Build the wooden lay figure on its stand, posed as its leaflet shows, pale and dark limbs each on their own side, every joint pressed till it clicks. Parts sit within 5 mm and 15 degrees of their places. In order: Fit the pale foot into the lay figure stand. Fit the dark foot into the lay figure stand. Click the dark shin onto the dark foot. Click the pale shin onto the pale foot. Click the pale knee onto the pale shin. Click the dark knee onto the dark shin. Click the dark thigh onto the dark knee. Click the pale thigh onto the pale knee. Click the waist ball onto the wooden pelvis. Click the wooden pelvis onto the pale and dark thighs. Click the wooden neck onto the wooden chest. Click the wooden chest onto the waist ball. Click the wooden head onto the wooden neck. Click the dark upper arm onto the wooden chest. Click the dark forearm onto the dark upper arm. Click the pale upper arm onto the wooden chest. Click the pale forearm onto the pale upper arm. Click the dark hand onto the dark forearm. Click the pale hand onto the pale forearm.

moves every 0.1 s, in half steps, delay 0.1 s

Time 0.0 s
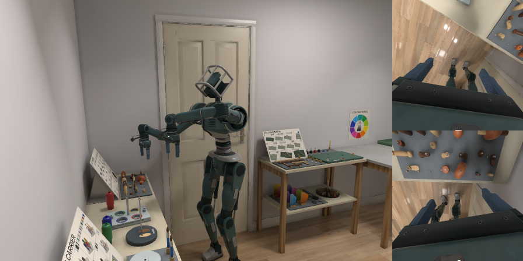C510 R400630703500600497445502583110e440601763 L460603623502600502442500582110e532534602

hold
L500500502
L499502508504498501500
L496506515508494503500
L494508527512488504500
L492510539517482505500
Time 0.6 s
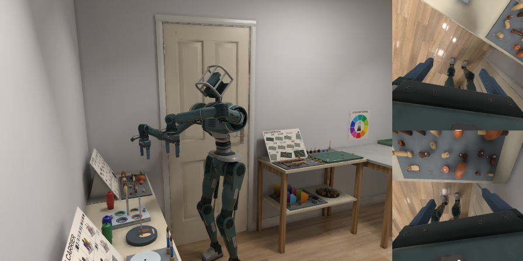C510 R400630703500600497445502583110e440601763 L459604626500600505440496580110e532535602

L490510551523478506500e503508496
L488510561529472507500
L487508573536466506500e503514496
L485506581542460503500
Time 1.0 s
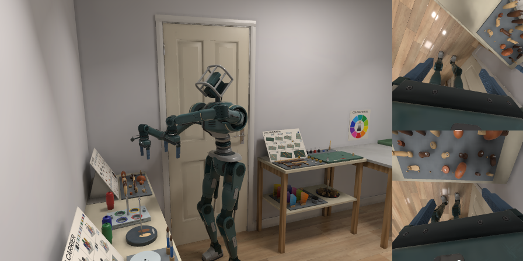C510 R400630703500600497445502583110e440601763 L456605637494597523427480565110e532538601

L484498587547456499500e503520494
L483490593551450496500
L481480594556444491500
L479474592563440484500e505526493
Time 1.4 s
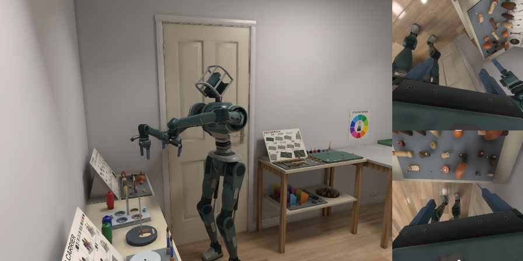C510 R400630703500600497445502583110e440601763 L452604656482584551410465526110e533543600

L476464587568438478500
L475458579571434471500
L473452569577432462500
L469450556580432456500
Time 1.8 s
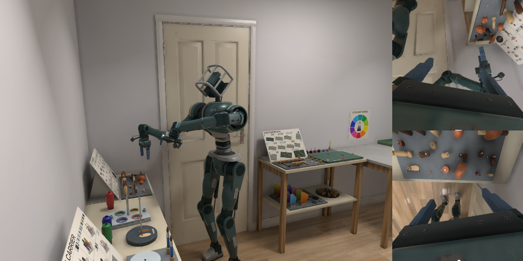C510 R400630703500600497445502583110e440601763 L447596674465557574407485468110e534549599

L467452543583432450500
L467458529586432443500
L467466515587434439500
L467478503587436435500
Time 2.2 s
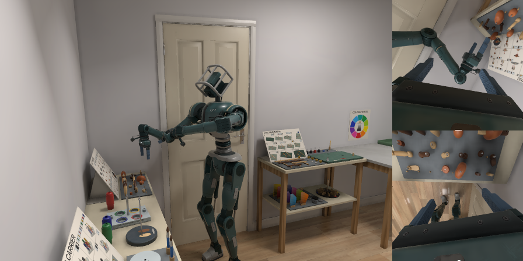C510 R400630703500600497445502583110e440601763 L440587682442527577440549437110e535555598

L470492495588438433500
L473506490586440432500
L480520485583440434500e495528503
L487534480581440436500e495524503
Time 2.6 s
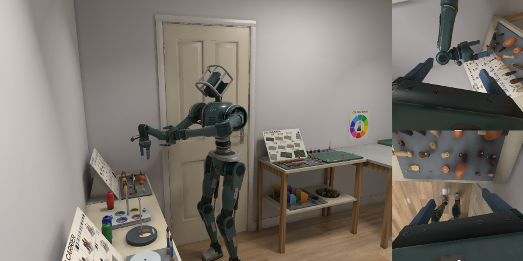C510 R400630703500600497445502583110e440601763 L435587680421519558502596472110e535561599

L495544479579440437500e493524505
L505554479576440439500e493522505
L518564478572440442500e491522509
L525564480567440446500e491520507
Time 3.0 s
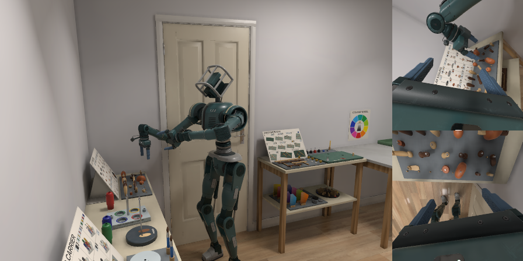C510 R400630703500600497445502583110e440601763 L435597677411531534543582537110e533566600

L535566481561440449500e491520509
L544568481554440450500e491518509
L549566481550440455500e491516509
L557564485543440458500e491518509
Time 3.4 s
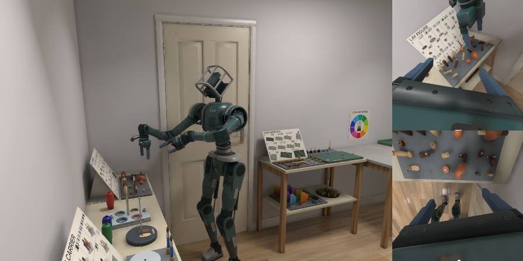C510 R400630703500600497445502583110e440601763 L443611673417554514538538584110e532570601

L559556485536444463500e491516509
L561550485530446466500e493514507
L563544486525448470500e493514507
L561536487520452473500e493512507
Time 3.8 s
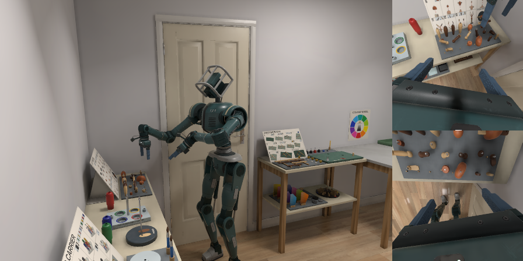C510 R400630703500600497445502583110e440601763 L456622669431573498505508600110e530573603

L558532489516458476500e495512507
L552524490511462481500
L548520491509466483500e495508505
L542516492506472487500
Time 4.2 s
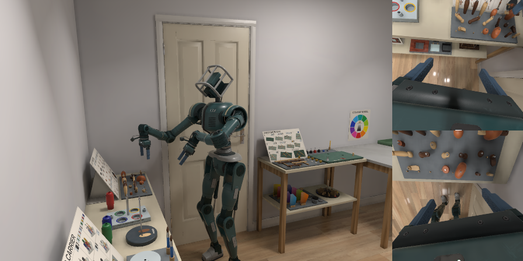C510 R400630703500600497445502583110e440601763 L468629667446583488475498597110e530576604

L534512491504478488500
L527510494502482490500e495504503
L519506497501488494500
L510502500500494498500
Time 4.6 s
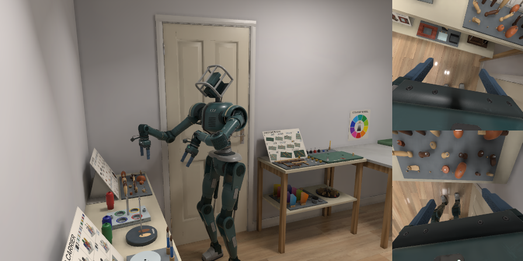C510 R400630703500600497445502583110e440601763 L475631665455587482460498592110e529577605

hold
L502500498
hold
hold
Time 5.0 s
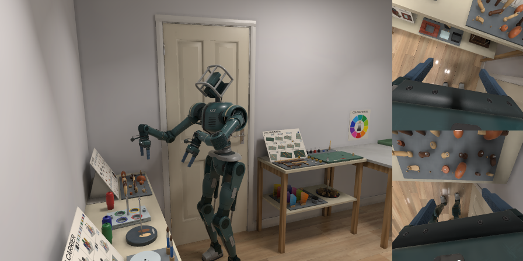C510 R400630703500600497445502583110e440601763 L476631665456588482458498591110e530577605

hold
B505503497
B513509491
B524515484
B534521478
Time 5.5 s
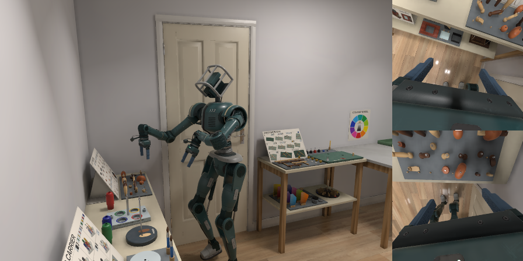C510 R398630702500600497446502584110e438601760 L473631663455588482460498592110e524577600

B542526473
B548530469
B553532466
B555533465
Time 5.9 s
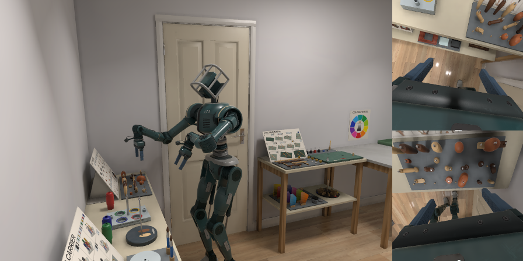C510 R387630694499600497454502589110e432601749 L459631649454588486468498595110e503577581

B555533465
B552532466
B548529469
B542526473
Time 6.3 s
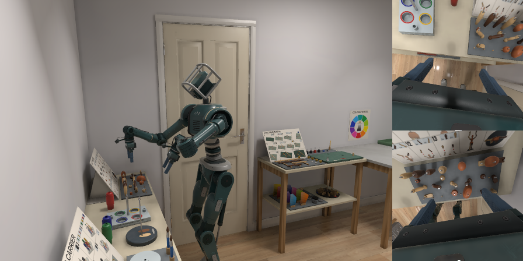C510 R373630686499600497463502593110e423601736 L439631634453588491478498597110e477577562

L500500502 B533521478
B524515484
B514509491
hold
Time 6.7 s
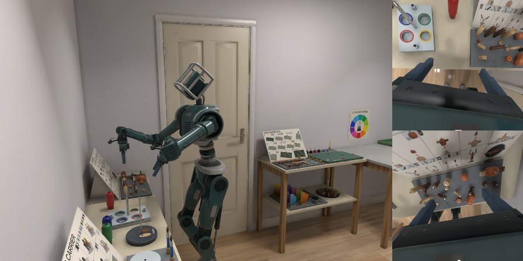C510 R364630682499600498469502595110e418601730 L427631626452588494484498599110e463577554

hold
hold
hold
hold
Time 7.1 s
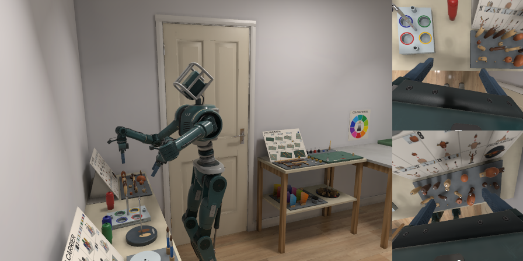C510 R364630683499600497469502595110e418601730 L427631626452588494484498599110e463577554

hold
hold
R506506515497496506495e509502530 L494506511500498500495
R511512530494492509489e519502560 L487514520500496500489
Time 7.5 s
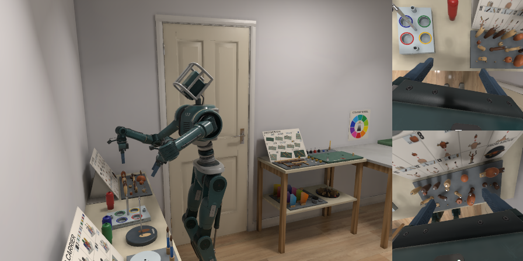C510 R364630683499600497468502595109e419601732 L427631626452588494484498599110e463578555

R516518543494488513500e528498579 L483518528500494500500
R517520545492486513493e535494586 L481520529500492500493
R521522550492486515500 L479522533500492500500
R520524552489486517492 L478522535500492500492
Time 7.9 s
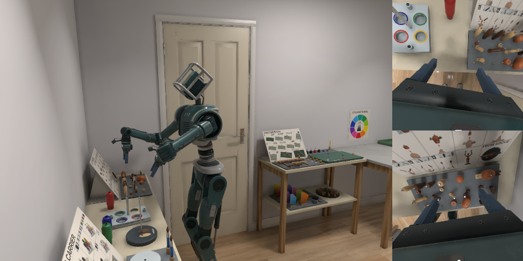C510 R367634691490599492460503592092e426601750 L423636632453588491479498598092e458582562

R520524554489484517500 L476522535500492500500
R520524554491484517493 L476524535500492500493
R520524552491484517500 L478524535500492500500
R521522550491486517494 L478520535500494500494
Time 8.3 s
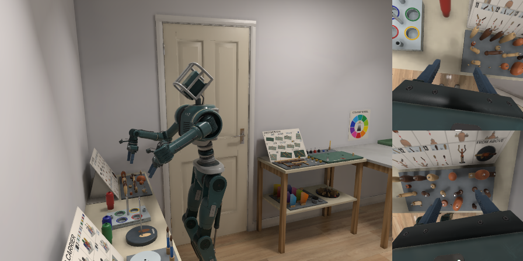C510 R372638702478596483449504586077e439599766 L418641639454588488473499596077e453586572

R521520548491486517500 L479518533500494500500
R519520544492486515495 L479518531500494500495e484508538
R518518537492488513500 L483518528502494500500
R513514532494490511500 L486514524502494500500
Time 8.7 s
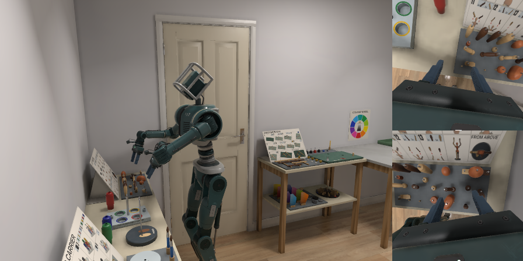C510 R376643712470592474440503580066e451593778 L413645646454588486468499595066e450589580

R500500500500500500500 L502498500500500500500
hold
L503496492
hold
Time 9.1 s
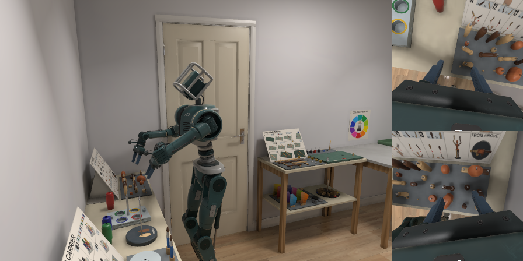C510 R377643712469591474440503580066e451594778 L413645647455588486468498595066e451589580

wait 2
L500500502 B500501500
L497500506 B500503500
L496500510 B500505500
L496500514 B500507500
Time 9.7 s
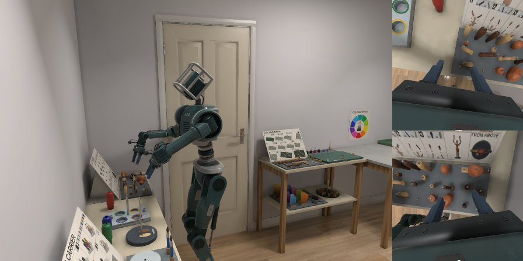C510 R377643711470592474440503580066e452594777 L413645647455588486468498595066e451589580

L495500517 B500510500
L494500523 B500512500
L492500525 B500513500
L492500527 B501514500
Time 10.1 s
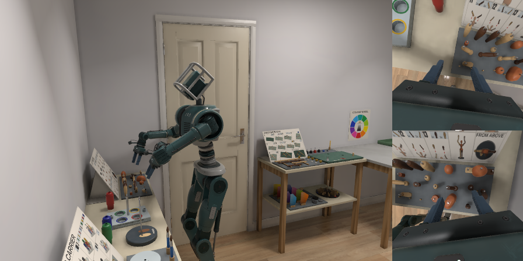C510 R378643707470592474440503580066e453594772 L413645647455588486468498595066e451590580

L489500529 B501515500
L489500529e489496529 B500516500
L491500529 B500516500
R500498500 L491500529 B500516500
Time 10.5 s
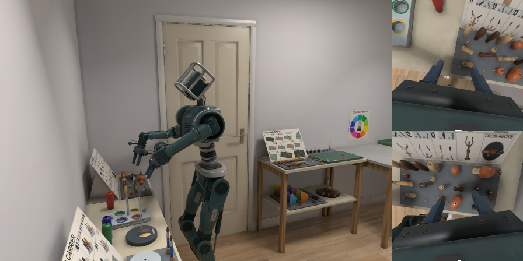C510 R380643701470592474440503580066e455594766 L413645647455588486468499595066e451590580

L491500531 B500515500
L491500529 B500514500
L492500525 B500513500
L492500523 B500512500
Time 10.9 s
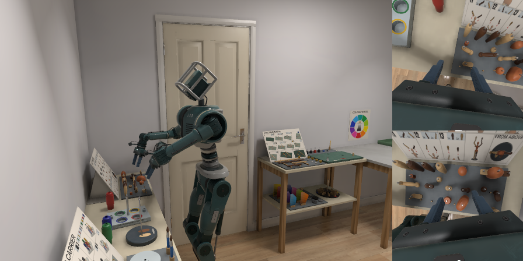C510 R382643695470592474440503580066e457594760 L413645647455588486468499595066e452590580

L495500519 B500510500
L496500515 B501508500
L496500512 B500506500
L497500508 B500504500
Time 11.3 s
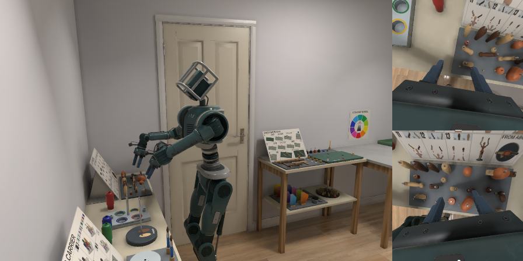C510 R383643691469592474440503580066e458594756 L413645647455588486468498595066e452590580

hold
hold
L500500502
hold
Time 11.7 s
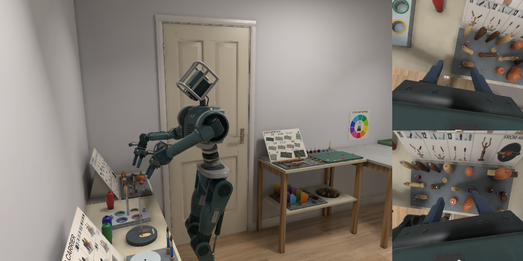C510 R383643690470592474440503580066e458594756 L413645647455588486468498595066e452590580

hold
hold
R489500520498496502496 L497508504500500500496
R479502541495494505489 L495514505500500500491
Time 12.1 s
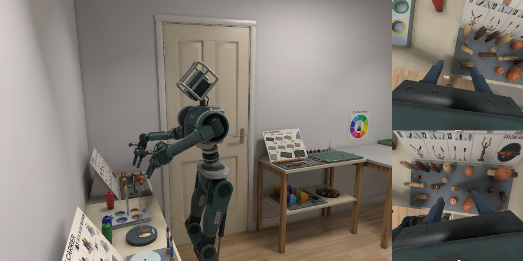C510 R383643692469591473439503579062e458593757 L413646647455588486468498595061e452591580

R471504556495492507500 L493518507
R468506560495490507493 L491520507500500500494
R464508563495490507500 L489524508
R466512563493490507493 L486526512500498500493
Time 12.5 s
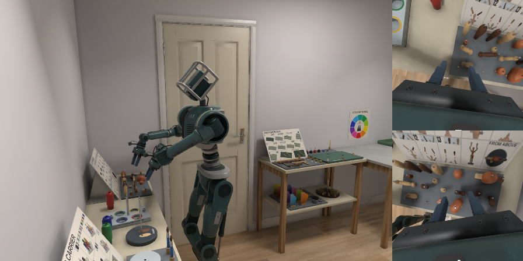C510 R376644704467588467433503575048e461588760 L411650649455588486468498595051e453592583

R468516560493488509500 L488526512
R473520558493488509492 L488528510500500500494
R475526553493488509500 L489528508
R478530547493488509494 L486526510500500500494
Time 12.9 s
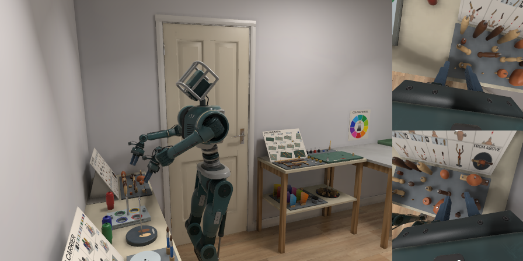C510 R370648717465584459427503568032e462589760 L408656651455588485467499594037e454594587

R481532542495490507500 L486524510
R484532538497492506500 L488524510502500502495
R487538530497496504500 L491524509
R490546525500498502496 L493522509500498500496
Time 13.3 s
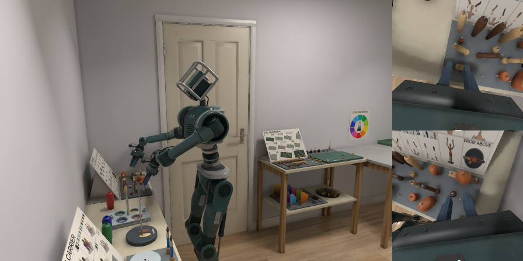C510 R367655725464581454423502564026e461594757 L406661653454588486467498594026e456596590

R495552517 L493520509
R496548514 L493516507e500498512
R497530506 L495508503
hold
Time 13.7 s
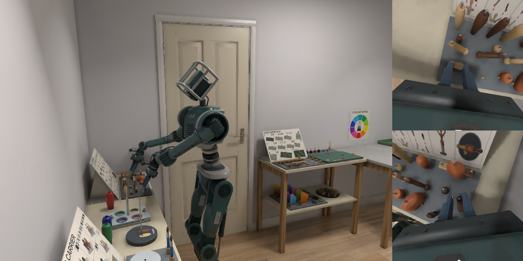C510 R366664727464581454423502563022e459599753 L404664654455588485466499594022e456596593

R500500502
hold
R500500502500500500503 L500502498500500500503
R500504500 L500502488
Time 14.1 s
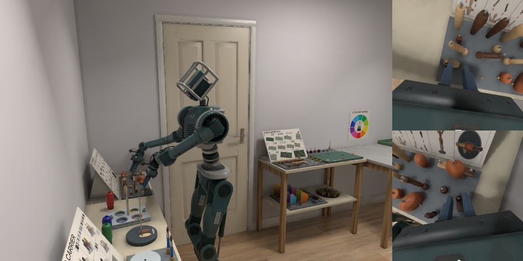C510 R366664728464581454423502563025e459599753 L404664654455588485466498594023e456596593

R500508500500500500494 L501502480500500500497
R502512500 L500504476
R502514502500500500496 L497510477500500500495
R500516500 L498514486
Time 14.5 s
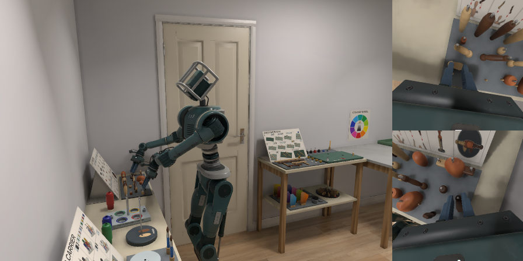C510 R366667728464581454423502563017e459600752 L404666650455588485466498594018e456597589

R500514500 L501516494500500500497
R500512500 L500520498
R500510500 L500520500
R498508500 L500518500
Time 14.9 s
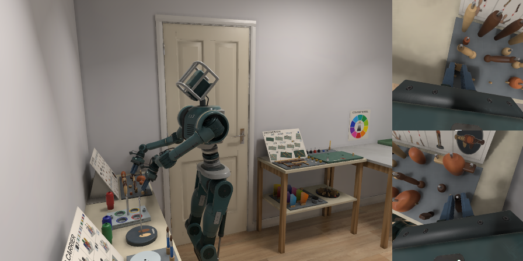C510 R367669728464581454423502563017e458601751 L404668649454587485466498594015e457598589

R498506500500500500503
hold
R500502500500500500497
R498500500
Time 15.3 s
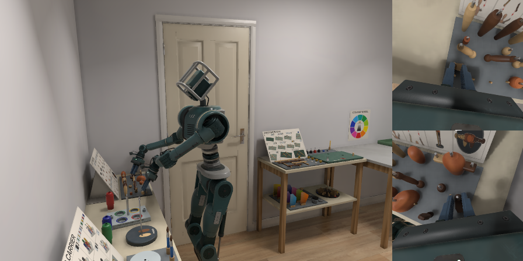C510 R366670728464581454423501563015e458601750 L404668649454587485466499594015e457598589

hold
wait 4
R498504502
hold
R498502500
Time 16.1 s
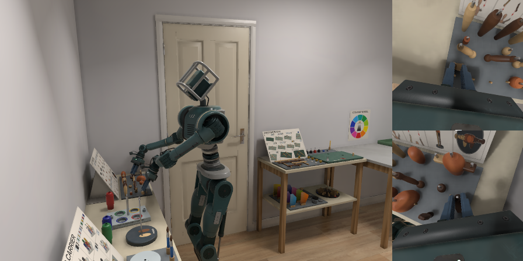C510 R366670728464581454423501563016e458601750 L404668649454587484466499594015e457598589

hold
R498502500
R498502500500500498497 L498514498502500498504
hold
R498502500500500500494 L499510494
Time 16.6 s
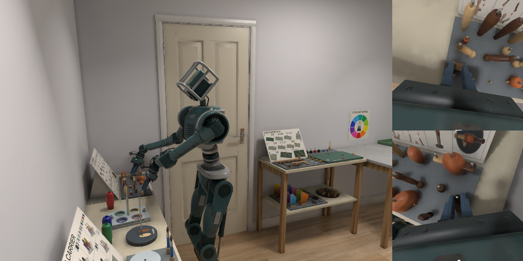C510 R366670728464581454423502563013e458601750 L404668650453587485466498594019e457598589

L499506494
L499502496
L499498496
R500502500500500500493 L498494498500500498500
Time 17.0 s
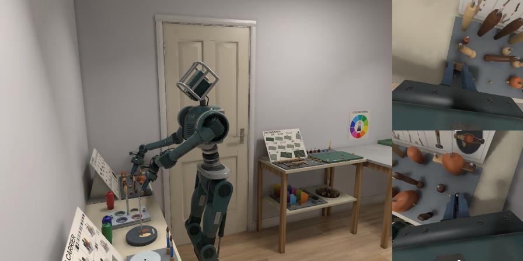C510 R366670728464581454423502563007e458601750 L404668649454588485466498594019e457598589

L500492500
L502492502
hold
L498498500
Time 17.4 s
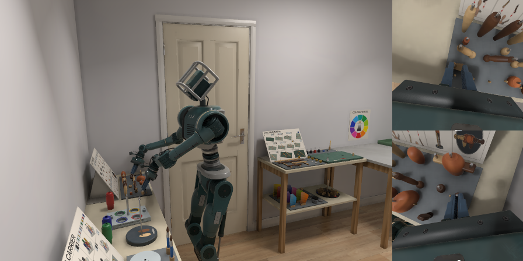C510 R366669728464581454422502563005e458601750 L404667649455588485466498594019e456598588

hold
hold
hold
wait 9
L501500496
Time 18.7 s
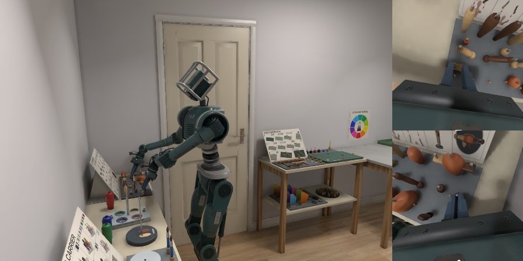C510 R366669728464581454423502563005e458601750 L404666649455588485466498594019e456598588

L499502492
L498502489
L497502491
L499502494
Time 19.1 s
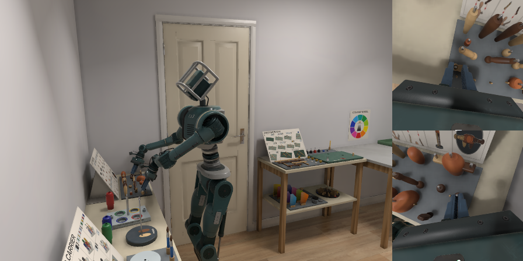C510 R366669728464581454423502563005e458601750 L404667647455588485466498594019e457598586

L501504494
L501506496e498496500
L500510498500500500503
L500510502
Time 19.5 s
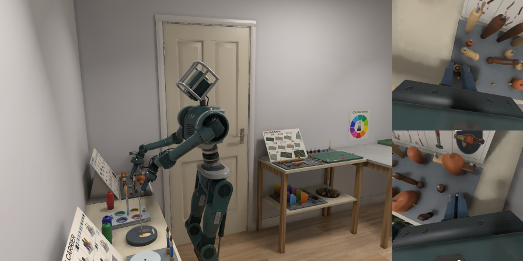C510 R366669728464581454423502563005e458601750 L404668646454588485466498594021e456597586

L500510500500500500497
L500510500
L500510500
hold
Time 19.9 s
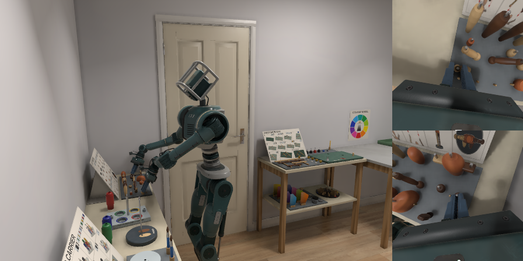C510 R366669728464581454423502563005e458601750 L404670646454588485466498594018e457598587

L500502500
hold
hold
L500500500500500500482
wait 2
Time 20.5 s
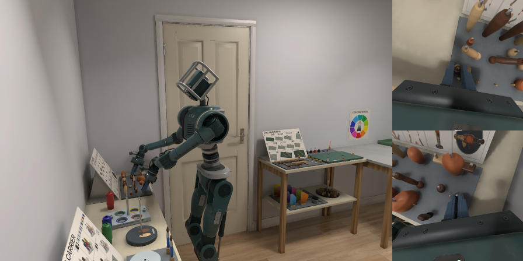C510 R366669728464581454423502563005e458601750 L404670646454588486466498594011e457598587

hold
hold
hold
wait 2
R498484498 L496486497
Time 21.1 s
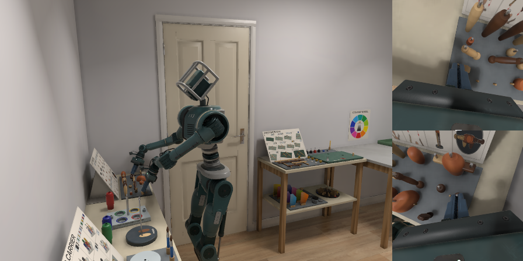C510 R366669728464581454423502563005e458601750 L404670647454588486466498594004e457598587

R498464498 L496468497
R501446496 L498454500
R505444493 L500450500
R510444489500502500500 L500452500500502500500e486476488
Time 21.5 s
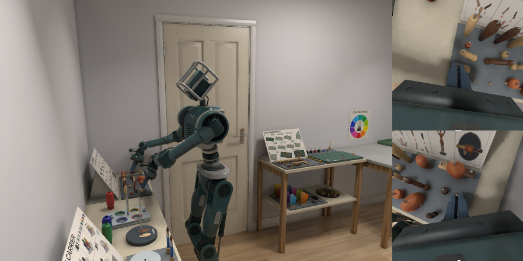C510 R366660727464581454423501563005e460597755 L404661646454588486466498594004e455596584

R514444486498504500500 L505456497498506500500
R525442480498504500500 L514458490498508500500
R537442471500506500500 L525460482500512500500
R542448462500506500500 L535462471500514500500
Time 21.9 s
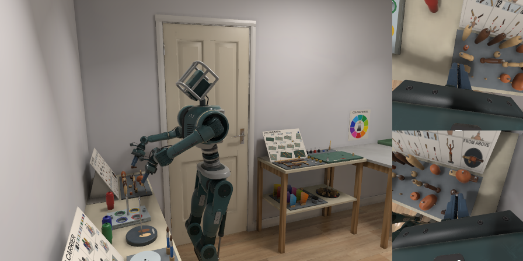C510 R372648723462581455425502566005e466589761 L407652644454588488472498596004e453591578

R541458458500504500500 L541464460500514500500
R535476455498504500500 L546466453500514500500e505482430
R532492452498506500500 L549470449500514500500
R534500449500506500500 L545476448500516498500
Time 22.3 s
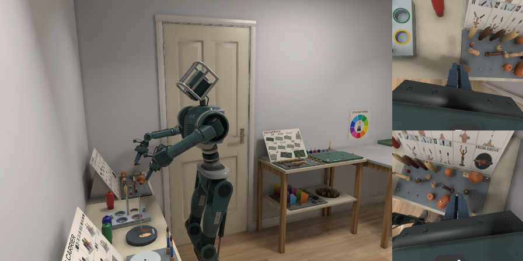C510 R379642713460581457428502569005e472586765 L417645635452588494483498598004e455588563

R537498447500506500500 L538480449498520498500
R537500443500506500500 L536484451498522500500e521474432
R536500441500506500500 L534484453500524500500
R538500441500506500500 L530482452500524500500
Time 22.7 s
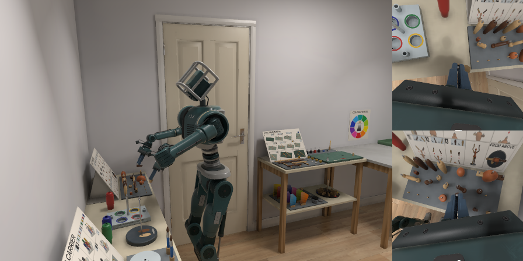C510 R387642701458581459431501573005e475588764 L425641625452588501499498600004e459583548

R538500441498506500500 L528482450500524500500
R538502439498506498500 L528484448500524500500
R538502437500506498500 L528486448500524498500
R539500433500506500500 L526488447500524498500e551460435
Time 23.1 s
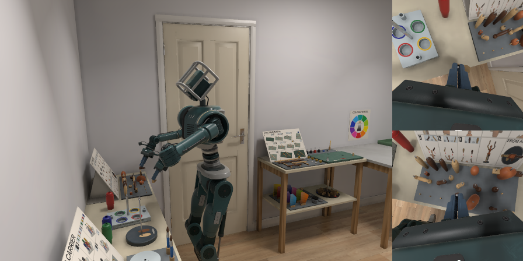C510 R395642688457581461435502576005e476593761 L431637614453588510517498599004e469577533

R539498431500506500500 L525488447500524500500
R537498431500506500500 L525490445500522500500
R537498433500504500500 L523490445500522500500
R537500433500504500500 L521490445500522500500
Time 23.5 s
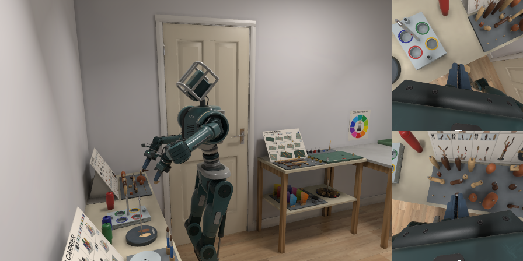C510 R403642674455581463438502578005e476604754 L437635602455588518533498594004e483569520

R537502433500506500500 L519492444498520500500
R535502435500506500500 L517494446498520500500e570462466
R532502436500504500500 L514496450500518500500
R530502438500504500500 L512498451500518500500
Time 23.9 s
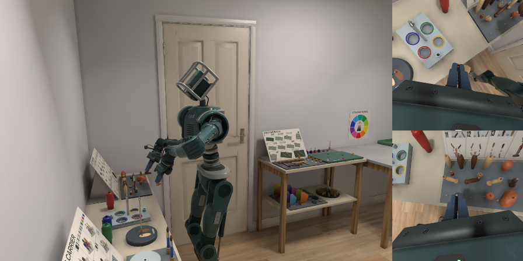C510 R410642660453581465441502581005e476614743 L441633591458588524547498588004e498562512

R529502442500504500500 L511500453500516500500
R527502446500504500500 L511498455500514500500
R522502453 L510498461500514500500
R513500470498502498500 L506498477
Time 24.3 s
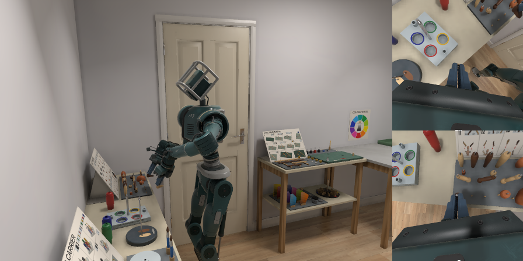C510 R415643648452581466443501582005e477622731 L443633582461588528556498583004e511558509

hold
R500502500500500500500
hold
hold
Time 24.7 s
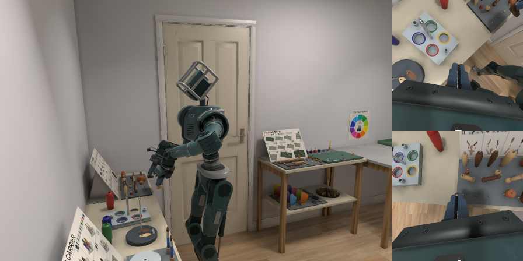C510 R416643647452581466444502583005e477623730 L443632581461588529557498582004e512557509

hold
hold
R502498500
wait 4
B500503500
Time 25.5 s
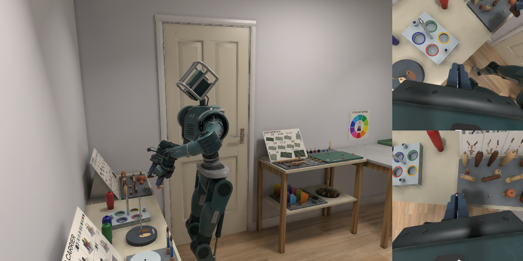C510 R416642647452581466444502583005e477623730 L443633581461588529557498582004e512557509

B500508500
B500512500
B500515500
B500519500
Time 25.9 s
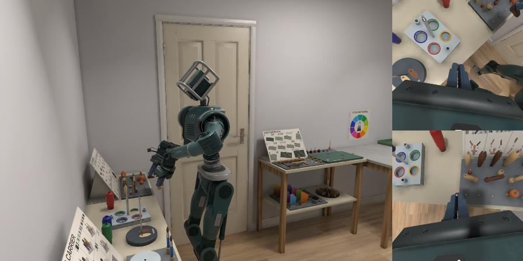C510 R418642642452581466444502583005e478623725 L445633576461588529557498582004e513557505

B500523500
B500526501
B500528501
B500531500
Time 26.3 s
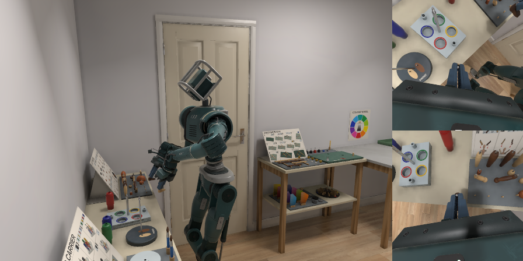C510 R421642632452581466444502583005e482623715 L448633566461588529557498582004e517557495

B500533500
B500535501
B500537501
B500538500
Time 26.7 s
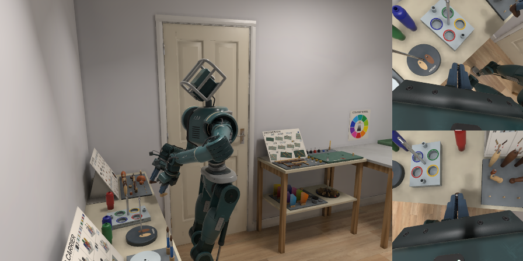C510 R426642618452581466444502583005e486623701 L453632552461588529557498582004e522557481

B500539500
B500539500
B500539501
B500539501
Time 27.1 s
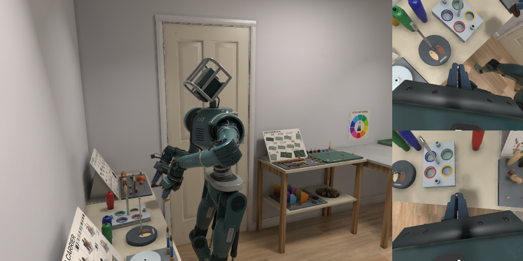C510 R431642602452581466444502583005e491623685 L458633536461588529557498582004e527557465

B500538501
B500537500
B500535500
B500534500
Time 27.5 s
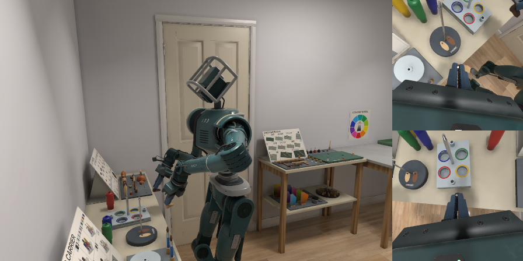C510 R436642587453581466443502582005e496623670 L464633521461588529557498582004e532557450

B500531500
B500528500
B500525501
B500523501
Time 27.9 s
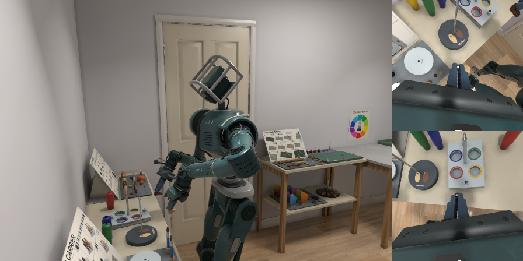C510 R440642575453581466443502582005e500623658 L468633509461588529557498582004e536557438

B500519500
B500515500
B500511500
B500508500
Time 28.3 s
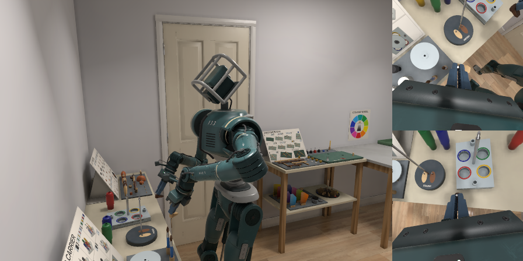C510 R442642568453581466443502582005e502623652 L470633503461588529557498582004e539557431

hold
hold
hold
R498500486 L491500509500504500500
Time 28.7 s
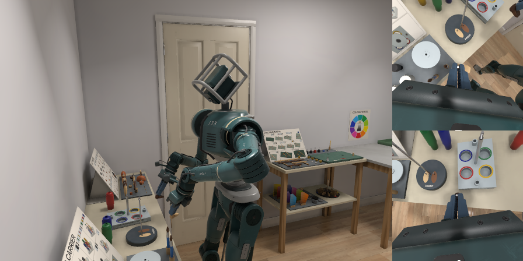C510 R442642568453581466443502582005e503623651 L470632502461588528557498582004e539557431

R495500469500502500500 L481500515500510500500
R490502460 L473502520500514500500
R490504458500502500500 L470502522500516500500
R491504456500502500500 L470502524500516500500
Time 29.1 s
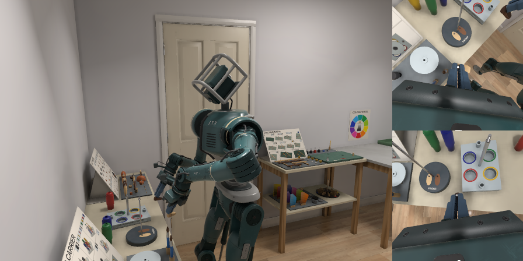C510 R441643560452581466444502583005e500626642 L465633506464588532564498577004e531557432

R489506454500502500500 L470502524500516500500
R485508451500502500500 L472502522500518500500
R483510451500504500500 L475502518500518500500
R485512453 L477504517500520500500
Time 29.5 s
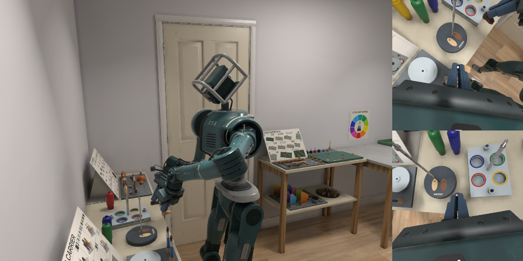C510 R438645550452581467446502584005e497628631 L460633510469588536573498568004e522556434

R483512455498502500500 L480504513500520502500
R483514455498502500500 L484504510500520502500
R483516457 L487508504500520500500
R484518459500502500500 L490514500500520500500
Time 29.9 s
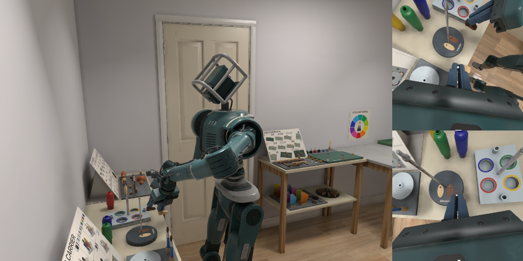C510 R434648540451581468448502585005e494629622 L456635512474588540583499556004e517556436

R484520461500502500500 L492518499500518500500e485500506
R483526467e490498474 L492522497500518500500
R484530471 L492524497500518500500
R484530473 L494528499500516500500
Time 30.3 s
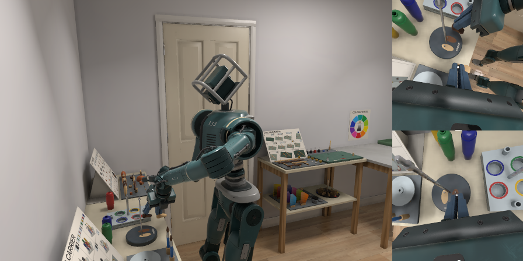C510 R430653533451581469448502586005e492629616 L455639512480588544590499544004e514557438

R484532473 L496532499500514500500
R485530477 L496528497500514500500
R486526484 L496524497500512500500
R491516491 L496514497
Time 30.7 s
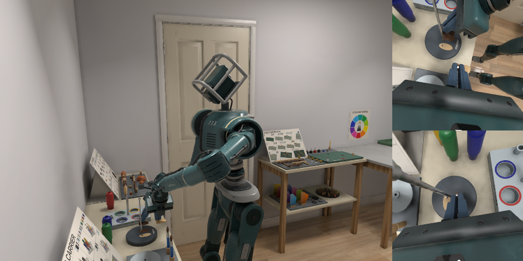C510 R427659528451581468448502586005e490628612 L454645511484588545594499535004e511561439

L500506500500502500500
L500500500
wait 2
R502502502
R504504503
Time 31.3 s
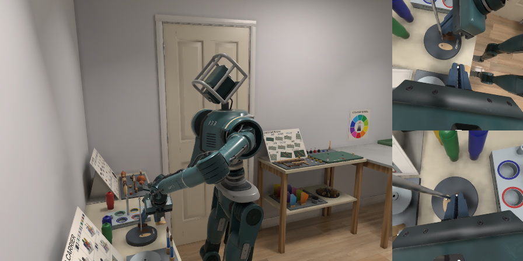C510 R427660528451581468448502586005e490628612 L454646511485588546594499534004e511562439

R504508501
R504508501
R504508503
R503508505
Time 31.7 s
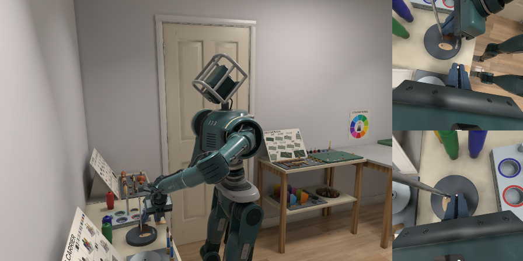C510 R428662528451581468448502586005e491629613 L454646511485588546594499534004e511561439

R503508505
hold
R502502500
hold
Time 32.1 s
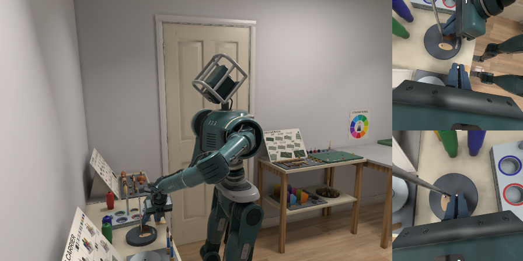C510 R428663529451581468448502586005e492629613 L454646511485588546594499534004e511561439

hold
R500500500
hold
R500502500
R500504500
R500506500
R500506500
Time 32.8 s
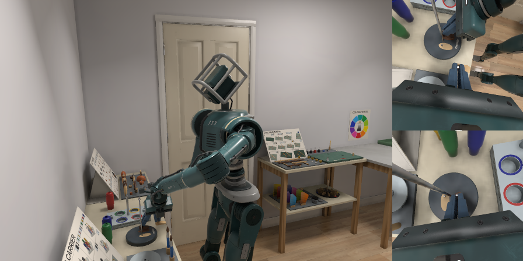C510 R428664529451581468448502586005e492629613 L454646511485588546594499534004e511561439

R502506500
R502506500
R502508500
hold
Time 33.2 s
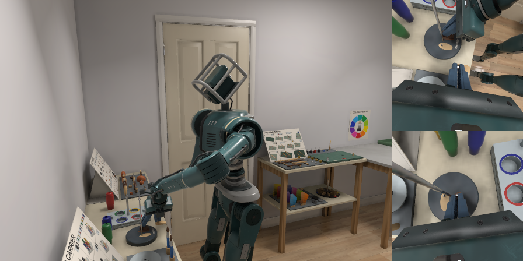C510 R428665529450581468448502586005e492629614 L454646511485588546594499534004e511561439

R502510500
R502510500
hold
R502504498
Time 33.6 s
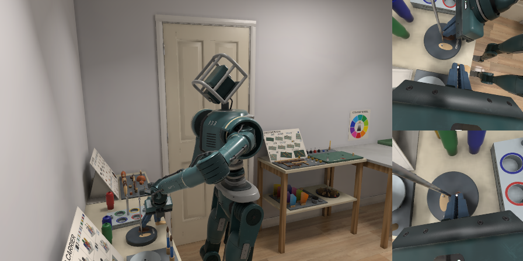C510 R428666529450581468448502586005e493629614 L454646511485588546594498534004e511562439

hold
hold
R502502498
R502504500
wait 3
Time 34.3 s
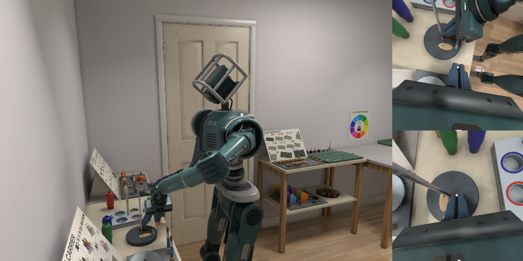C510 R428666529450581468448502586005e493629614 L454646511485588546594499534004e511561439

R502504498
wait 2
R502506498
R502508498
R502510498
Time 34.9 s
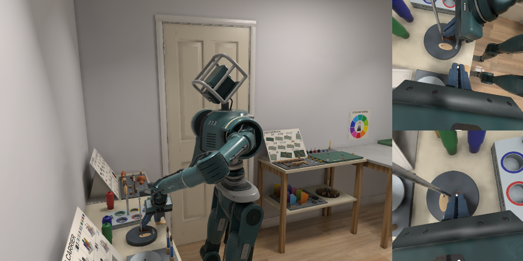C510 R428666529450581468448502586005e493629613 L454646511485588546594499534004e511561439

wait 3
R502510498
hold
hold
R502508498
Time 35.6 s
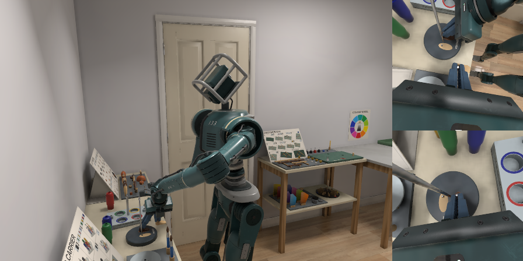C510 R428667529450581468449502586005e493629614 L454646511485588546594499534004e511561439

R502506498
R504502499
R504500499
R504498499
R504496499
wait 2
R502498498
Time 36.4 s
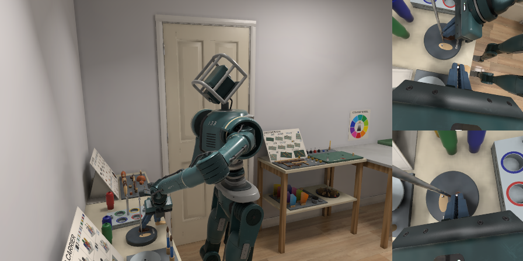C510 R428667529451581469449502586005e493629613 L454646511485588546594498534004e511561439

R502500500500500500514
R502500500500500500505
hold
R500498500
hold
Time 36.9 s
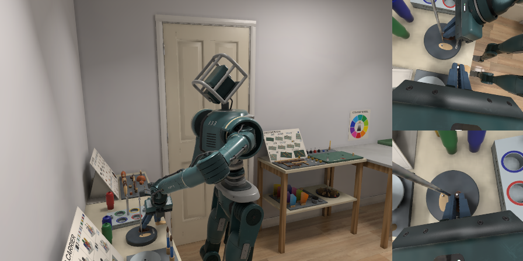C510 R428667529451581469448502586009e493629613 L454646511485588546594499534004e511561439

hold
R504488503
R507474507
R510466514
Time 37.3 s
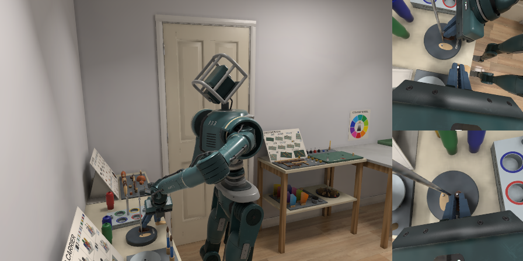C510 R429664529451581469449502586009e493629614 L454646511485588546594499534004e511561439

R511462518500500500503
R512460524
R513462530500500500507
R515474535
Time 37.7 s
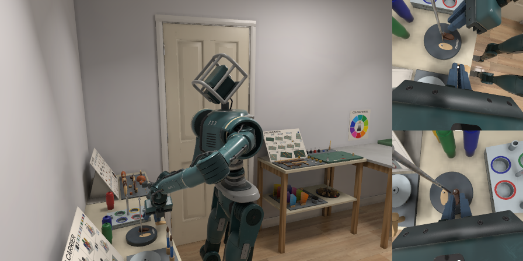C510 R432656535451581468448502586016e494629618 L454646511485588546594498534004e511561439

R516486537500502498507
R518496539e509500536
R520500542503502496506
R522502542503502496500
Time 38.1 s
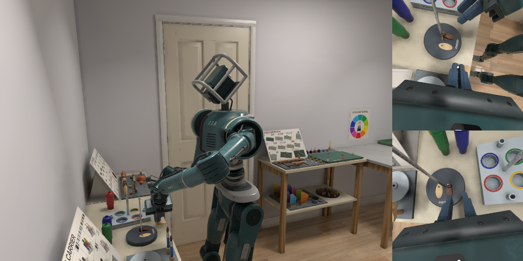C510 R436654543451582469449502586029e497629626 L454646511485588546594498534004e511562439

R522502542503502496506
R524504542
R524504542502502498504
R520506540502504498500
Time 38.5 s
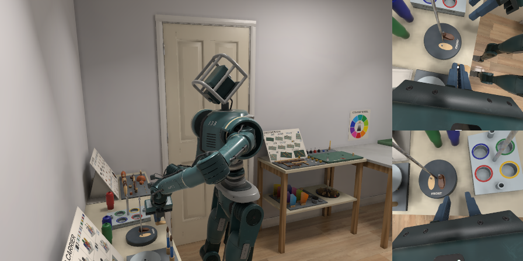C510 R441655552453583471450502587039e501629634 L454646511485588546594499534004e511562439

R517506533
R511504520500500498500
hold
hold
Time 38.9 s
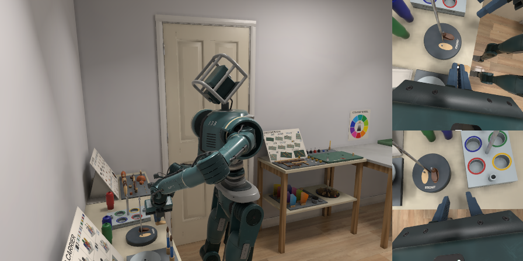C510 R443655557453584472451502587039e504628638 L454646511485588546594499534004e511562439

hold
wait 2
R500500498
hold
hold
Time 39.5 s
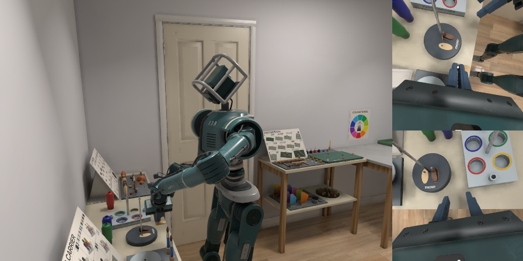C510 R443655556453584472451502587039e504628638 L454646511485588546594499534004e511562439

hold
L486502502
L469506505500498500500
L458512508
L456514511500498500500
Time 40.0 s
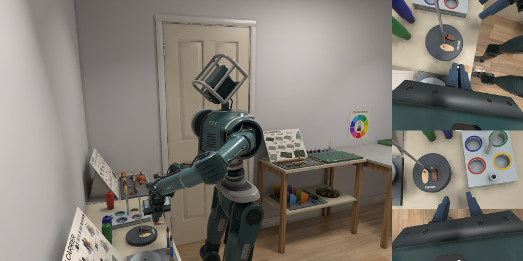C510 R443655556453584472451502587039e504628638 L449647512485588546594498535004e507563442

L458516512500498500500
L459518514500496500500
L463522516
L467524519500496502500
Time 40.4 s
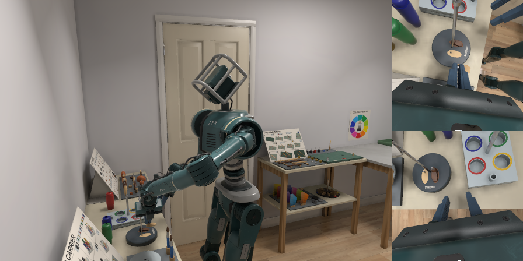C510 R443655556453584472451502587039e504628638 L441650515484588545593498536004e501567447

L472526522
L478526525
L482528525e473514528
L484530524
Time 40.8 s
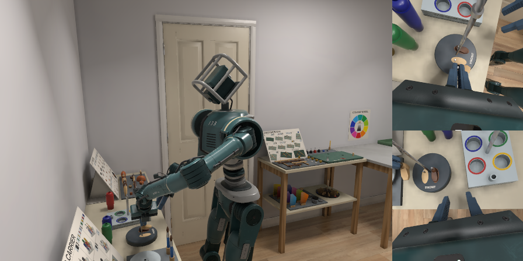C510 R443655556453584472451502587039e504628638 L435656520483588545593498538004e495571453

L487530520
L491528517
L496518510
hold
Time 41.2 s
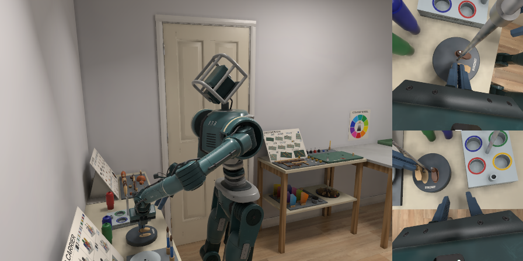C510 R443655556453584472451502587039e504628638 L432662524483588545593499538004e492575457

hold
hold
hold
L500502498
L500504498
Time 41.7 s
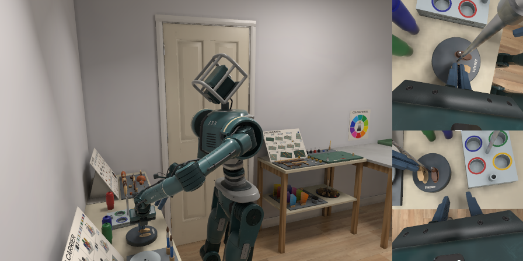C510 R443655556453584472451502587039e504628638 L433662524483588545593499538004e492575457

L500506498
L500506498
L500508498
L500508500
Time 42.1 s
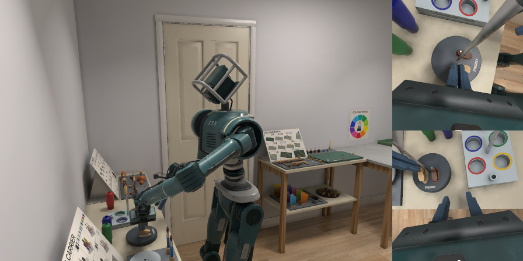C510 R443655556453584472451502587039e504628638 L433664523483588545593499538004e493576457

L500508500
L500508500
L500508500
hold
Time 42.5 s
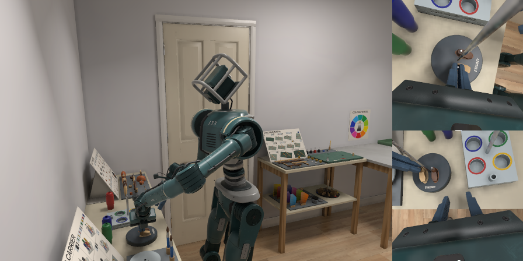C510 R443655556453584472451502587039e504628638 L433665524483588545593499538004e493577458

L500504498
hold
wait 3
L500502500
L500504500
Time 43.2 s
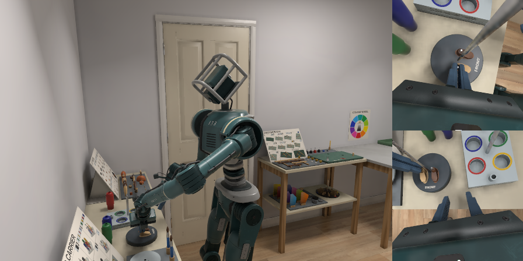C510 R443655556453584472451502587039e504628638 L433666523483587545593499538004e493578458

L502506500
L502506498
hold
L502504498498500498500
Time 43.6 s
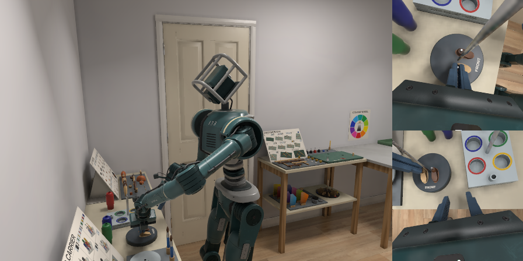C510 R443655556453584472451502587039e504628638 L433667524482587545593499538004e493578458

hold
hold
L502506498
L502508498
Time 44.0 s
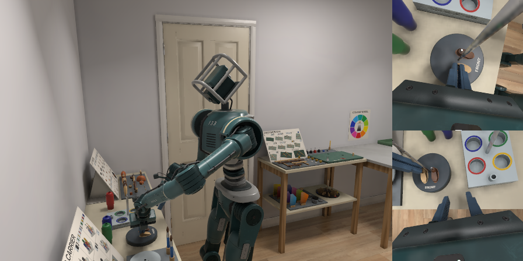C510 R443655556453584472451502587039e504628638 L432667524483588545593499538004e493578458

L502510498
L502512498
hold
hold
L502510498
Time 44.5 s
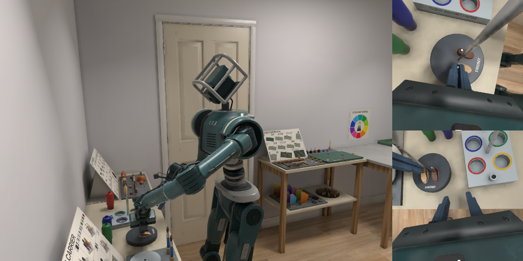C510 R443655556453584472451502587039e504628638 L432667524483587545593499538004e493578458

L502508500
L502504498
L502502498
L502500498
L502498498
L502496498
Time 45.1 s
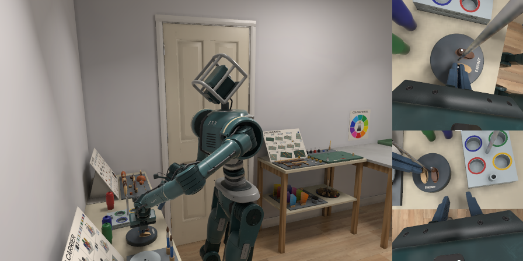C510 R443655556453584472451502587039e504628638 L432667524483588545593499538004e493578458

hold
hold
L502498498
L502498498500500500514
L502500498500500500507
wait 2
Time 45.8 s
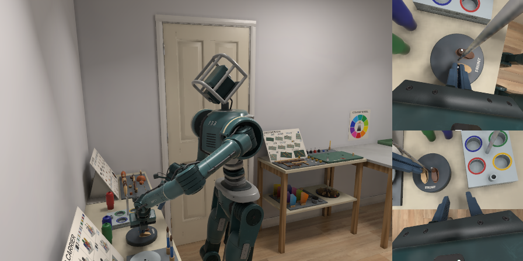C510 R443655556453584472451502587039e504628638 L432667524483588545593499538004e493578458

hold
hold
hold
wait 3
R499496504 L501484496500500500504
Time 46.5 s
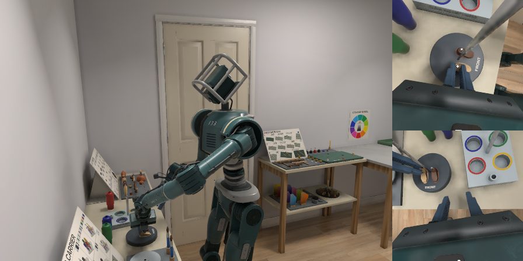C510 R443655556453584472451502587039e504628638 L433667523483588545593499538011e493578458

R497492506500498500500 L504466490e504472485
R498488510500496500500 L509456483500496500500
R498486510500494500500 L518456478500492500504
R498486512502494498500 L524456473500488500500
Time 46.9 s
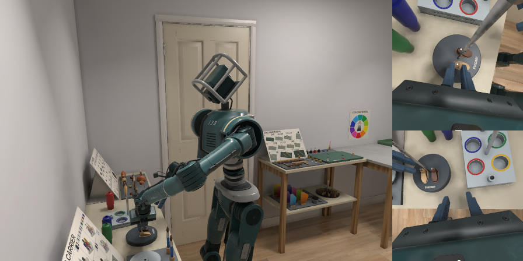C510 R443653558454584471449502586039e503627640 L434660521482588544592499540019e495571453

R498484512502494498503 L529452472500486500504
R498482514500494498500 L527454480500484500500e525456468
R498482514500494500496 L524456490500482498503
R498482514500494500500 L522458503500480498500
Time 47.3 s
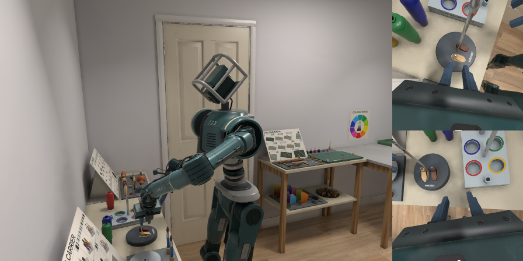C510 R443650560456585470446502584042e501627642 L440650516477588542587499550026e501563446

R500480514500494498500 L522460512500476500503
R499482516500494498500 L527464520500474500500
R499484516500494500500 L530464527500474500503
R500486514502494498500 L535466534500476498500
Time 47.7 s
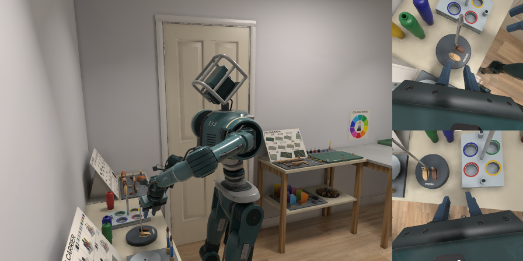C510 R443646564458585468442502581038e499625646 L445642519470588537577499564032e503557444

R498484514502496498500 L541468537502476498500
R498484512500496500503 L540472539502478500500
R500486512500494500500 L540476541500478500504
R498488512500496498496 L538480542500482500500
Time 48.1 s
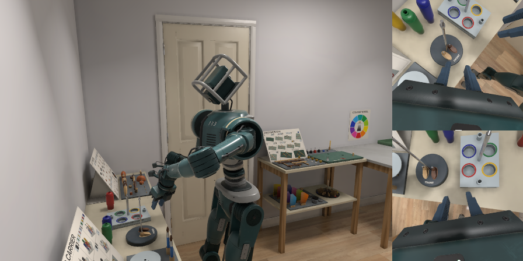C510 R443643566460585467439502579041e497623649 L453635527464588532565499576036e503560444

R496488510500496498500 L535486538500484500500
L521492523
R500498502 Le493496505
hold
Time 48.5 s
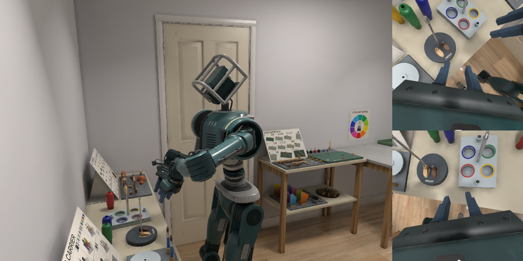C510 R442641568461586466437502578037e496622650 L458632533461588529558499582036e501562446

hold
hold
hold
hold
B500498500
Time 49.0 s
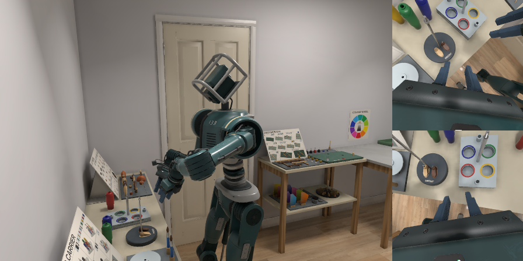C510 R442641568462586466437502578037e497622650 L458632533462588529558499581036e501561446

B500495500
B500491500
B500487500
B500482500
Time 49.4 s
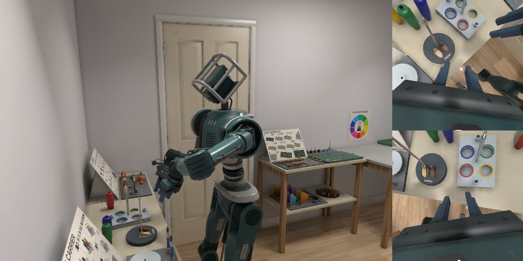C510 R442641570461586466437502578037e495622653 L457632536462588529558499581036e500561449

B500479500
B500476500
B500473500
B500470501
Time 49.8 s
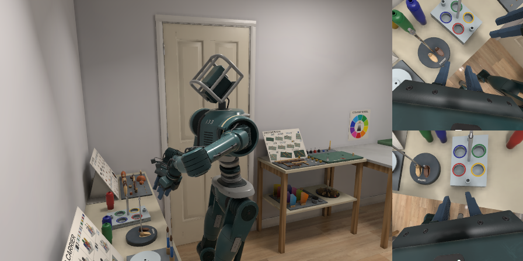C510 R439641579461586466437502578037e492622663 L454632544462588529558499581036e496561459

B500467501
B500465500
B499464500
B499463500
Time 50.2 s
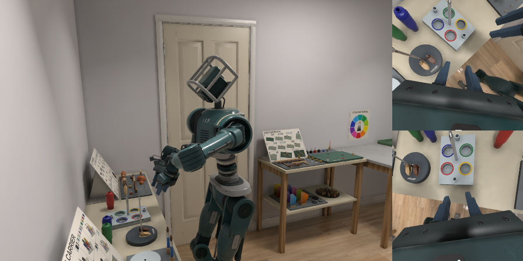C510 R434641593462586466437502578037e488622677 L450632558462588529558499582036e492561473

B500462500
B500461500
B500460501
B500461501
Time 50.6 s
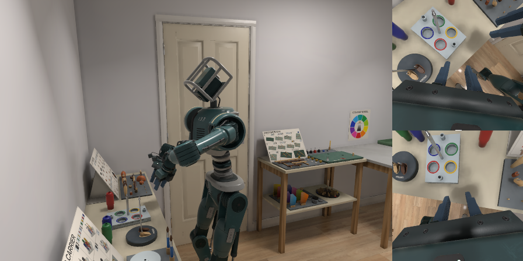C510 R429641608462586466437502577037e482622692 L445632573462588529558499582036e487561488

B500461500
B500463500
B500464500
B500466501
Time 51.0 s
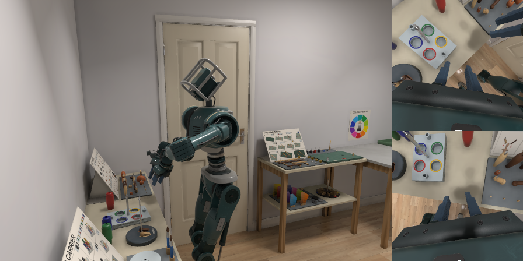C510 R424641624462586466437502577037e477622707 L439632589461588529558499582036e482561504

B500468500
B500471500
B500474500
B500477501
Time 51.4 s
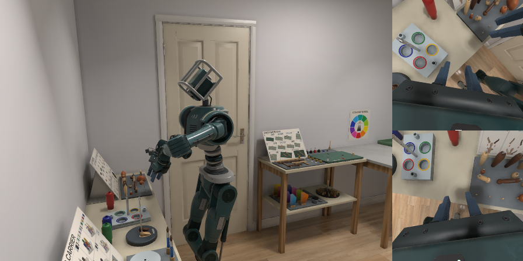C510 R419641636462586466437502577037e473622719 L435632601461588529558499582036e478561516

B500480500
B500484500
B500487500
B500491500
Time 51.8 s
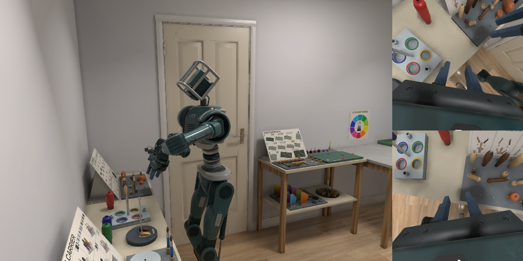C510 R417641644462586466437502577037e470622726 L433632609461588529558499582036e475561522

hold
hold
hold
hold
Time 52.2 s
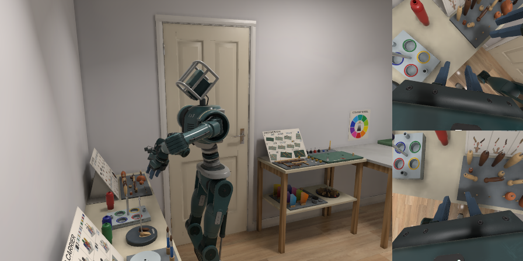C510 R416641645462586466437502577037e470622727 L432632610461588529558499582036e475561523

hold
R477500519500498500500 L475500514
R454500535500494500500 L451500529
R439502543500492500500 L436502536
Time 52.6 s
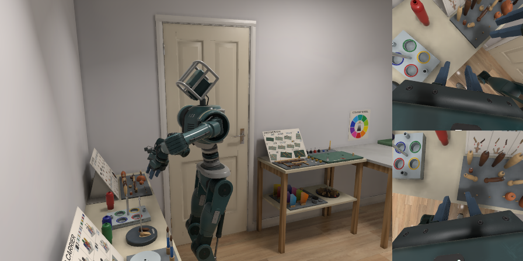C510 R413641647462586466436502577037e468620731 L429632612461588529558499582036e471561527

R435502542500492500500 L433504538
R433500542500492500500 L431504540
R431502542500492500500 L429506539e455500552
R431504540500490502500 L429510539
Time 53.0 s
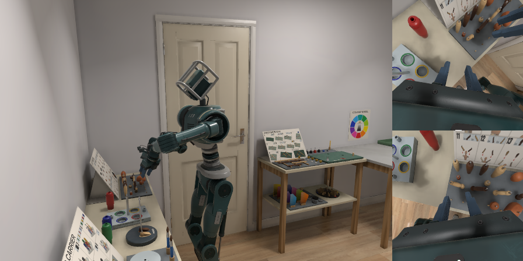C510 R400641657465586464431502573037e463614737 L414633621462588529558499582036e461562537

R434502536500490502500 L429512537
R440504531500490500500 L436518534
R443504525500490500500 L438520531
R451506519500490500500 L445522530
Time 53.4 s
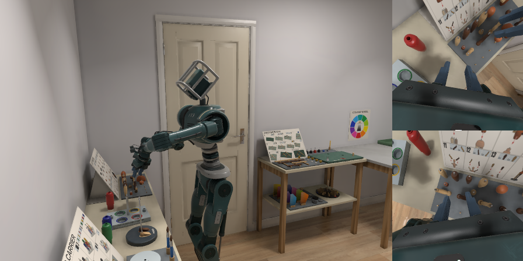C510 R386642664467586461426502567037e457609739 L400637628462588529558499582036e454564548

R455506513500490500500 L449524530
R465508507500488502500 L455528527
R472508500500490502500 L460528524e483514544
R479516493500494500500 L466530521
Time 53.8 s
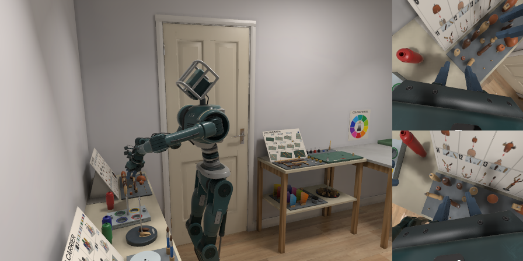C510 R378644666470586458421502561037e452608738 L389642634462588529558498582036e450568558

R481524489500496500500 L471532520
R486536488 L475540516
R490548488 L480550513
R494552489 L486556510
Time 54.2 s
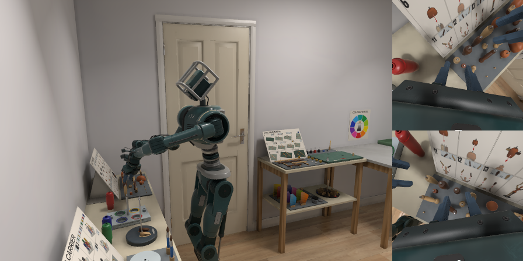C510 R374650664471586457419502559037e450611734 L383650638462588529558499582036e449574566

R496548489 L491550509
R499530492 L495530505
hold
hold
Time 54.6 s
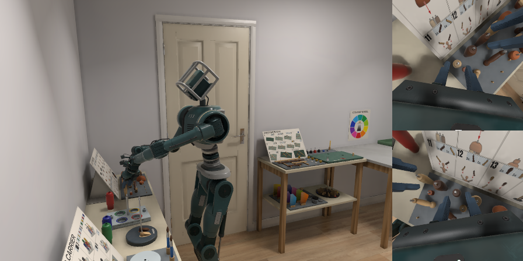C510 R373658662471586457419502559037e451613731 L381658640462588529558499582036e450579570

R500500500
R500500500500500500503 L500500500500500500503
R500500498500506500500 L498502500
R501498496500512500495 L498504500500500500494
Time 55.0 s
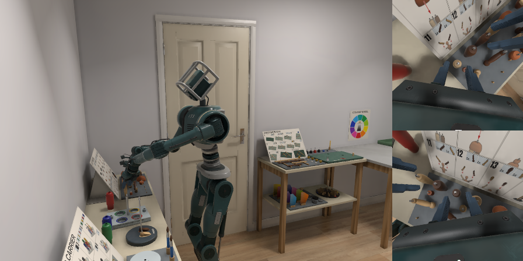C510 R373658662470586458420502560040e451613731 L381659640461588529558499582039e450579570

R501498494500516500500 L498506502
R501500494500516500494 L498506500500500500494
R501502496500518500500 L498508500
R501502496500520500500 L498510500
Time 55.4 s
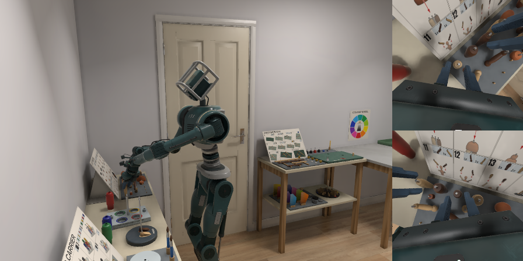C510 R373658661465586461428502569032e453615729 L381660640461588529558499582032e450580571

R501502496500522500500 L498510502
R498504498500522500500 L496508499
R498504498500522500500 L496508501
R498502498500522500496 L497510504500500500503
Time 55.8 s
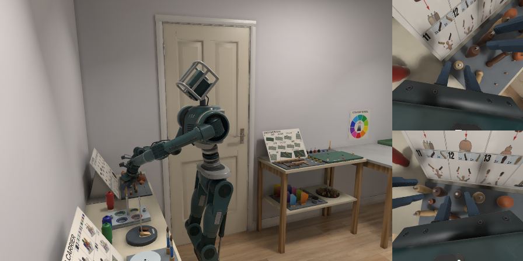C510 R372659660460586467440502580032e454618726 L380662640462588529558499582032e450582573

R498502500500522500500 L497510504
R498506500500520500500 L495508503500500500497
R496510497502512500500 L496506501
R495514495 L496508501
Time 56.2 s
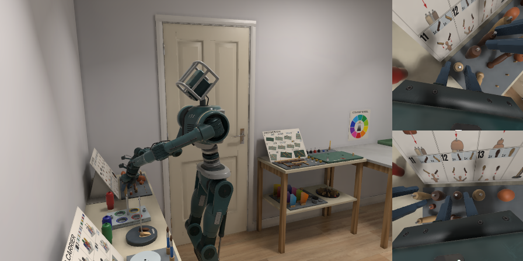C510 R371660660456586473451502587028e456620723 L379664641462588529558499582030e450583575

R491518494 L498508502
R491522494 L497508504
R491522494 L497506504e500498512
R490518496 L497506504
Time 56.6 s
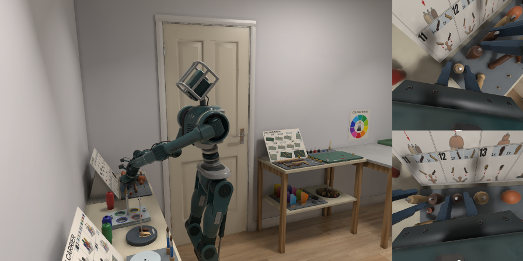C510 R369664659456586474451502587028e455620720 L379665641462588529558498582030e450584577

R494510499
R498504500
hold
hold
R500500500500500500472 L500500500500500500470
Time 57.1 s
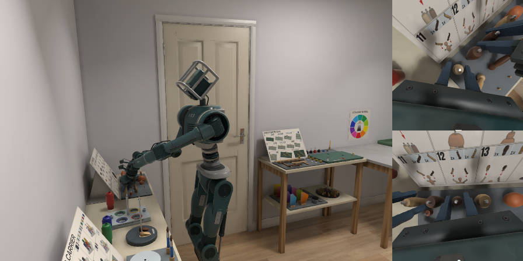C510 R369665659456586474451501587028e455620720 L379666642462588529558499582030e450584578

hold
hold
hold
hold
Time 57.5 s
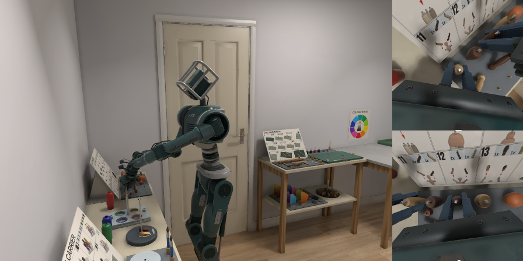C510 R369665659456586474451501587020e455620720 L379666642462588529558499582020e450584578

hold
R500486500 L498482500
R500472500 L498462500
R500462500 L498450500
R500462500 L503450496
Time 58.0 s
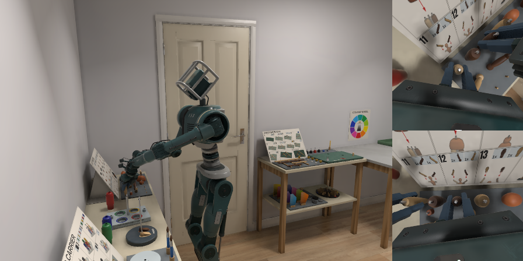C510 R369662659455586474451501587020e454619721 L378661642461588529558499582020e449580575

R500456500 L506444491
R500450502 L511438481e494456459
R504444503 L517438472
R508442503 L524444465
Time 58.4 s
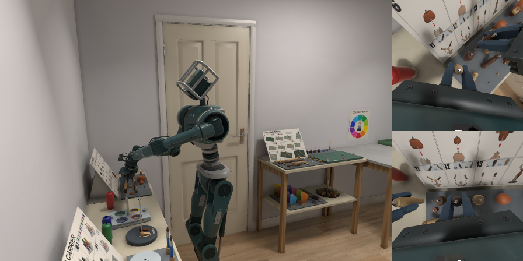C510 R369652659455586474451501587020e452617722 L380648639461588529558499582020e449572566

R508446503 L527456460500496498500
R508450503 L529468458500490498500
R512462502500496498500 L537480457500482500500
R518472499500490498500e501500508 L547486457500478500500e518482450
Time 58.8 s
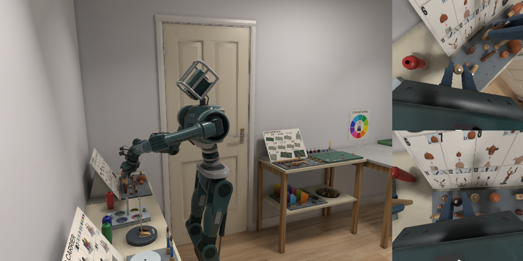C510 R371640660456586474451501587020e449615724 L386640630460588527553498585020e452566554

R531482495500486500500 L557490456500476500500
R546486491500484500500 L564492455500476500500
R559486487500482500500 L570492454500476500500
R568488482500482500500 L572492453500476498500e532498452
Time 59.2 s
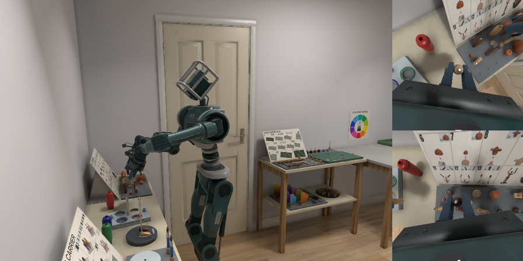C510 R379636658459586469442501582020e453616727 L398637621456587519538499593020e457565543

R570492479500482500500 L572496455500474498500
R569494476498482500500 L568498456500474500500
R562496477498482498500 L561502461498476500500
R556500476500482498500 L554502466498476498500
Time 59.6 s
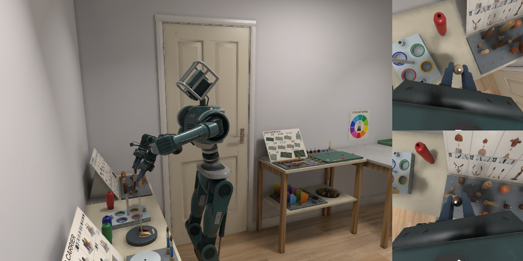C510 R394634654463585463432502573020e458616730 L413636611453587511520498598020e464566534

R548504477500482500500 L547504469500476498500e519508481
R546506475500482500500 L543508468500476500500
R546504475500484500500 L539510470500478500500
R544504475500484500500 L538512476500480500500
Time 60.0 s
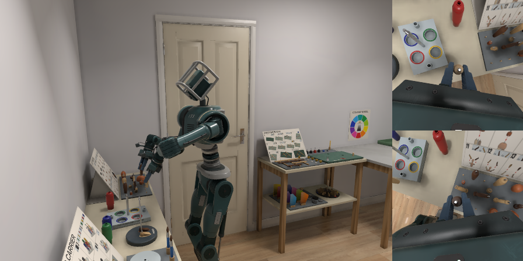C510 R405635648468586459423502564020e460617731 L423637604452588503502498600020e469569530

R540506476500484498500 L536514477500480500500
R536506477500486498500 L533516481500482500500
R531506481500488500500 L527514482498484500500
R529508482500488500500 L524512488498486500500
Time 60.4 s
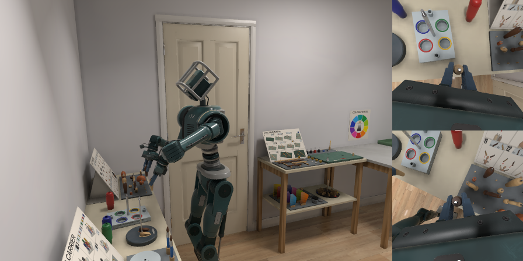C510 R414636643473586456417502555020e461618730 L430640599452588496488498599020e472573528

R518504489 L515508492500490500500e502502500
hold
hold
hold
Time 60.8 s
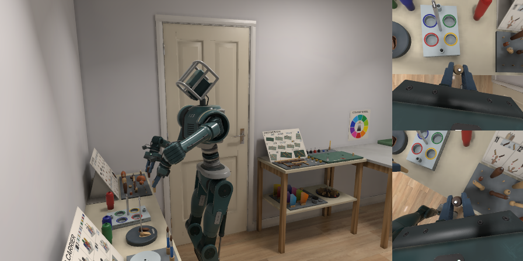C510 R417637641475586455414502551020e462618730 L432641598452588493483498598020e472573529

hold
B500502500
B500506500
B500510500
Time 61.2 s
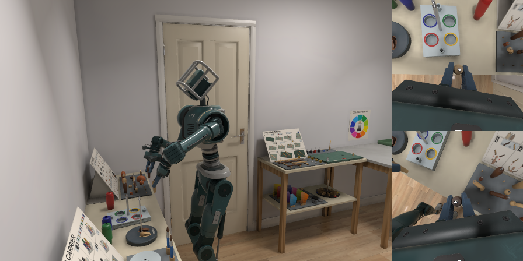C510 R417637641475586455414502552020e462618729 L432641597453588493483498599020e473573528

B500514500
B500517500
B500521500
B500524499
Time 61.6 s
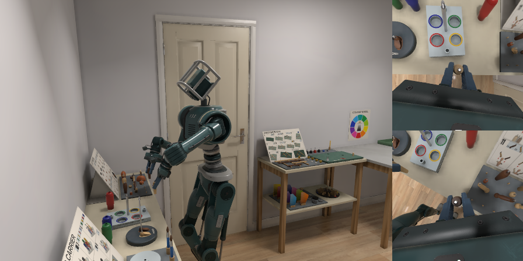C510 R419637634475586455414502552020e464618722 L435641590452588493483498599020e475573521

B500528499
B500530499
B500533500
B501534500
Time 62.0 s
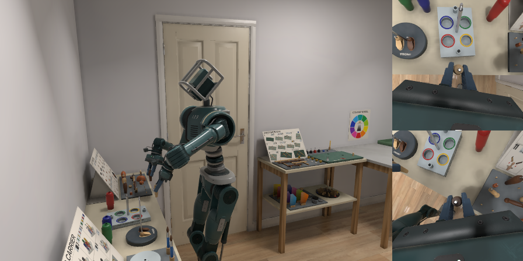C510 R424637622475586455414502552020e469618711 L439641578452588493483498599020e479573509

B501536500
B500538499
B500539499
B500539499
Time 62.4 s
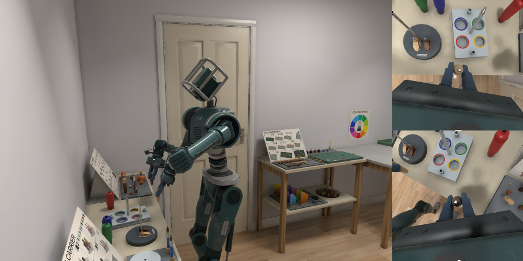C510 R429637607475586455415502552020e474618695 L444641563452588493483498599020e483573494

B500539500
B500539500
R500500500 B500538500
B500537499
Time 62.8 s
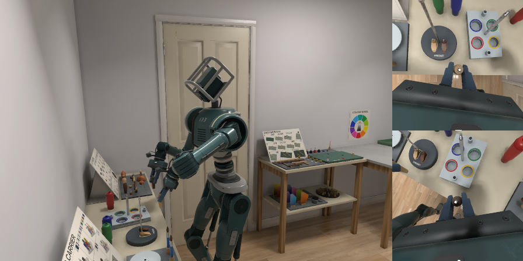C510 R434637591475586455415502552020e479618680 L449641547452588494483498599020e489573478

B500535499
B501534499
B501531500
B500529500
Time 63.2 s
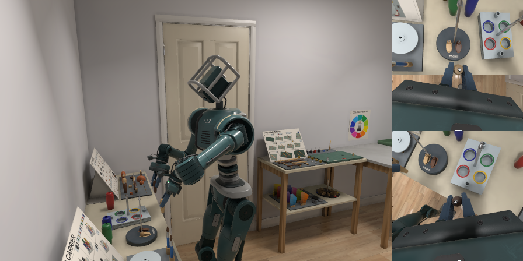C510 R438637578475586455415502552020e484618666 L453641534452588494484498599020e493573464

B500525500
B500522499
B500519499
B500516500
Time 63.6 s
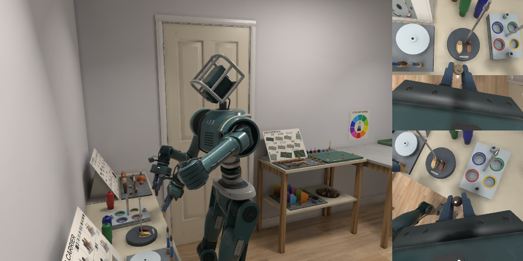C510 R441637569475586455415502552020e487618657 L456641525452588494484498599020e496573455

B500512500
B500507500
hold
hold
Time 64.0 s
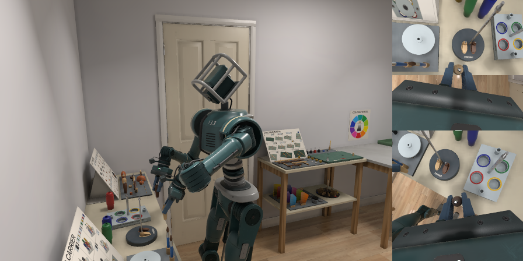C510 R442637565475586456415502552020e488618654 L457641521452588494484498599020e497573452

R493500491500494500500
R487500482500488500500
R484502475500482500500
R482504473500480500500
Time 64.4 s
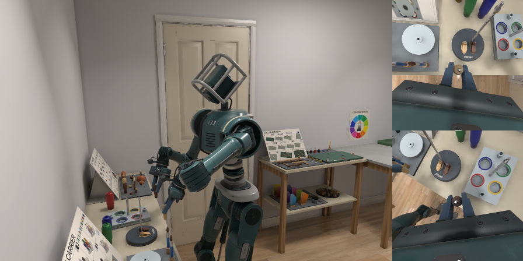C510 R440637562478586454411502546020e484618651 L457641522452588494484498599020e497573452

R482504471500480500500
R481504469500478500500
R481508465500476500500
R482510463500476500500
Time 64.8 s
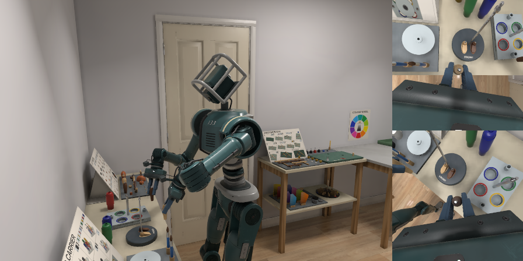C510 R437639556486586451405502530020e478617646 L457641522452588494484498599020e497573452

R484512461500476500500
R484512459498474500500
R486514459498474500500
R488516460500474502500
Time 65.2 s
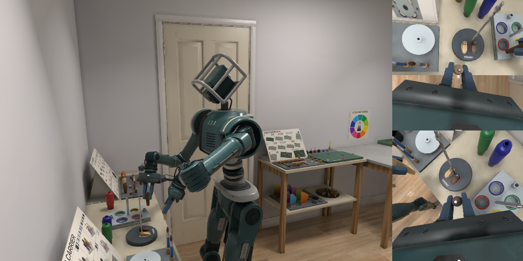C510 R434641547496586449401503512020e471617639 L457641522452588494484498599020e497573452

R488518460500474502500
R488518460500474500500
R490518462500476500500
R494518463500476500500
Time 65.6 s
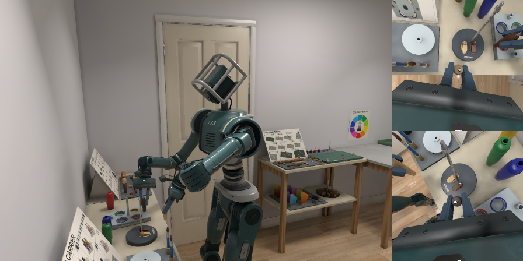C510 R432645539505586449400502493020e466615631 L457641522452588494484498599020e497573452

R496518463500478500500
R496520463500482500500
R498520463500484500500
R499522465500486500500
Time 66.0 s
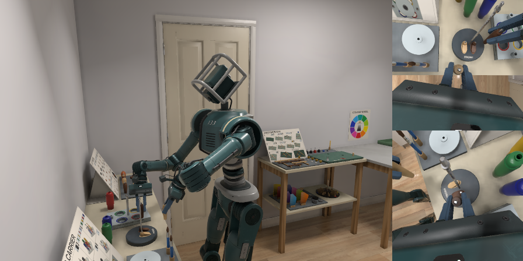C510 R432650532513586450402502478020e462614623 L457641522452588494484498599020e497573452

R499522469500488500500
R500518474500490500500
R501510484500494500500
hold
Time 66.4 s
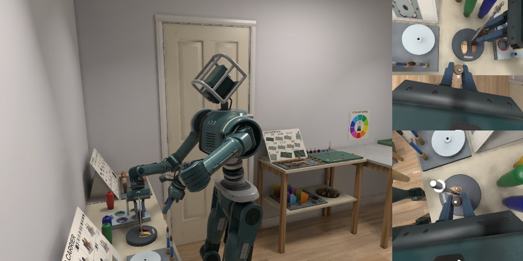C510 R432653526517586452404503471020e461613618 L457641521452588494484498599020e497573452

hold
hold
R500502502
R497504504
R497506506
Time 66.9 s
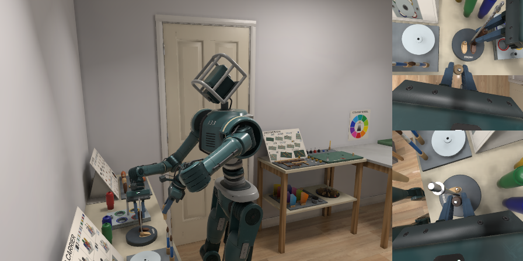C510 R432654527517586452404503471020e461613618 L457641522452588494484498599020e497573452

R497506504
R499508504
R500508502
R500508502
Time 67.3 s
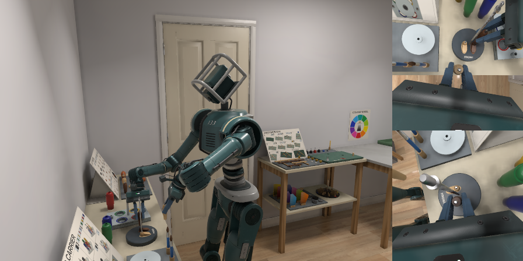C510 R431655527517586452404503471020e462614618 L457641522452588494484498599020e497573452

R500508500
R502508500
R500506502
hold
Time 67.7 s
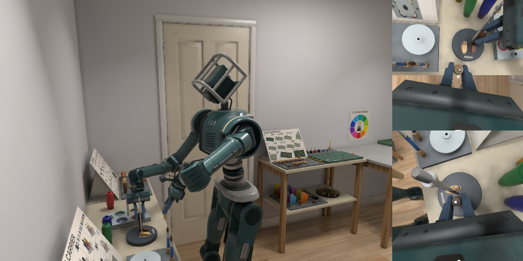C510 R432657528517586452404503471020e462614618 L457641522452588494484498599020e497573452

hold
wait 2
R500504500
R500506500
hold
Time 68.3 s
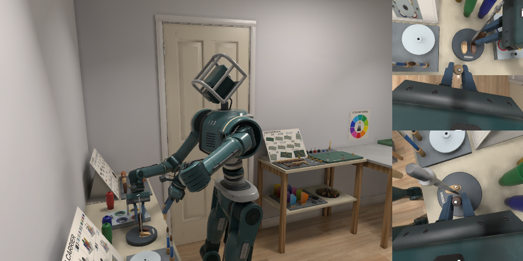C510 R432657528517586451404503471020e462614618 L457641522452588494484498599020e497573452

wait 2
R500502500
R500504500
R500506500
R500506500
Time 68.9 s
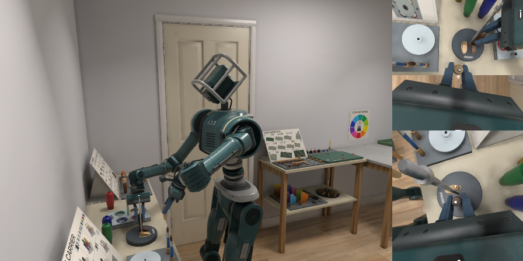C510 R432658528517586451404503471020e462614618 L457641522452588494484498599020e497573452

R498508500
R498508500
hold
hold
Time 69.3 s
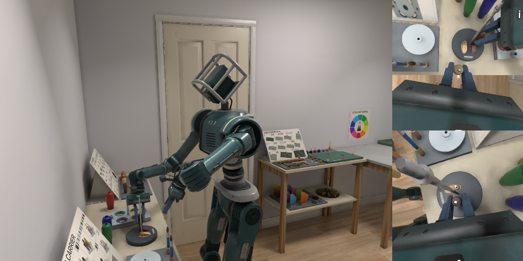C510 R432658528517586452404503471020e462614618 L458641522452588494484498599020e497573452

R498506500
R498504500
R498500500
R498498502
R498496502
R498494502
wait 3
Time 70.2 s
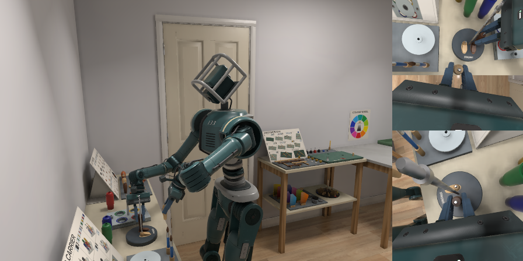C510 R432658528517586452404503471020e462614618 L457641521452588494484498599020e497573452

R498496502500500500514
R498496502500500500512
hold
hold
hold
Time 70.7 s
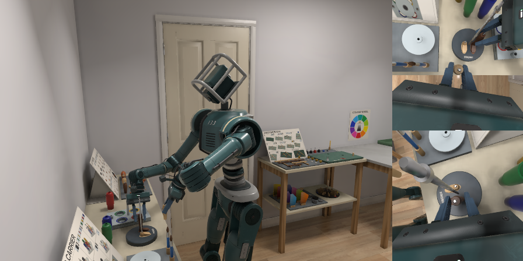C510 R431658528517586452404503471032e462614618 L457641522452588494484498599020e497573452

hold
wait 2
R499486506500500500505 L498500498500506500500
R496472514500500500503 L496500497500512500500
R493464517 L494500497500516500500
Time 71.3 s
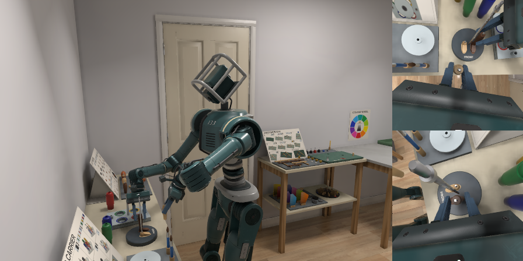C510 R431655529517586452404503471035e461614620 L457641521452588496488498599020e498572451

R495466517 L493498495500516500500
R497474518502504500500 L493498495500516500500
R499482520502508500500 L493500495500518500500
R499486520500514500500 L493502495500520500500
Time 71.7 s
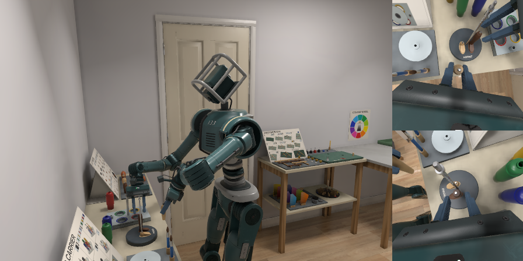C510 R430649533515586452404502474035e461613623 L456641520452588502500498600020e500570448

R501488520498518500504 L491500493500520500500
R503490523500522500500 L491500493500520500500
R506490525500524500500 L491500494500522500500
R508490528500524500500 L489498494500522500500e508474489
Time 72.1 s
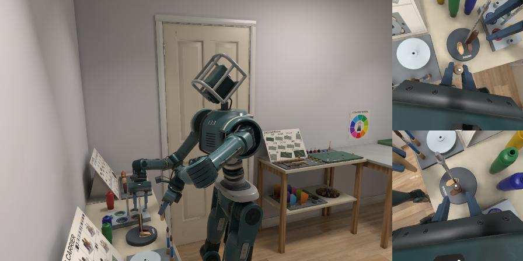C510 R430646537507586450401502489039e464614629 L454641519453588509516499599020e503567445

R512492528500524500500 L489498494500522500500
R513494530500526500500 L489498494500524500500
R515494531500526500500 L489500494500524500500
R516496529500526500503 L489500494500524500500
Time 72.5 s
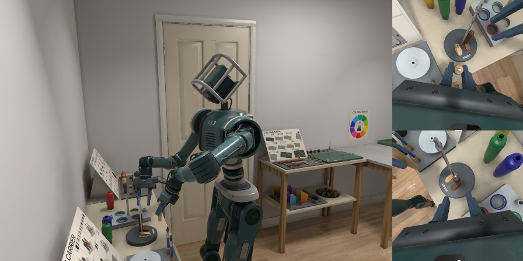C510 R433645543498586449400502508039e469616636 L452641518455588517533499594020e505562443

R516498525500526500500e535514522 L489500492500524500500
R515500521498528500495 L487500492500524500500
R516500517500528500500 L487500492500526498500
R514500514500528502500 L485502494500526498500
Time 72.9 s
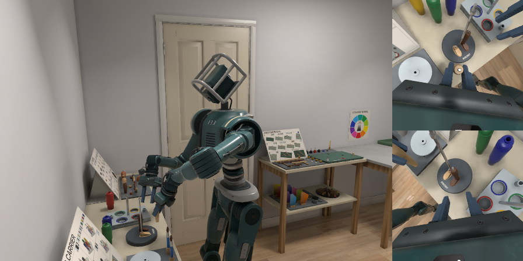C510 R435644548487586450404502528036e476619640 L450641517459588525550498587020e505557443

R514500512500526502500 L483504495500526500500
R514502512500526500500 L481506495500524500500
R513502510498526500500 L478506497500524500500e489490506
R513502510498526500500 L476508498500524500500e489504506
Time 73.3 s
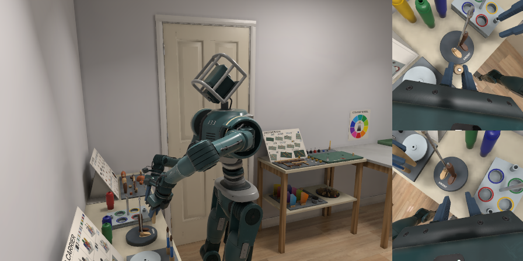C510 R437644550477585453411502546036e483621641 L446642516465588532565498576020e503553444

R513500510500526502500 L474510500500524500500e489512508
R511502510500526502500 L473510502500524500500e489516508
R511502510500526500500 L475512504500524502500e489520508
R511504510500524500500 L479514507500524502500
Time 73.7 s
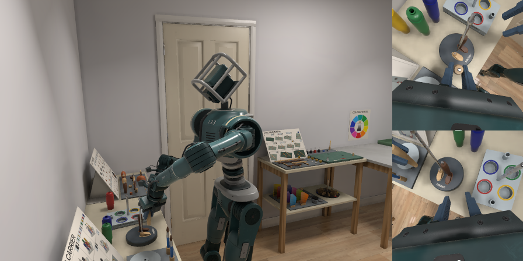C510 R439645552468585458422502563036e489624640 L441645516471588538577498564020e501556446

R509504509500524500500 L481514507500522500500
R509502507500524502500 L480514509500522500500
R511504508500522502500 L484516510500522500500
R509504507498522500500 L486516512500518502500
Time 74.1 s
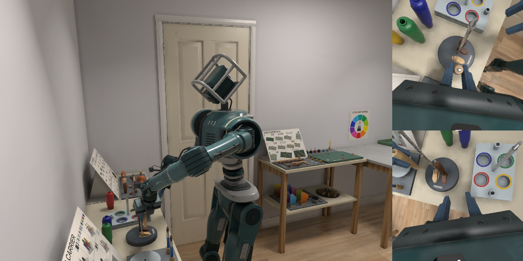C510 R441645554460584464434501575036e494626639 L437648518477588542586498550020e497560449

R509504507498520500500 L485516516500516502500
R507504505500518500500 L484516522500514502500
R508504503500518500500 L484518524500512500500
R506504503500518502500 L484518524500510500500
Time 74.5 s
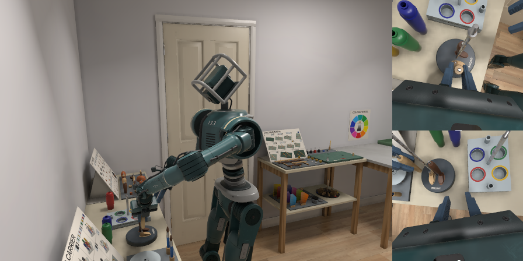C510 R442646556456584469445502584036e499628636 L434651522481588545591499541020e494565453

R505504505500514502500 L484516522500508502500
R506504503500508500500 L492510515
hold
R500500500
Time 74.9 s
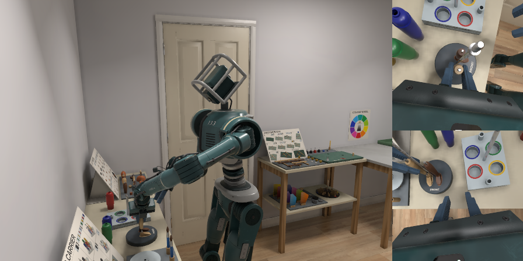C510 R443647556453584472451502587036e501628635 L432654525482588545593499538020e491568456

hold
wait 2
L498502498
L498504498
L500506498
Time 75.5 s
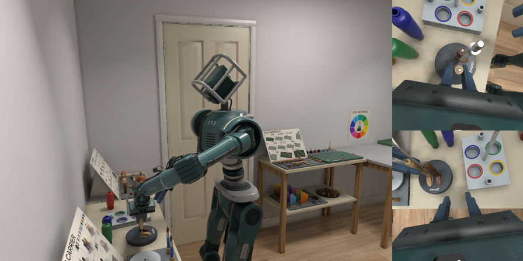C510 R442647556453584472451502587036e501628635 L432654525482588545593500538020e491568456

L502506498
L502506498
L500508500
L500508500
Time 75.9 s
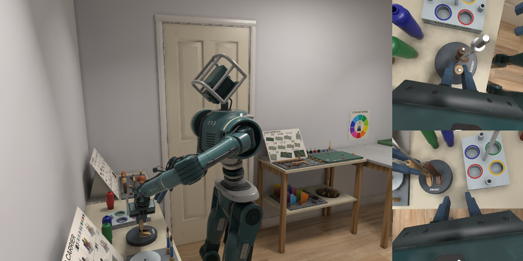C510 R442647556453584472451502587036e501628635 L432655524482587545593499538020e492569456

L498506500
L498506500
L500506500
hold
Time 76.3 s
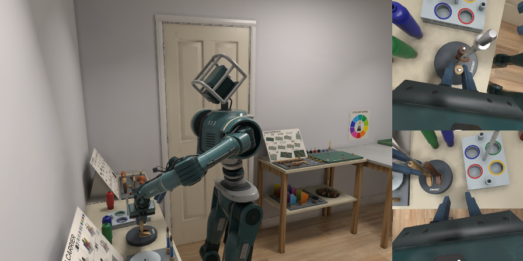C510 R442647556453584472451502587036e501628635 L432656525482587545593499538020e492570456

hold
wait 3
L498500498
L499500496
hold
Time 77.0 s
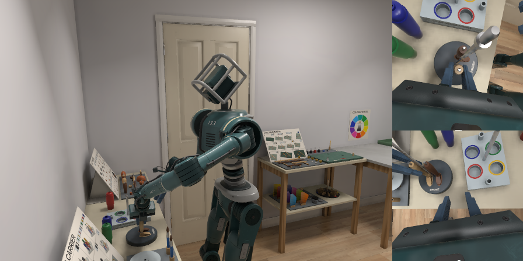C510 R442647556453584472451502587036e501628635 L432657525482587545593499538020e492570456

L499500496498500500500
hold
hold
L499504496
L499506496
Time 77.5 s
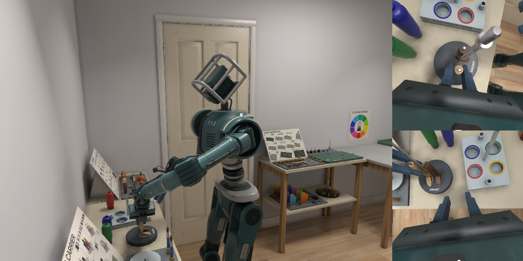C510 R442647556453584472451502587036e501628635 L432657525483587546593499537020e492570456

hold
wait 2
L499504496
L498506498
L498508498
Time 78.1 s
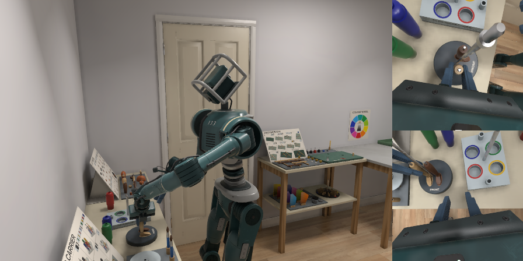C510 R442647556453584472451502587036e501628635 L432658525483587546593499537020e491571456

L498508498
L500508498
hold
L498508498
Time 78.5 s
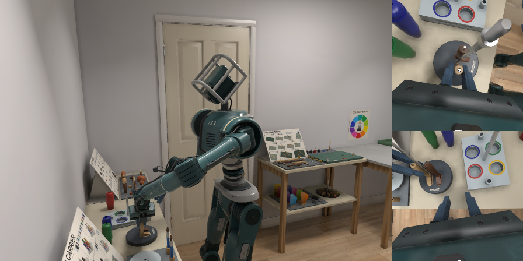C510 R442647556453584472451502587036e501628635 L432658525483588545593499537020e491571457

Le495498503
hold
hold
L500506498
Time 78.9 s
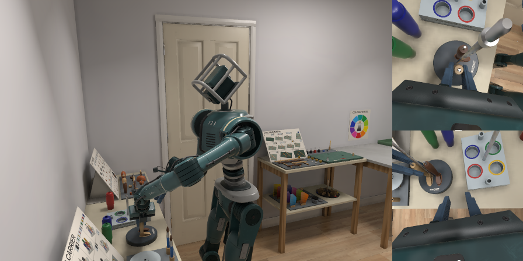C510 R443647556453584472451502587036e501629635 L432658525483588545593499537020e491571457

L501504496
L499500496
L499498496
hold
hold
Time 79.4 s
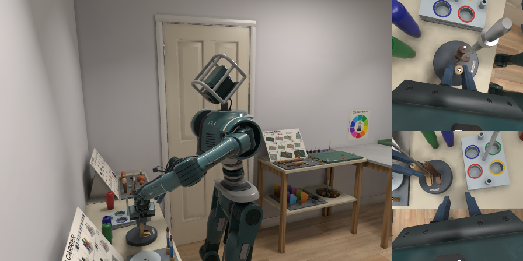C510 R442647556453584472451502587036e501629635 L432658525483587545593499537020e491571457

hold
L501500496500500500514
L501500496500500500512
hold
hold
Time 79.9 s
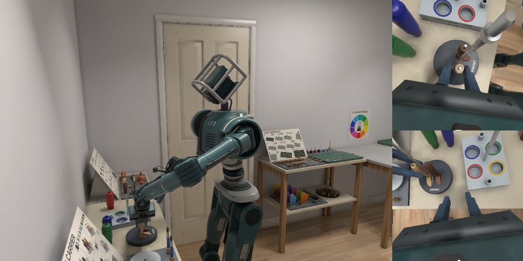C510 R442647556453584472451502587036e501629635 L432658524483587545593499538032e491571456

hold
hold
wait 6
L501482494
L504466485500500500504
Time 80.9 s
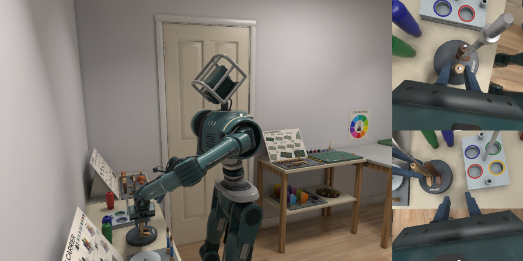C510 R442647556453584472451502587036e501629635 L432658524483588545593499537032e492570456

L507460481
L509466481
L509472481498494500497e513470484
L511478481498486500500
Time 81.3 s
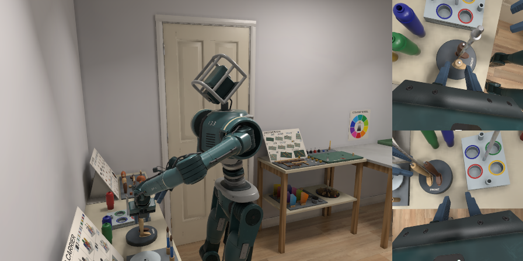C510 R442647556453584472451502587036e501628635 L434650520482588545592499538036e495564451

L517482484500482498500
L521486485500478498500
L520484487498476498500
L524488488498476498500
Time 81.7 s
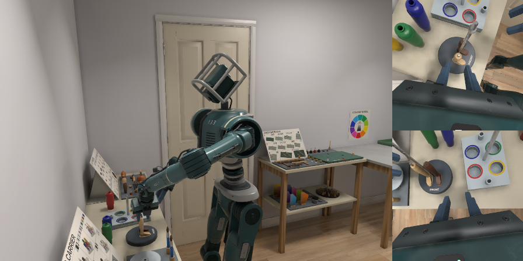C510 R442647556453584472451502587036e501628635 L437647517477588541586499551033e498558448

L526488490498476498503e512468488
L528490492498474498500
L527490496498474498496
L526492500498474498495
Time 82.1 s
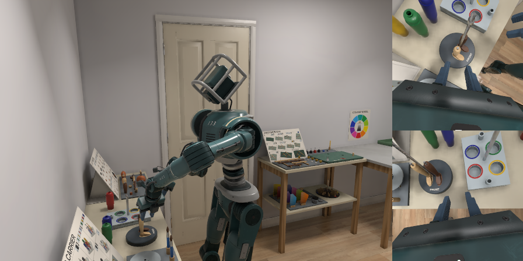C510 R442647556453584472451502587036e501629635 L442644515471589535575498566036e501554445

L522492503498474498500
L519492507498472498500
L517494509498472498500
L515494508498474498500
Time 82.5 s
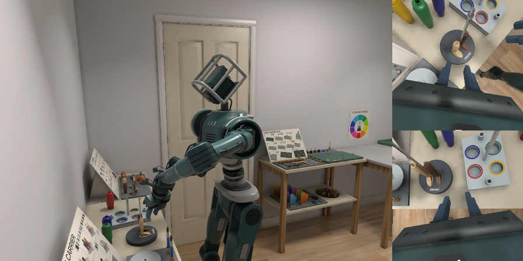C510 R442647556453584472451502587036e501629635 L447642516466590528561499579031e503556444

L515494508500474498500
L515494510500474498500
L517494511500474498500
L514494512498476498500
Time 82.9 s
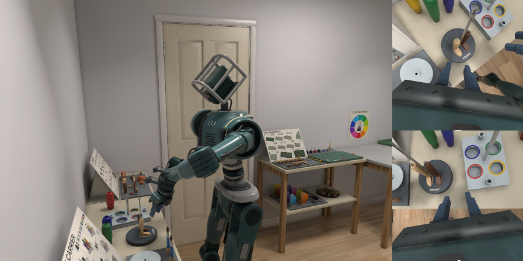C510 R442647556453584472451502587036e501629635 L449641518462590521544498590031e503559444

L516496513498476498500
L514496514498478498500
L514496514500478498500
L512496514500480500500
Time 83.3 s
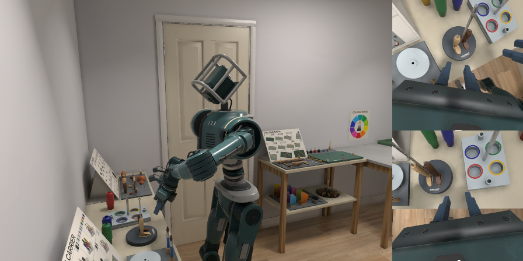C510 R442647556453584472451502587036e501629635 L452640521461591513528498596031e501563446

L512498514498480500500
L510498514498482498500e479506519
L508498513500484498500
L506498513500486498500
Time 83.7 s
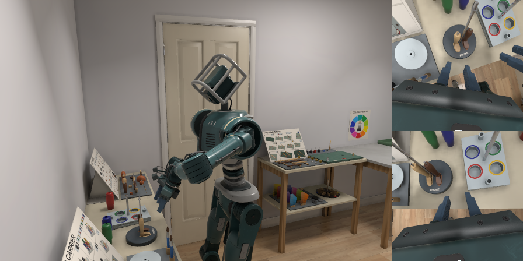C510 R442647556453584472451502587036e501628635 L454639523460591507514499599031e497564449

L505500509500490500500
hold
L500500500500500500500
hold
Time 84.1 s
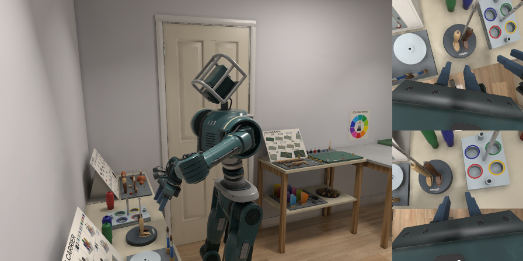C510 R442647556453584472451502587036e501628635 L455639525460592505509498600031e496566451

hold
B500499500
B500496500
B500493500
B500490500
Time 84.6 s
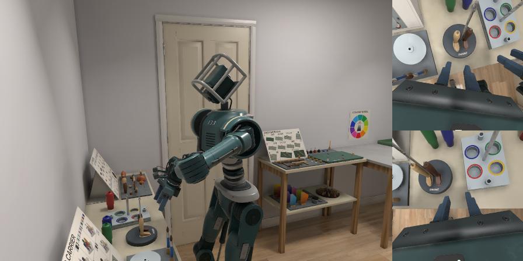C510 R442647557453584472451502587036e501628637 L455639526460592505509498600031e495566452

L500500500 B500487500
B500484500
B500481500
B500478500
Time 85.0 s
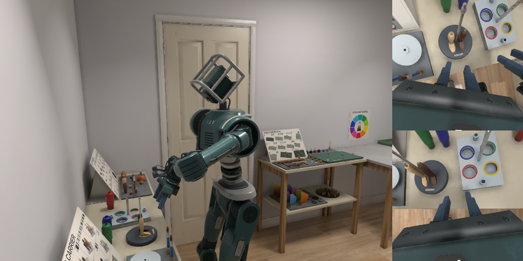C510 R440647563453584472451502587036e498628643 L453639531460592505509498600031e493566458

B500475500
B500473500
B500472500
B500470500
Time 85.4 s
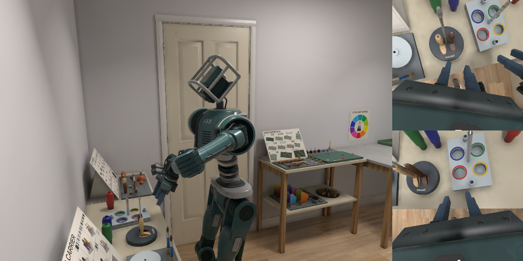C510 R437647573453584472451502587036e495628653 L449639541460592505509498600031e490566469

B500467500
B500465500
B500464500
B500463500
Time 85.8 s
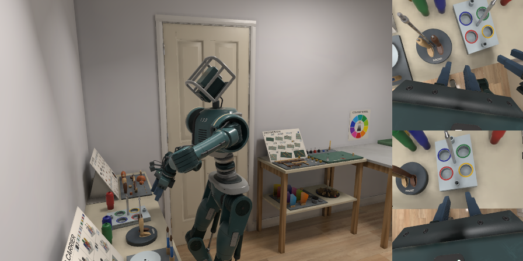C510 R432647587453584472451502587036e490628667 L445639555460592505509499600031e485566483

B500462501
B500461501
B500460500
B500459500
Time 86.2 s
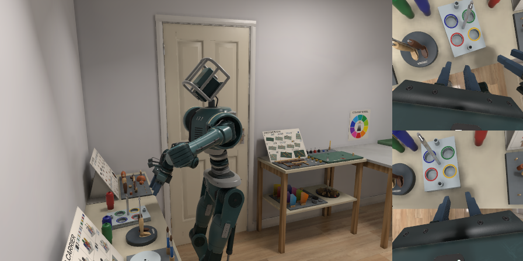C510 R427647602453584472451502587036e485628683 L440639570460592505509499600031e480566498

B500459500
B500460500
B500460500
B500461500
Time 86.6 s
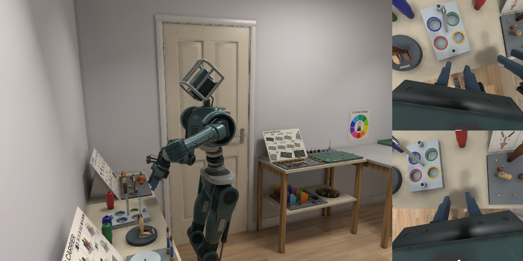C510 R422647618453584472451502587036e479628700 L434639587460592505509499600031e475566515

B500461500
B500462500
B500463500
B500465500
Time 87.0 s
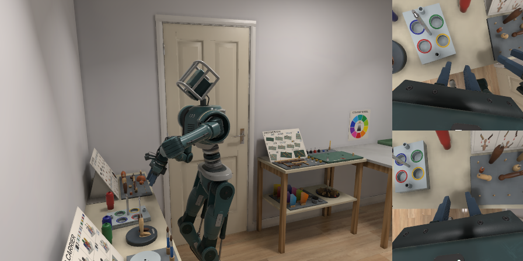C510 R416647634453584472451502587036e474628715 L429639603460592505509499600031e470566530

B500466500
B500468500
B500470500
B500472500
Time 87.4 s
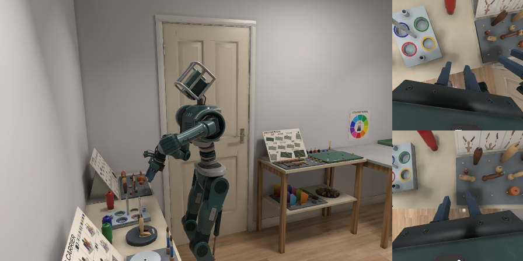C510 R412647648453584472451502587036e470628728 L425639616460592505509499600031e465566543

B500475500
B500477500
B500480500
B500482500
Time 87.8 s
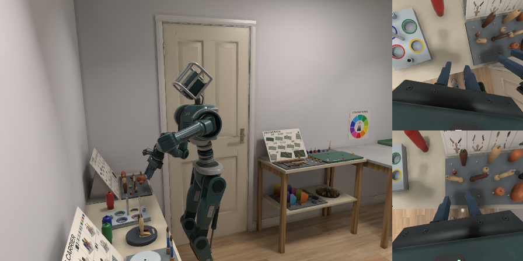C510 R409647657453584472451502587036e467628738 L421639626460592505509499600031e462566553

B500485500
B500488500
B500491500
B500494500
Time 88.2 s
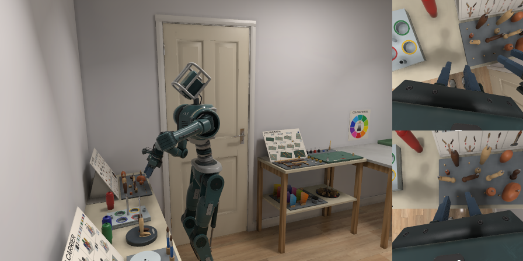C510 R407647663453584472451502587036e465628743 L419639632460592505509499600031e460566558

hold
hold
hold
B500501499
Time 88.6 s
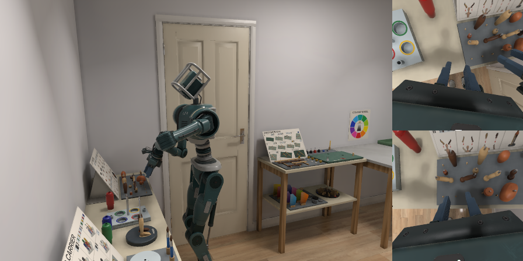C510 R406647664453584472451502587036e465628743 L419639633460592505509499600031e460566559

B499505492
B499512481
B499520469
B498526460
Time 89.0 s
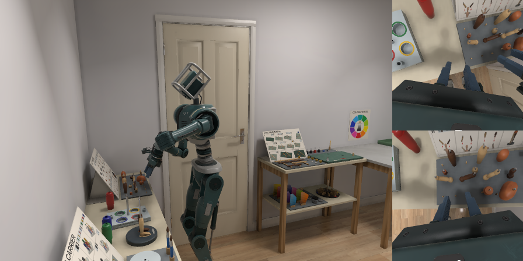C510 R407647665452584474454502589036e470628741 L419639633460592506512499599031e456566557

B498531453
B498533450
B498532451
B498529455
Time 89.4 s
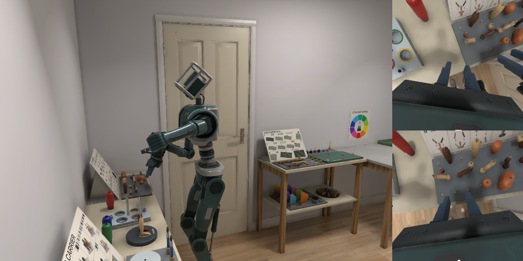C510 R412647666449584481467502594036e485628732 L418639633462592512526499597031e444566552

B498525462
B499518472
B499510483
hold
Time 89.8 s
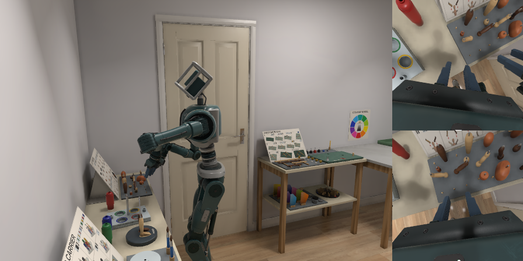C510 R415647666447584486477502597036e493628726 L418639632463592516536498593031e437566550

hold
hold
hold
hold
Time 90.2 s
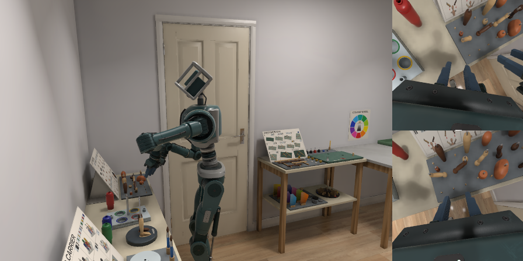C510 R415647667447584486477502597036e493628726 L418639633463592516536498593031e437566550

R490498515500496500500 L497500508500494500500
R479498529500490500500 L491500517500488500500
R472498536500486500500 L486502522500486500500
R471498540500486498500 L484502522500484498500
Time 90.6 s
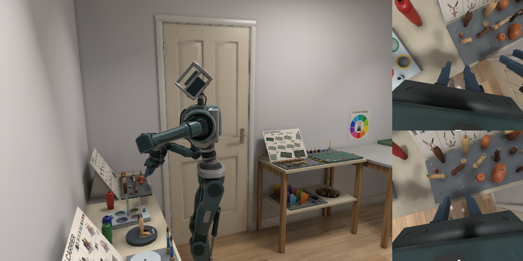C510 R411646671448584483472502596036e491626731 L416639636462592513530498595031e435567554

R471498542500486498500 L484502522500482498500
R469498544500484500503 L484502526500482500500
R466498547500484500500 L481504529500482500500
R464498549500484498496 L479502531500480500500
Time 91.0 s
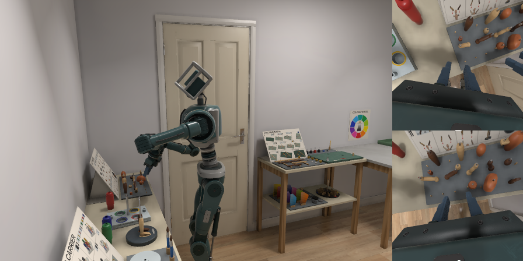C510 R405646681451584478461502592039e488622741 L413640641462592508517498599031e432570562

R464498549502482498500 L479504531498478498500
R462498547502480500495 L477504531500478498500e484506548
R464498547500480500500 L474506534500484500500
R464498547500482498500 L470506538500492500500
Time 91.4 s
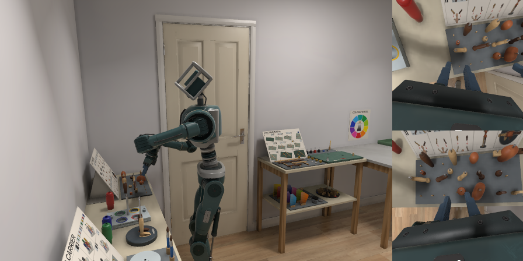C510 R398646690455585472448502586034e483617749 L407641648462592502502499600031e428572572

R463500545500480498500 L465508543500496500500
R461502542500480498500 L461510544
R461500542500480500500 L459510544
R463500543500480500500 L455510543
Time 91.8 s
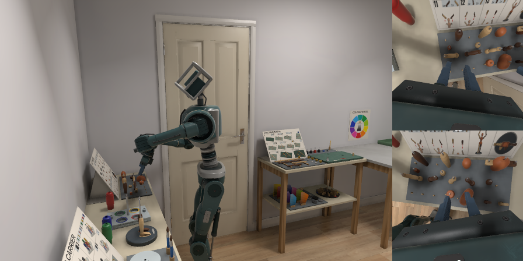C510 R390646700461585466436502577034e478612755 L399643657462592501500499600031e427574582

R463500543500478500500 L453512541
R459504540502476500503 L453516541e498502548
R454508535502476500500 L453516539
R449510530500474500497 L454516537
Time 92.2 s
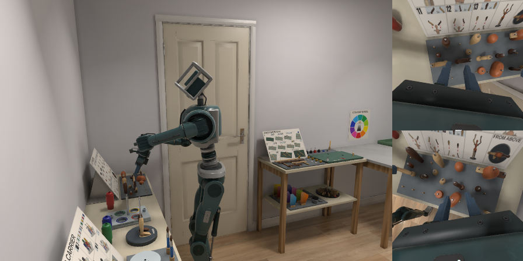C510 R382647708467586460424502565037e471607756 L389646666462592501500499600031e427575593

R445516526500474500500 L459518532
R446520522500476500500 L461520526500500500503
R453524517500476500500 L464526523
R461524514502478500500 L466532521
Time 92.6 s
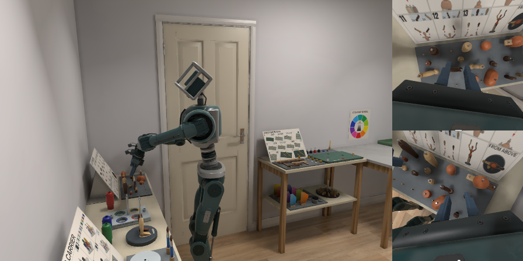C510 R371651713476585454413502550032e459604751 L381650672462593501500499600034e428577602

R476526510502480500500 L471538516502500502495
R489528506500484500500 L478538511
R498534502500490500503 L489538504
R500540500 L496536501500502500500
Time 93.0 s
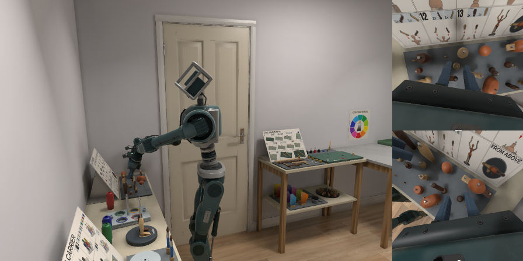C510 R369657714482586451408503539033e453603747 L376659674462592501500498600029e431582609

R502544500 L500536500
R502542500500500500496 L500532500500500500500
R502526500 L502520502
hold
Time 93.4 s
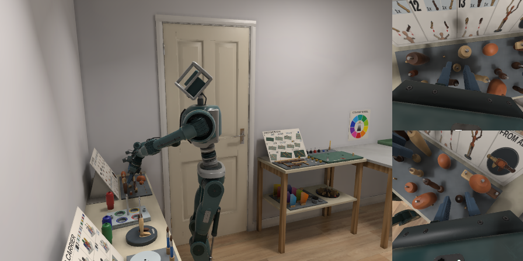C510 R369665714482586451408503539031e453605744 L376665675462592502500498600029e434586611

R500500500
L500500498
hold
hold
hold
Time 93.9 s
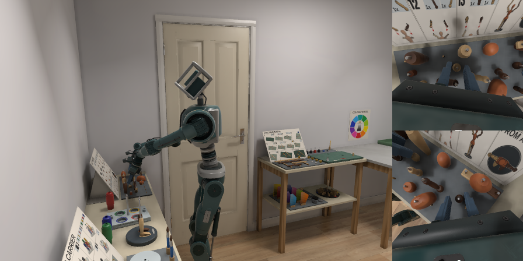C510 R369665714482586452408502539031e453605744 L376665674462592502500498600029e434586611

hold
R498504500 L500508500
R498508498 L500514502
R498514498 L502518502
R500516498502500500503 L500516502
R500518500 L500518502
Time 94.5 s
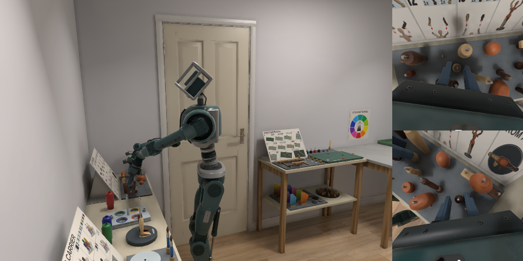C510 R369667714482586452408502539031e452605743 L376668675462592501500499600029e435587613

R500518500 L502518502
R500516500500500502496 L502518502
R500516498 L500518500
R500516498 L500516500
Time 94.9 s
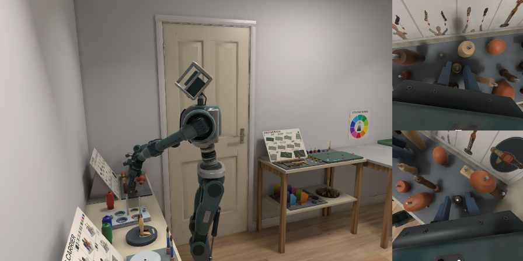C510 R369671714481586452408501539030e452606742 L376672675462592502500498600029e437589616

R498512500 L500512500
hold
L500502500
hold
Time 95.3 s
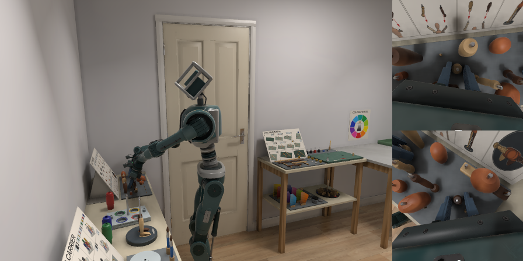C510 R368673714481586452408501539030e452606741 L376674675462592501500499600029e438590617

hold
hold
hold
R500500502
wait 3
R500502500 L500502500
hold
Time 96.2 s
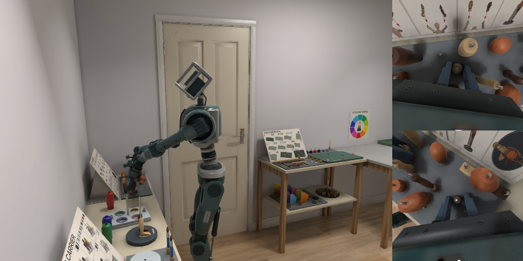C510 R368673714481586452408501539030e452606741 L376674675462592502500498600029e438590617

R498502498 L500502500
hold
hold
hold
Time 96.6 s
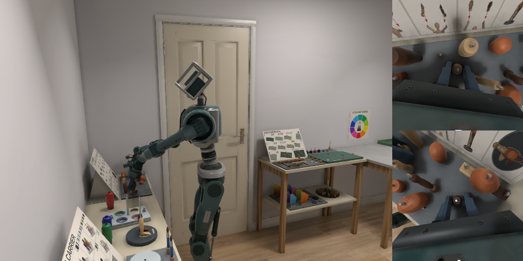C510 R368673714481586452408501539030e451606741 L376674675462592502500498600029e438590617

R500500500500500498470 L500500500500500500471
hold
R500500500
hold
hold
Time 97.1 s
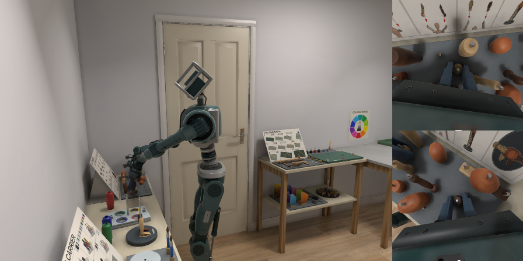C510 R368673714482586452408502539022e451606740 L376674675462592502500498600022e438590617

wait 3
R502482500 L500482502e489484494
R502464498 L498462502
R500450500 L498450500
R500448498498500500500 L500448500
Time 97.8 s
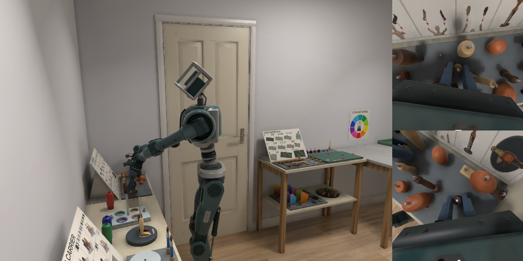C510 R369668714482586453408502539022e452605743 L376669675462592502500498600022e435586614

R502440500 L500440498
R507436497 L500436498
R509434493 L500438498
R512438488500500500500 L502442498e483466481
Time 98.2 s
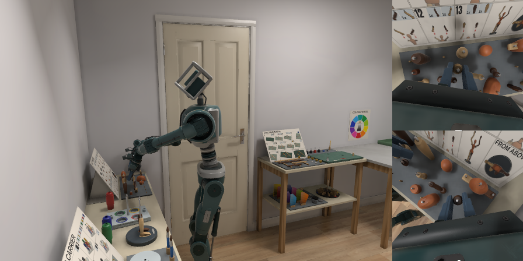C510 R369655714482586452408502539022e455603748 L376656675462592502500498600022e430580608

R519448483500506500500 L512452486
R528458476500512500500 L525460472
R541466470498516500500 L542464454
R554470464498518500500 L551466443
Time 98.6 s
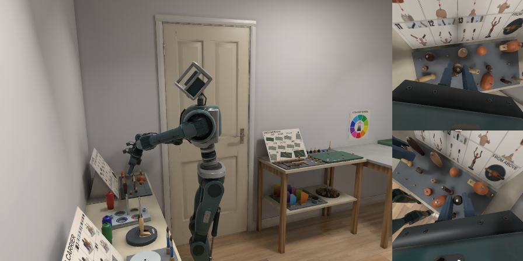C510 R374644709478586454411502545022e460604753 L380646671461592502500498600022e427575598

R564474455500518500500 L559472436e495478418
R567478450500516500500 L561478435
R563482447498516500500 L559484436
R558484450498516498500 L554486440498502500500
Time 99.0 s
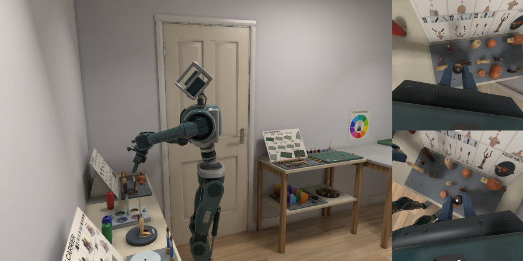C510 R387639700472586457417501556022e470606756 L392640657461592502500498600022e427571581

R554484454500514498500 L549488445498504500500
R552486454500510500500 L547492449500506498500
R550488453500510500500 L546494451500506498500e513488445
R548490455500510500500 L548492451500506500500
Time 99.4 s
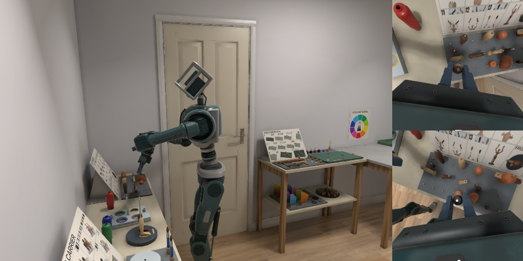C510 R398636690468586459423502564022e475609756 L403638646462592503504498600022e429569568

R545492457500510500500 L548494453498506500500
R545494457498510500500 L546494453
R543496458500508498500 L543496456500504500500
R538496462500508498500 L541498460500506500500
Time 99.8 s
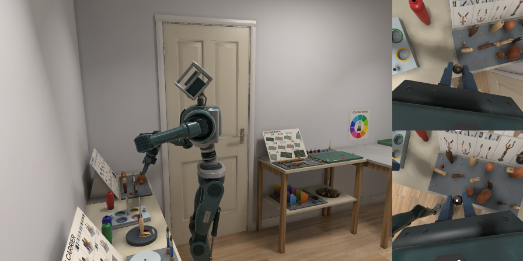C510 R408634680465586462428502570022e477613752 L413636636462592504507499600022e433568557

R534496463500508500500 L536498463
R529498468500506500500 L529498468500504498500
R517500480 L517500480e511492481
hold
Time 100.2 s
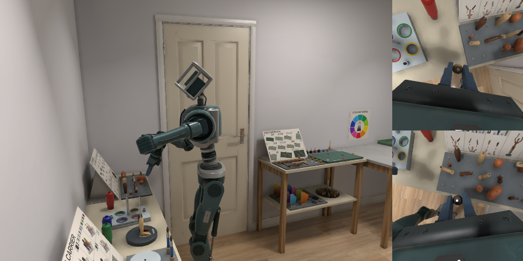C510 R414633673463586464432502573022e478616748 L420636628462592506511498599022e437567550

hold
hold
hold
hold
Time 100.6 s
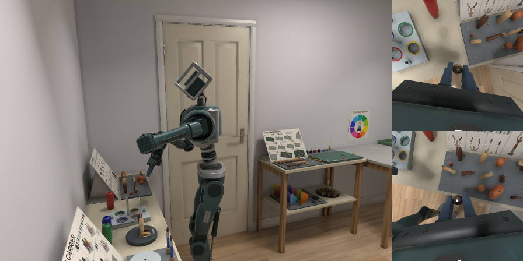C510 R414634673464586464432502573022e478616748 L420636628462592506511498599022e437567550

hold
B500503502
B499507504
B498511505
B497515506
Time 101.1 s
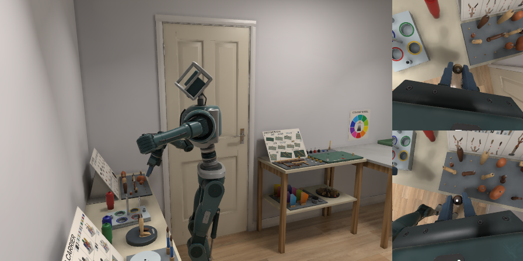C510 R414634670464586463431502573022e477616745 L420636626462592505510498599022e439567547

B497518508
B496521510
B496525512
B496528513
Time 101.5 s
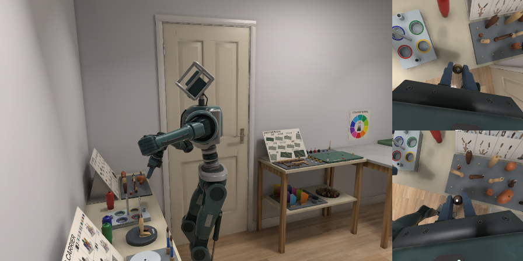C510 R416634660465586463429502571022e477616735 L423636615462592505508498600022e444567536

B495530514
B494532515
B494534516
B494536517
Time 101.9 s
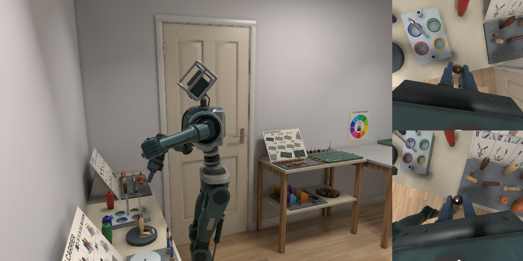C510 R418634643467586461426502568022e476616720 L427636599462592503504498600022e452567520

B493538518
B493539518
B493539518
B493539519
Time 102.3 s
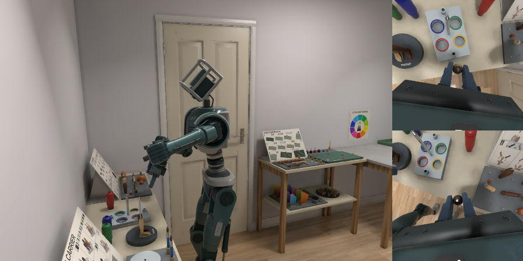C510 R423634622469586460423502564022e476616702 L434636578462592501498498600022e462567501

L500500500 B493539519
B493539518
B494538518
B494537518
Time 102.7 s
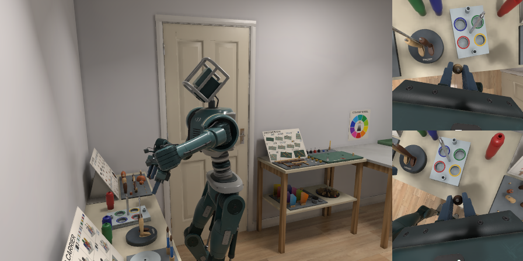C510 R428634600471586458420502559022e477616684 L442636557462592499493498600022e474567482

B494536517
B494534515
B494532514
B495529514
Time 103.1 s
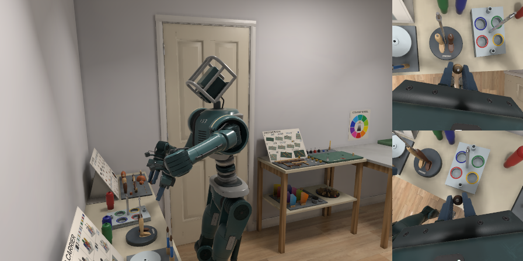C510 R434634581473586457417502555022e479616667 L450636539462592497488498599022e486567465

B496526513
B496523511
B496520509
B497517508
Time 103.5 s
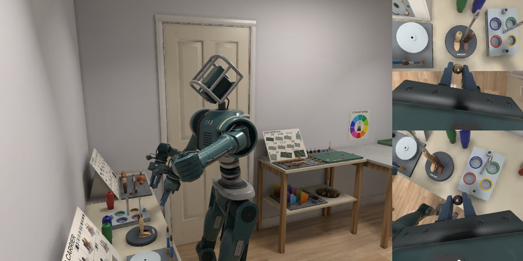C510 R439634568475586456415502552022e480616656 L456636526462592496484498599022e494567455

B498513506
B499510504
B499506503
hold
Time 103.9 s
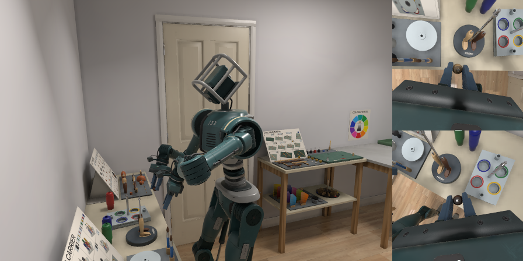C510 R441634561475586455414502551022e481616651 L459636520462592495483498598022e498567450

hold
hold
hold
hold
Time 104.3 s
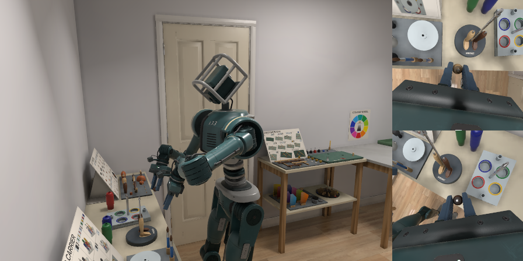C510 R441634561475586455414502551022e481616651 L459636520462592495483498598022e498567450

R493500493500494500500
R486500486500486500500
R483500481500480500500
R483502479500480500500
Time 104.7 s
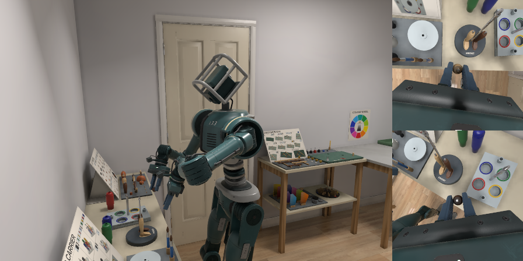C510 R440634559478586454411502545022e478615650 L459636520462592495483498598022e498567450

R482502475500478500500
R482502471500476500500
R483504467498474500500
R485506465498474500500
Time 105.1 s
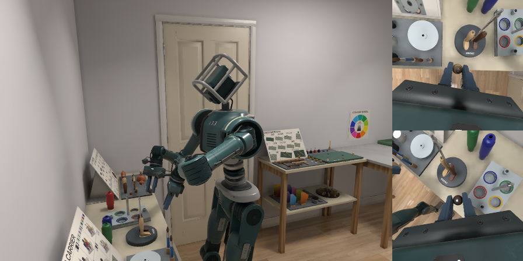C510 R436634554487586451404502529022e472614645 L459636520462592495483498598022e498567450

R485506465500474500500
R488506464500472502500
R488506462500472502500
R488506460500472500500
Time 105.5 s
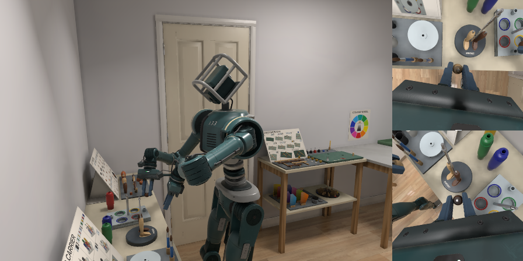C510 R434636546497586449400502509022e466613639 L459636520462592495483498598022e498567450

R490508460500474500500
R492508460500474500500
R492508462500476500500
R491510464500478500500
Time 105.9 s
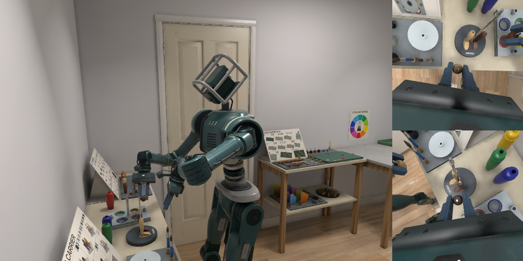C510 R433637538507586449401502489022e461611630 L459636520462592495483498598022e498567450

R496516463500480500500
R500518464500482500500
R499518465500486502500
R501516470500488502500
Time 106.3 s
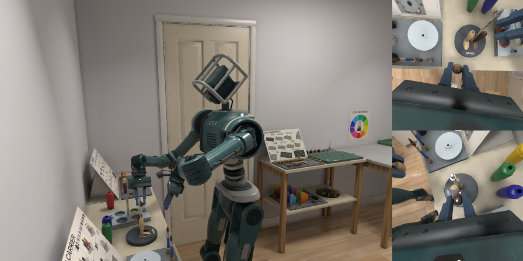C510 R432641531515586451403502475022e458610622 L459636520462592495483498598022e498567450

R501510482
R501504494500498500500
hold
hold
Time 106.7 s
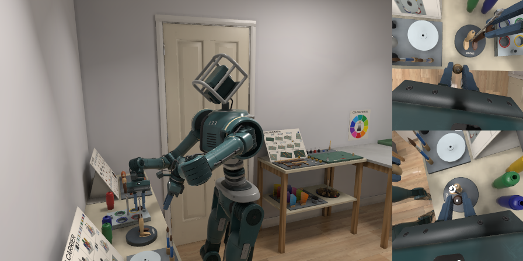C510 R432642528516586451404501471022e458610620 L459636520462592495483498598022e498567450

R498502500
R498504500
R496506499
R496508501
R498508502
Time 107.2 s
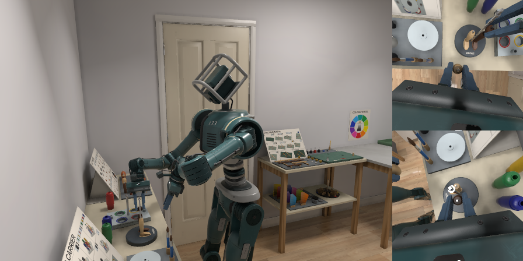C510 R432643528516586451404501471022e458610620 L459636520462592495483498598022e498567450

R500508502
R500510500
R500510500
R500508500
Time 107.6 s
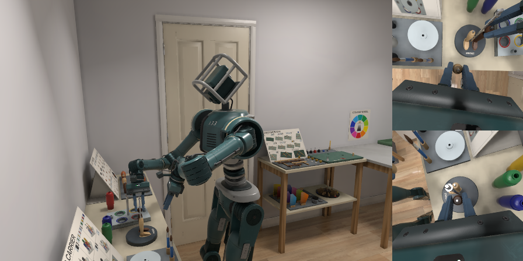C510 R431645528516586451404502471022e458611620 L459636520462592495483498598022e498567450

R498508500
R498506500
R500506500
hold
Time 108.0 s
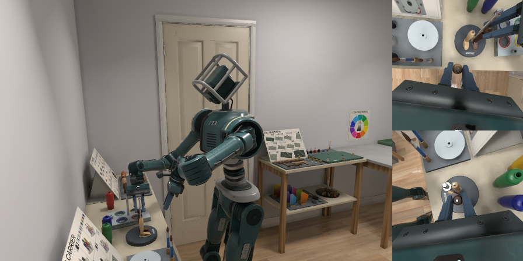C510 R431647528516586451404502471022e459611620 L459636520462592495483498598022e498567450

hold
hold
R500502500
R500504500
hold
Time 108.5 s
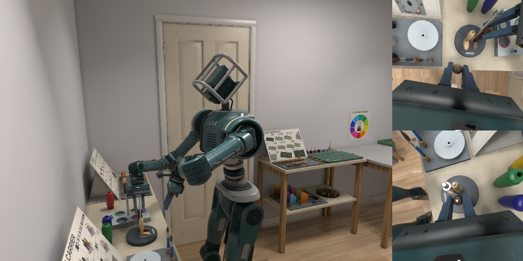C510 R431647528516586451404502471022e459611620 L459636520462592495483498598022e498567450

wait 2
R500502498
R500506498
R500508498
R500508498
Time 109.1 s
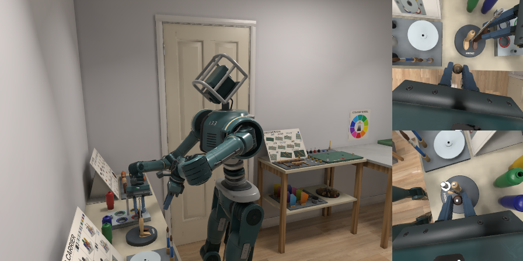C510 R431648528516586451404502471022e459611620 L460636520462592495483498598022e498567450

R499510496
R499512496
hold
hold
R500510498
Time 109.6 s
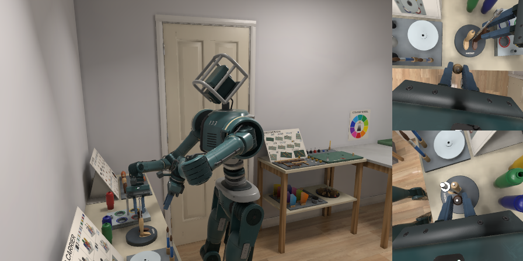C510 R431648528516586451404502471022e459611620 L460636520462592495483498598022e498567450

R500508500
R500506498
R498502498
R498500498
R500498500
hold
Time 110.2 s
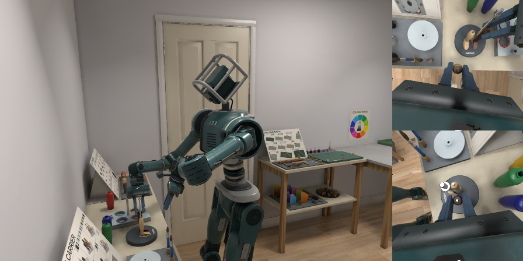C510 R431648528516586452404502471022e459611620 L459636520462592495483498598022e498567450

hold
hold
R498496500
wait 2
R500498498
R500500498500498500514
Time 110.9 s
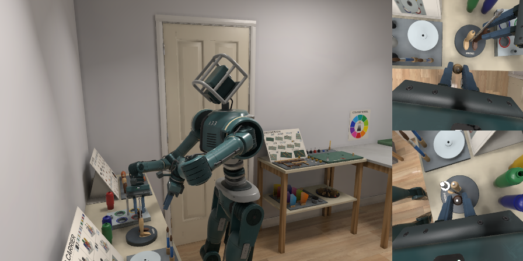C510 R431648528516586451404502471022e459611620 L459636520462592495483498598022e498567450

R500502500498498500512
R500502500
hold
hold
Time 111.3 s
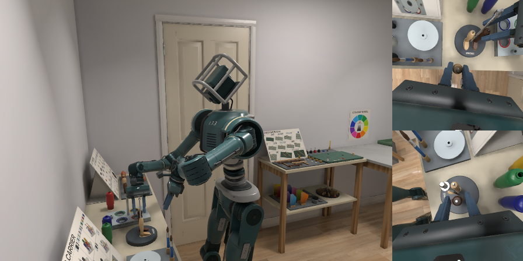C510 R431648528517585451404502471034e459611620 L459636520462592495483498598022e498567450

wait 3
R497486508 L498498500500506500500
R496474514502500500505 L494498499500512500500
R495466517 L492496497500516500500
R495470517500502500500 L492496497500516500500
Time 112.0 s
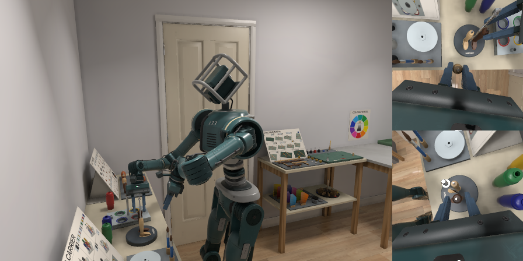C510 R431645529516586451404502470039e458610622 L459635520462592497488498599022e499566449

R495474517500506500497 L492498497500516500500
R499480516500510500500 L492500497500518500500
R501484520500516498500 L492500497500520500500
R502484525500520498500 L490498496500520500500
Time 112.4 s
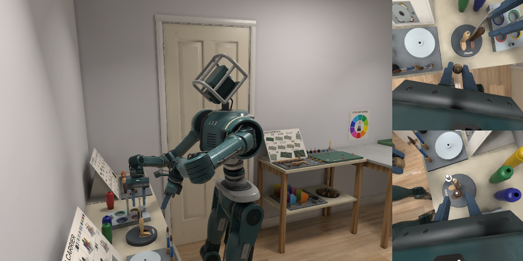C510 R430639533514586451403502476036e458610626 L457635519462592502501498600022e501564447

R504484525500524500500 L488496496500520500500
R506486525500524500500 L489496494500522500500
R510488526500524500500 L489498494500524500500
R512488528500524500500 L487498494500524502500e507482495
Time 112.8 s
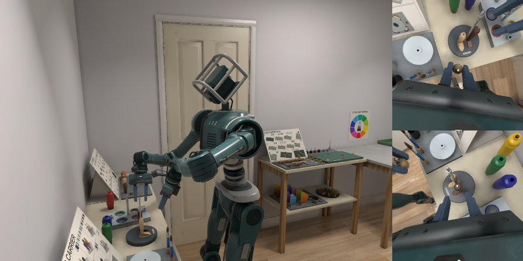C510 R431636538505586449400502493036e461611632 L455634518463592508517498599022e504561444

R514490528500524500500 L486498496500522502500
R516492529500526500500 L487498494500524500500
R518492525500526500500 L487498494500524500500
R516494525500526500500 L487500494500524500500
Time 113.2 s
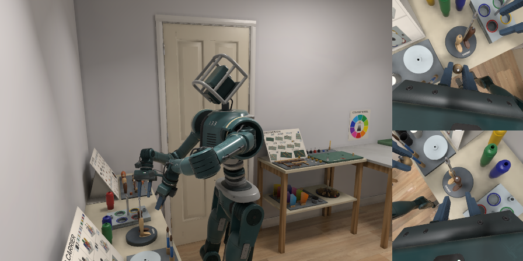C510 R433634544495586449401502512036e466613638 L453634517464592515534499594022e505558443

R515496521500526500500 L487500494500526500500
R515500519500526500500 L485500494500526500500
R514500514500526500500 L485502494500524500500
R512500512498528500500e528516502 L483502493500524500500
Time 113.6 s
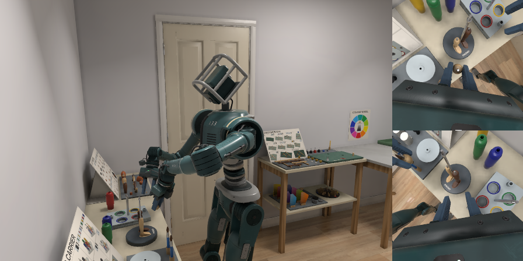C510 R436633548485586451405501531036e470615641 L450634516468592521551499586022e506556442

R513500510498528500500 L481502495500524500500
R514502512500526500500 L480502497500526500500
R512502512500526502500 L478504499500526500500
R511500510500526502500 L476506498500524500500
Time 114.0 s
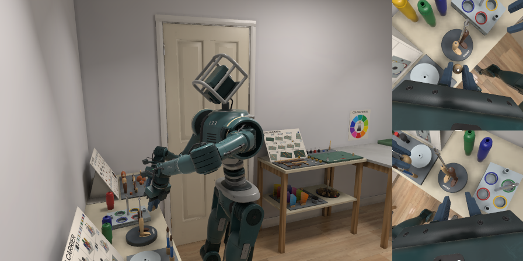C510 R438633550475585454413502549036e476618641 L446635515472592527566498575022e505555443

R513500510500524500500 L476508500500524500500
R511500510500524500500 L475510502500524500500e480498513
R511502510500524500500 L475512506500524502500
R511502510498524500500 L477512506500522502500
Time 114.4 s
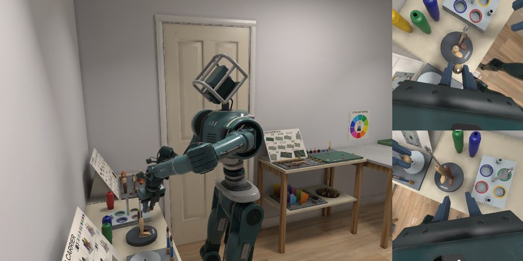C510 R440633552467585459424501565036e479622640 L441637515477592531578498562022e501555446

R509500507498524502500 L481510507500520500500
R509502507500522502500 L485510508500520500500
R509502506500520500500 L486512514500518500500
R509502506500520500500 L485514516500516500500
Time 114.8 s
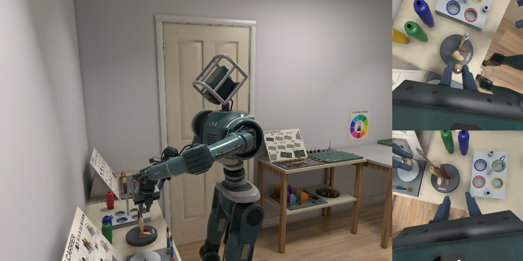C510 R441634554460584464436502577036e483624638 L437639517482592534587499549022e498558449

R507502505500520500500 L485516520498514500500
R505502505500518500500 L482518524500512500500
R506502503500516500500 L482518525500510500500
R506502503500514502500 L484518522500508502500
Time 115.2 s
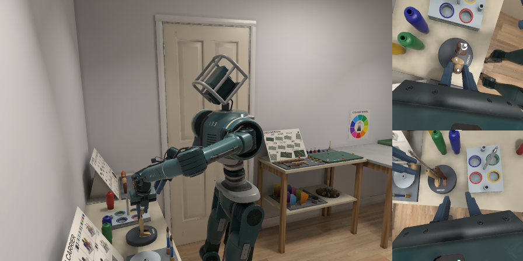C510 R442634555455584470447502585036e486626635 L434643521486592536592498540022e493562454

L492510515
R502500500500502500500 L497504506500502500500
hold
hold
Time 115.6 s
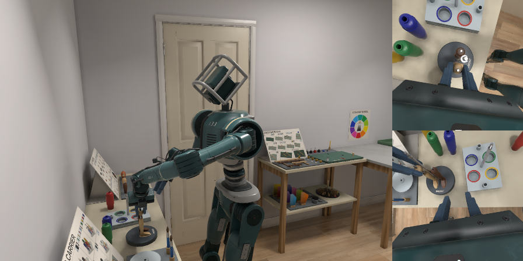C510 R443634556453584472451502587036e487626635 L432644524487592536593499537022e491563456

L500502500
L500504500
L500506502
L499506504
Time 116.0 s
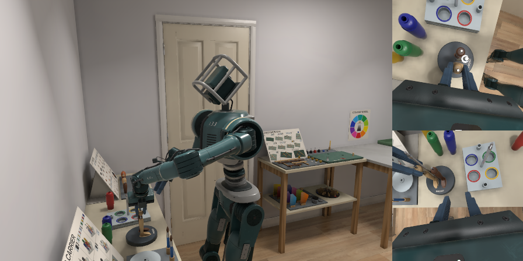C510 R443634556453584472451502587036e487626635 L432645524487592536593499537022e491564456

L500506502
L500508502
L500508502
L500508502
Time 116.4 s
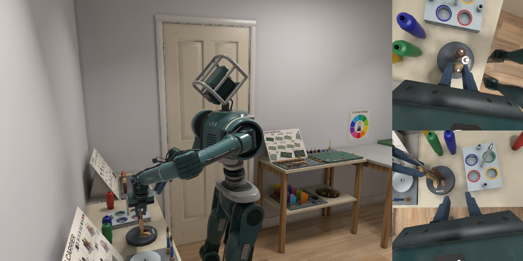C510 R443634556453584472451502587036e487626635 L432646524487592536593499537022e491565456

L500508500
L500508498
L500506500
L500506500
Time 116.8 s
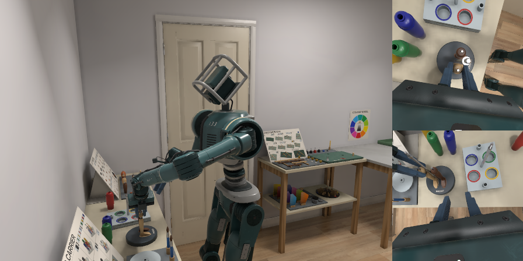C510 R443634556453584472451502587036e487626635 L432648524487592536593499537022e491566457

hold
hold
hold
L500502500
L500504500
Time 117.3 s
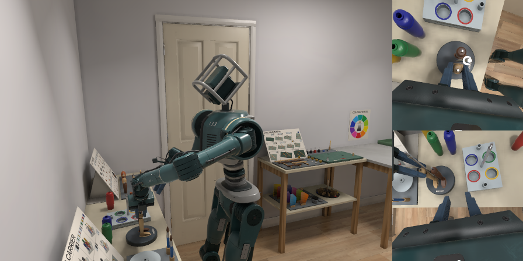C510 R443634556453584472451502587036e487626635 L432648524487592536593499537022e491566457

hold
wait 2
L500502502
L500506502e495496505
L500508502
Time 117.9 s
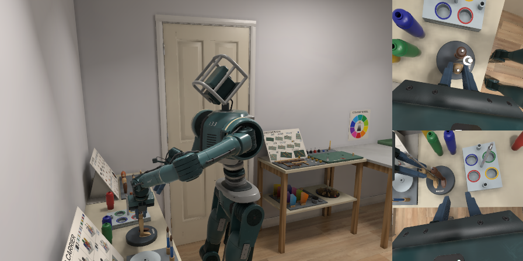C510 R443634556453584472451502587036e487626635 L432649524487592536593499537022e490566457

hold
L502508502
L502510502
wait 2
L502508502
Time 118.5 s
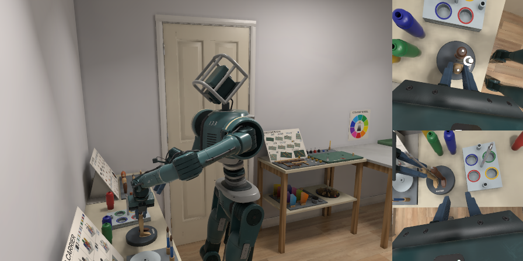C510 R443634556453584472451502587036e487625635 L432649524486592536593499537022e490566457

L502506500
L502502500
L502500500
L502498500
L500494500
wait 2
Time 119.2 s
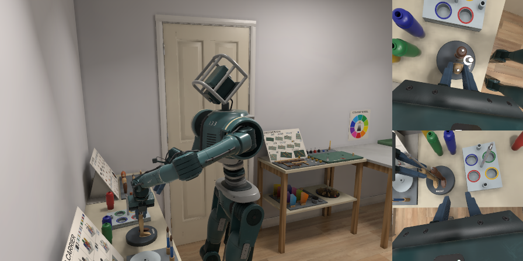C510 R443634556453584472451502587036e487626635 L432649524487592536593499537022e490565457

L500496500
L502498500500500500515
L502498500500500500513
hold
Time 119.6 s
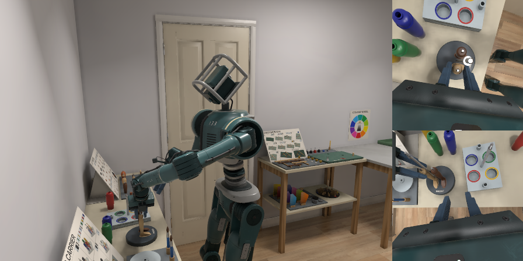C510 R443634556453584472451502587036e487625635 L432649524486592536593499538035e490565457

hold
hold
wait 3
L501482494500500500504
L504464486500500500503
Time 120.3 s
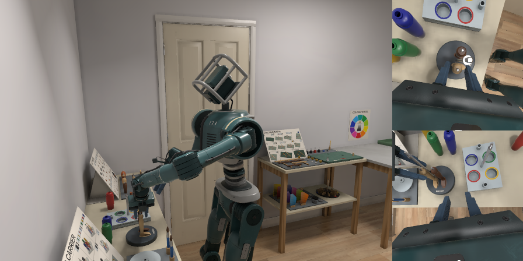C510 R443634556453584472451502587036e487625635 L432649524487592536593499537037e491565457

L507456483500498500500
L513460482500494500500
L522460477500486500500
L530462474500480500500
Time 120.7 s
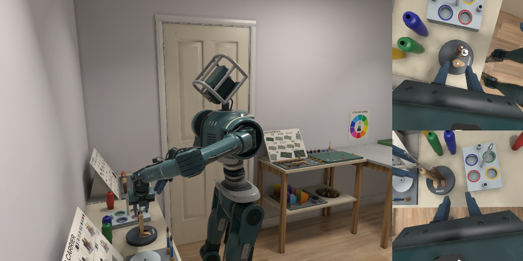C510 R443634556453584472451502587036e487625635 L434640520485592535591499541038e495559451

R500500500 L539466474500474498500e538464465
L544470479500472498500
L543478486500472500500
L537486496502474500500
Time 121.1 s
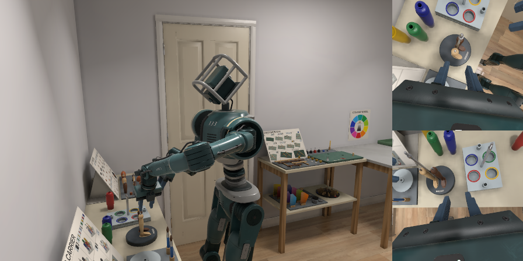C510 R443634556453584472451502587036e487626635 L442633516479592532582499557038e503553444

L532494505500474500500
L526498512500472500500
L525500518500472500500
L527502518500474498500
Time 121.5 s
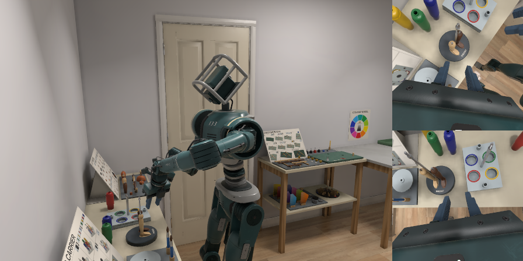C510 R443634556453584472451502587036e487626635 L449631517472592527569499572038e505552443

L529500519500476498500
L528500517500478500500
L524500516500480500500e491504505
L522502514500484500500
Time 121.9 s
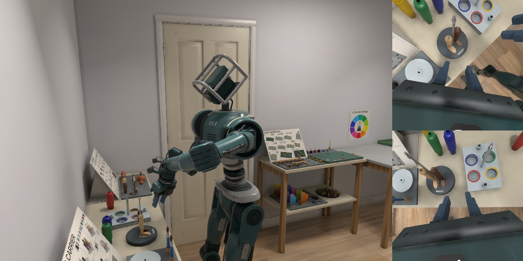C510 R443634556453584472451502587036e487625635 L454631521468592522555499583038e504554444

L513500508500490500500
hold
L500500500
hold
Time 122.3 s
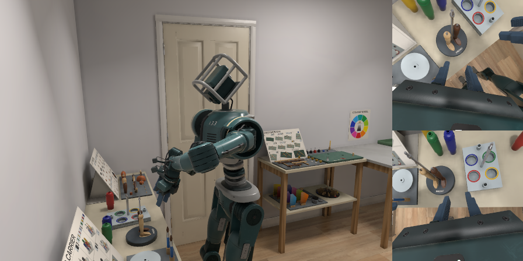C510 R443634556453584472451502587036e487625635 L457632522467592520550499587038e504554444

hold
B500498500
B500494500
B500490500
B500486500
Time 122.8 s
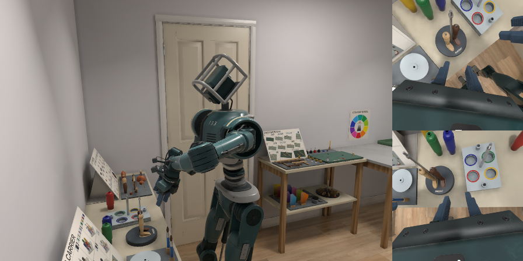C510 R442634558453584472451502587036e486625637 L456632524467592520550499586038e503554446

B500483500
B500479500
B500476500
B500473500
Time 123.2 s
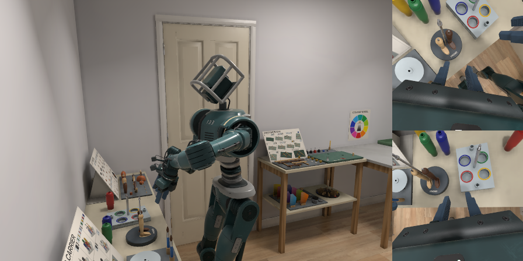C510 R439634566453584472451502587036e484625645 L453632532467592520550499586038e500554454

B500470501
B500467501
B500465500
B500464500
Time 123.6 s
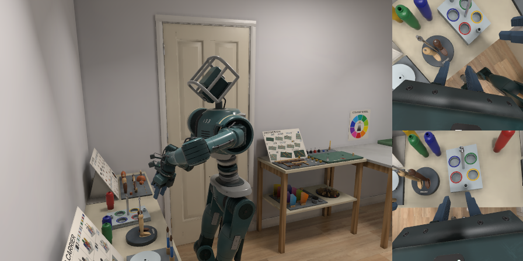C510 R435634579453584472451502587036e479625658 L449632545467592520550499587038e496554467

B500462500
B500461500
B500461500
B500461501
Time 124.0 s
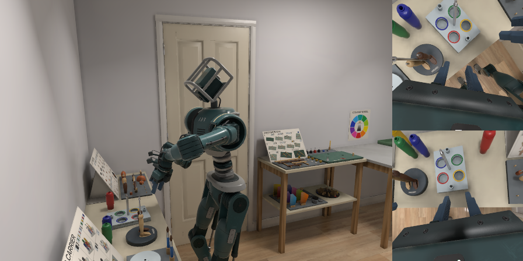C510 R430634594453584472451502587036e474625674 L443632561467592520550499587038e491554483

B500461501
B500462500
B500463500
B500464500
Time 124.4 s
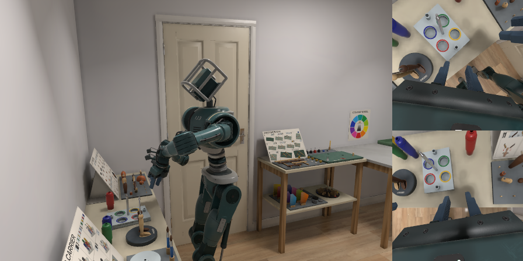C510 R424634610453584472451502587036e468625689 L438632576467592520550499587038e486554498

B500466501
B500469500
B500471500
B500474500
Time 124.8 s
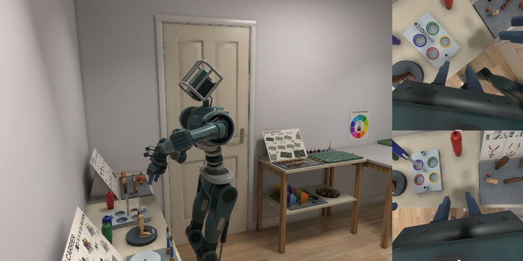C510 R420634622453584472451502587036e464625702 L434632589467592520550499587038e481554511

B500477501
B500481500
B500485500
B500489500
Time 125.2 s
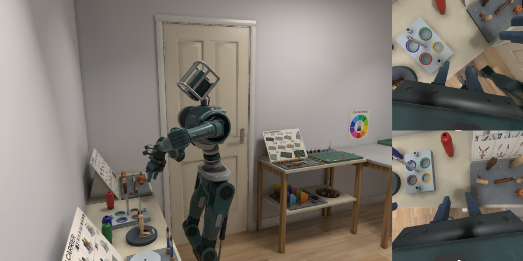C510 R417634631453584472451502587036e461625710 L431632597467592520550499587038e479554519

B500492500
hold
hold
hold
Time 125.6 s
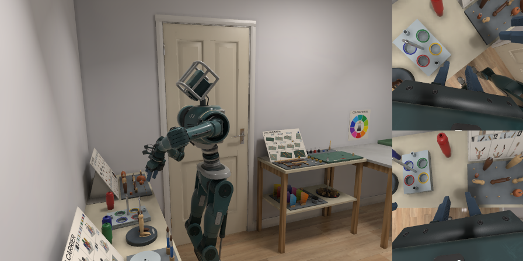C510 R416634632453584472451502587036e460625712 L430632599467592520550499587038e478554521

R493500521500496498500 L488500512500504500500
R485502544502492498500 L473502528500506500500
R478502559502488498500 L465504541500508500500
R476500561503486496504 L463504543500510500500
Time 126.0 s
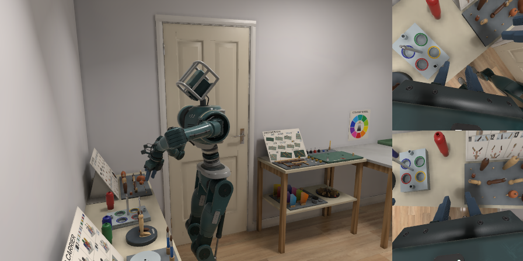C510 R414634640456585471446501584036e461622720 L426632604468592521553499585038e473555525

R476498561503486496500 L461504544500510500500
R474500563503486496500 L458506548500510500500
R470500564503484496500 L457508552500512500500e456502546
R468502564503484496500e500454567 L455508554502512500500
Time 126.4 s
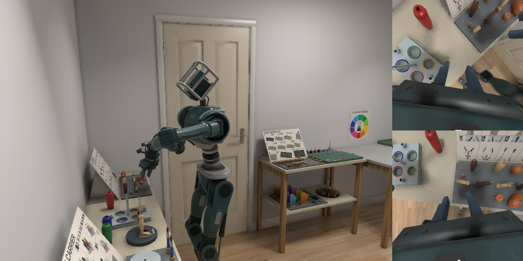C510 R409634653462586468437501578040e461614736 L417633614470592524560499580038e463556534

R464504561505484497500 L451508553500510500500
R462506561505484495500 L449510553500508500500e461510555
R460502561503482494500 L443510554
R462506559503482496500 L443514554
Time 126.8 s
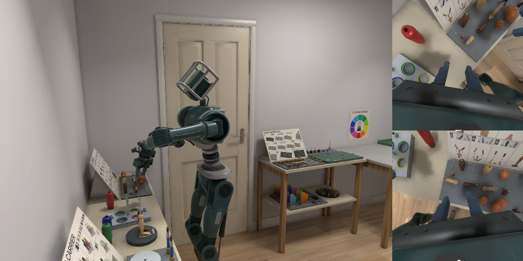C510 R401635666469589465428502569040e460604747 L406636625472592526564498577038e455558546

R455508552502480498500 L439514555
R446510544502476498500 L437514555
R428514533502476498500 L437516555e474518575
R415520525504476499500 L439520555
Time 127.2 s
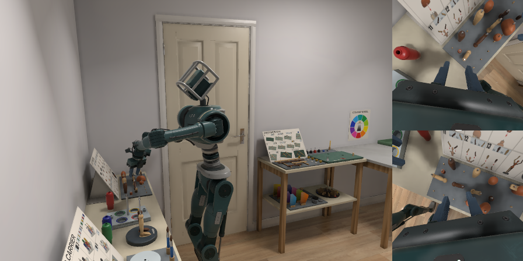C510 R390638676476590462418502557040e456597751 L393639637472593526564498577038e448563561

R415524513502476498500 L442522548
R420526506502476500500 L449526541
R436528498502476500500 L459526532
R453532493502480500500 L470528526
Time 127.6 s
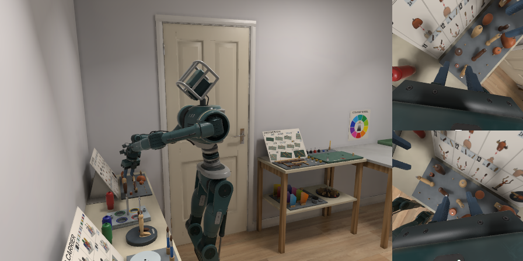C510 R374643678484590460409502541040e445599742 L383644647472593526564498576038e446569577

R471538489502488500500 L477534519
R484544485 L483542516
R492548485 L488548510
R499548484 L491546507
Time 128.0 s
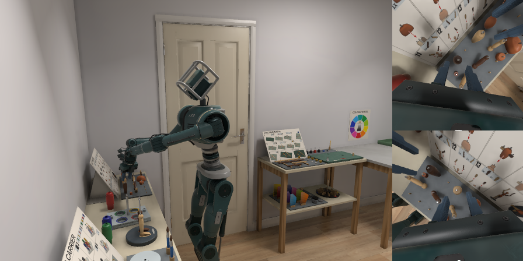C510 R370652675487591460407502536040e442603736 L379653650472592526564498577038e448576586

R500530490 L495528503
L498510502
R500500500
hold
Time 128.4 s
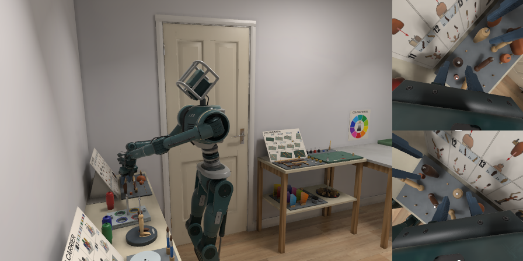C510 R370656673486591460407502536040e443604734 L378656651472592526564498577038e448579589

R500502500500500500503
R498508498 L498508500503500505500
R497514493 L495516503509500509500
R495520491 L495522505510500512500
R495522491500500500497 L495520507510500512503e504514488
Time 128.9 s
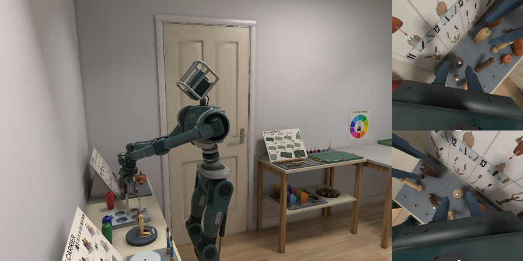C510 R370658673486591460407502536043e442605733 L377659651468590529564498577038e449581587

R497524493 L493522507509500509500
R497524493500500500493 L489522506503500505495
R497522491 L491520509
R497520493 L493518509
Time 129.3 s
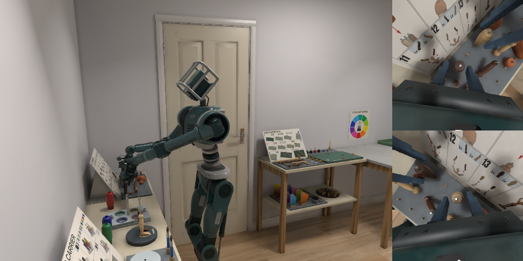C510 R369663671487591460407502536043e442607730 L375663653463587533564498576036e451585590

R498512498 L493510503
L498504502
hold
hold
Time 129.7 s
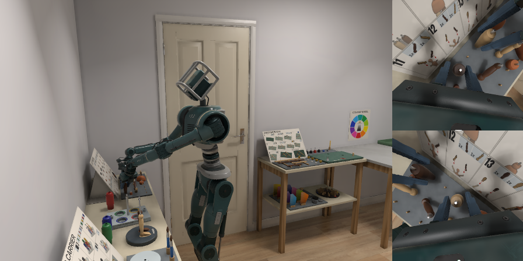C510 R368665670486591460407502536036e442608730 L375665653463587533564498576036e451586593

hold
hold
L502500502
R500500500500500500464 L502500502500500500464
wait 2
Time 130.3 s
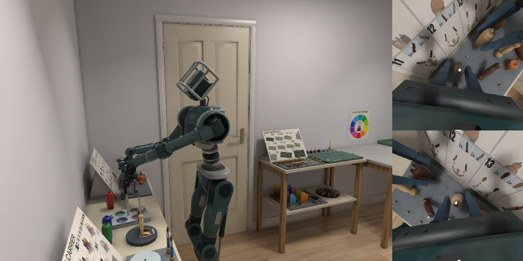C510 R368665670486591460407502536031e442608730 L375665654463587533564499576029e451586593

hold
hold
hold
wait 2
R500486500 L502480500
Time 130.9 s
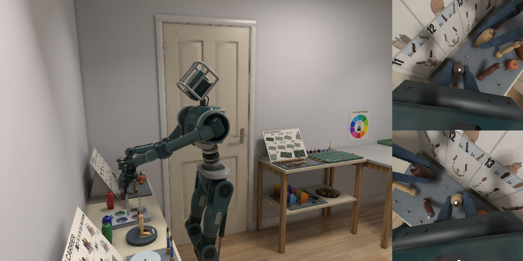C510 R368665670486591460407502536025e442608730 L375665654463587533564499576025e451586593

R500472500 L502460500
R500460502 L502448498
R500456502 L504446499e485460467
R500452500 L507440493
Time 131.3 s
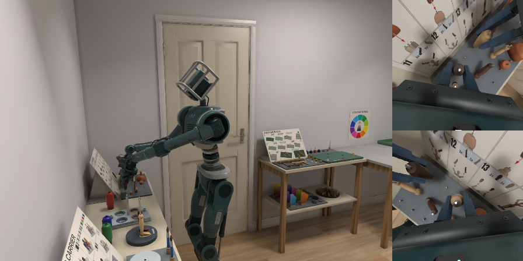C510 R368658671486591460407502536025e441605732 L375655654463587533564499576025e448579586

R502448498 L513438484
R504446501 L518438476
R506444503 L520442473
R508446503 L523456469500494498500e498458449
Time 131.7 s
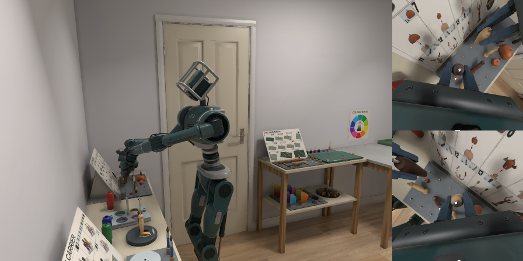C510 R369647671486591460407502536025e440602734 L379642649463587533564499577025e447570575

R510450502 L524470465500486498500
R514456500 L533478459500478500500
R519462497500502500500 L542480454500474500500
R532466489500504500500 L549484449500474500500
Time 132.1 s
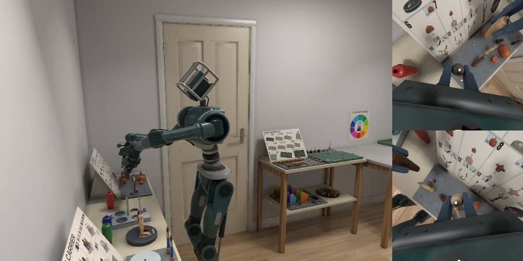C510 R372637671486591460407502537025e440600737 L385637641458587527553498585025e448563564

R543468484500506500500 L553486444500474498500
R552470478500506500500 L558488440500472498500
R557474473500504498500 L560488439500472500500e525486443
R560476467500504498500e512506500 L565488437500472500500
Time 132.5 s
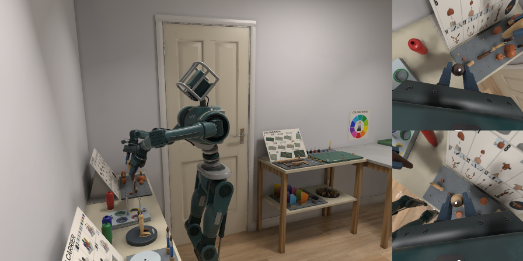C510 R382630666484591461409502541025e443599740 L397634628454587519535498594025e452560551

R558480465500504500500 L567490438500472500500
R557484462500504500500 L565494437498472498500
R551484461500504500500 L558494438498472498500e530494454
R549486461 L556494442500472498500
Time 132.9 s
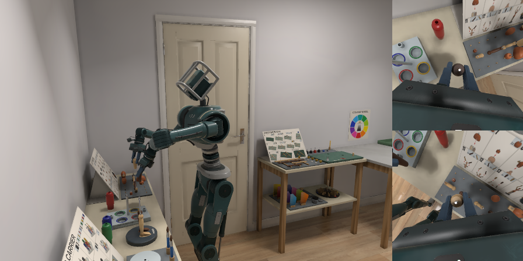C510 R394627658483591462410501544025e444602739 L410631615451587509515498599025e459559540

R544486462 L551494445500474500500
R540488464 L548496451500474500500
R538490463 L546498455498474498500
R538490463 L541496456498476498500e522498477
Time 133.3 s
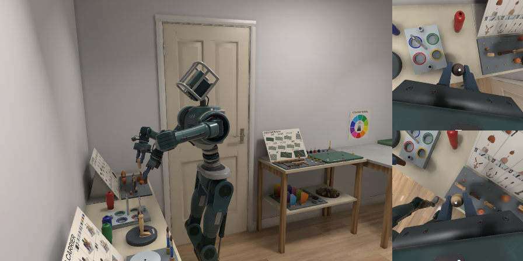C510 R403624651483591462410501544025e442605735 L421630604450587500496498600025e465560532

R538490462 L537494455500476500500
R538492463 L537496457500478500500
R536494463500498498500 L536498461500478500500
R532494467 L534498465500480500500e519496483
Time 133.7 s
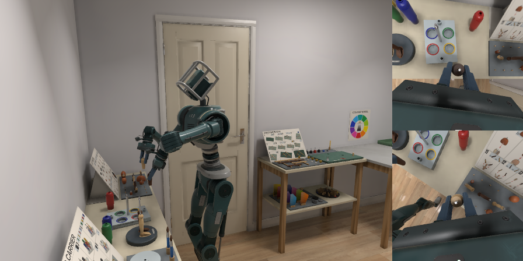C510 R411622643483591462410502543025e440607728 L428629594451587491479498598025e471560527

R527496468 L532498467500482500500
R527498470 L529498468498482500500
R525500472 L527498472498484498500
R513500482 L517498484500490500500
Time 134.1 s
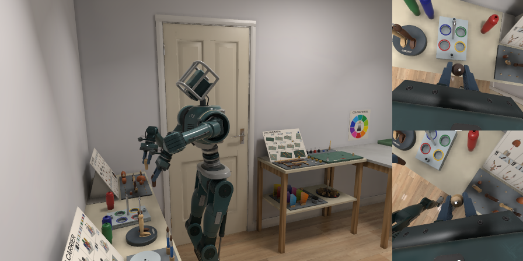C510 R417622636484591462410502543025e439610722 L435629588453587485467498594025e475560524

L505500495
R500500500 L500500500500500500500
hold
L500500500
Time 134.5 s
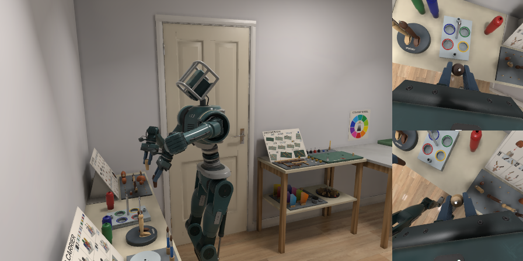C510 R417622635484591462410502543025e439610721 L435629587453587484465498594025e475560523

B500502500
B500505500
B500509500
B500513500
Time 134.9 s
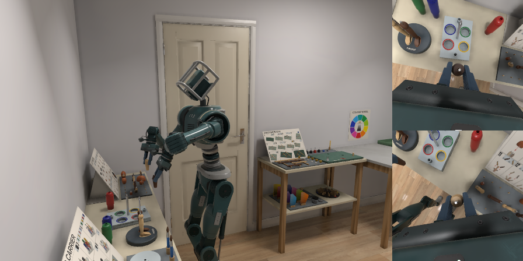C510 R418622634484591462410502543025e439610719 L436629585453587484465498594025e476560521

B500517499
B500520499
B500523499
B500526500
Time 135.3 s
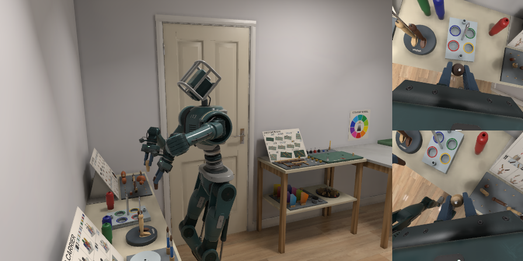C510 R421622626484591462410502543025e442610711 L438629578453587484465498594025e478561514

B500529500
B500532499
B500534499
B500536499
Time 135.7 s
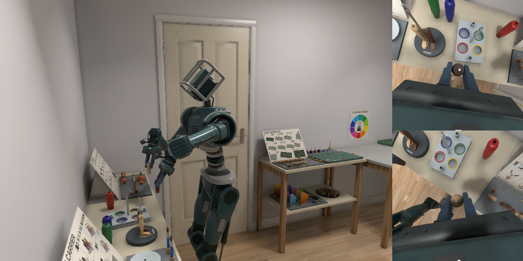C510 R425622613484591462410502543025e447610699 L443629565453587485465498594025e482561501

B501537499
B501538499
B500539499
B500540499
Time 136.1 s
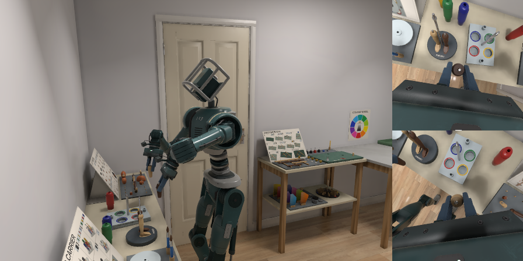C510 R430622598484591462410502544025e452610684 L447629550453587485466498594025e487561486

B500540499
B500539499
B500538499
B500537499
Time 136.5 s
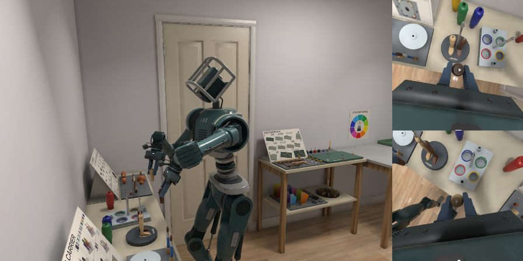C510 R435622583483591462410502544025e457610668 L453629534453587485466498594025e492561470

B500536499
B500534499
B500531499
B500529500
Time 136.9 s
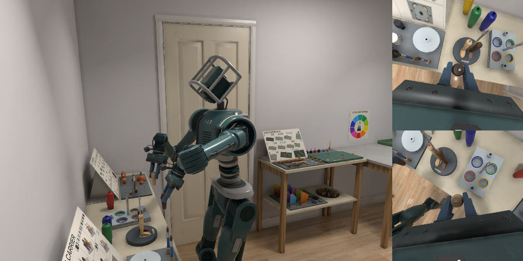C510 R440622569483591462410502544025e462610654 L457629520453587485466498594025e496561456

B500526500
B501524499
B501520499
B500517500
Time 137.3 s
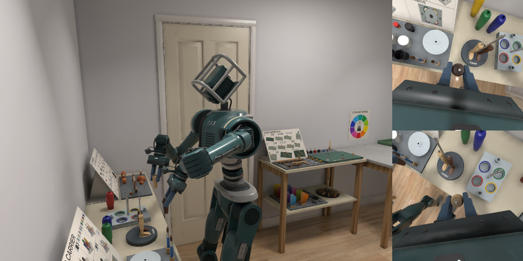C510 R443622559483591462410502544025e465610645 L460629511453587485466498594025e499560447

B500513500
B500510500
B500505500
hold
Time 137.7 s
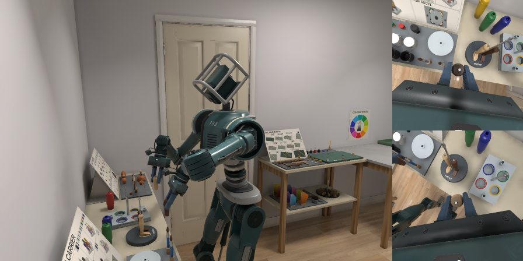C510 R444622555483591462410502544025e467610640 L461629506453587485466498594025e501561442

hold
hold
hold
R502494484500494500500
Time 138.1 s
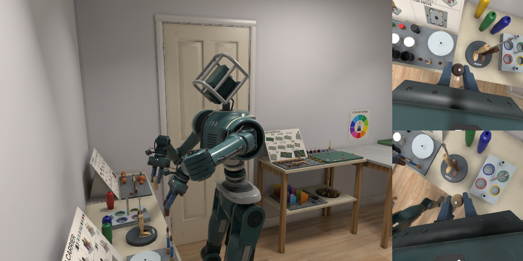C510 R444622555483591462410502544025e467610641 L461629507453587485466498594025e500560443

R505486470500488500500e473488478
R504482460500486500500e462478474
R505482458500484500500
R503482456500482500500
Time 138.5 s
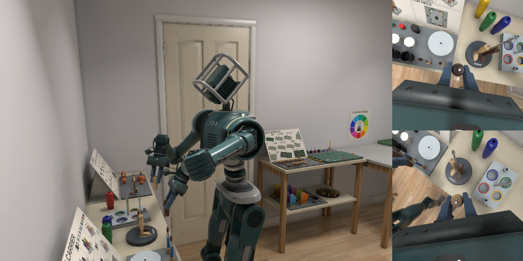C510 R445618548487591461406502535025e460607635 L461629507453587485466498594025e500560443

R503482454498480500500e467480464
R499484453498480500500e462470470
R497486453500478500500
R495488453500478500500
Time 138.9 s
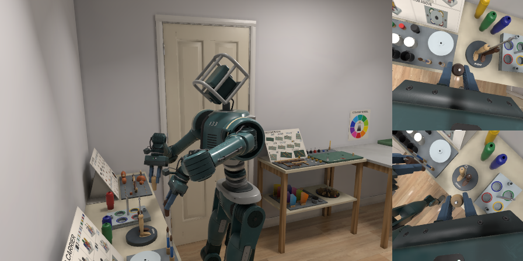C510 R446615538493591459402502521025e453602627 L461629507453587485466498594025e500561443

R495488453498478500500
R491490452498478500500
R487494453500476500500
R485498453500476500500
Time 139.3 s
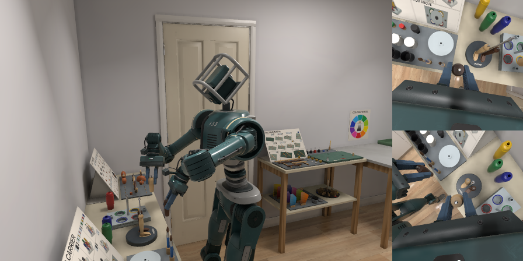C510 R444613528501591458400502504025e450600618 L461629507453587485466498594025e500561443

R485500453500474500500
R481500456500474500500
R478502460500474500500
R479506466500476500500
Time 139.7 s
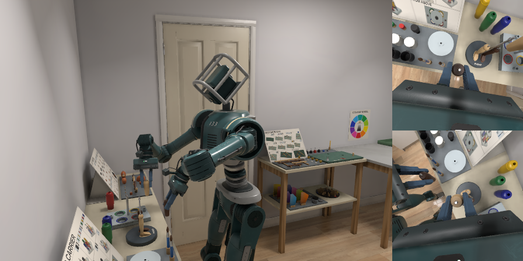C510 R441613519509591460401503484025e447596609 L461629507453587485466498594025e500561443

R480510475500478500500
R478522486
R479536495500496502500
R484546501
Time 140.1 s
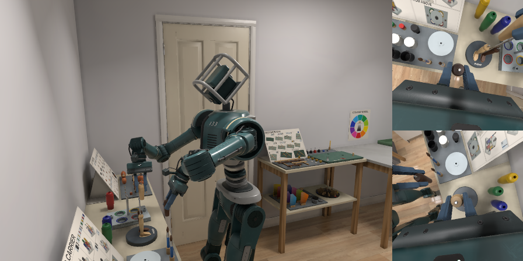C510 R437618516513591461403503474025e447595606 L461629507453587485466498594025e500561443

R489546502500500500500
R495542505
R499540504
R501536504
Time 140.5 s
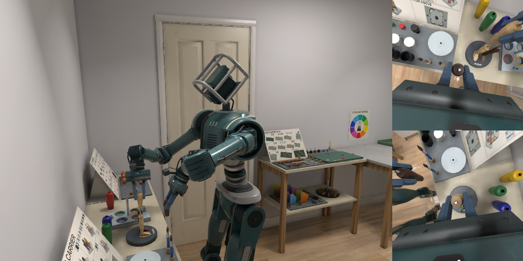C510 R435627517513591461403503474025e449598608 L461629507453587485466498594025e500561443

R502532502
R502520500
R502508500
hold
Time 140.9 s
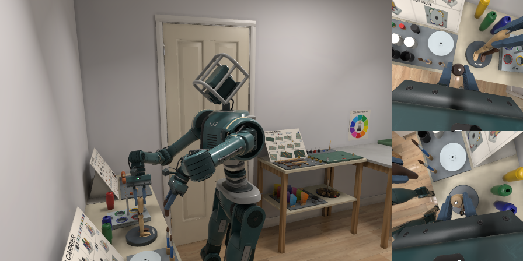C510 R436632517513591461403503474025e450600609 L461629507453587485466498594025e500561443

hold
R498500502
R497500506
R495502507
R495504507
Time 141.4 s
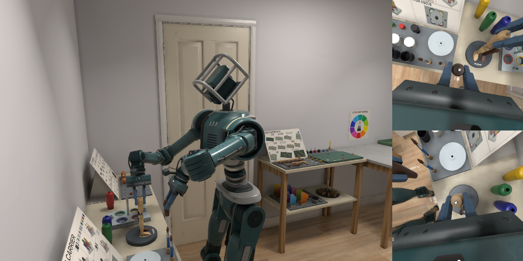C510 R435632518513591461403503474025e450600610 L461629507453587485466498594025e500561443

R495506505
R497506504
R500506502
R500508500
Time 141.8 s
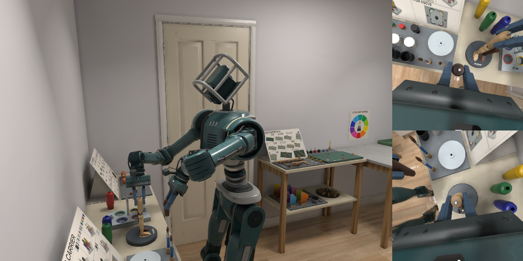C510 R434633519513591461403503474025e450601610 L461629507453587485466498594025e500561443

R500508500
R500508500
R500508500
R500506500
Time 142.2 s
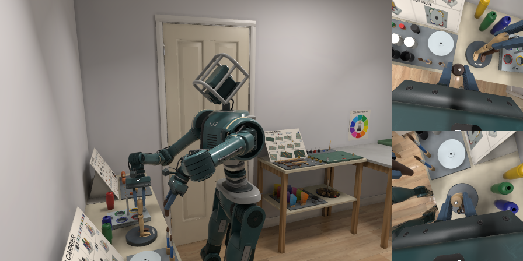C510 R434635519513591461403503474025e451601611 L461629507453587485466498594025e500561443

R500504500
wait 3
R500502500
R500504500
hold
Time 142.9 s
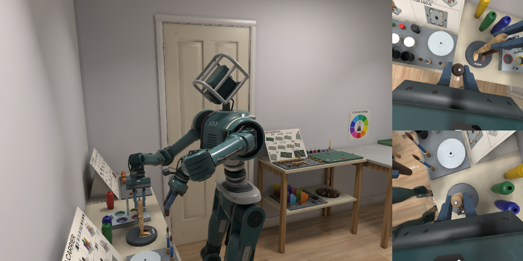C510 R434636519513591461403503474025e451601611 L461629507453587485466498594025e500561443

hold
R500506500
R500508500
R500508500
R500512500
R500514500
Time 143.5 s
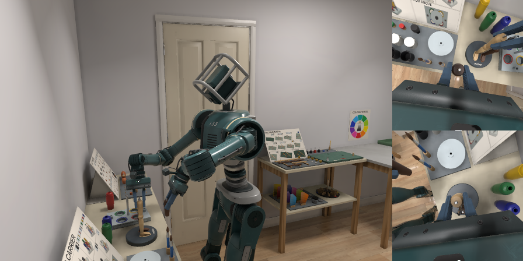C510 R434636519513591460403502474025e451602611 L462629507453587485466498594025e500561443

hold
R500516500
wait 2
R502514500
R502510500
R500508502
R500506502
R500504502
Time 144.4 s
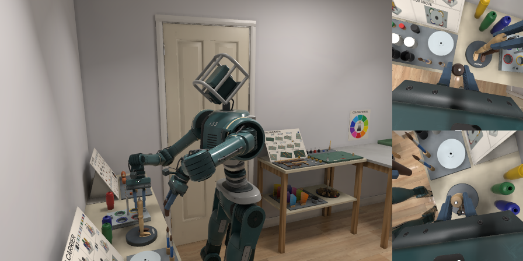C510 R435636519513591460403502474025e451602611 L461629507453587485466498594025e500561443

R502502502
R500500502
R500498502
R500496502
R500494502
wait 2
R500496500
R500500500500500500515
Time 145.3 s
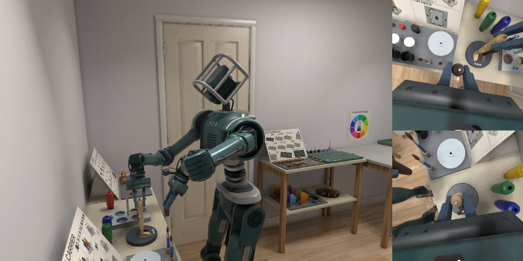C510 R434636519513591461403503475025e451602611 L461629507453587485466498594025e500561443

R502500502500500500513
hold
R500502500
hold
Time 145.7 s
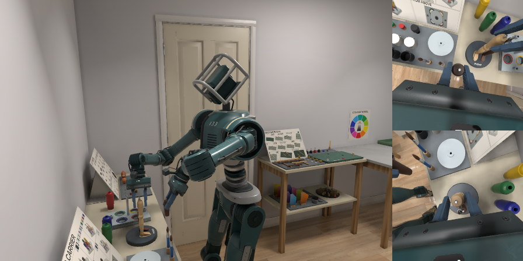C510 R434636519513591460403503475038e451602611 L461629507453587485466498594025e500561443

hold
hold
hold
R499484504500500500504
R497468506500500500503
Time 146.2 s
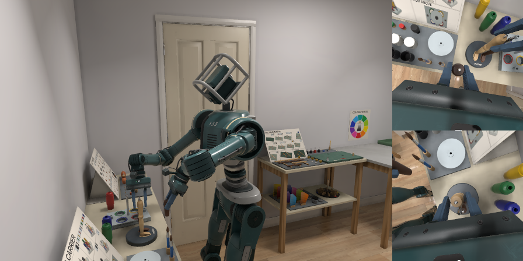C510 R434635519513591461403503474041e451601611 L461629507453587485466498594025e500561443

R496458510500502500500
R496458514500504500500
R496458526500510500500
R500458538500514500503
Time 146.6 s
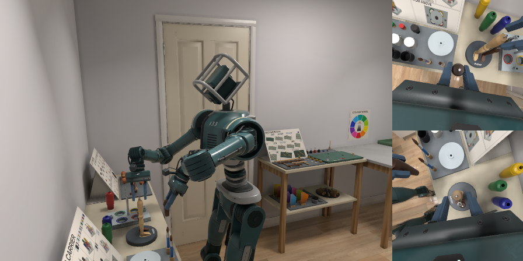C510 R433626522511591460402502478041e449599613 L461629507453587485466498594025e500561443

R505466543498518500500
R507478544498520500500
R508490538498522500500
R507498533498524500500
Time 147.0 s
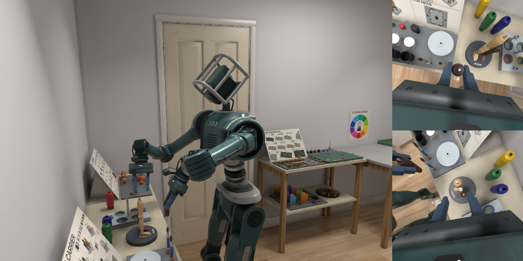C510 R434620531505590457400502493044e450599622 L461629507453587485466498594025e500561443

R509504532498526500500
R509504530498526500500
R512506528498526502500
R512508528498526502505
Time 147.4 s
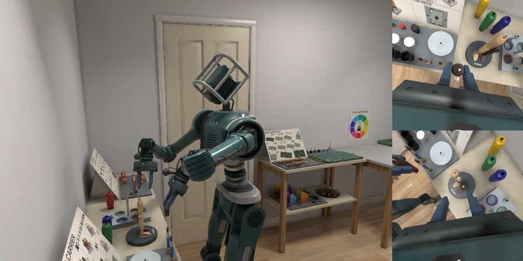C510 R436621537496590456401502512044e454602629 L461629507453587485466498594025e500561443

R514508528498528500500
R511508530498528500496
R511508530498526500500
R509508530498526500500
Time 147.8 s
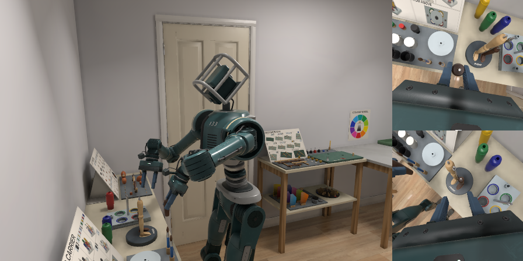C510 R438623543487589456405502532045e458605636 L461629507453587485466498594025e500561443

R510506528498528500500
R510506528498528502500
R510506528498526502500
R509506530498526502506
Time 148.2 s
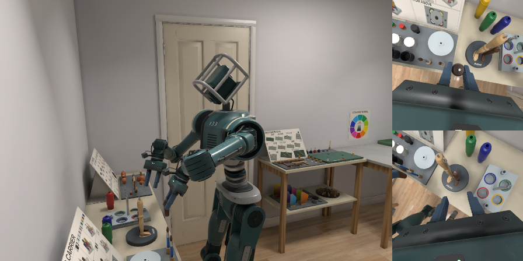C510 R440624549478588458413502550045e463607641 L461629507453587485466498594025e500561443

R509508530500526502500
R509508530500524502500
R507508530498524502497
R506508527498524502500
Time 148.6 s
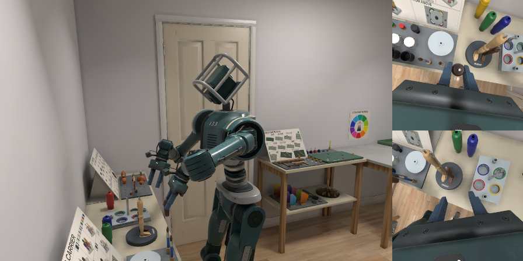C510 R441625555469587462424502565048e468608646 L461629507453587485466498594025e500561443

R506508525500522502500
R504508523500522500500
R504508523498520500500
R507508521498518502500
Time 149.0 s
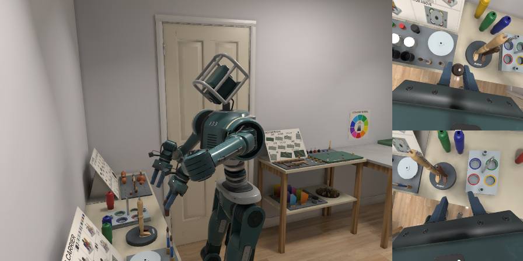C510 R441627560463586466436502577048e472609649 L461629507453587485466498594025e500561443

R507506519500516502504
R505506517500514502500
R500504510500510500500
R499500504500504500497
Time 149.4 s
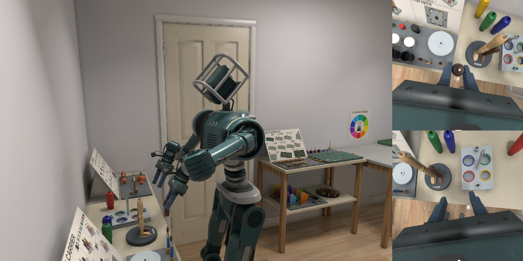C510 R442628564458586470444502583052e475610651 L461629507453587485466498594025e500561443

R500498500
hold
hold
hold
L498496502500506500500
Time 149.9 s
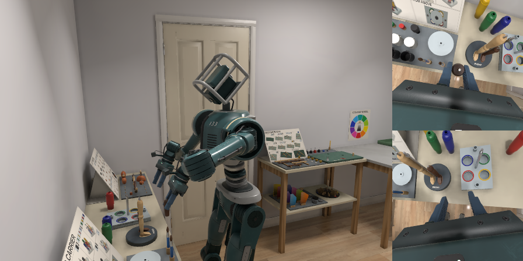C510 R442628564458586470444502583049e475610651 L461629507453587485466498594025e500561443

L495490503500512500500
L493488505500516500500
L491488505500518500500
L489488506500518500500
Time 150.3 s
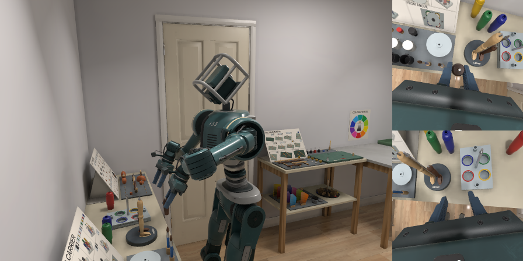C510 R442628564458586470444502583049e475610651 L460627508452587489475498597025e502558441

L489488506500518500500
L489486508500520500500
L490486511500522500500
L488484512500522500500e505478495
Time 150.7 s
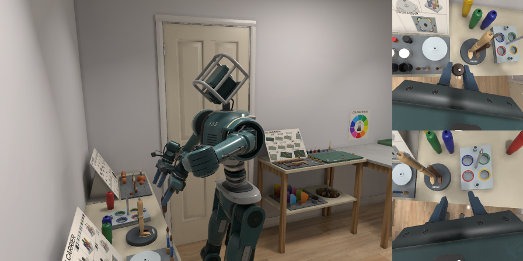C510 R442628564458586470444502583049e475610651 L458624509451587496489498599025e504555440

L488484512500522500500
L486486514500522500500
L485488516500524500500
L485486516500526500500
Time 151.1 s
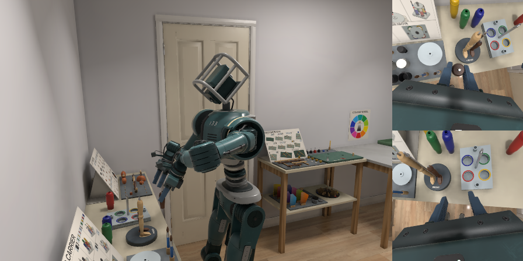C510 R442628564458586470444502583049e475610651 L456621513451587504506498600025e505552439

L485486516500526500500
R500500500 L485486516502524500500
L483488518502524500500
L483488518500526500500
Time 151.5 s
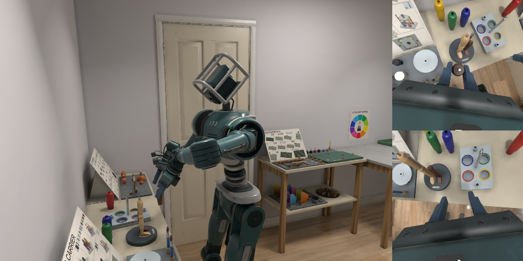C510 R442628564458586470444502583049e475610651 L453618516452587514524498597025e506549439

L483488520500528500500e493478509
L481488519500528500500
L482490522500528500500
L482490524500526500500
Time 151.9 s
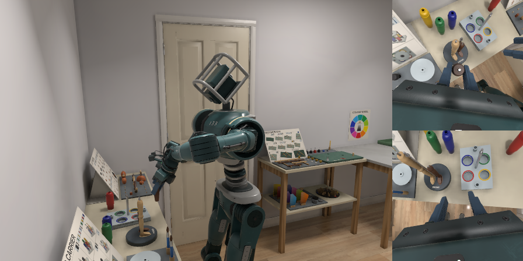C510 R442628564458586470444502583049e475610651 L449616520456587523544498590025e504545440

L480490525500526500500
L478490527500528500500
L477490529500528500500
L477492531500526502500
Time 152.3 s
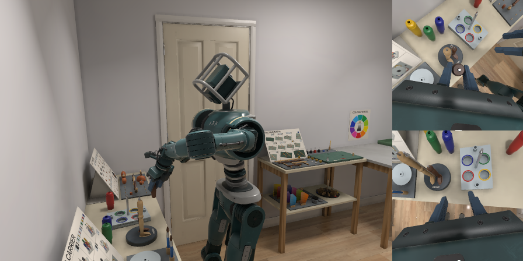C510 R442628564458586470444502583049e475610651 L445614526462587531561498579025e500543443

L477494529500526502500
L477494529502526500500
L478494527500526500500
L476498525500526500500
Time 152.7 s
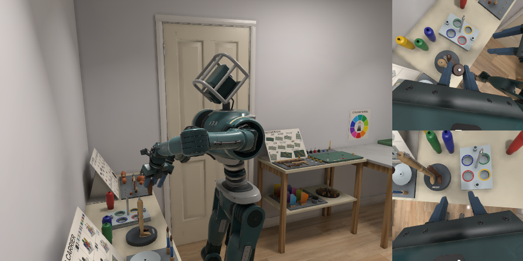C510 R442628564458586470444502583049e475610651 L441612532468587538575498566025e495543447

L474500522500526500500
L467502517502526500500
L464506512502524502500
L465512507500522502500
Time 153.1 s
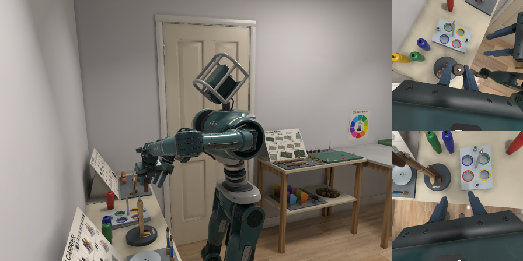C510 R442628564458586470444502583049e475610651 L435613536476587544586498551025e491547451

L470516499500520502500e483520518
L477526494
L483536491500504500500
L491542493
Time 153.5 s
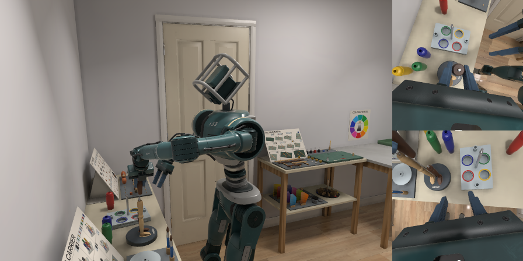C510 R442628564458586470444502583049e474610651 L429617536481586547591498541025e488552454

L497542495
L500540498
L500536498
L501534496
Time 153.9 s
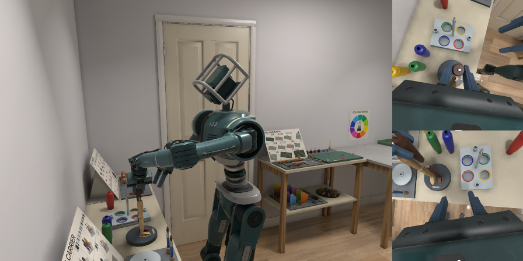C510 R442628564458586470444502583049e474610651 L428626535481586547592498540025e488557455

L501528496e497508504
L502518498
hold
hold
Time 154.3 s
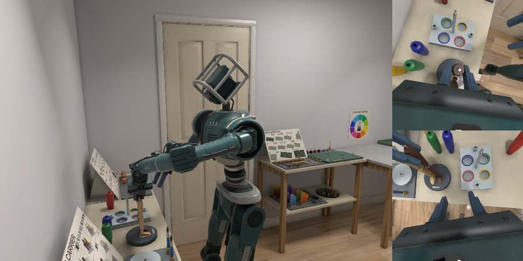C510 R442628564458586470444502583049e475610651 L429631535481586547591498540025e487558455

hold
L500502500
L500504500
L500508500
L500508498498500502500
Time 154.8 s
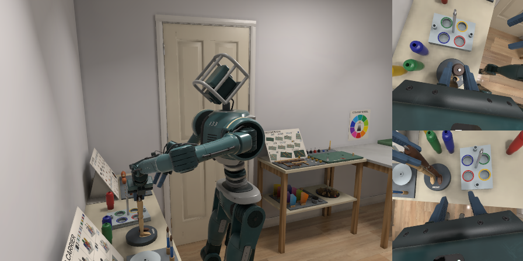C510 R442628564458586470444502583049e475610651 L429631535481586547591498541025e487558455

L500508498
L500506500
L500508500
L500508500
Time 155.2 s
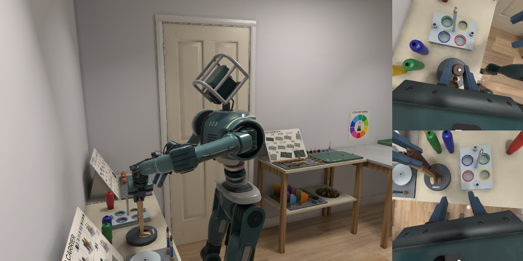C510 R442628564458586470444502583049e475610651 L429633534480587546591499540025e487559455

L500508500
L502508500
L502506500
L500506500
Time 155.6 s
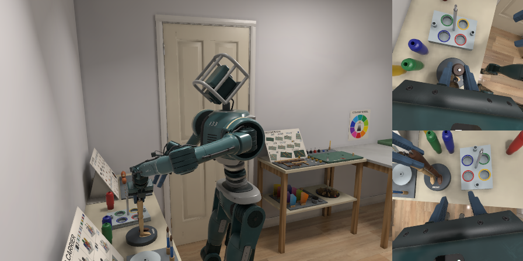C510 R442628564458586470444502583049e475610651 L429635535480587546591499540025e487560455

hold
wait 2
L500502500
L500504500
hold
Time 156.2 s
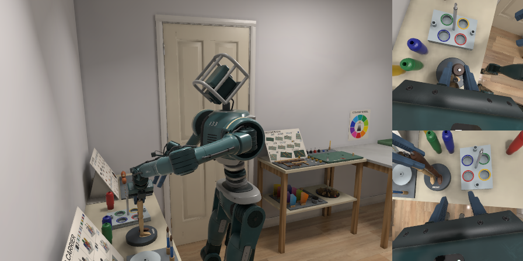C510 R442628564458586470444502583049e475610651 L429636535480587546591499541025e487560456

hold
L500504500
L500506500
L498508500
L498510500
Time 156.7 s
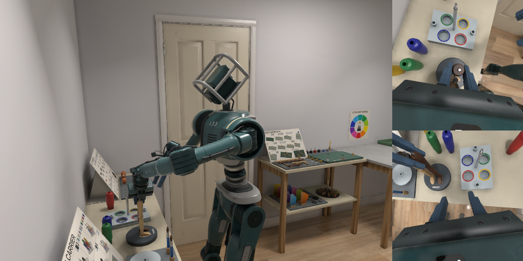C510 R442628564458586470444502583049e475610651 L429636535480587546591499541025e487561456

L500514500
hold
L500516500
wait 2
L500514500
L500512500
L500510500
L500506500
L500504498
L500502498
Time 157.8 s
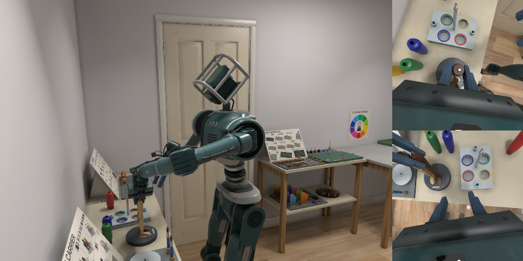C510 R442628564458586470444502583049e475610651 L429636535480587546591499541025e487561456

L500498498
L500496498
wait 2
L500498498
L500500500500500500514
L500500498500500500513
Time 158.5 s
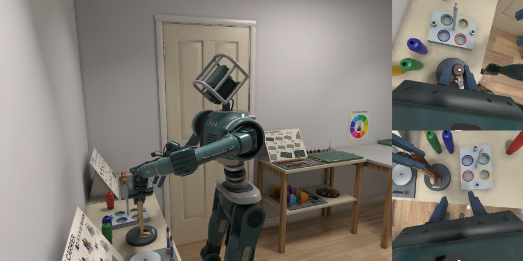C510 R442628564458586470444502583049e475610651 L429636534480587546591499540025e487561455

hold
hold
hold
hold
hold
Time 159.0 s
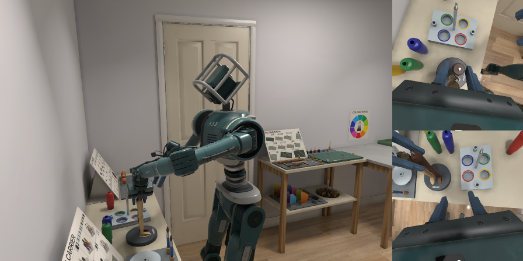C510 R442628564458586470444502583049e475610651 L429636534480587546591499541038e488561455

hold
L500484498500500500505
L501466496500500500504
L504454490e508470487
L510452487
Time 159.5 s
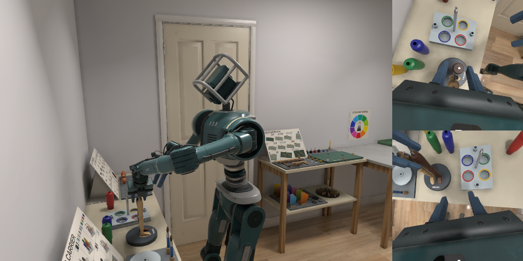C510 R442628564458586470444502583049e474610651 L429630533480587546591499541042e489557454

L515448480
L523448471
L527460470500496500500
L529478472500490498505
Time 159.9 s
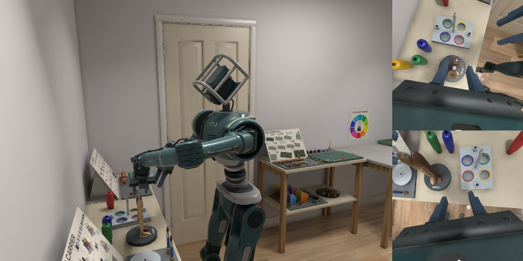C510 R442628564458586470444502583049e474611650 L433620528480587546591500542042e494552447

L530492476500484498500e528476476
L534500479498478498500
L537502482498476498500
L541504484498474498500
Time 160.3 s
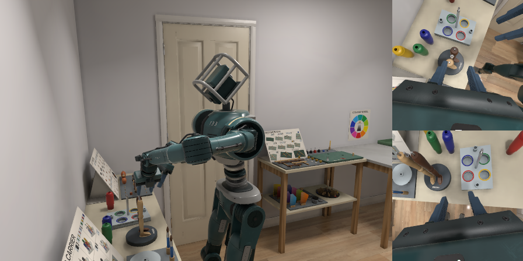C510 R442628564458586470444502583049e475610651 L440619523474587542584499555047e500547443

L544502491500474500500
L547504495500476500500
L547506497498478498503
L545508497498480498500
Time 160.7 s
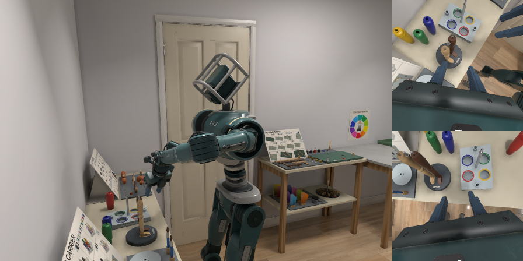C510 R442628564458586470444502583049e475610651 L450619522468588536573499569050e505546439

L540506500500482498495
L534506501500484498500
L518504501500490500500
hold
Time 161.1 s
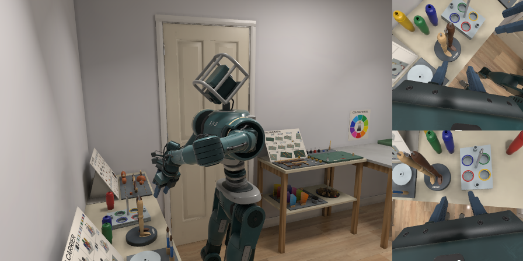C510 R442628564458586470444502583049e475610651 L456621522464588532565498576045e508548437

L500500500
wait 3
B500499500
B500497499
B501493497
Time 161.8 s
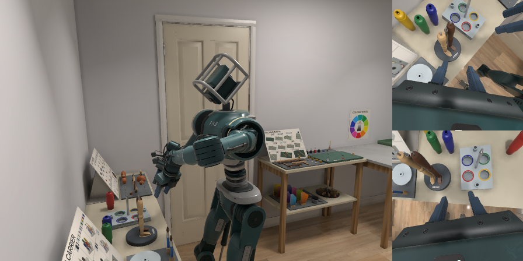C510 R442628564458586470444502583049e475610651 L456621522464588532565498576045e508548438

B502489495
B502486494
L500500500 B503482492
B503479491
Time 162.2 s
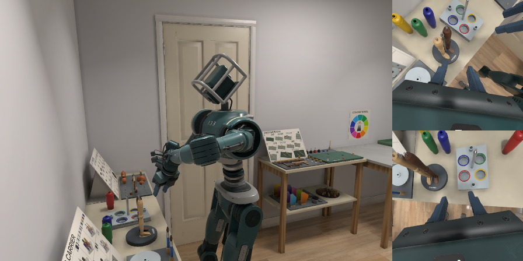C510 R440628570458586471445502584049e474610658 L453621528465588533566498575045e503548444

B503476489
B504474488
B504471487
B505468487
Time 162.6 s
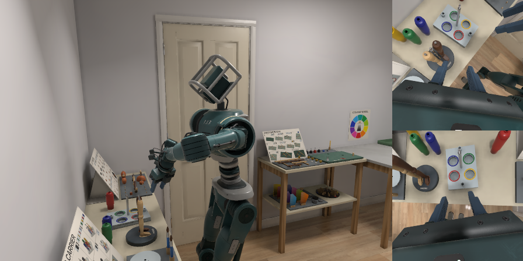C510 R435628583457586472448502585049e472610670 L448621540466588534568498573045e494548455

B505466486
B505464484
B505463483
B505462483
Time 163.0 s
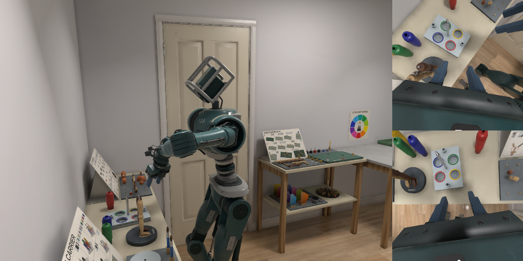C510 R430628601456586474452502588049e470610687 L440621558467588535571498570045e482548471

B505461483
B505460483
B506460483
B506460483
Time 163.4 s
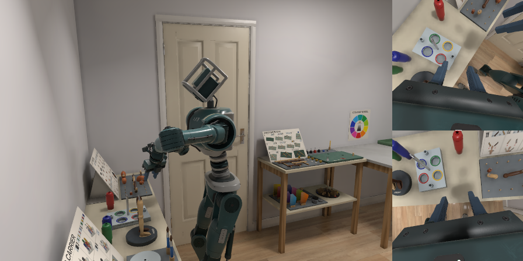C510 R425628622454586476456502590049e470610706 L433621578469588537575498566045e471548490

B505461483
B505462483
B505463483
B505464484
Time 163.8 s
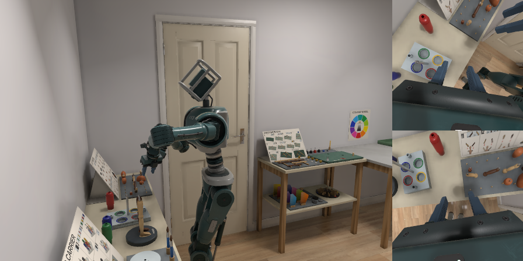C510 R421628643453586479461502592049e470610724 L427621599471588538578498562045e460548508

B505466485
B505468486
B504471487
B503473489
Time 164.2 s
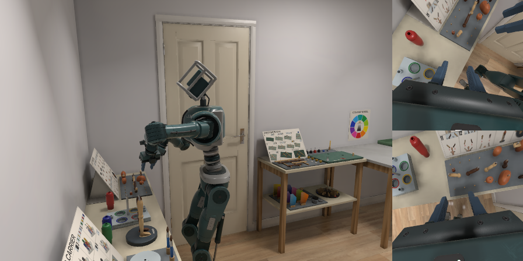C510 R418628662452586481465502594049e471610740 L422621617473588540581498559045e452548524

B503476490
B503479491
B503483492
B502486494
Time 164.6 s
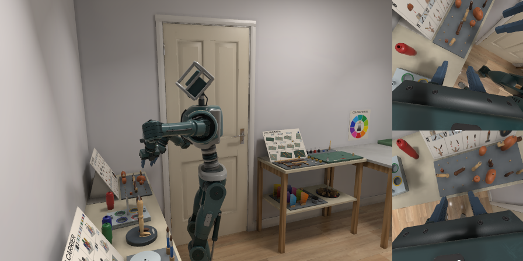C510 R417628674452586482468502595049e472610750 L420621629474588540582498557045e447548535

B502489495
B501493497
B501497498
hold
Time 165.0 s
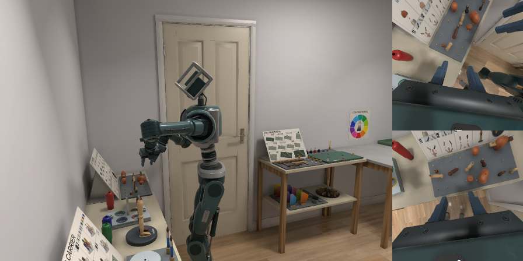C510 R416628679452586483469502595049e472610753 L419621635474588541583498556045e445548539

hold
hold
hold
R494502509500502500500 L496510512
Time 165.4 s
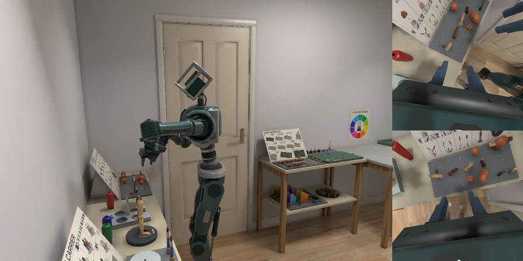C510 R416628679451586483469502595049e472610753 L419621635475588541583498555045e445548539

R489504519500504498504 L492520523
R484508526501504496500 L488526535500502500500
R482510527501504496497 L484528538
R481508529500506498500 L484528540
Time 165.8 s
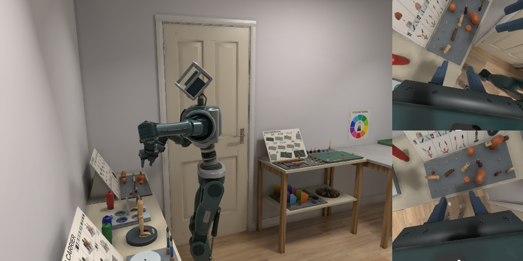C510 R413630684453587484472502596053e473608756 L416626641475588541584498555045e439551546

R481508529500506498500 L483526542500502500500
R479510533501506496500 L483528544
R476510535501506496500 L480530548500502500500
R474510534501508496500 L480532551e471518554
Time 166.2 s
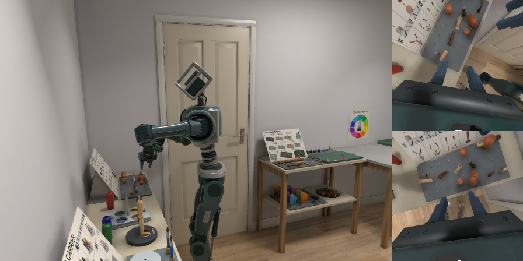C510 R409632691454588487476502597050e474605760 L412632650476588541584498554045e433556555

R474512534501508496500e500490510 L479530553
R474512534501506496505 L479530553500502500500
R474514536503506496500 L477530555
R476516537503508496500 L475532555
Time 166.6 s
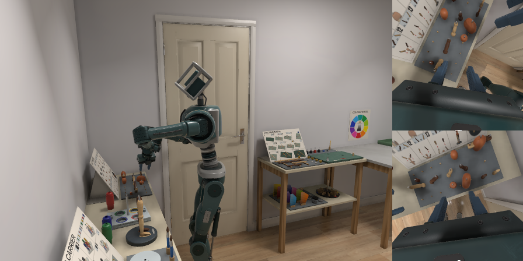C510 R403634699456589490482502598055e475603762 L408639662476588541585498553045e428560568

R476516537501510496497 L473530556
R476516537501512496500 L471528558
R474516538501512496500 L470526560
R474516536501512496500 L472526560
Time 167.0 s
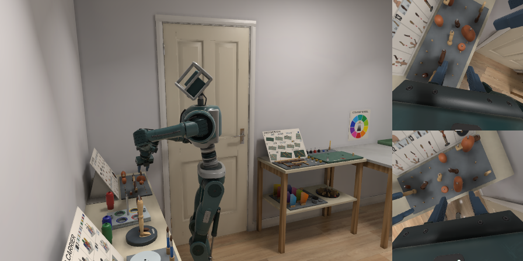C510 R398638707458591494490502599052e475602763 L402645674476588541585498553045e425566581

R476516535499514496500 L475528557
R477516533499514496500 L478530551
R477516531501512496500 L479530545e503520555
R477516529501512496500 L482532538
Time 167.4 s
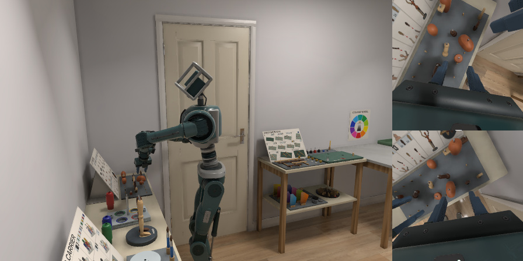C510 R392642714461592497499503600052e474602762 L397651686476588541585498553045e426571594

R477514529500512498500 L487534530500500502503
R482516525500512498500 L492538523
R484516524500510498500 L493540519
R486514522501508496500 L496542515500500500496
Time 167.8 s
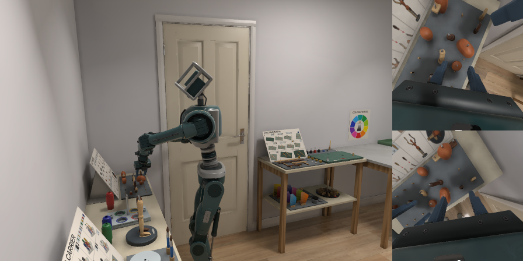C510 R388645720463593501508502600052e473603761 L395659691476588541585499553048e428577601

R489512520500508498500 L496540512
R492508513 L497524506
hold
hold
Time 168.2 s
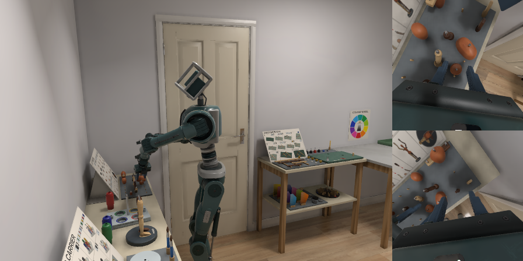C510 R386647723464593502511502599052e472603761 L394665693476588541585499553044e430581605

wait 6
R500500498
hold
hold
hold
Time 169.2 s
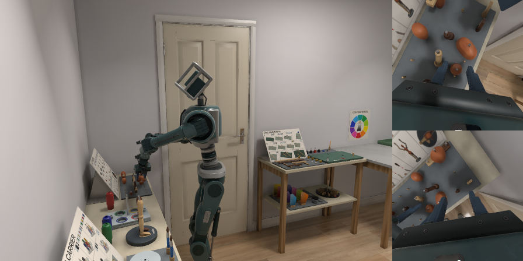C510 R386647723464593502511502599052e472603761 L394664693476588541585499553044e430581605

L500508500500500500503
L502514500
L502522500500500500497
L502524502
L502526500
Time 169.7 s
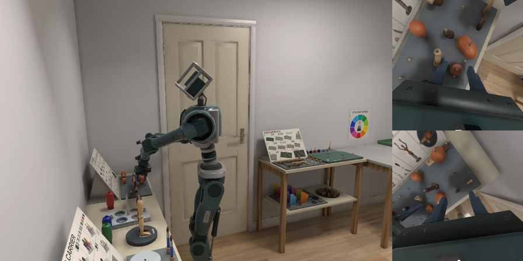C510 R386647723464593502511502599052e472603761 L394668693476588541585499553043e431584606

L500524500e507510509
L498522500
L500518500
hold
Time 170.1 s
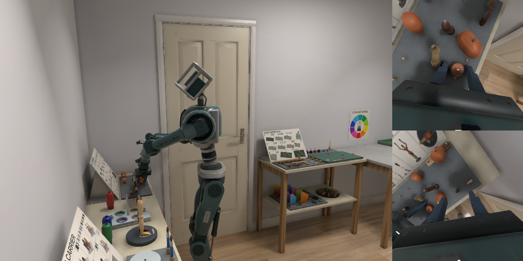C510 R386647723464593502511502599052e472603761 L394673693476588541585499553043e433586608

hold
hold
L500500500
L500500500500500500460
L502500500500500500460
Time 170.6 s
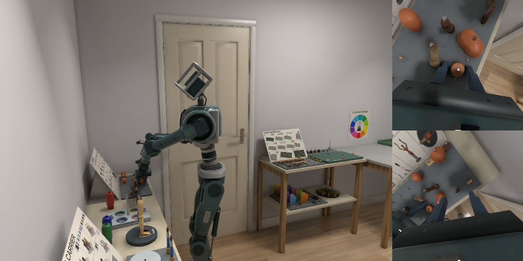C510 R386647723464593502511502599052e472603761 L394674693476588541585499553042e433587608

L502500500500500500462
hold
hold
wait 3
L500482500
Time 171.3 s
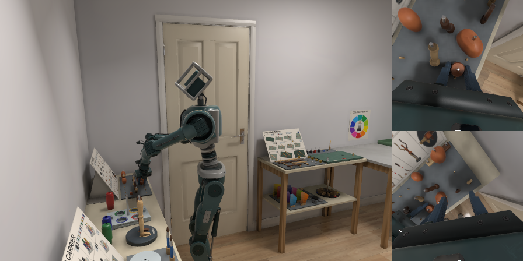C510 R386647723464593502511502599052e472603761 L395674693476588541585499553032e433587608

L500462502
L500450502
L502448498e482464483
L503444492
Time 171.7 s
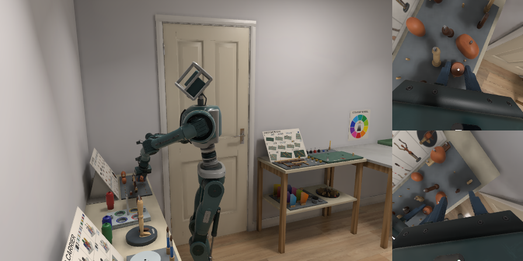C510 R386647723464593502511502599052e472603761 L395666693476588541585499553032e430581604

L506444485
L510442475
L510442465e485456451
L510446461500494500500
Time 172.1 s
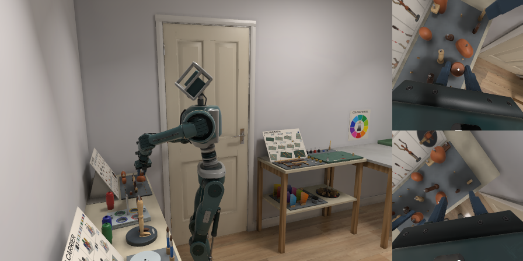C510 R386647723464593502511502599052e472603761 L396653689475588541585499553032e426572596

R500500500 L512454459500488498500
L516460452500482498500
L517462442500478500500
L521462432500476500500e502474438
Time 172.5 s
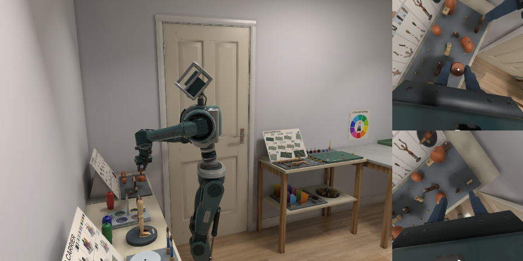C510 R386647723464593502511502599052e472603761 L399643679472588539579498561032e425566584

L523464429500476500500
L524468425500476500500
L524468425500474500500
L526470425498474500500e515480442
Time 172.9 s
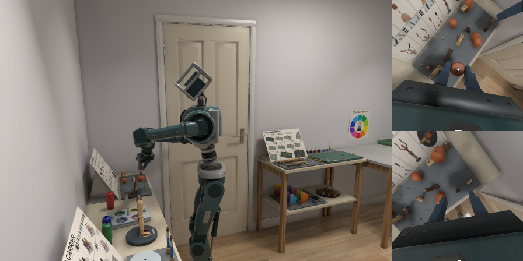C510 R386647723464593502511502599052e472603761 L403636664465588533567498574032e427562570

L525472429498474500500
L522472435500476500500
L522470441500476498500
L523470445500474498500
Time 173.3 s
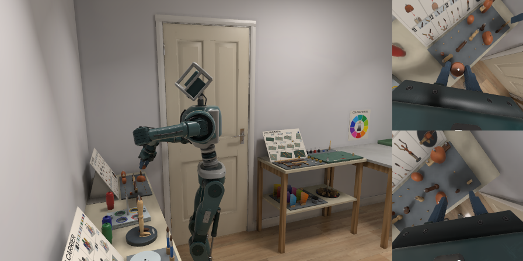C510 R386647723464593502511502599052e472603761 L408629649459587527552498585032e431559559

L522472449498474500500e515484472
L520472452498474500500
L519474456500476500500
R502502498500500498500 L519478458500476500500
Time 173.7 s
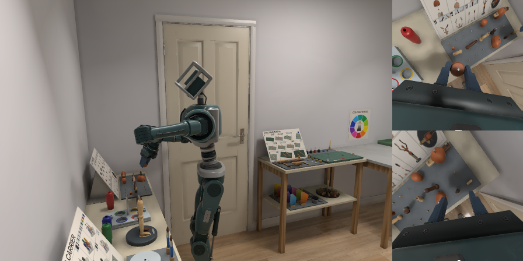C510 R386647723464593502511502599052e472602761 L413623638456588518535498594032e435556553

R500500500 L518476460500476500500
L518478464498478500500e506484485
L515480466498480500500
R500498500 L513482470500480500500
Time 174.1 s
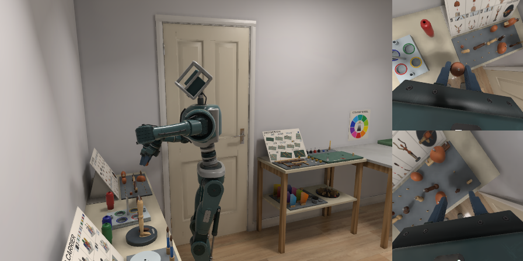C510 R386647723465593502511502599052e472603761 L416618630453588510519499598032e437554549

L512482474500480500500
L514486476500482500500
L511488480500486500500
L506492489500492500500
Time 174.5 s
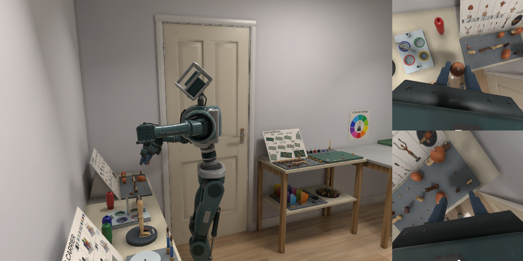C510 R386647723465593502511502599052e472603761 L419615624452588504505498600032e438553547

hold
L500502500
L500502500
hold
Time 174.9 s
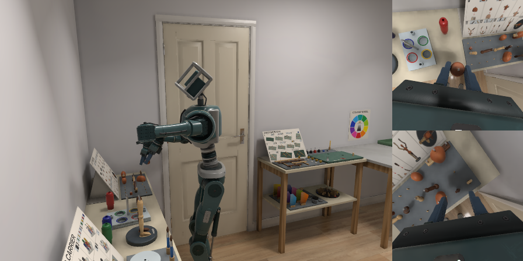C510 R386647723465593502511502599052e472603761 L419614623452588503503498600032e438553547

hold
R501502484
R501504468
R501506456
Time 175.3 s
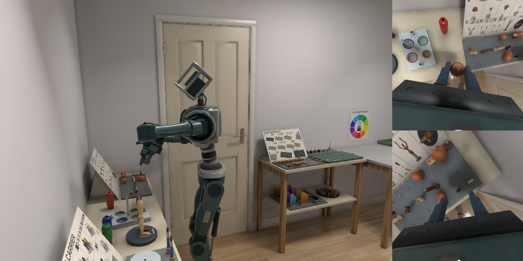C510 R386647719464593502511502599052e471604759 L419614623452588503503498600032e438553547

R501510456
R501516456
R500518460
R501520466
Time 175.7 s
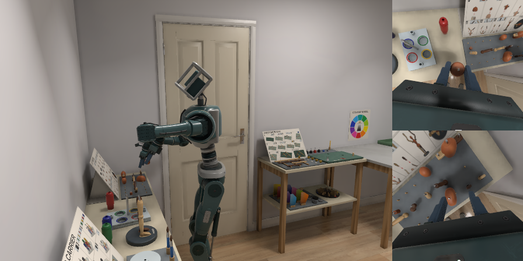C510 R387650710465593502511502599052e468608754 L419614623452588503503498600032e438553547

R500524472
R501532478
R502538484
R502538488
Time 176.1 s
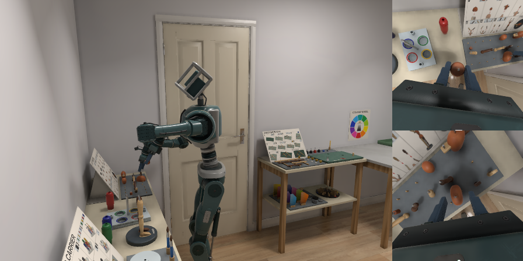C510 R387656705465593502511502599052e468611750 L419614623452588503503498600032e438553547

R501536492
R501522496
hold
hold
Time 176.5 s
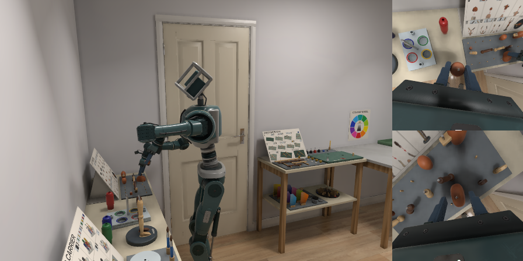C510 R387661704465593502511502599052e469612748 L419614623452588503503498600032e438553547

hold
R502506498
R502514498500500500503
R503520496500498500500
R503522496
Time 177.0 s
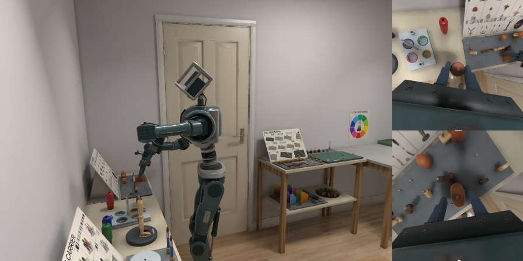C510 R387664704465593502511502599055e469613748 L419614623452588503503498600032e438553547

R502524498500498500496
R502524500500500500495
R500522500
R500522498
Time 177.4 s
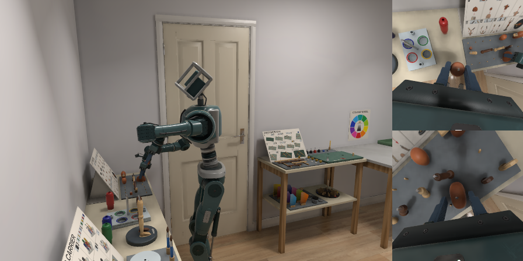C510 R388669703465593502510502599050e470614747 L419614623452588503503498600032e438553547

R500520500
R500518500
hold
hold
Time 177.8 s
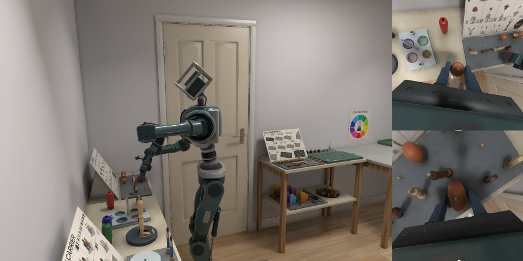C510 R388672703465594502510502599050e471615746 L419614623452588503503498600032e438553547

hold
hold
R498500502500500500460
R498500502500500500460
R500500500500500500460
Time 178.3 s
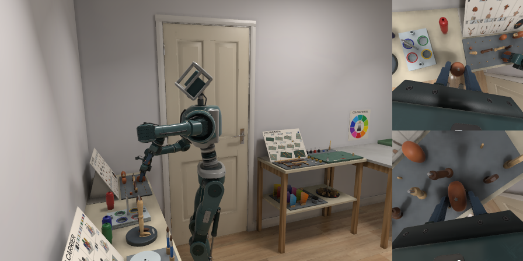C510 R387672704465593502510502599040e470615746 L419614623452588503503498600032e438553547

R500500500500500500490
R500500500500500500490
R500500500500500500490
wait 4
R500480500
R500460500
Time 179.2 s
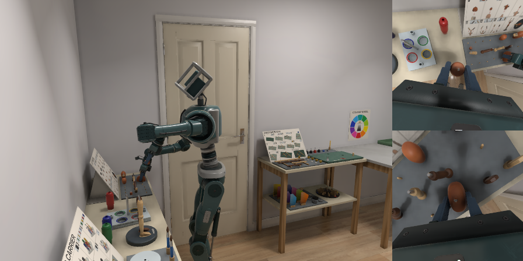C510 R388672704465594502510502599038e470615746 L419614623452588503503498600032e438553547

R500450500
R500448498
R502444498e488482514
R502438498
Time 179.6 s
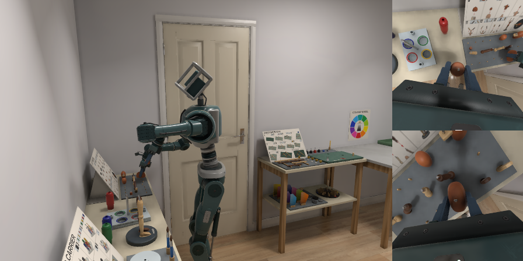C510 R388661703464593502510502599038e469612749 L419614623452588503503498600032e438553547

R500434500
R498434502500498500500
R498440500500494500500
R501452496500490500500
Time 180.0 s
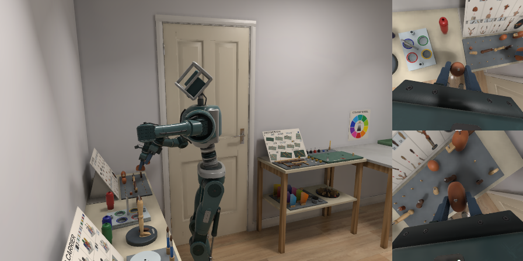C510 R388648703464593501509502600038e465609751 L419614623452588503503498600032e438553547

R503458492500482500500
R510464487500476500500
R515468484500474500500
R520472479500474500500
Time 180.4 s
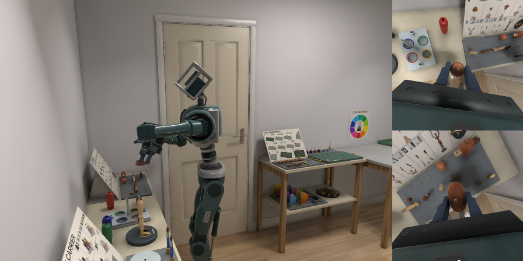C510 R389639701464593496495502600038e464606753 L419614623452588503503498600032e438553547

R524474475500474500500
R529476472500472500500
R529476470500472500500
R529476468500474500500
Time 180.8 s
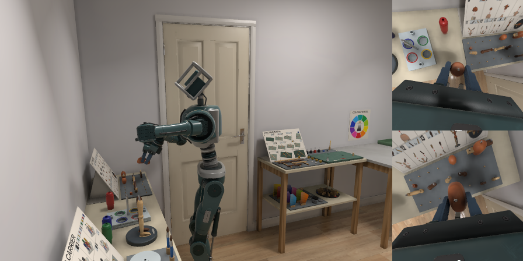C510 R395633695465593489475502597038e464604755 L419614623452588503503498600032e438553547

R529476468500474498500
R528476466500474498500
R525476468500474500500
R525476470500474500500
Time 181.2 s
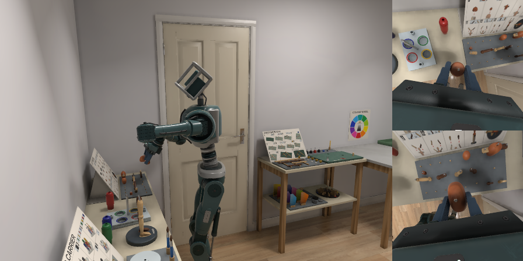C510 R402628688469594483457502590038e462603754 L419614623452588503503498600032e438553547

R523474469498474500500
R523474469498474500500
R521474471500476500500
R520476473500478500500
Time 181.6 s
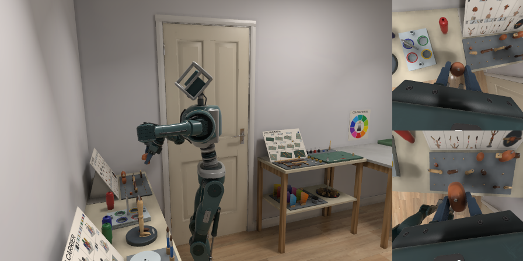C510 R408623681472593477441502580038e458602753 L419614623452588503503498600032e438553547

R518476473500478500500
R518476475500478500500e476484496
R518478476500480500500e475474504
R518480478500482500500
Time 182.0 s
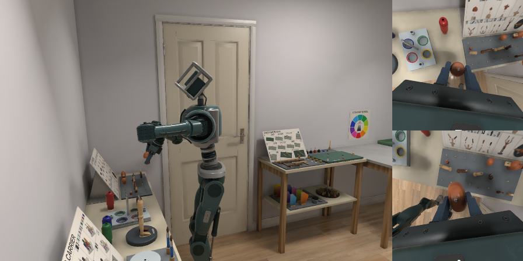C510 R412618676476593473429502570038e454599752 L419614623452588503503498600032e438553547

R516482478500484500500e481484495
R513486480500486498500
R508490487500490500500e488488498
hold
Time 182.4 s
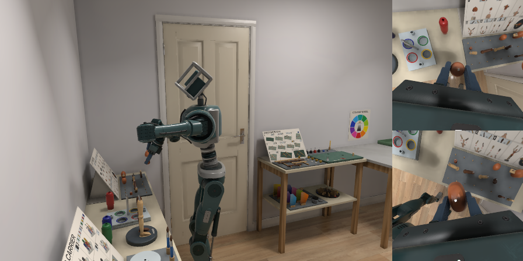C510 R416614671480594471421502561038e450597751 L419614623452588503503498600032e438553547

R500500500498500500500
hold
hold
hold
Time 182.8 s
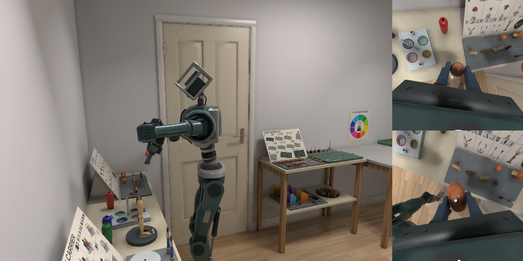C510 R416614671480593470421502561038e451596751 L419614623452588503503498600032e438553547

B500502501
B499505502
B499509504
B498513506
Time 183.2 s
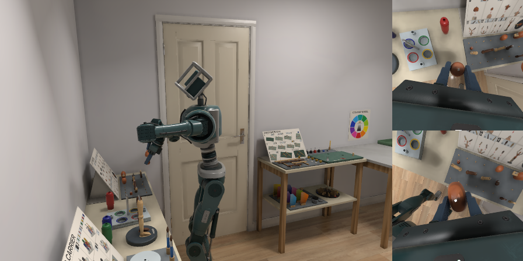C510 R416614669480593470420502560038e450596749 L420614621452588503502498600032e439553544

B497516507
B497519508
B497522510
B496525512
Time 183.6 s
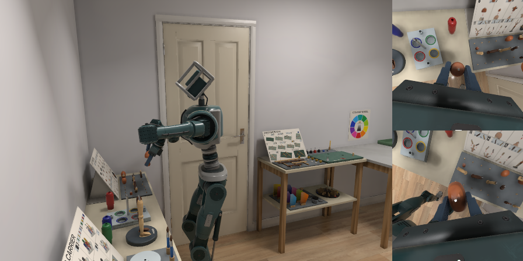C510 R417614658481593469419502558038e449596740 L422614611452588501500498600032e443553535

B495528513
B495531514
B495533515
B494534515
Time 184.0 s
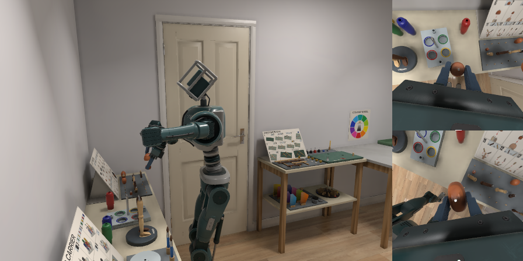C510 R419614642482593469417502555038e448596724 L426614594452588499496498600032e451553519

B494536516
B494538517
B493539518
B493539518
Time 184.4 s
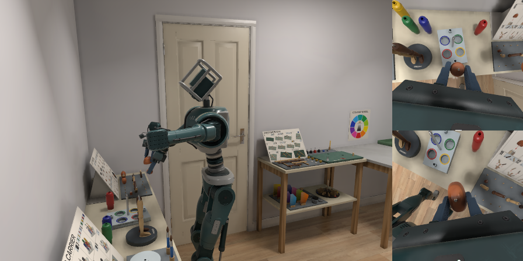C510 R423614621484593468414502551038e448596705 L432614574452588497491498600032e461553501

B493539518
B494539518
B494539517
B494539517
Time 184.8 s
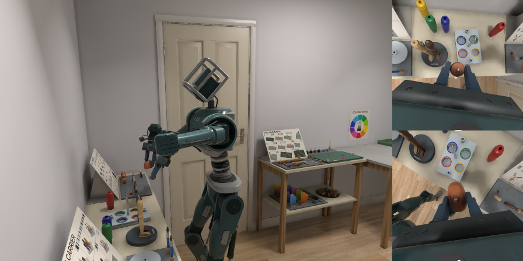C510 R428614600485593467411502546038e449596685 L440614554452588495485498599032e472553481

B493538517
B493536517
B494534516
B495533515
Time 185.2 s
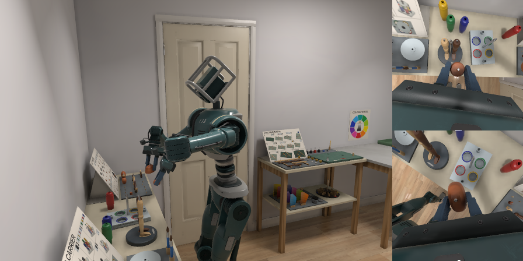C510 R435614580487593466409502542038e451596666 L449614535452588492480498598032e484553464

B495531513
B496528512
B496525511
B496522510
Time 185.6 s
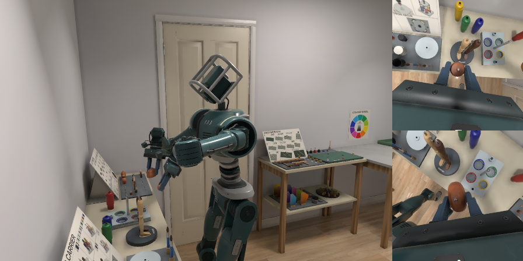C510 R440614565488593466408502538038e452596652 L455614520453588491477498597032e494553451

B497519509
B498515507
B498512506
B499508504
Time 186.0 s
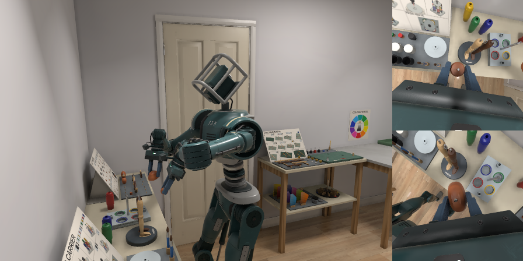C510 R443614557489593466407502536038e454596644 L460614512453588489475498597032e499553444

B499505502
hold
hold
hold
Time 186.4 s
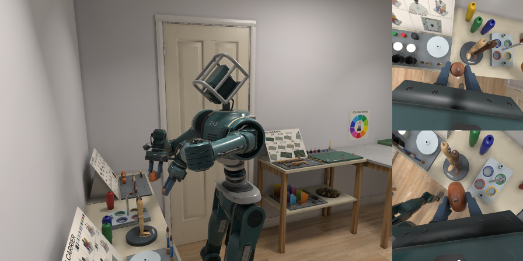C510 R444614555489593466407502536038e454596642 L460614511453588489474498597032e500553443

hold
hold
R496500489500494500500
R489498480500486500500
R482498473500482500500
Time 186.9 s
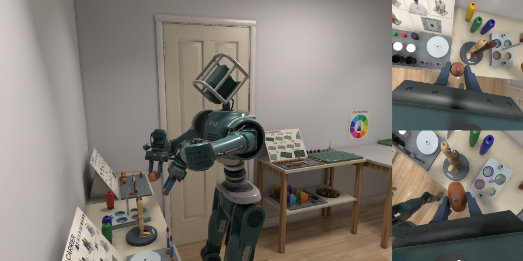C510 R443614554490593465406502533038e453596641 L460614511453588489474498597032e500553443

R481498469500482500500
R481500467500480500500
R481500465500478502500
R482500463500476502500
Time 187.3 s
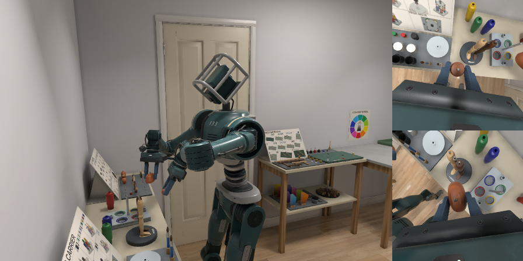C510 R439614548496593465402502519038e450595634 L460614511453588489474498597032e500553443

R484498461500476500500
R484498461500476500500
R484498461500474500500
R486500461500474500500
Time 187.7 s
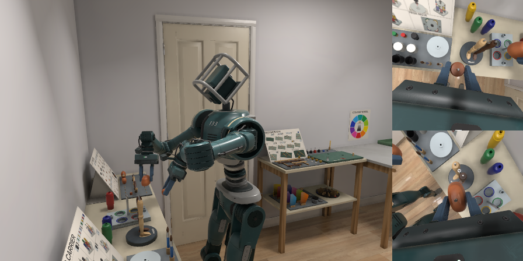C510 R436614540502593464400502501038e446593626 L460614511453588489474498597032e500553443

R488500460500476500500
R488502460498478502500
R490508462498478502500
R493518467500480500500
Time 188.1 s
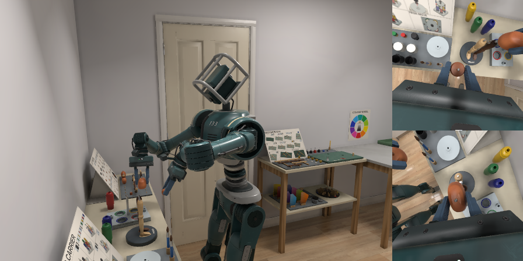C510 R434614532508593465402502483038e444592618 L460614511453588489474498597032e500553443

R495526469500480498500
R494530473500482500500
R496526477500486500500
R498514488500492500500
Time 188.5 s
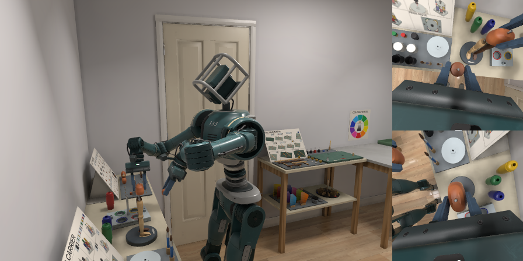C510 R433620526513593467405503469038e444592613 L460614511453588489474498597032e500553443

hold
hold
hold
R500500500
hold
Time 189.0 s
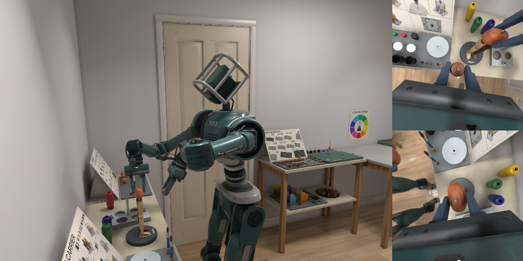C510 R433621525514593467406503467038e444592612 L460614511453588489474498597032e500553443

R500502502
R500504502
R499504504
R499506504
R499506504
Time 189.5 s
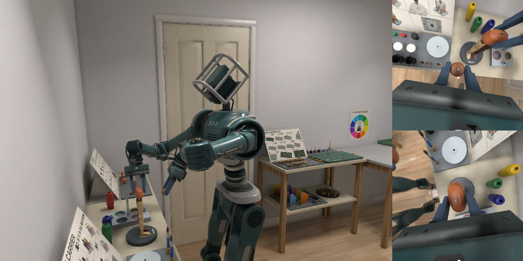C510 R433622525514593467406503467038e445593613 L460614511453588489474498597032e500553443

R500508502
R500508500
R500508500
R502508500
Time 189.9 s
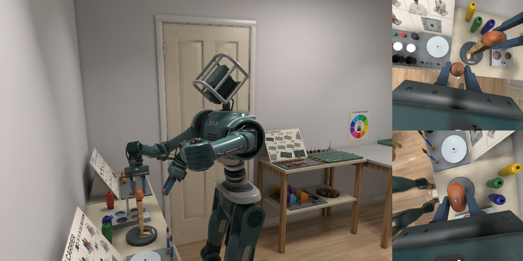C510 R433624526514593467406503467038e445593613 L460614511453588489474498597032e500553443

R502508500
R502506500
hold
hold
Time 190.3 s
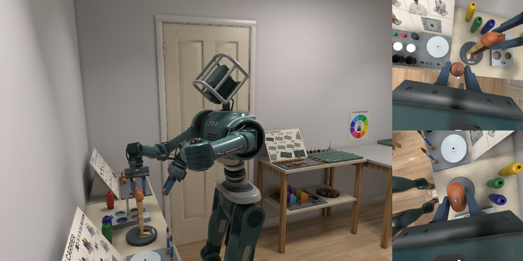C510 R433625525514593467406502467038e445594613 L460614511453588489474498597032e500553443

hold
R500502500
R500504500
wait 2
R500504500
R502506500
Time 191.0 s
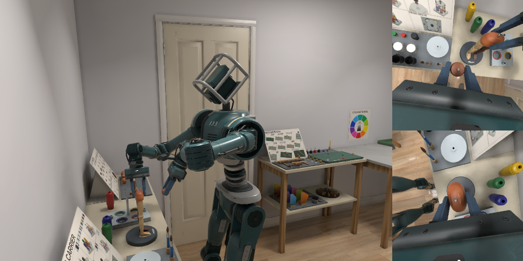C510 R433625526514593467406503467038e445594613 L460614511453588489474498597032e500553443

R502508500
R502510500
R502512500
R502514500
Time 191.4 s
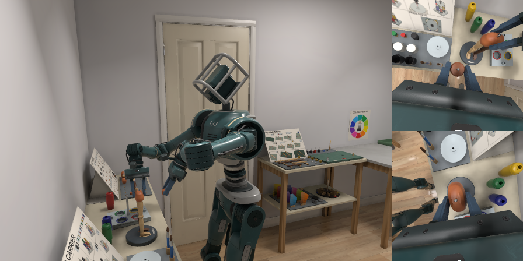C510 R433625525514593467406502467038e445594613 L461614511453588489474498597032e500553443

R502516500
R502520500
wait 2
R502518500
R502514500
R502512500
R500510500
R500508500
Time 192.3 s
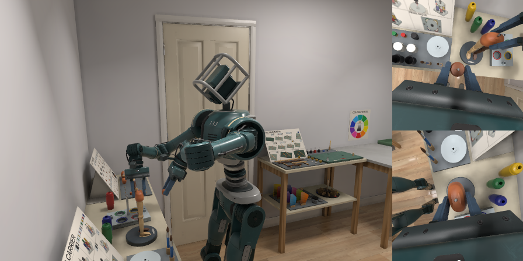C510 R433625525514593466406502467038e446594614 L461614511453588489474498597032e500553443

R500506500
R502502500
R502500500
R500498502
R500496502
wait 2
R500498502
R500502502500500500518
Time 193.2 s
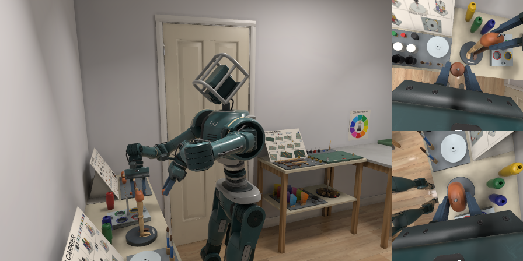C510 R433625525514593467406502467038e445594614 L460614511453588489474498597032e500553443

hold
hold
hold
R500500498
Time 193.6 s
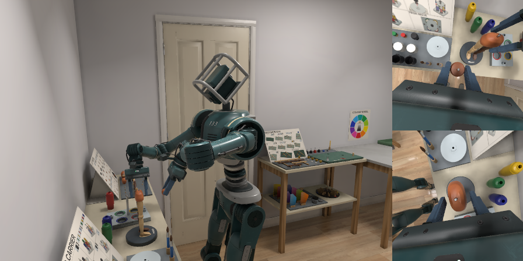C510 R433626526514593467406502467056e446594614 L460614511453588489474498597032e500553443

hold
hold
hold
R499480508
R496462514500500500503
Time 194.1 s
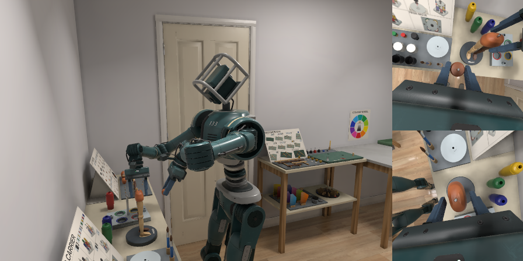C510 R433625526514593467406502467056e445594614 L460614511453588489474498597032e500553443

R493458517500504500500
R495466517500506500495
R495474521500512500500
R494480525498518500493
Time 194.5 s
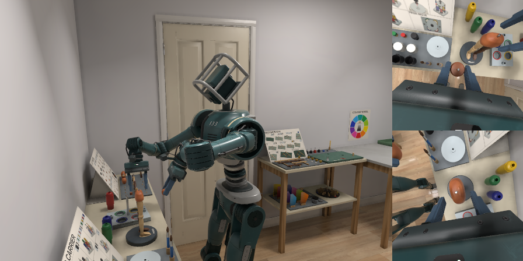C510 R432617529513593466405502470053e444591617 L460614511453588489474498597032e500553443

R498484528498522500500
R499486530498522500497
R501488533498522500500
R503490533498524500497
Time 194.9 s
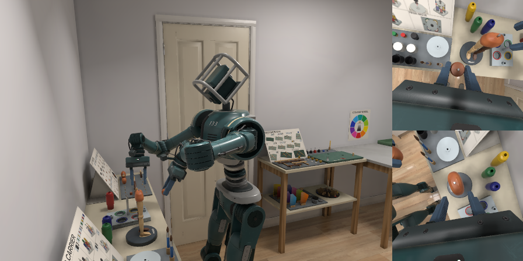C510 R431614535507593463401502486047e445592624 L460614511453588489474498597032e500553443

R503492531498526500500
R504496529498526500500
R504498529498526500500
R506500529498526500500
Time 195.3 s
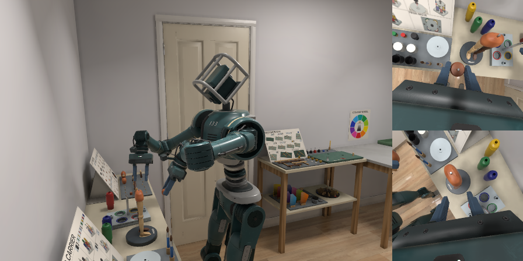C510 R431612541500592461400502505044e447593630 L460614511453588489474498597032e500553443

R506500527498526500500
R506498525498526500496
R506498525498526502500
R508500526500526502500
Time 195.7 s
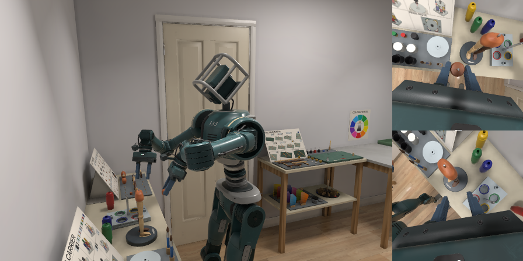C510 R432612546492591460403502524040e450595636 L460614511453588489474498597032e500553443

R508500528500526500500
R506500525498524500497
R508500526498524500500
R508500524500524500500
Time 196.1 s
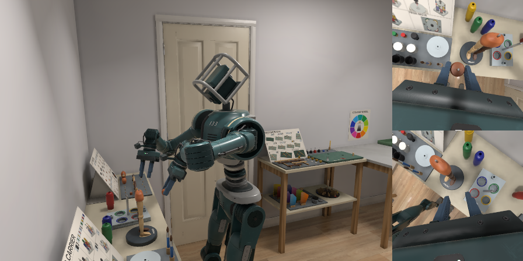C510 R432612552484591461409502542037e453595641 L460614511453588489474498597032e500553443

R508500524500524500500
R509500522498524502500
R511500520498522502500
R509500518500520500497
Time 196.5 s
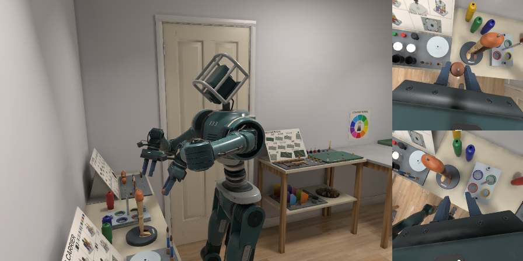C510 R434612557476590464418502557037e455596644 L460614511453588489474498597032e500553443

R510498516500520500500
R510500514498518500500
R510500514498516500500
R508500511500514500500
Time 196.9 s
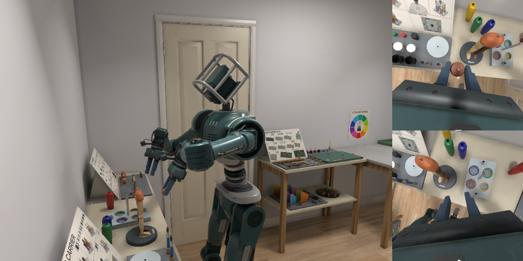C510 R436611560472590467427502568034e457597646 L460614511453588489474498597032e500553443

R505500507500510500500
hold
hold
L496496501500506500500
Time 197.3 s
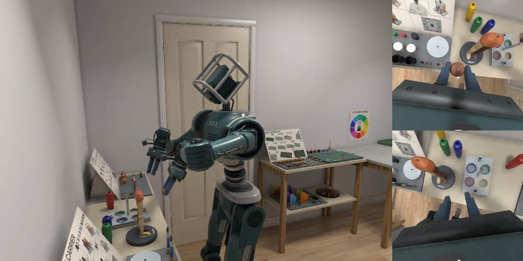C510 R436611561470590468431502572034e457597646 L460614511453588489474498597032e500553443

L489494502500512500500
L487492504500516500500
L487492506500518500500
L485492506500518500500
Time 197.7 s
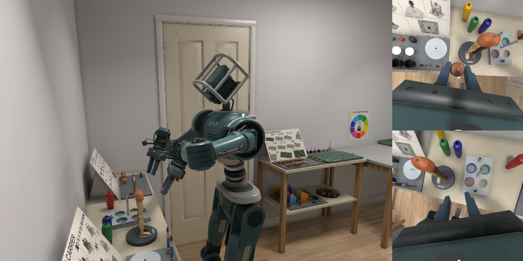C510 R436611561470590468431502572034e457597646 L458613512452588493483498599032e502551442

L483492503500520500500
L483492505500522500500
L483492507500522500500
L482492509500522500500
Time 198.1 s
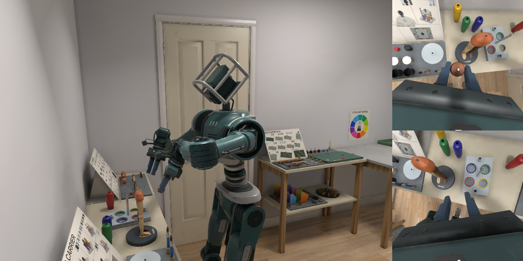C510 R436611561470590468431502572034e457597646 L455611513452588501498498600032e504550440

L482494511500524500500
L480494511500524500500
L480496511502524500500e504490499
L478496511502526500500
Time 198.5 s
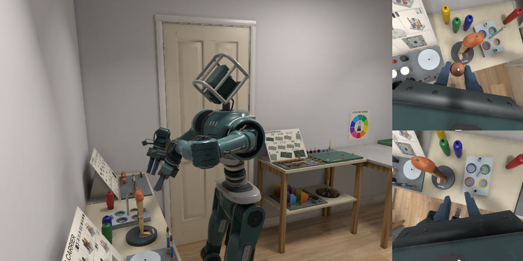C510 R436611561470590468431502572034e457597646 L451610515453588509516499599032e506549439

L476496510500526502500
L478498511500526500500
L478498513500526500500
L478498513500526500500
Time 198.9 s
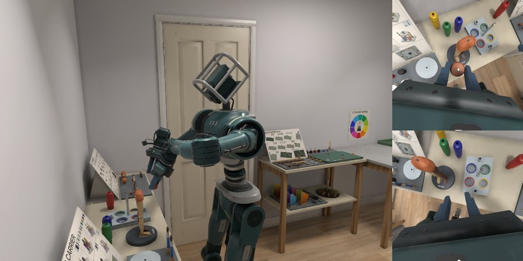C510 R436611561470590468431502572034e457597646 L447609518456588518534498594032e505548439

L480500513500526500500
L478500513500526500500
L478500513500526500500
L478500513500526500500
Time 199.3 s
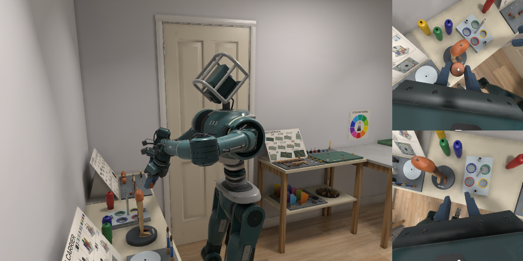C510 R436611561470590468431502572034e457597646 L443609521460588526552498586032e504548441

L478500513500524500500
L478500513500524502500
L480500513500524502500
L480502513500524500500
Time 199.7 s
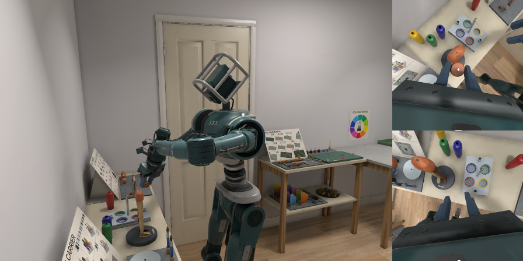C510 R436611561470590468431502572034e457597646 L438609523465588533567499575032e501549443

L479504515500522500500
L480506513502520502500
L480506511502520502500
L480508511500520502500
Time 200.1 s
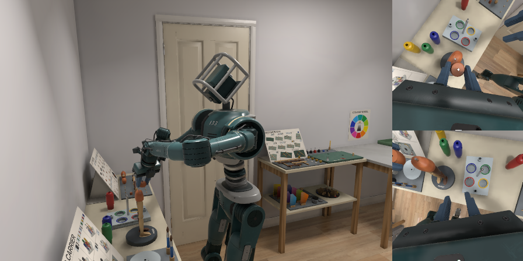C510 R436611561470590468431502572034e457597646 L434610526470587539578499563032e498551445

Re498500500 L482508511500518500500e483504516
L484506512500516500500
L487504508500514502500
L493504505
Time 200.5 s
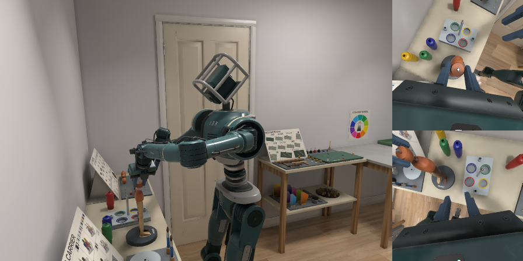C510 R436611561470590468431502572034e457597646 L431611529475587542586499552032e494552448

L498500502502502500500
hold
L500500500500500500500
hold
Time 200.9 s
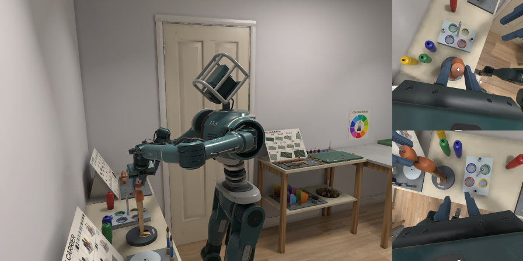C510 R436611561470590468431502572034e457597646 L430612529476587543587499550032e494553448

L500502500
L500504502
L500508502
L500510502
L500510502
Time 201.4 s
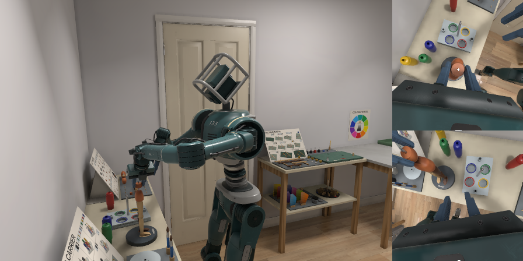C510 R436611561470590468431502572034e457597646 L430613529476587543587499550032e494553449

L500508502
L500508500
L500510500
L500508500
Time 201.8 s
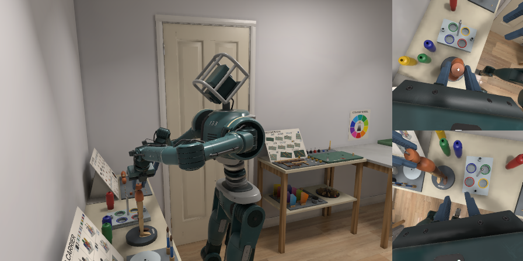C510 R436611561470590468431502572034e457597646 L430615530476587543587499550032e494554449

L500506500
hold
hold
hold
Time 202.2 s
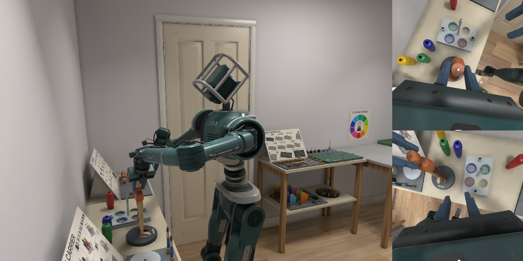C510 R436611561470590468431502572034e457597646 L430616530476587543587499550032e494555449

L500502500
L500504502
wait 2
L502504500
L502506502
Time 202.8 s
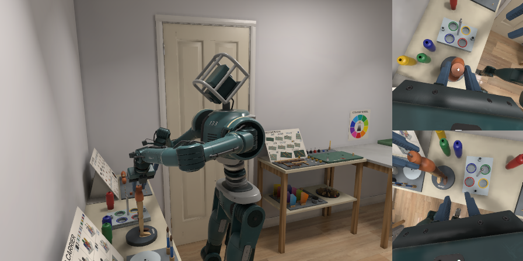C510 R436611561470590468431502572034e457597646 L430616530476587543587500550032e494555449

L500508502
L500510502
L500510502
L500512502
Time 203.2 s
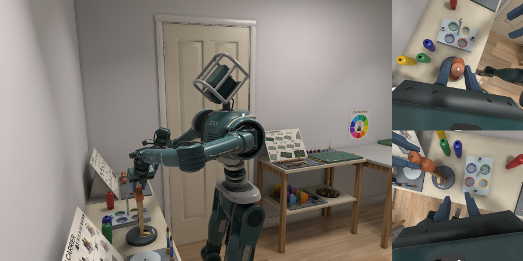C510 R436611561470590468431502572034e457597646 L430617530475587543586499550032e494555449

hold
hold
L500510502
L500508502
L500506502
L500502500
L500500500
L500498500
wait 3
L500500500500502500516
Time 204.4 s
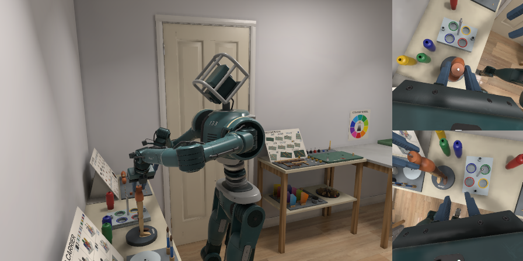C510 R436611561470590468431502572034e457597646 L430617530476587543586499550032e494555449

hold
hold
hold
hold
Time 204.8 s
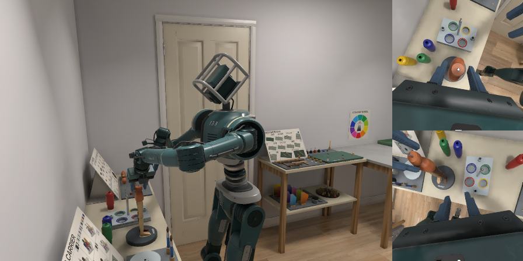C510 R436611561470590468431502572034e457597646 L430617530476587543587499550048e494555449

hold
hold
L500502500
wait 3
L505480493
L511460483500498500503
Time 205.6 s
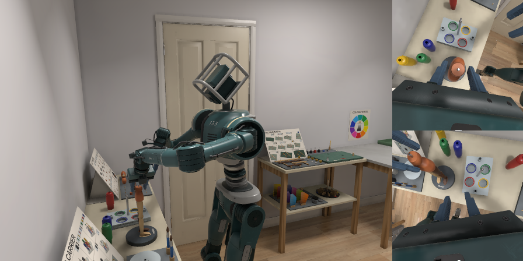C510 R436611561470590468431502572034e457597646 L430617529476587543587499549048e494555448

L511462480498496500500e517472484
Re500502500 L513478480498492498494
L513492482497486495500
L515500482497482495494
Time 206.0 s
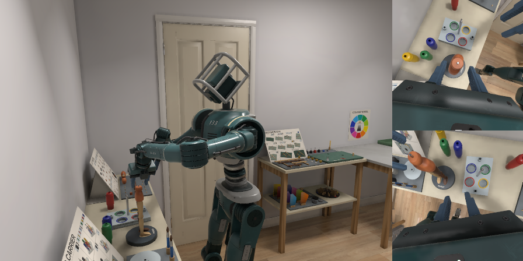C510 R436612561470590468431502572034e457597646 L433610525475588541585499553046e498551445

L517500482497480495500
L523502483495478495500
L524500488495476495500e511478492
L524500490495474495496
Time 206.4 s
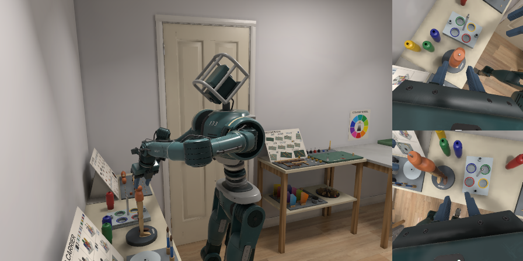C510 R436611561470590468431502572034e457597646 L437610522472590534575498566044e500548443

L524500490495474495500
L526502488495476495500
L526502488497476495500
L526502490497474495496
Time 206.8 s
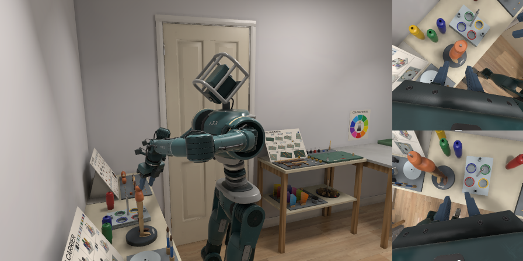C510 R436611561470590468431502572034e457597646 L442610519469592525562499579040e502545442

L526504492497474493500
L524504492497474493500
L524504490497474495500
L524506490499476496496e502490502
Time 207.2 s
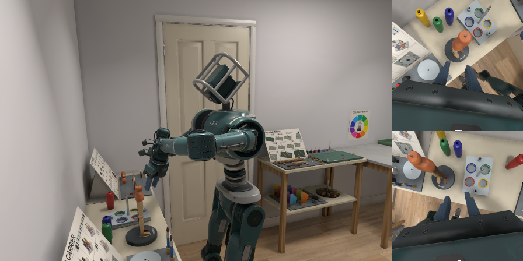C510 R436611561470590468431502572034e457597646 L447611517469593517545498589036e502544442

L524508492499476496500
L523508494499476494500
L521508493499478496500
L521508493499480496496
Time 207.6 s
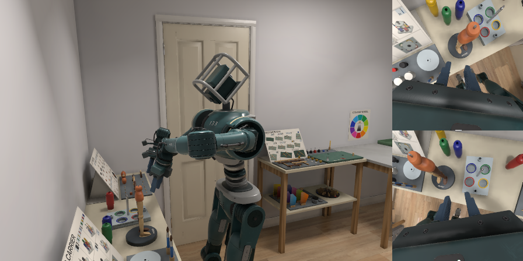C510 R436611561470590468431502572034e457597646 L451613516469595511528498596032e503543442

L521508495499480496500
L517506497499480496500
L515506496499482496500
L515506496498486498500
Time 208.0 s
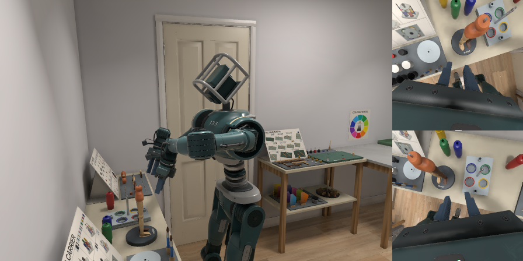C510 R436611561470590468431502572034e457597646 L455614514471595506514498599028e502544442

L511506498498492498500
hold
hold
hold
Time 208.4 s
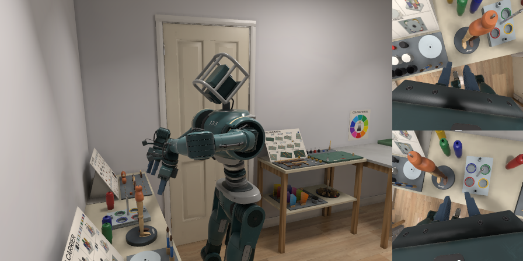C510 R436611561470590468431502572034e457597646 L457615514472596503508499600028e502544443

B500499500
B500496500
B500493500
B500489500
B500485500
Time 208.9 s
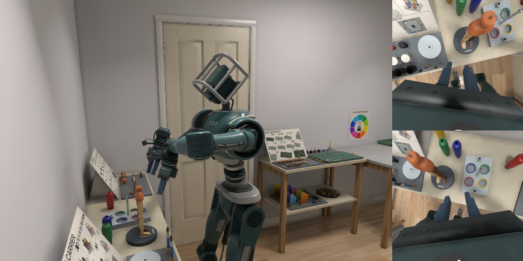C510 R436611563470590468431502572034e456597649 L456615516472596503509499600028e501544445

B500481500
B500478500
B500475500
B500472500
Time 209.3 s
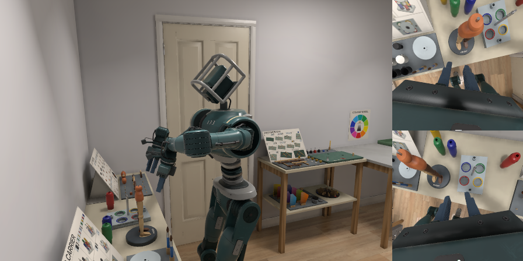C510 R433611571470590468431502572034e453597657 L454615524472596503509499600028e498544454

B500469500
B500467500
B500465500
B500464500
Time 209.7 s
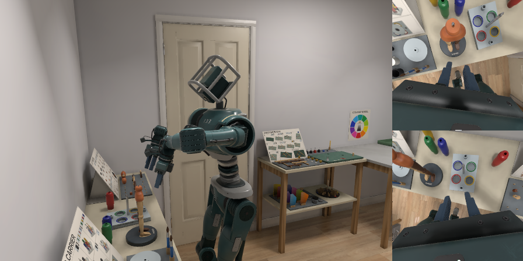C510 R429611584470590468431502572034e449597670 L449615537472596503509499600028e493544467

B500462500
B499461500
B499461500
B500461500
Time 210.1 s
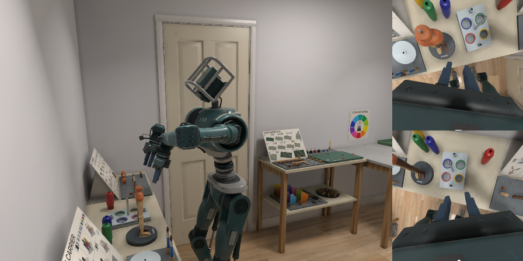C510 R424611599470590468431502572034e444597686 L444615552472596503509499600028e488544483

R500500500 B500461500
B500461500
B500462500
B500464500
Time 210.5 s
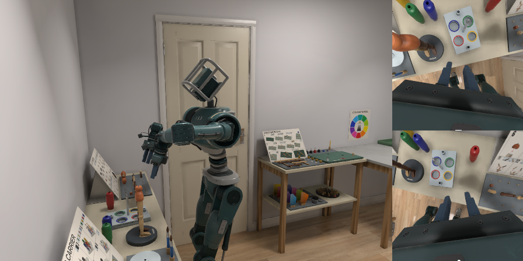C510 R418611615470590468431502572034e439597702 L439615568472596503509499600028e483544498

B500466500
L500500500 B500468500
B500470500
B500472500
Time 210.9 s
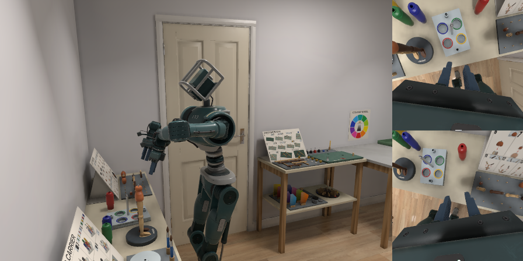C510 R414611629470590468431502572034e434597715 L434615582472596503509499600028e479544512

B500476500
B500479500
B500483500
B500486500
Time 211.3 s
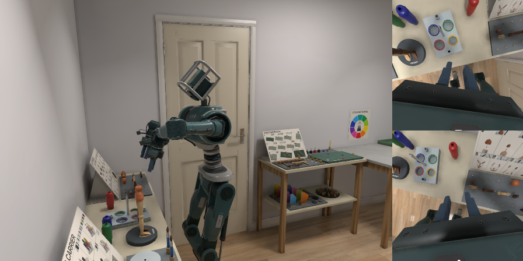C510 R411611638470590468431502572034e431597724 L431615591472596503509499600028e476544521

B500490500
B500493500
hold
hold
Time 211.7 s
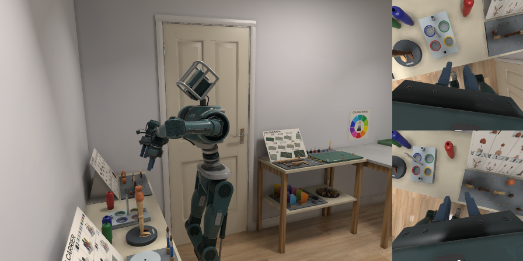C510 R409611642470590468431502572034e430597727 L430615595472596503509499600028e475544524

hold
hold
hold
hold
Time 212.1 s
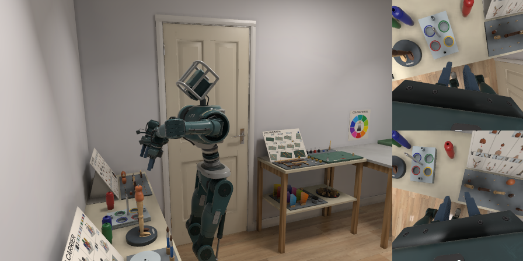C510 R409611642470590468431502572034e430597727 L430615595472596503509499600028e475544523

R489502517500502500503 L490504513
R476504535500504500508 L478508527
R468508548500506498500 L472510536
R468510550500508498506 L472512538
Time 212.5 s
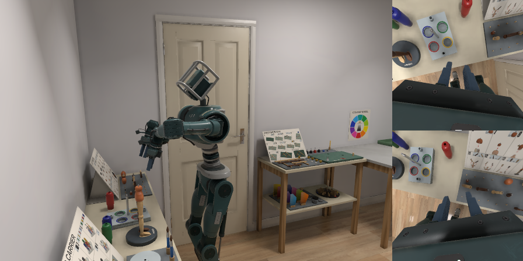C510 R406612647469590469432502574042e433595733 L427616598472596503509499600028e469545528

R466512549502508500500 L470514538
R464512551502508500506 L470516538
R459516556500508500500 L467518539
R458520560500508498507 L467520539e465510543
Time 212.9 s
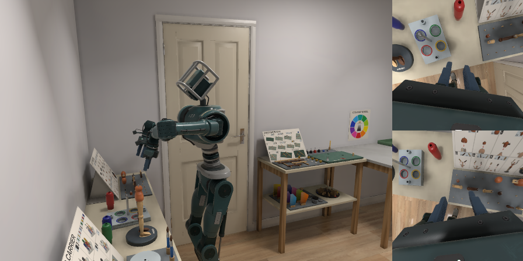C510 R399615657468590471437502577054e438591743 L421619606472596503508499600028e462548536

R460520561500508498500 L467524541
R460520561502510500506 L467528541
R460524561502510500500 L465530541
R458526560500510498507 L465532543
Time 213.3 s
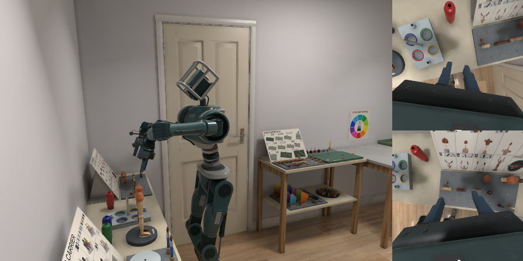C510 R390619670467591474442502581067e444585751 L414625615472596503508499600028e455552545

R458528560500510498500 L465532543
R458530560502510500508 L467534541
R458532558502510500500 L467534539e478520551
R461534557500510498507 L465536539
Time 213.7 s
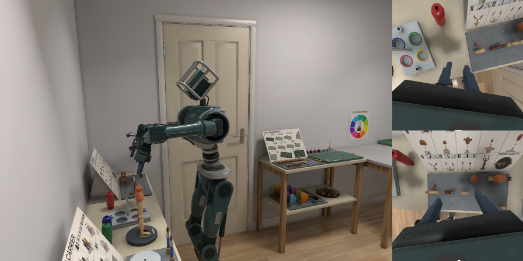C510 R380625683466591477448502585082e448582756 L406632624472596503509499600028e449557556

R461534555500510498500 L465538539
R461536553502510500506 L468538535
R464538551502510500500 L469538532500498500500
R464538551502510498505 L471538530500494500500
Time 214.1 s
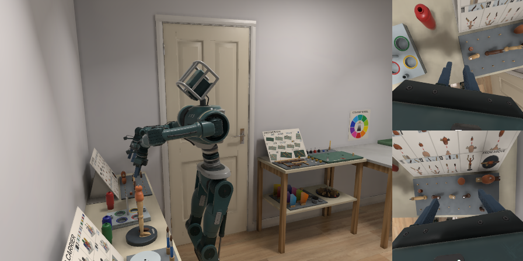C510 R372633695465592480454502589095e449581756 L399640632472596503508499600028e447563566

R462538549500510498500 L473540530500490498500
R463538545500510500503 L473540528500488498500
R463542541502508500500 L476540527500486498500
R464542537502506500503 L478542523500484498500
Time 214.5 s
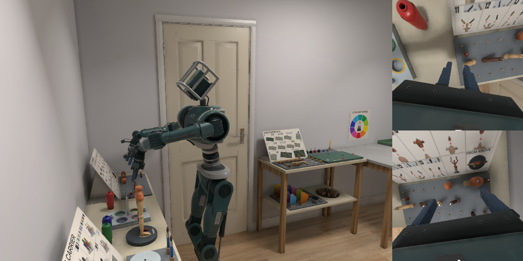C510 R364641705465592483461502592103e448585754 L393649638473596501501499600028e446570577

R465542531500506502500 L478542521500486498500
R465544527500506502500 L479542519500488498500
R468544525500506500500 L481540517500488498500
R468542523500506500504 L483540516500488498500
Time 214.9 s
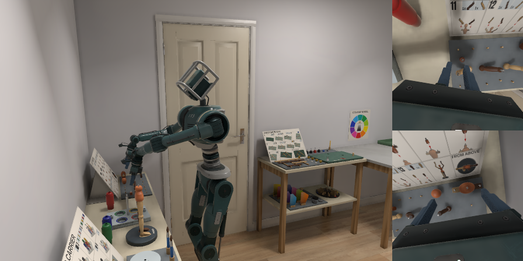C510 R356651712464592484465502594106e446590750 L388658643476597498490499600028e447577588

R471538520 L485536516500490500500
R475534516502504500500 L486532514500490500500
R486520510 L491520509
R495506503
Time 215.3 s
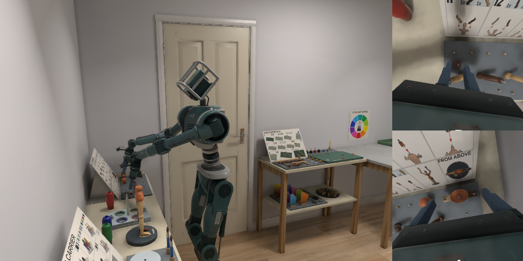C510 R350659716464592486468502595110e443594745 L385665646477597497483499598028e450582599

hold
hold
R500502502
R500510500e500508502 L500510500e502516498
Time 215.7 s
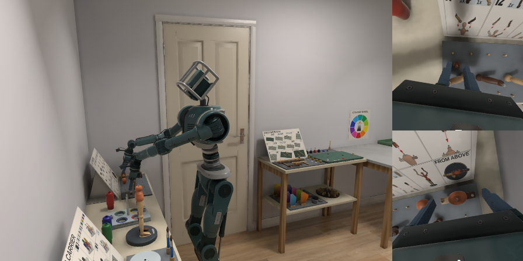C510 R350659716464592486468502595110e443594745 L385665646477597497483499598028e450582599

R500526500e500524502 L500526500e502530498
R500536500e502536500 L500538500e500540498
R500536500e502536500 L500534500e500536498
R500522500e502524500 L500522500e500524498
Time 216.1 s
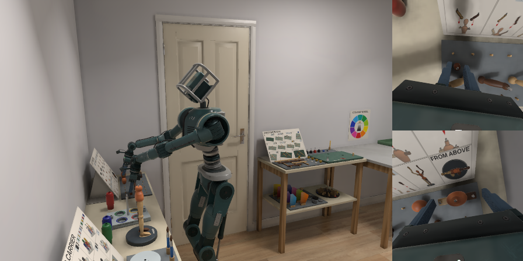C510 R350665716464592486468502595110e443600745 L385671646477597497483499598028e451589598

R500508500
hold
hold
hold
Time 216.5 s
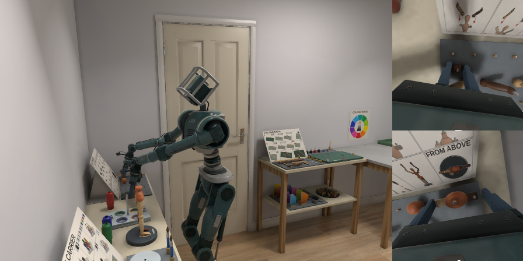C510 R350667716464592486468502595110e443601745 L385673646477597497483499598028e451590598

R501502496 L502502500
R503504494500500500460 L502504500500500500472
R503504494500500500460
R502502498500500500460
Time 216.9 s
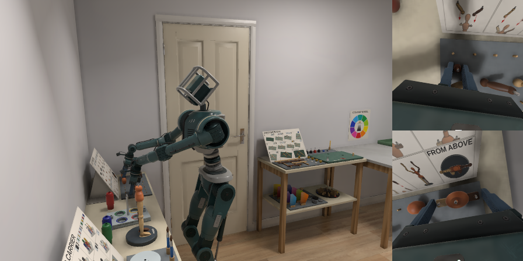C510 R351667715464592486468502595099e443601745 L385673646477597497483499598016e451591599

R500500500500500500460
R500500500500500500490
R500500500500500500490
R500500500500500500490
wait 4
R500482500 L500484500
R498462500 L502468500
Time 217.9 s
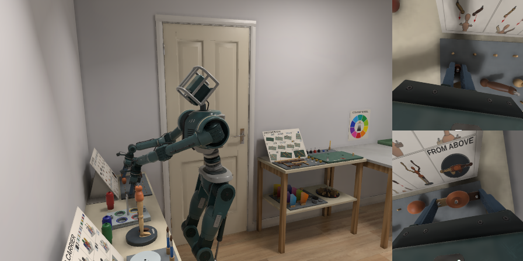C510 R351667715464592486468502595095e443601745 L385673646477597497483499598015e451590598

R498448500 L500458500
R500448498 L500458498
R502446500 L500454498
R502446500 L501450496
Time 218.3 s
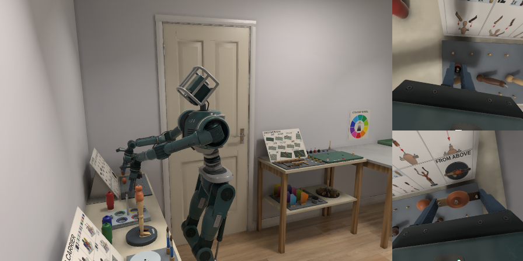C510 R351657715464592486468502595095e443597748 L385664646477597497483499598015e448586593

R502446498 L501448492
R505448493 L504450488500502500500
R510448487 L504450485500506502500
R518450478 L505448481500508502500
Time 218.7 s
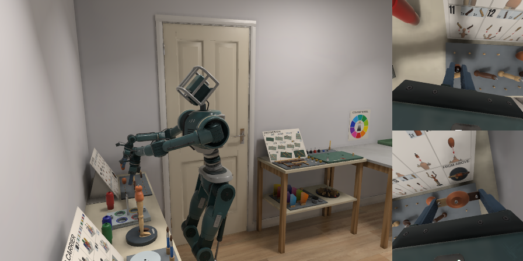C510 R351645714464592486468502595095e443593751 L386654644476597497484499599015e446580586

R527450470 L508448475502508502500e493464452
R534450463 L511448469501508504500
R541452456 L512450461499510504500
R544454450 L513450457500510502500
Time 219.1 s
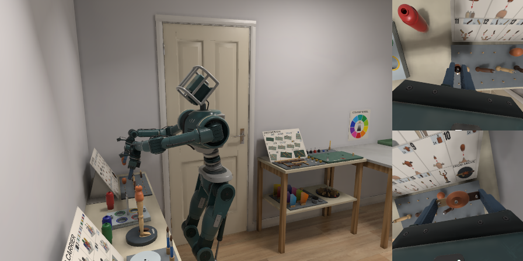C510 R357634708464592486468501595095e444589753 L388642638473596499490498599015e445573574

R547454445 L513450454500510502500
R548454439 L516452452499510504500
R546456436 L518456450499510504500
R544458438 L516460448499510504500
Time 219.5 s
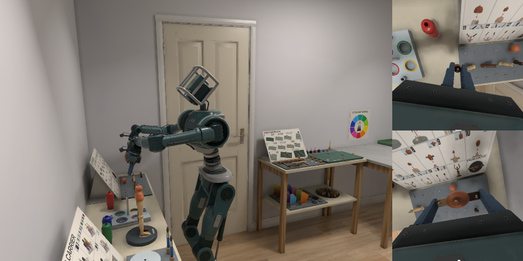C510 R368625695464592486468501595095e443588753 L391632628470595501498498600015e448567561

R540462441 L516462448500508502500e522472441
R539466443 L514462450500508502500
R537468443 L514462452500508502500
R535470443 L514462450502508502500
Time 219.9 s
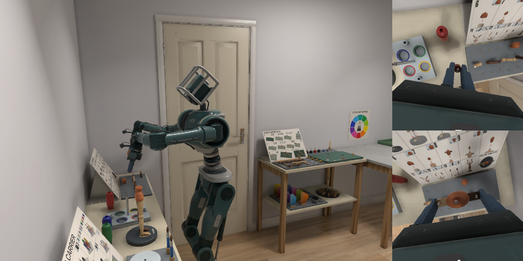C510 R376617683464592486468502595095e439590748 L394623617468595503505498600015e453562549

R531470442 L512462447501508504500
R528470440e460504461 L512464447499508504500
R526472437e455486465 L514468448500508502500
R524474437e457474465 L514470448500506502500e535482455
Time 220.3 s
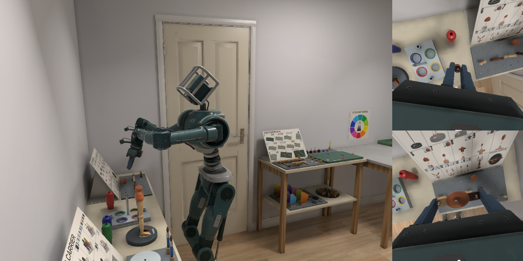C510 R383610670464592486468501595095e430590740 L397616606466594505511498599015e460559537

R524474435e457470463 L512470447500506502500
R526474435e458468461 L512472449500506502500
R522478435e458466457 L510472447502508502500
R518478436e460464455 L510472447502508502500
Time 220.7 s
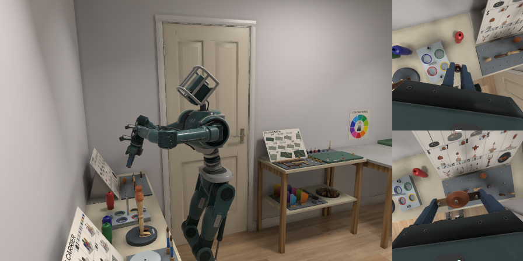C510 R388605657464592486468501595095e421583731 L400609595464593507515498599015e468556528

R520480438e464460458 L510478447500506502500
R519482442e468456459 L510480449500506502500
R517484444e472454459 L510480451500506502500
R515486442e474454457 L510480451500504502500
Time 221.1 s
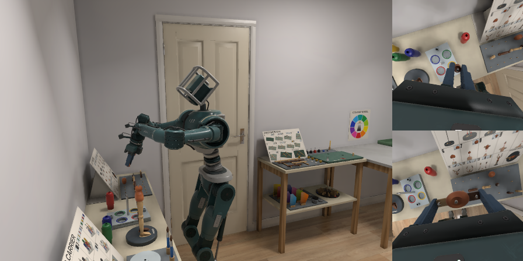C510 R392601644464592487468501595095e414574722 L402604584463592510521498598015e477555522

R515488444e478458458 L509482453500504502500
R514490448e482466459 L509486457500506502500
R512492451 L509488459
R511494457 L508492463500504500500
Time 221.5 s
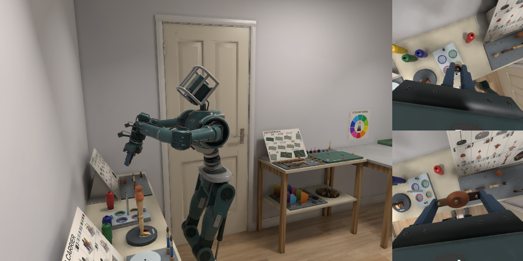C510 R395598632464592486468502595095e410567712 L404600574462592511524499597015e484555517

R506498473 L504496476
L501498492
hold
hold
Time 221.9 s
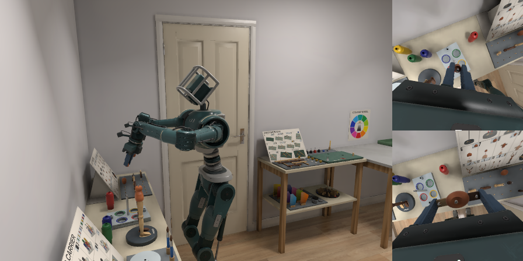C510 R396598627464592486468502595095e409567708 L405600570462592512526498597015e486555516

hold
B500502500
B499506500
B498510500
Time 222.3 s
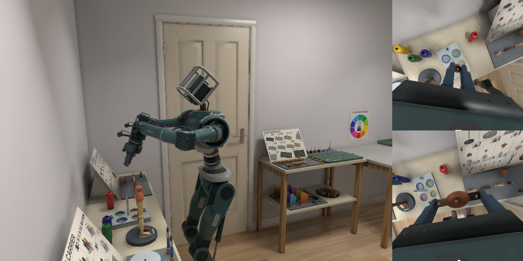C510 R396598627464592486468502595095e409567707 L405600570462592511526499597015e487555515

R502498498 B498513500
B498517500
B497520500
B496523501
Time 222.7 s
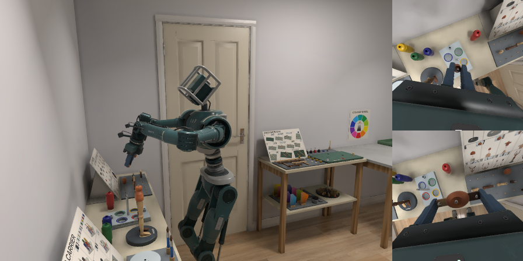C510 R399598622464592486468502595095e413567701 L408600565462592511526499597015e490555509

B496526501
B496530500
B496532500
L500500500502500500500 B495534500
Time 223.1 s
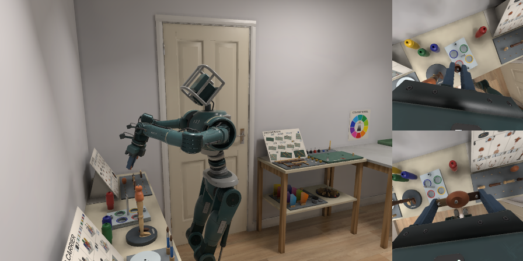C510 R405598611464592486468502595095e418567690 L414600554462592511526499597015e495555498

L500500500 B494536501
B494538500
B495539500
B495539500
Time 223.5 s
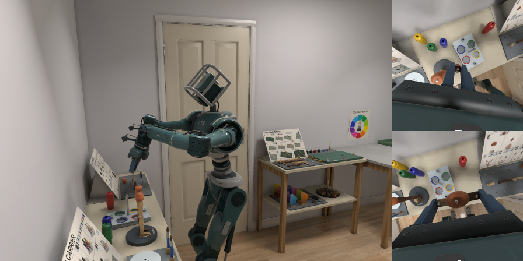C510 R412598597464592486468502595095e425567675 L421600540462592512525498597015e503555483

B494539501
B494539501
B494539501
B494538500
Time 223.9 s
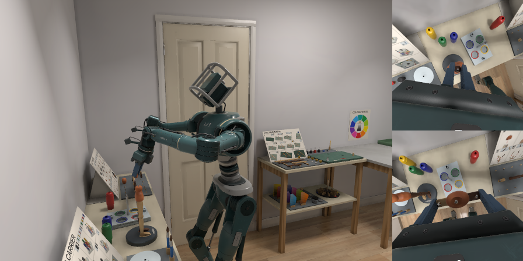C510 R420598581464592486467502595095e433567660 L429600524462592512525498597015e511555468

B494537500
B495535500
B495533501
B496531501
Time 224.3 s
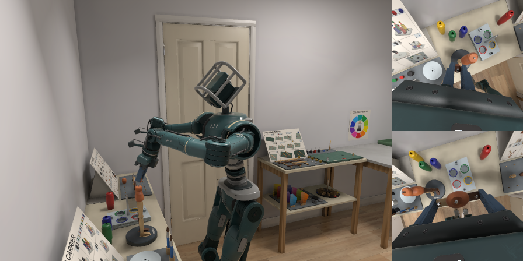C510 R427598567464592486467502595095e440567646 L436600510462592512525498597015e518555455

B496529500
B496526500
B497522500
B497518500
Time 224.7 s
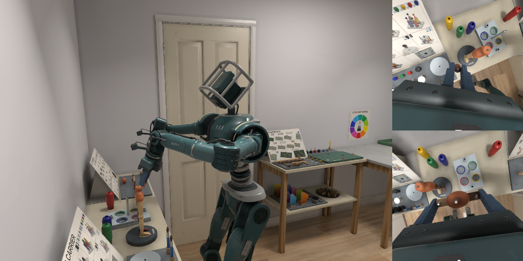C510 R432598556464592486467502594095e445567636 L442600499462592512525498597015e524555444

B498515500
B498512500
B499508500
B499504500
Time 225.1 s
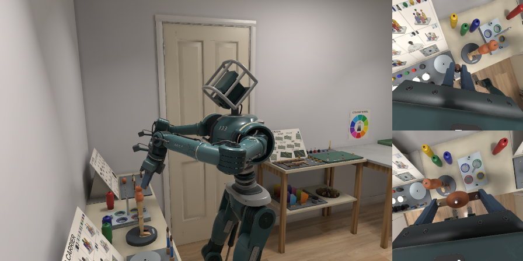C510 R435598551464592486467502594095e447567632 L444600494462592512525498597015e526555440

hold
hold
hold
hold
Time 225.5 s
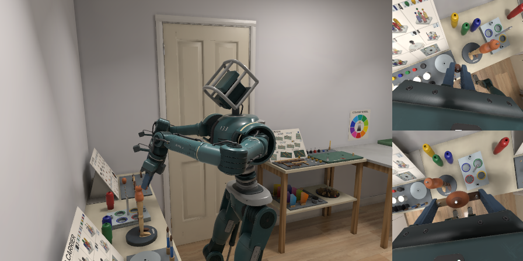C510 R435598551464592486467502594095e448567631 L444600494462592512525498597015e526555439

R492500476e496480485
R483500453
R480500436e491480444
R479502430
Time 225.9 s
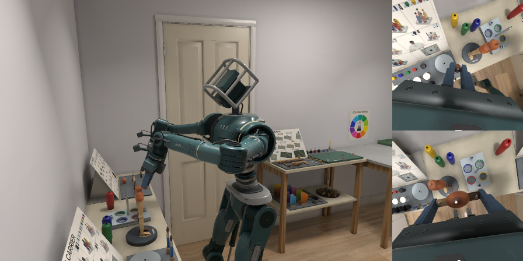C510 R433598544464592486467502595095e446563624 L445600494462592512525498597015e526555439

R477500426
R479500426498500502500
R484510435
R488514446
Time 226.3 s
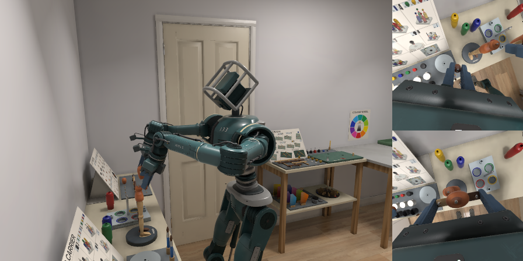C510 R428599529464592486468502595095e446563610 L445599494462592512525498597015e526556439

R495510469
R498504489
R500500500
hold
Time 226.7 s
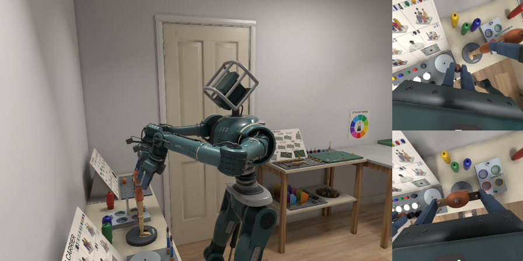C510 R427600523464592486468502595095e447563606 L445600494462592512525498597015e526556439

hold
R500502500
R500504500
R500508500
R500508502
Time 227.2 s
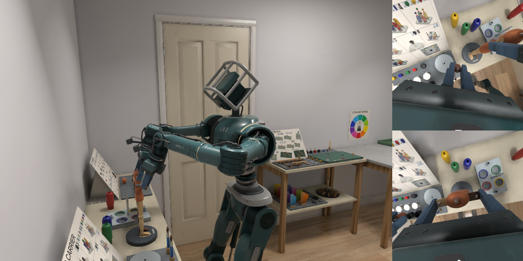C510 R427601523464592486467502595095e447564606 L445600494462592512525498597015e526556439

R500508502
R500508502
R500508500
R500506500
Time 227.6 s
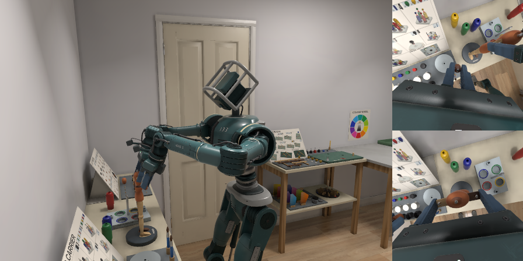C510 R427603523464592486468502595095e447565607 L445600494462592512525498597015e526556439

R500506498
R500506498
R500506498
hold
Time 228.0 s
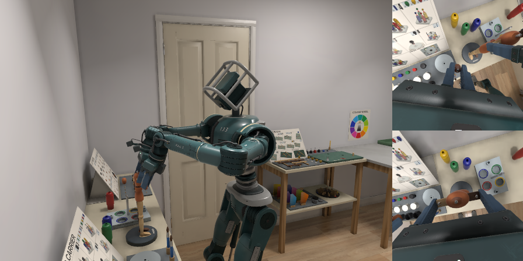C510 R427603523463592486468502595095e447565607 L445599494462592512525498597015e526556439

hold
hold
R500502498
R500504498
hold
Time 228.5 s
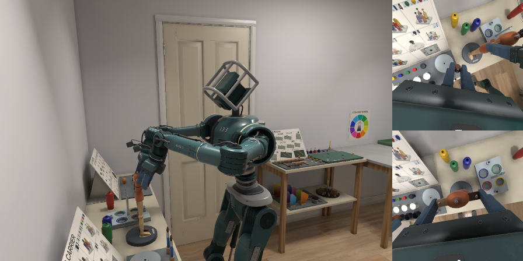C510 R427604523464592486468502595095e447566607 L445600494462592512525498597015e526556439

hold
hold
R500502500
R500504500
R498506500
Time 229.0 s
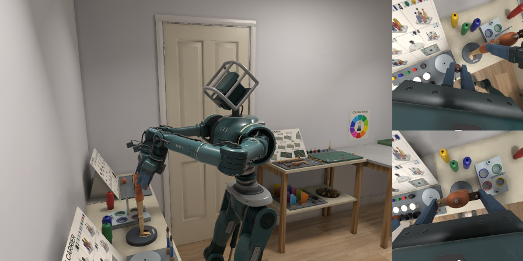C510 R427605524464592486468502595095e447566607 L445600494462592512525498597015e526556439

R496506497
R496508497
R496510497
hold
hold
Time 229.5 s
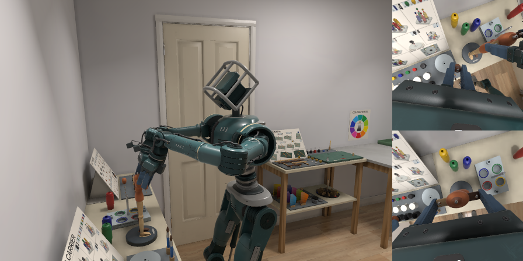C510 R427605524464592486467502595095e447566607 L445599494462592512525498597015e526556439

R498506498
R498504498
R498500498
R500498498
R500496498
R500494498
R500492498
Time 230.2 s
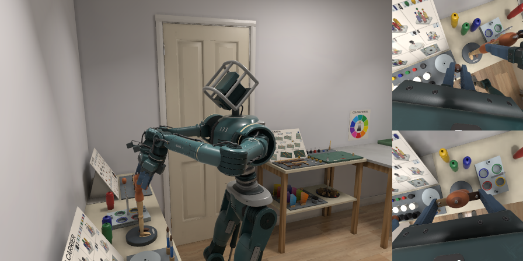C510 R427605524464592486468502595095e447566607 L444600494462592512525498597015e526556439

hold
hold
R502496498
R502504498500500500515
hold
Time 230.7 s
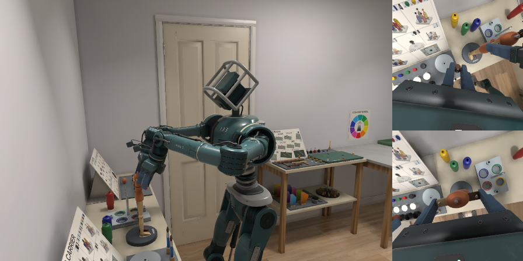C510 R427604523463592486468502595096e447566607 L445599494462592512525498597015e526556439

R500504500
hold
hold
hold
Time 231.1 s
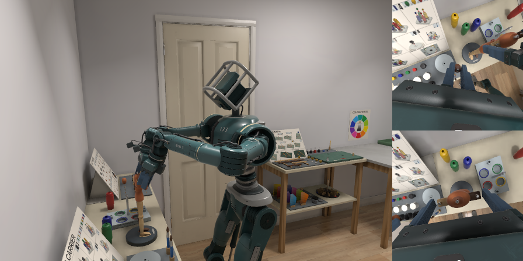C510 R427605523464592486468502595110e447566607 L445600494462592512525498597015e526556439

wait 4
R500500502
hold
hold
hold
R508484501
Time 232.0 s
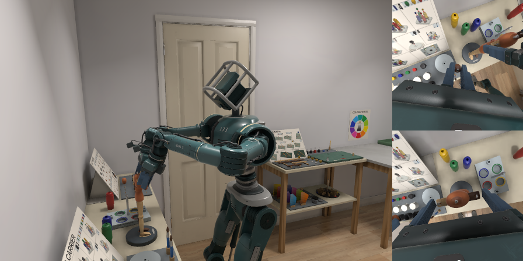C510 R427605524464592486468502595110e447566607 L445600494462592512525498597015e526556439

R515466504
R522456512
R529460521
R538464528
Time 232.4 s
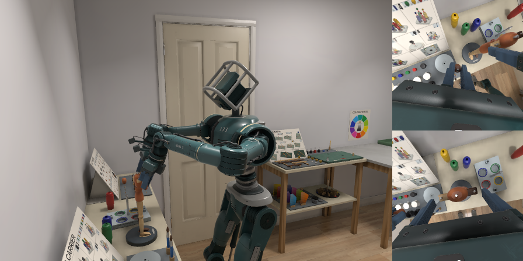C510 R431598525464592486467502595110e446563608 L445600494462592512525498597015e526556439

R541468535500500500490e498472528 Le500500500
R535472538500492500500
R522474538500482502483
R511476544500478502500
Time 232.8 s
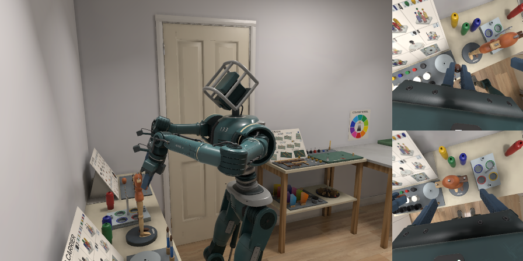C510 R439591533464592484464502593096e446559615 L445600494462592512525498597015e526556439

R501476555498476502486
R492480562498476502500
R484486564500478502489
R478488565500480502500e516502581
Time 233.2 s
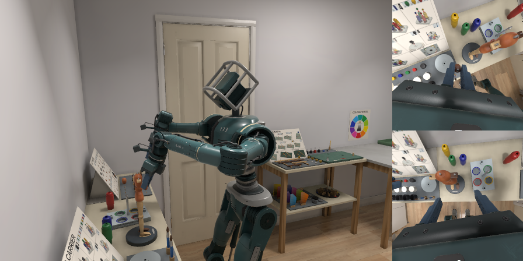C510 R439587544465591476448502585073e447559631 L445600494462592512525498597015e526556439

R472490562500480502492
R468494560500482502500
R470498552500486502500
R481500531500492500500
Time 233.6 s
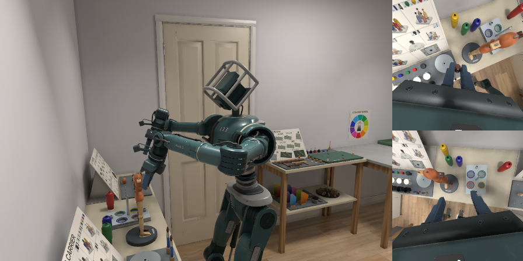C510 R434585557468590471436502577060e452561647 L445600494462592512525498597015e526555439

R492500511
R498500500500500500500
hold
L499498504
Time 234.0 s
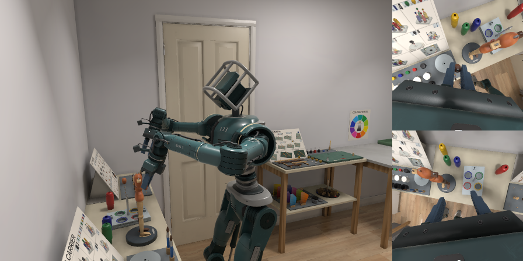C510 R432585559468590470434502576060e452561648 L445600494462592512525498597015e526555439

L493486519498506498500
L488474535497514495500
L483468546497518493500
L479466553495520491500
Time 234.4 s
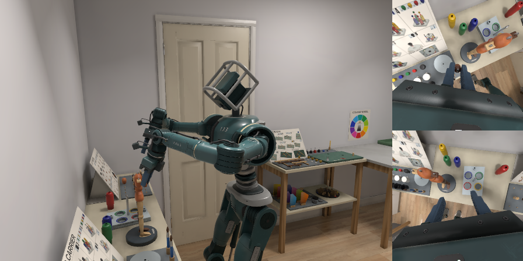C510 R432585560468590470435502576060e452561648 L443596499465593513531498595015e520553443

L477468559495522491500
L474476563495524491500
L472486564495524491500
L470496564495524493500
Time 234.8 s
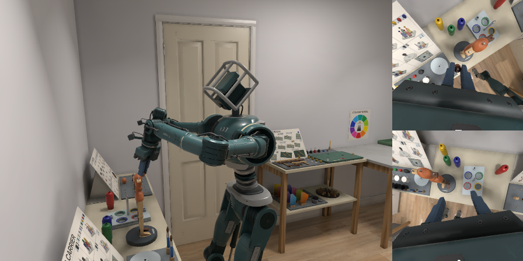C510 R432585560468590470435502576060e452561648 L438590511474595515546499589015e507550453

L470502562497522495500e451490555
L469506558497520495500
L472508552496518497500
L475510545498514498500
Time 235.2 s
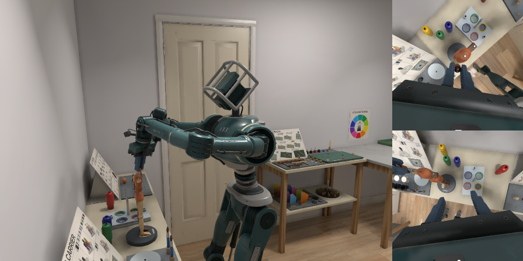C510 R432585560468590470435502576060e452561648 L432591524481597516560499580015e498548465

L486508526500508500500
hold
hold
L500500500500500500500
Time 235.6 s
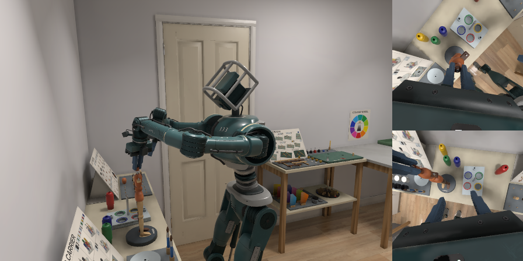C510 R432585560468590470435502576060e452561648 L430592529482597516564499577015e496549468

hold
L500500500
hold
L500502498
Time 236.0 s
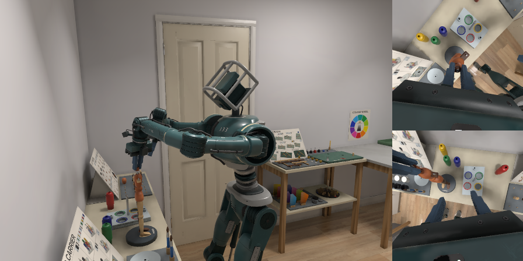C510 R432585560468590470435502576060e452561648 L430592529482597516564499577015e496549468

L500506500
L502508500
L502508500
L500508500
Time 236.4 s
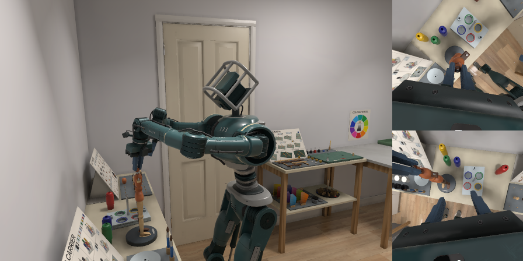C510 R432585560468590470435502576060e452561648 L430593529482597516564499577015e496550468

L500508500
L498506500
L498506498
L500504500
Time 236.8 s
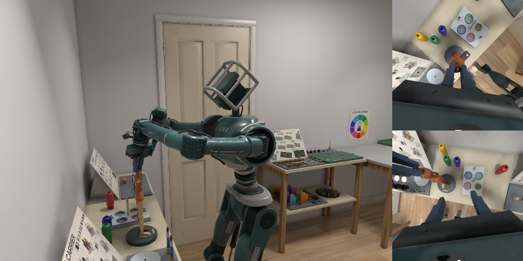C510 R432585560468590470435502576060e452561648 L430595529482597516564499577015e496551468

hold
hold
L500504500
L500506500
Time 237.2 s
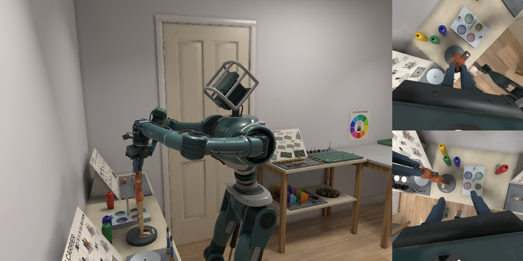C510 R432585560468590470435502576060e452561648 L430595529482597516564499577015e496551468

hold
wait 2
L498502498
L498506498
hold
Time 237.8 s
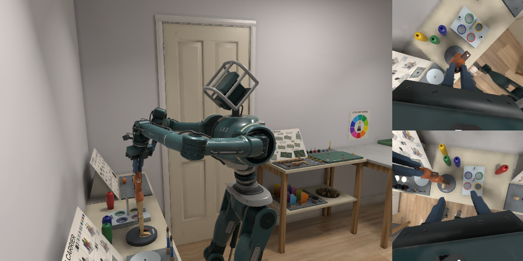C510 R432585560468590470435502576060e452561648 L430596528482597516564499577015e496551468

L498508500
L498510500
L498510498
L498510498
hold
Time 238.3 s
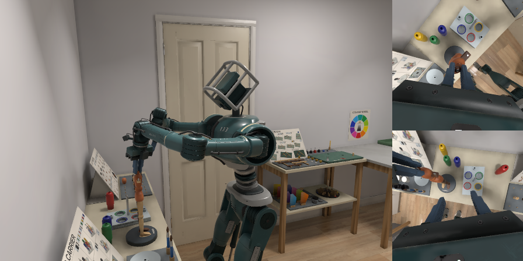C510 R432585560468590470435502576060e452561648 L430596529482597516564499577015e496552467

hold
L500508498
L500506498
L500502498
L500500498498500498500
L500496498
L501494496
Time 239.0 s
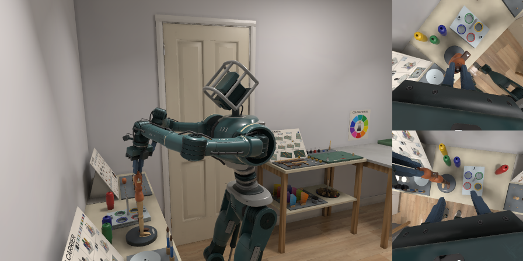C510 R432585560468590470435502576060e452561648 L430596529482597516564499577015e495552468

hold
hold
L500494498
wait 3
L500496498500500502517
hold
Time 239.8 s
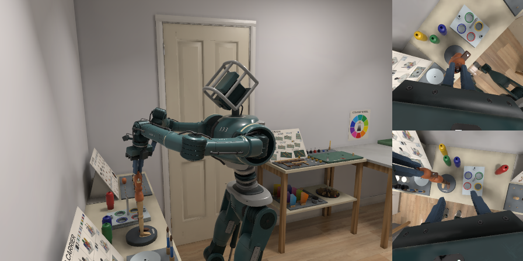C510 R432585560468590470435502576060e452561648 L430596528483597516564499577015e496552467

L500498498
hold
hold
L500500502
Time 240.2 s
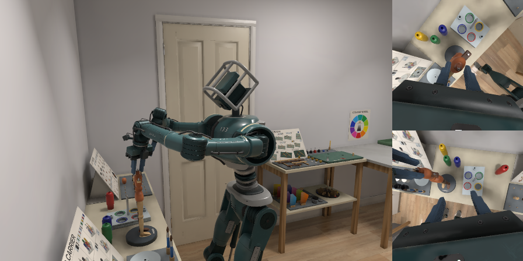C510 R432585560468590470435502576060e452561648 L430596528482597516564499577032e496551467

hold
hold
hold
R504508501500492500503 L502484498
R506516501502486500495 L505468497e504478499
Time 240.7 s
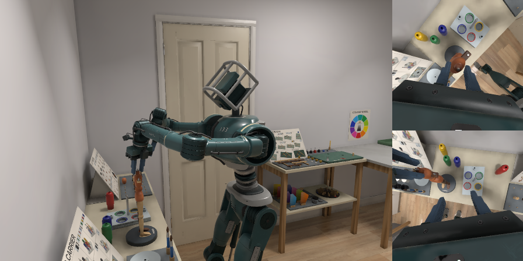C510 R432585560468590470434502575060e453561648 L430596528482597516564499577032e496551467

R508520503502482498500 L507464493500498500500
R508522503502480498492 L511470492502496500504
R510524502502478498500 L518478489504492503500
R512524502502476498497 L522484487505488507503
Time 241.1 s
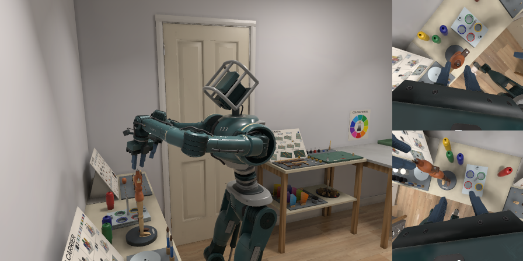C510 R434590560473591467425501566052e454564651 L432589527481597516563499578036e498547465

R512526504502474498500 L531486485507486509500
R510528504502474498496 L537488486507486509504
R512530504502474498500 L541492484507484507500
R514530504502474498497 L541496484507484507500
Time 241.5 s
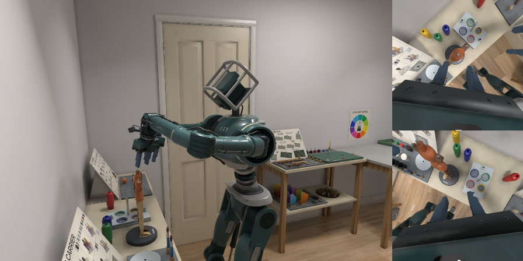C510 R437595561481592465414501550045e455567654 L439586524473595518554499584042e505547456

R512530504502472498500 L541500484505484507500
R510530502502472498497 L541504484503484507504
R508530503504474499500 L539508486503484507500
R508528503504476499497 L537512486503484507500e535500473
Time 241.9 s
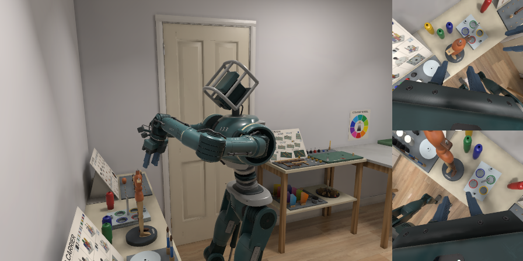C510 R440602562489592463405502532039e457570655 L447586521466592518544499590046e513548449

R508526503502478498500e505504509 L537516486503486505500
R510524504502480498500 L534518487503486505504
R510518504502482500500 L530520489503488505500
R508518501502484500500 L526518490501490504500
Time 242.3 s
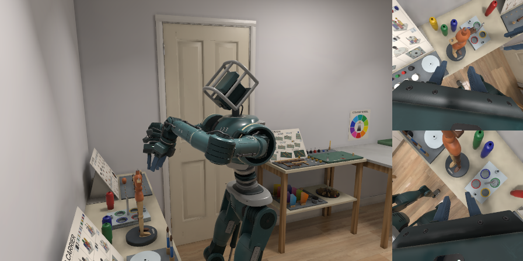C510 R443607563496593464401502516036e457571656 L454590518460590516534498594050e519549444

R504510501500490500500 L515510494
R502504500500496500503 L507504497500498500500
hold
R500500500500500500495 L500500500
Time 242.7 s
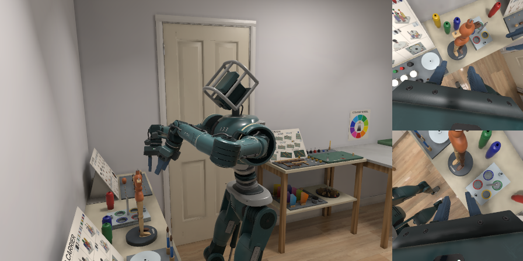C510 R444609563498593464400502510039e458572657 L457591516458589515530498595050e521550443

hold
hold
hold
B500498500
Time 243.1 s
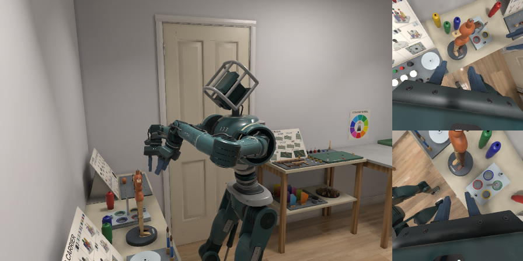C510 R444609563498593464400502510034e458572657 L457591516458590515530498595050e521550443

B500494500
B500488500
B500482499
B500476499
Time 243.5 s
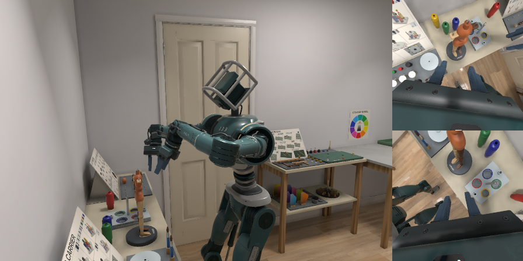C510 R442609567498593464401502510034e456572661 L455591521458590515531498595050e519550447

B500472499
B500468499
B500465499
B501464499
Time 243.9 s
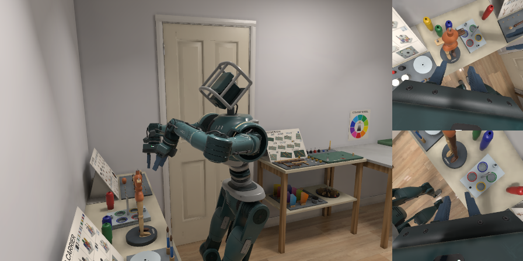C510 R438609580498593464401502510034e452572674 L451591534458590515531498595050e515550460

B501465499
B500466499
B500468499
B500471499
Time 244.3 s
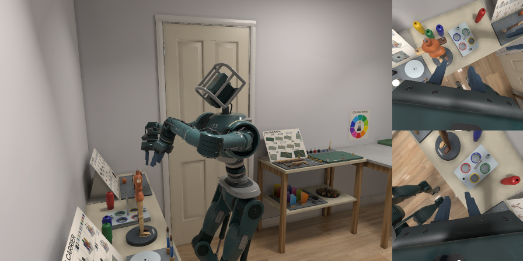C510 R433609594498593464401502511034e448572688 L446591548458590515531498595050e510550474

B500476499
B500481500
B500487500
B500493500
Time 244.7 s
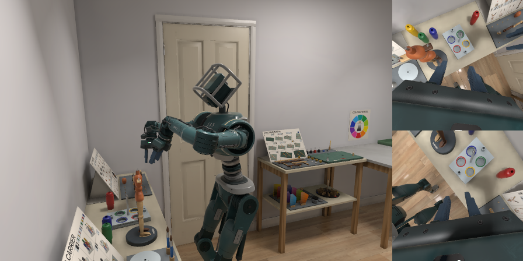C510 R430609603498593464401502511034e445572696 L443591556458590515531499595050e507550482

B501497496
B504495486
B508488473
B512481460
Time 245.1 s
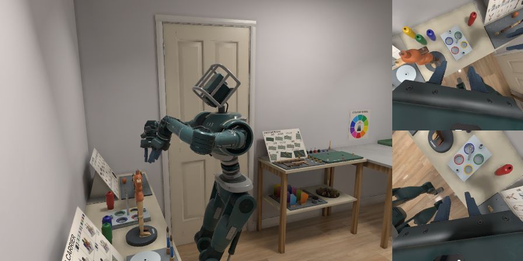C510 R428609608496593465401502515034e446572702 L439591561459589517535498594050e499550485

B516475448
B519470439
B520467432
B521465426
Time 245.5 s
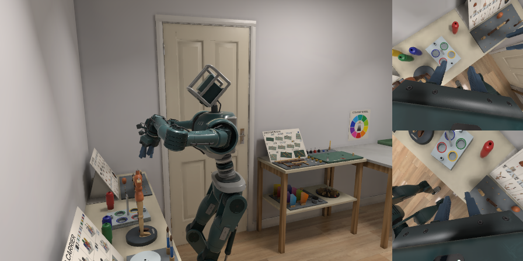C510 R419609638490593466405502531034e454572726 L422592589462590524551498586050e469550504

B521464423
B522463424
B521464426
B520467431
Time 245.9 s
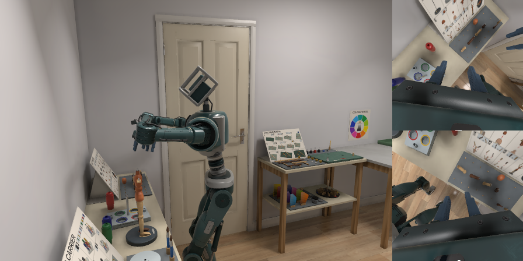C510 R417609677483593468415502552034e470572755 L408592629469590532569498573050e434550535

B517471439
B515476448
B512481459
B508487472
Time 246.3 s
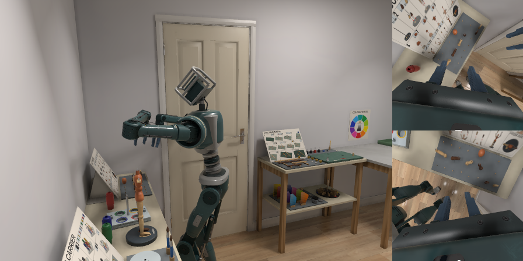C510 R420609704478593471424502565034e485572773 L404591659474590536579499561050e415550561

B504494486
hold
hold
hold
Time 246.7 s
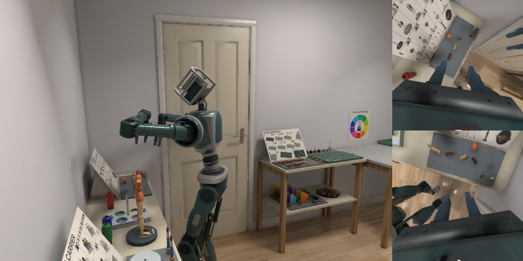C510 R421609708477593472426502567034e488572775 L404591662475590537581498559050e412550565

hold
hold
hold
L498502500
L489514502
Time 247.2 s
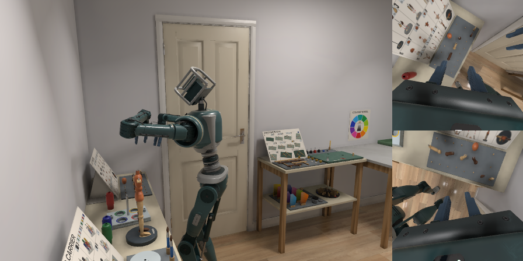C510 R421609708477593472426502567034e488572775 L404591663475590537581498559050e412550565

L477528506
L468538509
L464542511
L464544511
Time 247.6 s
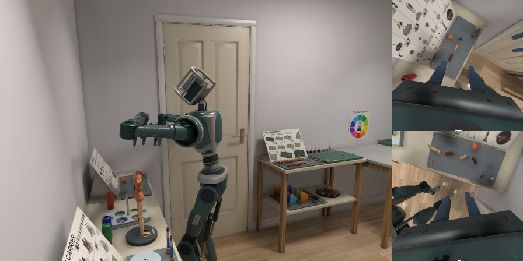C510 R421609708477593472426502567034e488572775 L399598664475590537581498559050e411554567

L462546512
L459550516
L458552520
L458552520
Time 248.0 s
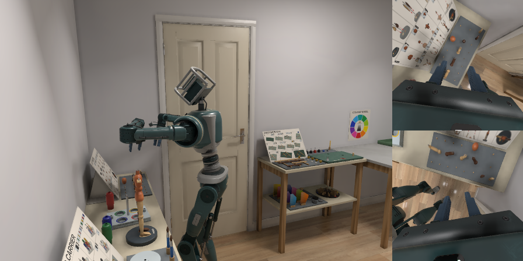C510 R421609708477593472426502567034e488572775 L391608667475590537581498559050e410560570

L462554520e492520523
L462556522
L461554526
L463558527
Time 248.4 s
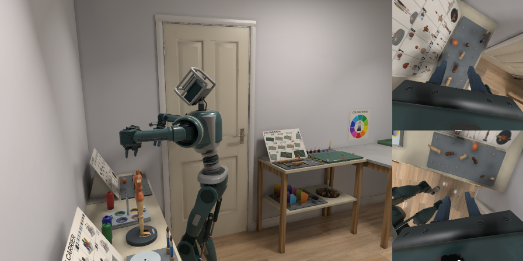C510 R421609708477593472426502567034e487572775 L382620672475590537581498559050e408565576

L465560529
L467560531
L469560532
L471560532500498500500
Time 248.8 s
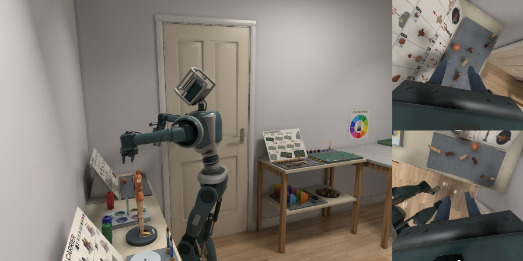C510 R421609708477593472426502567034e487572775 L375632678475590537581498559050e407572585

L473558532e500524549
L475556532500498500500
L475554532
L475552530500498500500
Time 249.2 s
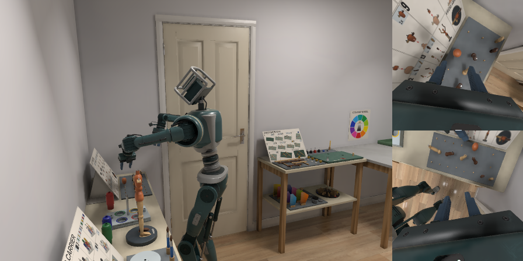C510 R421609708477593472426502567034e488571775 L369645685475590536580498560050e408578595

L475548528
L480546527500498500500
L482542527
L482538527500498502500
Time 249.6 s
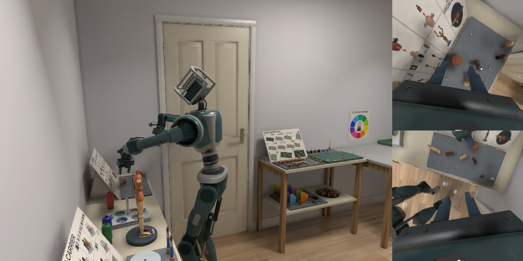C510 R421609708477593472426502567034e488571775 L364655691475590536580498561050e410584606

L484534524
L490520515
hold
hold
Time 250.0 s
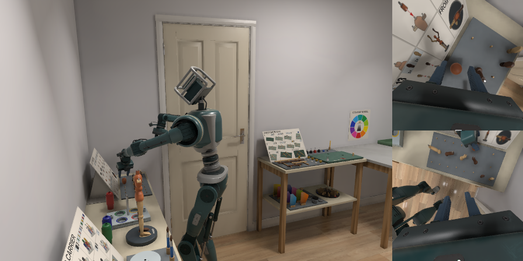C510 R421609708477593472426502567034e488571775 L361661695475590535579498561050e412587612

hold
L500508500
L502516500
L502524500
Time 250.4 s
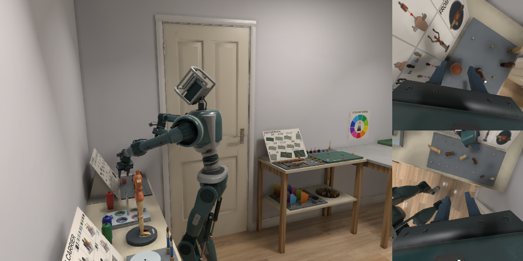C510 R421609708477593472426502567034e488571775 L361662695474590535579499561050e413588613

L500524500
L500526498
L500526498
L500524500
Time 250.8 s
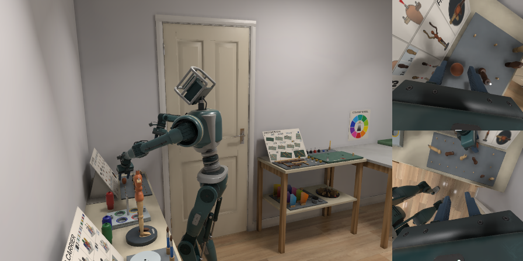C510 R421609708477593472426502567034e488571775 L361667695474590535579499561050e415591615

L502520500
L500512500
L500504500
hold
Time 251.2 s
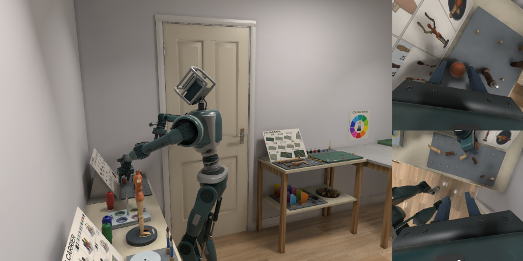C510 R421609708477593472426502567034e488571775 L362671695474590535579499561050e416593616

hold
L500500502
L497502504498500500460
L499502504500500500460
L500500502500500500460
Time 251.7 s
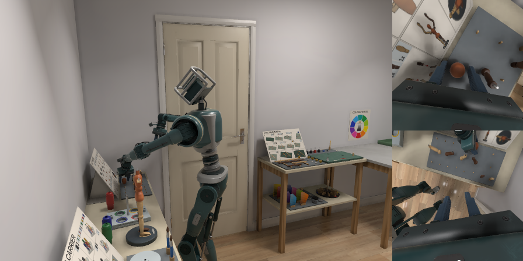C510 R421609708477593472426502567034e488571775 L361671696474590535579499561043e416593617

L498500498500500500461
hold
hold
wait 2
L500482500
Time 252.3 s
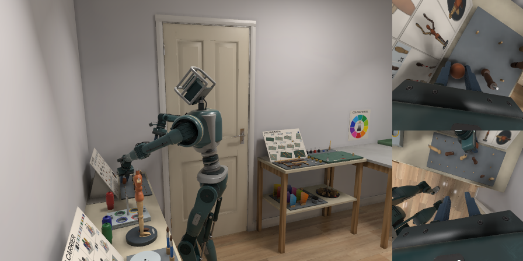C510 R421609708477593472426502567034e488571775 L361671696474590535579499561032e416593617

L498462500e480474483
L500450498
L503450494
L503446494
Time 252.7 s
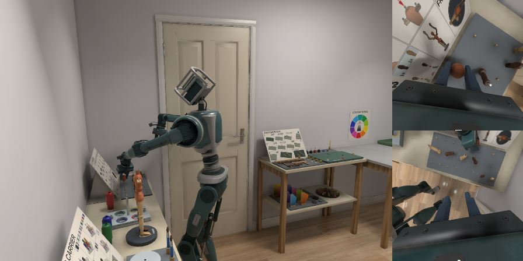C510 R421609708477593472426502567034e488572775 L361664695474590535579499561032e412587612

L501444492
L506444489
L511446483
L514444478
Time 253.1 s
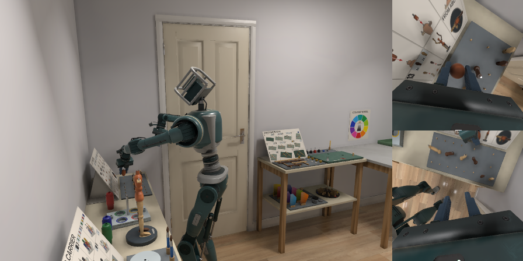C510 R421609708477593472426502567034e488572775 L362652693474590535579499561032e409581605

L517444472e487464455
L522444465
L525442459
L529442456
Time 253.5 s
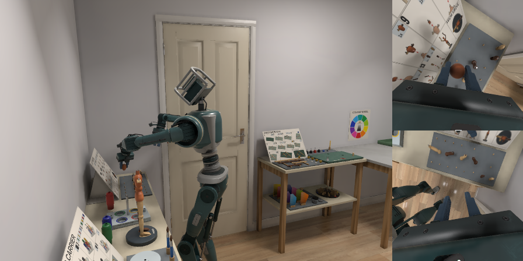C510 R421609708477593472426502567034e488572775 L366639687474590535579499561032e407574594

L531442456
L531442454
L530440454
L530440454e506464450
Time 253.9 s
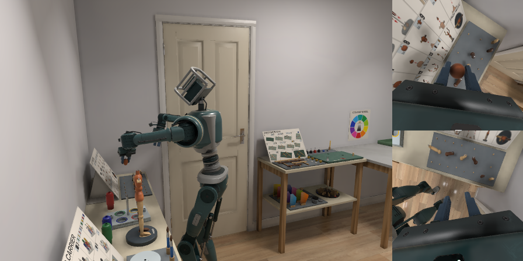C510 R421609708477593472426502567034e488572775 L373627677474590535579499561032e407568581

L529440456
L527440460
L526440462500504498500
L526442464
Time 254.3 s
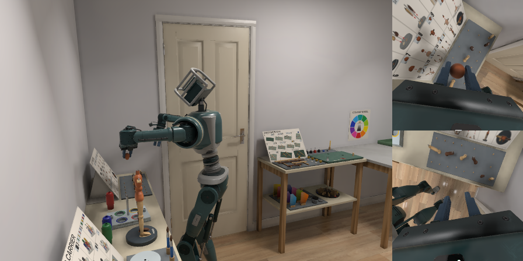C510 R421609708477593472426502567034e487572775 L379614668474590535579499561032e409561571

L526444464498504500500
L526444466498506500500
L525444468e515472466
L525446470500504498500
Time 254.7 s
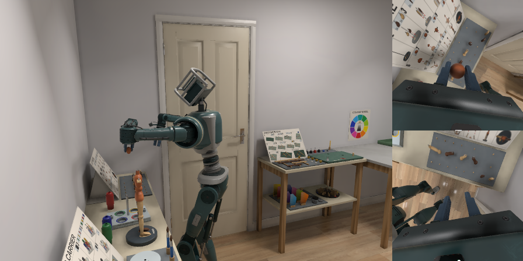C510 R421609708477593472426502567034e487572775 L385602660476590536582499558032e413556563

L525448470500504500500
L525450470500504500500
L524450473500504500500
L522454475500504500500
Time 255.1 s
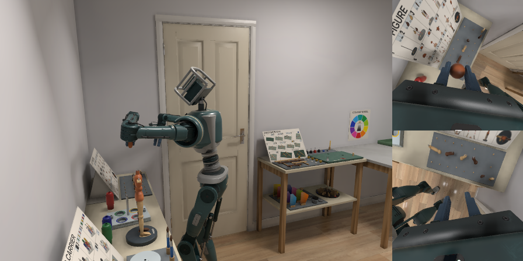C510 R421609708477593472426502567034e488572775 L390590654477590537583499556032e416552557

L520458475500504500500
L520462479
L517468480498502498500
L512480490
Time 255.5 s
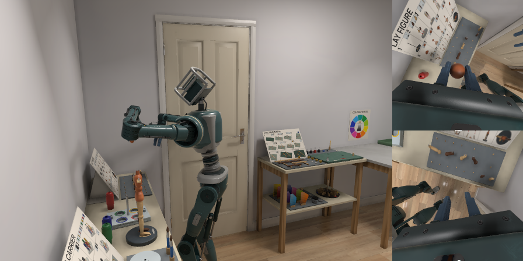C510 R421609708477593472426502567034e488572775 L394582649478590537584499554032e419549553

L505492497500502500500
hold
hold
R490504486500494500500
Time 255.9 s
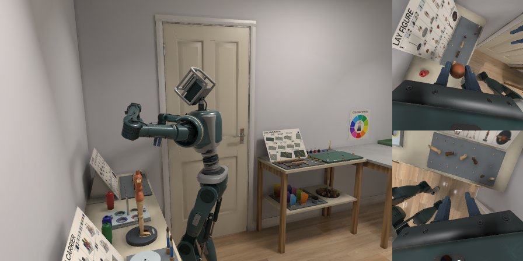C510 R421609708477593472426502567034e488572775 L395580648478590537585499553032e419549553

R480508473500486500500
R471514465500482500500
R469516465500482500500
R468520461500480500500
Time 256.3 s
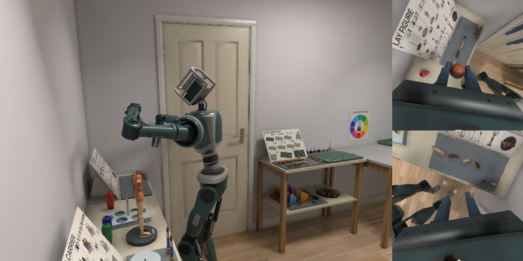C510 R417611702480593470419502559034e480574771 L395580648478590537585499553032e419549553

R468522459500478500500
R466524456500478500500
R464526456500476500500
R464532456500476502500
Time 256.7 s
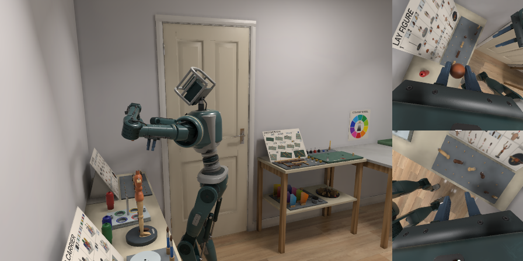C510 R410616693486593467411502545034e470577764 L395580648478590537585499553032e419549553

R466536456500476502500
R468540457500474500500
R470542457500474500500
R472544457500474502500
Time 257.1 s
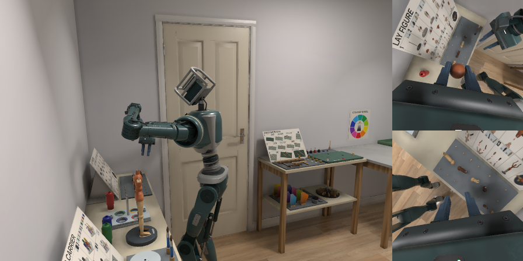C510 R404624684493593465404503527034e461581755 L395580648478590537585499553032e419549553

R474544461500474502500
R476548462500472500500e469512455
R476550460500474500500 Le502494498
R478548462500474502500
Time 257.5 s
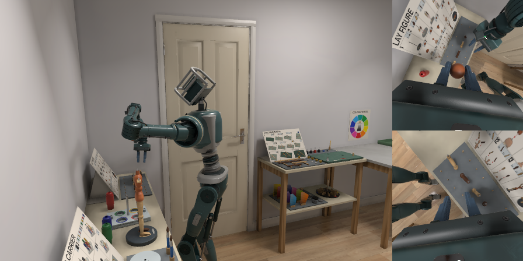C510 R399634676500593464400502507034e455584744 L396580648478590537585499553032e419549553

R482548463500474502500 L500500500
R483550465500478500500
R485552467500480500500
R486556472500482502500
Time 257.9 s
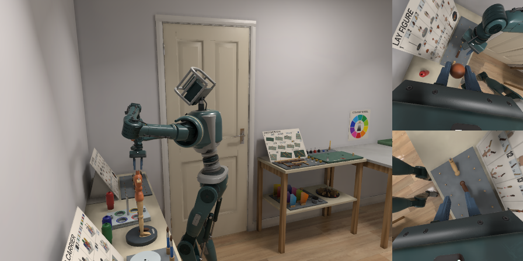C510 R395645669506593464401503490034e450588733 L395580648478590537585499553032e419548553

R488556474502482502500
R489556478502484500500
R491554480500484500500
R493552481500486500500
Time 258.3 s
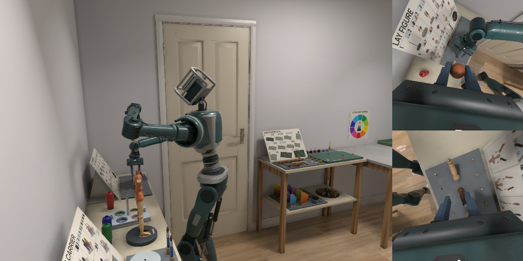C510 R393657664510593466403502477034e448592722 L395580648478590537585499553032e419548553

R495544483500488502500
R498526489
hold
hold
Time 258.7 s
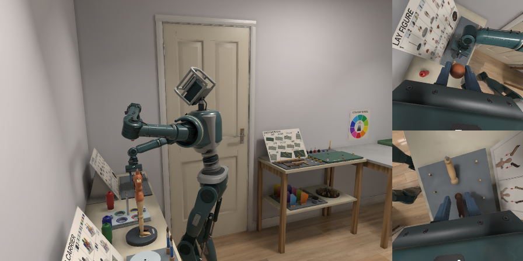C510 R392664661512593466405502470034e448594716 L395580648478590537585499553032e419548553

R500500502500500500500
hold
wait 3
R498498498
hold
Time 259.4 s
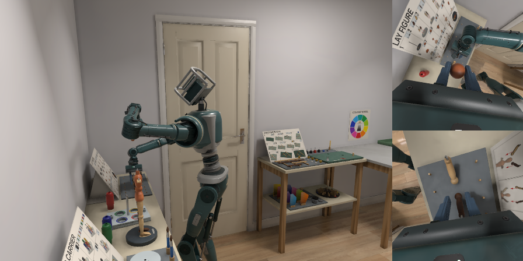C510 R392664661512593466405502470034e448594716 L395580648478590537585499553032e419548553

hold
hold
R500508498
R503516496
R503522496
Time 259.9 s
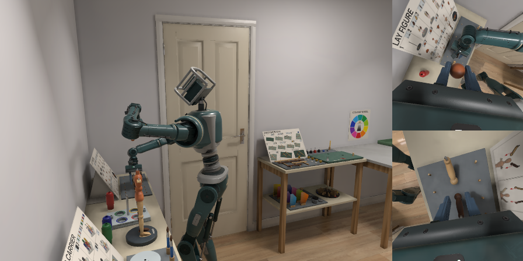C510 R392665661512593466405502470034e448595715 L395580648478590537585499553032e419548553

R502522498
R502524498
R502524498
R502522500
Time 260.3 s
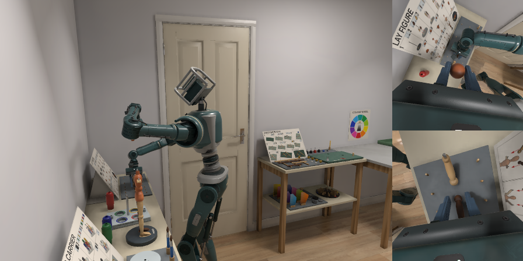C510 R393670660513593466405502470034e449597713 L395580648478590537585499553032e419548553

R500518500
R500512500
R500504500
hold
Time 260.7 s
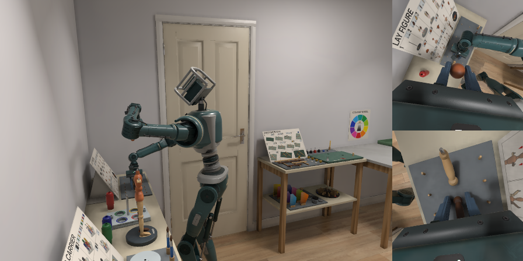C510 R393673660512593466405502470034e449598711 L395580648478590537585499553032e419548553

hold
R497502504
R497504506500500500466
hold
R500502502
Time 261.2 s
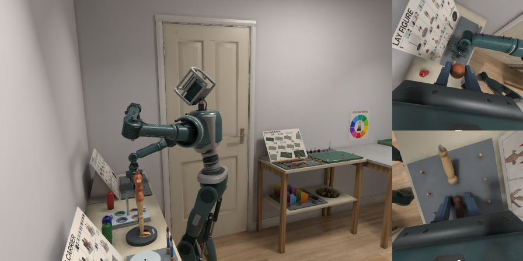C510 R392674661512593466405502470026e449598711 L395580648478590537585499553032e419548553

hold
hold
hold
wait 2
R500482500
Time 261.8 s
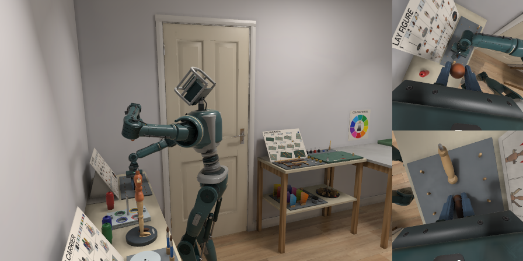C510 R392674661512593466405502470019e449598711 L395580648478590537585499553032e419548553

R500462500
R498448500e491476529
R498444500
R498440500
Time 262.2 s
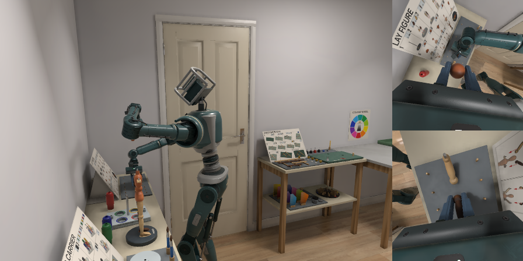C510 R392664661512593466405501470019e448594717 L395580648478590537585499553032e419549553

R500440500
R500446502500506500500
R501450504500514500500
R506454511500520500500
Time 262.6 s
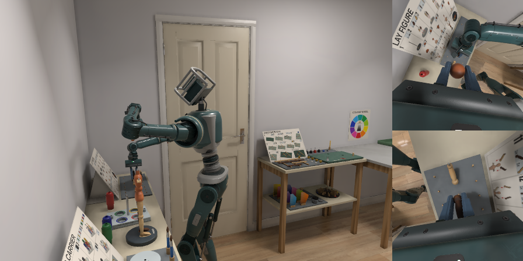C510 R392652661510593466403501475019e447590722 L395580648478590537585498553032e419548553

R509454518498524500500
R514456525498526498500
R518458529498526498500e516482555
R519458533498526500500
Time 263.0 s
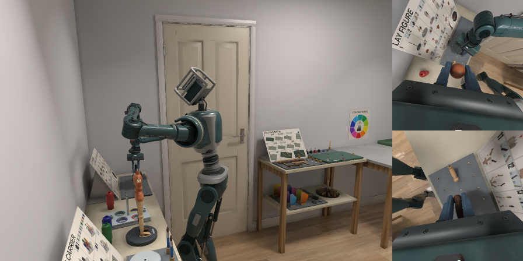C510 R394643666504593464400502493019e450587734 L395580648478590537585498553032e419548553

R518460539498526500500
R520462542498526500500
R522464542500526498500
R522464538500526498500
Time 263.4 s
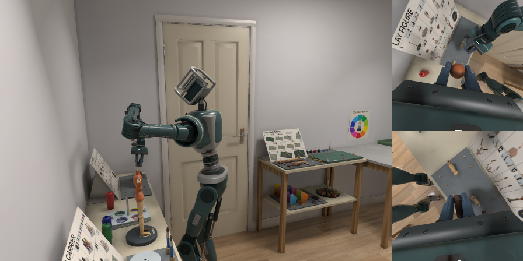C510 R398634674497593463401501513019e456584746 L395580648478590537585498553032e419548553

R523464536498526500500
R523464536498526500500
R520464538500526500500
R520466538500526500500
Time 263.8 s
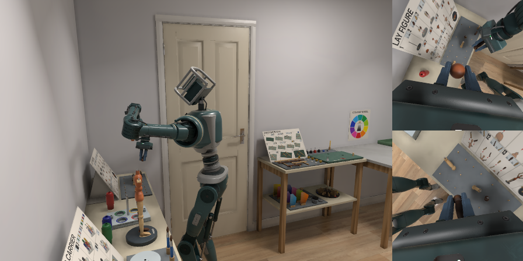C510 R402627681489593464405501532019e462582755 L395580648478590537585498553032e419548553

R522468538498526500500
R524470538498526500500
R523472536500524500500
R523474536500522500500
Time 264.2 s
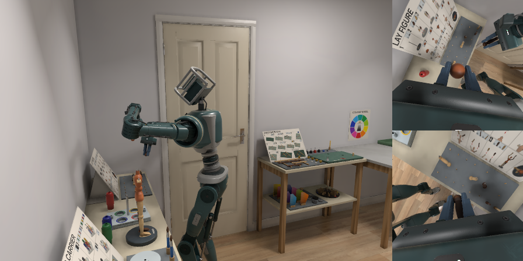C510 R407620689482592466413501550019e469579762 L395580648478590537585498553032e419548553

R522476538500522500500
R522478538500522500500e534482530
R523480536500522500500
R521482534498520500500
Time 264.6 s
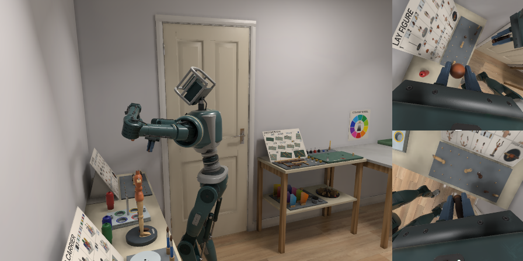C510 R411615697476592469422501563019e476576769 L395580648478590537585498553032e419548553

R517484531498518500500
R518484529500516498500
R516486527500514498500
R510492516500510500500
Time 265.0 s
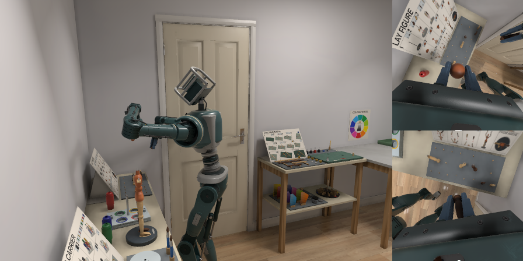C510 R414612703473592472431502572019e482574772 L395580648478590537585498553032e419548553

R503498507
hold
R500500500
B500501501
B498503507
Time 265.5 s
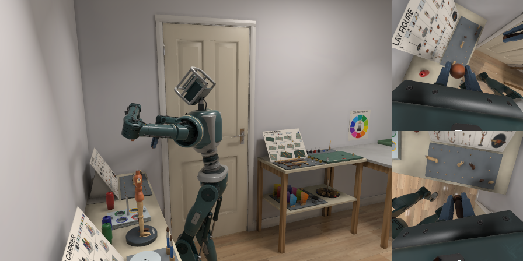C510 R415611704472592472432502573019e483574773 L395580648478590537585499553032e419548553

B494508518
B489514532
B485520544
B482524555
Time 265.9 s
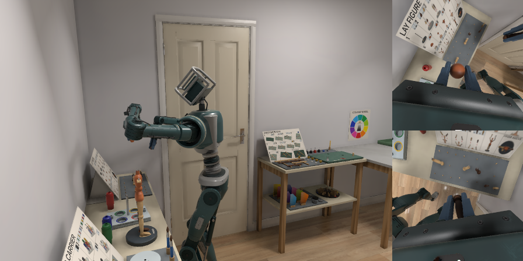C510 R412611689475592470426502567019e475574764 L398580632475590535580499560032e430548539

B479528564
B476530571
B474532575
B473533577
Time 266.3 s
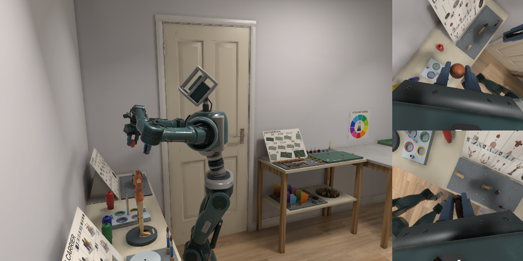C510 R412611653482592466414502551019e458574739 L409580594469590530566498575032e460548510

B473533577
B475531574
B477529568
B480526560
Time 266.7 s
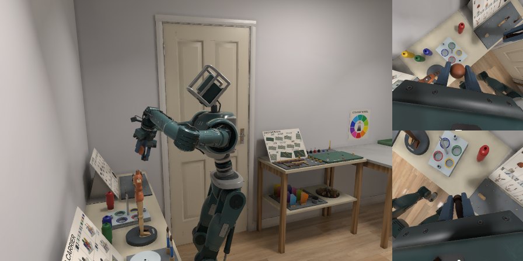C510 R420611615490592463405502531019e446574709 L431580556463590522548498588032e498548486

B483522551
B487517540
B491512528
B496507514
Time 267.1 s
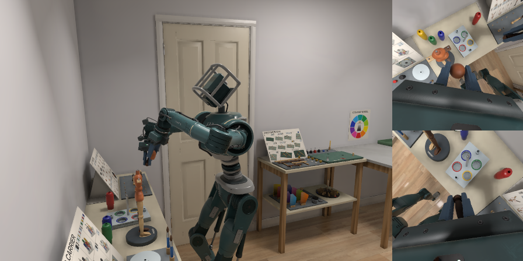C510 R428611595494592462402502519019e442574691 L446580538460590517537498593032e521548476

B499504504
B500506500
B500512500
B500519500
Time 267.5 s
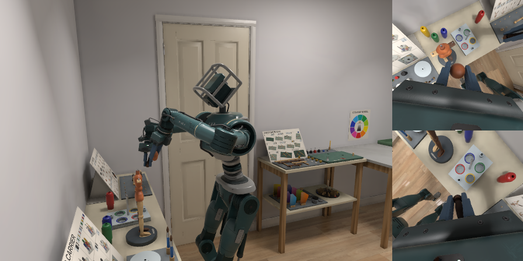C510 R429611592495592461402502518019e443574688 L447580535460590517536499593032e523548473

B500525500
B500530500
B500533500
B500535500
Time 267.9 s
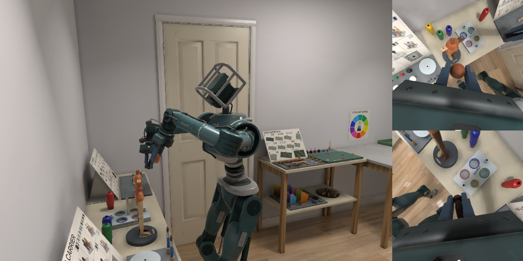C510 R433611580495592461402502518019e447574676 L451580524460590517536499593032e527548462

B500535500
B500535500
B500533500
B500530501
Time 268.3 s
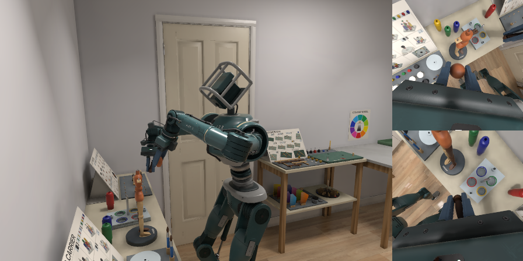C510 R438611566494592461402502518019e452574662 L456580509460590517536498593032e532548448

B500526501
B500522500
B500516500
B500509500
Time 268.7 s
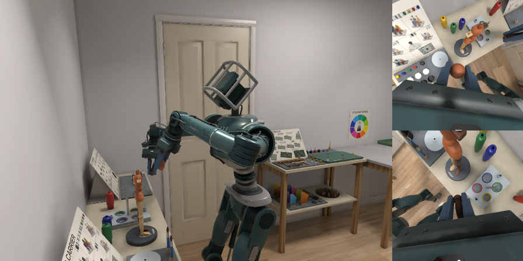C510 R441611557494592461402502518019e455574653 L460580500460590517536498593032e536548439

hold
hold
hold
hold
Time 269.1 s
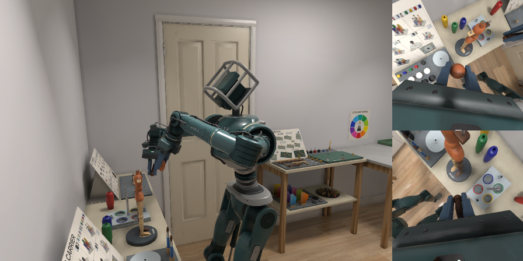C510 R441611556495592461402502518019e455574652 L460580500460590517536499593032e536548438

hold
hold
hold
R498490502500506500500 L488500514500504500500
R495478503498514500500 L473500528500508500500
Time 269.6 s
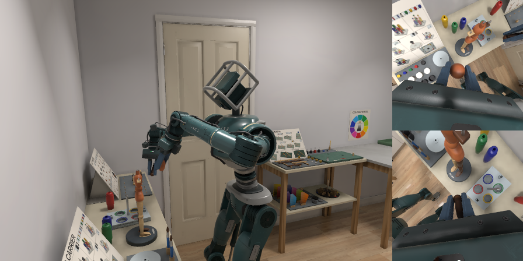C510 R441611556494592461402502518019e455574652 L460580500460590517536499593032e535548439

R491470505498518502500 L464502539500512500500
R491466507498520502500 L459502542500512500500
R491462507498522500500 L454502545500512500500
R489460508498522500500 L452502547500514500500
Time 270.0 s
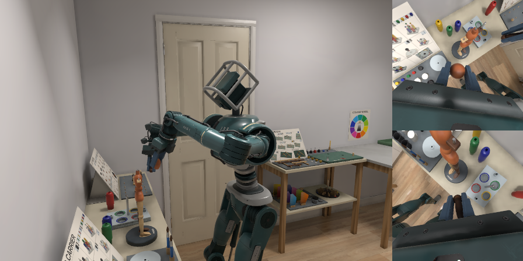C510 R439605557488591461405502532019e455571653 L452580508462590520544498590032e524548444

R487458508498524502500 L452504549500516502500
R487458506498524502500 L450506549500516502500e450496537
R487458504498524502500 L450506547500514500500
R485460506498524500500 L451502543500514500500
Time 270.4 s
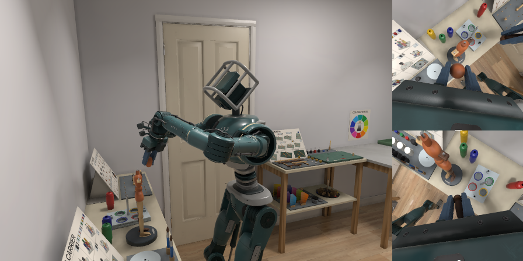C510 R436596558481591462412502548019e454567652 L442582518465590524554499584032e512547452

R487462508498522500500 L453504539502516502500
R489464506500520502500 L458510536502516502500
R491468505500518502500 L462514533502516502500
R493472503498516500500 L468516525502514502500
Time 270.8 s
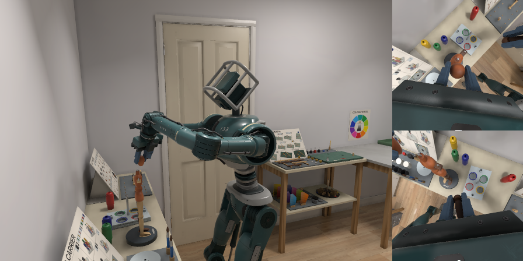C510 R433588560475590465421501561019e453564651 L432583527468590529563498577032e504549460

R495484503498510500500 L481512515
hold
hold
hold
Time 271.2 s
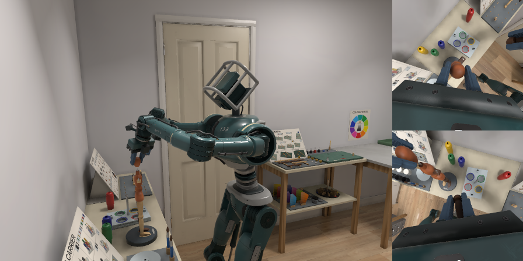C510 R432585560472590466425502566019e453563650 L429585529468590531567498574032e502550461

hold
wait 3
R500502502
hold
R500500500
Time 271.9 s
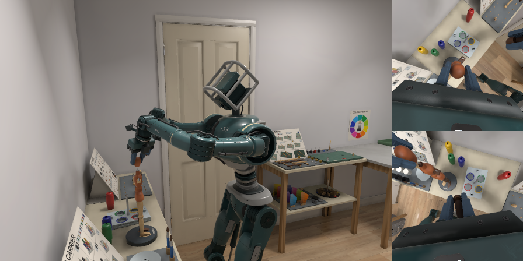C510 R432585560472590466425502566019e453563651 L429585529468590531567498574032e502550461

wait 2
L498502502
L497506504
L499508504
L500506502
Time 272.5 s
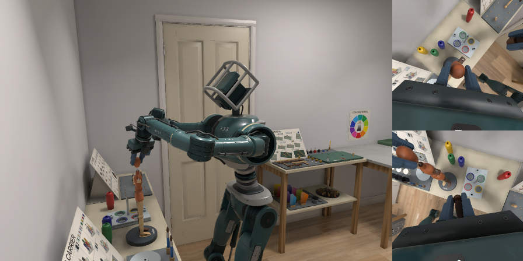C510 R432585560472590466425502566019e453563651 L429586530468590531567498574032e502551462

L500506502
L500508502
L500508500
L500508498
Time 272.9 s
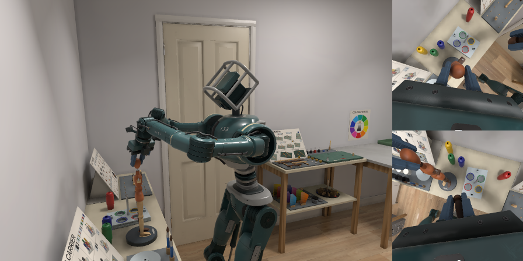C510 R432585560472590466425502566019e453563651 L429588530468590531567498574032e502552462

L500508498
L500508500
L500506500
hold
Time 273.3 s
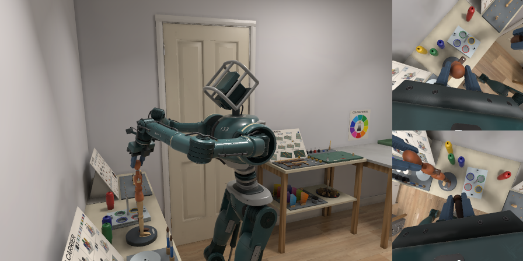C510 R432585560472590466425502566019e453563651 L429589530468590531567498574032e502552461

hold
hold
L500504500
hold
L502504500
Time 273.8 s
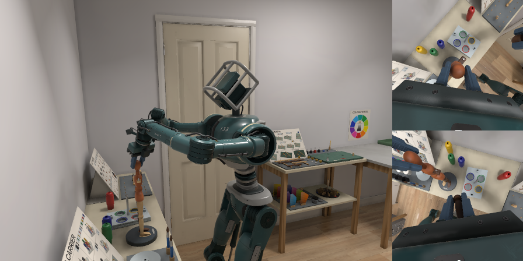C510 R432585560472590466425502566019e453563651 L429590530468590531567498574032e502553461

hold
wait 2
L498502502
L498504502
L498506502
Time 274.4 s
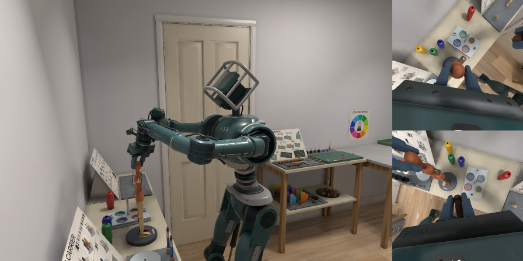C510 R432585560472590466425502566019e453563651 L429590530468590531567498574032e502553461

L498508502
L498510502
L498512502
Le500498500
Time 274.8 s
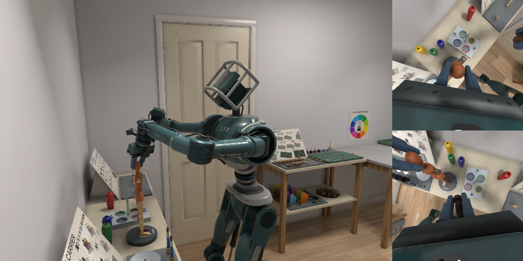C510 R432585560472590466425502566019e453563651 L429590530468590531567499574032e502553461

hold
hold
hold
L498508502
L500506502
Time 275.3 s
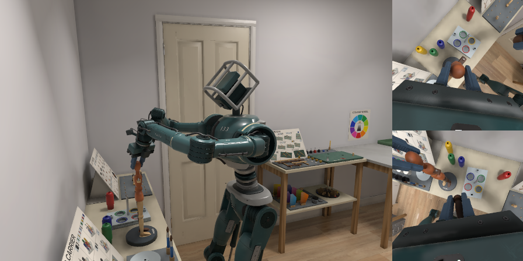C510 R432585560472590466425502566019e453563651 L429590530468590531567498574032e502552461

L500502500
L500500500
L500498500
L500496500
L500494500
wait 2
L500496500
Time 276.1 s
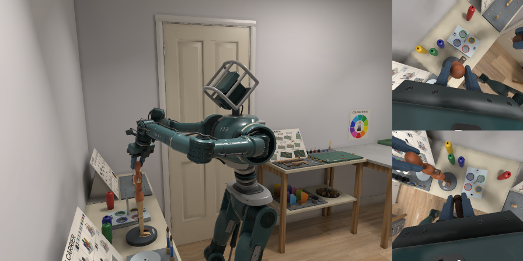C510 R432585560473590466425502566019e453563651 L429590530468590531567498574032e502552461

L500498500500500500518
hold
hold
hold
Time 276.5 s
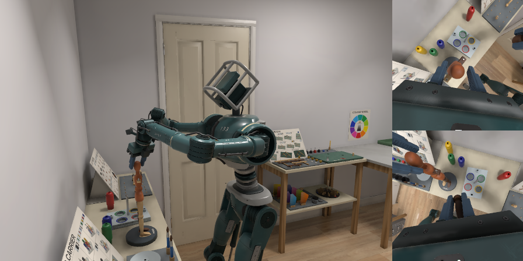C510 R432585560472590465425502566019e453563651 L429590530468590531567498574050e502552461

hold
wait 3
L511484492
L521470483
L523468479500498502500
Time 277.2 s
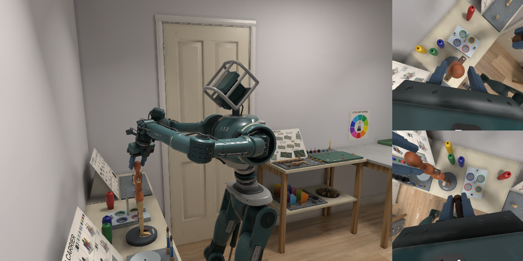C510 R432585560473590465425502566019e453563651 L430588529468590531567498574050e504551460

L523478481500492500503
L521484485502486500500
L520488487502482502496
L523492485502478502500
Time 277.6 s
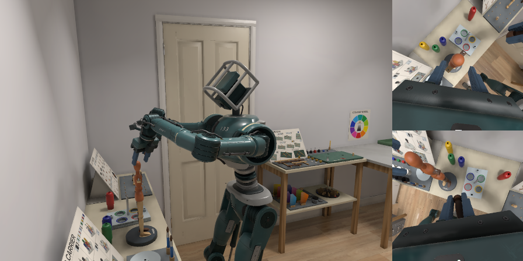C510 R432585560473590465425502566019e453563651 L435583525465589529561498579052e508549455

L524494488502478502500
L524494488502478500500
L524494490500476500500e518482489
L524496492500474502500
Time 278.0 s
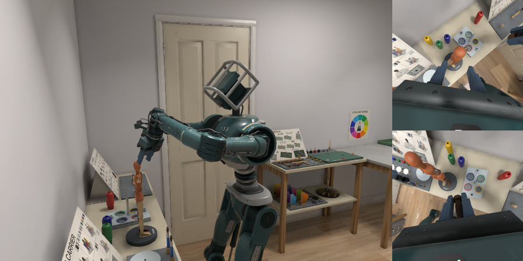C510 R432585560472590465425502566019e453563651 L439582522460589524547498588048e512547452

L523498494502474502497
L523498494502474502500
L523498494500474502505
L523498494500474502500
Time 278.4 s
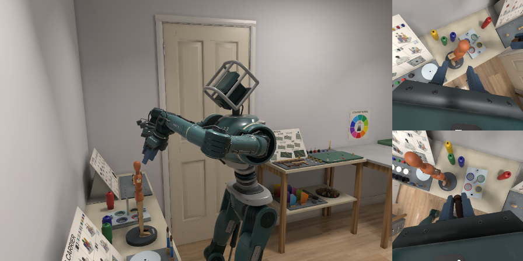C510 R432585560472590466425502566019e453563651 L444581521454587516529498596043e515544451

L521500493500476502500
L519502493500476502500
L519500495500474502497
L521500497500474500507
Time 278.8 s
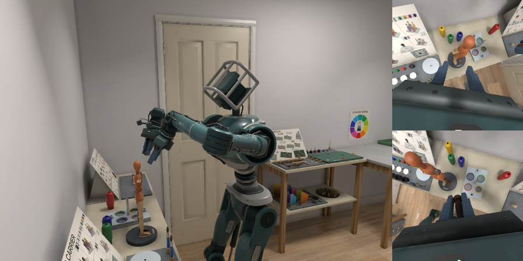C510 R432585560472590466425502566019e453563651 L448581519451587507511499599040e516542450

L519500497500476500500
L519500497500476502500e499482508
L516500499500476502497
L516500501500478502507
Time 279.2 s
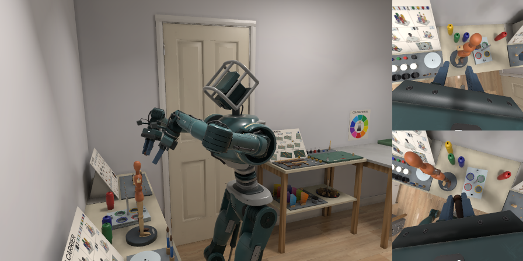C510 R432585560472590466425502566019e453563651 L452581519449586497492499600040e515539452

L516500501500480502508
L514500500500482502500
L512500500500482500500
L510500500500482500500
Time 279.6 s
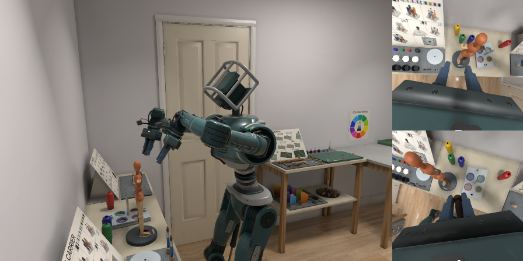C510 R432585560472590466425502566019e453563651 L455581518449585490478498598035e514537454

L508500501500486500500
L506500501500492500500
L502500500500498500503
hold
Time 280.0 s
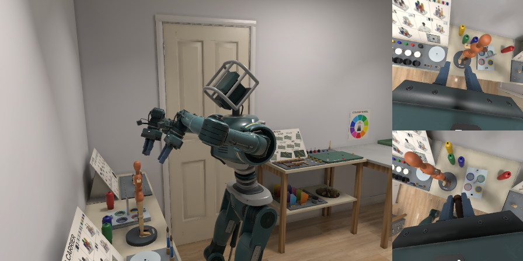C510 R432585560472590466425502566019e453563651 L456581518450585485470498595037e513536455

L500500500500500500496
hold
hold
hold
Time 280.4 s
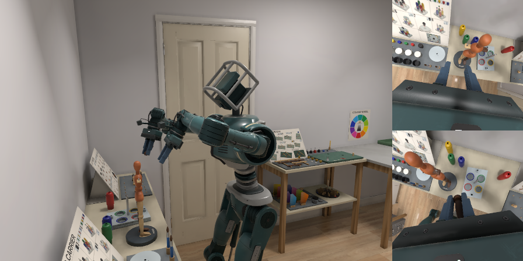C510 R432585560472590466425502566019e453563651 L456581518450585485470498595034e513536455

R497502491502494498500
R495506483504488499500
R493506479504484499500
R494506477502482498500
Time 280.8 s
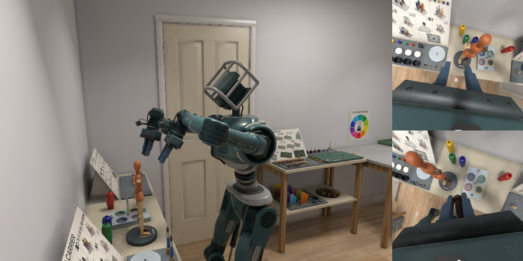C510 R431586558475591466421501561019e452563648 L456581518450585485470498595034e513536455

R494508475502480498500
R492508474504480499500
R492508474504480499500
R492508472504478499500
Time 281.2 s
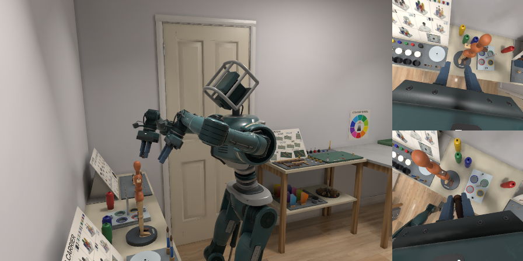C510 R430587553482592465413501549019e450564642 L456581518450585485470498595034e513536455

R494510473506476499500
R494508475506476499500
R494506475504476499500e493492470
R494506475504476499500
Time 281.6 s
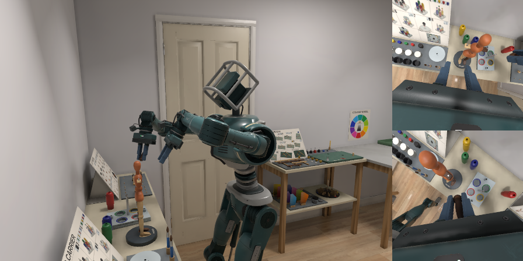C510 R430589547489593466406501533019e448563636 L456581518450585485470498595034e513536455

R496508475504474499500
R498512473507474497500
R498512475507476497500
R497510477506476499500
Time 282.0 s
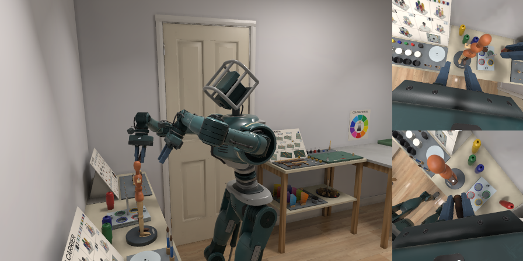C510 R429591542497595469401502515019e447563629 L456581518450585485470498595034e513536455

R497508479504476501500
R499508480502476502500
R499508482501476504500
R499508482501476504500
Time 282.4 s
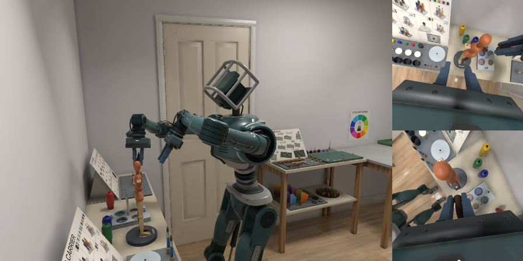C510 R429593538502596471400501497019e446563624 L456581518450585485470498595034e513536455

R499508484501478504500
R500508486501480504500
R500508486501480504500
R500506486501482504500
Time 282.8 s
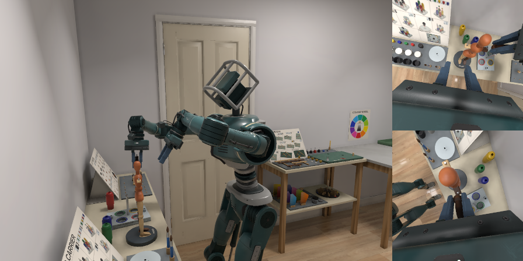C510 R429595535503596473402498481019e446564620 L456581518450585485470498595034e513536455

R502504490501484504500
R501502492502486502500
R501502496
R500502498500496500500
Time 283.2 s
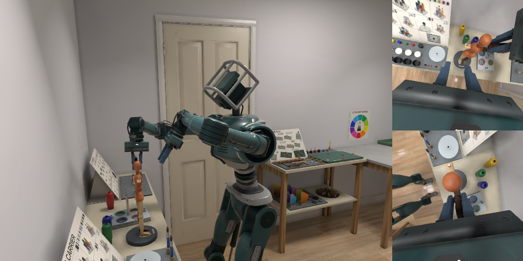C510 R430596533504597474405496470019e446564618 L456581518450585485470498595034e513536455

hold
hold
hold
R500504502
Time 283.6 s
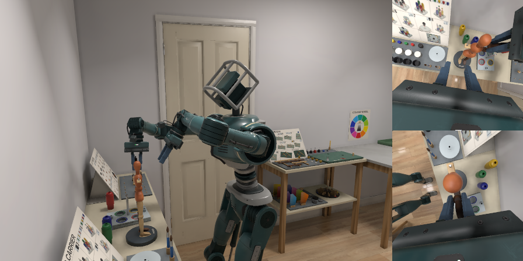C510 R430596533504597474405496469019e446564618 L456581518450585485470498595034e513536455

R500506502
R498508502
R500506500
R500508500
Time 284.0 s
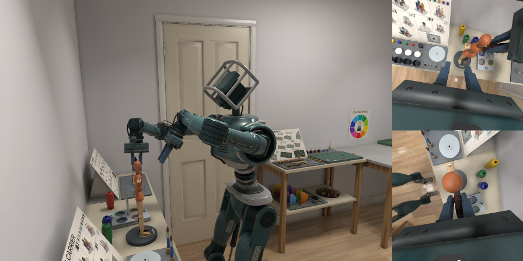C510 R430598534504597474405496469019e446565618 L456581518450585485470498595034e513536455

R500508500
R500508500
R500508500
R500508500
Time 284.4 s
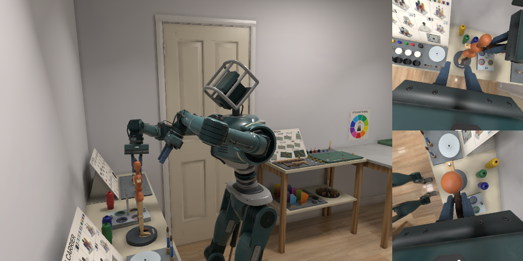C510 R430599534504597474405496469019e446565618 L456581518450585485470498595034e513536455

R500506500
R500504500
hold
hold
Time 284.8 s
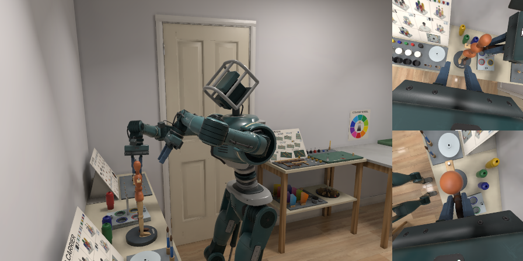C510 R430600534504597474405496469019e446566618 L456581518450585485470498595034e513536455

hold
R500502500
R500504500
R500504500
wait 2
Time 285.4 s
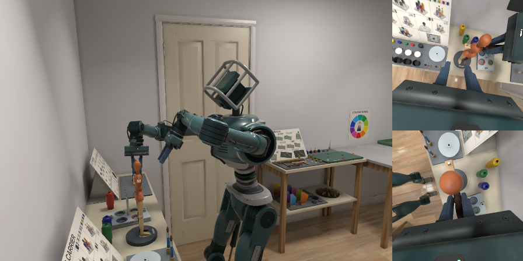C510 R430601534504597474405496469019e446566618 L456581518450585485470498595034e513536455

R500504500
R498506500
R500508500
R500508498
R500510498
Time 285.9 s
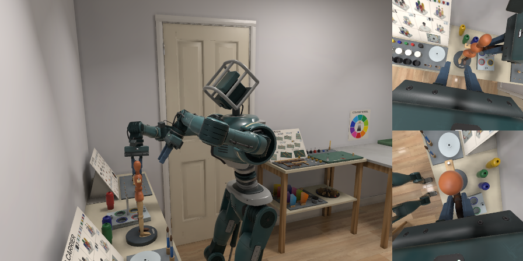C510 R430601534505596474405496469019e446567619 L456581519450585485470498595034e513536455

R500512498
hold
R500514498
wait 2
R500510498
R500508498
R500506498
R500504498
R500502498
R500500498
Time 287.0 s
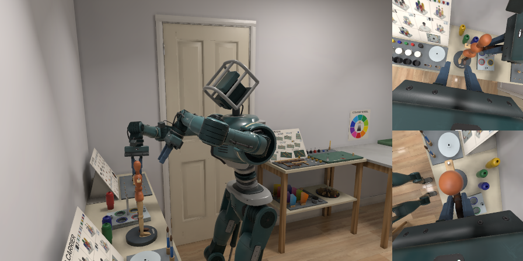C510 R430601534504597474405496469019e446567618 L456581518450585485470498595034e513536455

R500498500
R500496500
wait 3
R500498500500500500515
R500500500
hold
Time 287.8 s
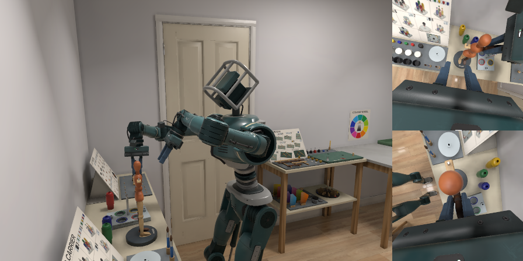C510 R430601534504597474405496469026e446566618 L456581518450585485470498595034e513536455

hold
hold
hold
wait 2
R499480508e499482508
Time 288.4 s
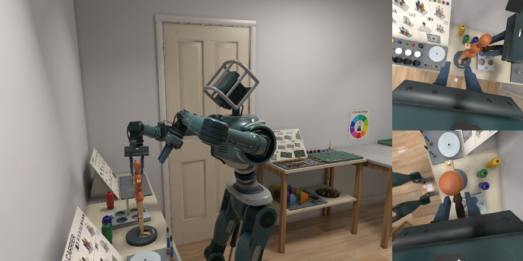C510 R430601534504597474405496469034e446567618 L456581518450585485470498595034e513536455

R496458515
R492448525
R488452535
R484458548
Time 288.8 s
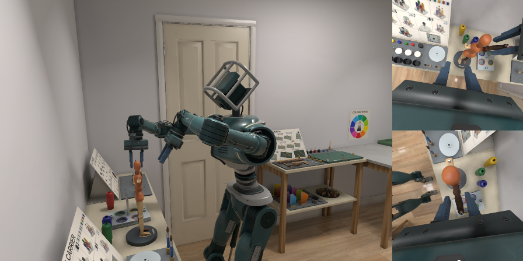C510 R428592539504597474405496469034e446561622 L456581518450585485470498595034e513536455

R483464556500502500500
R487478555496510497500
R495494548495518495500
R499504542493522495500
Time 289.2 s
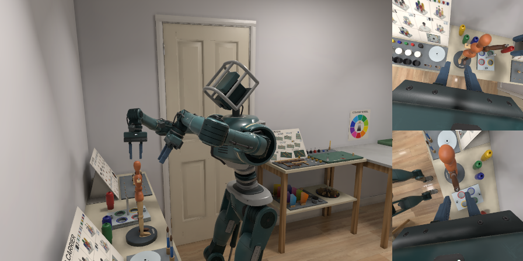C510 R426587550504596472403497476034e447561631 L456581518450585486470498595034e513536455

R504504539493524493500
R511506536491526493500
R517508533493524493500
R526512530493518495500
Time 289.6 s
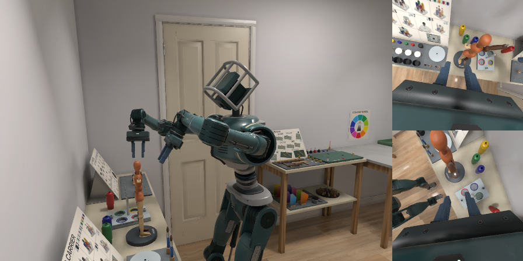C510 R427588557503594466400501494034e450564642 L456581518450585486470498595034e513536455

R534514530494512497500
R540524531496506499500
R544530531496502499500e524510550
R544532531
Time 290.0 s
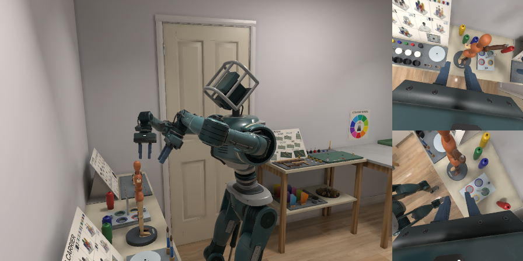C510 R435593563501592462400501500034e454567653 L456581518450585486470498595034e513536455

R540528527498500498500
R526518516
R509508506498500500500
R500502500
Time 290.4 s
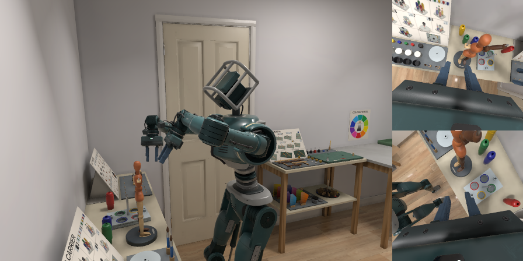C510 R441597567502592461400502500034e458569659 L456581518450585485470498595034e513536455

R498500500500500500500
hold
hold
B500498500
B500494500
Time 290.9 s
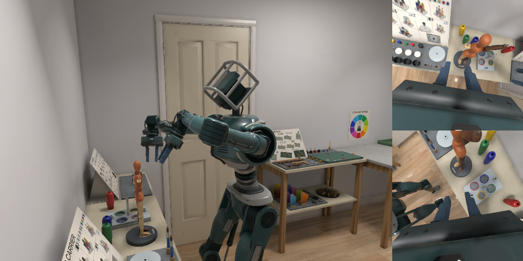C510 R441597567502592461400502500034e458569659 L456581518450585485470498595034e513536456

B500488499
R500500502 B501481498
B501475498
B501471498
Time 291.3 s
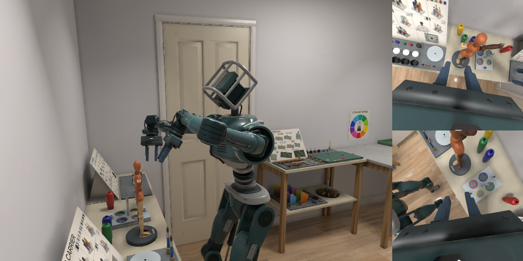C510 R439596573502592461400502500034e455569666 L454581524450585486470498595034e509536463

B500468498
B500466497
B501465497
B501465497
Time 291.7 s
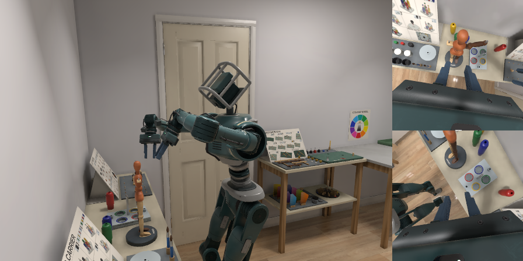C510 R434596587501592461400502501034e451569680 L449581538450585486471498596034e504536476

B501466498
B501469498
B501474498
B500479498
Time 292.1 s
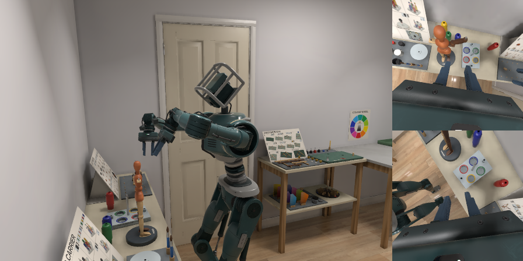C510 R429596601501592461400502502034e447569693 L444581552450585486471499596034e498536489

B500484499
B500490499
hold
B501496500
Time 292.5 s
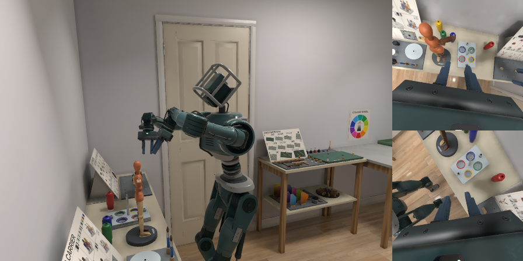C510 R427597607501592461400502502034e446569698 L441581558450585486472499596034e496536494

B503491500
B505484500
B506479500
B507474500
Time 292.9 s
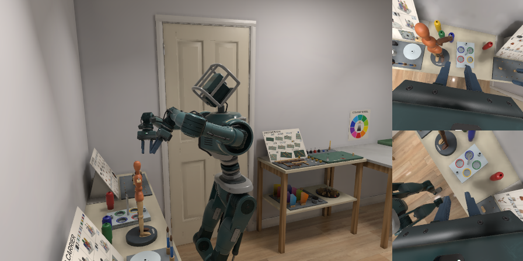C510 R424597610501592461400502502034e442569703 L439581562450585487472498596034e493536499

B508470500
B509467500
B509465500
B510464500
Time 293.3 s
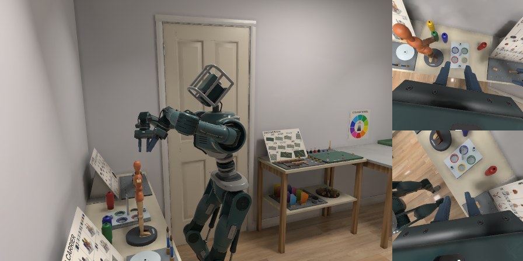C510 R417597622501592461400502502034e435569715 L431581573450585487472498596034e485536510

B510463500
B509464500
B509467500
B508470500
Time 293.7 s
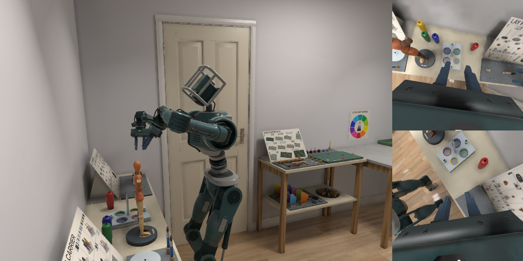C510 R408597635501592461400502502034e426569728 L422581587450585486472498596034e477536524

B507474501
B506478501
B505483500
B503489499
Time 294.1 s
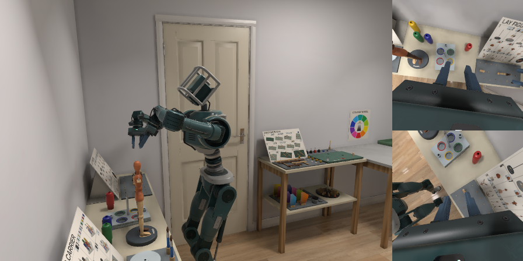C510 R402597644501592461400502502034e420569736 L416581596450585486471499596034e471536532

B501495500
hold
hold
hold
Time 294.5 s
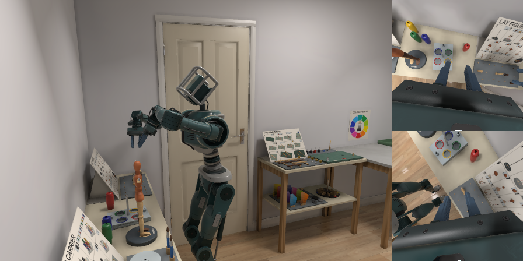C510 R401596646501592461400502502034e420569737 L416581597450585486471498596034e470536533

hold
R493504517 L496510512500506500500
R487508532 L490520523500512500500
R481510542 L487528528500516498500
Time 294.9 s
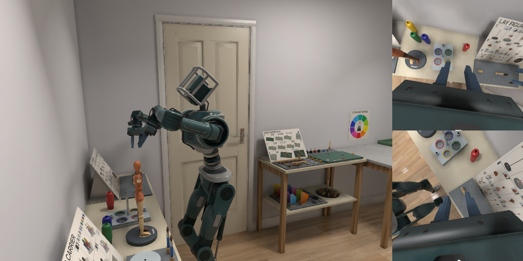C510 R400597648501592461400502502034e421569740 L415582599449585488474498597034e469537534

R481512542 L485532528500518498500
R483516544 L487534530500520500500
R485518546 L486536534500520500500
R482520550 L486538534500520500500
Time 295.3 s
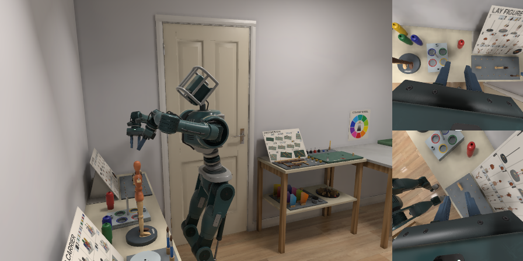C510 R396600657501592461400502502034e427569747 L412589605449586495488499599034e465542536

R480522551 L486540534500522498500
R480526551 L486542536500522498500
R482526550 L484542538500522500500
R482528550 L484544538500524500500e481520519
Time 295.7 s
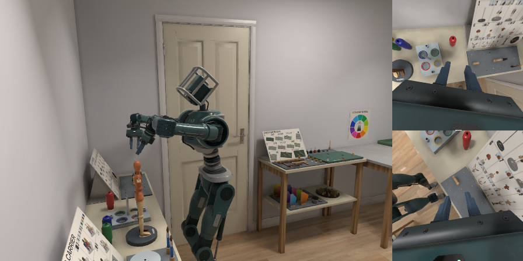C510 R392605668501592461400502502034e433570753 L409598613450586503503499600034e461547539

R482530550 L484546538500526498500
R480532548 L484546538500526498500
R481534546 L484548540500526498500
R481536542 L482548540500526500500
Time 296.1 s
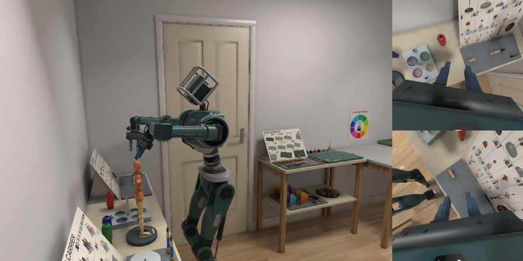C510 R388611678501592461400502502034e438569757 L406608622452587512522499598034e457553543

R481536542 L482548540500526500500
R484538538 L484548538500526498500
R486538536 L486548538500528498500
R486540534 L488550539500528498500
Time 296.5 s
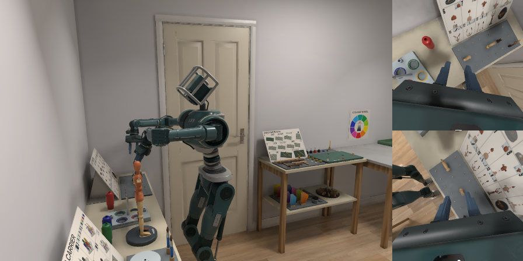C510 R385619687501592461400502502034e441570759 L403618630456588520540499592034e454559547

R487542532 L488552537500526498500e486526526
R487542530 L486554534500526500500
R486542526 L485550534500526500500
R487542520 L487550532500526500500
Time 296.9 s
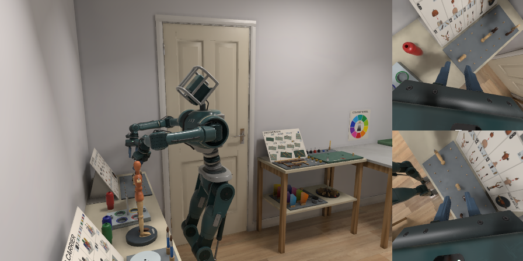C510 R382628694501592461400502502034e442571760 L400629638462588529558499582034e451566553

R489544517 L487548530500526500500
R492544515500498500500 L487550528500526500500
R494544513500496500500 L487550528500526500500
R494546511500496500500 L490550527500524500500
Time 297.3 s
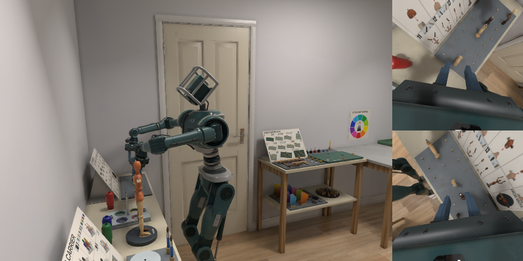C510 R380638697502592460400502501034e441574759 L398640644468588535572499569034e449572559

R494548511500496500500 L490546525500522500500
R494548511500496500500 L490544523500522500500e493524531
R494548509502496500500e491510491 L491544521500522500500
R495546507502496500500 L493542521500522500500
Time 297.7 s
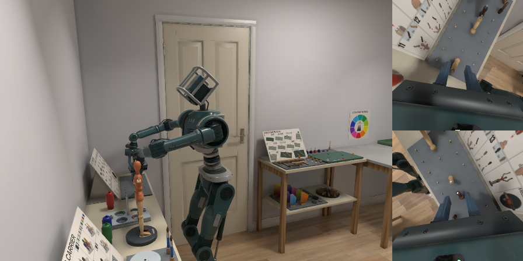C510 R379648700503592461400502498034e440577757 L396650650475588540583498556034e448578565

R495544505500496502500 L493538519500520500500
R499546506 L491538517498518500500
R501544506500498500500 L492536515498518500500
R501540504500496500500 L494534515500516500500
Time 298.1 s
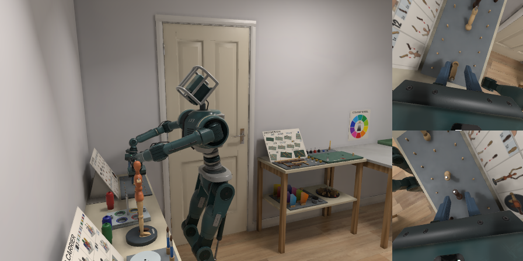C510 R378657701504592461400502495034e438580755 L395658653482589542590498543034e448585573

R502536502 L496530512500514500500
R500522502 L499518508500510500500
hold
hold
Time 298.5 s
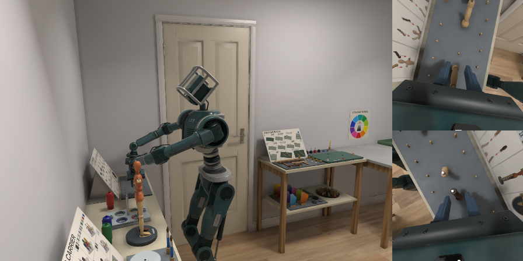C510 R378664702504592461400502494034e438582754 L394664655486589544594498534034e449589576

hold
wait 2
R500498498
hold
hold
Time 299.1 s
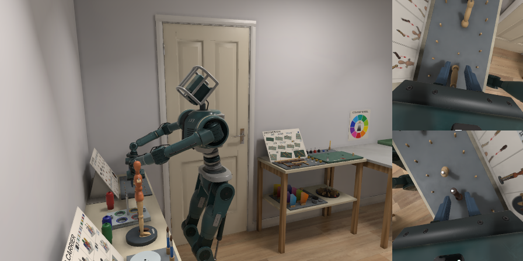C510 R378663702504592461400502494034e438582754 L394663655486589544594498535034e449589576

hold
R500508500 L500508500
R498516498 L500516500
R501524496 L500524500
R500526498 L498526498
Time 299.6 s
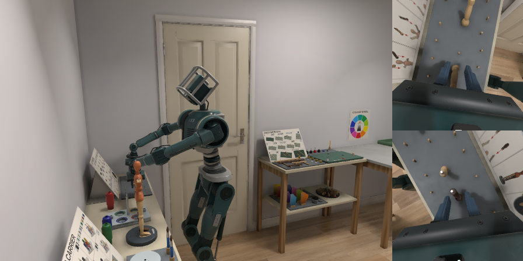C510 R378666701504592461400502494034e437584753 L394666655486589544594498535034e450590577

R500526498 L498526498
R500526498 L500526500
R500524500 L500524500
R500520500 L498520500
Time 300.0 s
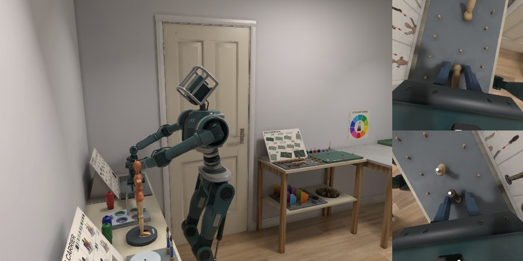C510 R378672701504592461400502494034e437587751 L394672655486589544594498534034e451594580

R498512500 L498512498
R500504500
hold
hold
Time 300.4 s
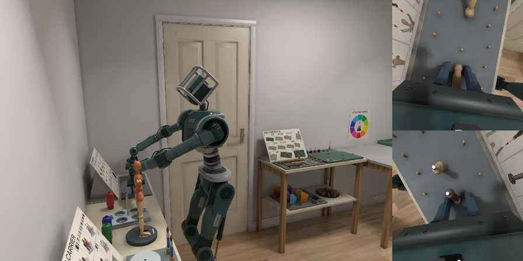C510 R378673701504592461400502494034e437587750 L394673655486589544594498534034e451595580

R498502502
R497504504500500500466 L502500498500500500466
hold
hold
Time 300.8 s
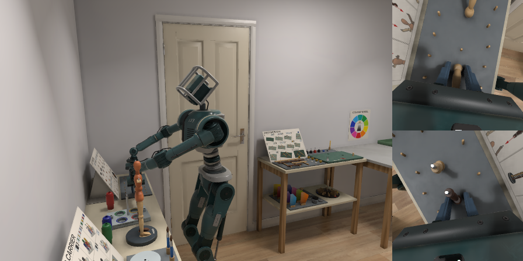C510 R378674701504592461400502494021e437588750 L394673655486589544594498535024e451595580

hold
hold
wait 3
R500482500 L500484500
R500464500 L500466500
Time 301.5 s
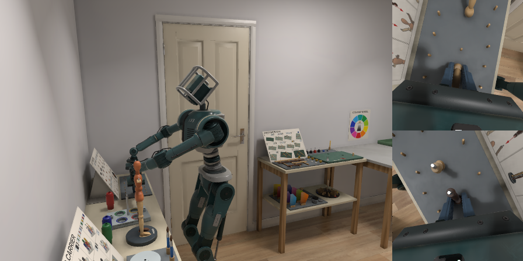C510 R378674701504592461400502494020e437587751 L394673655486589544594498535019e451594579

R500452502 L500454500e487468480
R502448500e501470516 L500454500
R502446500 L500450498
R500442500 L500446498
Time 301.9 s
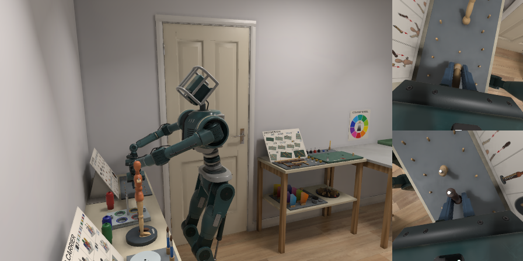C510 R378663701504592461400502494020e438581754 L394664655485589544594498535019e449588575

R498442498498506500500 L500444498500496500500
R499442494498512500500 L501444496500494500500
R504442486498516500500 L504444490500492500500e494458477
R507438481498518500500 L507446483498490500500
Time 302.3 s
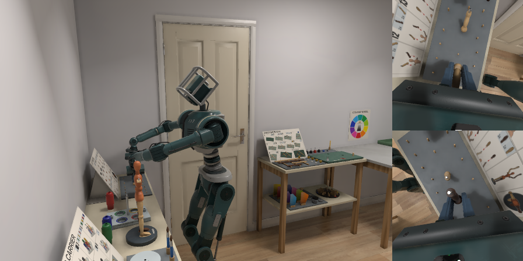C510 R378651701502592460400502500020e440576757 L394652654484589543593498537019e447580570

R512438474496518499500 L512446474498488500500
R515438468496520499500 L517448466500488498500
R516436460496520501500 L519446456500488498500
R519436454496520499500 L524448453500488500500
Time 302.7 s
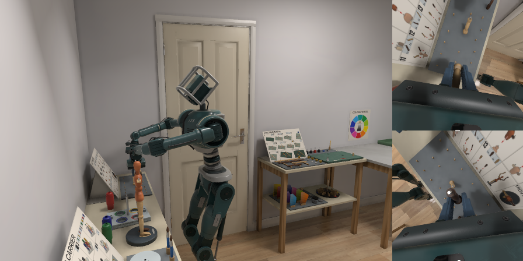C510 R380637694495591458401501514020e443571761 L397640648481589541589498546019e449572560

R522436453496520499500 L526448449500488500500
R521438455496522499500 L526450447498488498500e523456443
R522442453496522501500 L523450445498488498500
R522446453496522501500 L523450447498488498500
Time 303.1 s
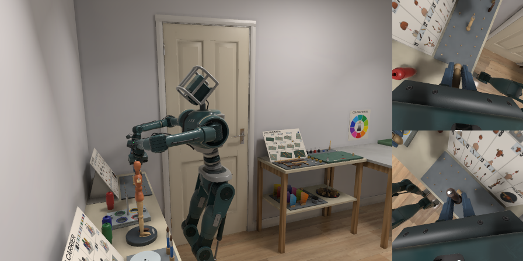C510 R384624684489590457404502529020e444569761 L402629637477589539584498554019e453563548

R522446453496522501500 L522452449500490500500
R522446451498522500500 L522454449500490500500
R522448451498524502500 L522454449498490500500
R522450451498524502500 L522456449498492498500e535468461
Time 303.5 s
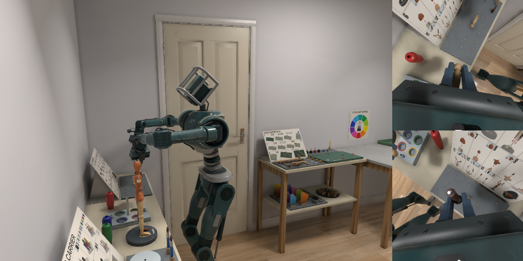C510 R388612674480589458410501545020e442569760 L407619626474589537580499560019e460557538

R522452451496522501500 L522456449500492498500
R520452451498522502500 L523458447500492498500
R521454447498522502500e457498465 L523460445500490500500
R521456445498522502500 L521462445498490500500
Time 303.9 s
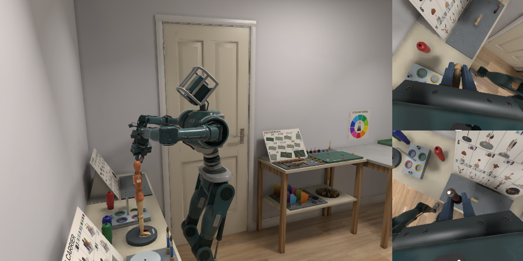C510 R392602663472587460419501559020e434569754 L411609614472590535576498565019e469552529

R523460445498522502500 L523464445498492498500
R523462445498522502500 L523466447500492498500
R523462445498520502500 L523466447500492500500
R523464443498520502500 L523468447498492500500
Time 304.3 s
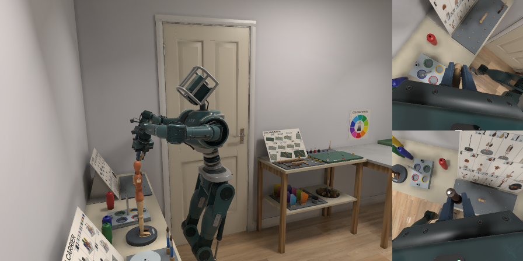C510 R396593651465586464430501571020e423568742 L416602603470590533571498570019e480549522

R523468445498520502500 L520470449498492500500
R523472445498518502500 L516472448500492500500e548490477
R520474449498518502500 L518476450500492498500
R520476449498518502500e468474430 L520478451500494498500
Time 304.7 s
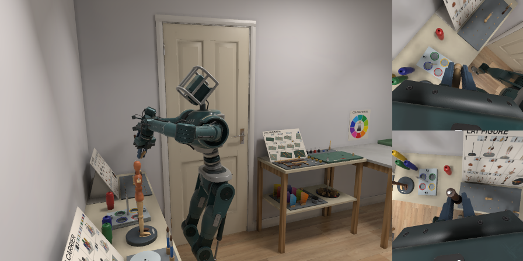C510 R401586640459585468440501580020e413565726 L420595592468590530567498574019e490548517

R520480452498516502500 L517478456500494500500
R519482454498514502500 L515478458498494500500
R519484458498514502500e488458446 L512482461498494500500
R516486462498512502500e492446458 L512482463500496500500
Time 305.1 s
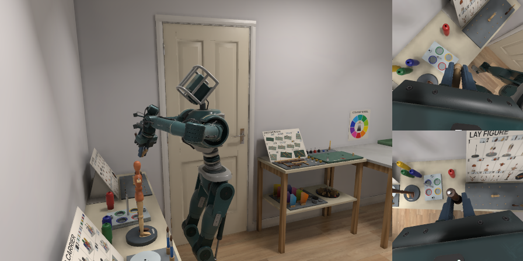C510 R404582630454584472451502587020e409558713 L424591582468590528563498577019e498547514

R512490478 L508490477
R505496493500502500500 L503496492500498500500
hold
hold
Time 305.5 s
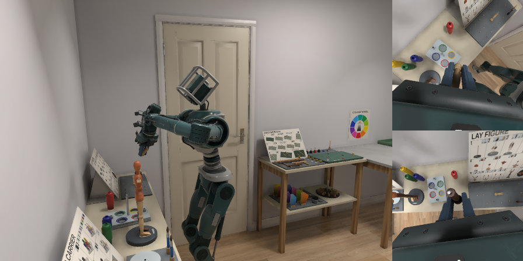C510 R406580626452584474455502589020e408554709 L425589578467590528562498579019e501548513

B500501500
B498505500
B494512500
B489519500
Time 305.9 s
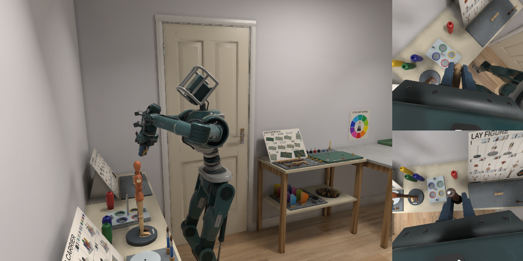C510 R407580625452584474455502589020e410554708 L426589577467590528562498579019e503548511

B485526500
B483530500
L500500498 B483532500
B484530501
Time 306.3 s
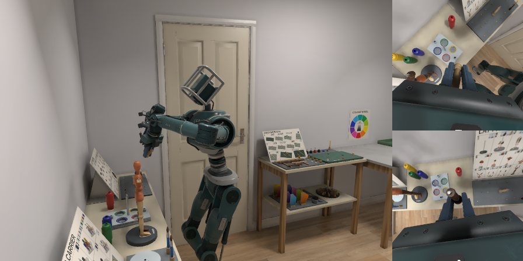C510 R417580616452584474455502589020e420554698 L435589569467590528562498579019e513548502

B486526501
B489520500
B494512500
B498505500
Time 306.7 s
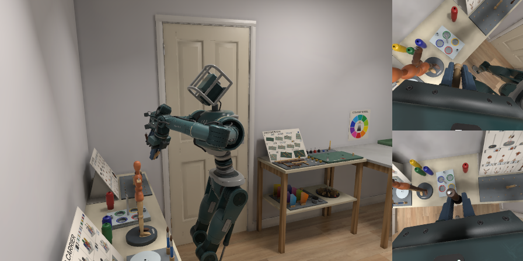C510 R425580608452584474454502589020e428554691 L444589560467590528562498579019e521548495

B500503500
B500507500
B500512500
B500517500
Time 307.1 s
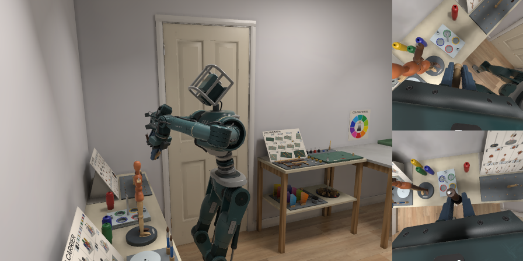C510 R426580606452584474454502589020e429554689 L445589558467590528562498579019e521548492

B500522500
B500526500
B500529500
B500532501
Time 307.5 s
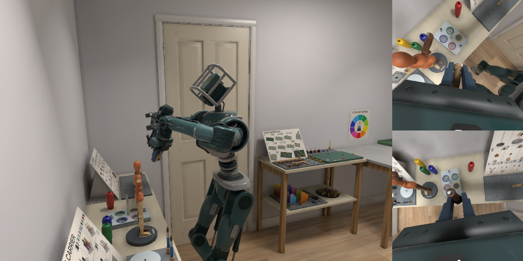C510 R429580597452584474454502589020e432554679 L448589549467590528562498579019e525548482

B500535501
B500537500
B500537500
B500537500
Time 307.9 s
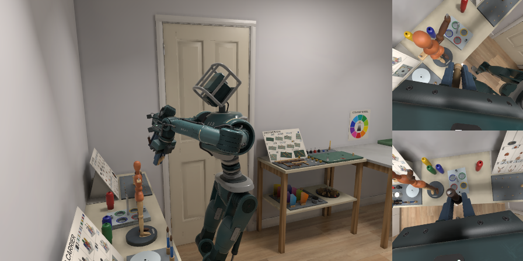C510 R434580582452584474454502589020e437554664 L453589534467590528562498579019e530548467

B500538501
B500538500
B500536500
B500534500
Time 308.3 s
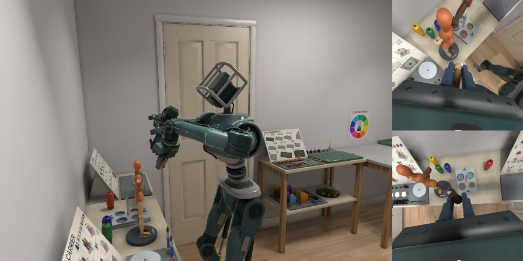C510 R439580567452584474454502589020e442554649 L458589519467590528561498579019e535548452

B499531501
B499528501
B500525500
B501522500
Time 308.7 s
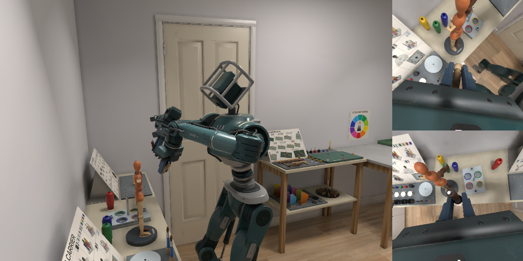C510 R443580554452584474454502589020e446554637 L463589507467590528561498579019e539548441

B500517500
B500512500
B500507500
hold
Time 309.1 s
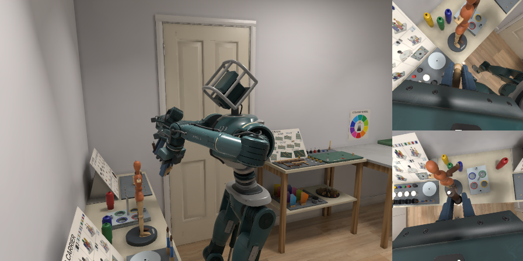C510 R445580548452584474454502589020e447554631 L465589500467590528561498579019e541548435

hold
hold
hold
hold
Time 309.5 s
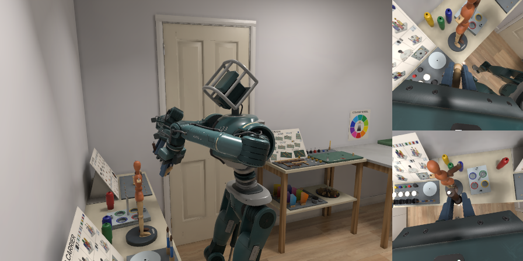C510 R445580548452584474454502589020e447554631 L464589500467590528561498579019e541548435

L478502509500506500500
L455504517498514498500
L440506521496520497500
L437506525496522497500
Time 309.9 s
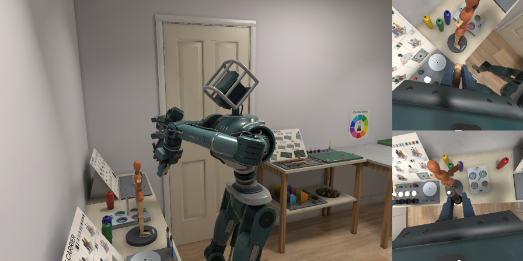C510 R445580548452584474454502589020e447554631 L459590502470591529567498575019e532547438

L439506527496522499500
L443506529496524499500
L446508532496526497500
L450510533496526497500
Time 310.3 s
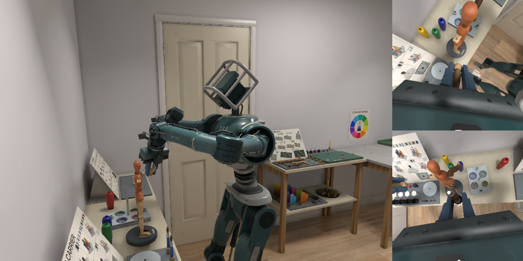C510 R445580548452584474454502589020e447554631 L446591508477592531579499562019e518548446

L456512534496524499500e449498539
L465514531496524499500
L469512528496524499500
L474512524496522499500
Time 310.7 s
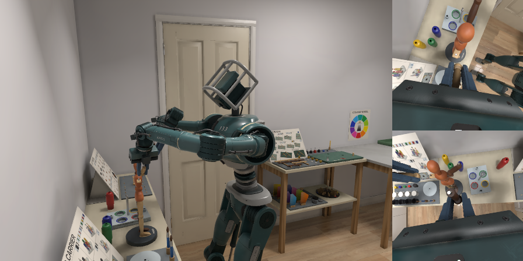C510 R445580548452584474454502589020e447554631 L438594515484593532589499546019e507548454

L480512521496518501500
L487510520496516501500
L494506511498510500500
hold
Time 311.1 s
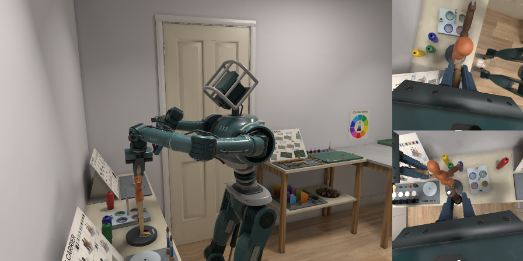C510 R445580548452584474454502589020e447554631 L434596519489594531594500534019e502549459

L500500500
hold
hold
L500502500
L498504502
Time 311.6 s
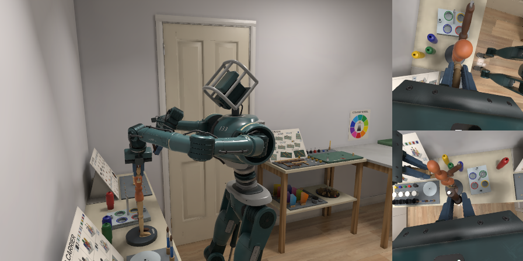C510 R445580548452584474454502589020e447554631 L434596519489594532594500533019e502549459

L498506502
L500506502
L500508500
L500508500
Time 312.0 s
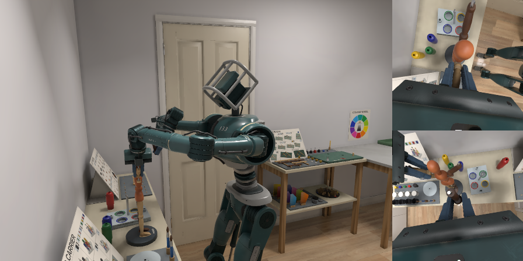C510 R445580548452584474454502589020e447554631 L434597520489594532594500533019e502550459

L500508500
L500506500
L502508500
L502510500
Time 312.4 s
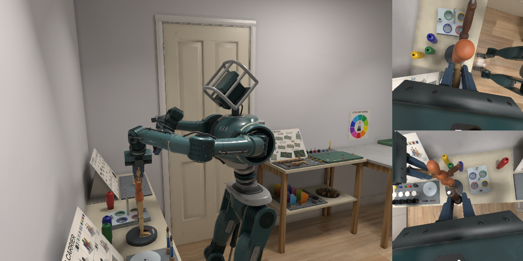C510 R445580548452584474454502589020e447554631 L434599520489594532594500533019e502551459

L500512500
L500512502
hold
hold
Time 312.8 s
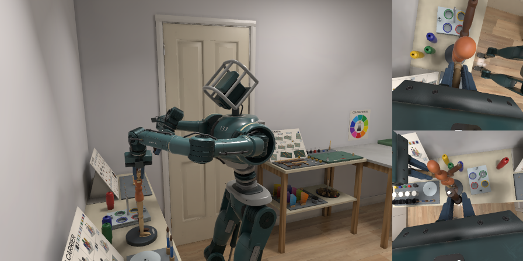C510 R445580548452584474454502589020e447554631 L434600519489594531594500533019e502552459

hold
L500502502
L500504502
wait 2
L500506502
L500508502
L500510502
L500512502
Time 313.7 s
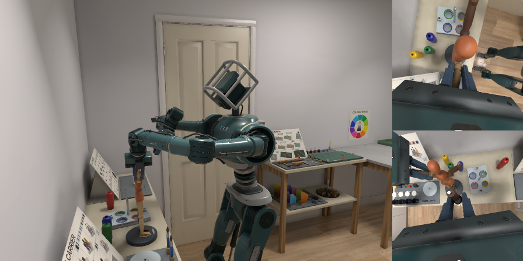C510 R445580548452584474454502589020e447554631 L434601519489594532594500533019e502552458

L499514504
L497516504
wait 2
L499514504
L499512504
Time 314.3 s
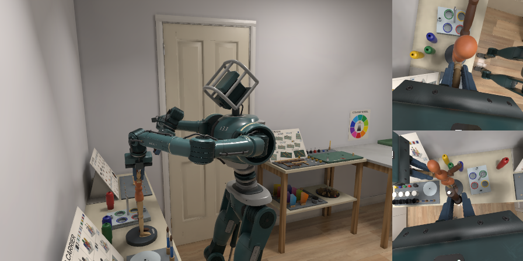C510 R446580548452584474454502589020e447554631 L434601519488594532594500534019e502552458

L500510502
L500506502
L500504502
L500500502
L500498502
L500496502
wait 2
L500498502
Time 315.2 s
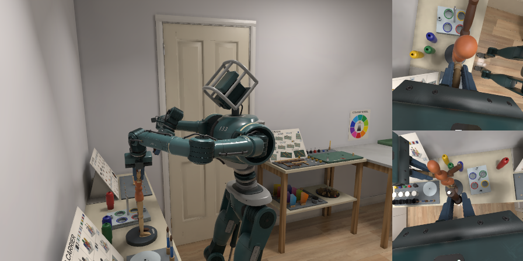C510 R445580548452584474454502589020e447554631 L434601519489594531594500533019e502552459

L500500500500500500515
L500502500
hold
L500502500
hold
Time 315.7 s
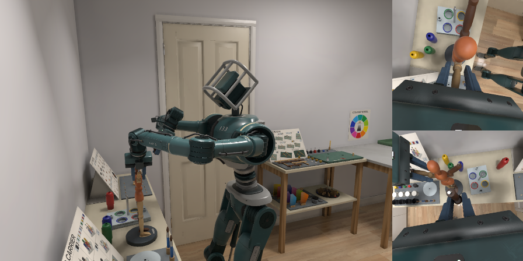C510 R445580548452584474454502589020e447554631 L434601519489594531594500533034e502552459

hold
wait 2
R497500504500496500500 L503484492e505486497
R495498505500492500500 L504466486
R495498507500490500500 L507456483
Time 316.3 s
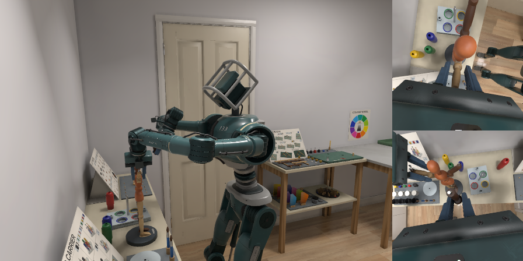C510 R445580548453584472452502587020e448555633 L434598518489594531594500534034e503550458

R494500509500490498500 L509456481
R494500509502488498500 L510452477
R494498509502488500500 L512448476
R493498509500488500500 L510450477500498500500
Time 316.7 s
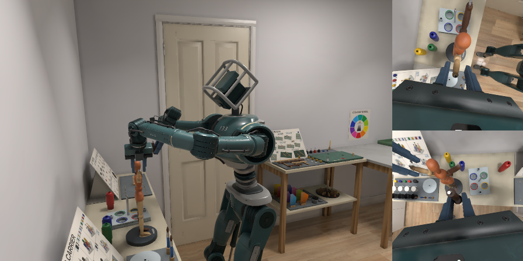C510 R444580550456584469444501583020e448556637 L436587513489594531594500534034e506546456

R493498507500488498500 L507462483502496500500e513478494
R493498507500486498500 L504472490502488502500
R493498507502486498500 L503480496504482503500
R491500509502486500500 L504484501504478503500
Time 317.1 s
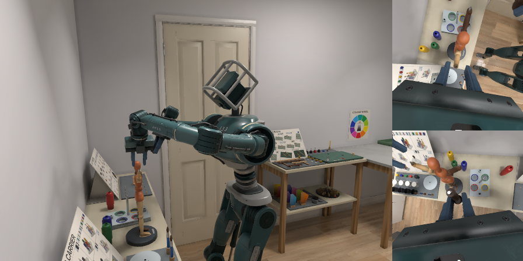C510 R443580552460585466437501577020e450557641 L437581511485594532591501541034e509542454

R491500507500486500500 L506486501504476503500
R493500507500484498500 L508488503506476503500
R493498505502484498500 L512490504506476503500
R493500505502484498500 L514490504504476503500
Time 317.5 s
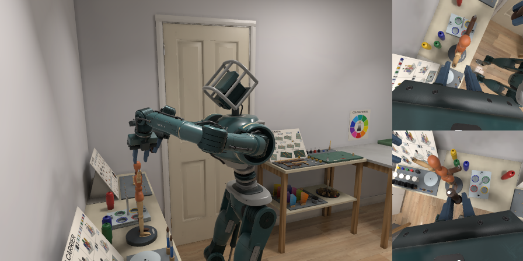C510 R441580553465586462428501569020e451558645 L439578512477592532582501557034e513541451

R493500505502484498500 L513490506504476503500
R491500503500484498500 L515492508506476503500
R492500501500484500500 L515492510506474503500
R493500503500484500500 L517494509506474503500
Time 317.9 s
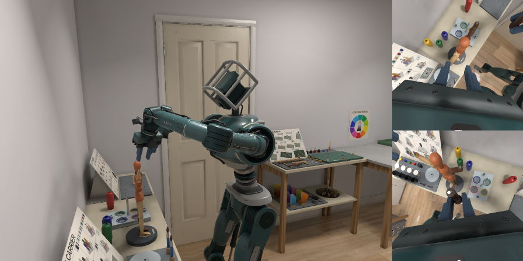C510 R440580553471586459420501560020e452560647 L442576514470591530571500571034e516540449

R493500503502482498500 L515494508506474503500e517484493
R494500501502482498500 L515494508504474503500
R494500499502484498500 L515494508504474503500
R494500497500484498500 L515496508506474503500
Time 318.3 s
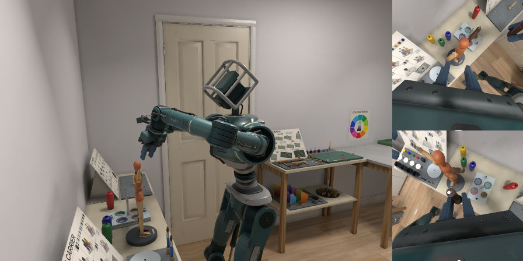C510 R439580554477587457413502550020e452560649 L444575516462589526555499583034e520537447

R495498495500482500500 L513496508505474505500
R493500495502482500500 L511494508501474504500
R489500492502484500500 L511494508501474504500
R486500488502484500500 L511498508501474504500
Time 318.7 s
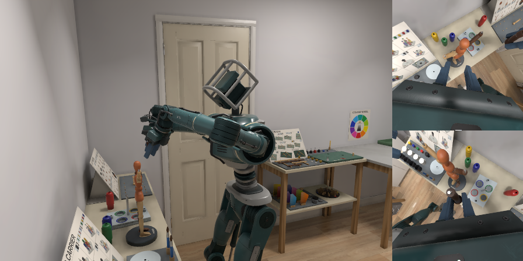C510 R438580553483588455408502538020e452561648 L447574517455587520538499592034e521534447

R482500485500484500500 L511498508501474504500
R480500483500484500500 L511498510499474504500
R478500482502484500500 L508496511499474504500e496474515
R478500482502484500500 L509496509499476504500
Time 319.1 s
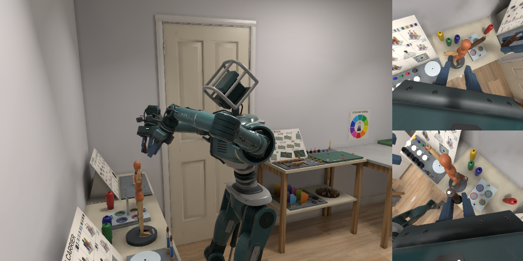C510 R435580549489588454404501527020e450562644 L448573519449585510520500598034e521530450

R478500484502484500500 L509496509501476504500
R478500484500484500500 L508498511501476504500
R480500485500484500500 L508500511499476504500
R482502485502486500500 L508500511500478502500
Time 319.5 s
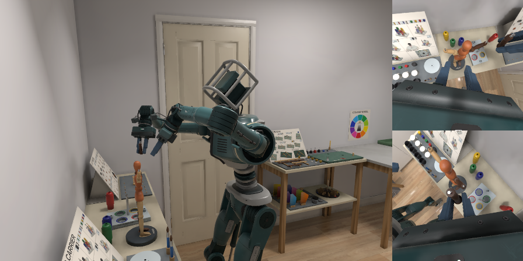C510 R430580546494588454401502515020e449562640 L450572521445583501502500600034e519526453

R486502488502486500500 L508498511502478502500
R488500488502486500500 L506498511501478504500
R487500490500488500500 L506498511499480504500
R490502488500488500500 L507498509499480504500
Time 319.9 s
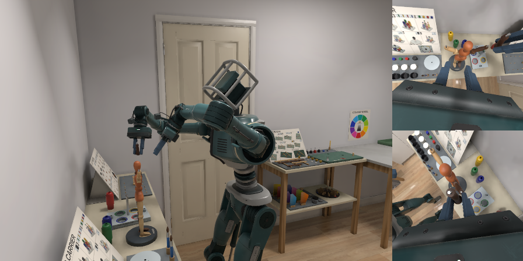C510 R428580544499589454400501505020e448562635 L451572523443582493486499599034e516522458

R494504489502488502500 L507498509499480504500e492478525
R496504489502488502500e498492489 L507498509500482502500
R498504489502490502500 L507498509502484502500
R498506489500490502500 L507498509502484502500
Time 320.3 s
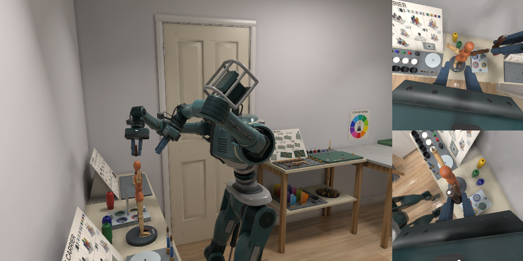C510 R427581542502589455400500496020e447561633 L452571525443581485473498596034e514518463

R498508489500492502500 L505500507500486502500
R497504493500496502500 L503500505500492502500
hold
hold
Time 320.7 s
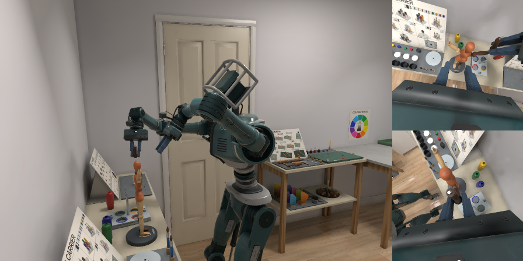C510 R426582540502589455400499492020e447561631 L453572526443580481466498594034e513517466

hold
R500502502
R500504502
R498506502
R498508502
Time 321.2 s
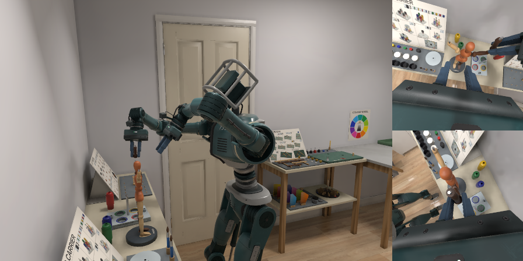C510 R426582541502589455400499492020e447562632 L453572526443580482466498594034e513517466

R498510502
R500510500
R500508500
R500508500
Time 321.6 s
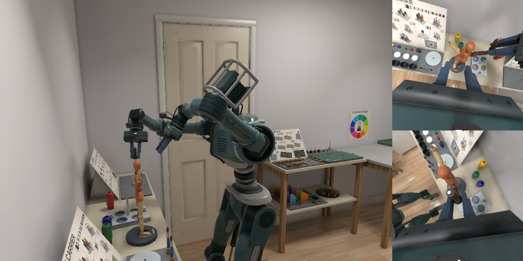C510 R426584541503589455400499492020e447563632 L453572526443580482466498594034e513517466

R500508500
R500508502
R500506502
R500506500
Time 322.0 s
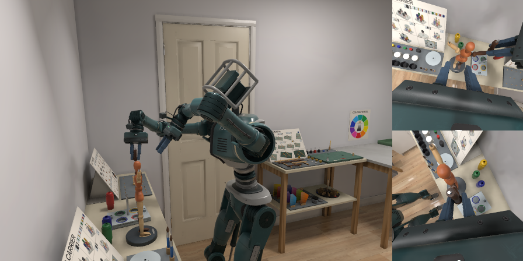C510 R426586541502589455400499493020e447564633 L453572526443580482466498594034e513517466

hold
hold
hold
R500502500
R500504500
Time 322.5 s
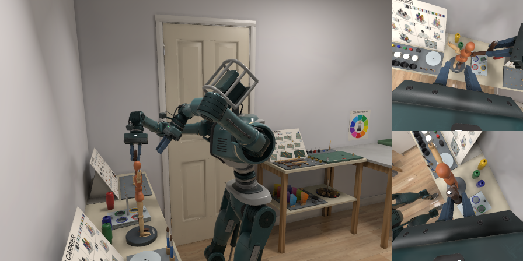C510 R426587541502589455400499493020e447564633 L453572526443580482466498594034e513517466

hold
hold
hold
R500502500
R500504500
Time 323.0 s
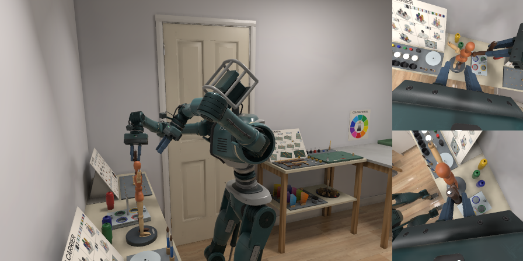C510 R426587541502589455400499493020e447564633 L453572526443580482466498594034e513517466

R500506500
R500506498
R500506498
R500508498
L498500500
hold
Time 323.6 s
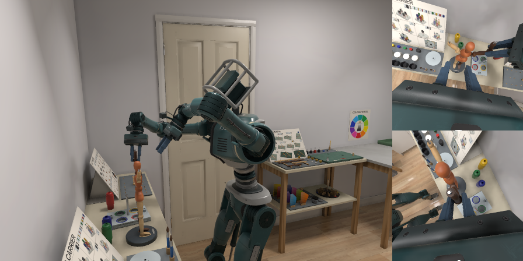C510 R426588541502589455400499493020e448565633 L453571526443580482466498594034e513517466

hold
R500504498
R500502498
R500498500
R500496500
R498496500
R498496500500500500500
hold
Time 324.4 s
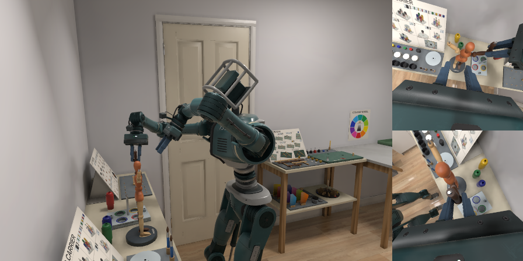C510 R426588541503590456400500492020e447564633 L453572526443580482466498594034e513517466

hold
R500498502
R500500502500500502515
R500502502500500502514
R500502502500500500500
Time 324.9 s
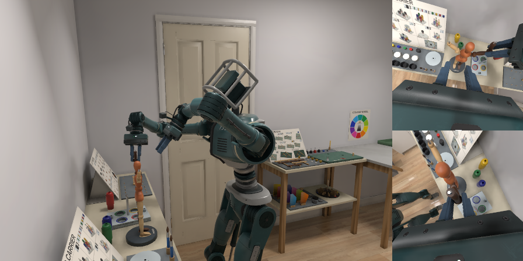C510 R426588541503590456400499492028e447564633 L453571526443580482466498594034e513517466

R500502500
hold
hold
hold
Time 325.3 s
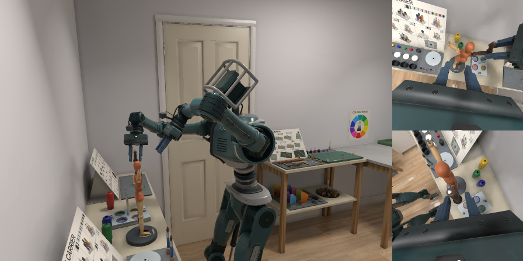C510 R426588541503590456400499492034e447564633 L453571526443580482466498594034e513517466

hold
R500482512
R498464524
R496466538
R495482548
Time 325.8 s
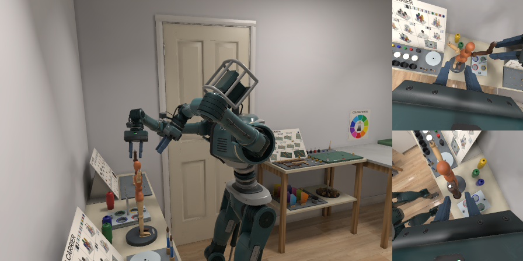C510 R426583546503590455400499492034e448562636 L453571526443580482466498594034e513517466

R493492556
R495498558500502500500
R498502548500508500500
R503504535502516498500
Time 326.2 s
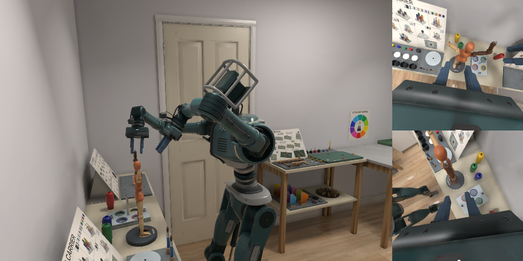C510 R425582557502589455400499495034e451563645 L453571526443580482467498594034e513517466

R502504525502522498500
R503506521500526498500
R503508521500526498500
R503510519500526498500e510496524
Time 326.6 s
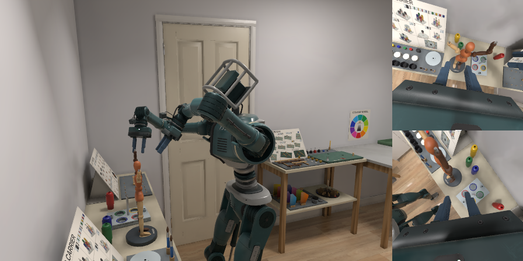C510 R425583562495590456401500512034e453564650 L453571526443580482466498594034e513517466

R501512516502526498500
R502514514502528498500
R504514515500528498500
R504518515500528498500
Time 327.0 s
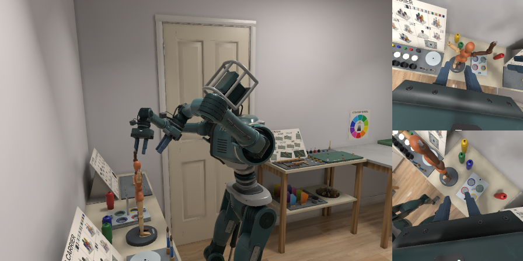C510 R425586565487590459405501532034e455563654 L453571526443580482466498594034e513517466

R504516515502526498500
R504516513502526498500
R504516513502526498500
R506516513500524498500
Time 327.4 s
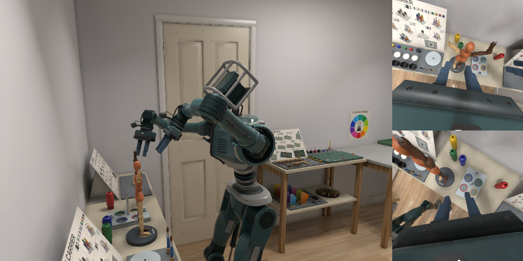C510 R425589567481591463414502550034e456564657 L453571526443580482466498594034e513517466

R506514515500524498500
R506514515502524498500
R504516513502522498500
R504516511502522500500
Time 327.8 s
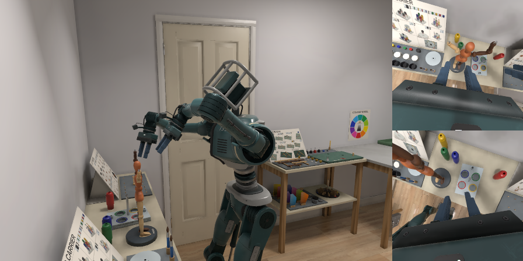C510 R426592570475591468424502565034e458565659 L453571526443580482466498594034e513517466

R505516509502520500500
R503514509500518498500
R503514509500518498500
R503510507502516500500
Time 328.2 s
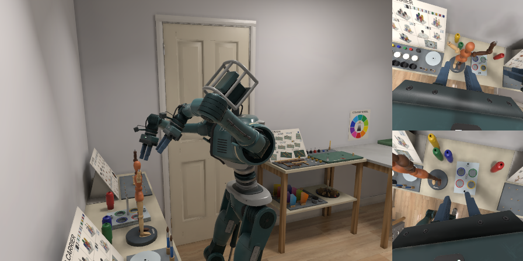C510 R426596572472592472434502575034e458566659 L453571526443580482466498594034e513517466

R502506502
R500502500500502500500
hold
R500500500
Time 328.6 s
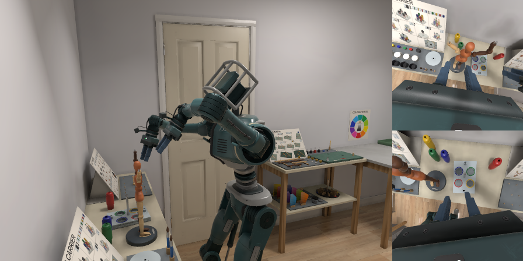C510 R426596573470592474437502577034e458566659 L453571526443580482466498594034e513517466

hold
B500496500
B500491500
B500484500
B500478500
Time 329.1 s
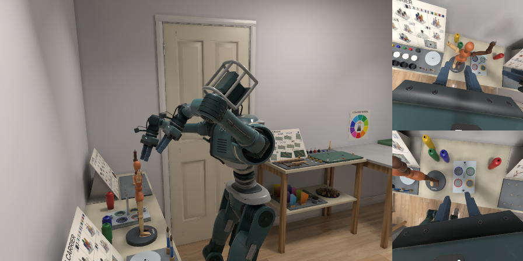C510 R425596575470592474437502577034e457566662 L452571528443580482466498594034e512517469

B500473500
B500469499
B500466499
B500465500
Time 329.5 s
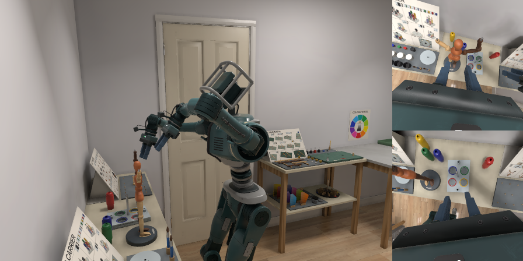C510 R421596586470592474437502578034e453566675 L448571540443580482467498594034e507517481

B500465500
B500465500
B500468499
B500471500
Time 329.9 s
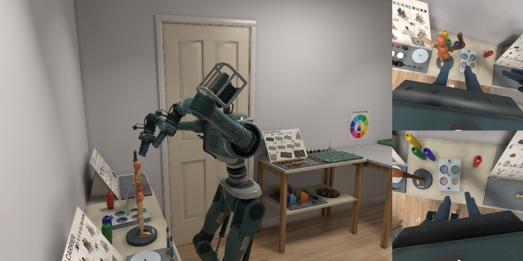C510 R417596601470592474437502578034e448566689 L443571554443580482467498594034e503517495

B500476500
B500481500
B500488499
B500494500
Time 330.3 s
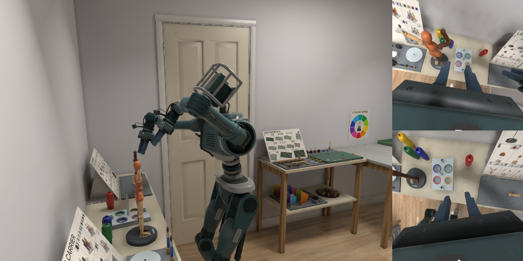C510 R413596610470592474437502578034e446566697 L440571564443580482467498594034e500517503

B501497497
B503493491
B506487483
B509480475
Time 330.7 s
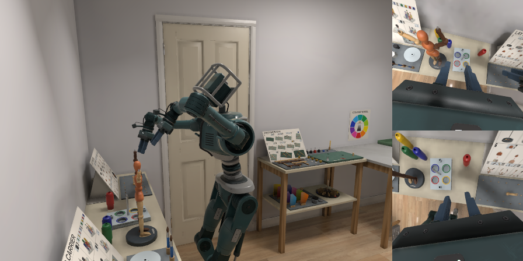C510 R412596614470592475438501579034e446566702 L438571567443580483468497595034e495517507

B511475467
B513471461
B514467457
B515464454
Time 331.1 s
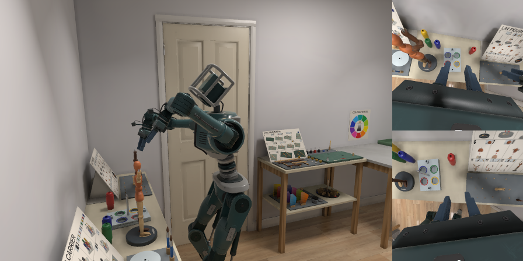C510 R406596636467592478447502585034e449566721 L427571587441580489478498598034e476517522

B516463452
B516464451
B515465453
B514467456
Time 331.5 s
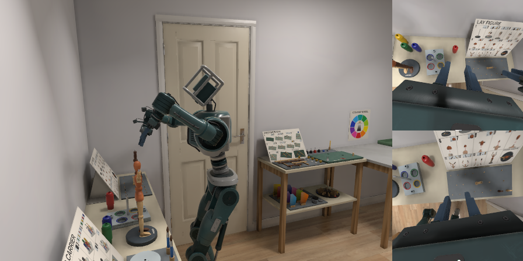C510 R400597668465592482459502591034e455566746 L414572616440580497492498600034e454517545

B513470461
B511475467
B509480474
B506486481
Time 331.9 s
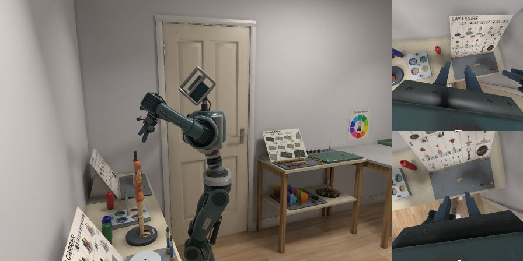C510 R400597694463592486469502595034e462566764 L408572640440580503503498600034e440517564

B503492489
hold
hold
hold
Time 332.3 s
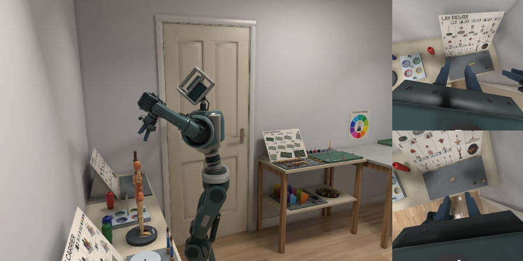C510 R400596700463592487472502596034e464566767 L407571646440580505506498600034e438517567

hold
hold
R494510509 L490512513500504498500
R489520517 L480524523498510498500
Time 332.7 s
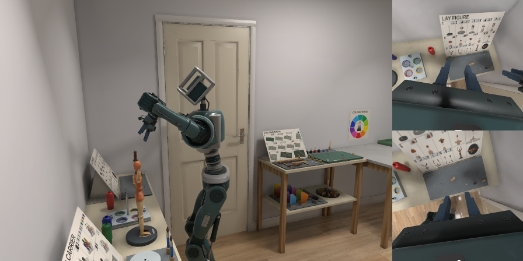C510 R400597699463592487472502596034e464566767 L407572646440580506506498600034e438518568

R486528522 L473532532498512498500
R484528522500498500500 L472534536498514498500
R482528524 L474538538499516496500
R480532523 L474542538501516496500
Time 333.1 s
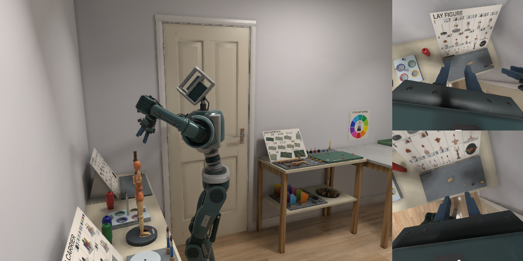C510 R397602704463592487471502596034e466569768 L401579653443582510516499599034e433523572

R480536525 L471544540501516496500
R480538523500498500500 L471548540499516496500
R480540521 L471552542499518496500e482530527
R481542519500498500500 L473554540499518496500
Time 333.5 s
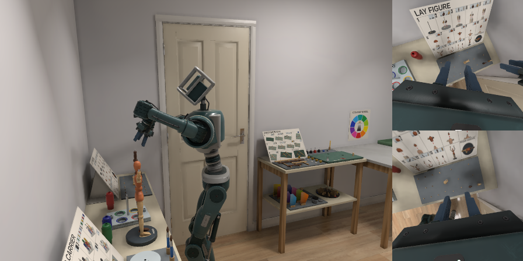C510 R393610709463592487470502595034e468571769 L396589662448584516527499596034e429530578

R483540520 L476556537499520496500
R485540520500498500500 L480560535499520496500
R487544520 L480562535499522496500
R487548518 L478566537499524496500e486542526
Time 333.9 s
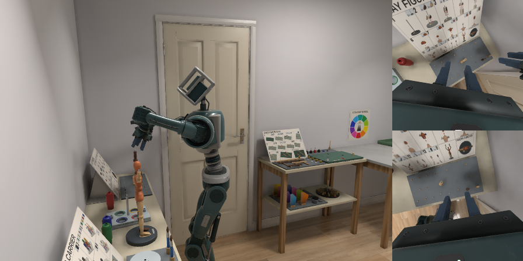C510 R389619713463592486469502595034e469574769 L391601670453586522541499591034e425539583

R487548516500498500500 L478568537499524496500
R487548516 L480570537497524495500
R490548515 L482572536496524497500
R490548511 L485572534498524498500
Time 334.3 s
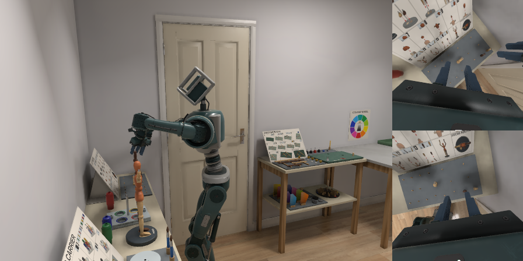C510 R387629717464592486468502595034e470578769 L387616678461588528556499583034e422549590

R493548509e500508498 L487572530499524496500e496548528
R494548509500498500500 L488572524497524495500
R494546509 L491572519497522495500
R494548509 L492572515498522498500
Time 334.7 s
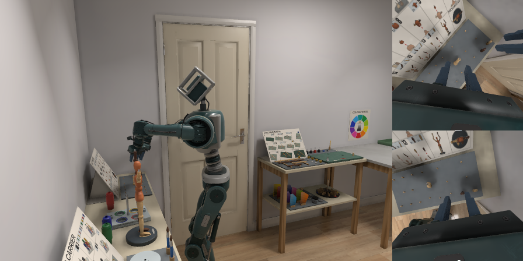C510 R385640719464592486467502595034e470580768 L384632684469590532570499571034e422560596

R495546507 L492570511498518498500
R495546505 L496568510498516498500e505544521
R495544503 L499564508498514500500
R499542504 L497562506500512500500
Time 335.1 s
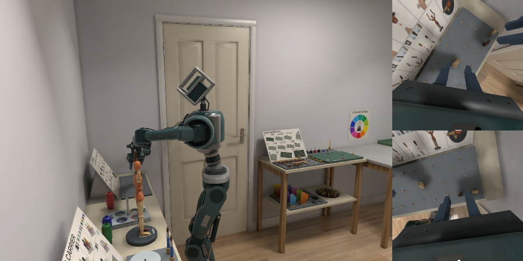C510 R384650720464592486467502595034e469584766 L383647686475591534579499561034e423570600

R499540504 L499558504500510500500
R498538502 L499554504500508500500
R498536502 L499552504498508500500
R500530500 L497546504498508500500
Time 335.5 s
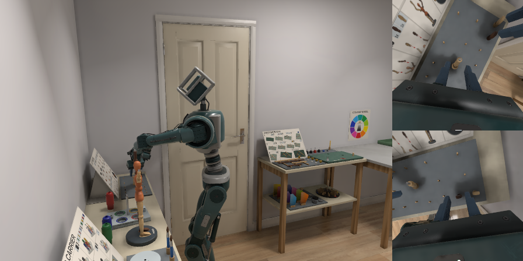C510 R383658721464592486467502594034e469588765 L383659687478591536583499555034e425579603

R502518500 L498526502500506500500
L500508500
hold
hold
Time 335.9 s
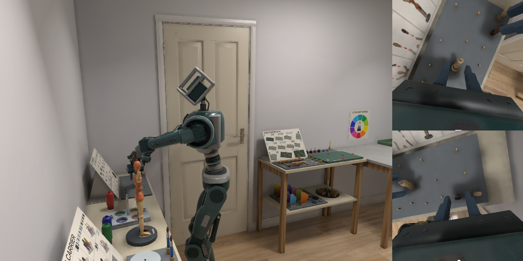C510 R384661721464592486467502595034e469589764 L383664688479591536585499552034e426582604

R500508500 L498508500
R500516498 L498518500
R500522498 L498524500
R500524498 L498524500e506510511
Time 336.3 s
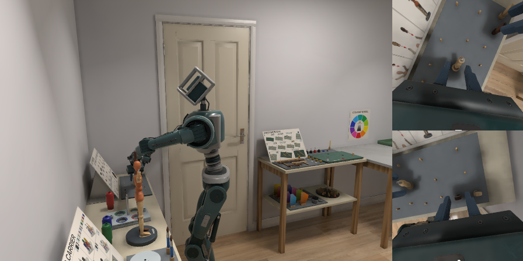C510 R384663721464592486467502595034e469590764 L383666687479591536585499552034e427584605

R500524500 L500526498
R500524502 L500526500
R502522500 L500524500
R502520498 L500520500
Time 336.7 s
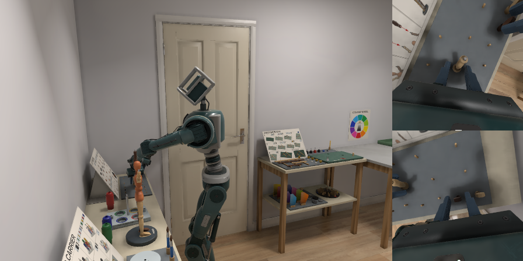C510 R384669721464592486467502595034e468592762 L383672687479591536585498553034e428587607

L500512500
hold
hold
R500500500
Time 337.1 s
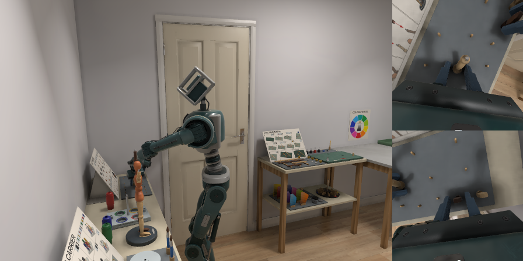C510 R384670721464592486467502595034e468592762 L383674687479591536585499553034e429589608

hold
R498500500
R498500502500500500466 L500498500500500500466
hold
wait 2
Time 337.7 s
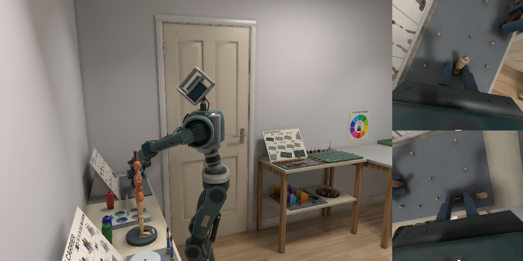C510 R383671721464592486467502595021e468592762 L383674687479591536585499553021e429588608

hold
hold
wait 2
R500486500 L500482498
R500472500 L498462498
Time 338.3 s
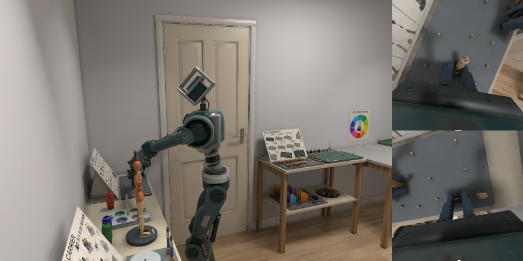C510 R384670721464592486467502595019e468592762 L383672687479591536585499553020e428588607

R500460500 L498448500
R502458500 L500446502
R502456500e502476512 L498442502e486458488
R502454500 L498438500
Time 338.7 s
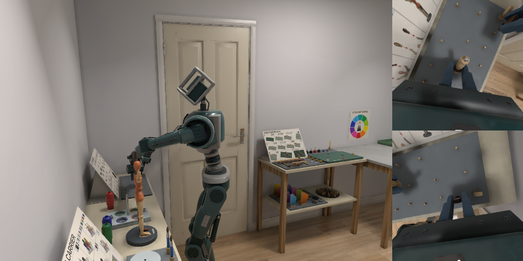C510 R384661721464592486467502595019e469588764 L382661687479591536585499553020e425580603

R500450498 L502434498500496500500
R500448498 L507434497500492500500
R500446498500502500500 L509432491500490500500
R500446498 L516430488500490500500e492444472
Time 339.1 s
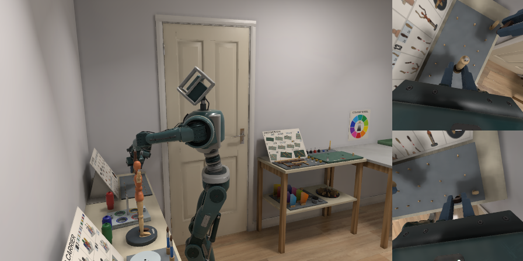C510 R384650721464592486468502595019e470584767 L383647686477591535582499557020e423570599

R503444496500502502500 L521428483502490500500
R505442495 L523430481502490500500
R509444491e503490507 L525432480500490500500e499446469
R510442489 L525430480500490500500
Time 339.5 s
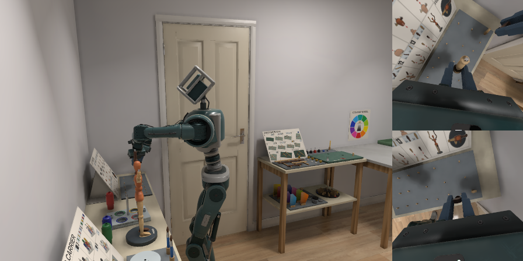C510 R385638719463592486469502595019e471579768 L388631683474590534578499563020e421558592

R514442488500502500500 L526432476500490500500
R514442486 L526432476500490500500
R517444484498502502500 L526434474500490498500e509452471
R519446485e503478509 L528436474500492498500
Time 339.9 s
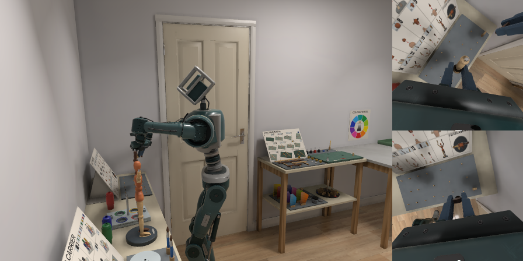C510 R388625717462591486470502595019e471576770 L394617677471590533573499569020e422548585

R521446483 L531438472500492500500
R522448479500502500500 L531438470500492502500
R522452479 L527440468500492500500
R521454481 L525444468500492500500e515460466
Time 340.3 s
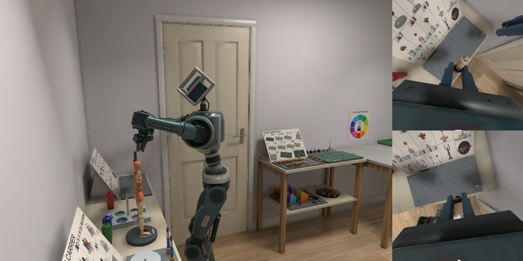C510 R393614713461591486471502596019e471572771 L400604671469590531569499573020e425539578

R521456481 L525446468500492500500
R522458479500502502500 L525450468500492500500
R520460479 L525456470500492500500
R517462480 L523458469500494500500
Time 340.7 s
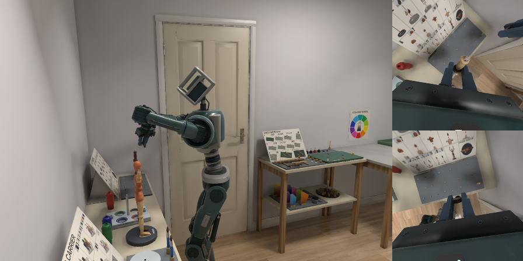C510 R397605708460591487472502596019e471569771 L405593664467590529564499577020e429532571

R517468484 L522462473500494500500
R517472484 L518468476
R511484492 L512482486500498500500
hold
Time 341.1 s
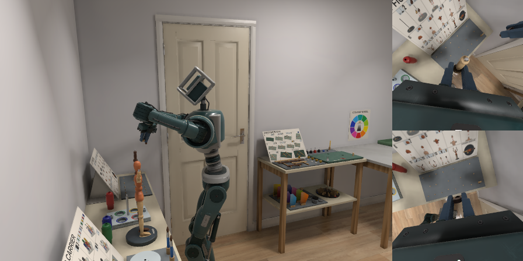C510 R400599705460591487472502596019e470567770 L409586659466589529562499578020e432529566

R500500500
hold
hold
hold
hold
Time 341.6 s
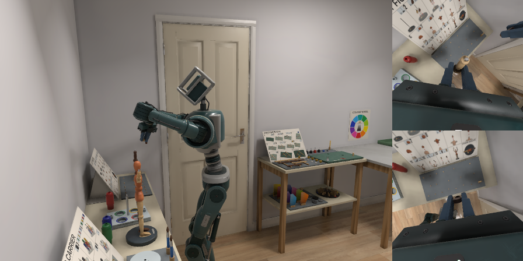C510 R400599705460591487472502596019e470567770 L409586659466589529562499579020e432529566

R500500498
hold
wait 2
B499502504
B495505516
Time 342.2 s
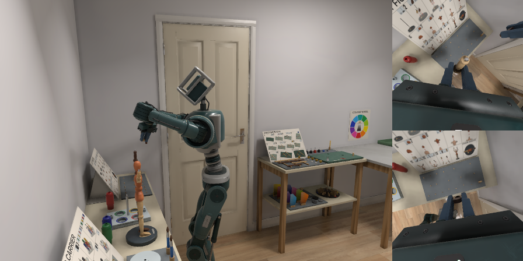C510 R400599705460591486472502596019e469567770 L409586659466589528562499579020e432529566

B489511532
L501498496 B484516547
B480519559
B478521567
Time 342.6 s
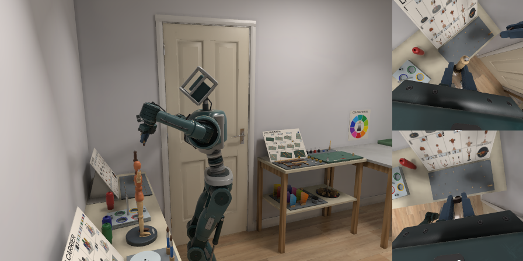C510 R399599683462591481460502591019e460567757 L414586639462589524551499586020e448529550

B477522570
B477522568
R500500500 B479520561
B483516551
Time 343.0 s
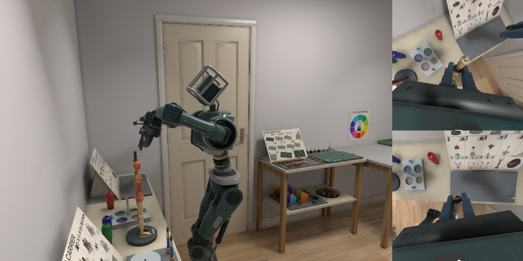C510 R403599649467591475442502582019e448567734 L426586609458589516533498594020e478529529

B488511537
B494506520
B498503506
B500504500
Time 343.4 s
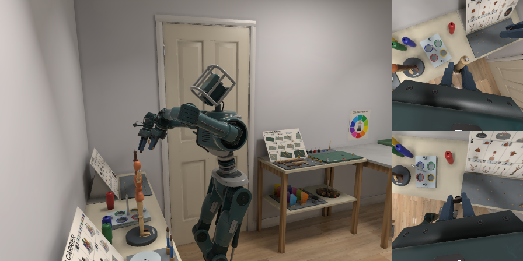C510 R406599638469591472437502577019e445567725 L432586599457589513526499596020e490529523

B501507499
B501512500
B500516500
B500520500
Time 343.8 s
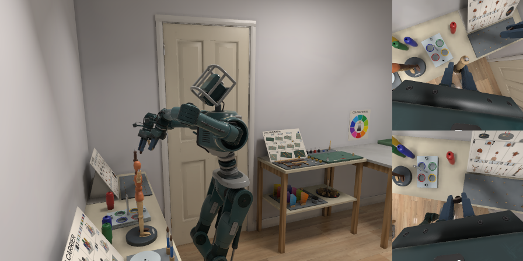C510 R407599634469591472437502577019e446567721 L433586595457589513526499596020e491529518

B500524500
B500527501
B500530501
B501532500
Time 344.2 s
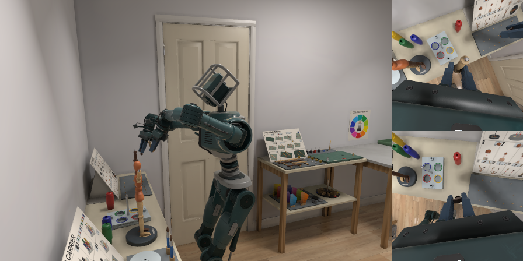C510 R411599623469591472437502577019e449567710 L437586584457589513526499597020e494529508

B501534500
B501536500
B500538500
B500539500
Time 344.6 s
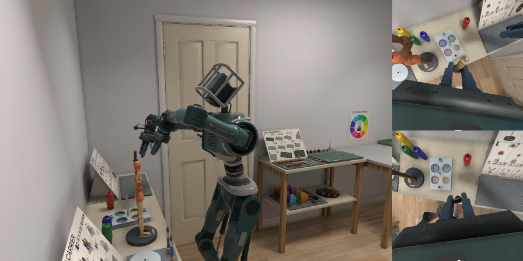C510 R415599609469591472437502577019e454567696 L441586570457589513526499596020e499529493

B500539501
B501539501
L500500500 B501538500
B501538500
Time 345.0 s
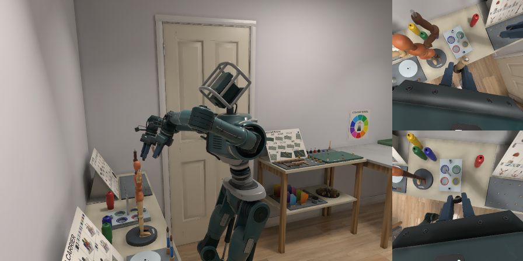C510 R421599593469591472436502577019e459567680 L447586554457589513526499597020e504529477

B501537500
B500535501
B500533501
B500530500
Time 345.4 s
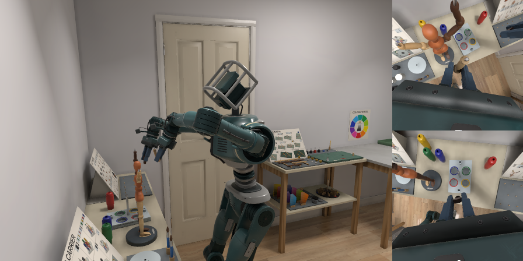C510 R425599578469591472436502577019e463567665 L451586539457589513526499597020e509529463

B501527500
B501524500
B501521500
B500518500
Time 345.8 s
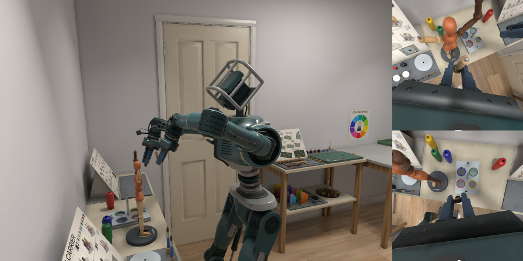C510 R428599568469591472436502577019e467567655 L455586529457589513526499597020e512529453

B500514500
B500509500
B500505500
hold
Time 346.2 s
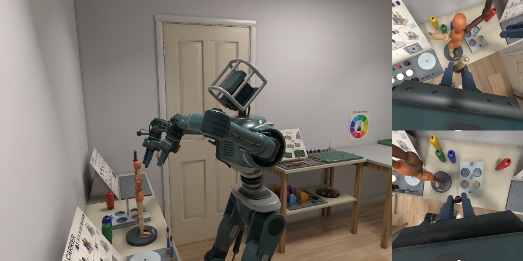C510 R430599564469591472436502577019e468567651 L456586525457589513526499597020e514529448

hold
hold
R505492495500502502500 L498496489500506500500
R512484488497506504500 L495492479500514500500
R515476480497506506500 L493488470502518500500
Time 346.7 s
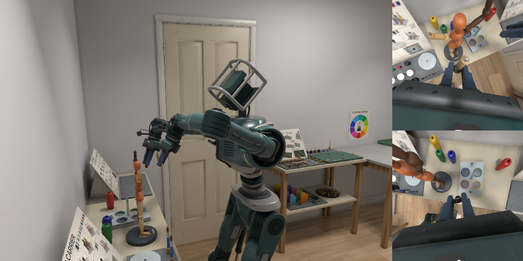C510 R431598563468590472437502578019e467567650 L456586524458589514529499596020e515530446

R515472480497506506500 L491488470502520502500
R518470478497508506500 L488490472500522502500
R520468477495510505500 L484490473500524500500
R522468475495510505500 L482490475500524500500
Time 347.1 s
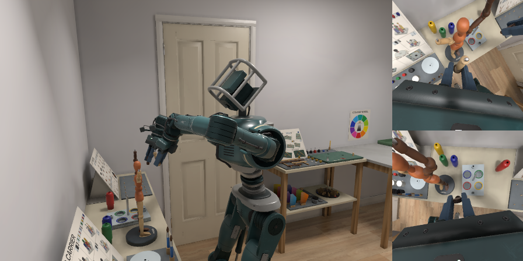C510 R434592558462588472442501581019e465565646 L454583518459589521543499590020e519534440

R520466475495508507500 L478490474502526502500
R520464475497508508500 L473492478502526502500
R520464473497510508500 L469496481502526500500
R520466473495510505500 L466498485500526502500
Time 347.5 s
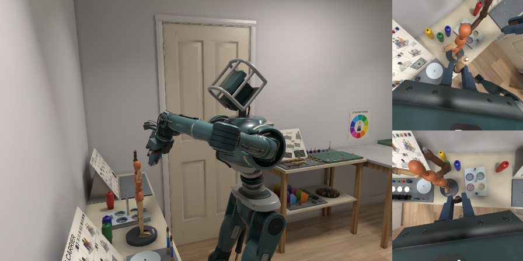C510 R438584553456585472447501585019e461562640 L449581512464588529560498580020e519539438

R518466475495510505500 L463498488500526502500
R518466476497508506500 L465498492500526502500e482512511
R520468477497508508500 L464498494502524502500
R518472478495508507500 L470502499502522500500
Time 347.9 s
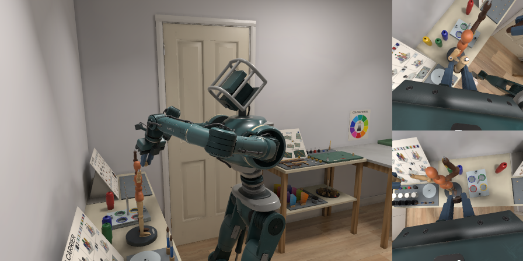C510 R442577548450582473453501588019e457558632 L442581510469588536574498567020e515542440

R517474480495508505500e494466477 L475504502500522500500
R515474484497506504500e499452484 L481506507500520500500
R514478486497506504500e502454488 L484506510500516500500
R509488491 L491506507
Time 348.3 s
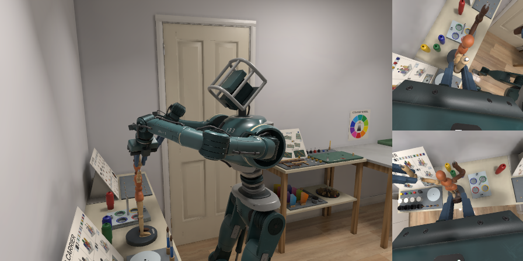C510 R445571544445579473458502591019e457550628 L437582511476588541583498555020e511545444

hold
L500500500500500500500
L500500500
hold
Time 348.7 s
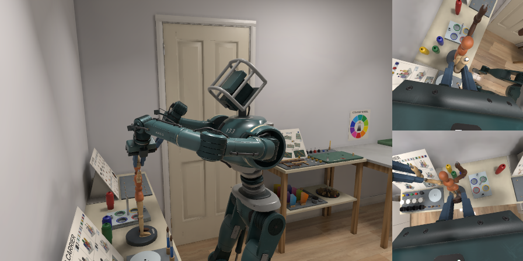C510 R446570543445579473459502591019e457549628 L436582511476588542585498553020e510545444

hold
hold
hold
R498500502
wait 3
L500502500
L500504500
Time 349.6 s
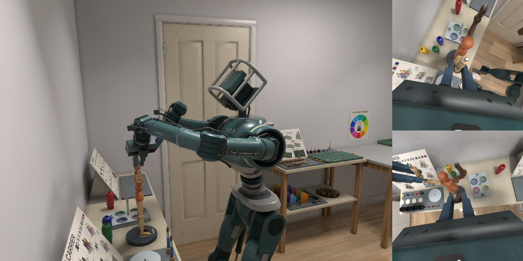C510 R446570543445579473459502591019e457549628 L436582511476588541585498553020e510545444

L500506500
L500508500
L500508500
L500506500
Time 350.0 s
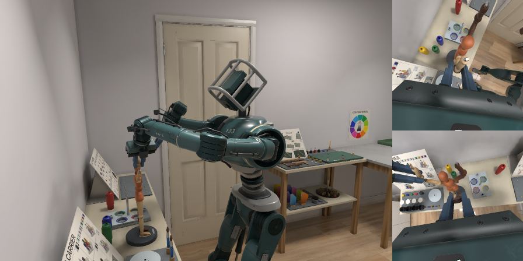C510 R446570543445579473459502591019e457549628 L436584511477588541585498553020e510546444

L500506500
L500508500
L500508500
L500508500
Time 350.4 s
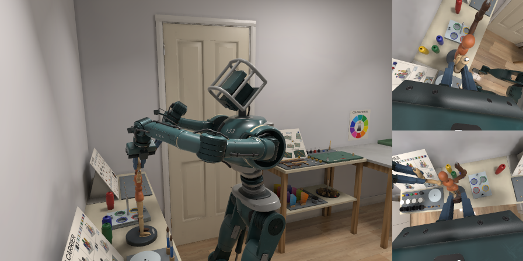C510 R446570543445579473459502591019e457549628 L436585511476588541585498553020e510547444

L500508500
L500506500
hold
hold
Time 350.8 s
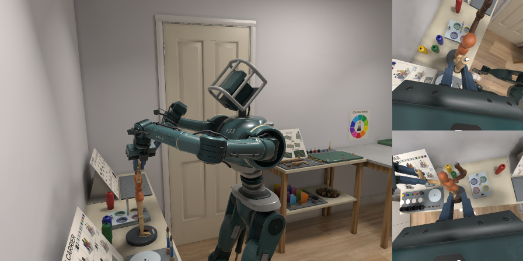C510 R446570543445579473459502591019e457549628 L436587511476588541585498553020e510547444

hold
L500502500
L502504500
hold
hold
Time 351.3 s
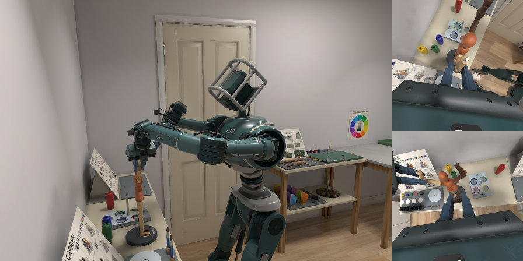C510 R446570543445579473459502591019e457549628 L436587511476588541585498553020e510548443

hold
L500502500
L500506500
L500506500
L500506500
L498508502
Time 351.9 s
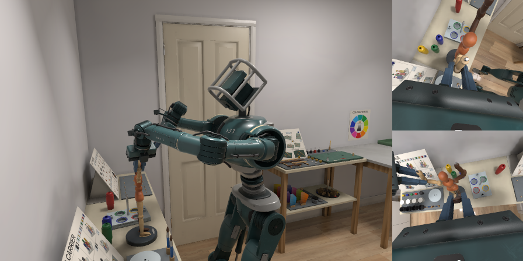C510 R446570543445579473459502591019e457549628 L436588511476588542585498553020e510548443

L498508502
hold
hold
L500506502
hold
L500504502
L500502500
L500500500
R500500500 L500498500
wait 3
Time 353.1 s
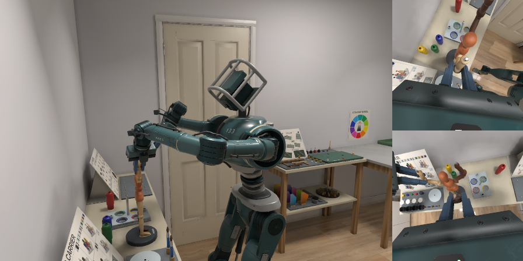C510 R446570544445579473459502591019e457549628 L436588512477588542585498553020e510548444

L500500500500500500515
L500502500500500500514
hold
hold
hold
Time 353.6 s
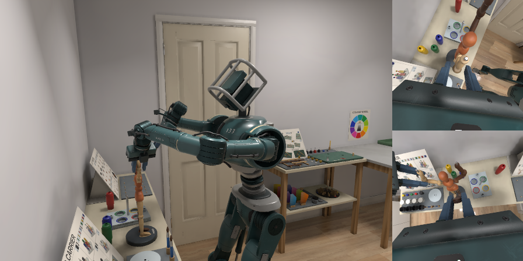C510 R446570543445579473459502591019e457549628 L436588512477588542585498553034e510548444

hold
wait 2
R492492497502502498500 L506482487e509486493
R485484496503502496500 L512466476
R481478493503502492500 L515460468500494502500
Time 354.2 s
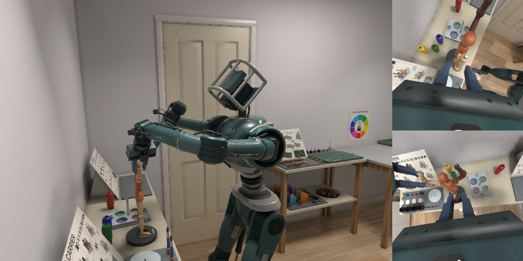C510 R444569543446580475460502592019e457548627 L437584509477588541585498553034e512546442

R479476495503504492500e503474492 L515466468502488502500
R475476494503504492500e507464495 L513468468502482502500
R473480494503504492500 L513470468504478503500
R469482493504504490500 L511474467504474503500
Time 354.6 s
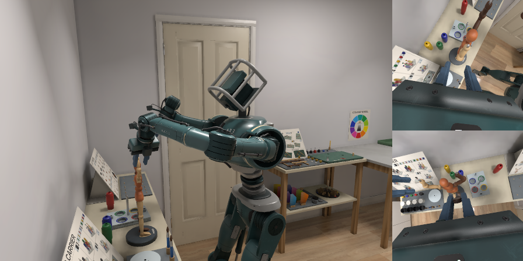C510 R439564542450584478463502593019e457543625 L440577502470587539578498563034e518543437

R467486491504504490500 L511480469504474503500
R467490491504504490500 L508482473502474502500
R469494491504504490500 L508484477502474502500e527482486
R469500491504504490500 L507484481502474502500
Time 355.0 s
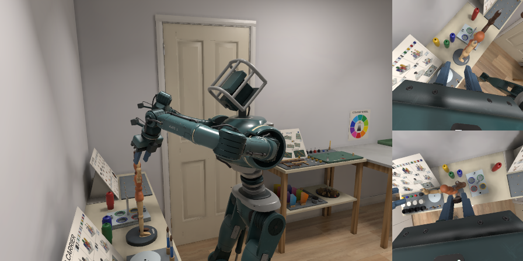C510 R432562540456588482465502594019e456541621 L442573496461585534564498577034e525541433

R469504491505502493500 L505484481502476502500
R469508491505500493500 L504488485502478502500
R471508491503500492500 L504492486504478503500
R475508492503500494500 L504494490502480502500
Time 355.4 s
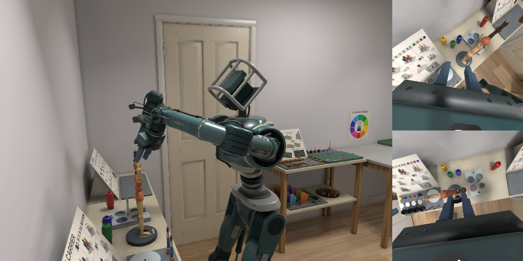C510 R426564538462591485466501594019e455542616 L442570493454584528550498587034e528538431

R479508493503500496500 L501496494502484502500
R487506494503500496500 L500498498502490502500
hold
hold
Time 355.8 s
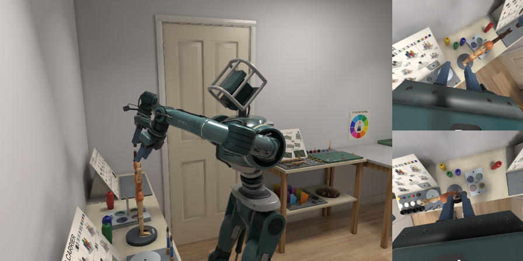C510 R423565537464593487466500594019e455542614 L442570492450583525542498591034e530538431

L500500500
R500500502
R500502502
R498506500
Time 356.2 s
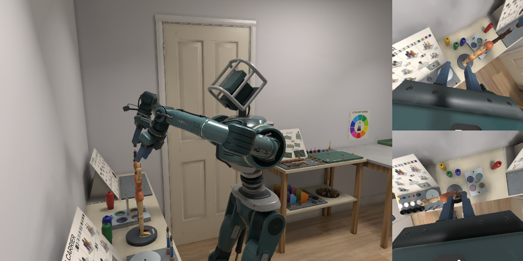C510 R423565537464592487466500594019e455542614 L442570492450583525543498590034e530538431

R498508500
R498508502
R498508502
R500508500
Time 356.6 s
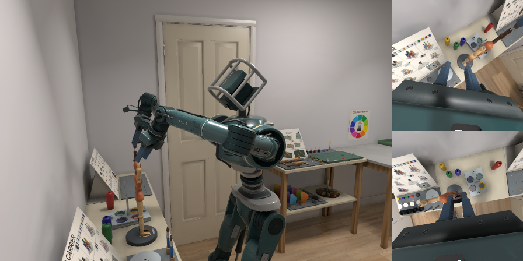C510 R422567537464592487466500594019e455543615 L442570492450583525543498590034e530538431

R500508500
R500508500
R500508500
R500508500
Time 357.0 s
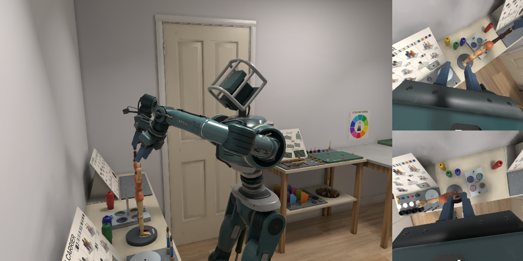C510 R422568537464592487466500594019e455544615 L442570492450583525543498590034e530538431

R500506500
R500504500
R500502500
hold
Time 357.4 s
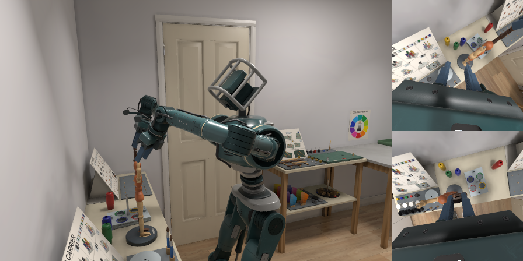C510 R422569537464592487466500594019e454544615 L442570492450583525543498590034e530538431

hold
R500502500
R500504500
hold
hold
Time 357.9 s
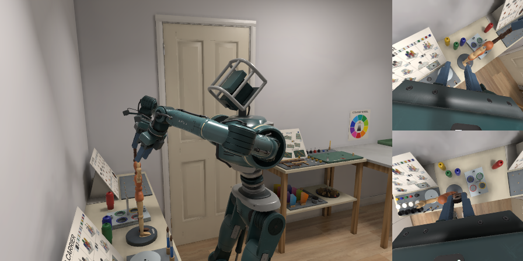C510 R422570537464592487466500594019e454545615 L442570492450583525543498590034e530538431

hold
R498504498
R498506498
R498508500
R500508500
R500510500
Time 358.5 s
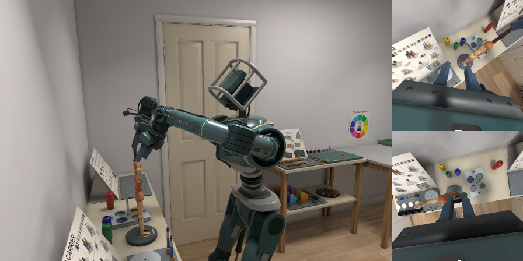C510 R422570537464592487466500594019e454545615 L443570492450583525543498590034e530538431

R498512500
R498512500
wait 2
R500510498
R500508498
R500504498
R500502498
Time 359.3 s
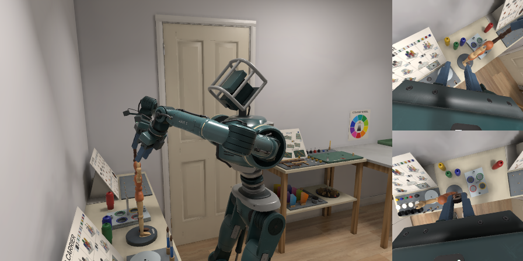C510 R422570537464592487466500594019e454545615 L443570492450583525543498590034e530538431

R500500500
R500498500
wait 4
R502500500
R502502500500500500515
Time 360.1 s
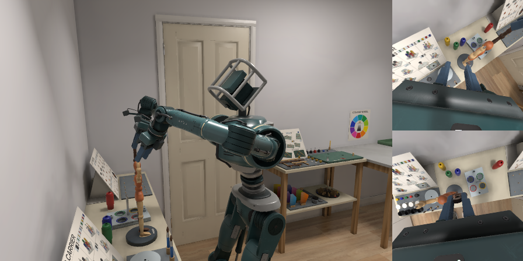C510 R422570537464592487466500594019e454545615 L442570492450583525543498590034e530538431

hold
R500502500
hold
hold
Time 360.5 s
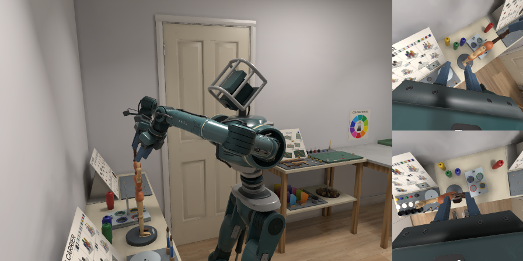C510 R422570537464592487466500594034e454545615 L442570492450583525543498590034e530538431

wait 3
R515494506e505490509 L515496494500498500500
R530488513 L528492490500494500500e526494488
R545494521 L539486486500492502500
R550506530e509496536 L541484486500492502500
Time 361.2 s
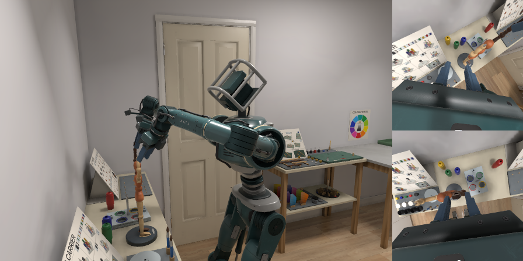C510 R426569539464592487466500594034e455543618 L446569491450583524540498592034e534537429

R545518533e513492545 L545486485502492502500
R537522534500500500503 L549484483502492502500
R530530539 L552484480502490502500
R521538548498502500497 L552484480500490502500
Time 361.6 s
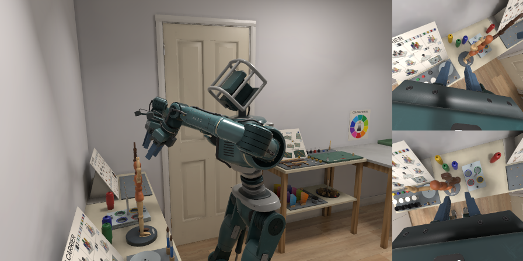C510 R436573546463592486466500594037e458544628 L456565487446582521534498594034e544538425

R508544554 L548484481500492502500
R498548554 L543484484502492502500
R490548549 L539486486502492500500
R486542540498500500500 L532488489500494500500e531496495
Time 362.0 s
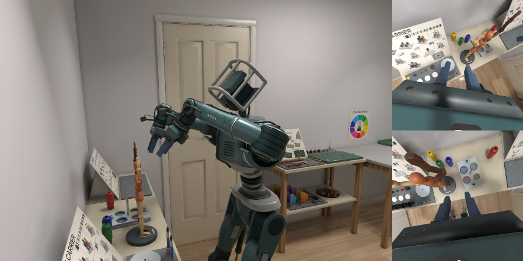C510 R437582557463592486467501594034e462551640 L466562483443580518528498596034e553539422

R490526525 L517494493500496500500
hold
L500502500
hold
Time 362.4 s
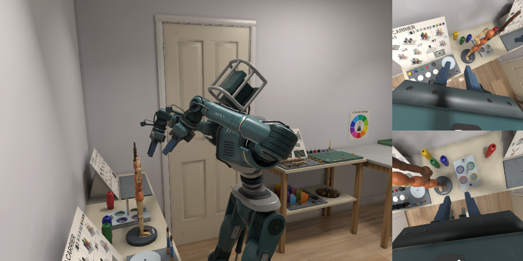C510 R435587562463592485467502594034e464553644 L469561482443580517525498597034e555538422

hold
hold
hold
B500497500
B500493500
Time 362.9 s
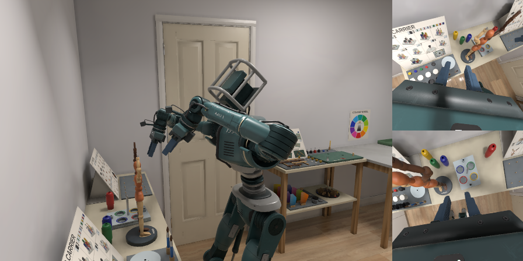C510 R435587561463592485467502594034e463553644 L469561482443580517526498597034e555538422

B500489500
B500486500
R500500502 B500483500
B501480499
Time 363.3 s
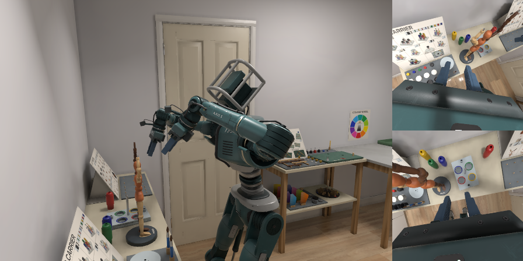C510 R434587566463592485467502594034e462553649 L468561487443580517526498597034e553538428

B501476499
B500473500
B500471500
B500469500
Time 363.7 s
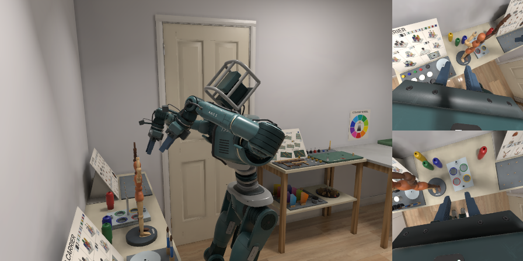C510 R430587576463592485467502594034e458553660 L464561497443580517526498597034e549538438

B501467499
B501465499
B501463499
B500462500
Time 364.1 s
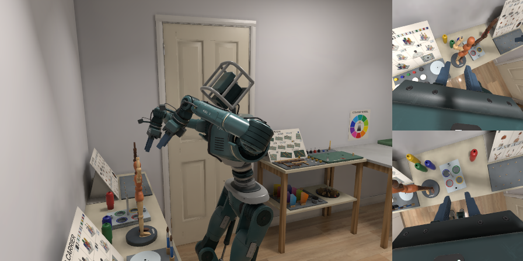C510 R425587590463592485467502595034e453553674 L459561510443580517526498597034e544538452

B500461500
B500460500
B501460499
B501460499
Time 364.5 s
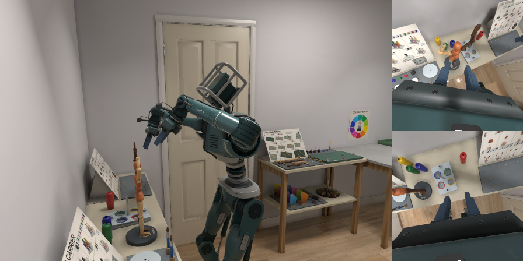C510 R420587606463592485467502595034e448553690 L453561526443580517526498597034e538538468

B501461499
B500462500
B500463500
B500464499
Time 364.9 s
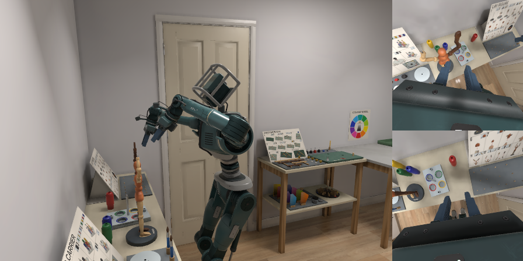C510 R414587622463592485468502595034e442553706 L448561542443580517526498597034e532538484

B501465499
B501467499
B501470500
B500472500
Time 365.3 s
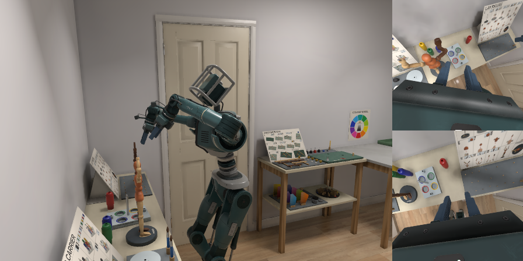C510 R409587636463592485468502595034e438553720 L442561556443580517526498596034e527538497

B500475500
B500478500
B500481500
B500484499
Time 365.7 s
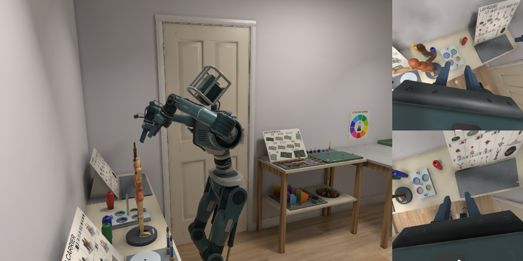C510 R406587646463592485468502595034e435553729 L439561566443580517526498596034e524538506

B500488499
B501491500
B500495500
L500500498
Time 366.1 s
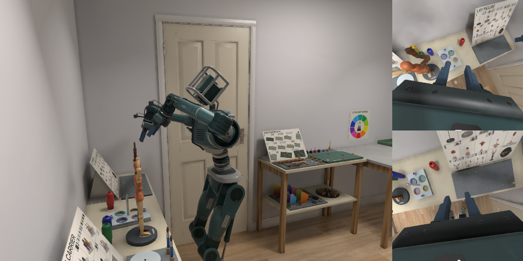C510 R404587651463592485468502595034e433553733 L437561571443580517526498596034e523538510

hold
hold
hold
hold
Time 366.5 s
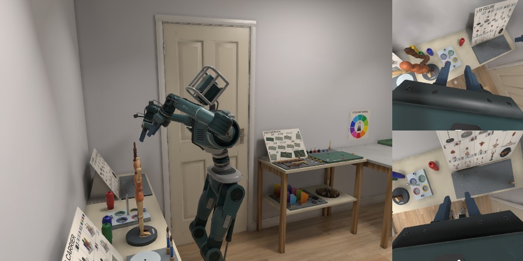C510 R404587651463592485468502595034e434553733 L438561571443580518527498596034e523538510

hold
hold
R493506519
R488512541
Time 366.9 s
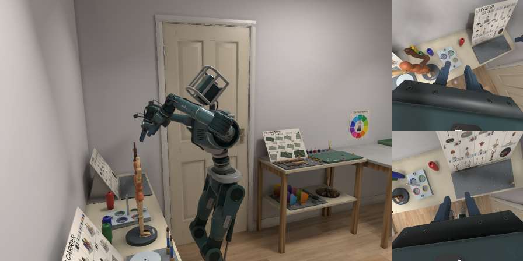C510 R404587652463592486468502595034e434553734 L438561571443580518527498596034e523538510

R484516552
R481518554
R481520554
R483524556
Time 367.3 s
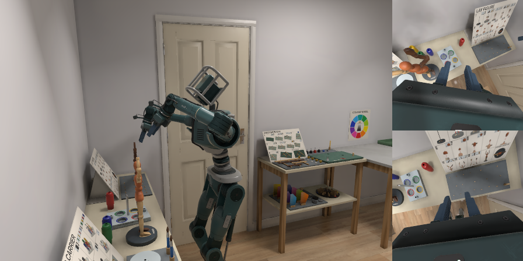C510 R400591663463592485468502595034e441556743 L438561571443580518527498596034e523538510

R484526560
R484528562
R482530562
R480532562
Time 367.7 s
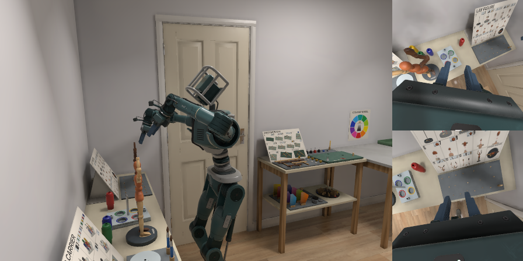C510 R397597676463592485468502595034e450559752 L438561571443580518527498596034e523538510

R482534562
R484538562
R484538564
R482540564
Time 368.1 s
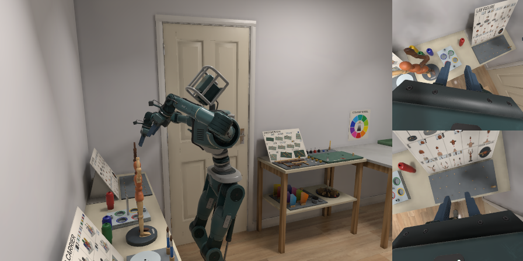C510 R393605690463592485468502595034e460561759 L438561571443580518527498596034e523538510

R482542560
R483546556
R481548554
R481550554
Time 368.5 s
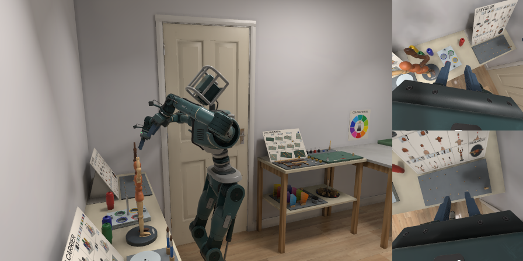C510 R389614702463592485468502595034e466562762 L438561571443580518527498596034e523538510

R484552552
R484550550
R485550546
R485552542
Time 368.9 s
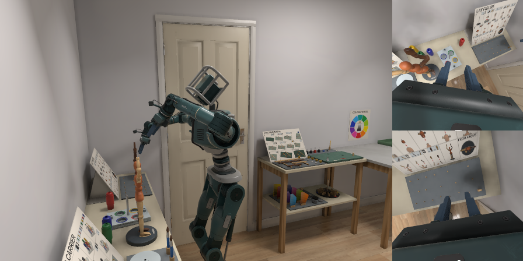C510 R386625713463592485468502595034e469562763 L438561571443580518527498596034e523538510

R487552543502500500500
R490550541
R490550539
R488552535
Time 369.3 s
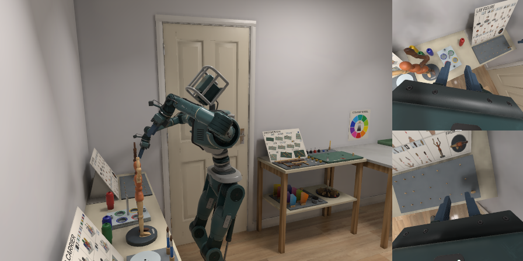C510 R383636721463592486468502595034e469563763 L438561571443580518527498596034e523538510

R489552531500500500500
R490552527
R492552525
R494552525
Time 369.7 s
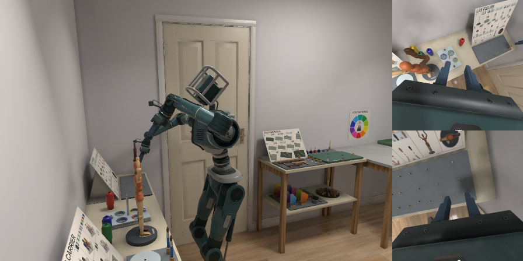C510 R381648728464592486468502595034e466565762 L438561571443580518527498596034e523538510

R496552524
R497550522
R495546517e481508491
R496540514
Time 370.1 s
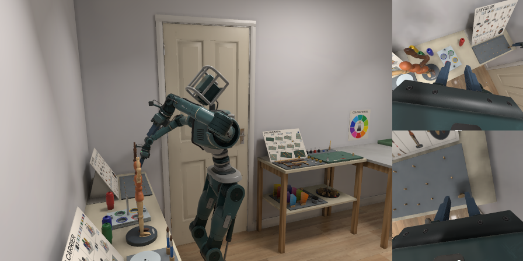C510 R380659732464592486468502595034e463568760 L438561571443580518527498596034e523538510

R497522508
hold
hold
R500500500
R500502500
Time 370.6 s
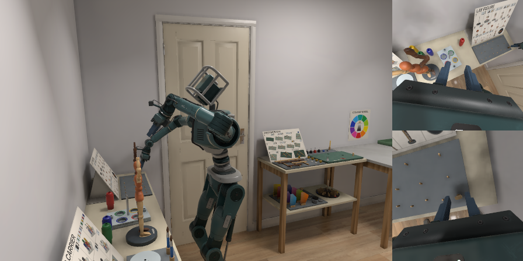C510 R380661733463592486468502595034e462568760 L438561571443580518527498596034e523538510

R500508500
R500514500
R500520500
R500524500
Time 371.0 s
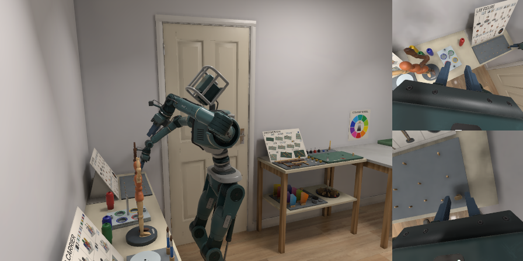C510 R380664733463592486468502595034e461569759 L438561571443580518527498596034e523538510

R500526502
R500524502
R500522500
R500518498
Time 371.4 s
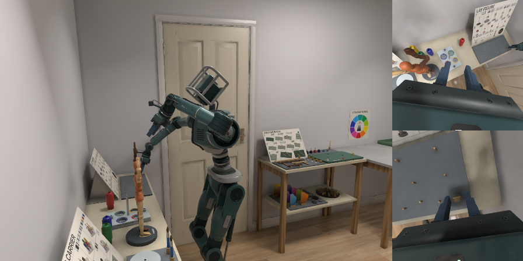C510 R380669733464592486468502595034e459571757 L438561571443580518527498596034e523538510

R500510498
hold
hold
hold
R502500500500500500466
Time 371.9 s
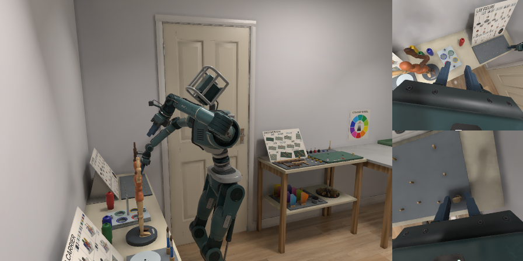C510 R380671733463592486468502595034e458572757 L438561571443580518527498596034e523538510

hold
hold
hold
hold
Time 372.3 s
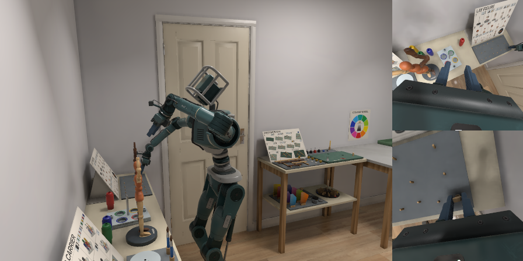C510 R380671733463592486468502595019e459572757 L438561571443580518527498596034e523538510

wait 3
R498482500
R498464500
R500452500
R500450500
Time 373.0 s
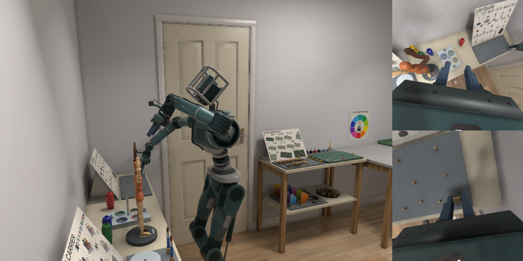C510 R380666733463592486468502595019e461569759 L438561571443580518527498596034e523538510

R498448500
R498446500
R500446500
R502446498
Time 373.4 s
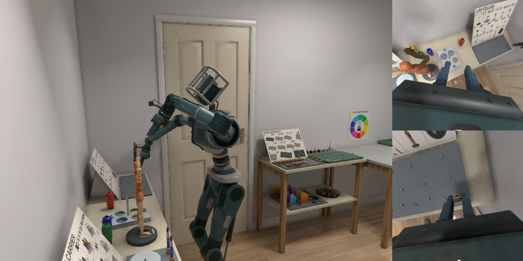C510 R380654733463592486468502595019e465566761 L438561571443580518527498596034e523538510

R504448490
R504448485
R506448477
R509448469
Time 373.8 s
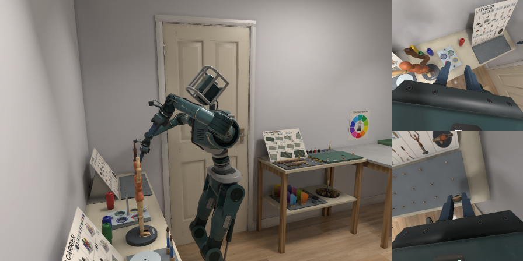C510 R381643731463592486468502595019e469563763 L438561571443580518527498596034e523538510

R512448461
R513450455
R514450450
R515448444
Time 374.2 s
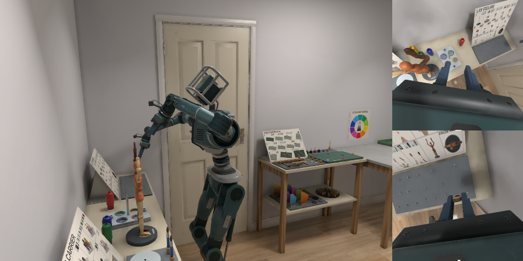C510 R383632722463592486468502595019e470562764 L438561571443580518527498596034e523538510

R514446437
R515448433
R517448430
R519450428
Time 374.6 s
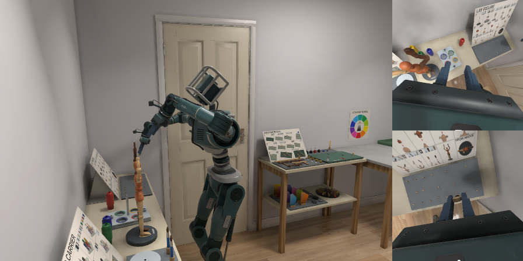C510 R386621709463592486468502595019e467562763 L438561571443580517527498596034e523538510

R521450428
R523452429
R521452432e465492480 Le500500500
R520454436
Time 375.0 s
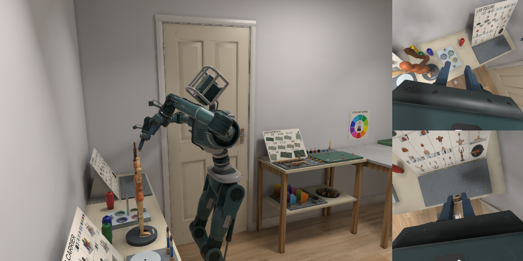C510 R391610694463592486468502595019e461562759 L438561571443580517527498596034e523538510

R518454438
R518456438
R518454440
R520456440
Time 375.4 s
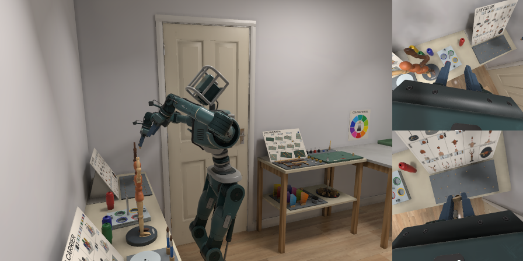C510 R395600681463592486468502595019e452560753 L438561571443580517527498596034e523538510

R520458440
R518458440e458482461
R518458440
R518460440
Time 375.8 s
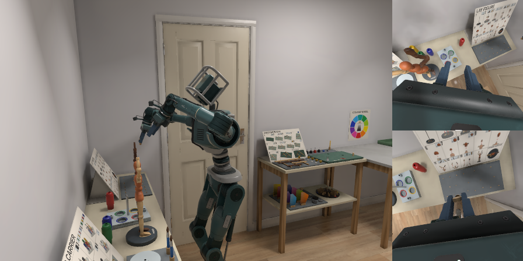C510 R399591668463592486468502595019e443556745 L438561571443580517527498596034e523538510

R520462440
R521464443e467474454
R521466445
R521466445
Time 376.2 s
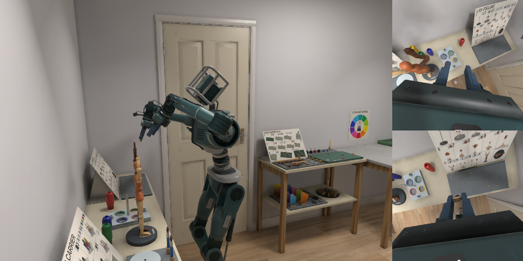C510 R403583656463592486468502595019e435551735 L438561571443580517526498596034e523538510

R521466445
R521470445
R519472446
R518472448
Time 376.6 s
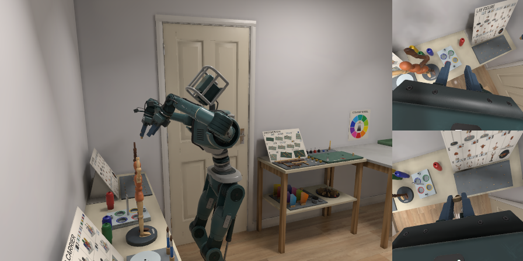C510 R408576644463592486468502595019e429546723 L438561571443580517527498596034e523538510

R518472450
R518474450
R518478452e493472454
R515482454e498464459
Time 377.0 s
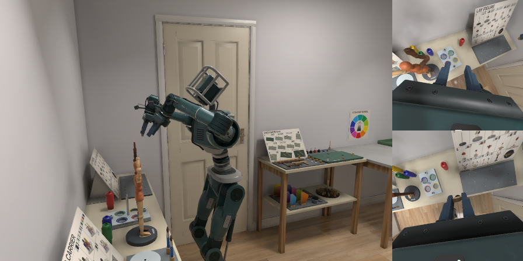C510 R411570633464592486468502595019e427541712 L438561571443580517526498596034e523538510

R515482458e503460466
R512484463
R507490479
hold
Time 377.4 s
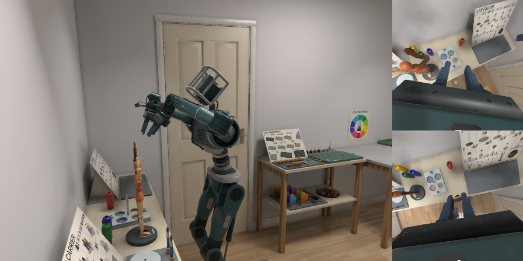C510 R414567625464592486468501595019e427535705 L438561571443580517527498596034e523538510

hold
R500500500
hold
B500502500
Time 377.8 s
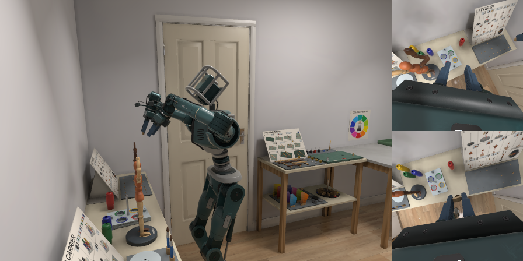C510 R414567624463592486468502595019e427535705 L438561571443580518527498596034e523538510

B500505500
B500508500
B500511500
B500514500
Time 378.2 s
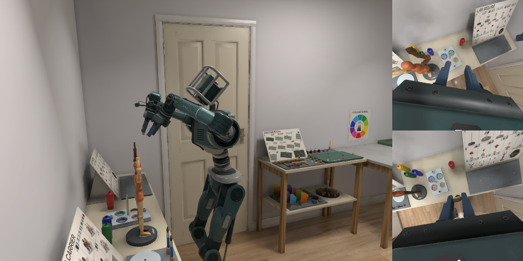C510 R415567622463592486468502595019e428535702 L438561569443580517527498596034e524538507

B500517500
B500520500
B500522500
B500525500
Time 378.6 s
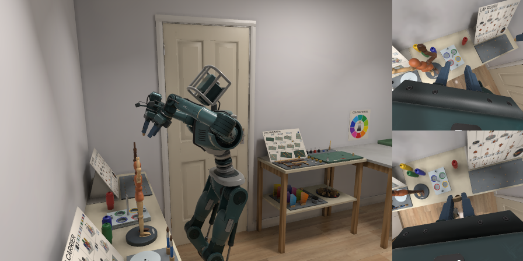C510 R417567615464592486468502595019e431535695 L441561561443580517527498596034e526538499

B500528500
B500530500
B500532500
B500534500
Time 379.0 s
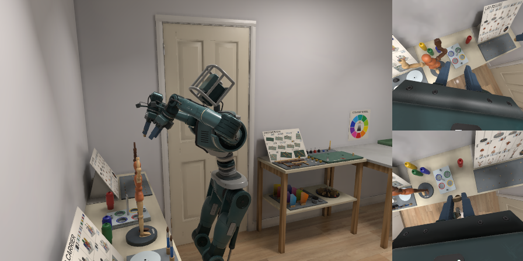C510 R421567603463592486468502595019e435535683 L445561550443580518527498596034e530538487

B500536500
B500537500
B500538500
B500539499
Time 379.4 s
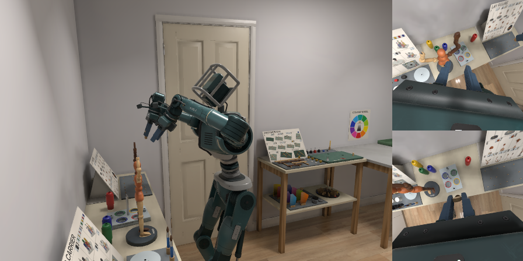C510 R426567589463592486468502595019e439535668 L449561535443580518527498596034e535538472

B500539499
B500540500
B500540500
B500540500
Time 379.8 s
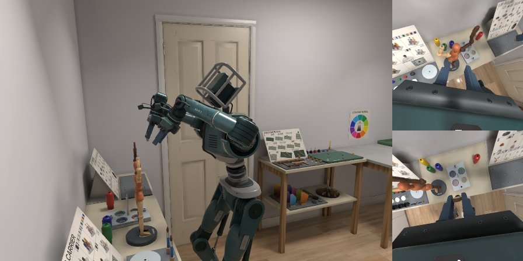C510 R431567573463592486468502595019e445535652 L455561519443580518527498596034e540538456

B500540500
B500540500
B501538500
B501537500
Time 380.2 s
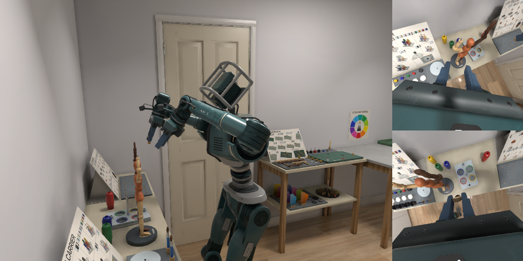C510 R437567557463592486468502595019e450535636 L460561503443580518527498596034e545538440

B500536500
B500534500
B500532500
B500530500
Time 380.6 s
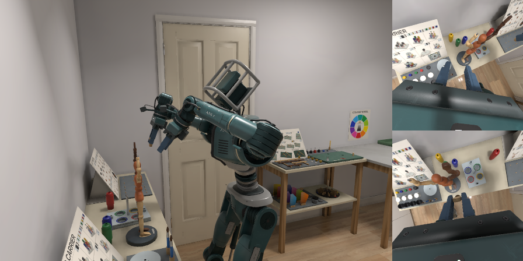C510 R441567542463592486468502595019e454535622 L464561489443580518527498596034e550538426

B500528500
B500526500
B500523500
B500520500
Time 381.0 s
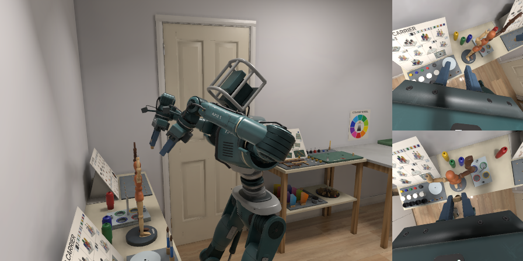C510 R445567531463592486468502595019e458535611 L468561478443580518527498596034e553538416

B500517500
B500515500
B500512500
B500508500
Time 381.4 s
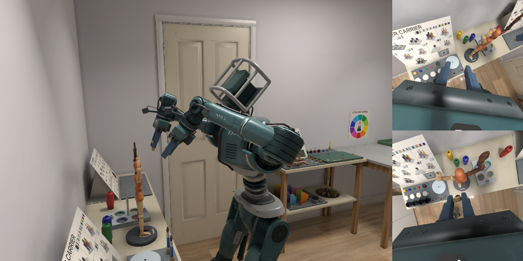C510 R447567524463592486468502595019e460535605 L470561471443580518527498596034e556538409

B500504500
hold
hold
hold
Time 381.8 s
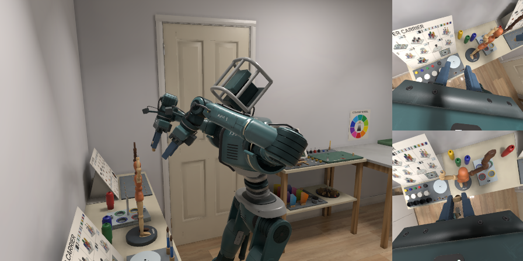C510 R447567523463592486468502595019e460535604 L471561470443580518527498596034e556538409

hold
R485494481
R469488465
R455488452502498502500
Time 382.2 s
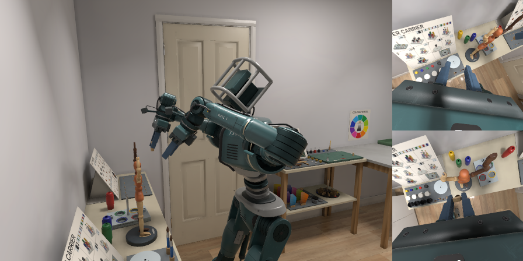C510 R444565520464592486468502595019e460535600 L471561470443580518527498596034e556538409

R449494451
R448500457
R454504469
R473504482
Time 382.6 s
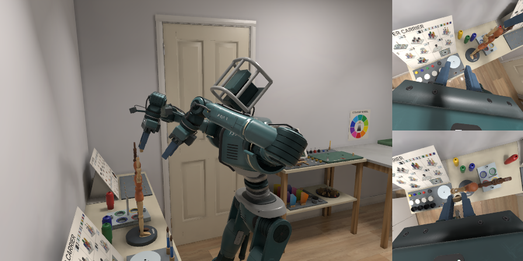C510 R434565511463592487467501594019e459535591 L471561470443580518527498596034e556538409

hold
R498500500
hold
hold
R498502500
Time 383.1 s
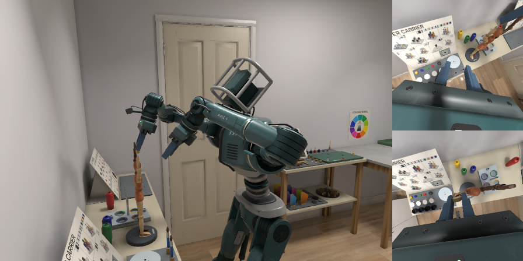C510 R433565510463592486467501594019e459535590 L471561470443580518527498596034e556538409

R498504498
R497506495
R497506495
hold
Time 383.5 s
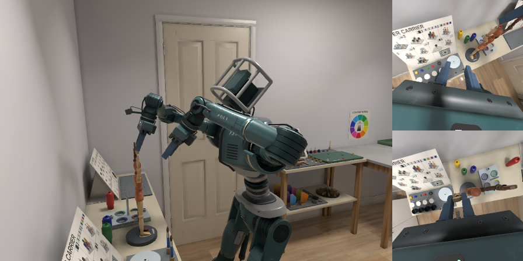C510 R432566509463592486467501594019e459536590 L471561470443580518527498596034e556538409

R498500500
hold
hold
R502502502
R501502504
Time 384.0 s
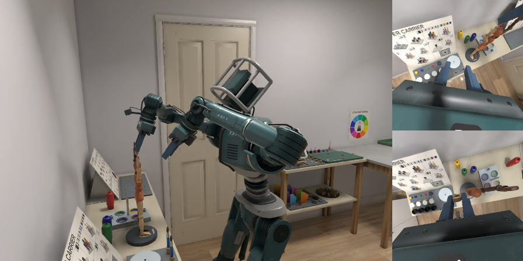C510 R432566509463592486467501594019e459536590 L471561470443580518527498596034e556538409

R501502504
R502504502
R502506502
R500506500
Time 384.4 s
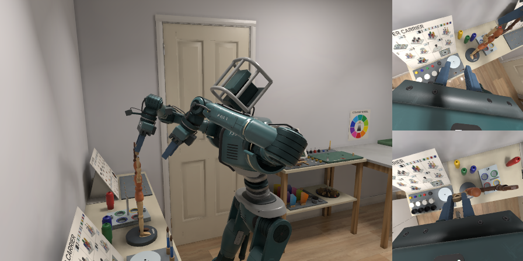C510 R432567510463592486467501594019e459537591 L471561470443580518527498596034e556538409

R500506500
R500508500
R500508500
R498508500
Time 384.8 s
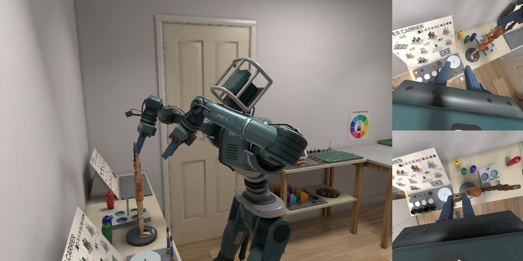C510 R432569510463592486467501594019e458537591 L471561470443580518527498596034e556538409

hold
hold
hold
R500502500
R500504500
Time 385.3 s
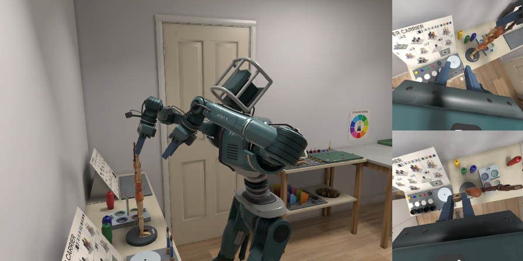C510 R432569510463592486467501594019e458538591 L471561470443580518527498596034e556538409

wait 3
R500502500
R500504500
R500506500
R500508500
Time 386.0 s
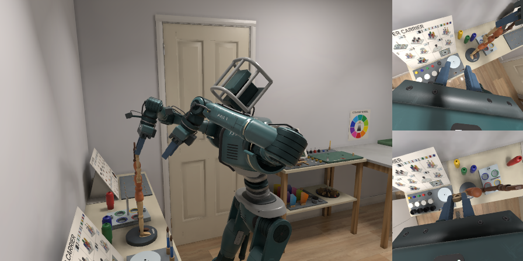C510 R432570510462592486467501594019e458538591 L471561470443580518527498596034e556538409

R498510500
hold
R498510502
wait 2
R498508502
R498506502
R498504502
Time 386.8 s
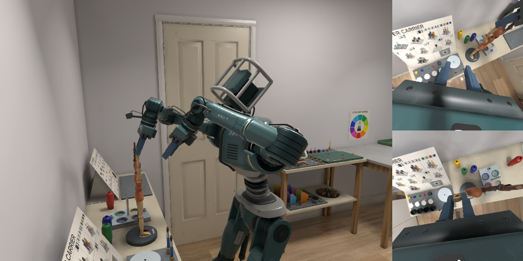C510 R432570510462591486467501594019e458538591 L471561470443580518527498596034e556538409

R498502500e502492498
R500498500
hold
R502496500
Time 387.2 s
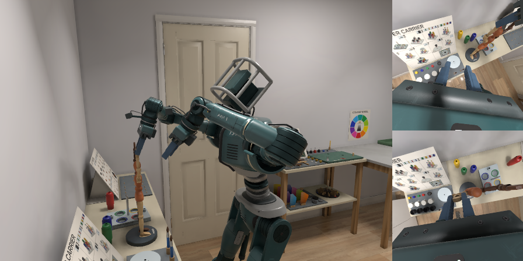C510 R432570510463592486467501594019e459537591 L471561470443580518527498596034e556538409

hold
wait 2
R500494500
hold
hold
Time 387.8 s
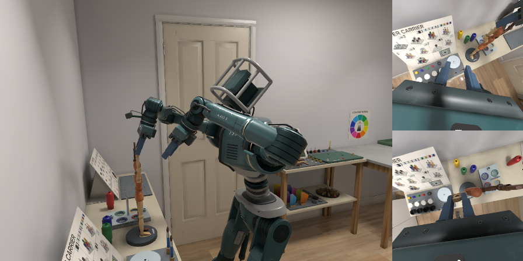C510 R432570510463592486467501595019e459537591 L471561470443580518527498596034e556538409

hold
R502496498
R502500498500500500515
hold
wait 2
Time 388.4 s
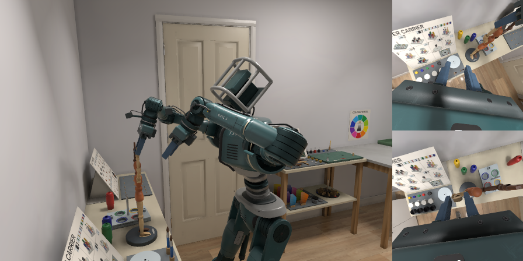C510 R432570510463592486467501595034e459537591 L471561470443580518527498596034e556538409

hold
hold
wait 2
R515492506 L500500500500500500505
R530486513500500500506 L500500500500500500512
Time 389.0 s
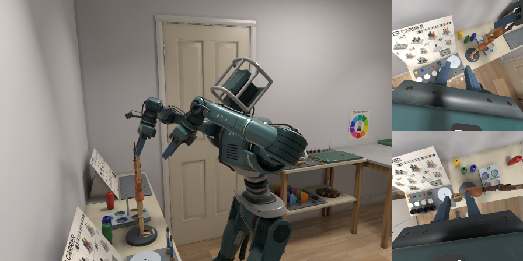C510 R433570510463592486467501594034e459537592 L471561470443580518527498596038e556538409

R544484519
R549490522500500500515 L500500500500500500508
R548496528500498502500 L500500500
R543500533500498502516 L500500500500500500509
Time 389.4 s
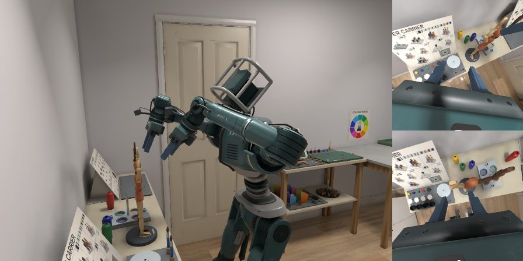C510 R443567515462591486467501594050e459536596 L471561469443580518527498596054e556538409

R533500550497496504500
R520500564497494506521 L500500500500500500509
R509502574497494508500e515510583
R502504579497494508517 L500500502500500500509
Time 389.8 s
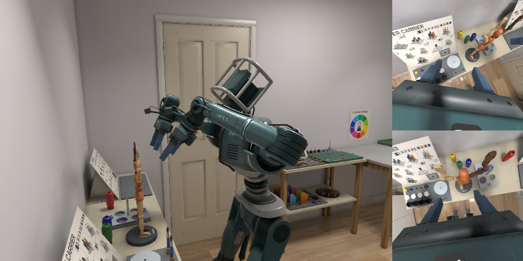C510 R448567527459589482463501593080e461537610 L471561470443580518527498596072e556538408

R498502577497494508500
R496502574497496506508 L500498500500500500509
R495506570497496506500
R495508568497496506505 L500500500500500500508
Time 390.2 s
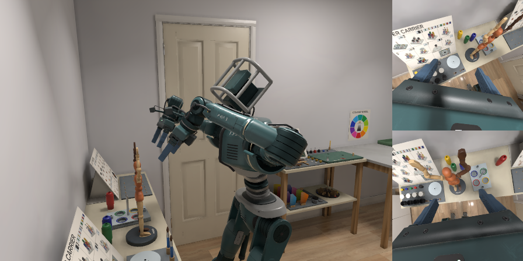C510 R448568543455586478460502591097e467542628 L471561470443580518527498596090e556538409

R494510564497496506500
R493512560497496506505 L500500500500500500507
R491514555497496506500
R490514553499496506504 L500500500500500500505
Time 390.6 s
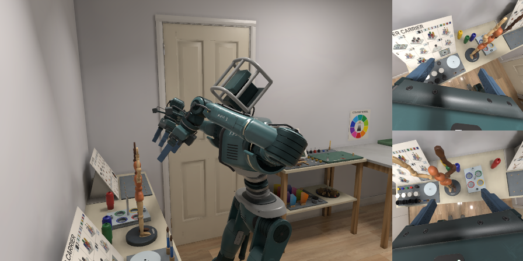C510 R446570556452584474457502590107e476549643 L471561470443580518527497596104e556538408

R490514549499496506500
R493512541
R496506524500498502500
R499502508
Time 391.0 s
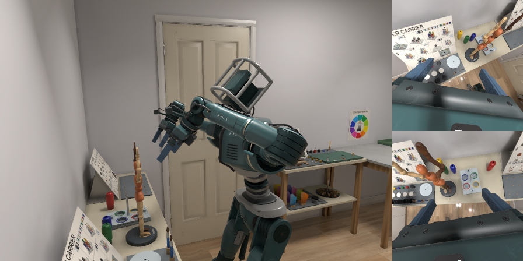C510 R445572565450582473454502589110e484553651 L471561470443580518527498596110e556538409

hold
hold
L500500500
hold
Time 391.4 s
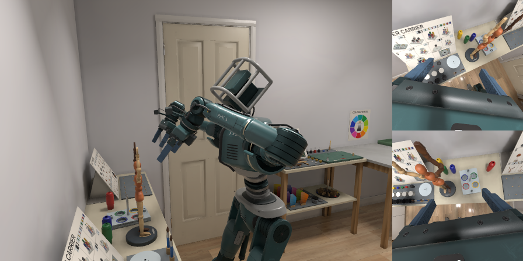C510 R445572565450582473454501589110e484553651 L471561470443580518527498596110e556538409

hold
hold
hold
hold
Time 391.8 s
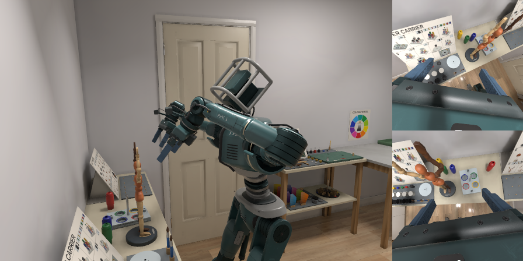C510 R445572565450582473454501589110e484553651 L471561470443580518527498596110e556538409

done
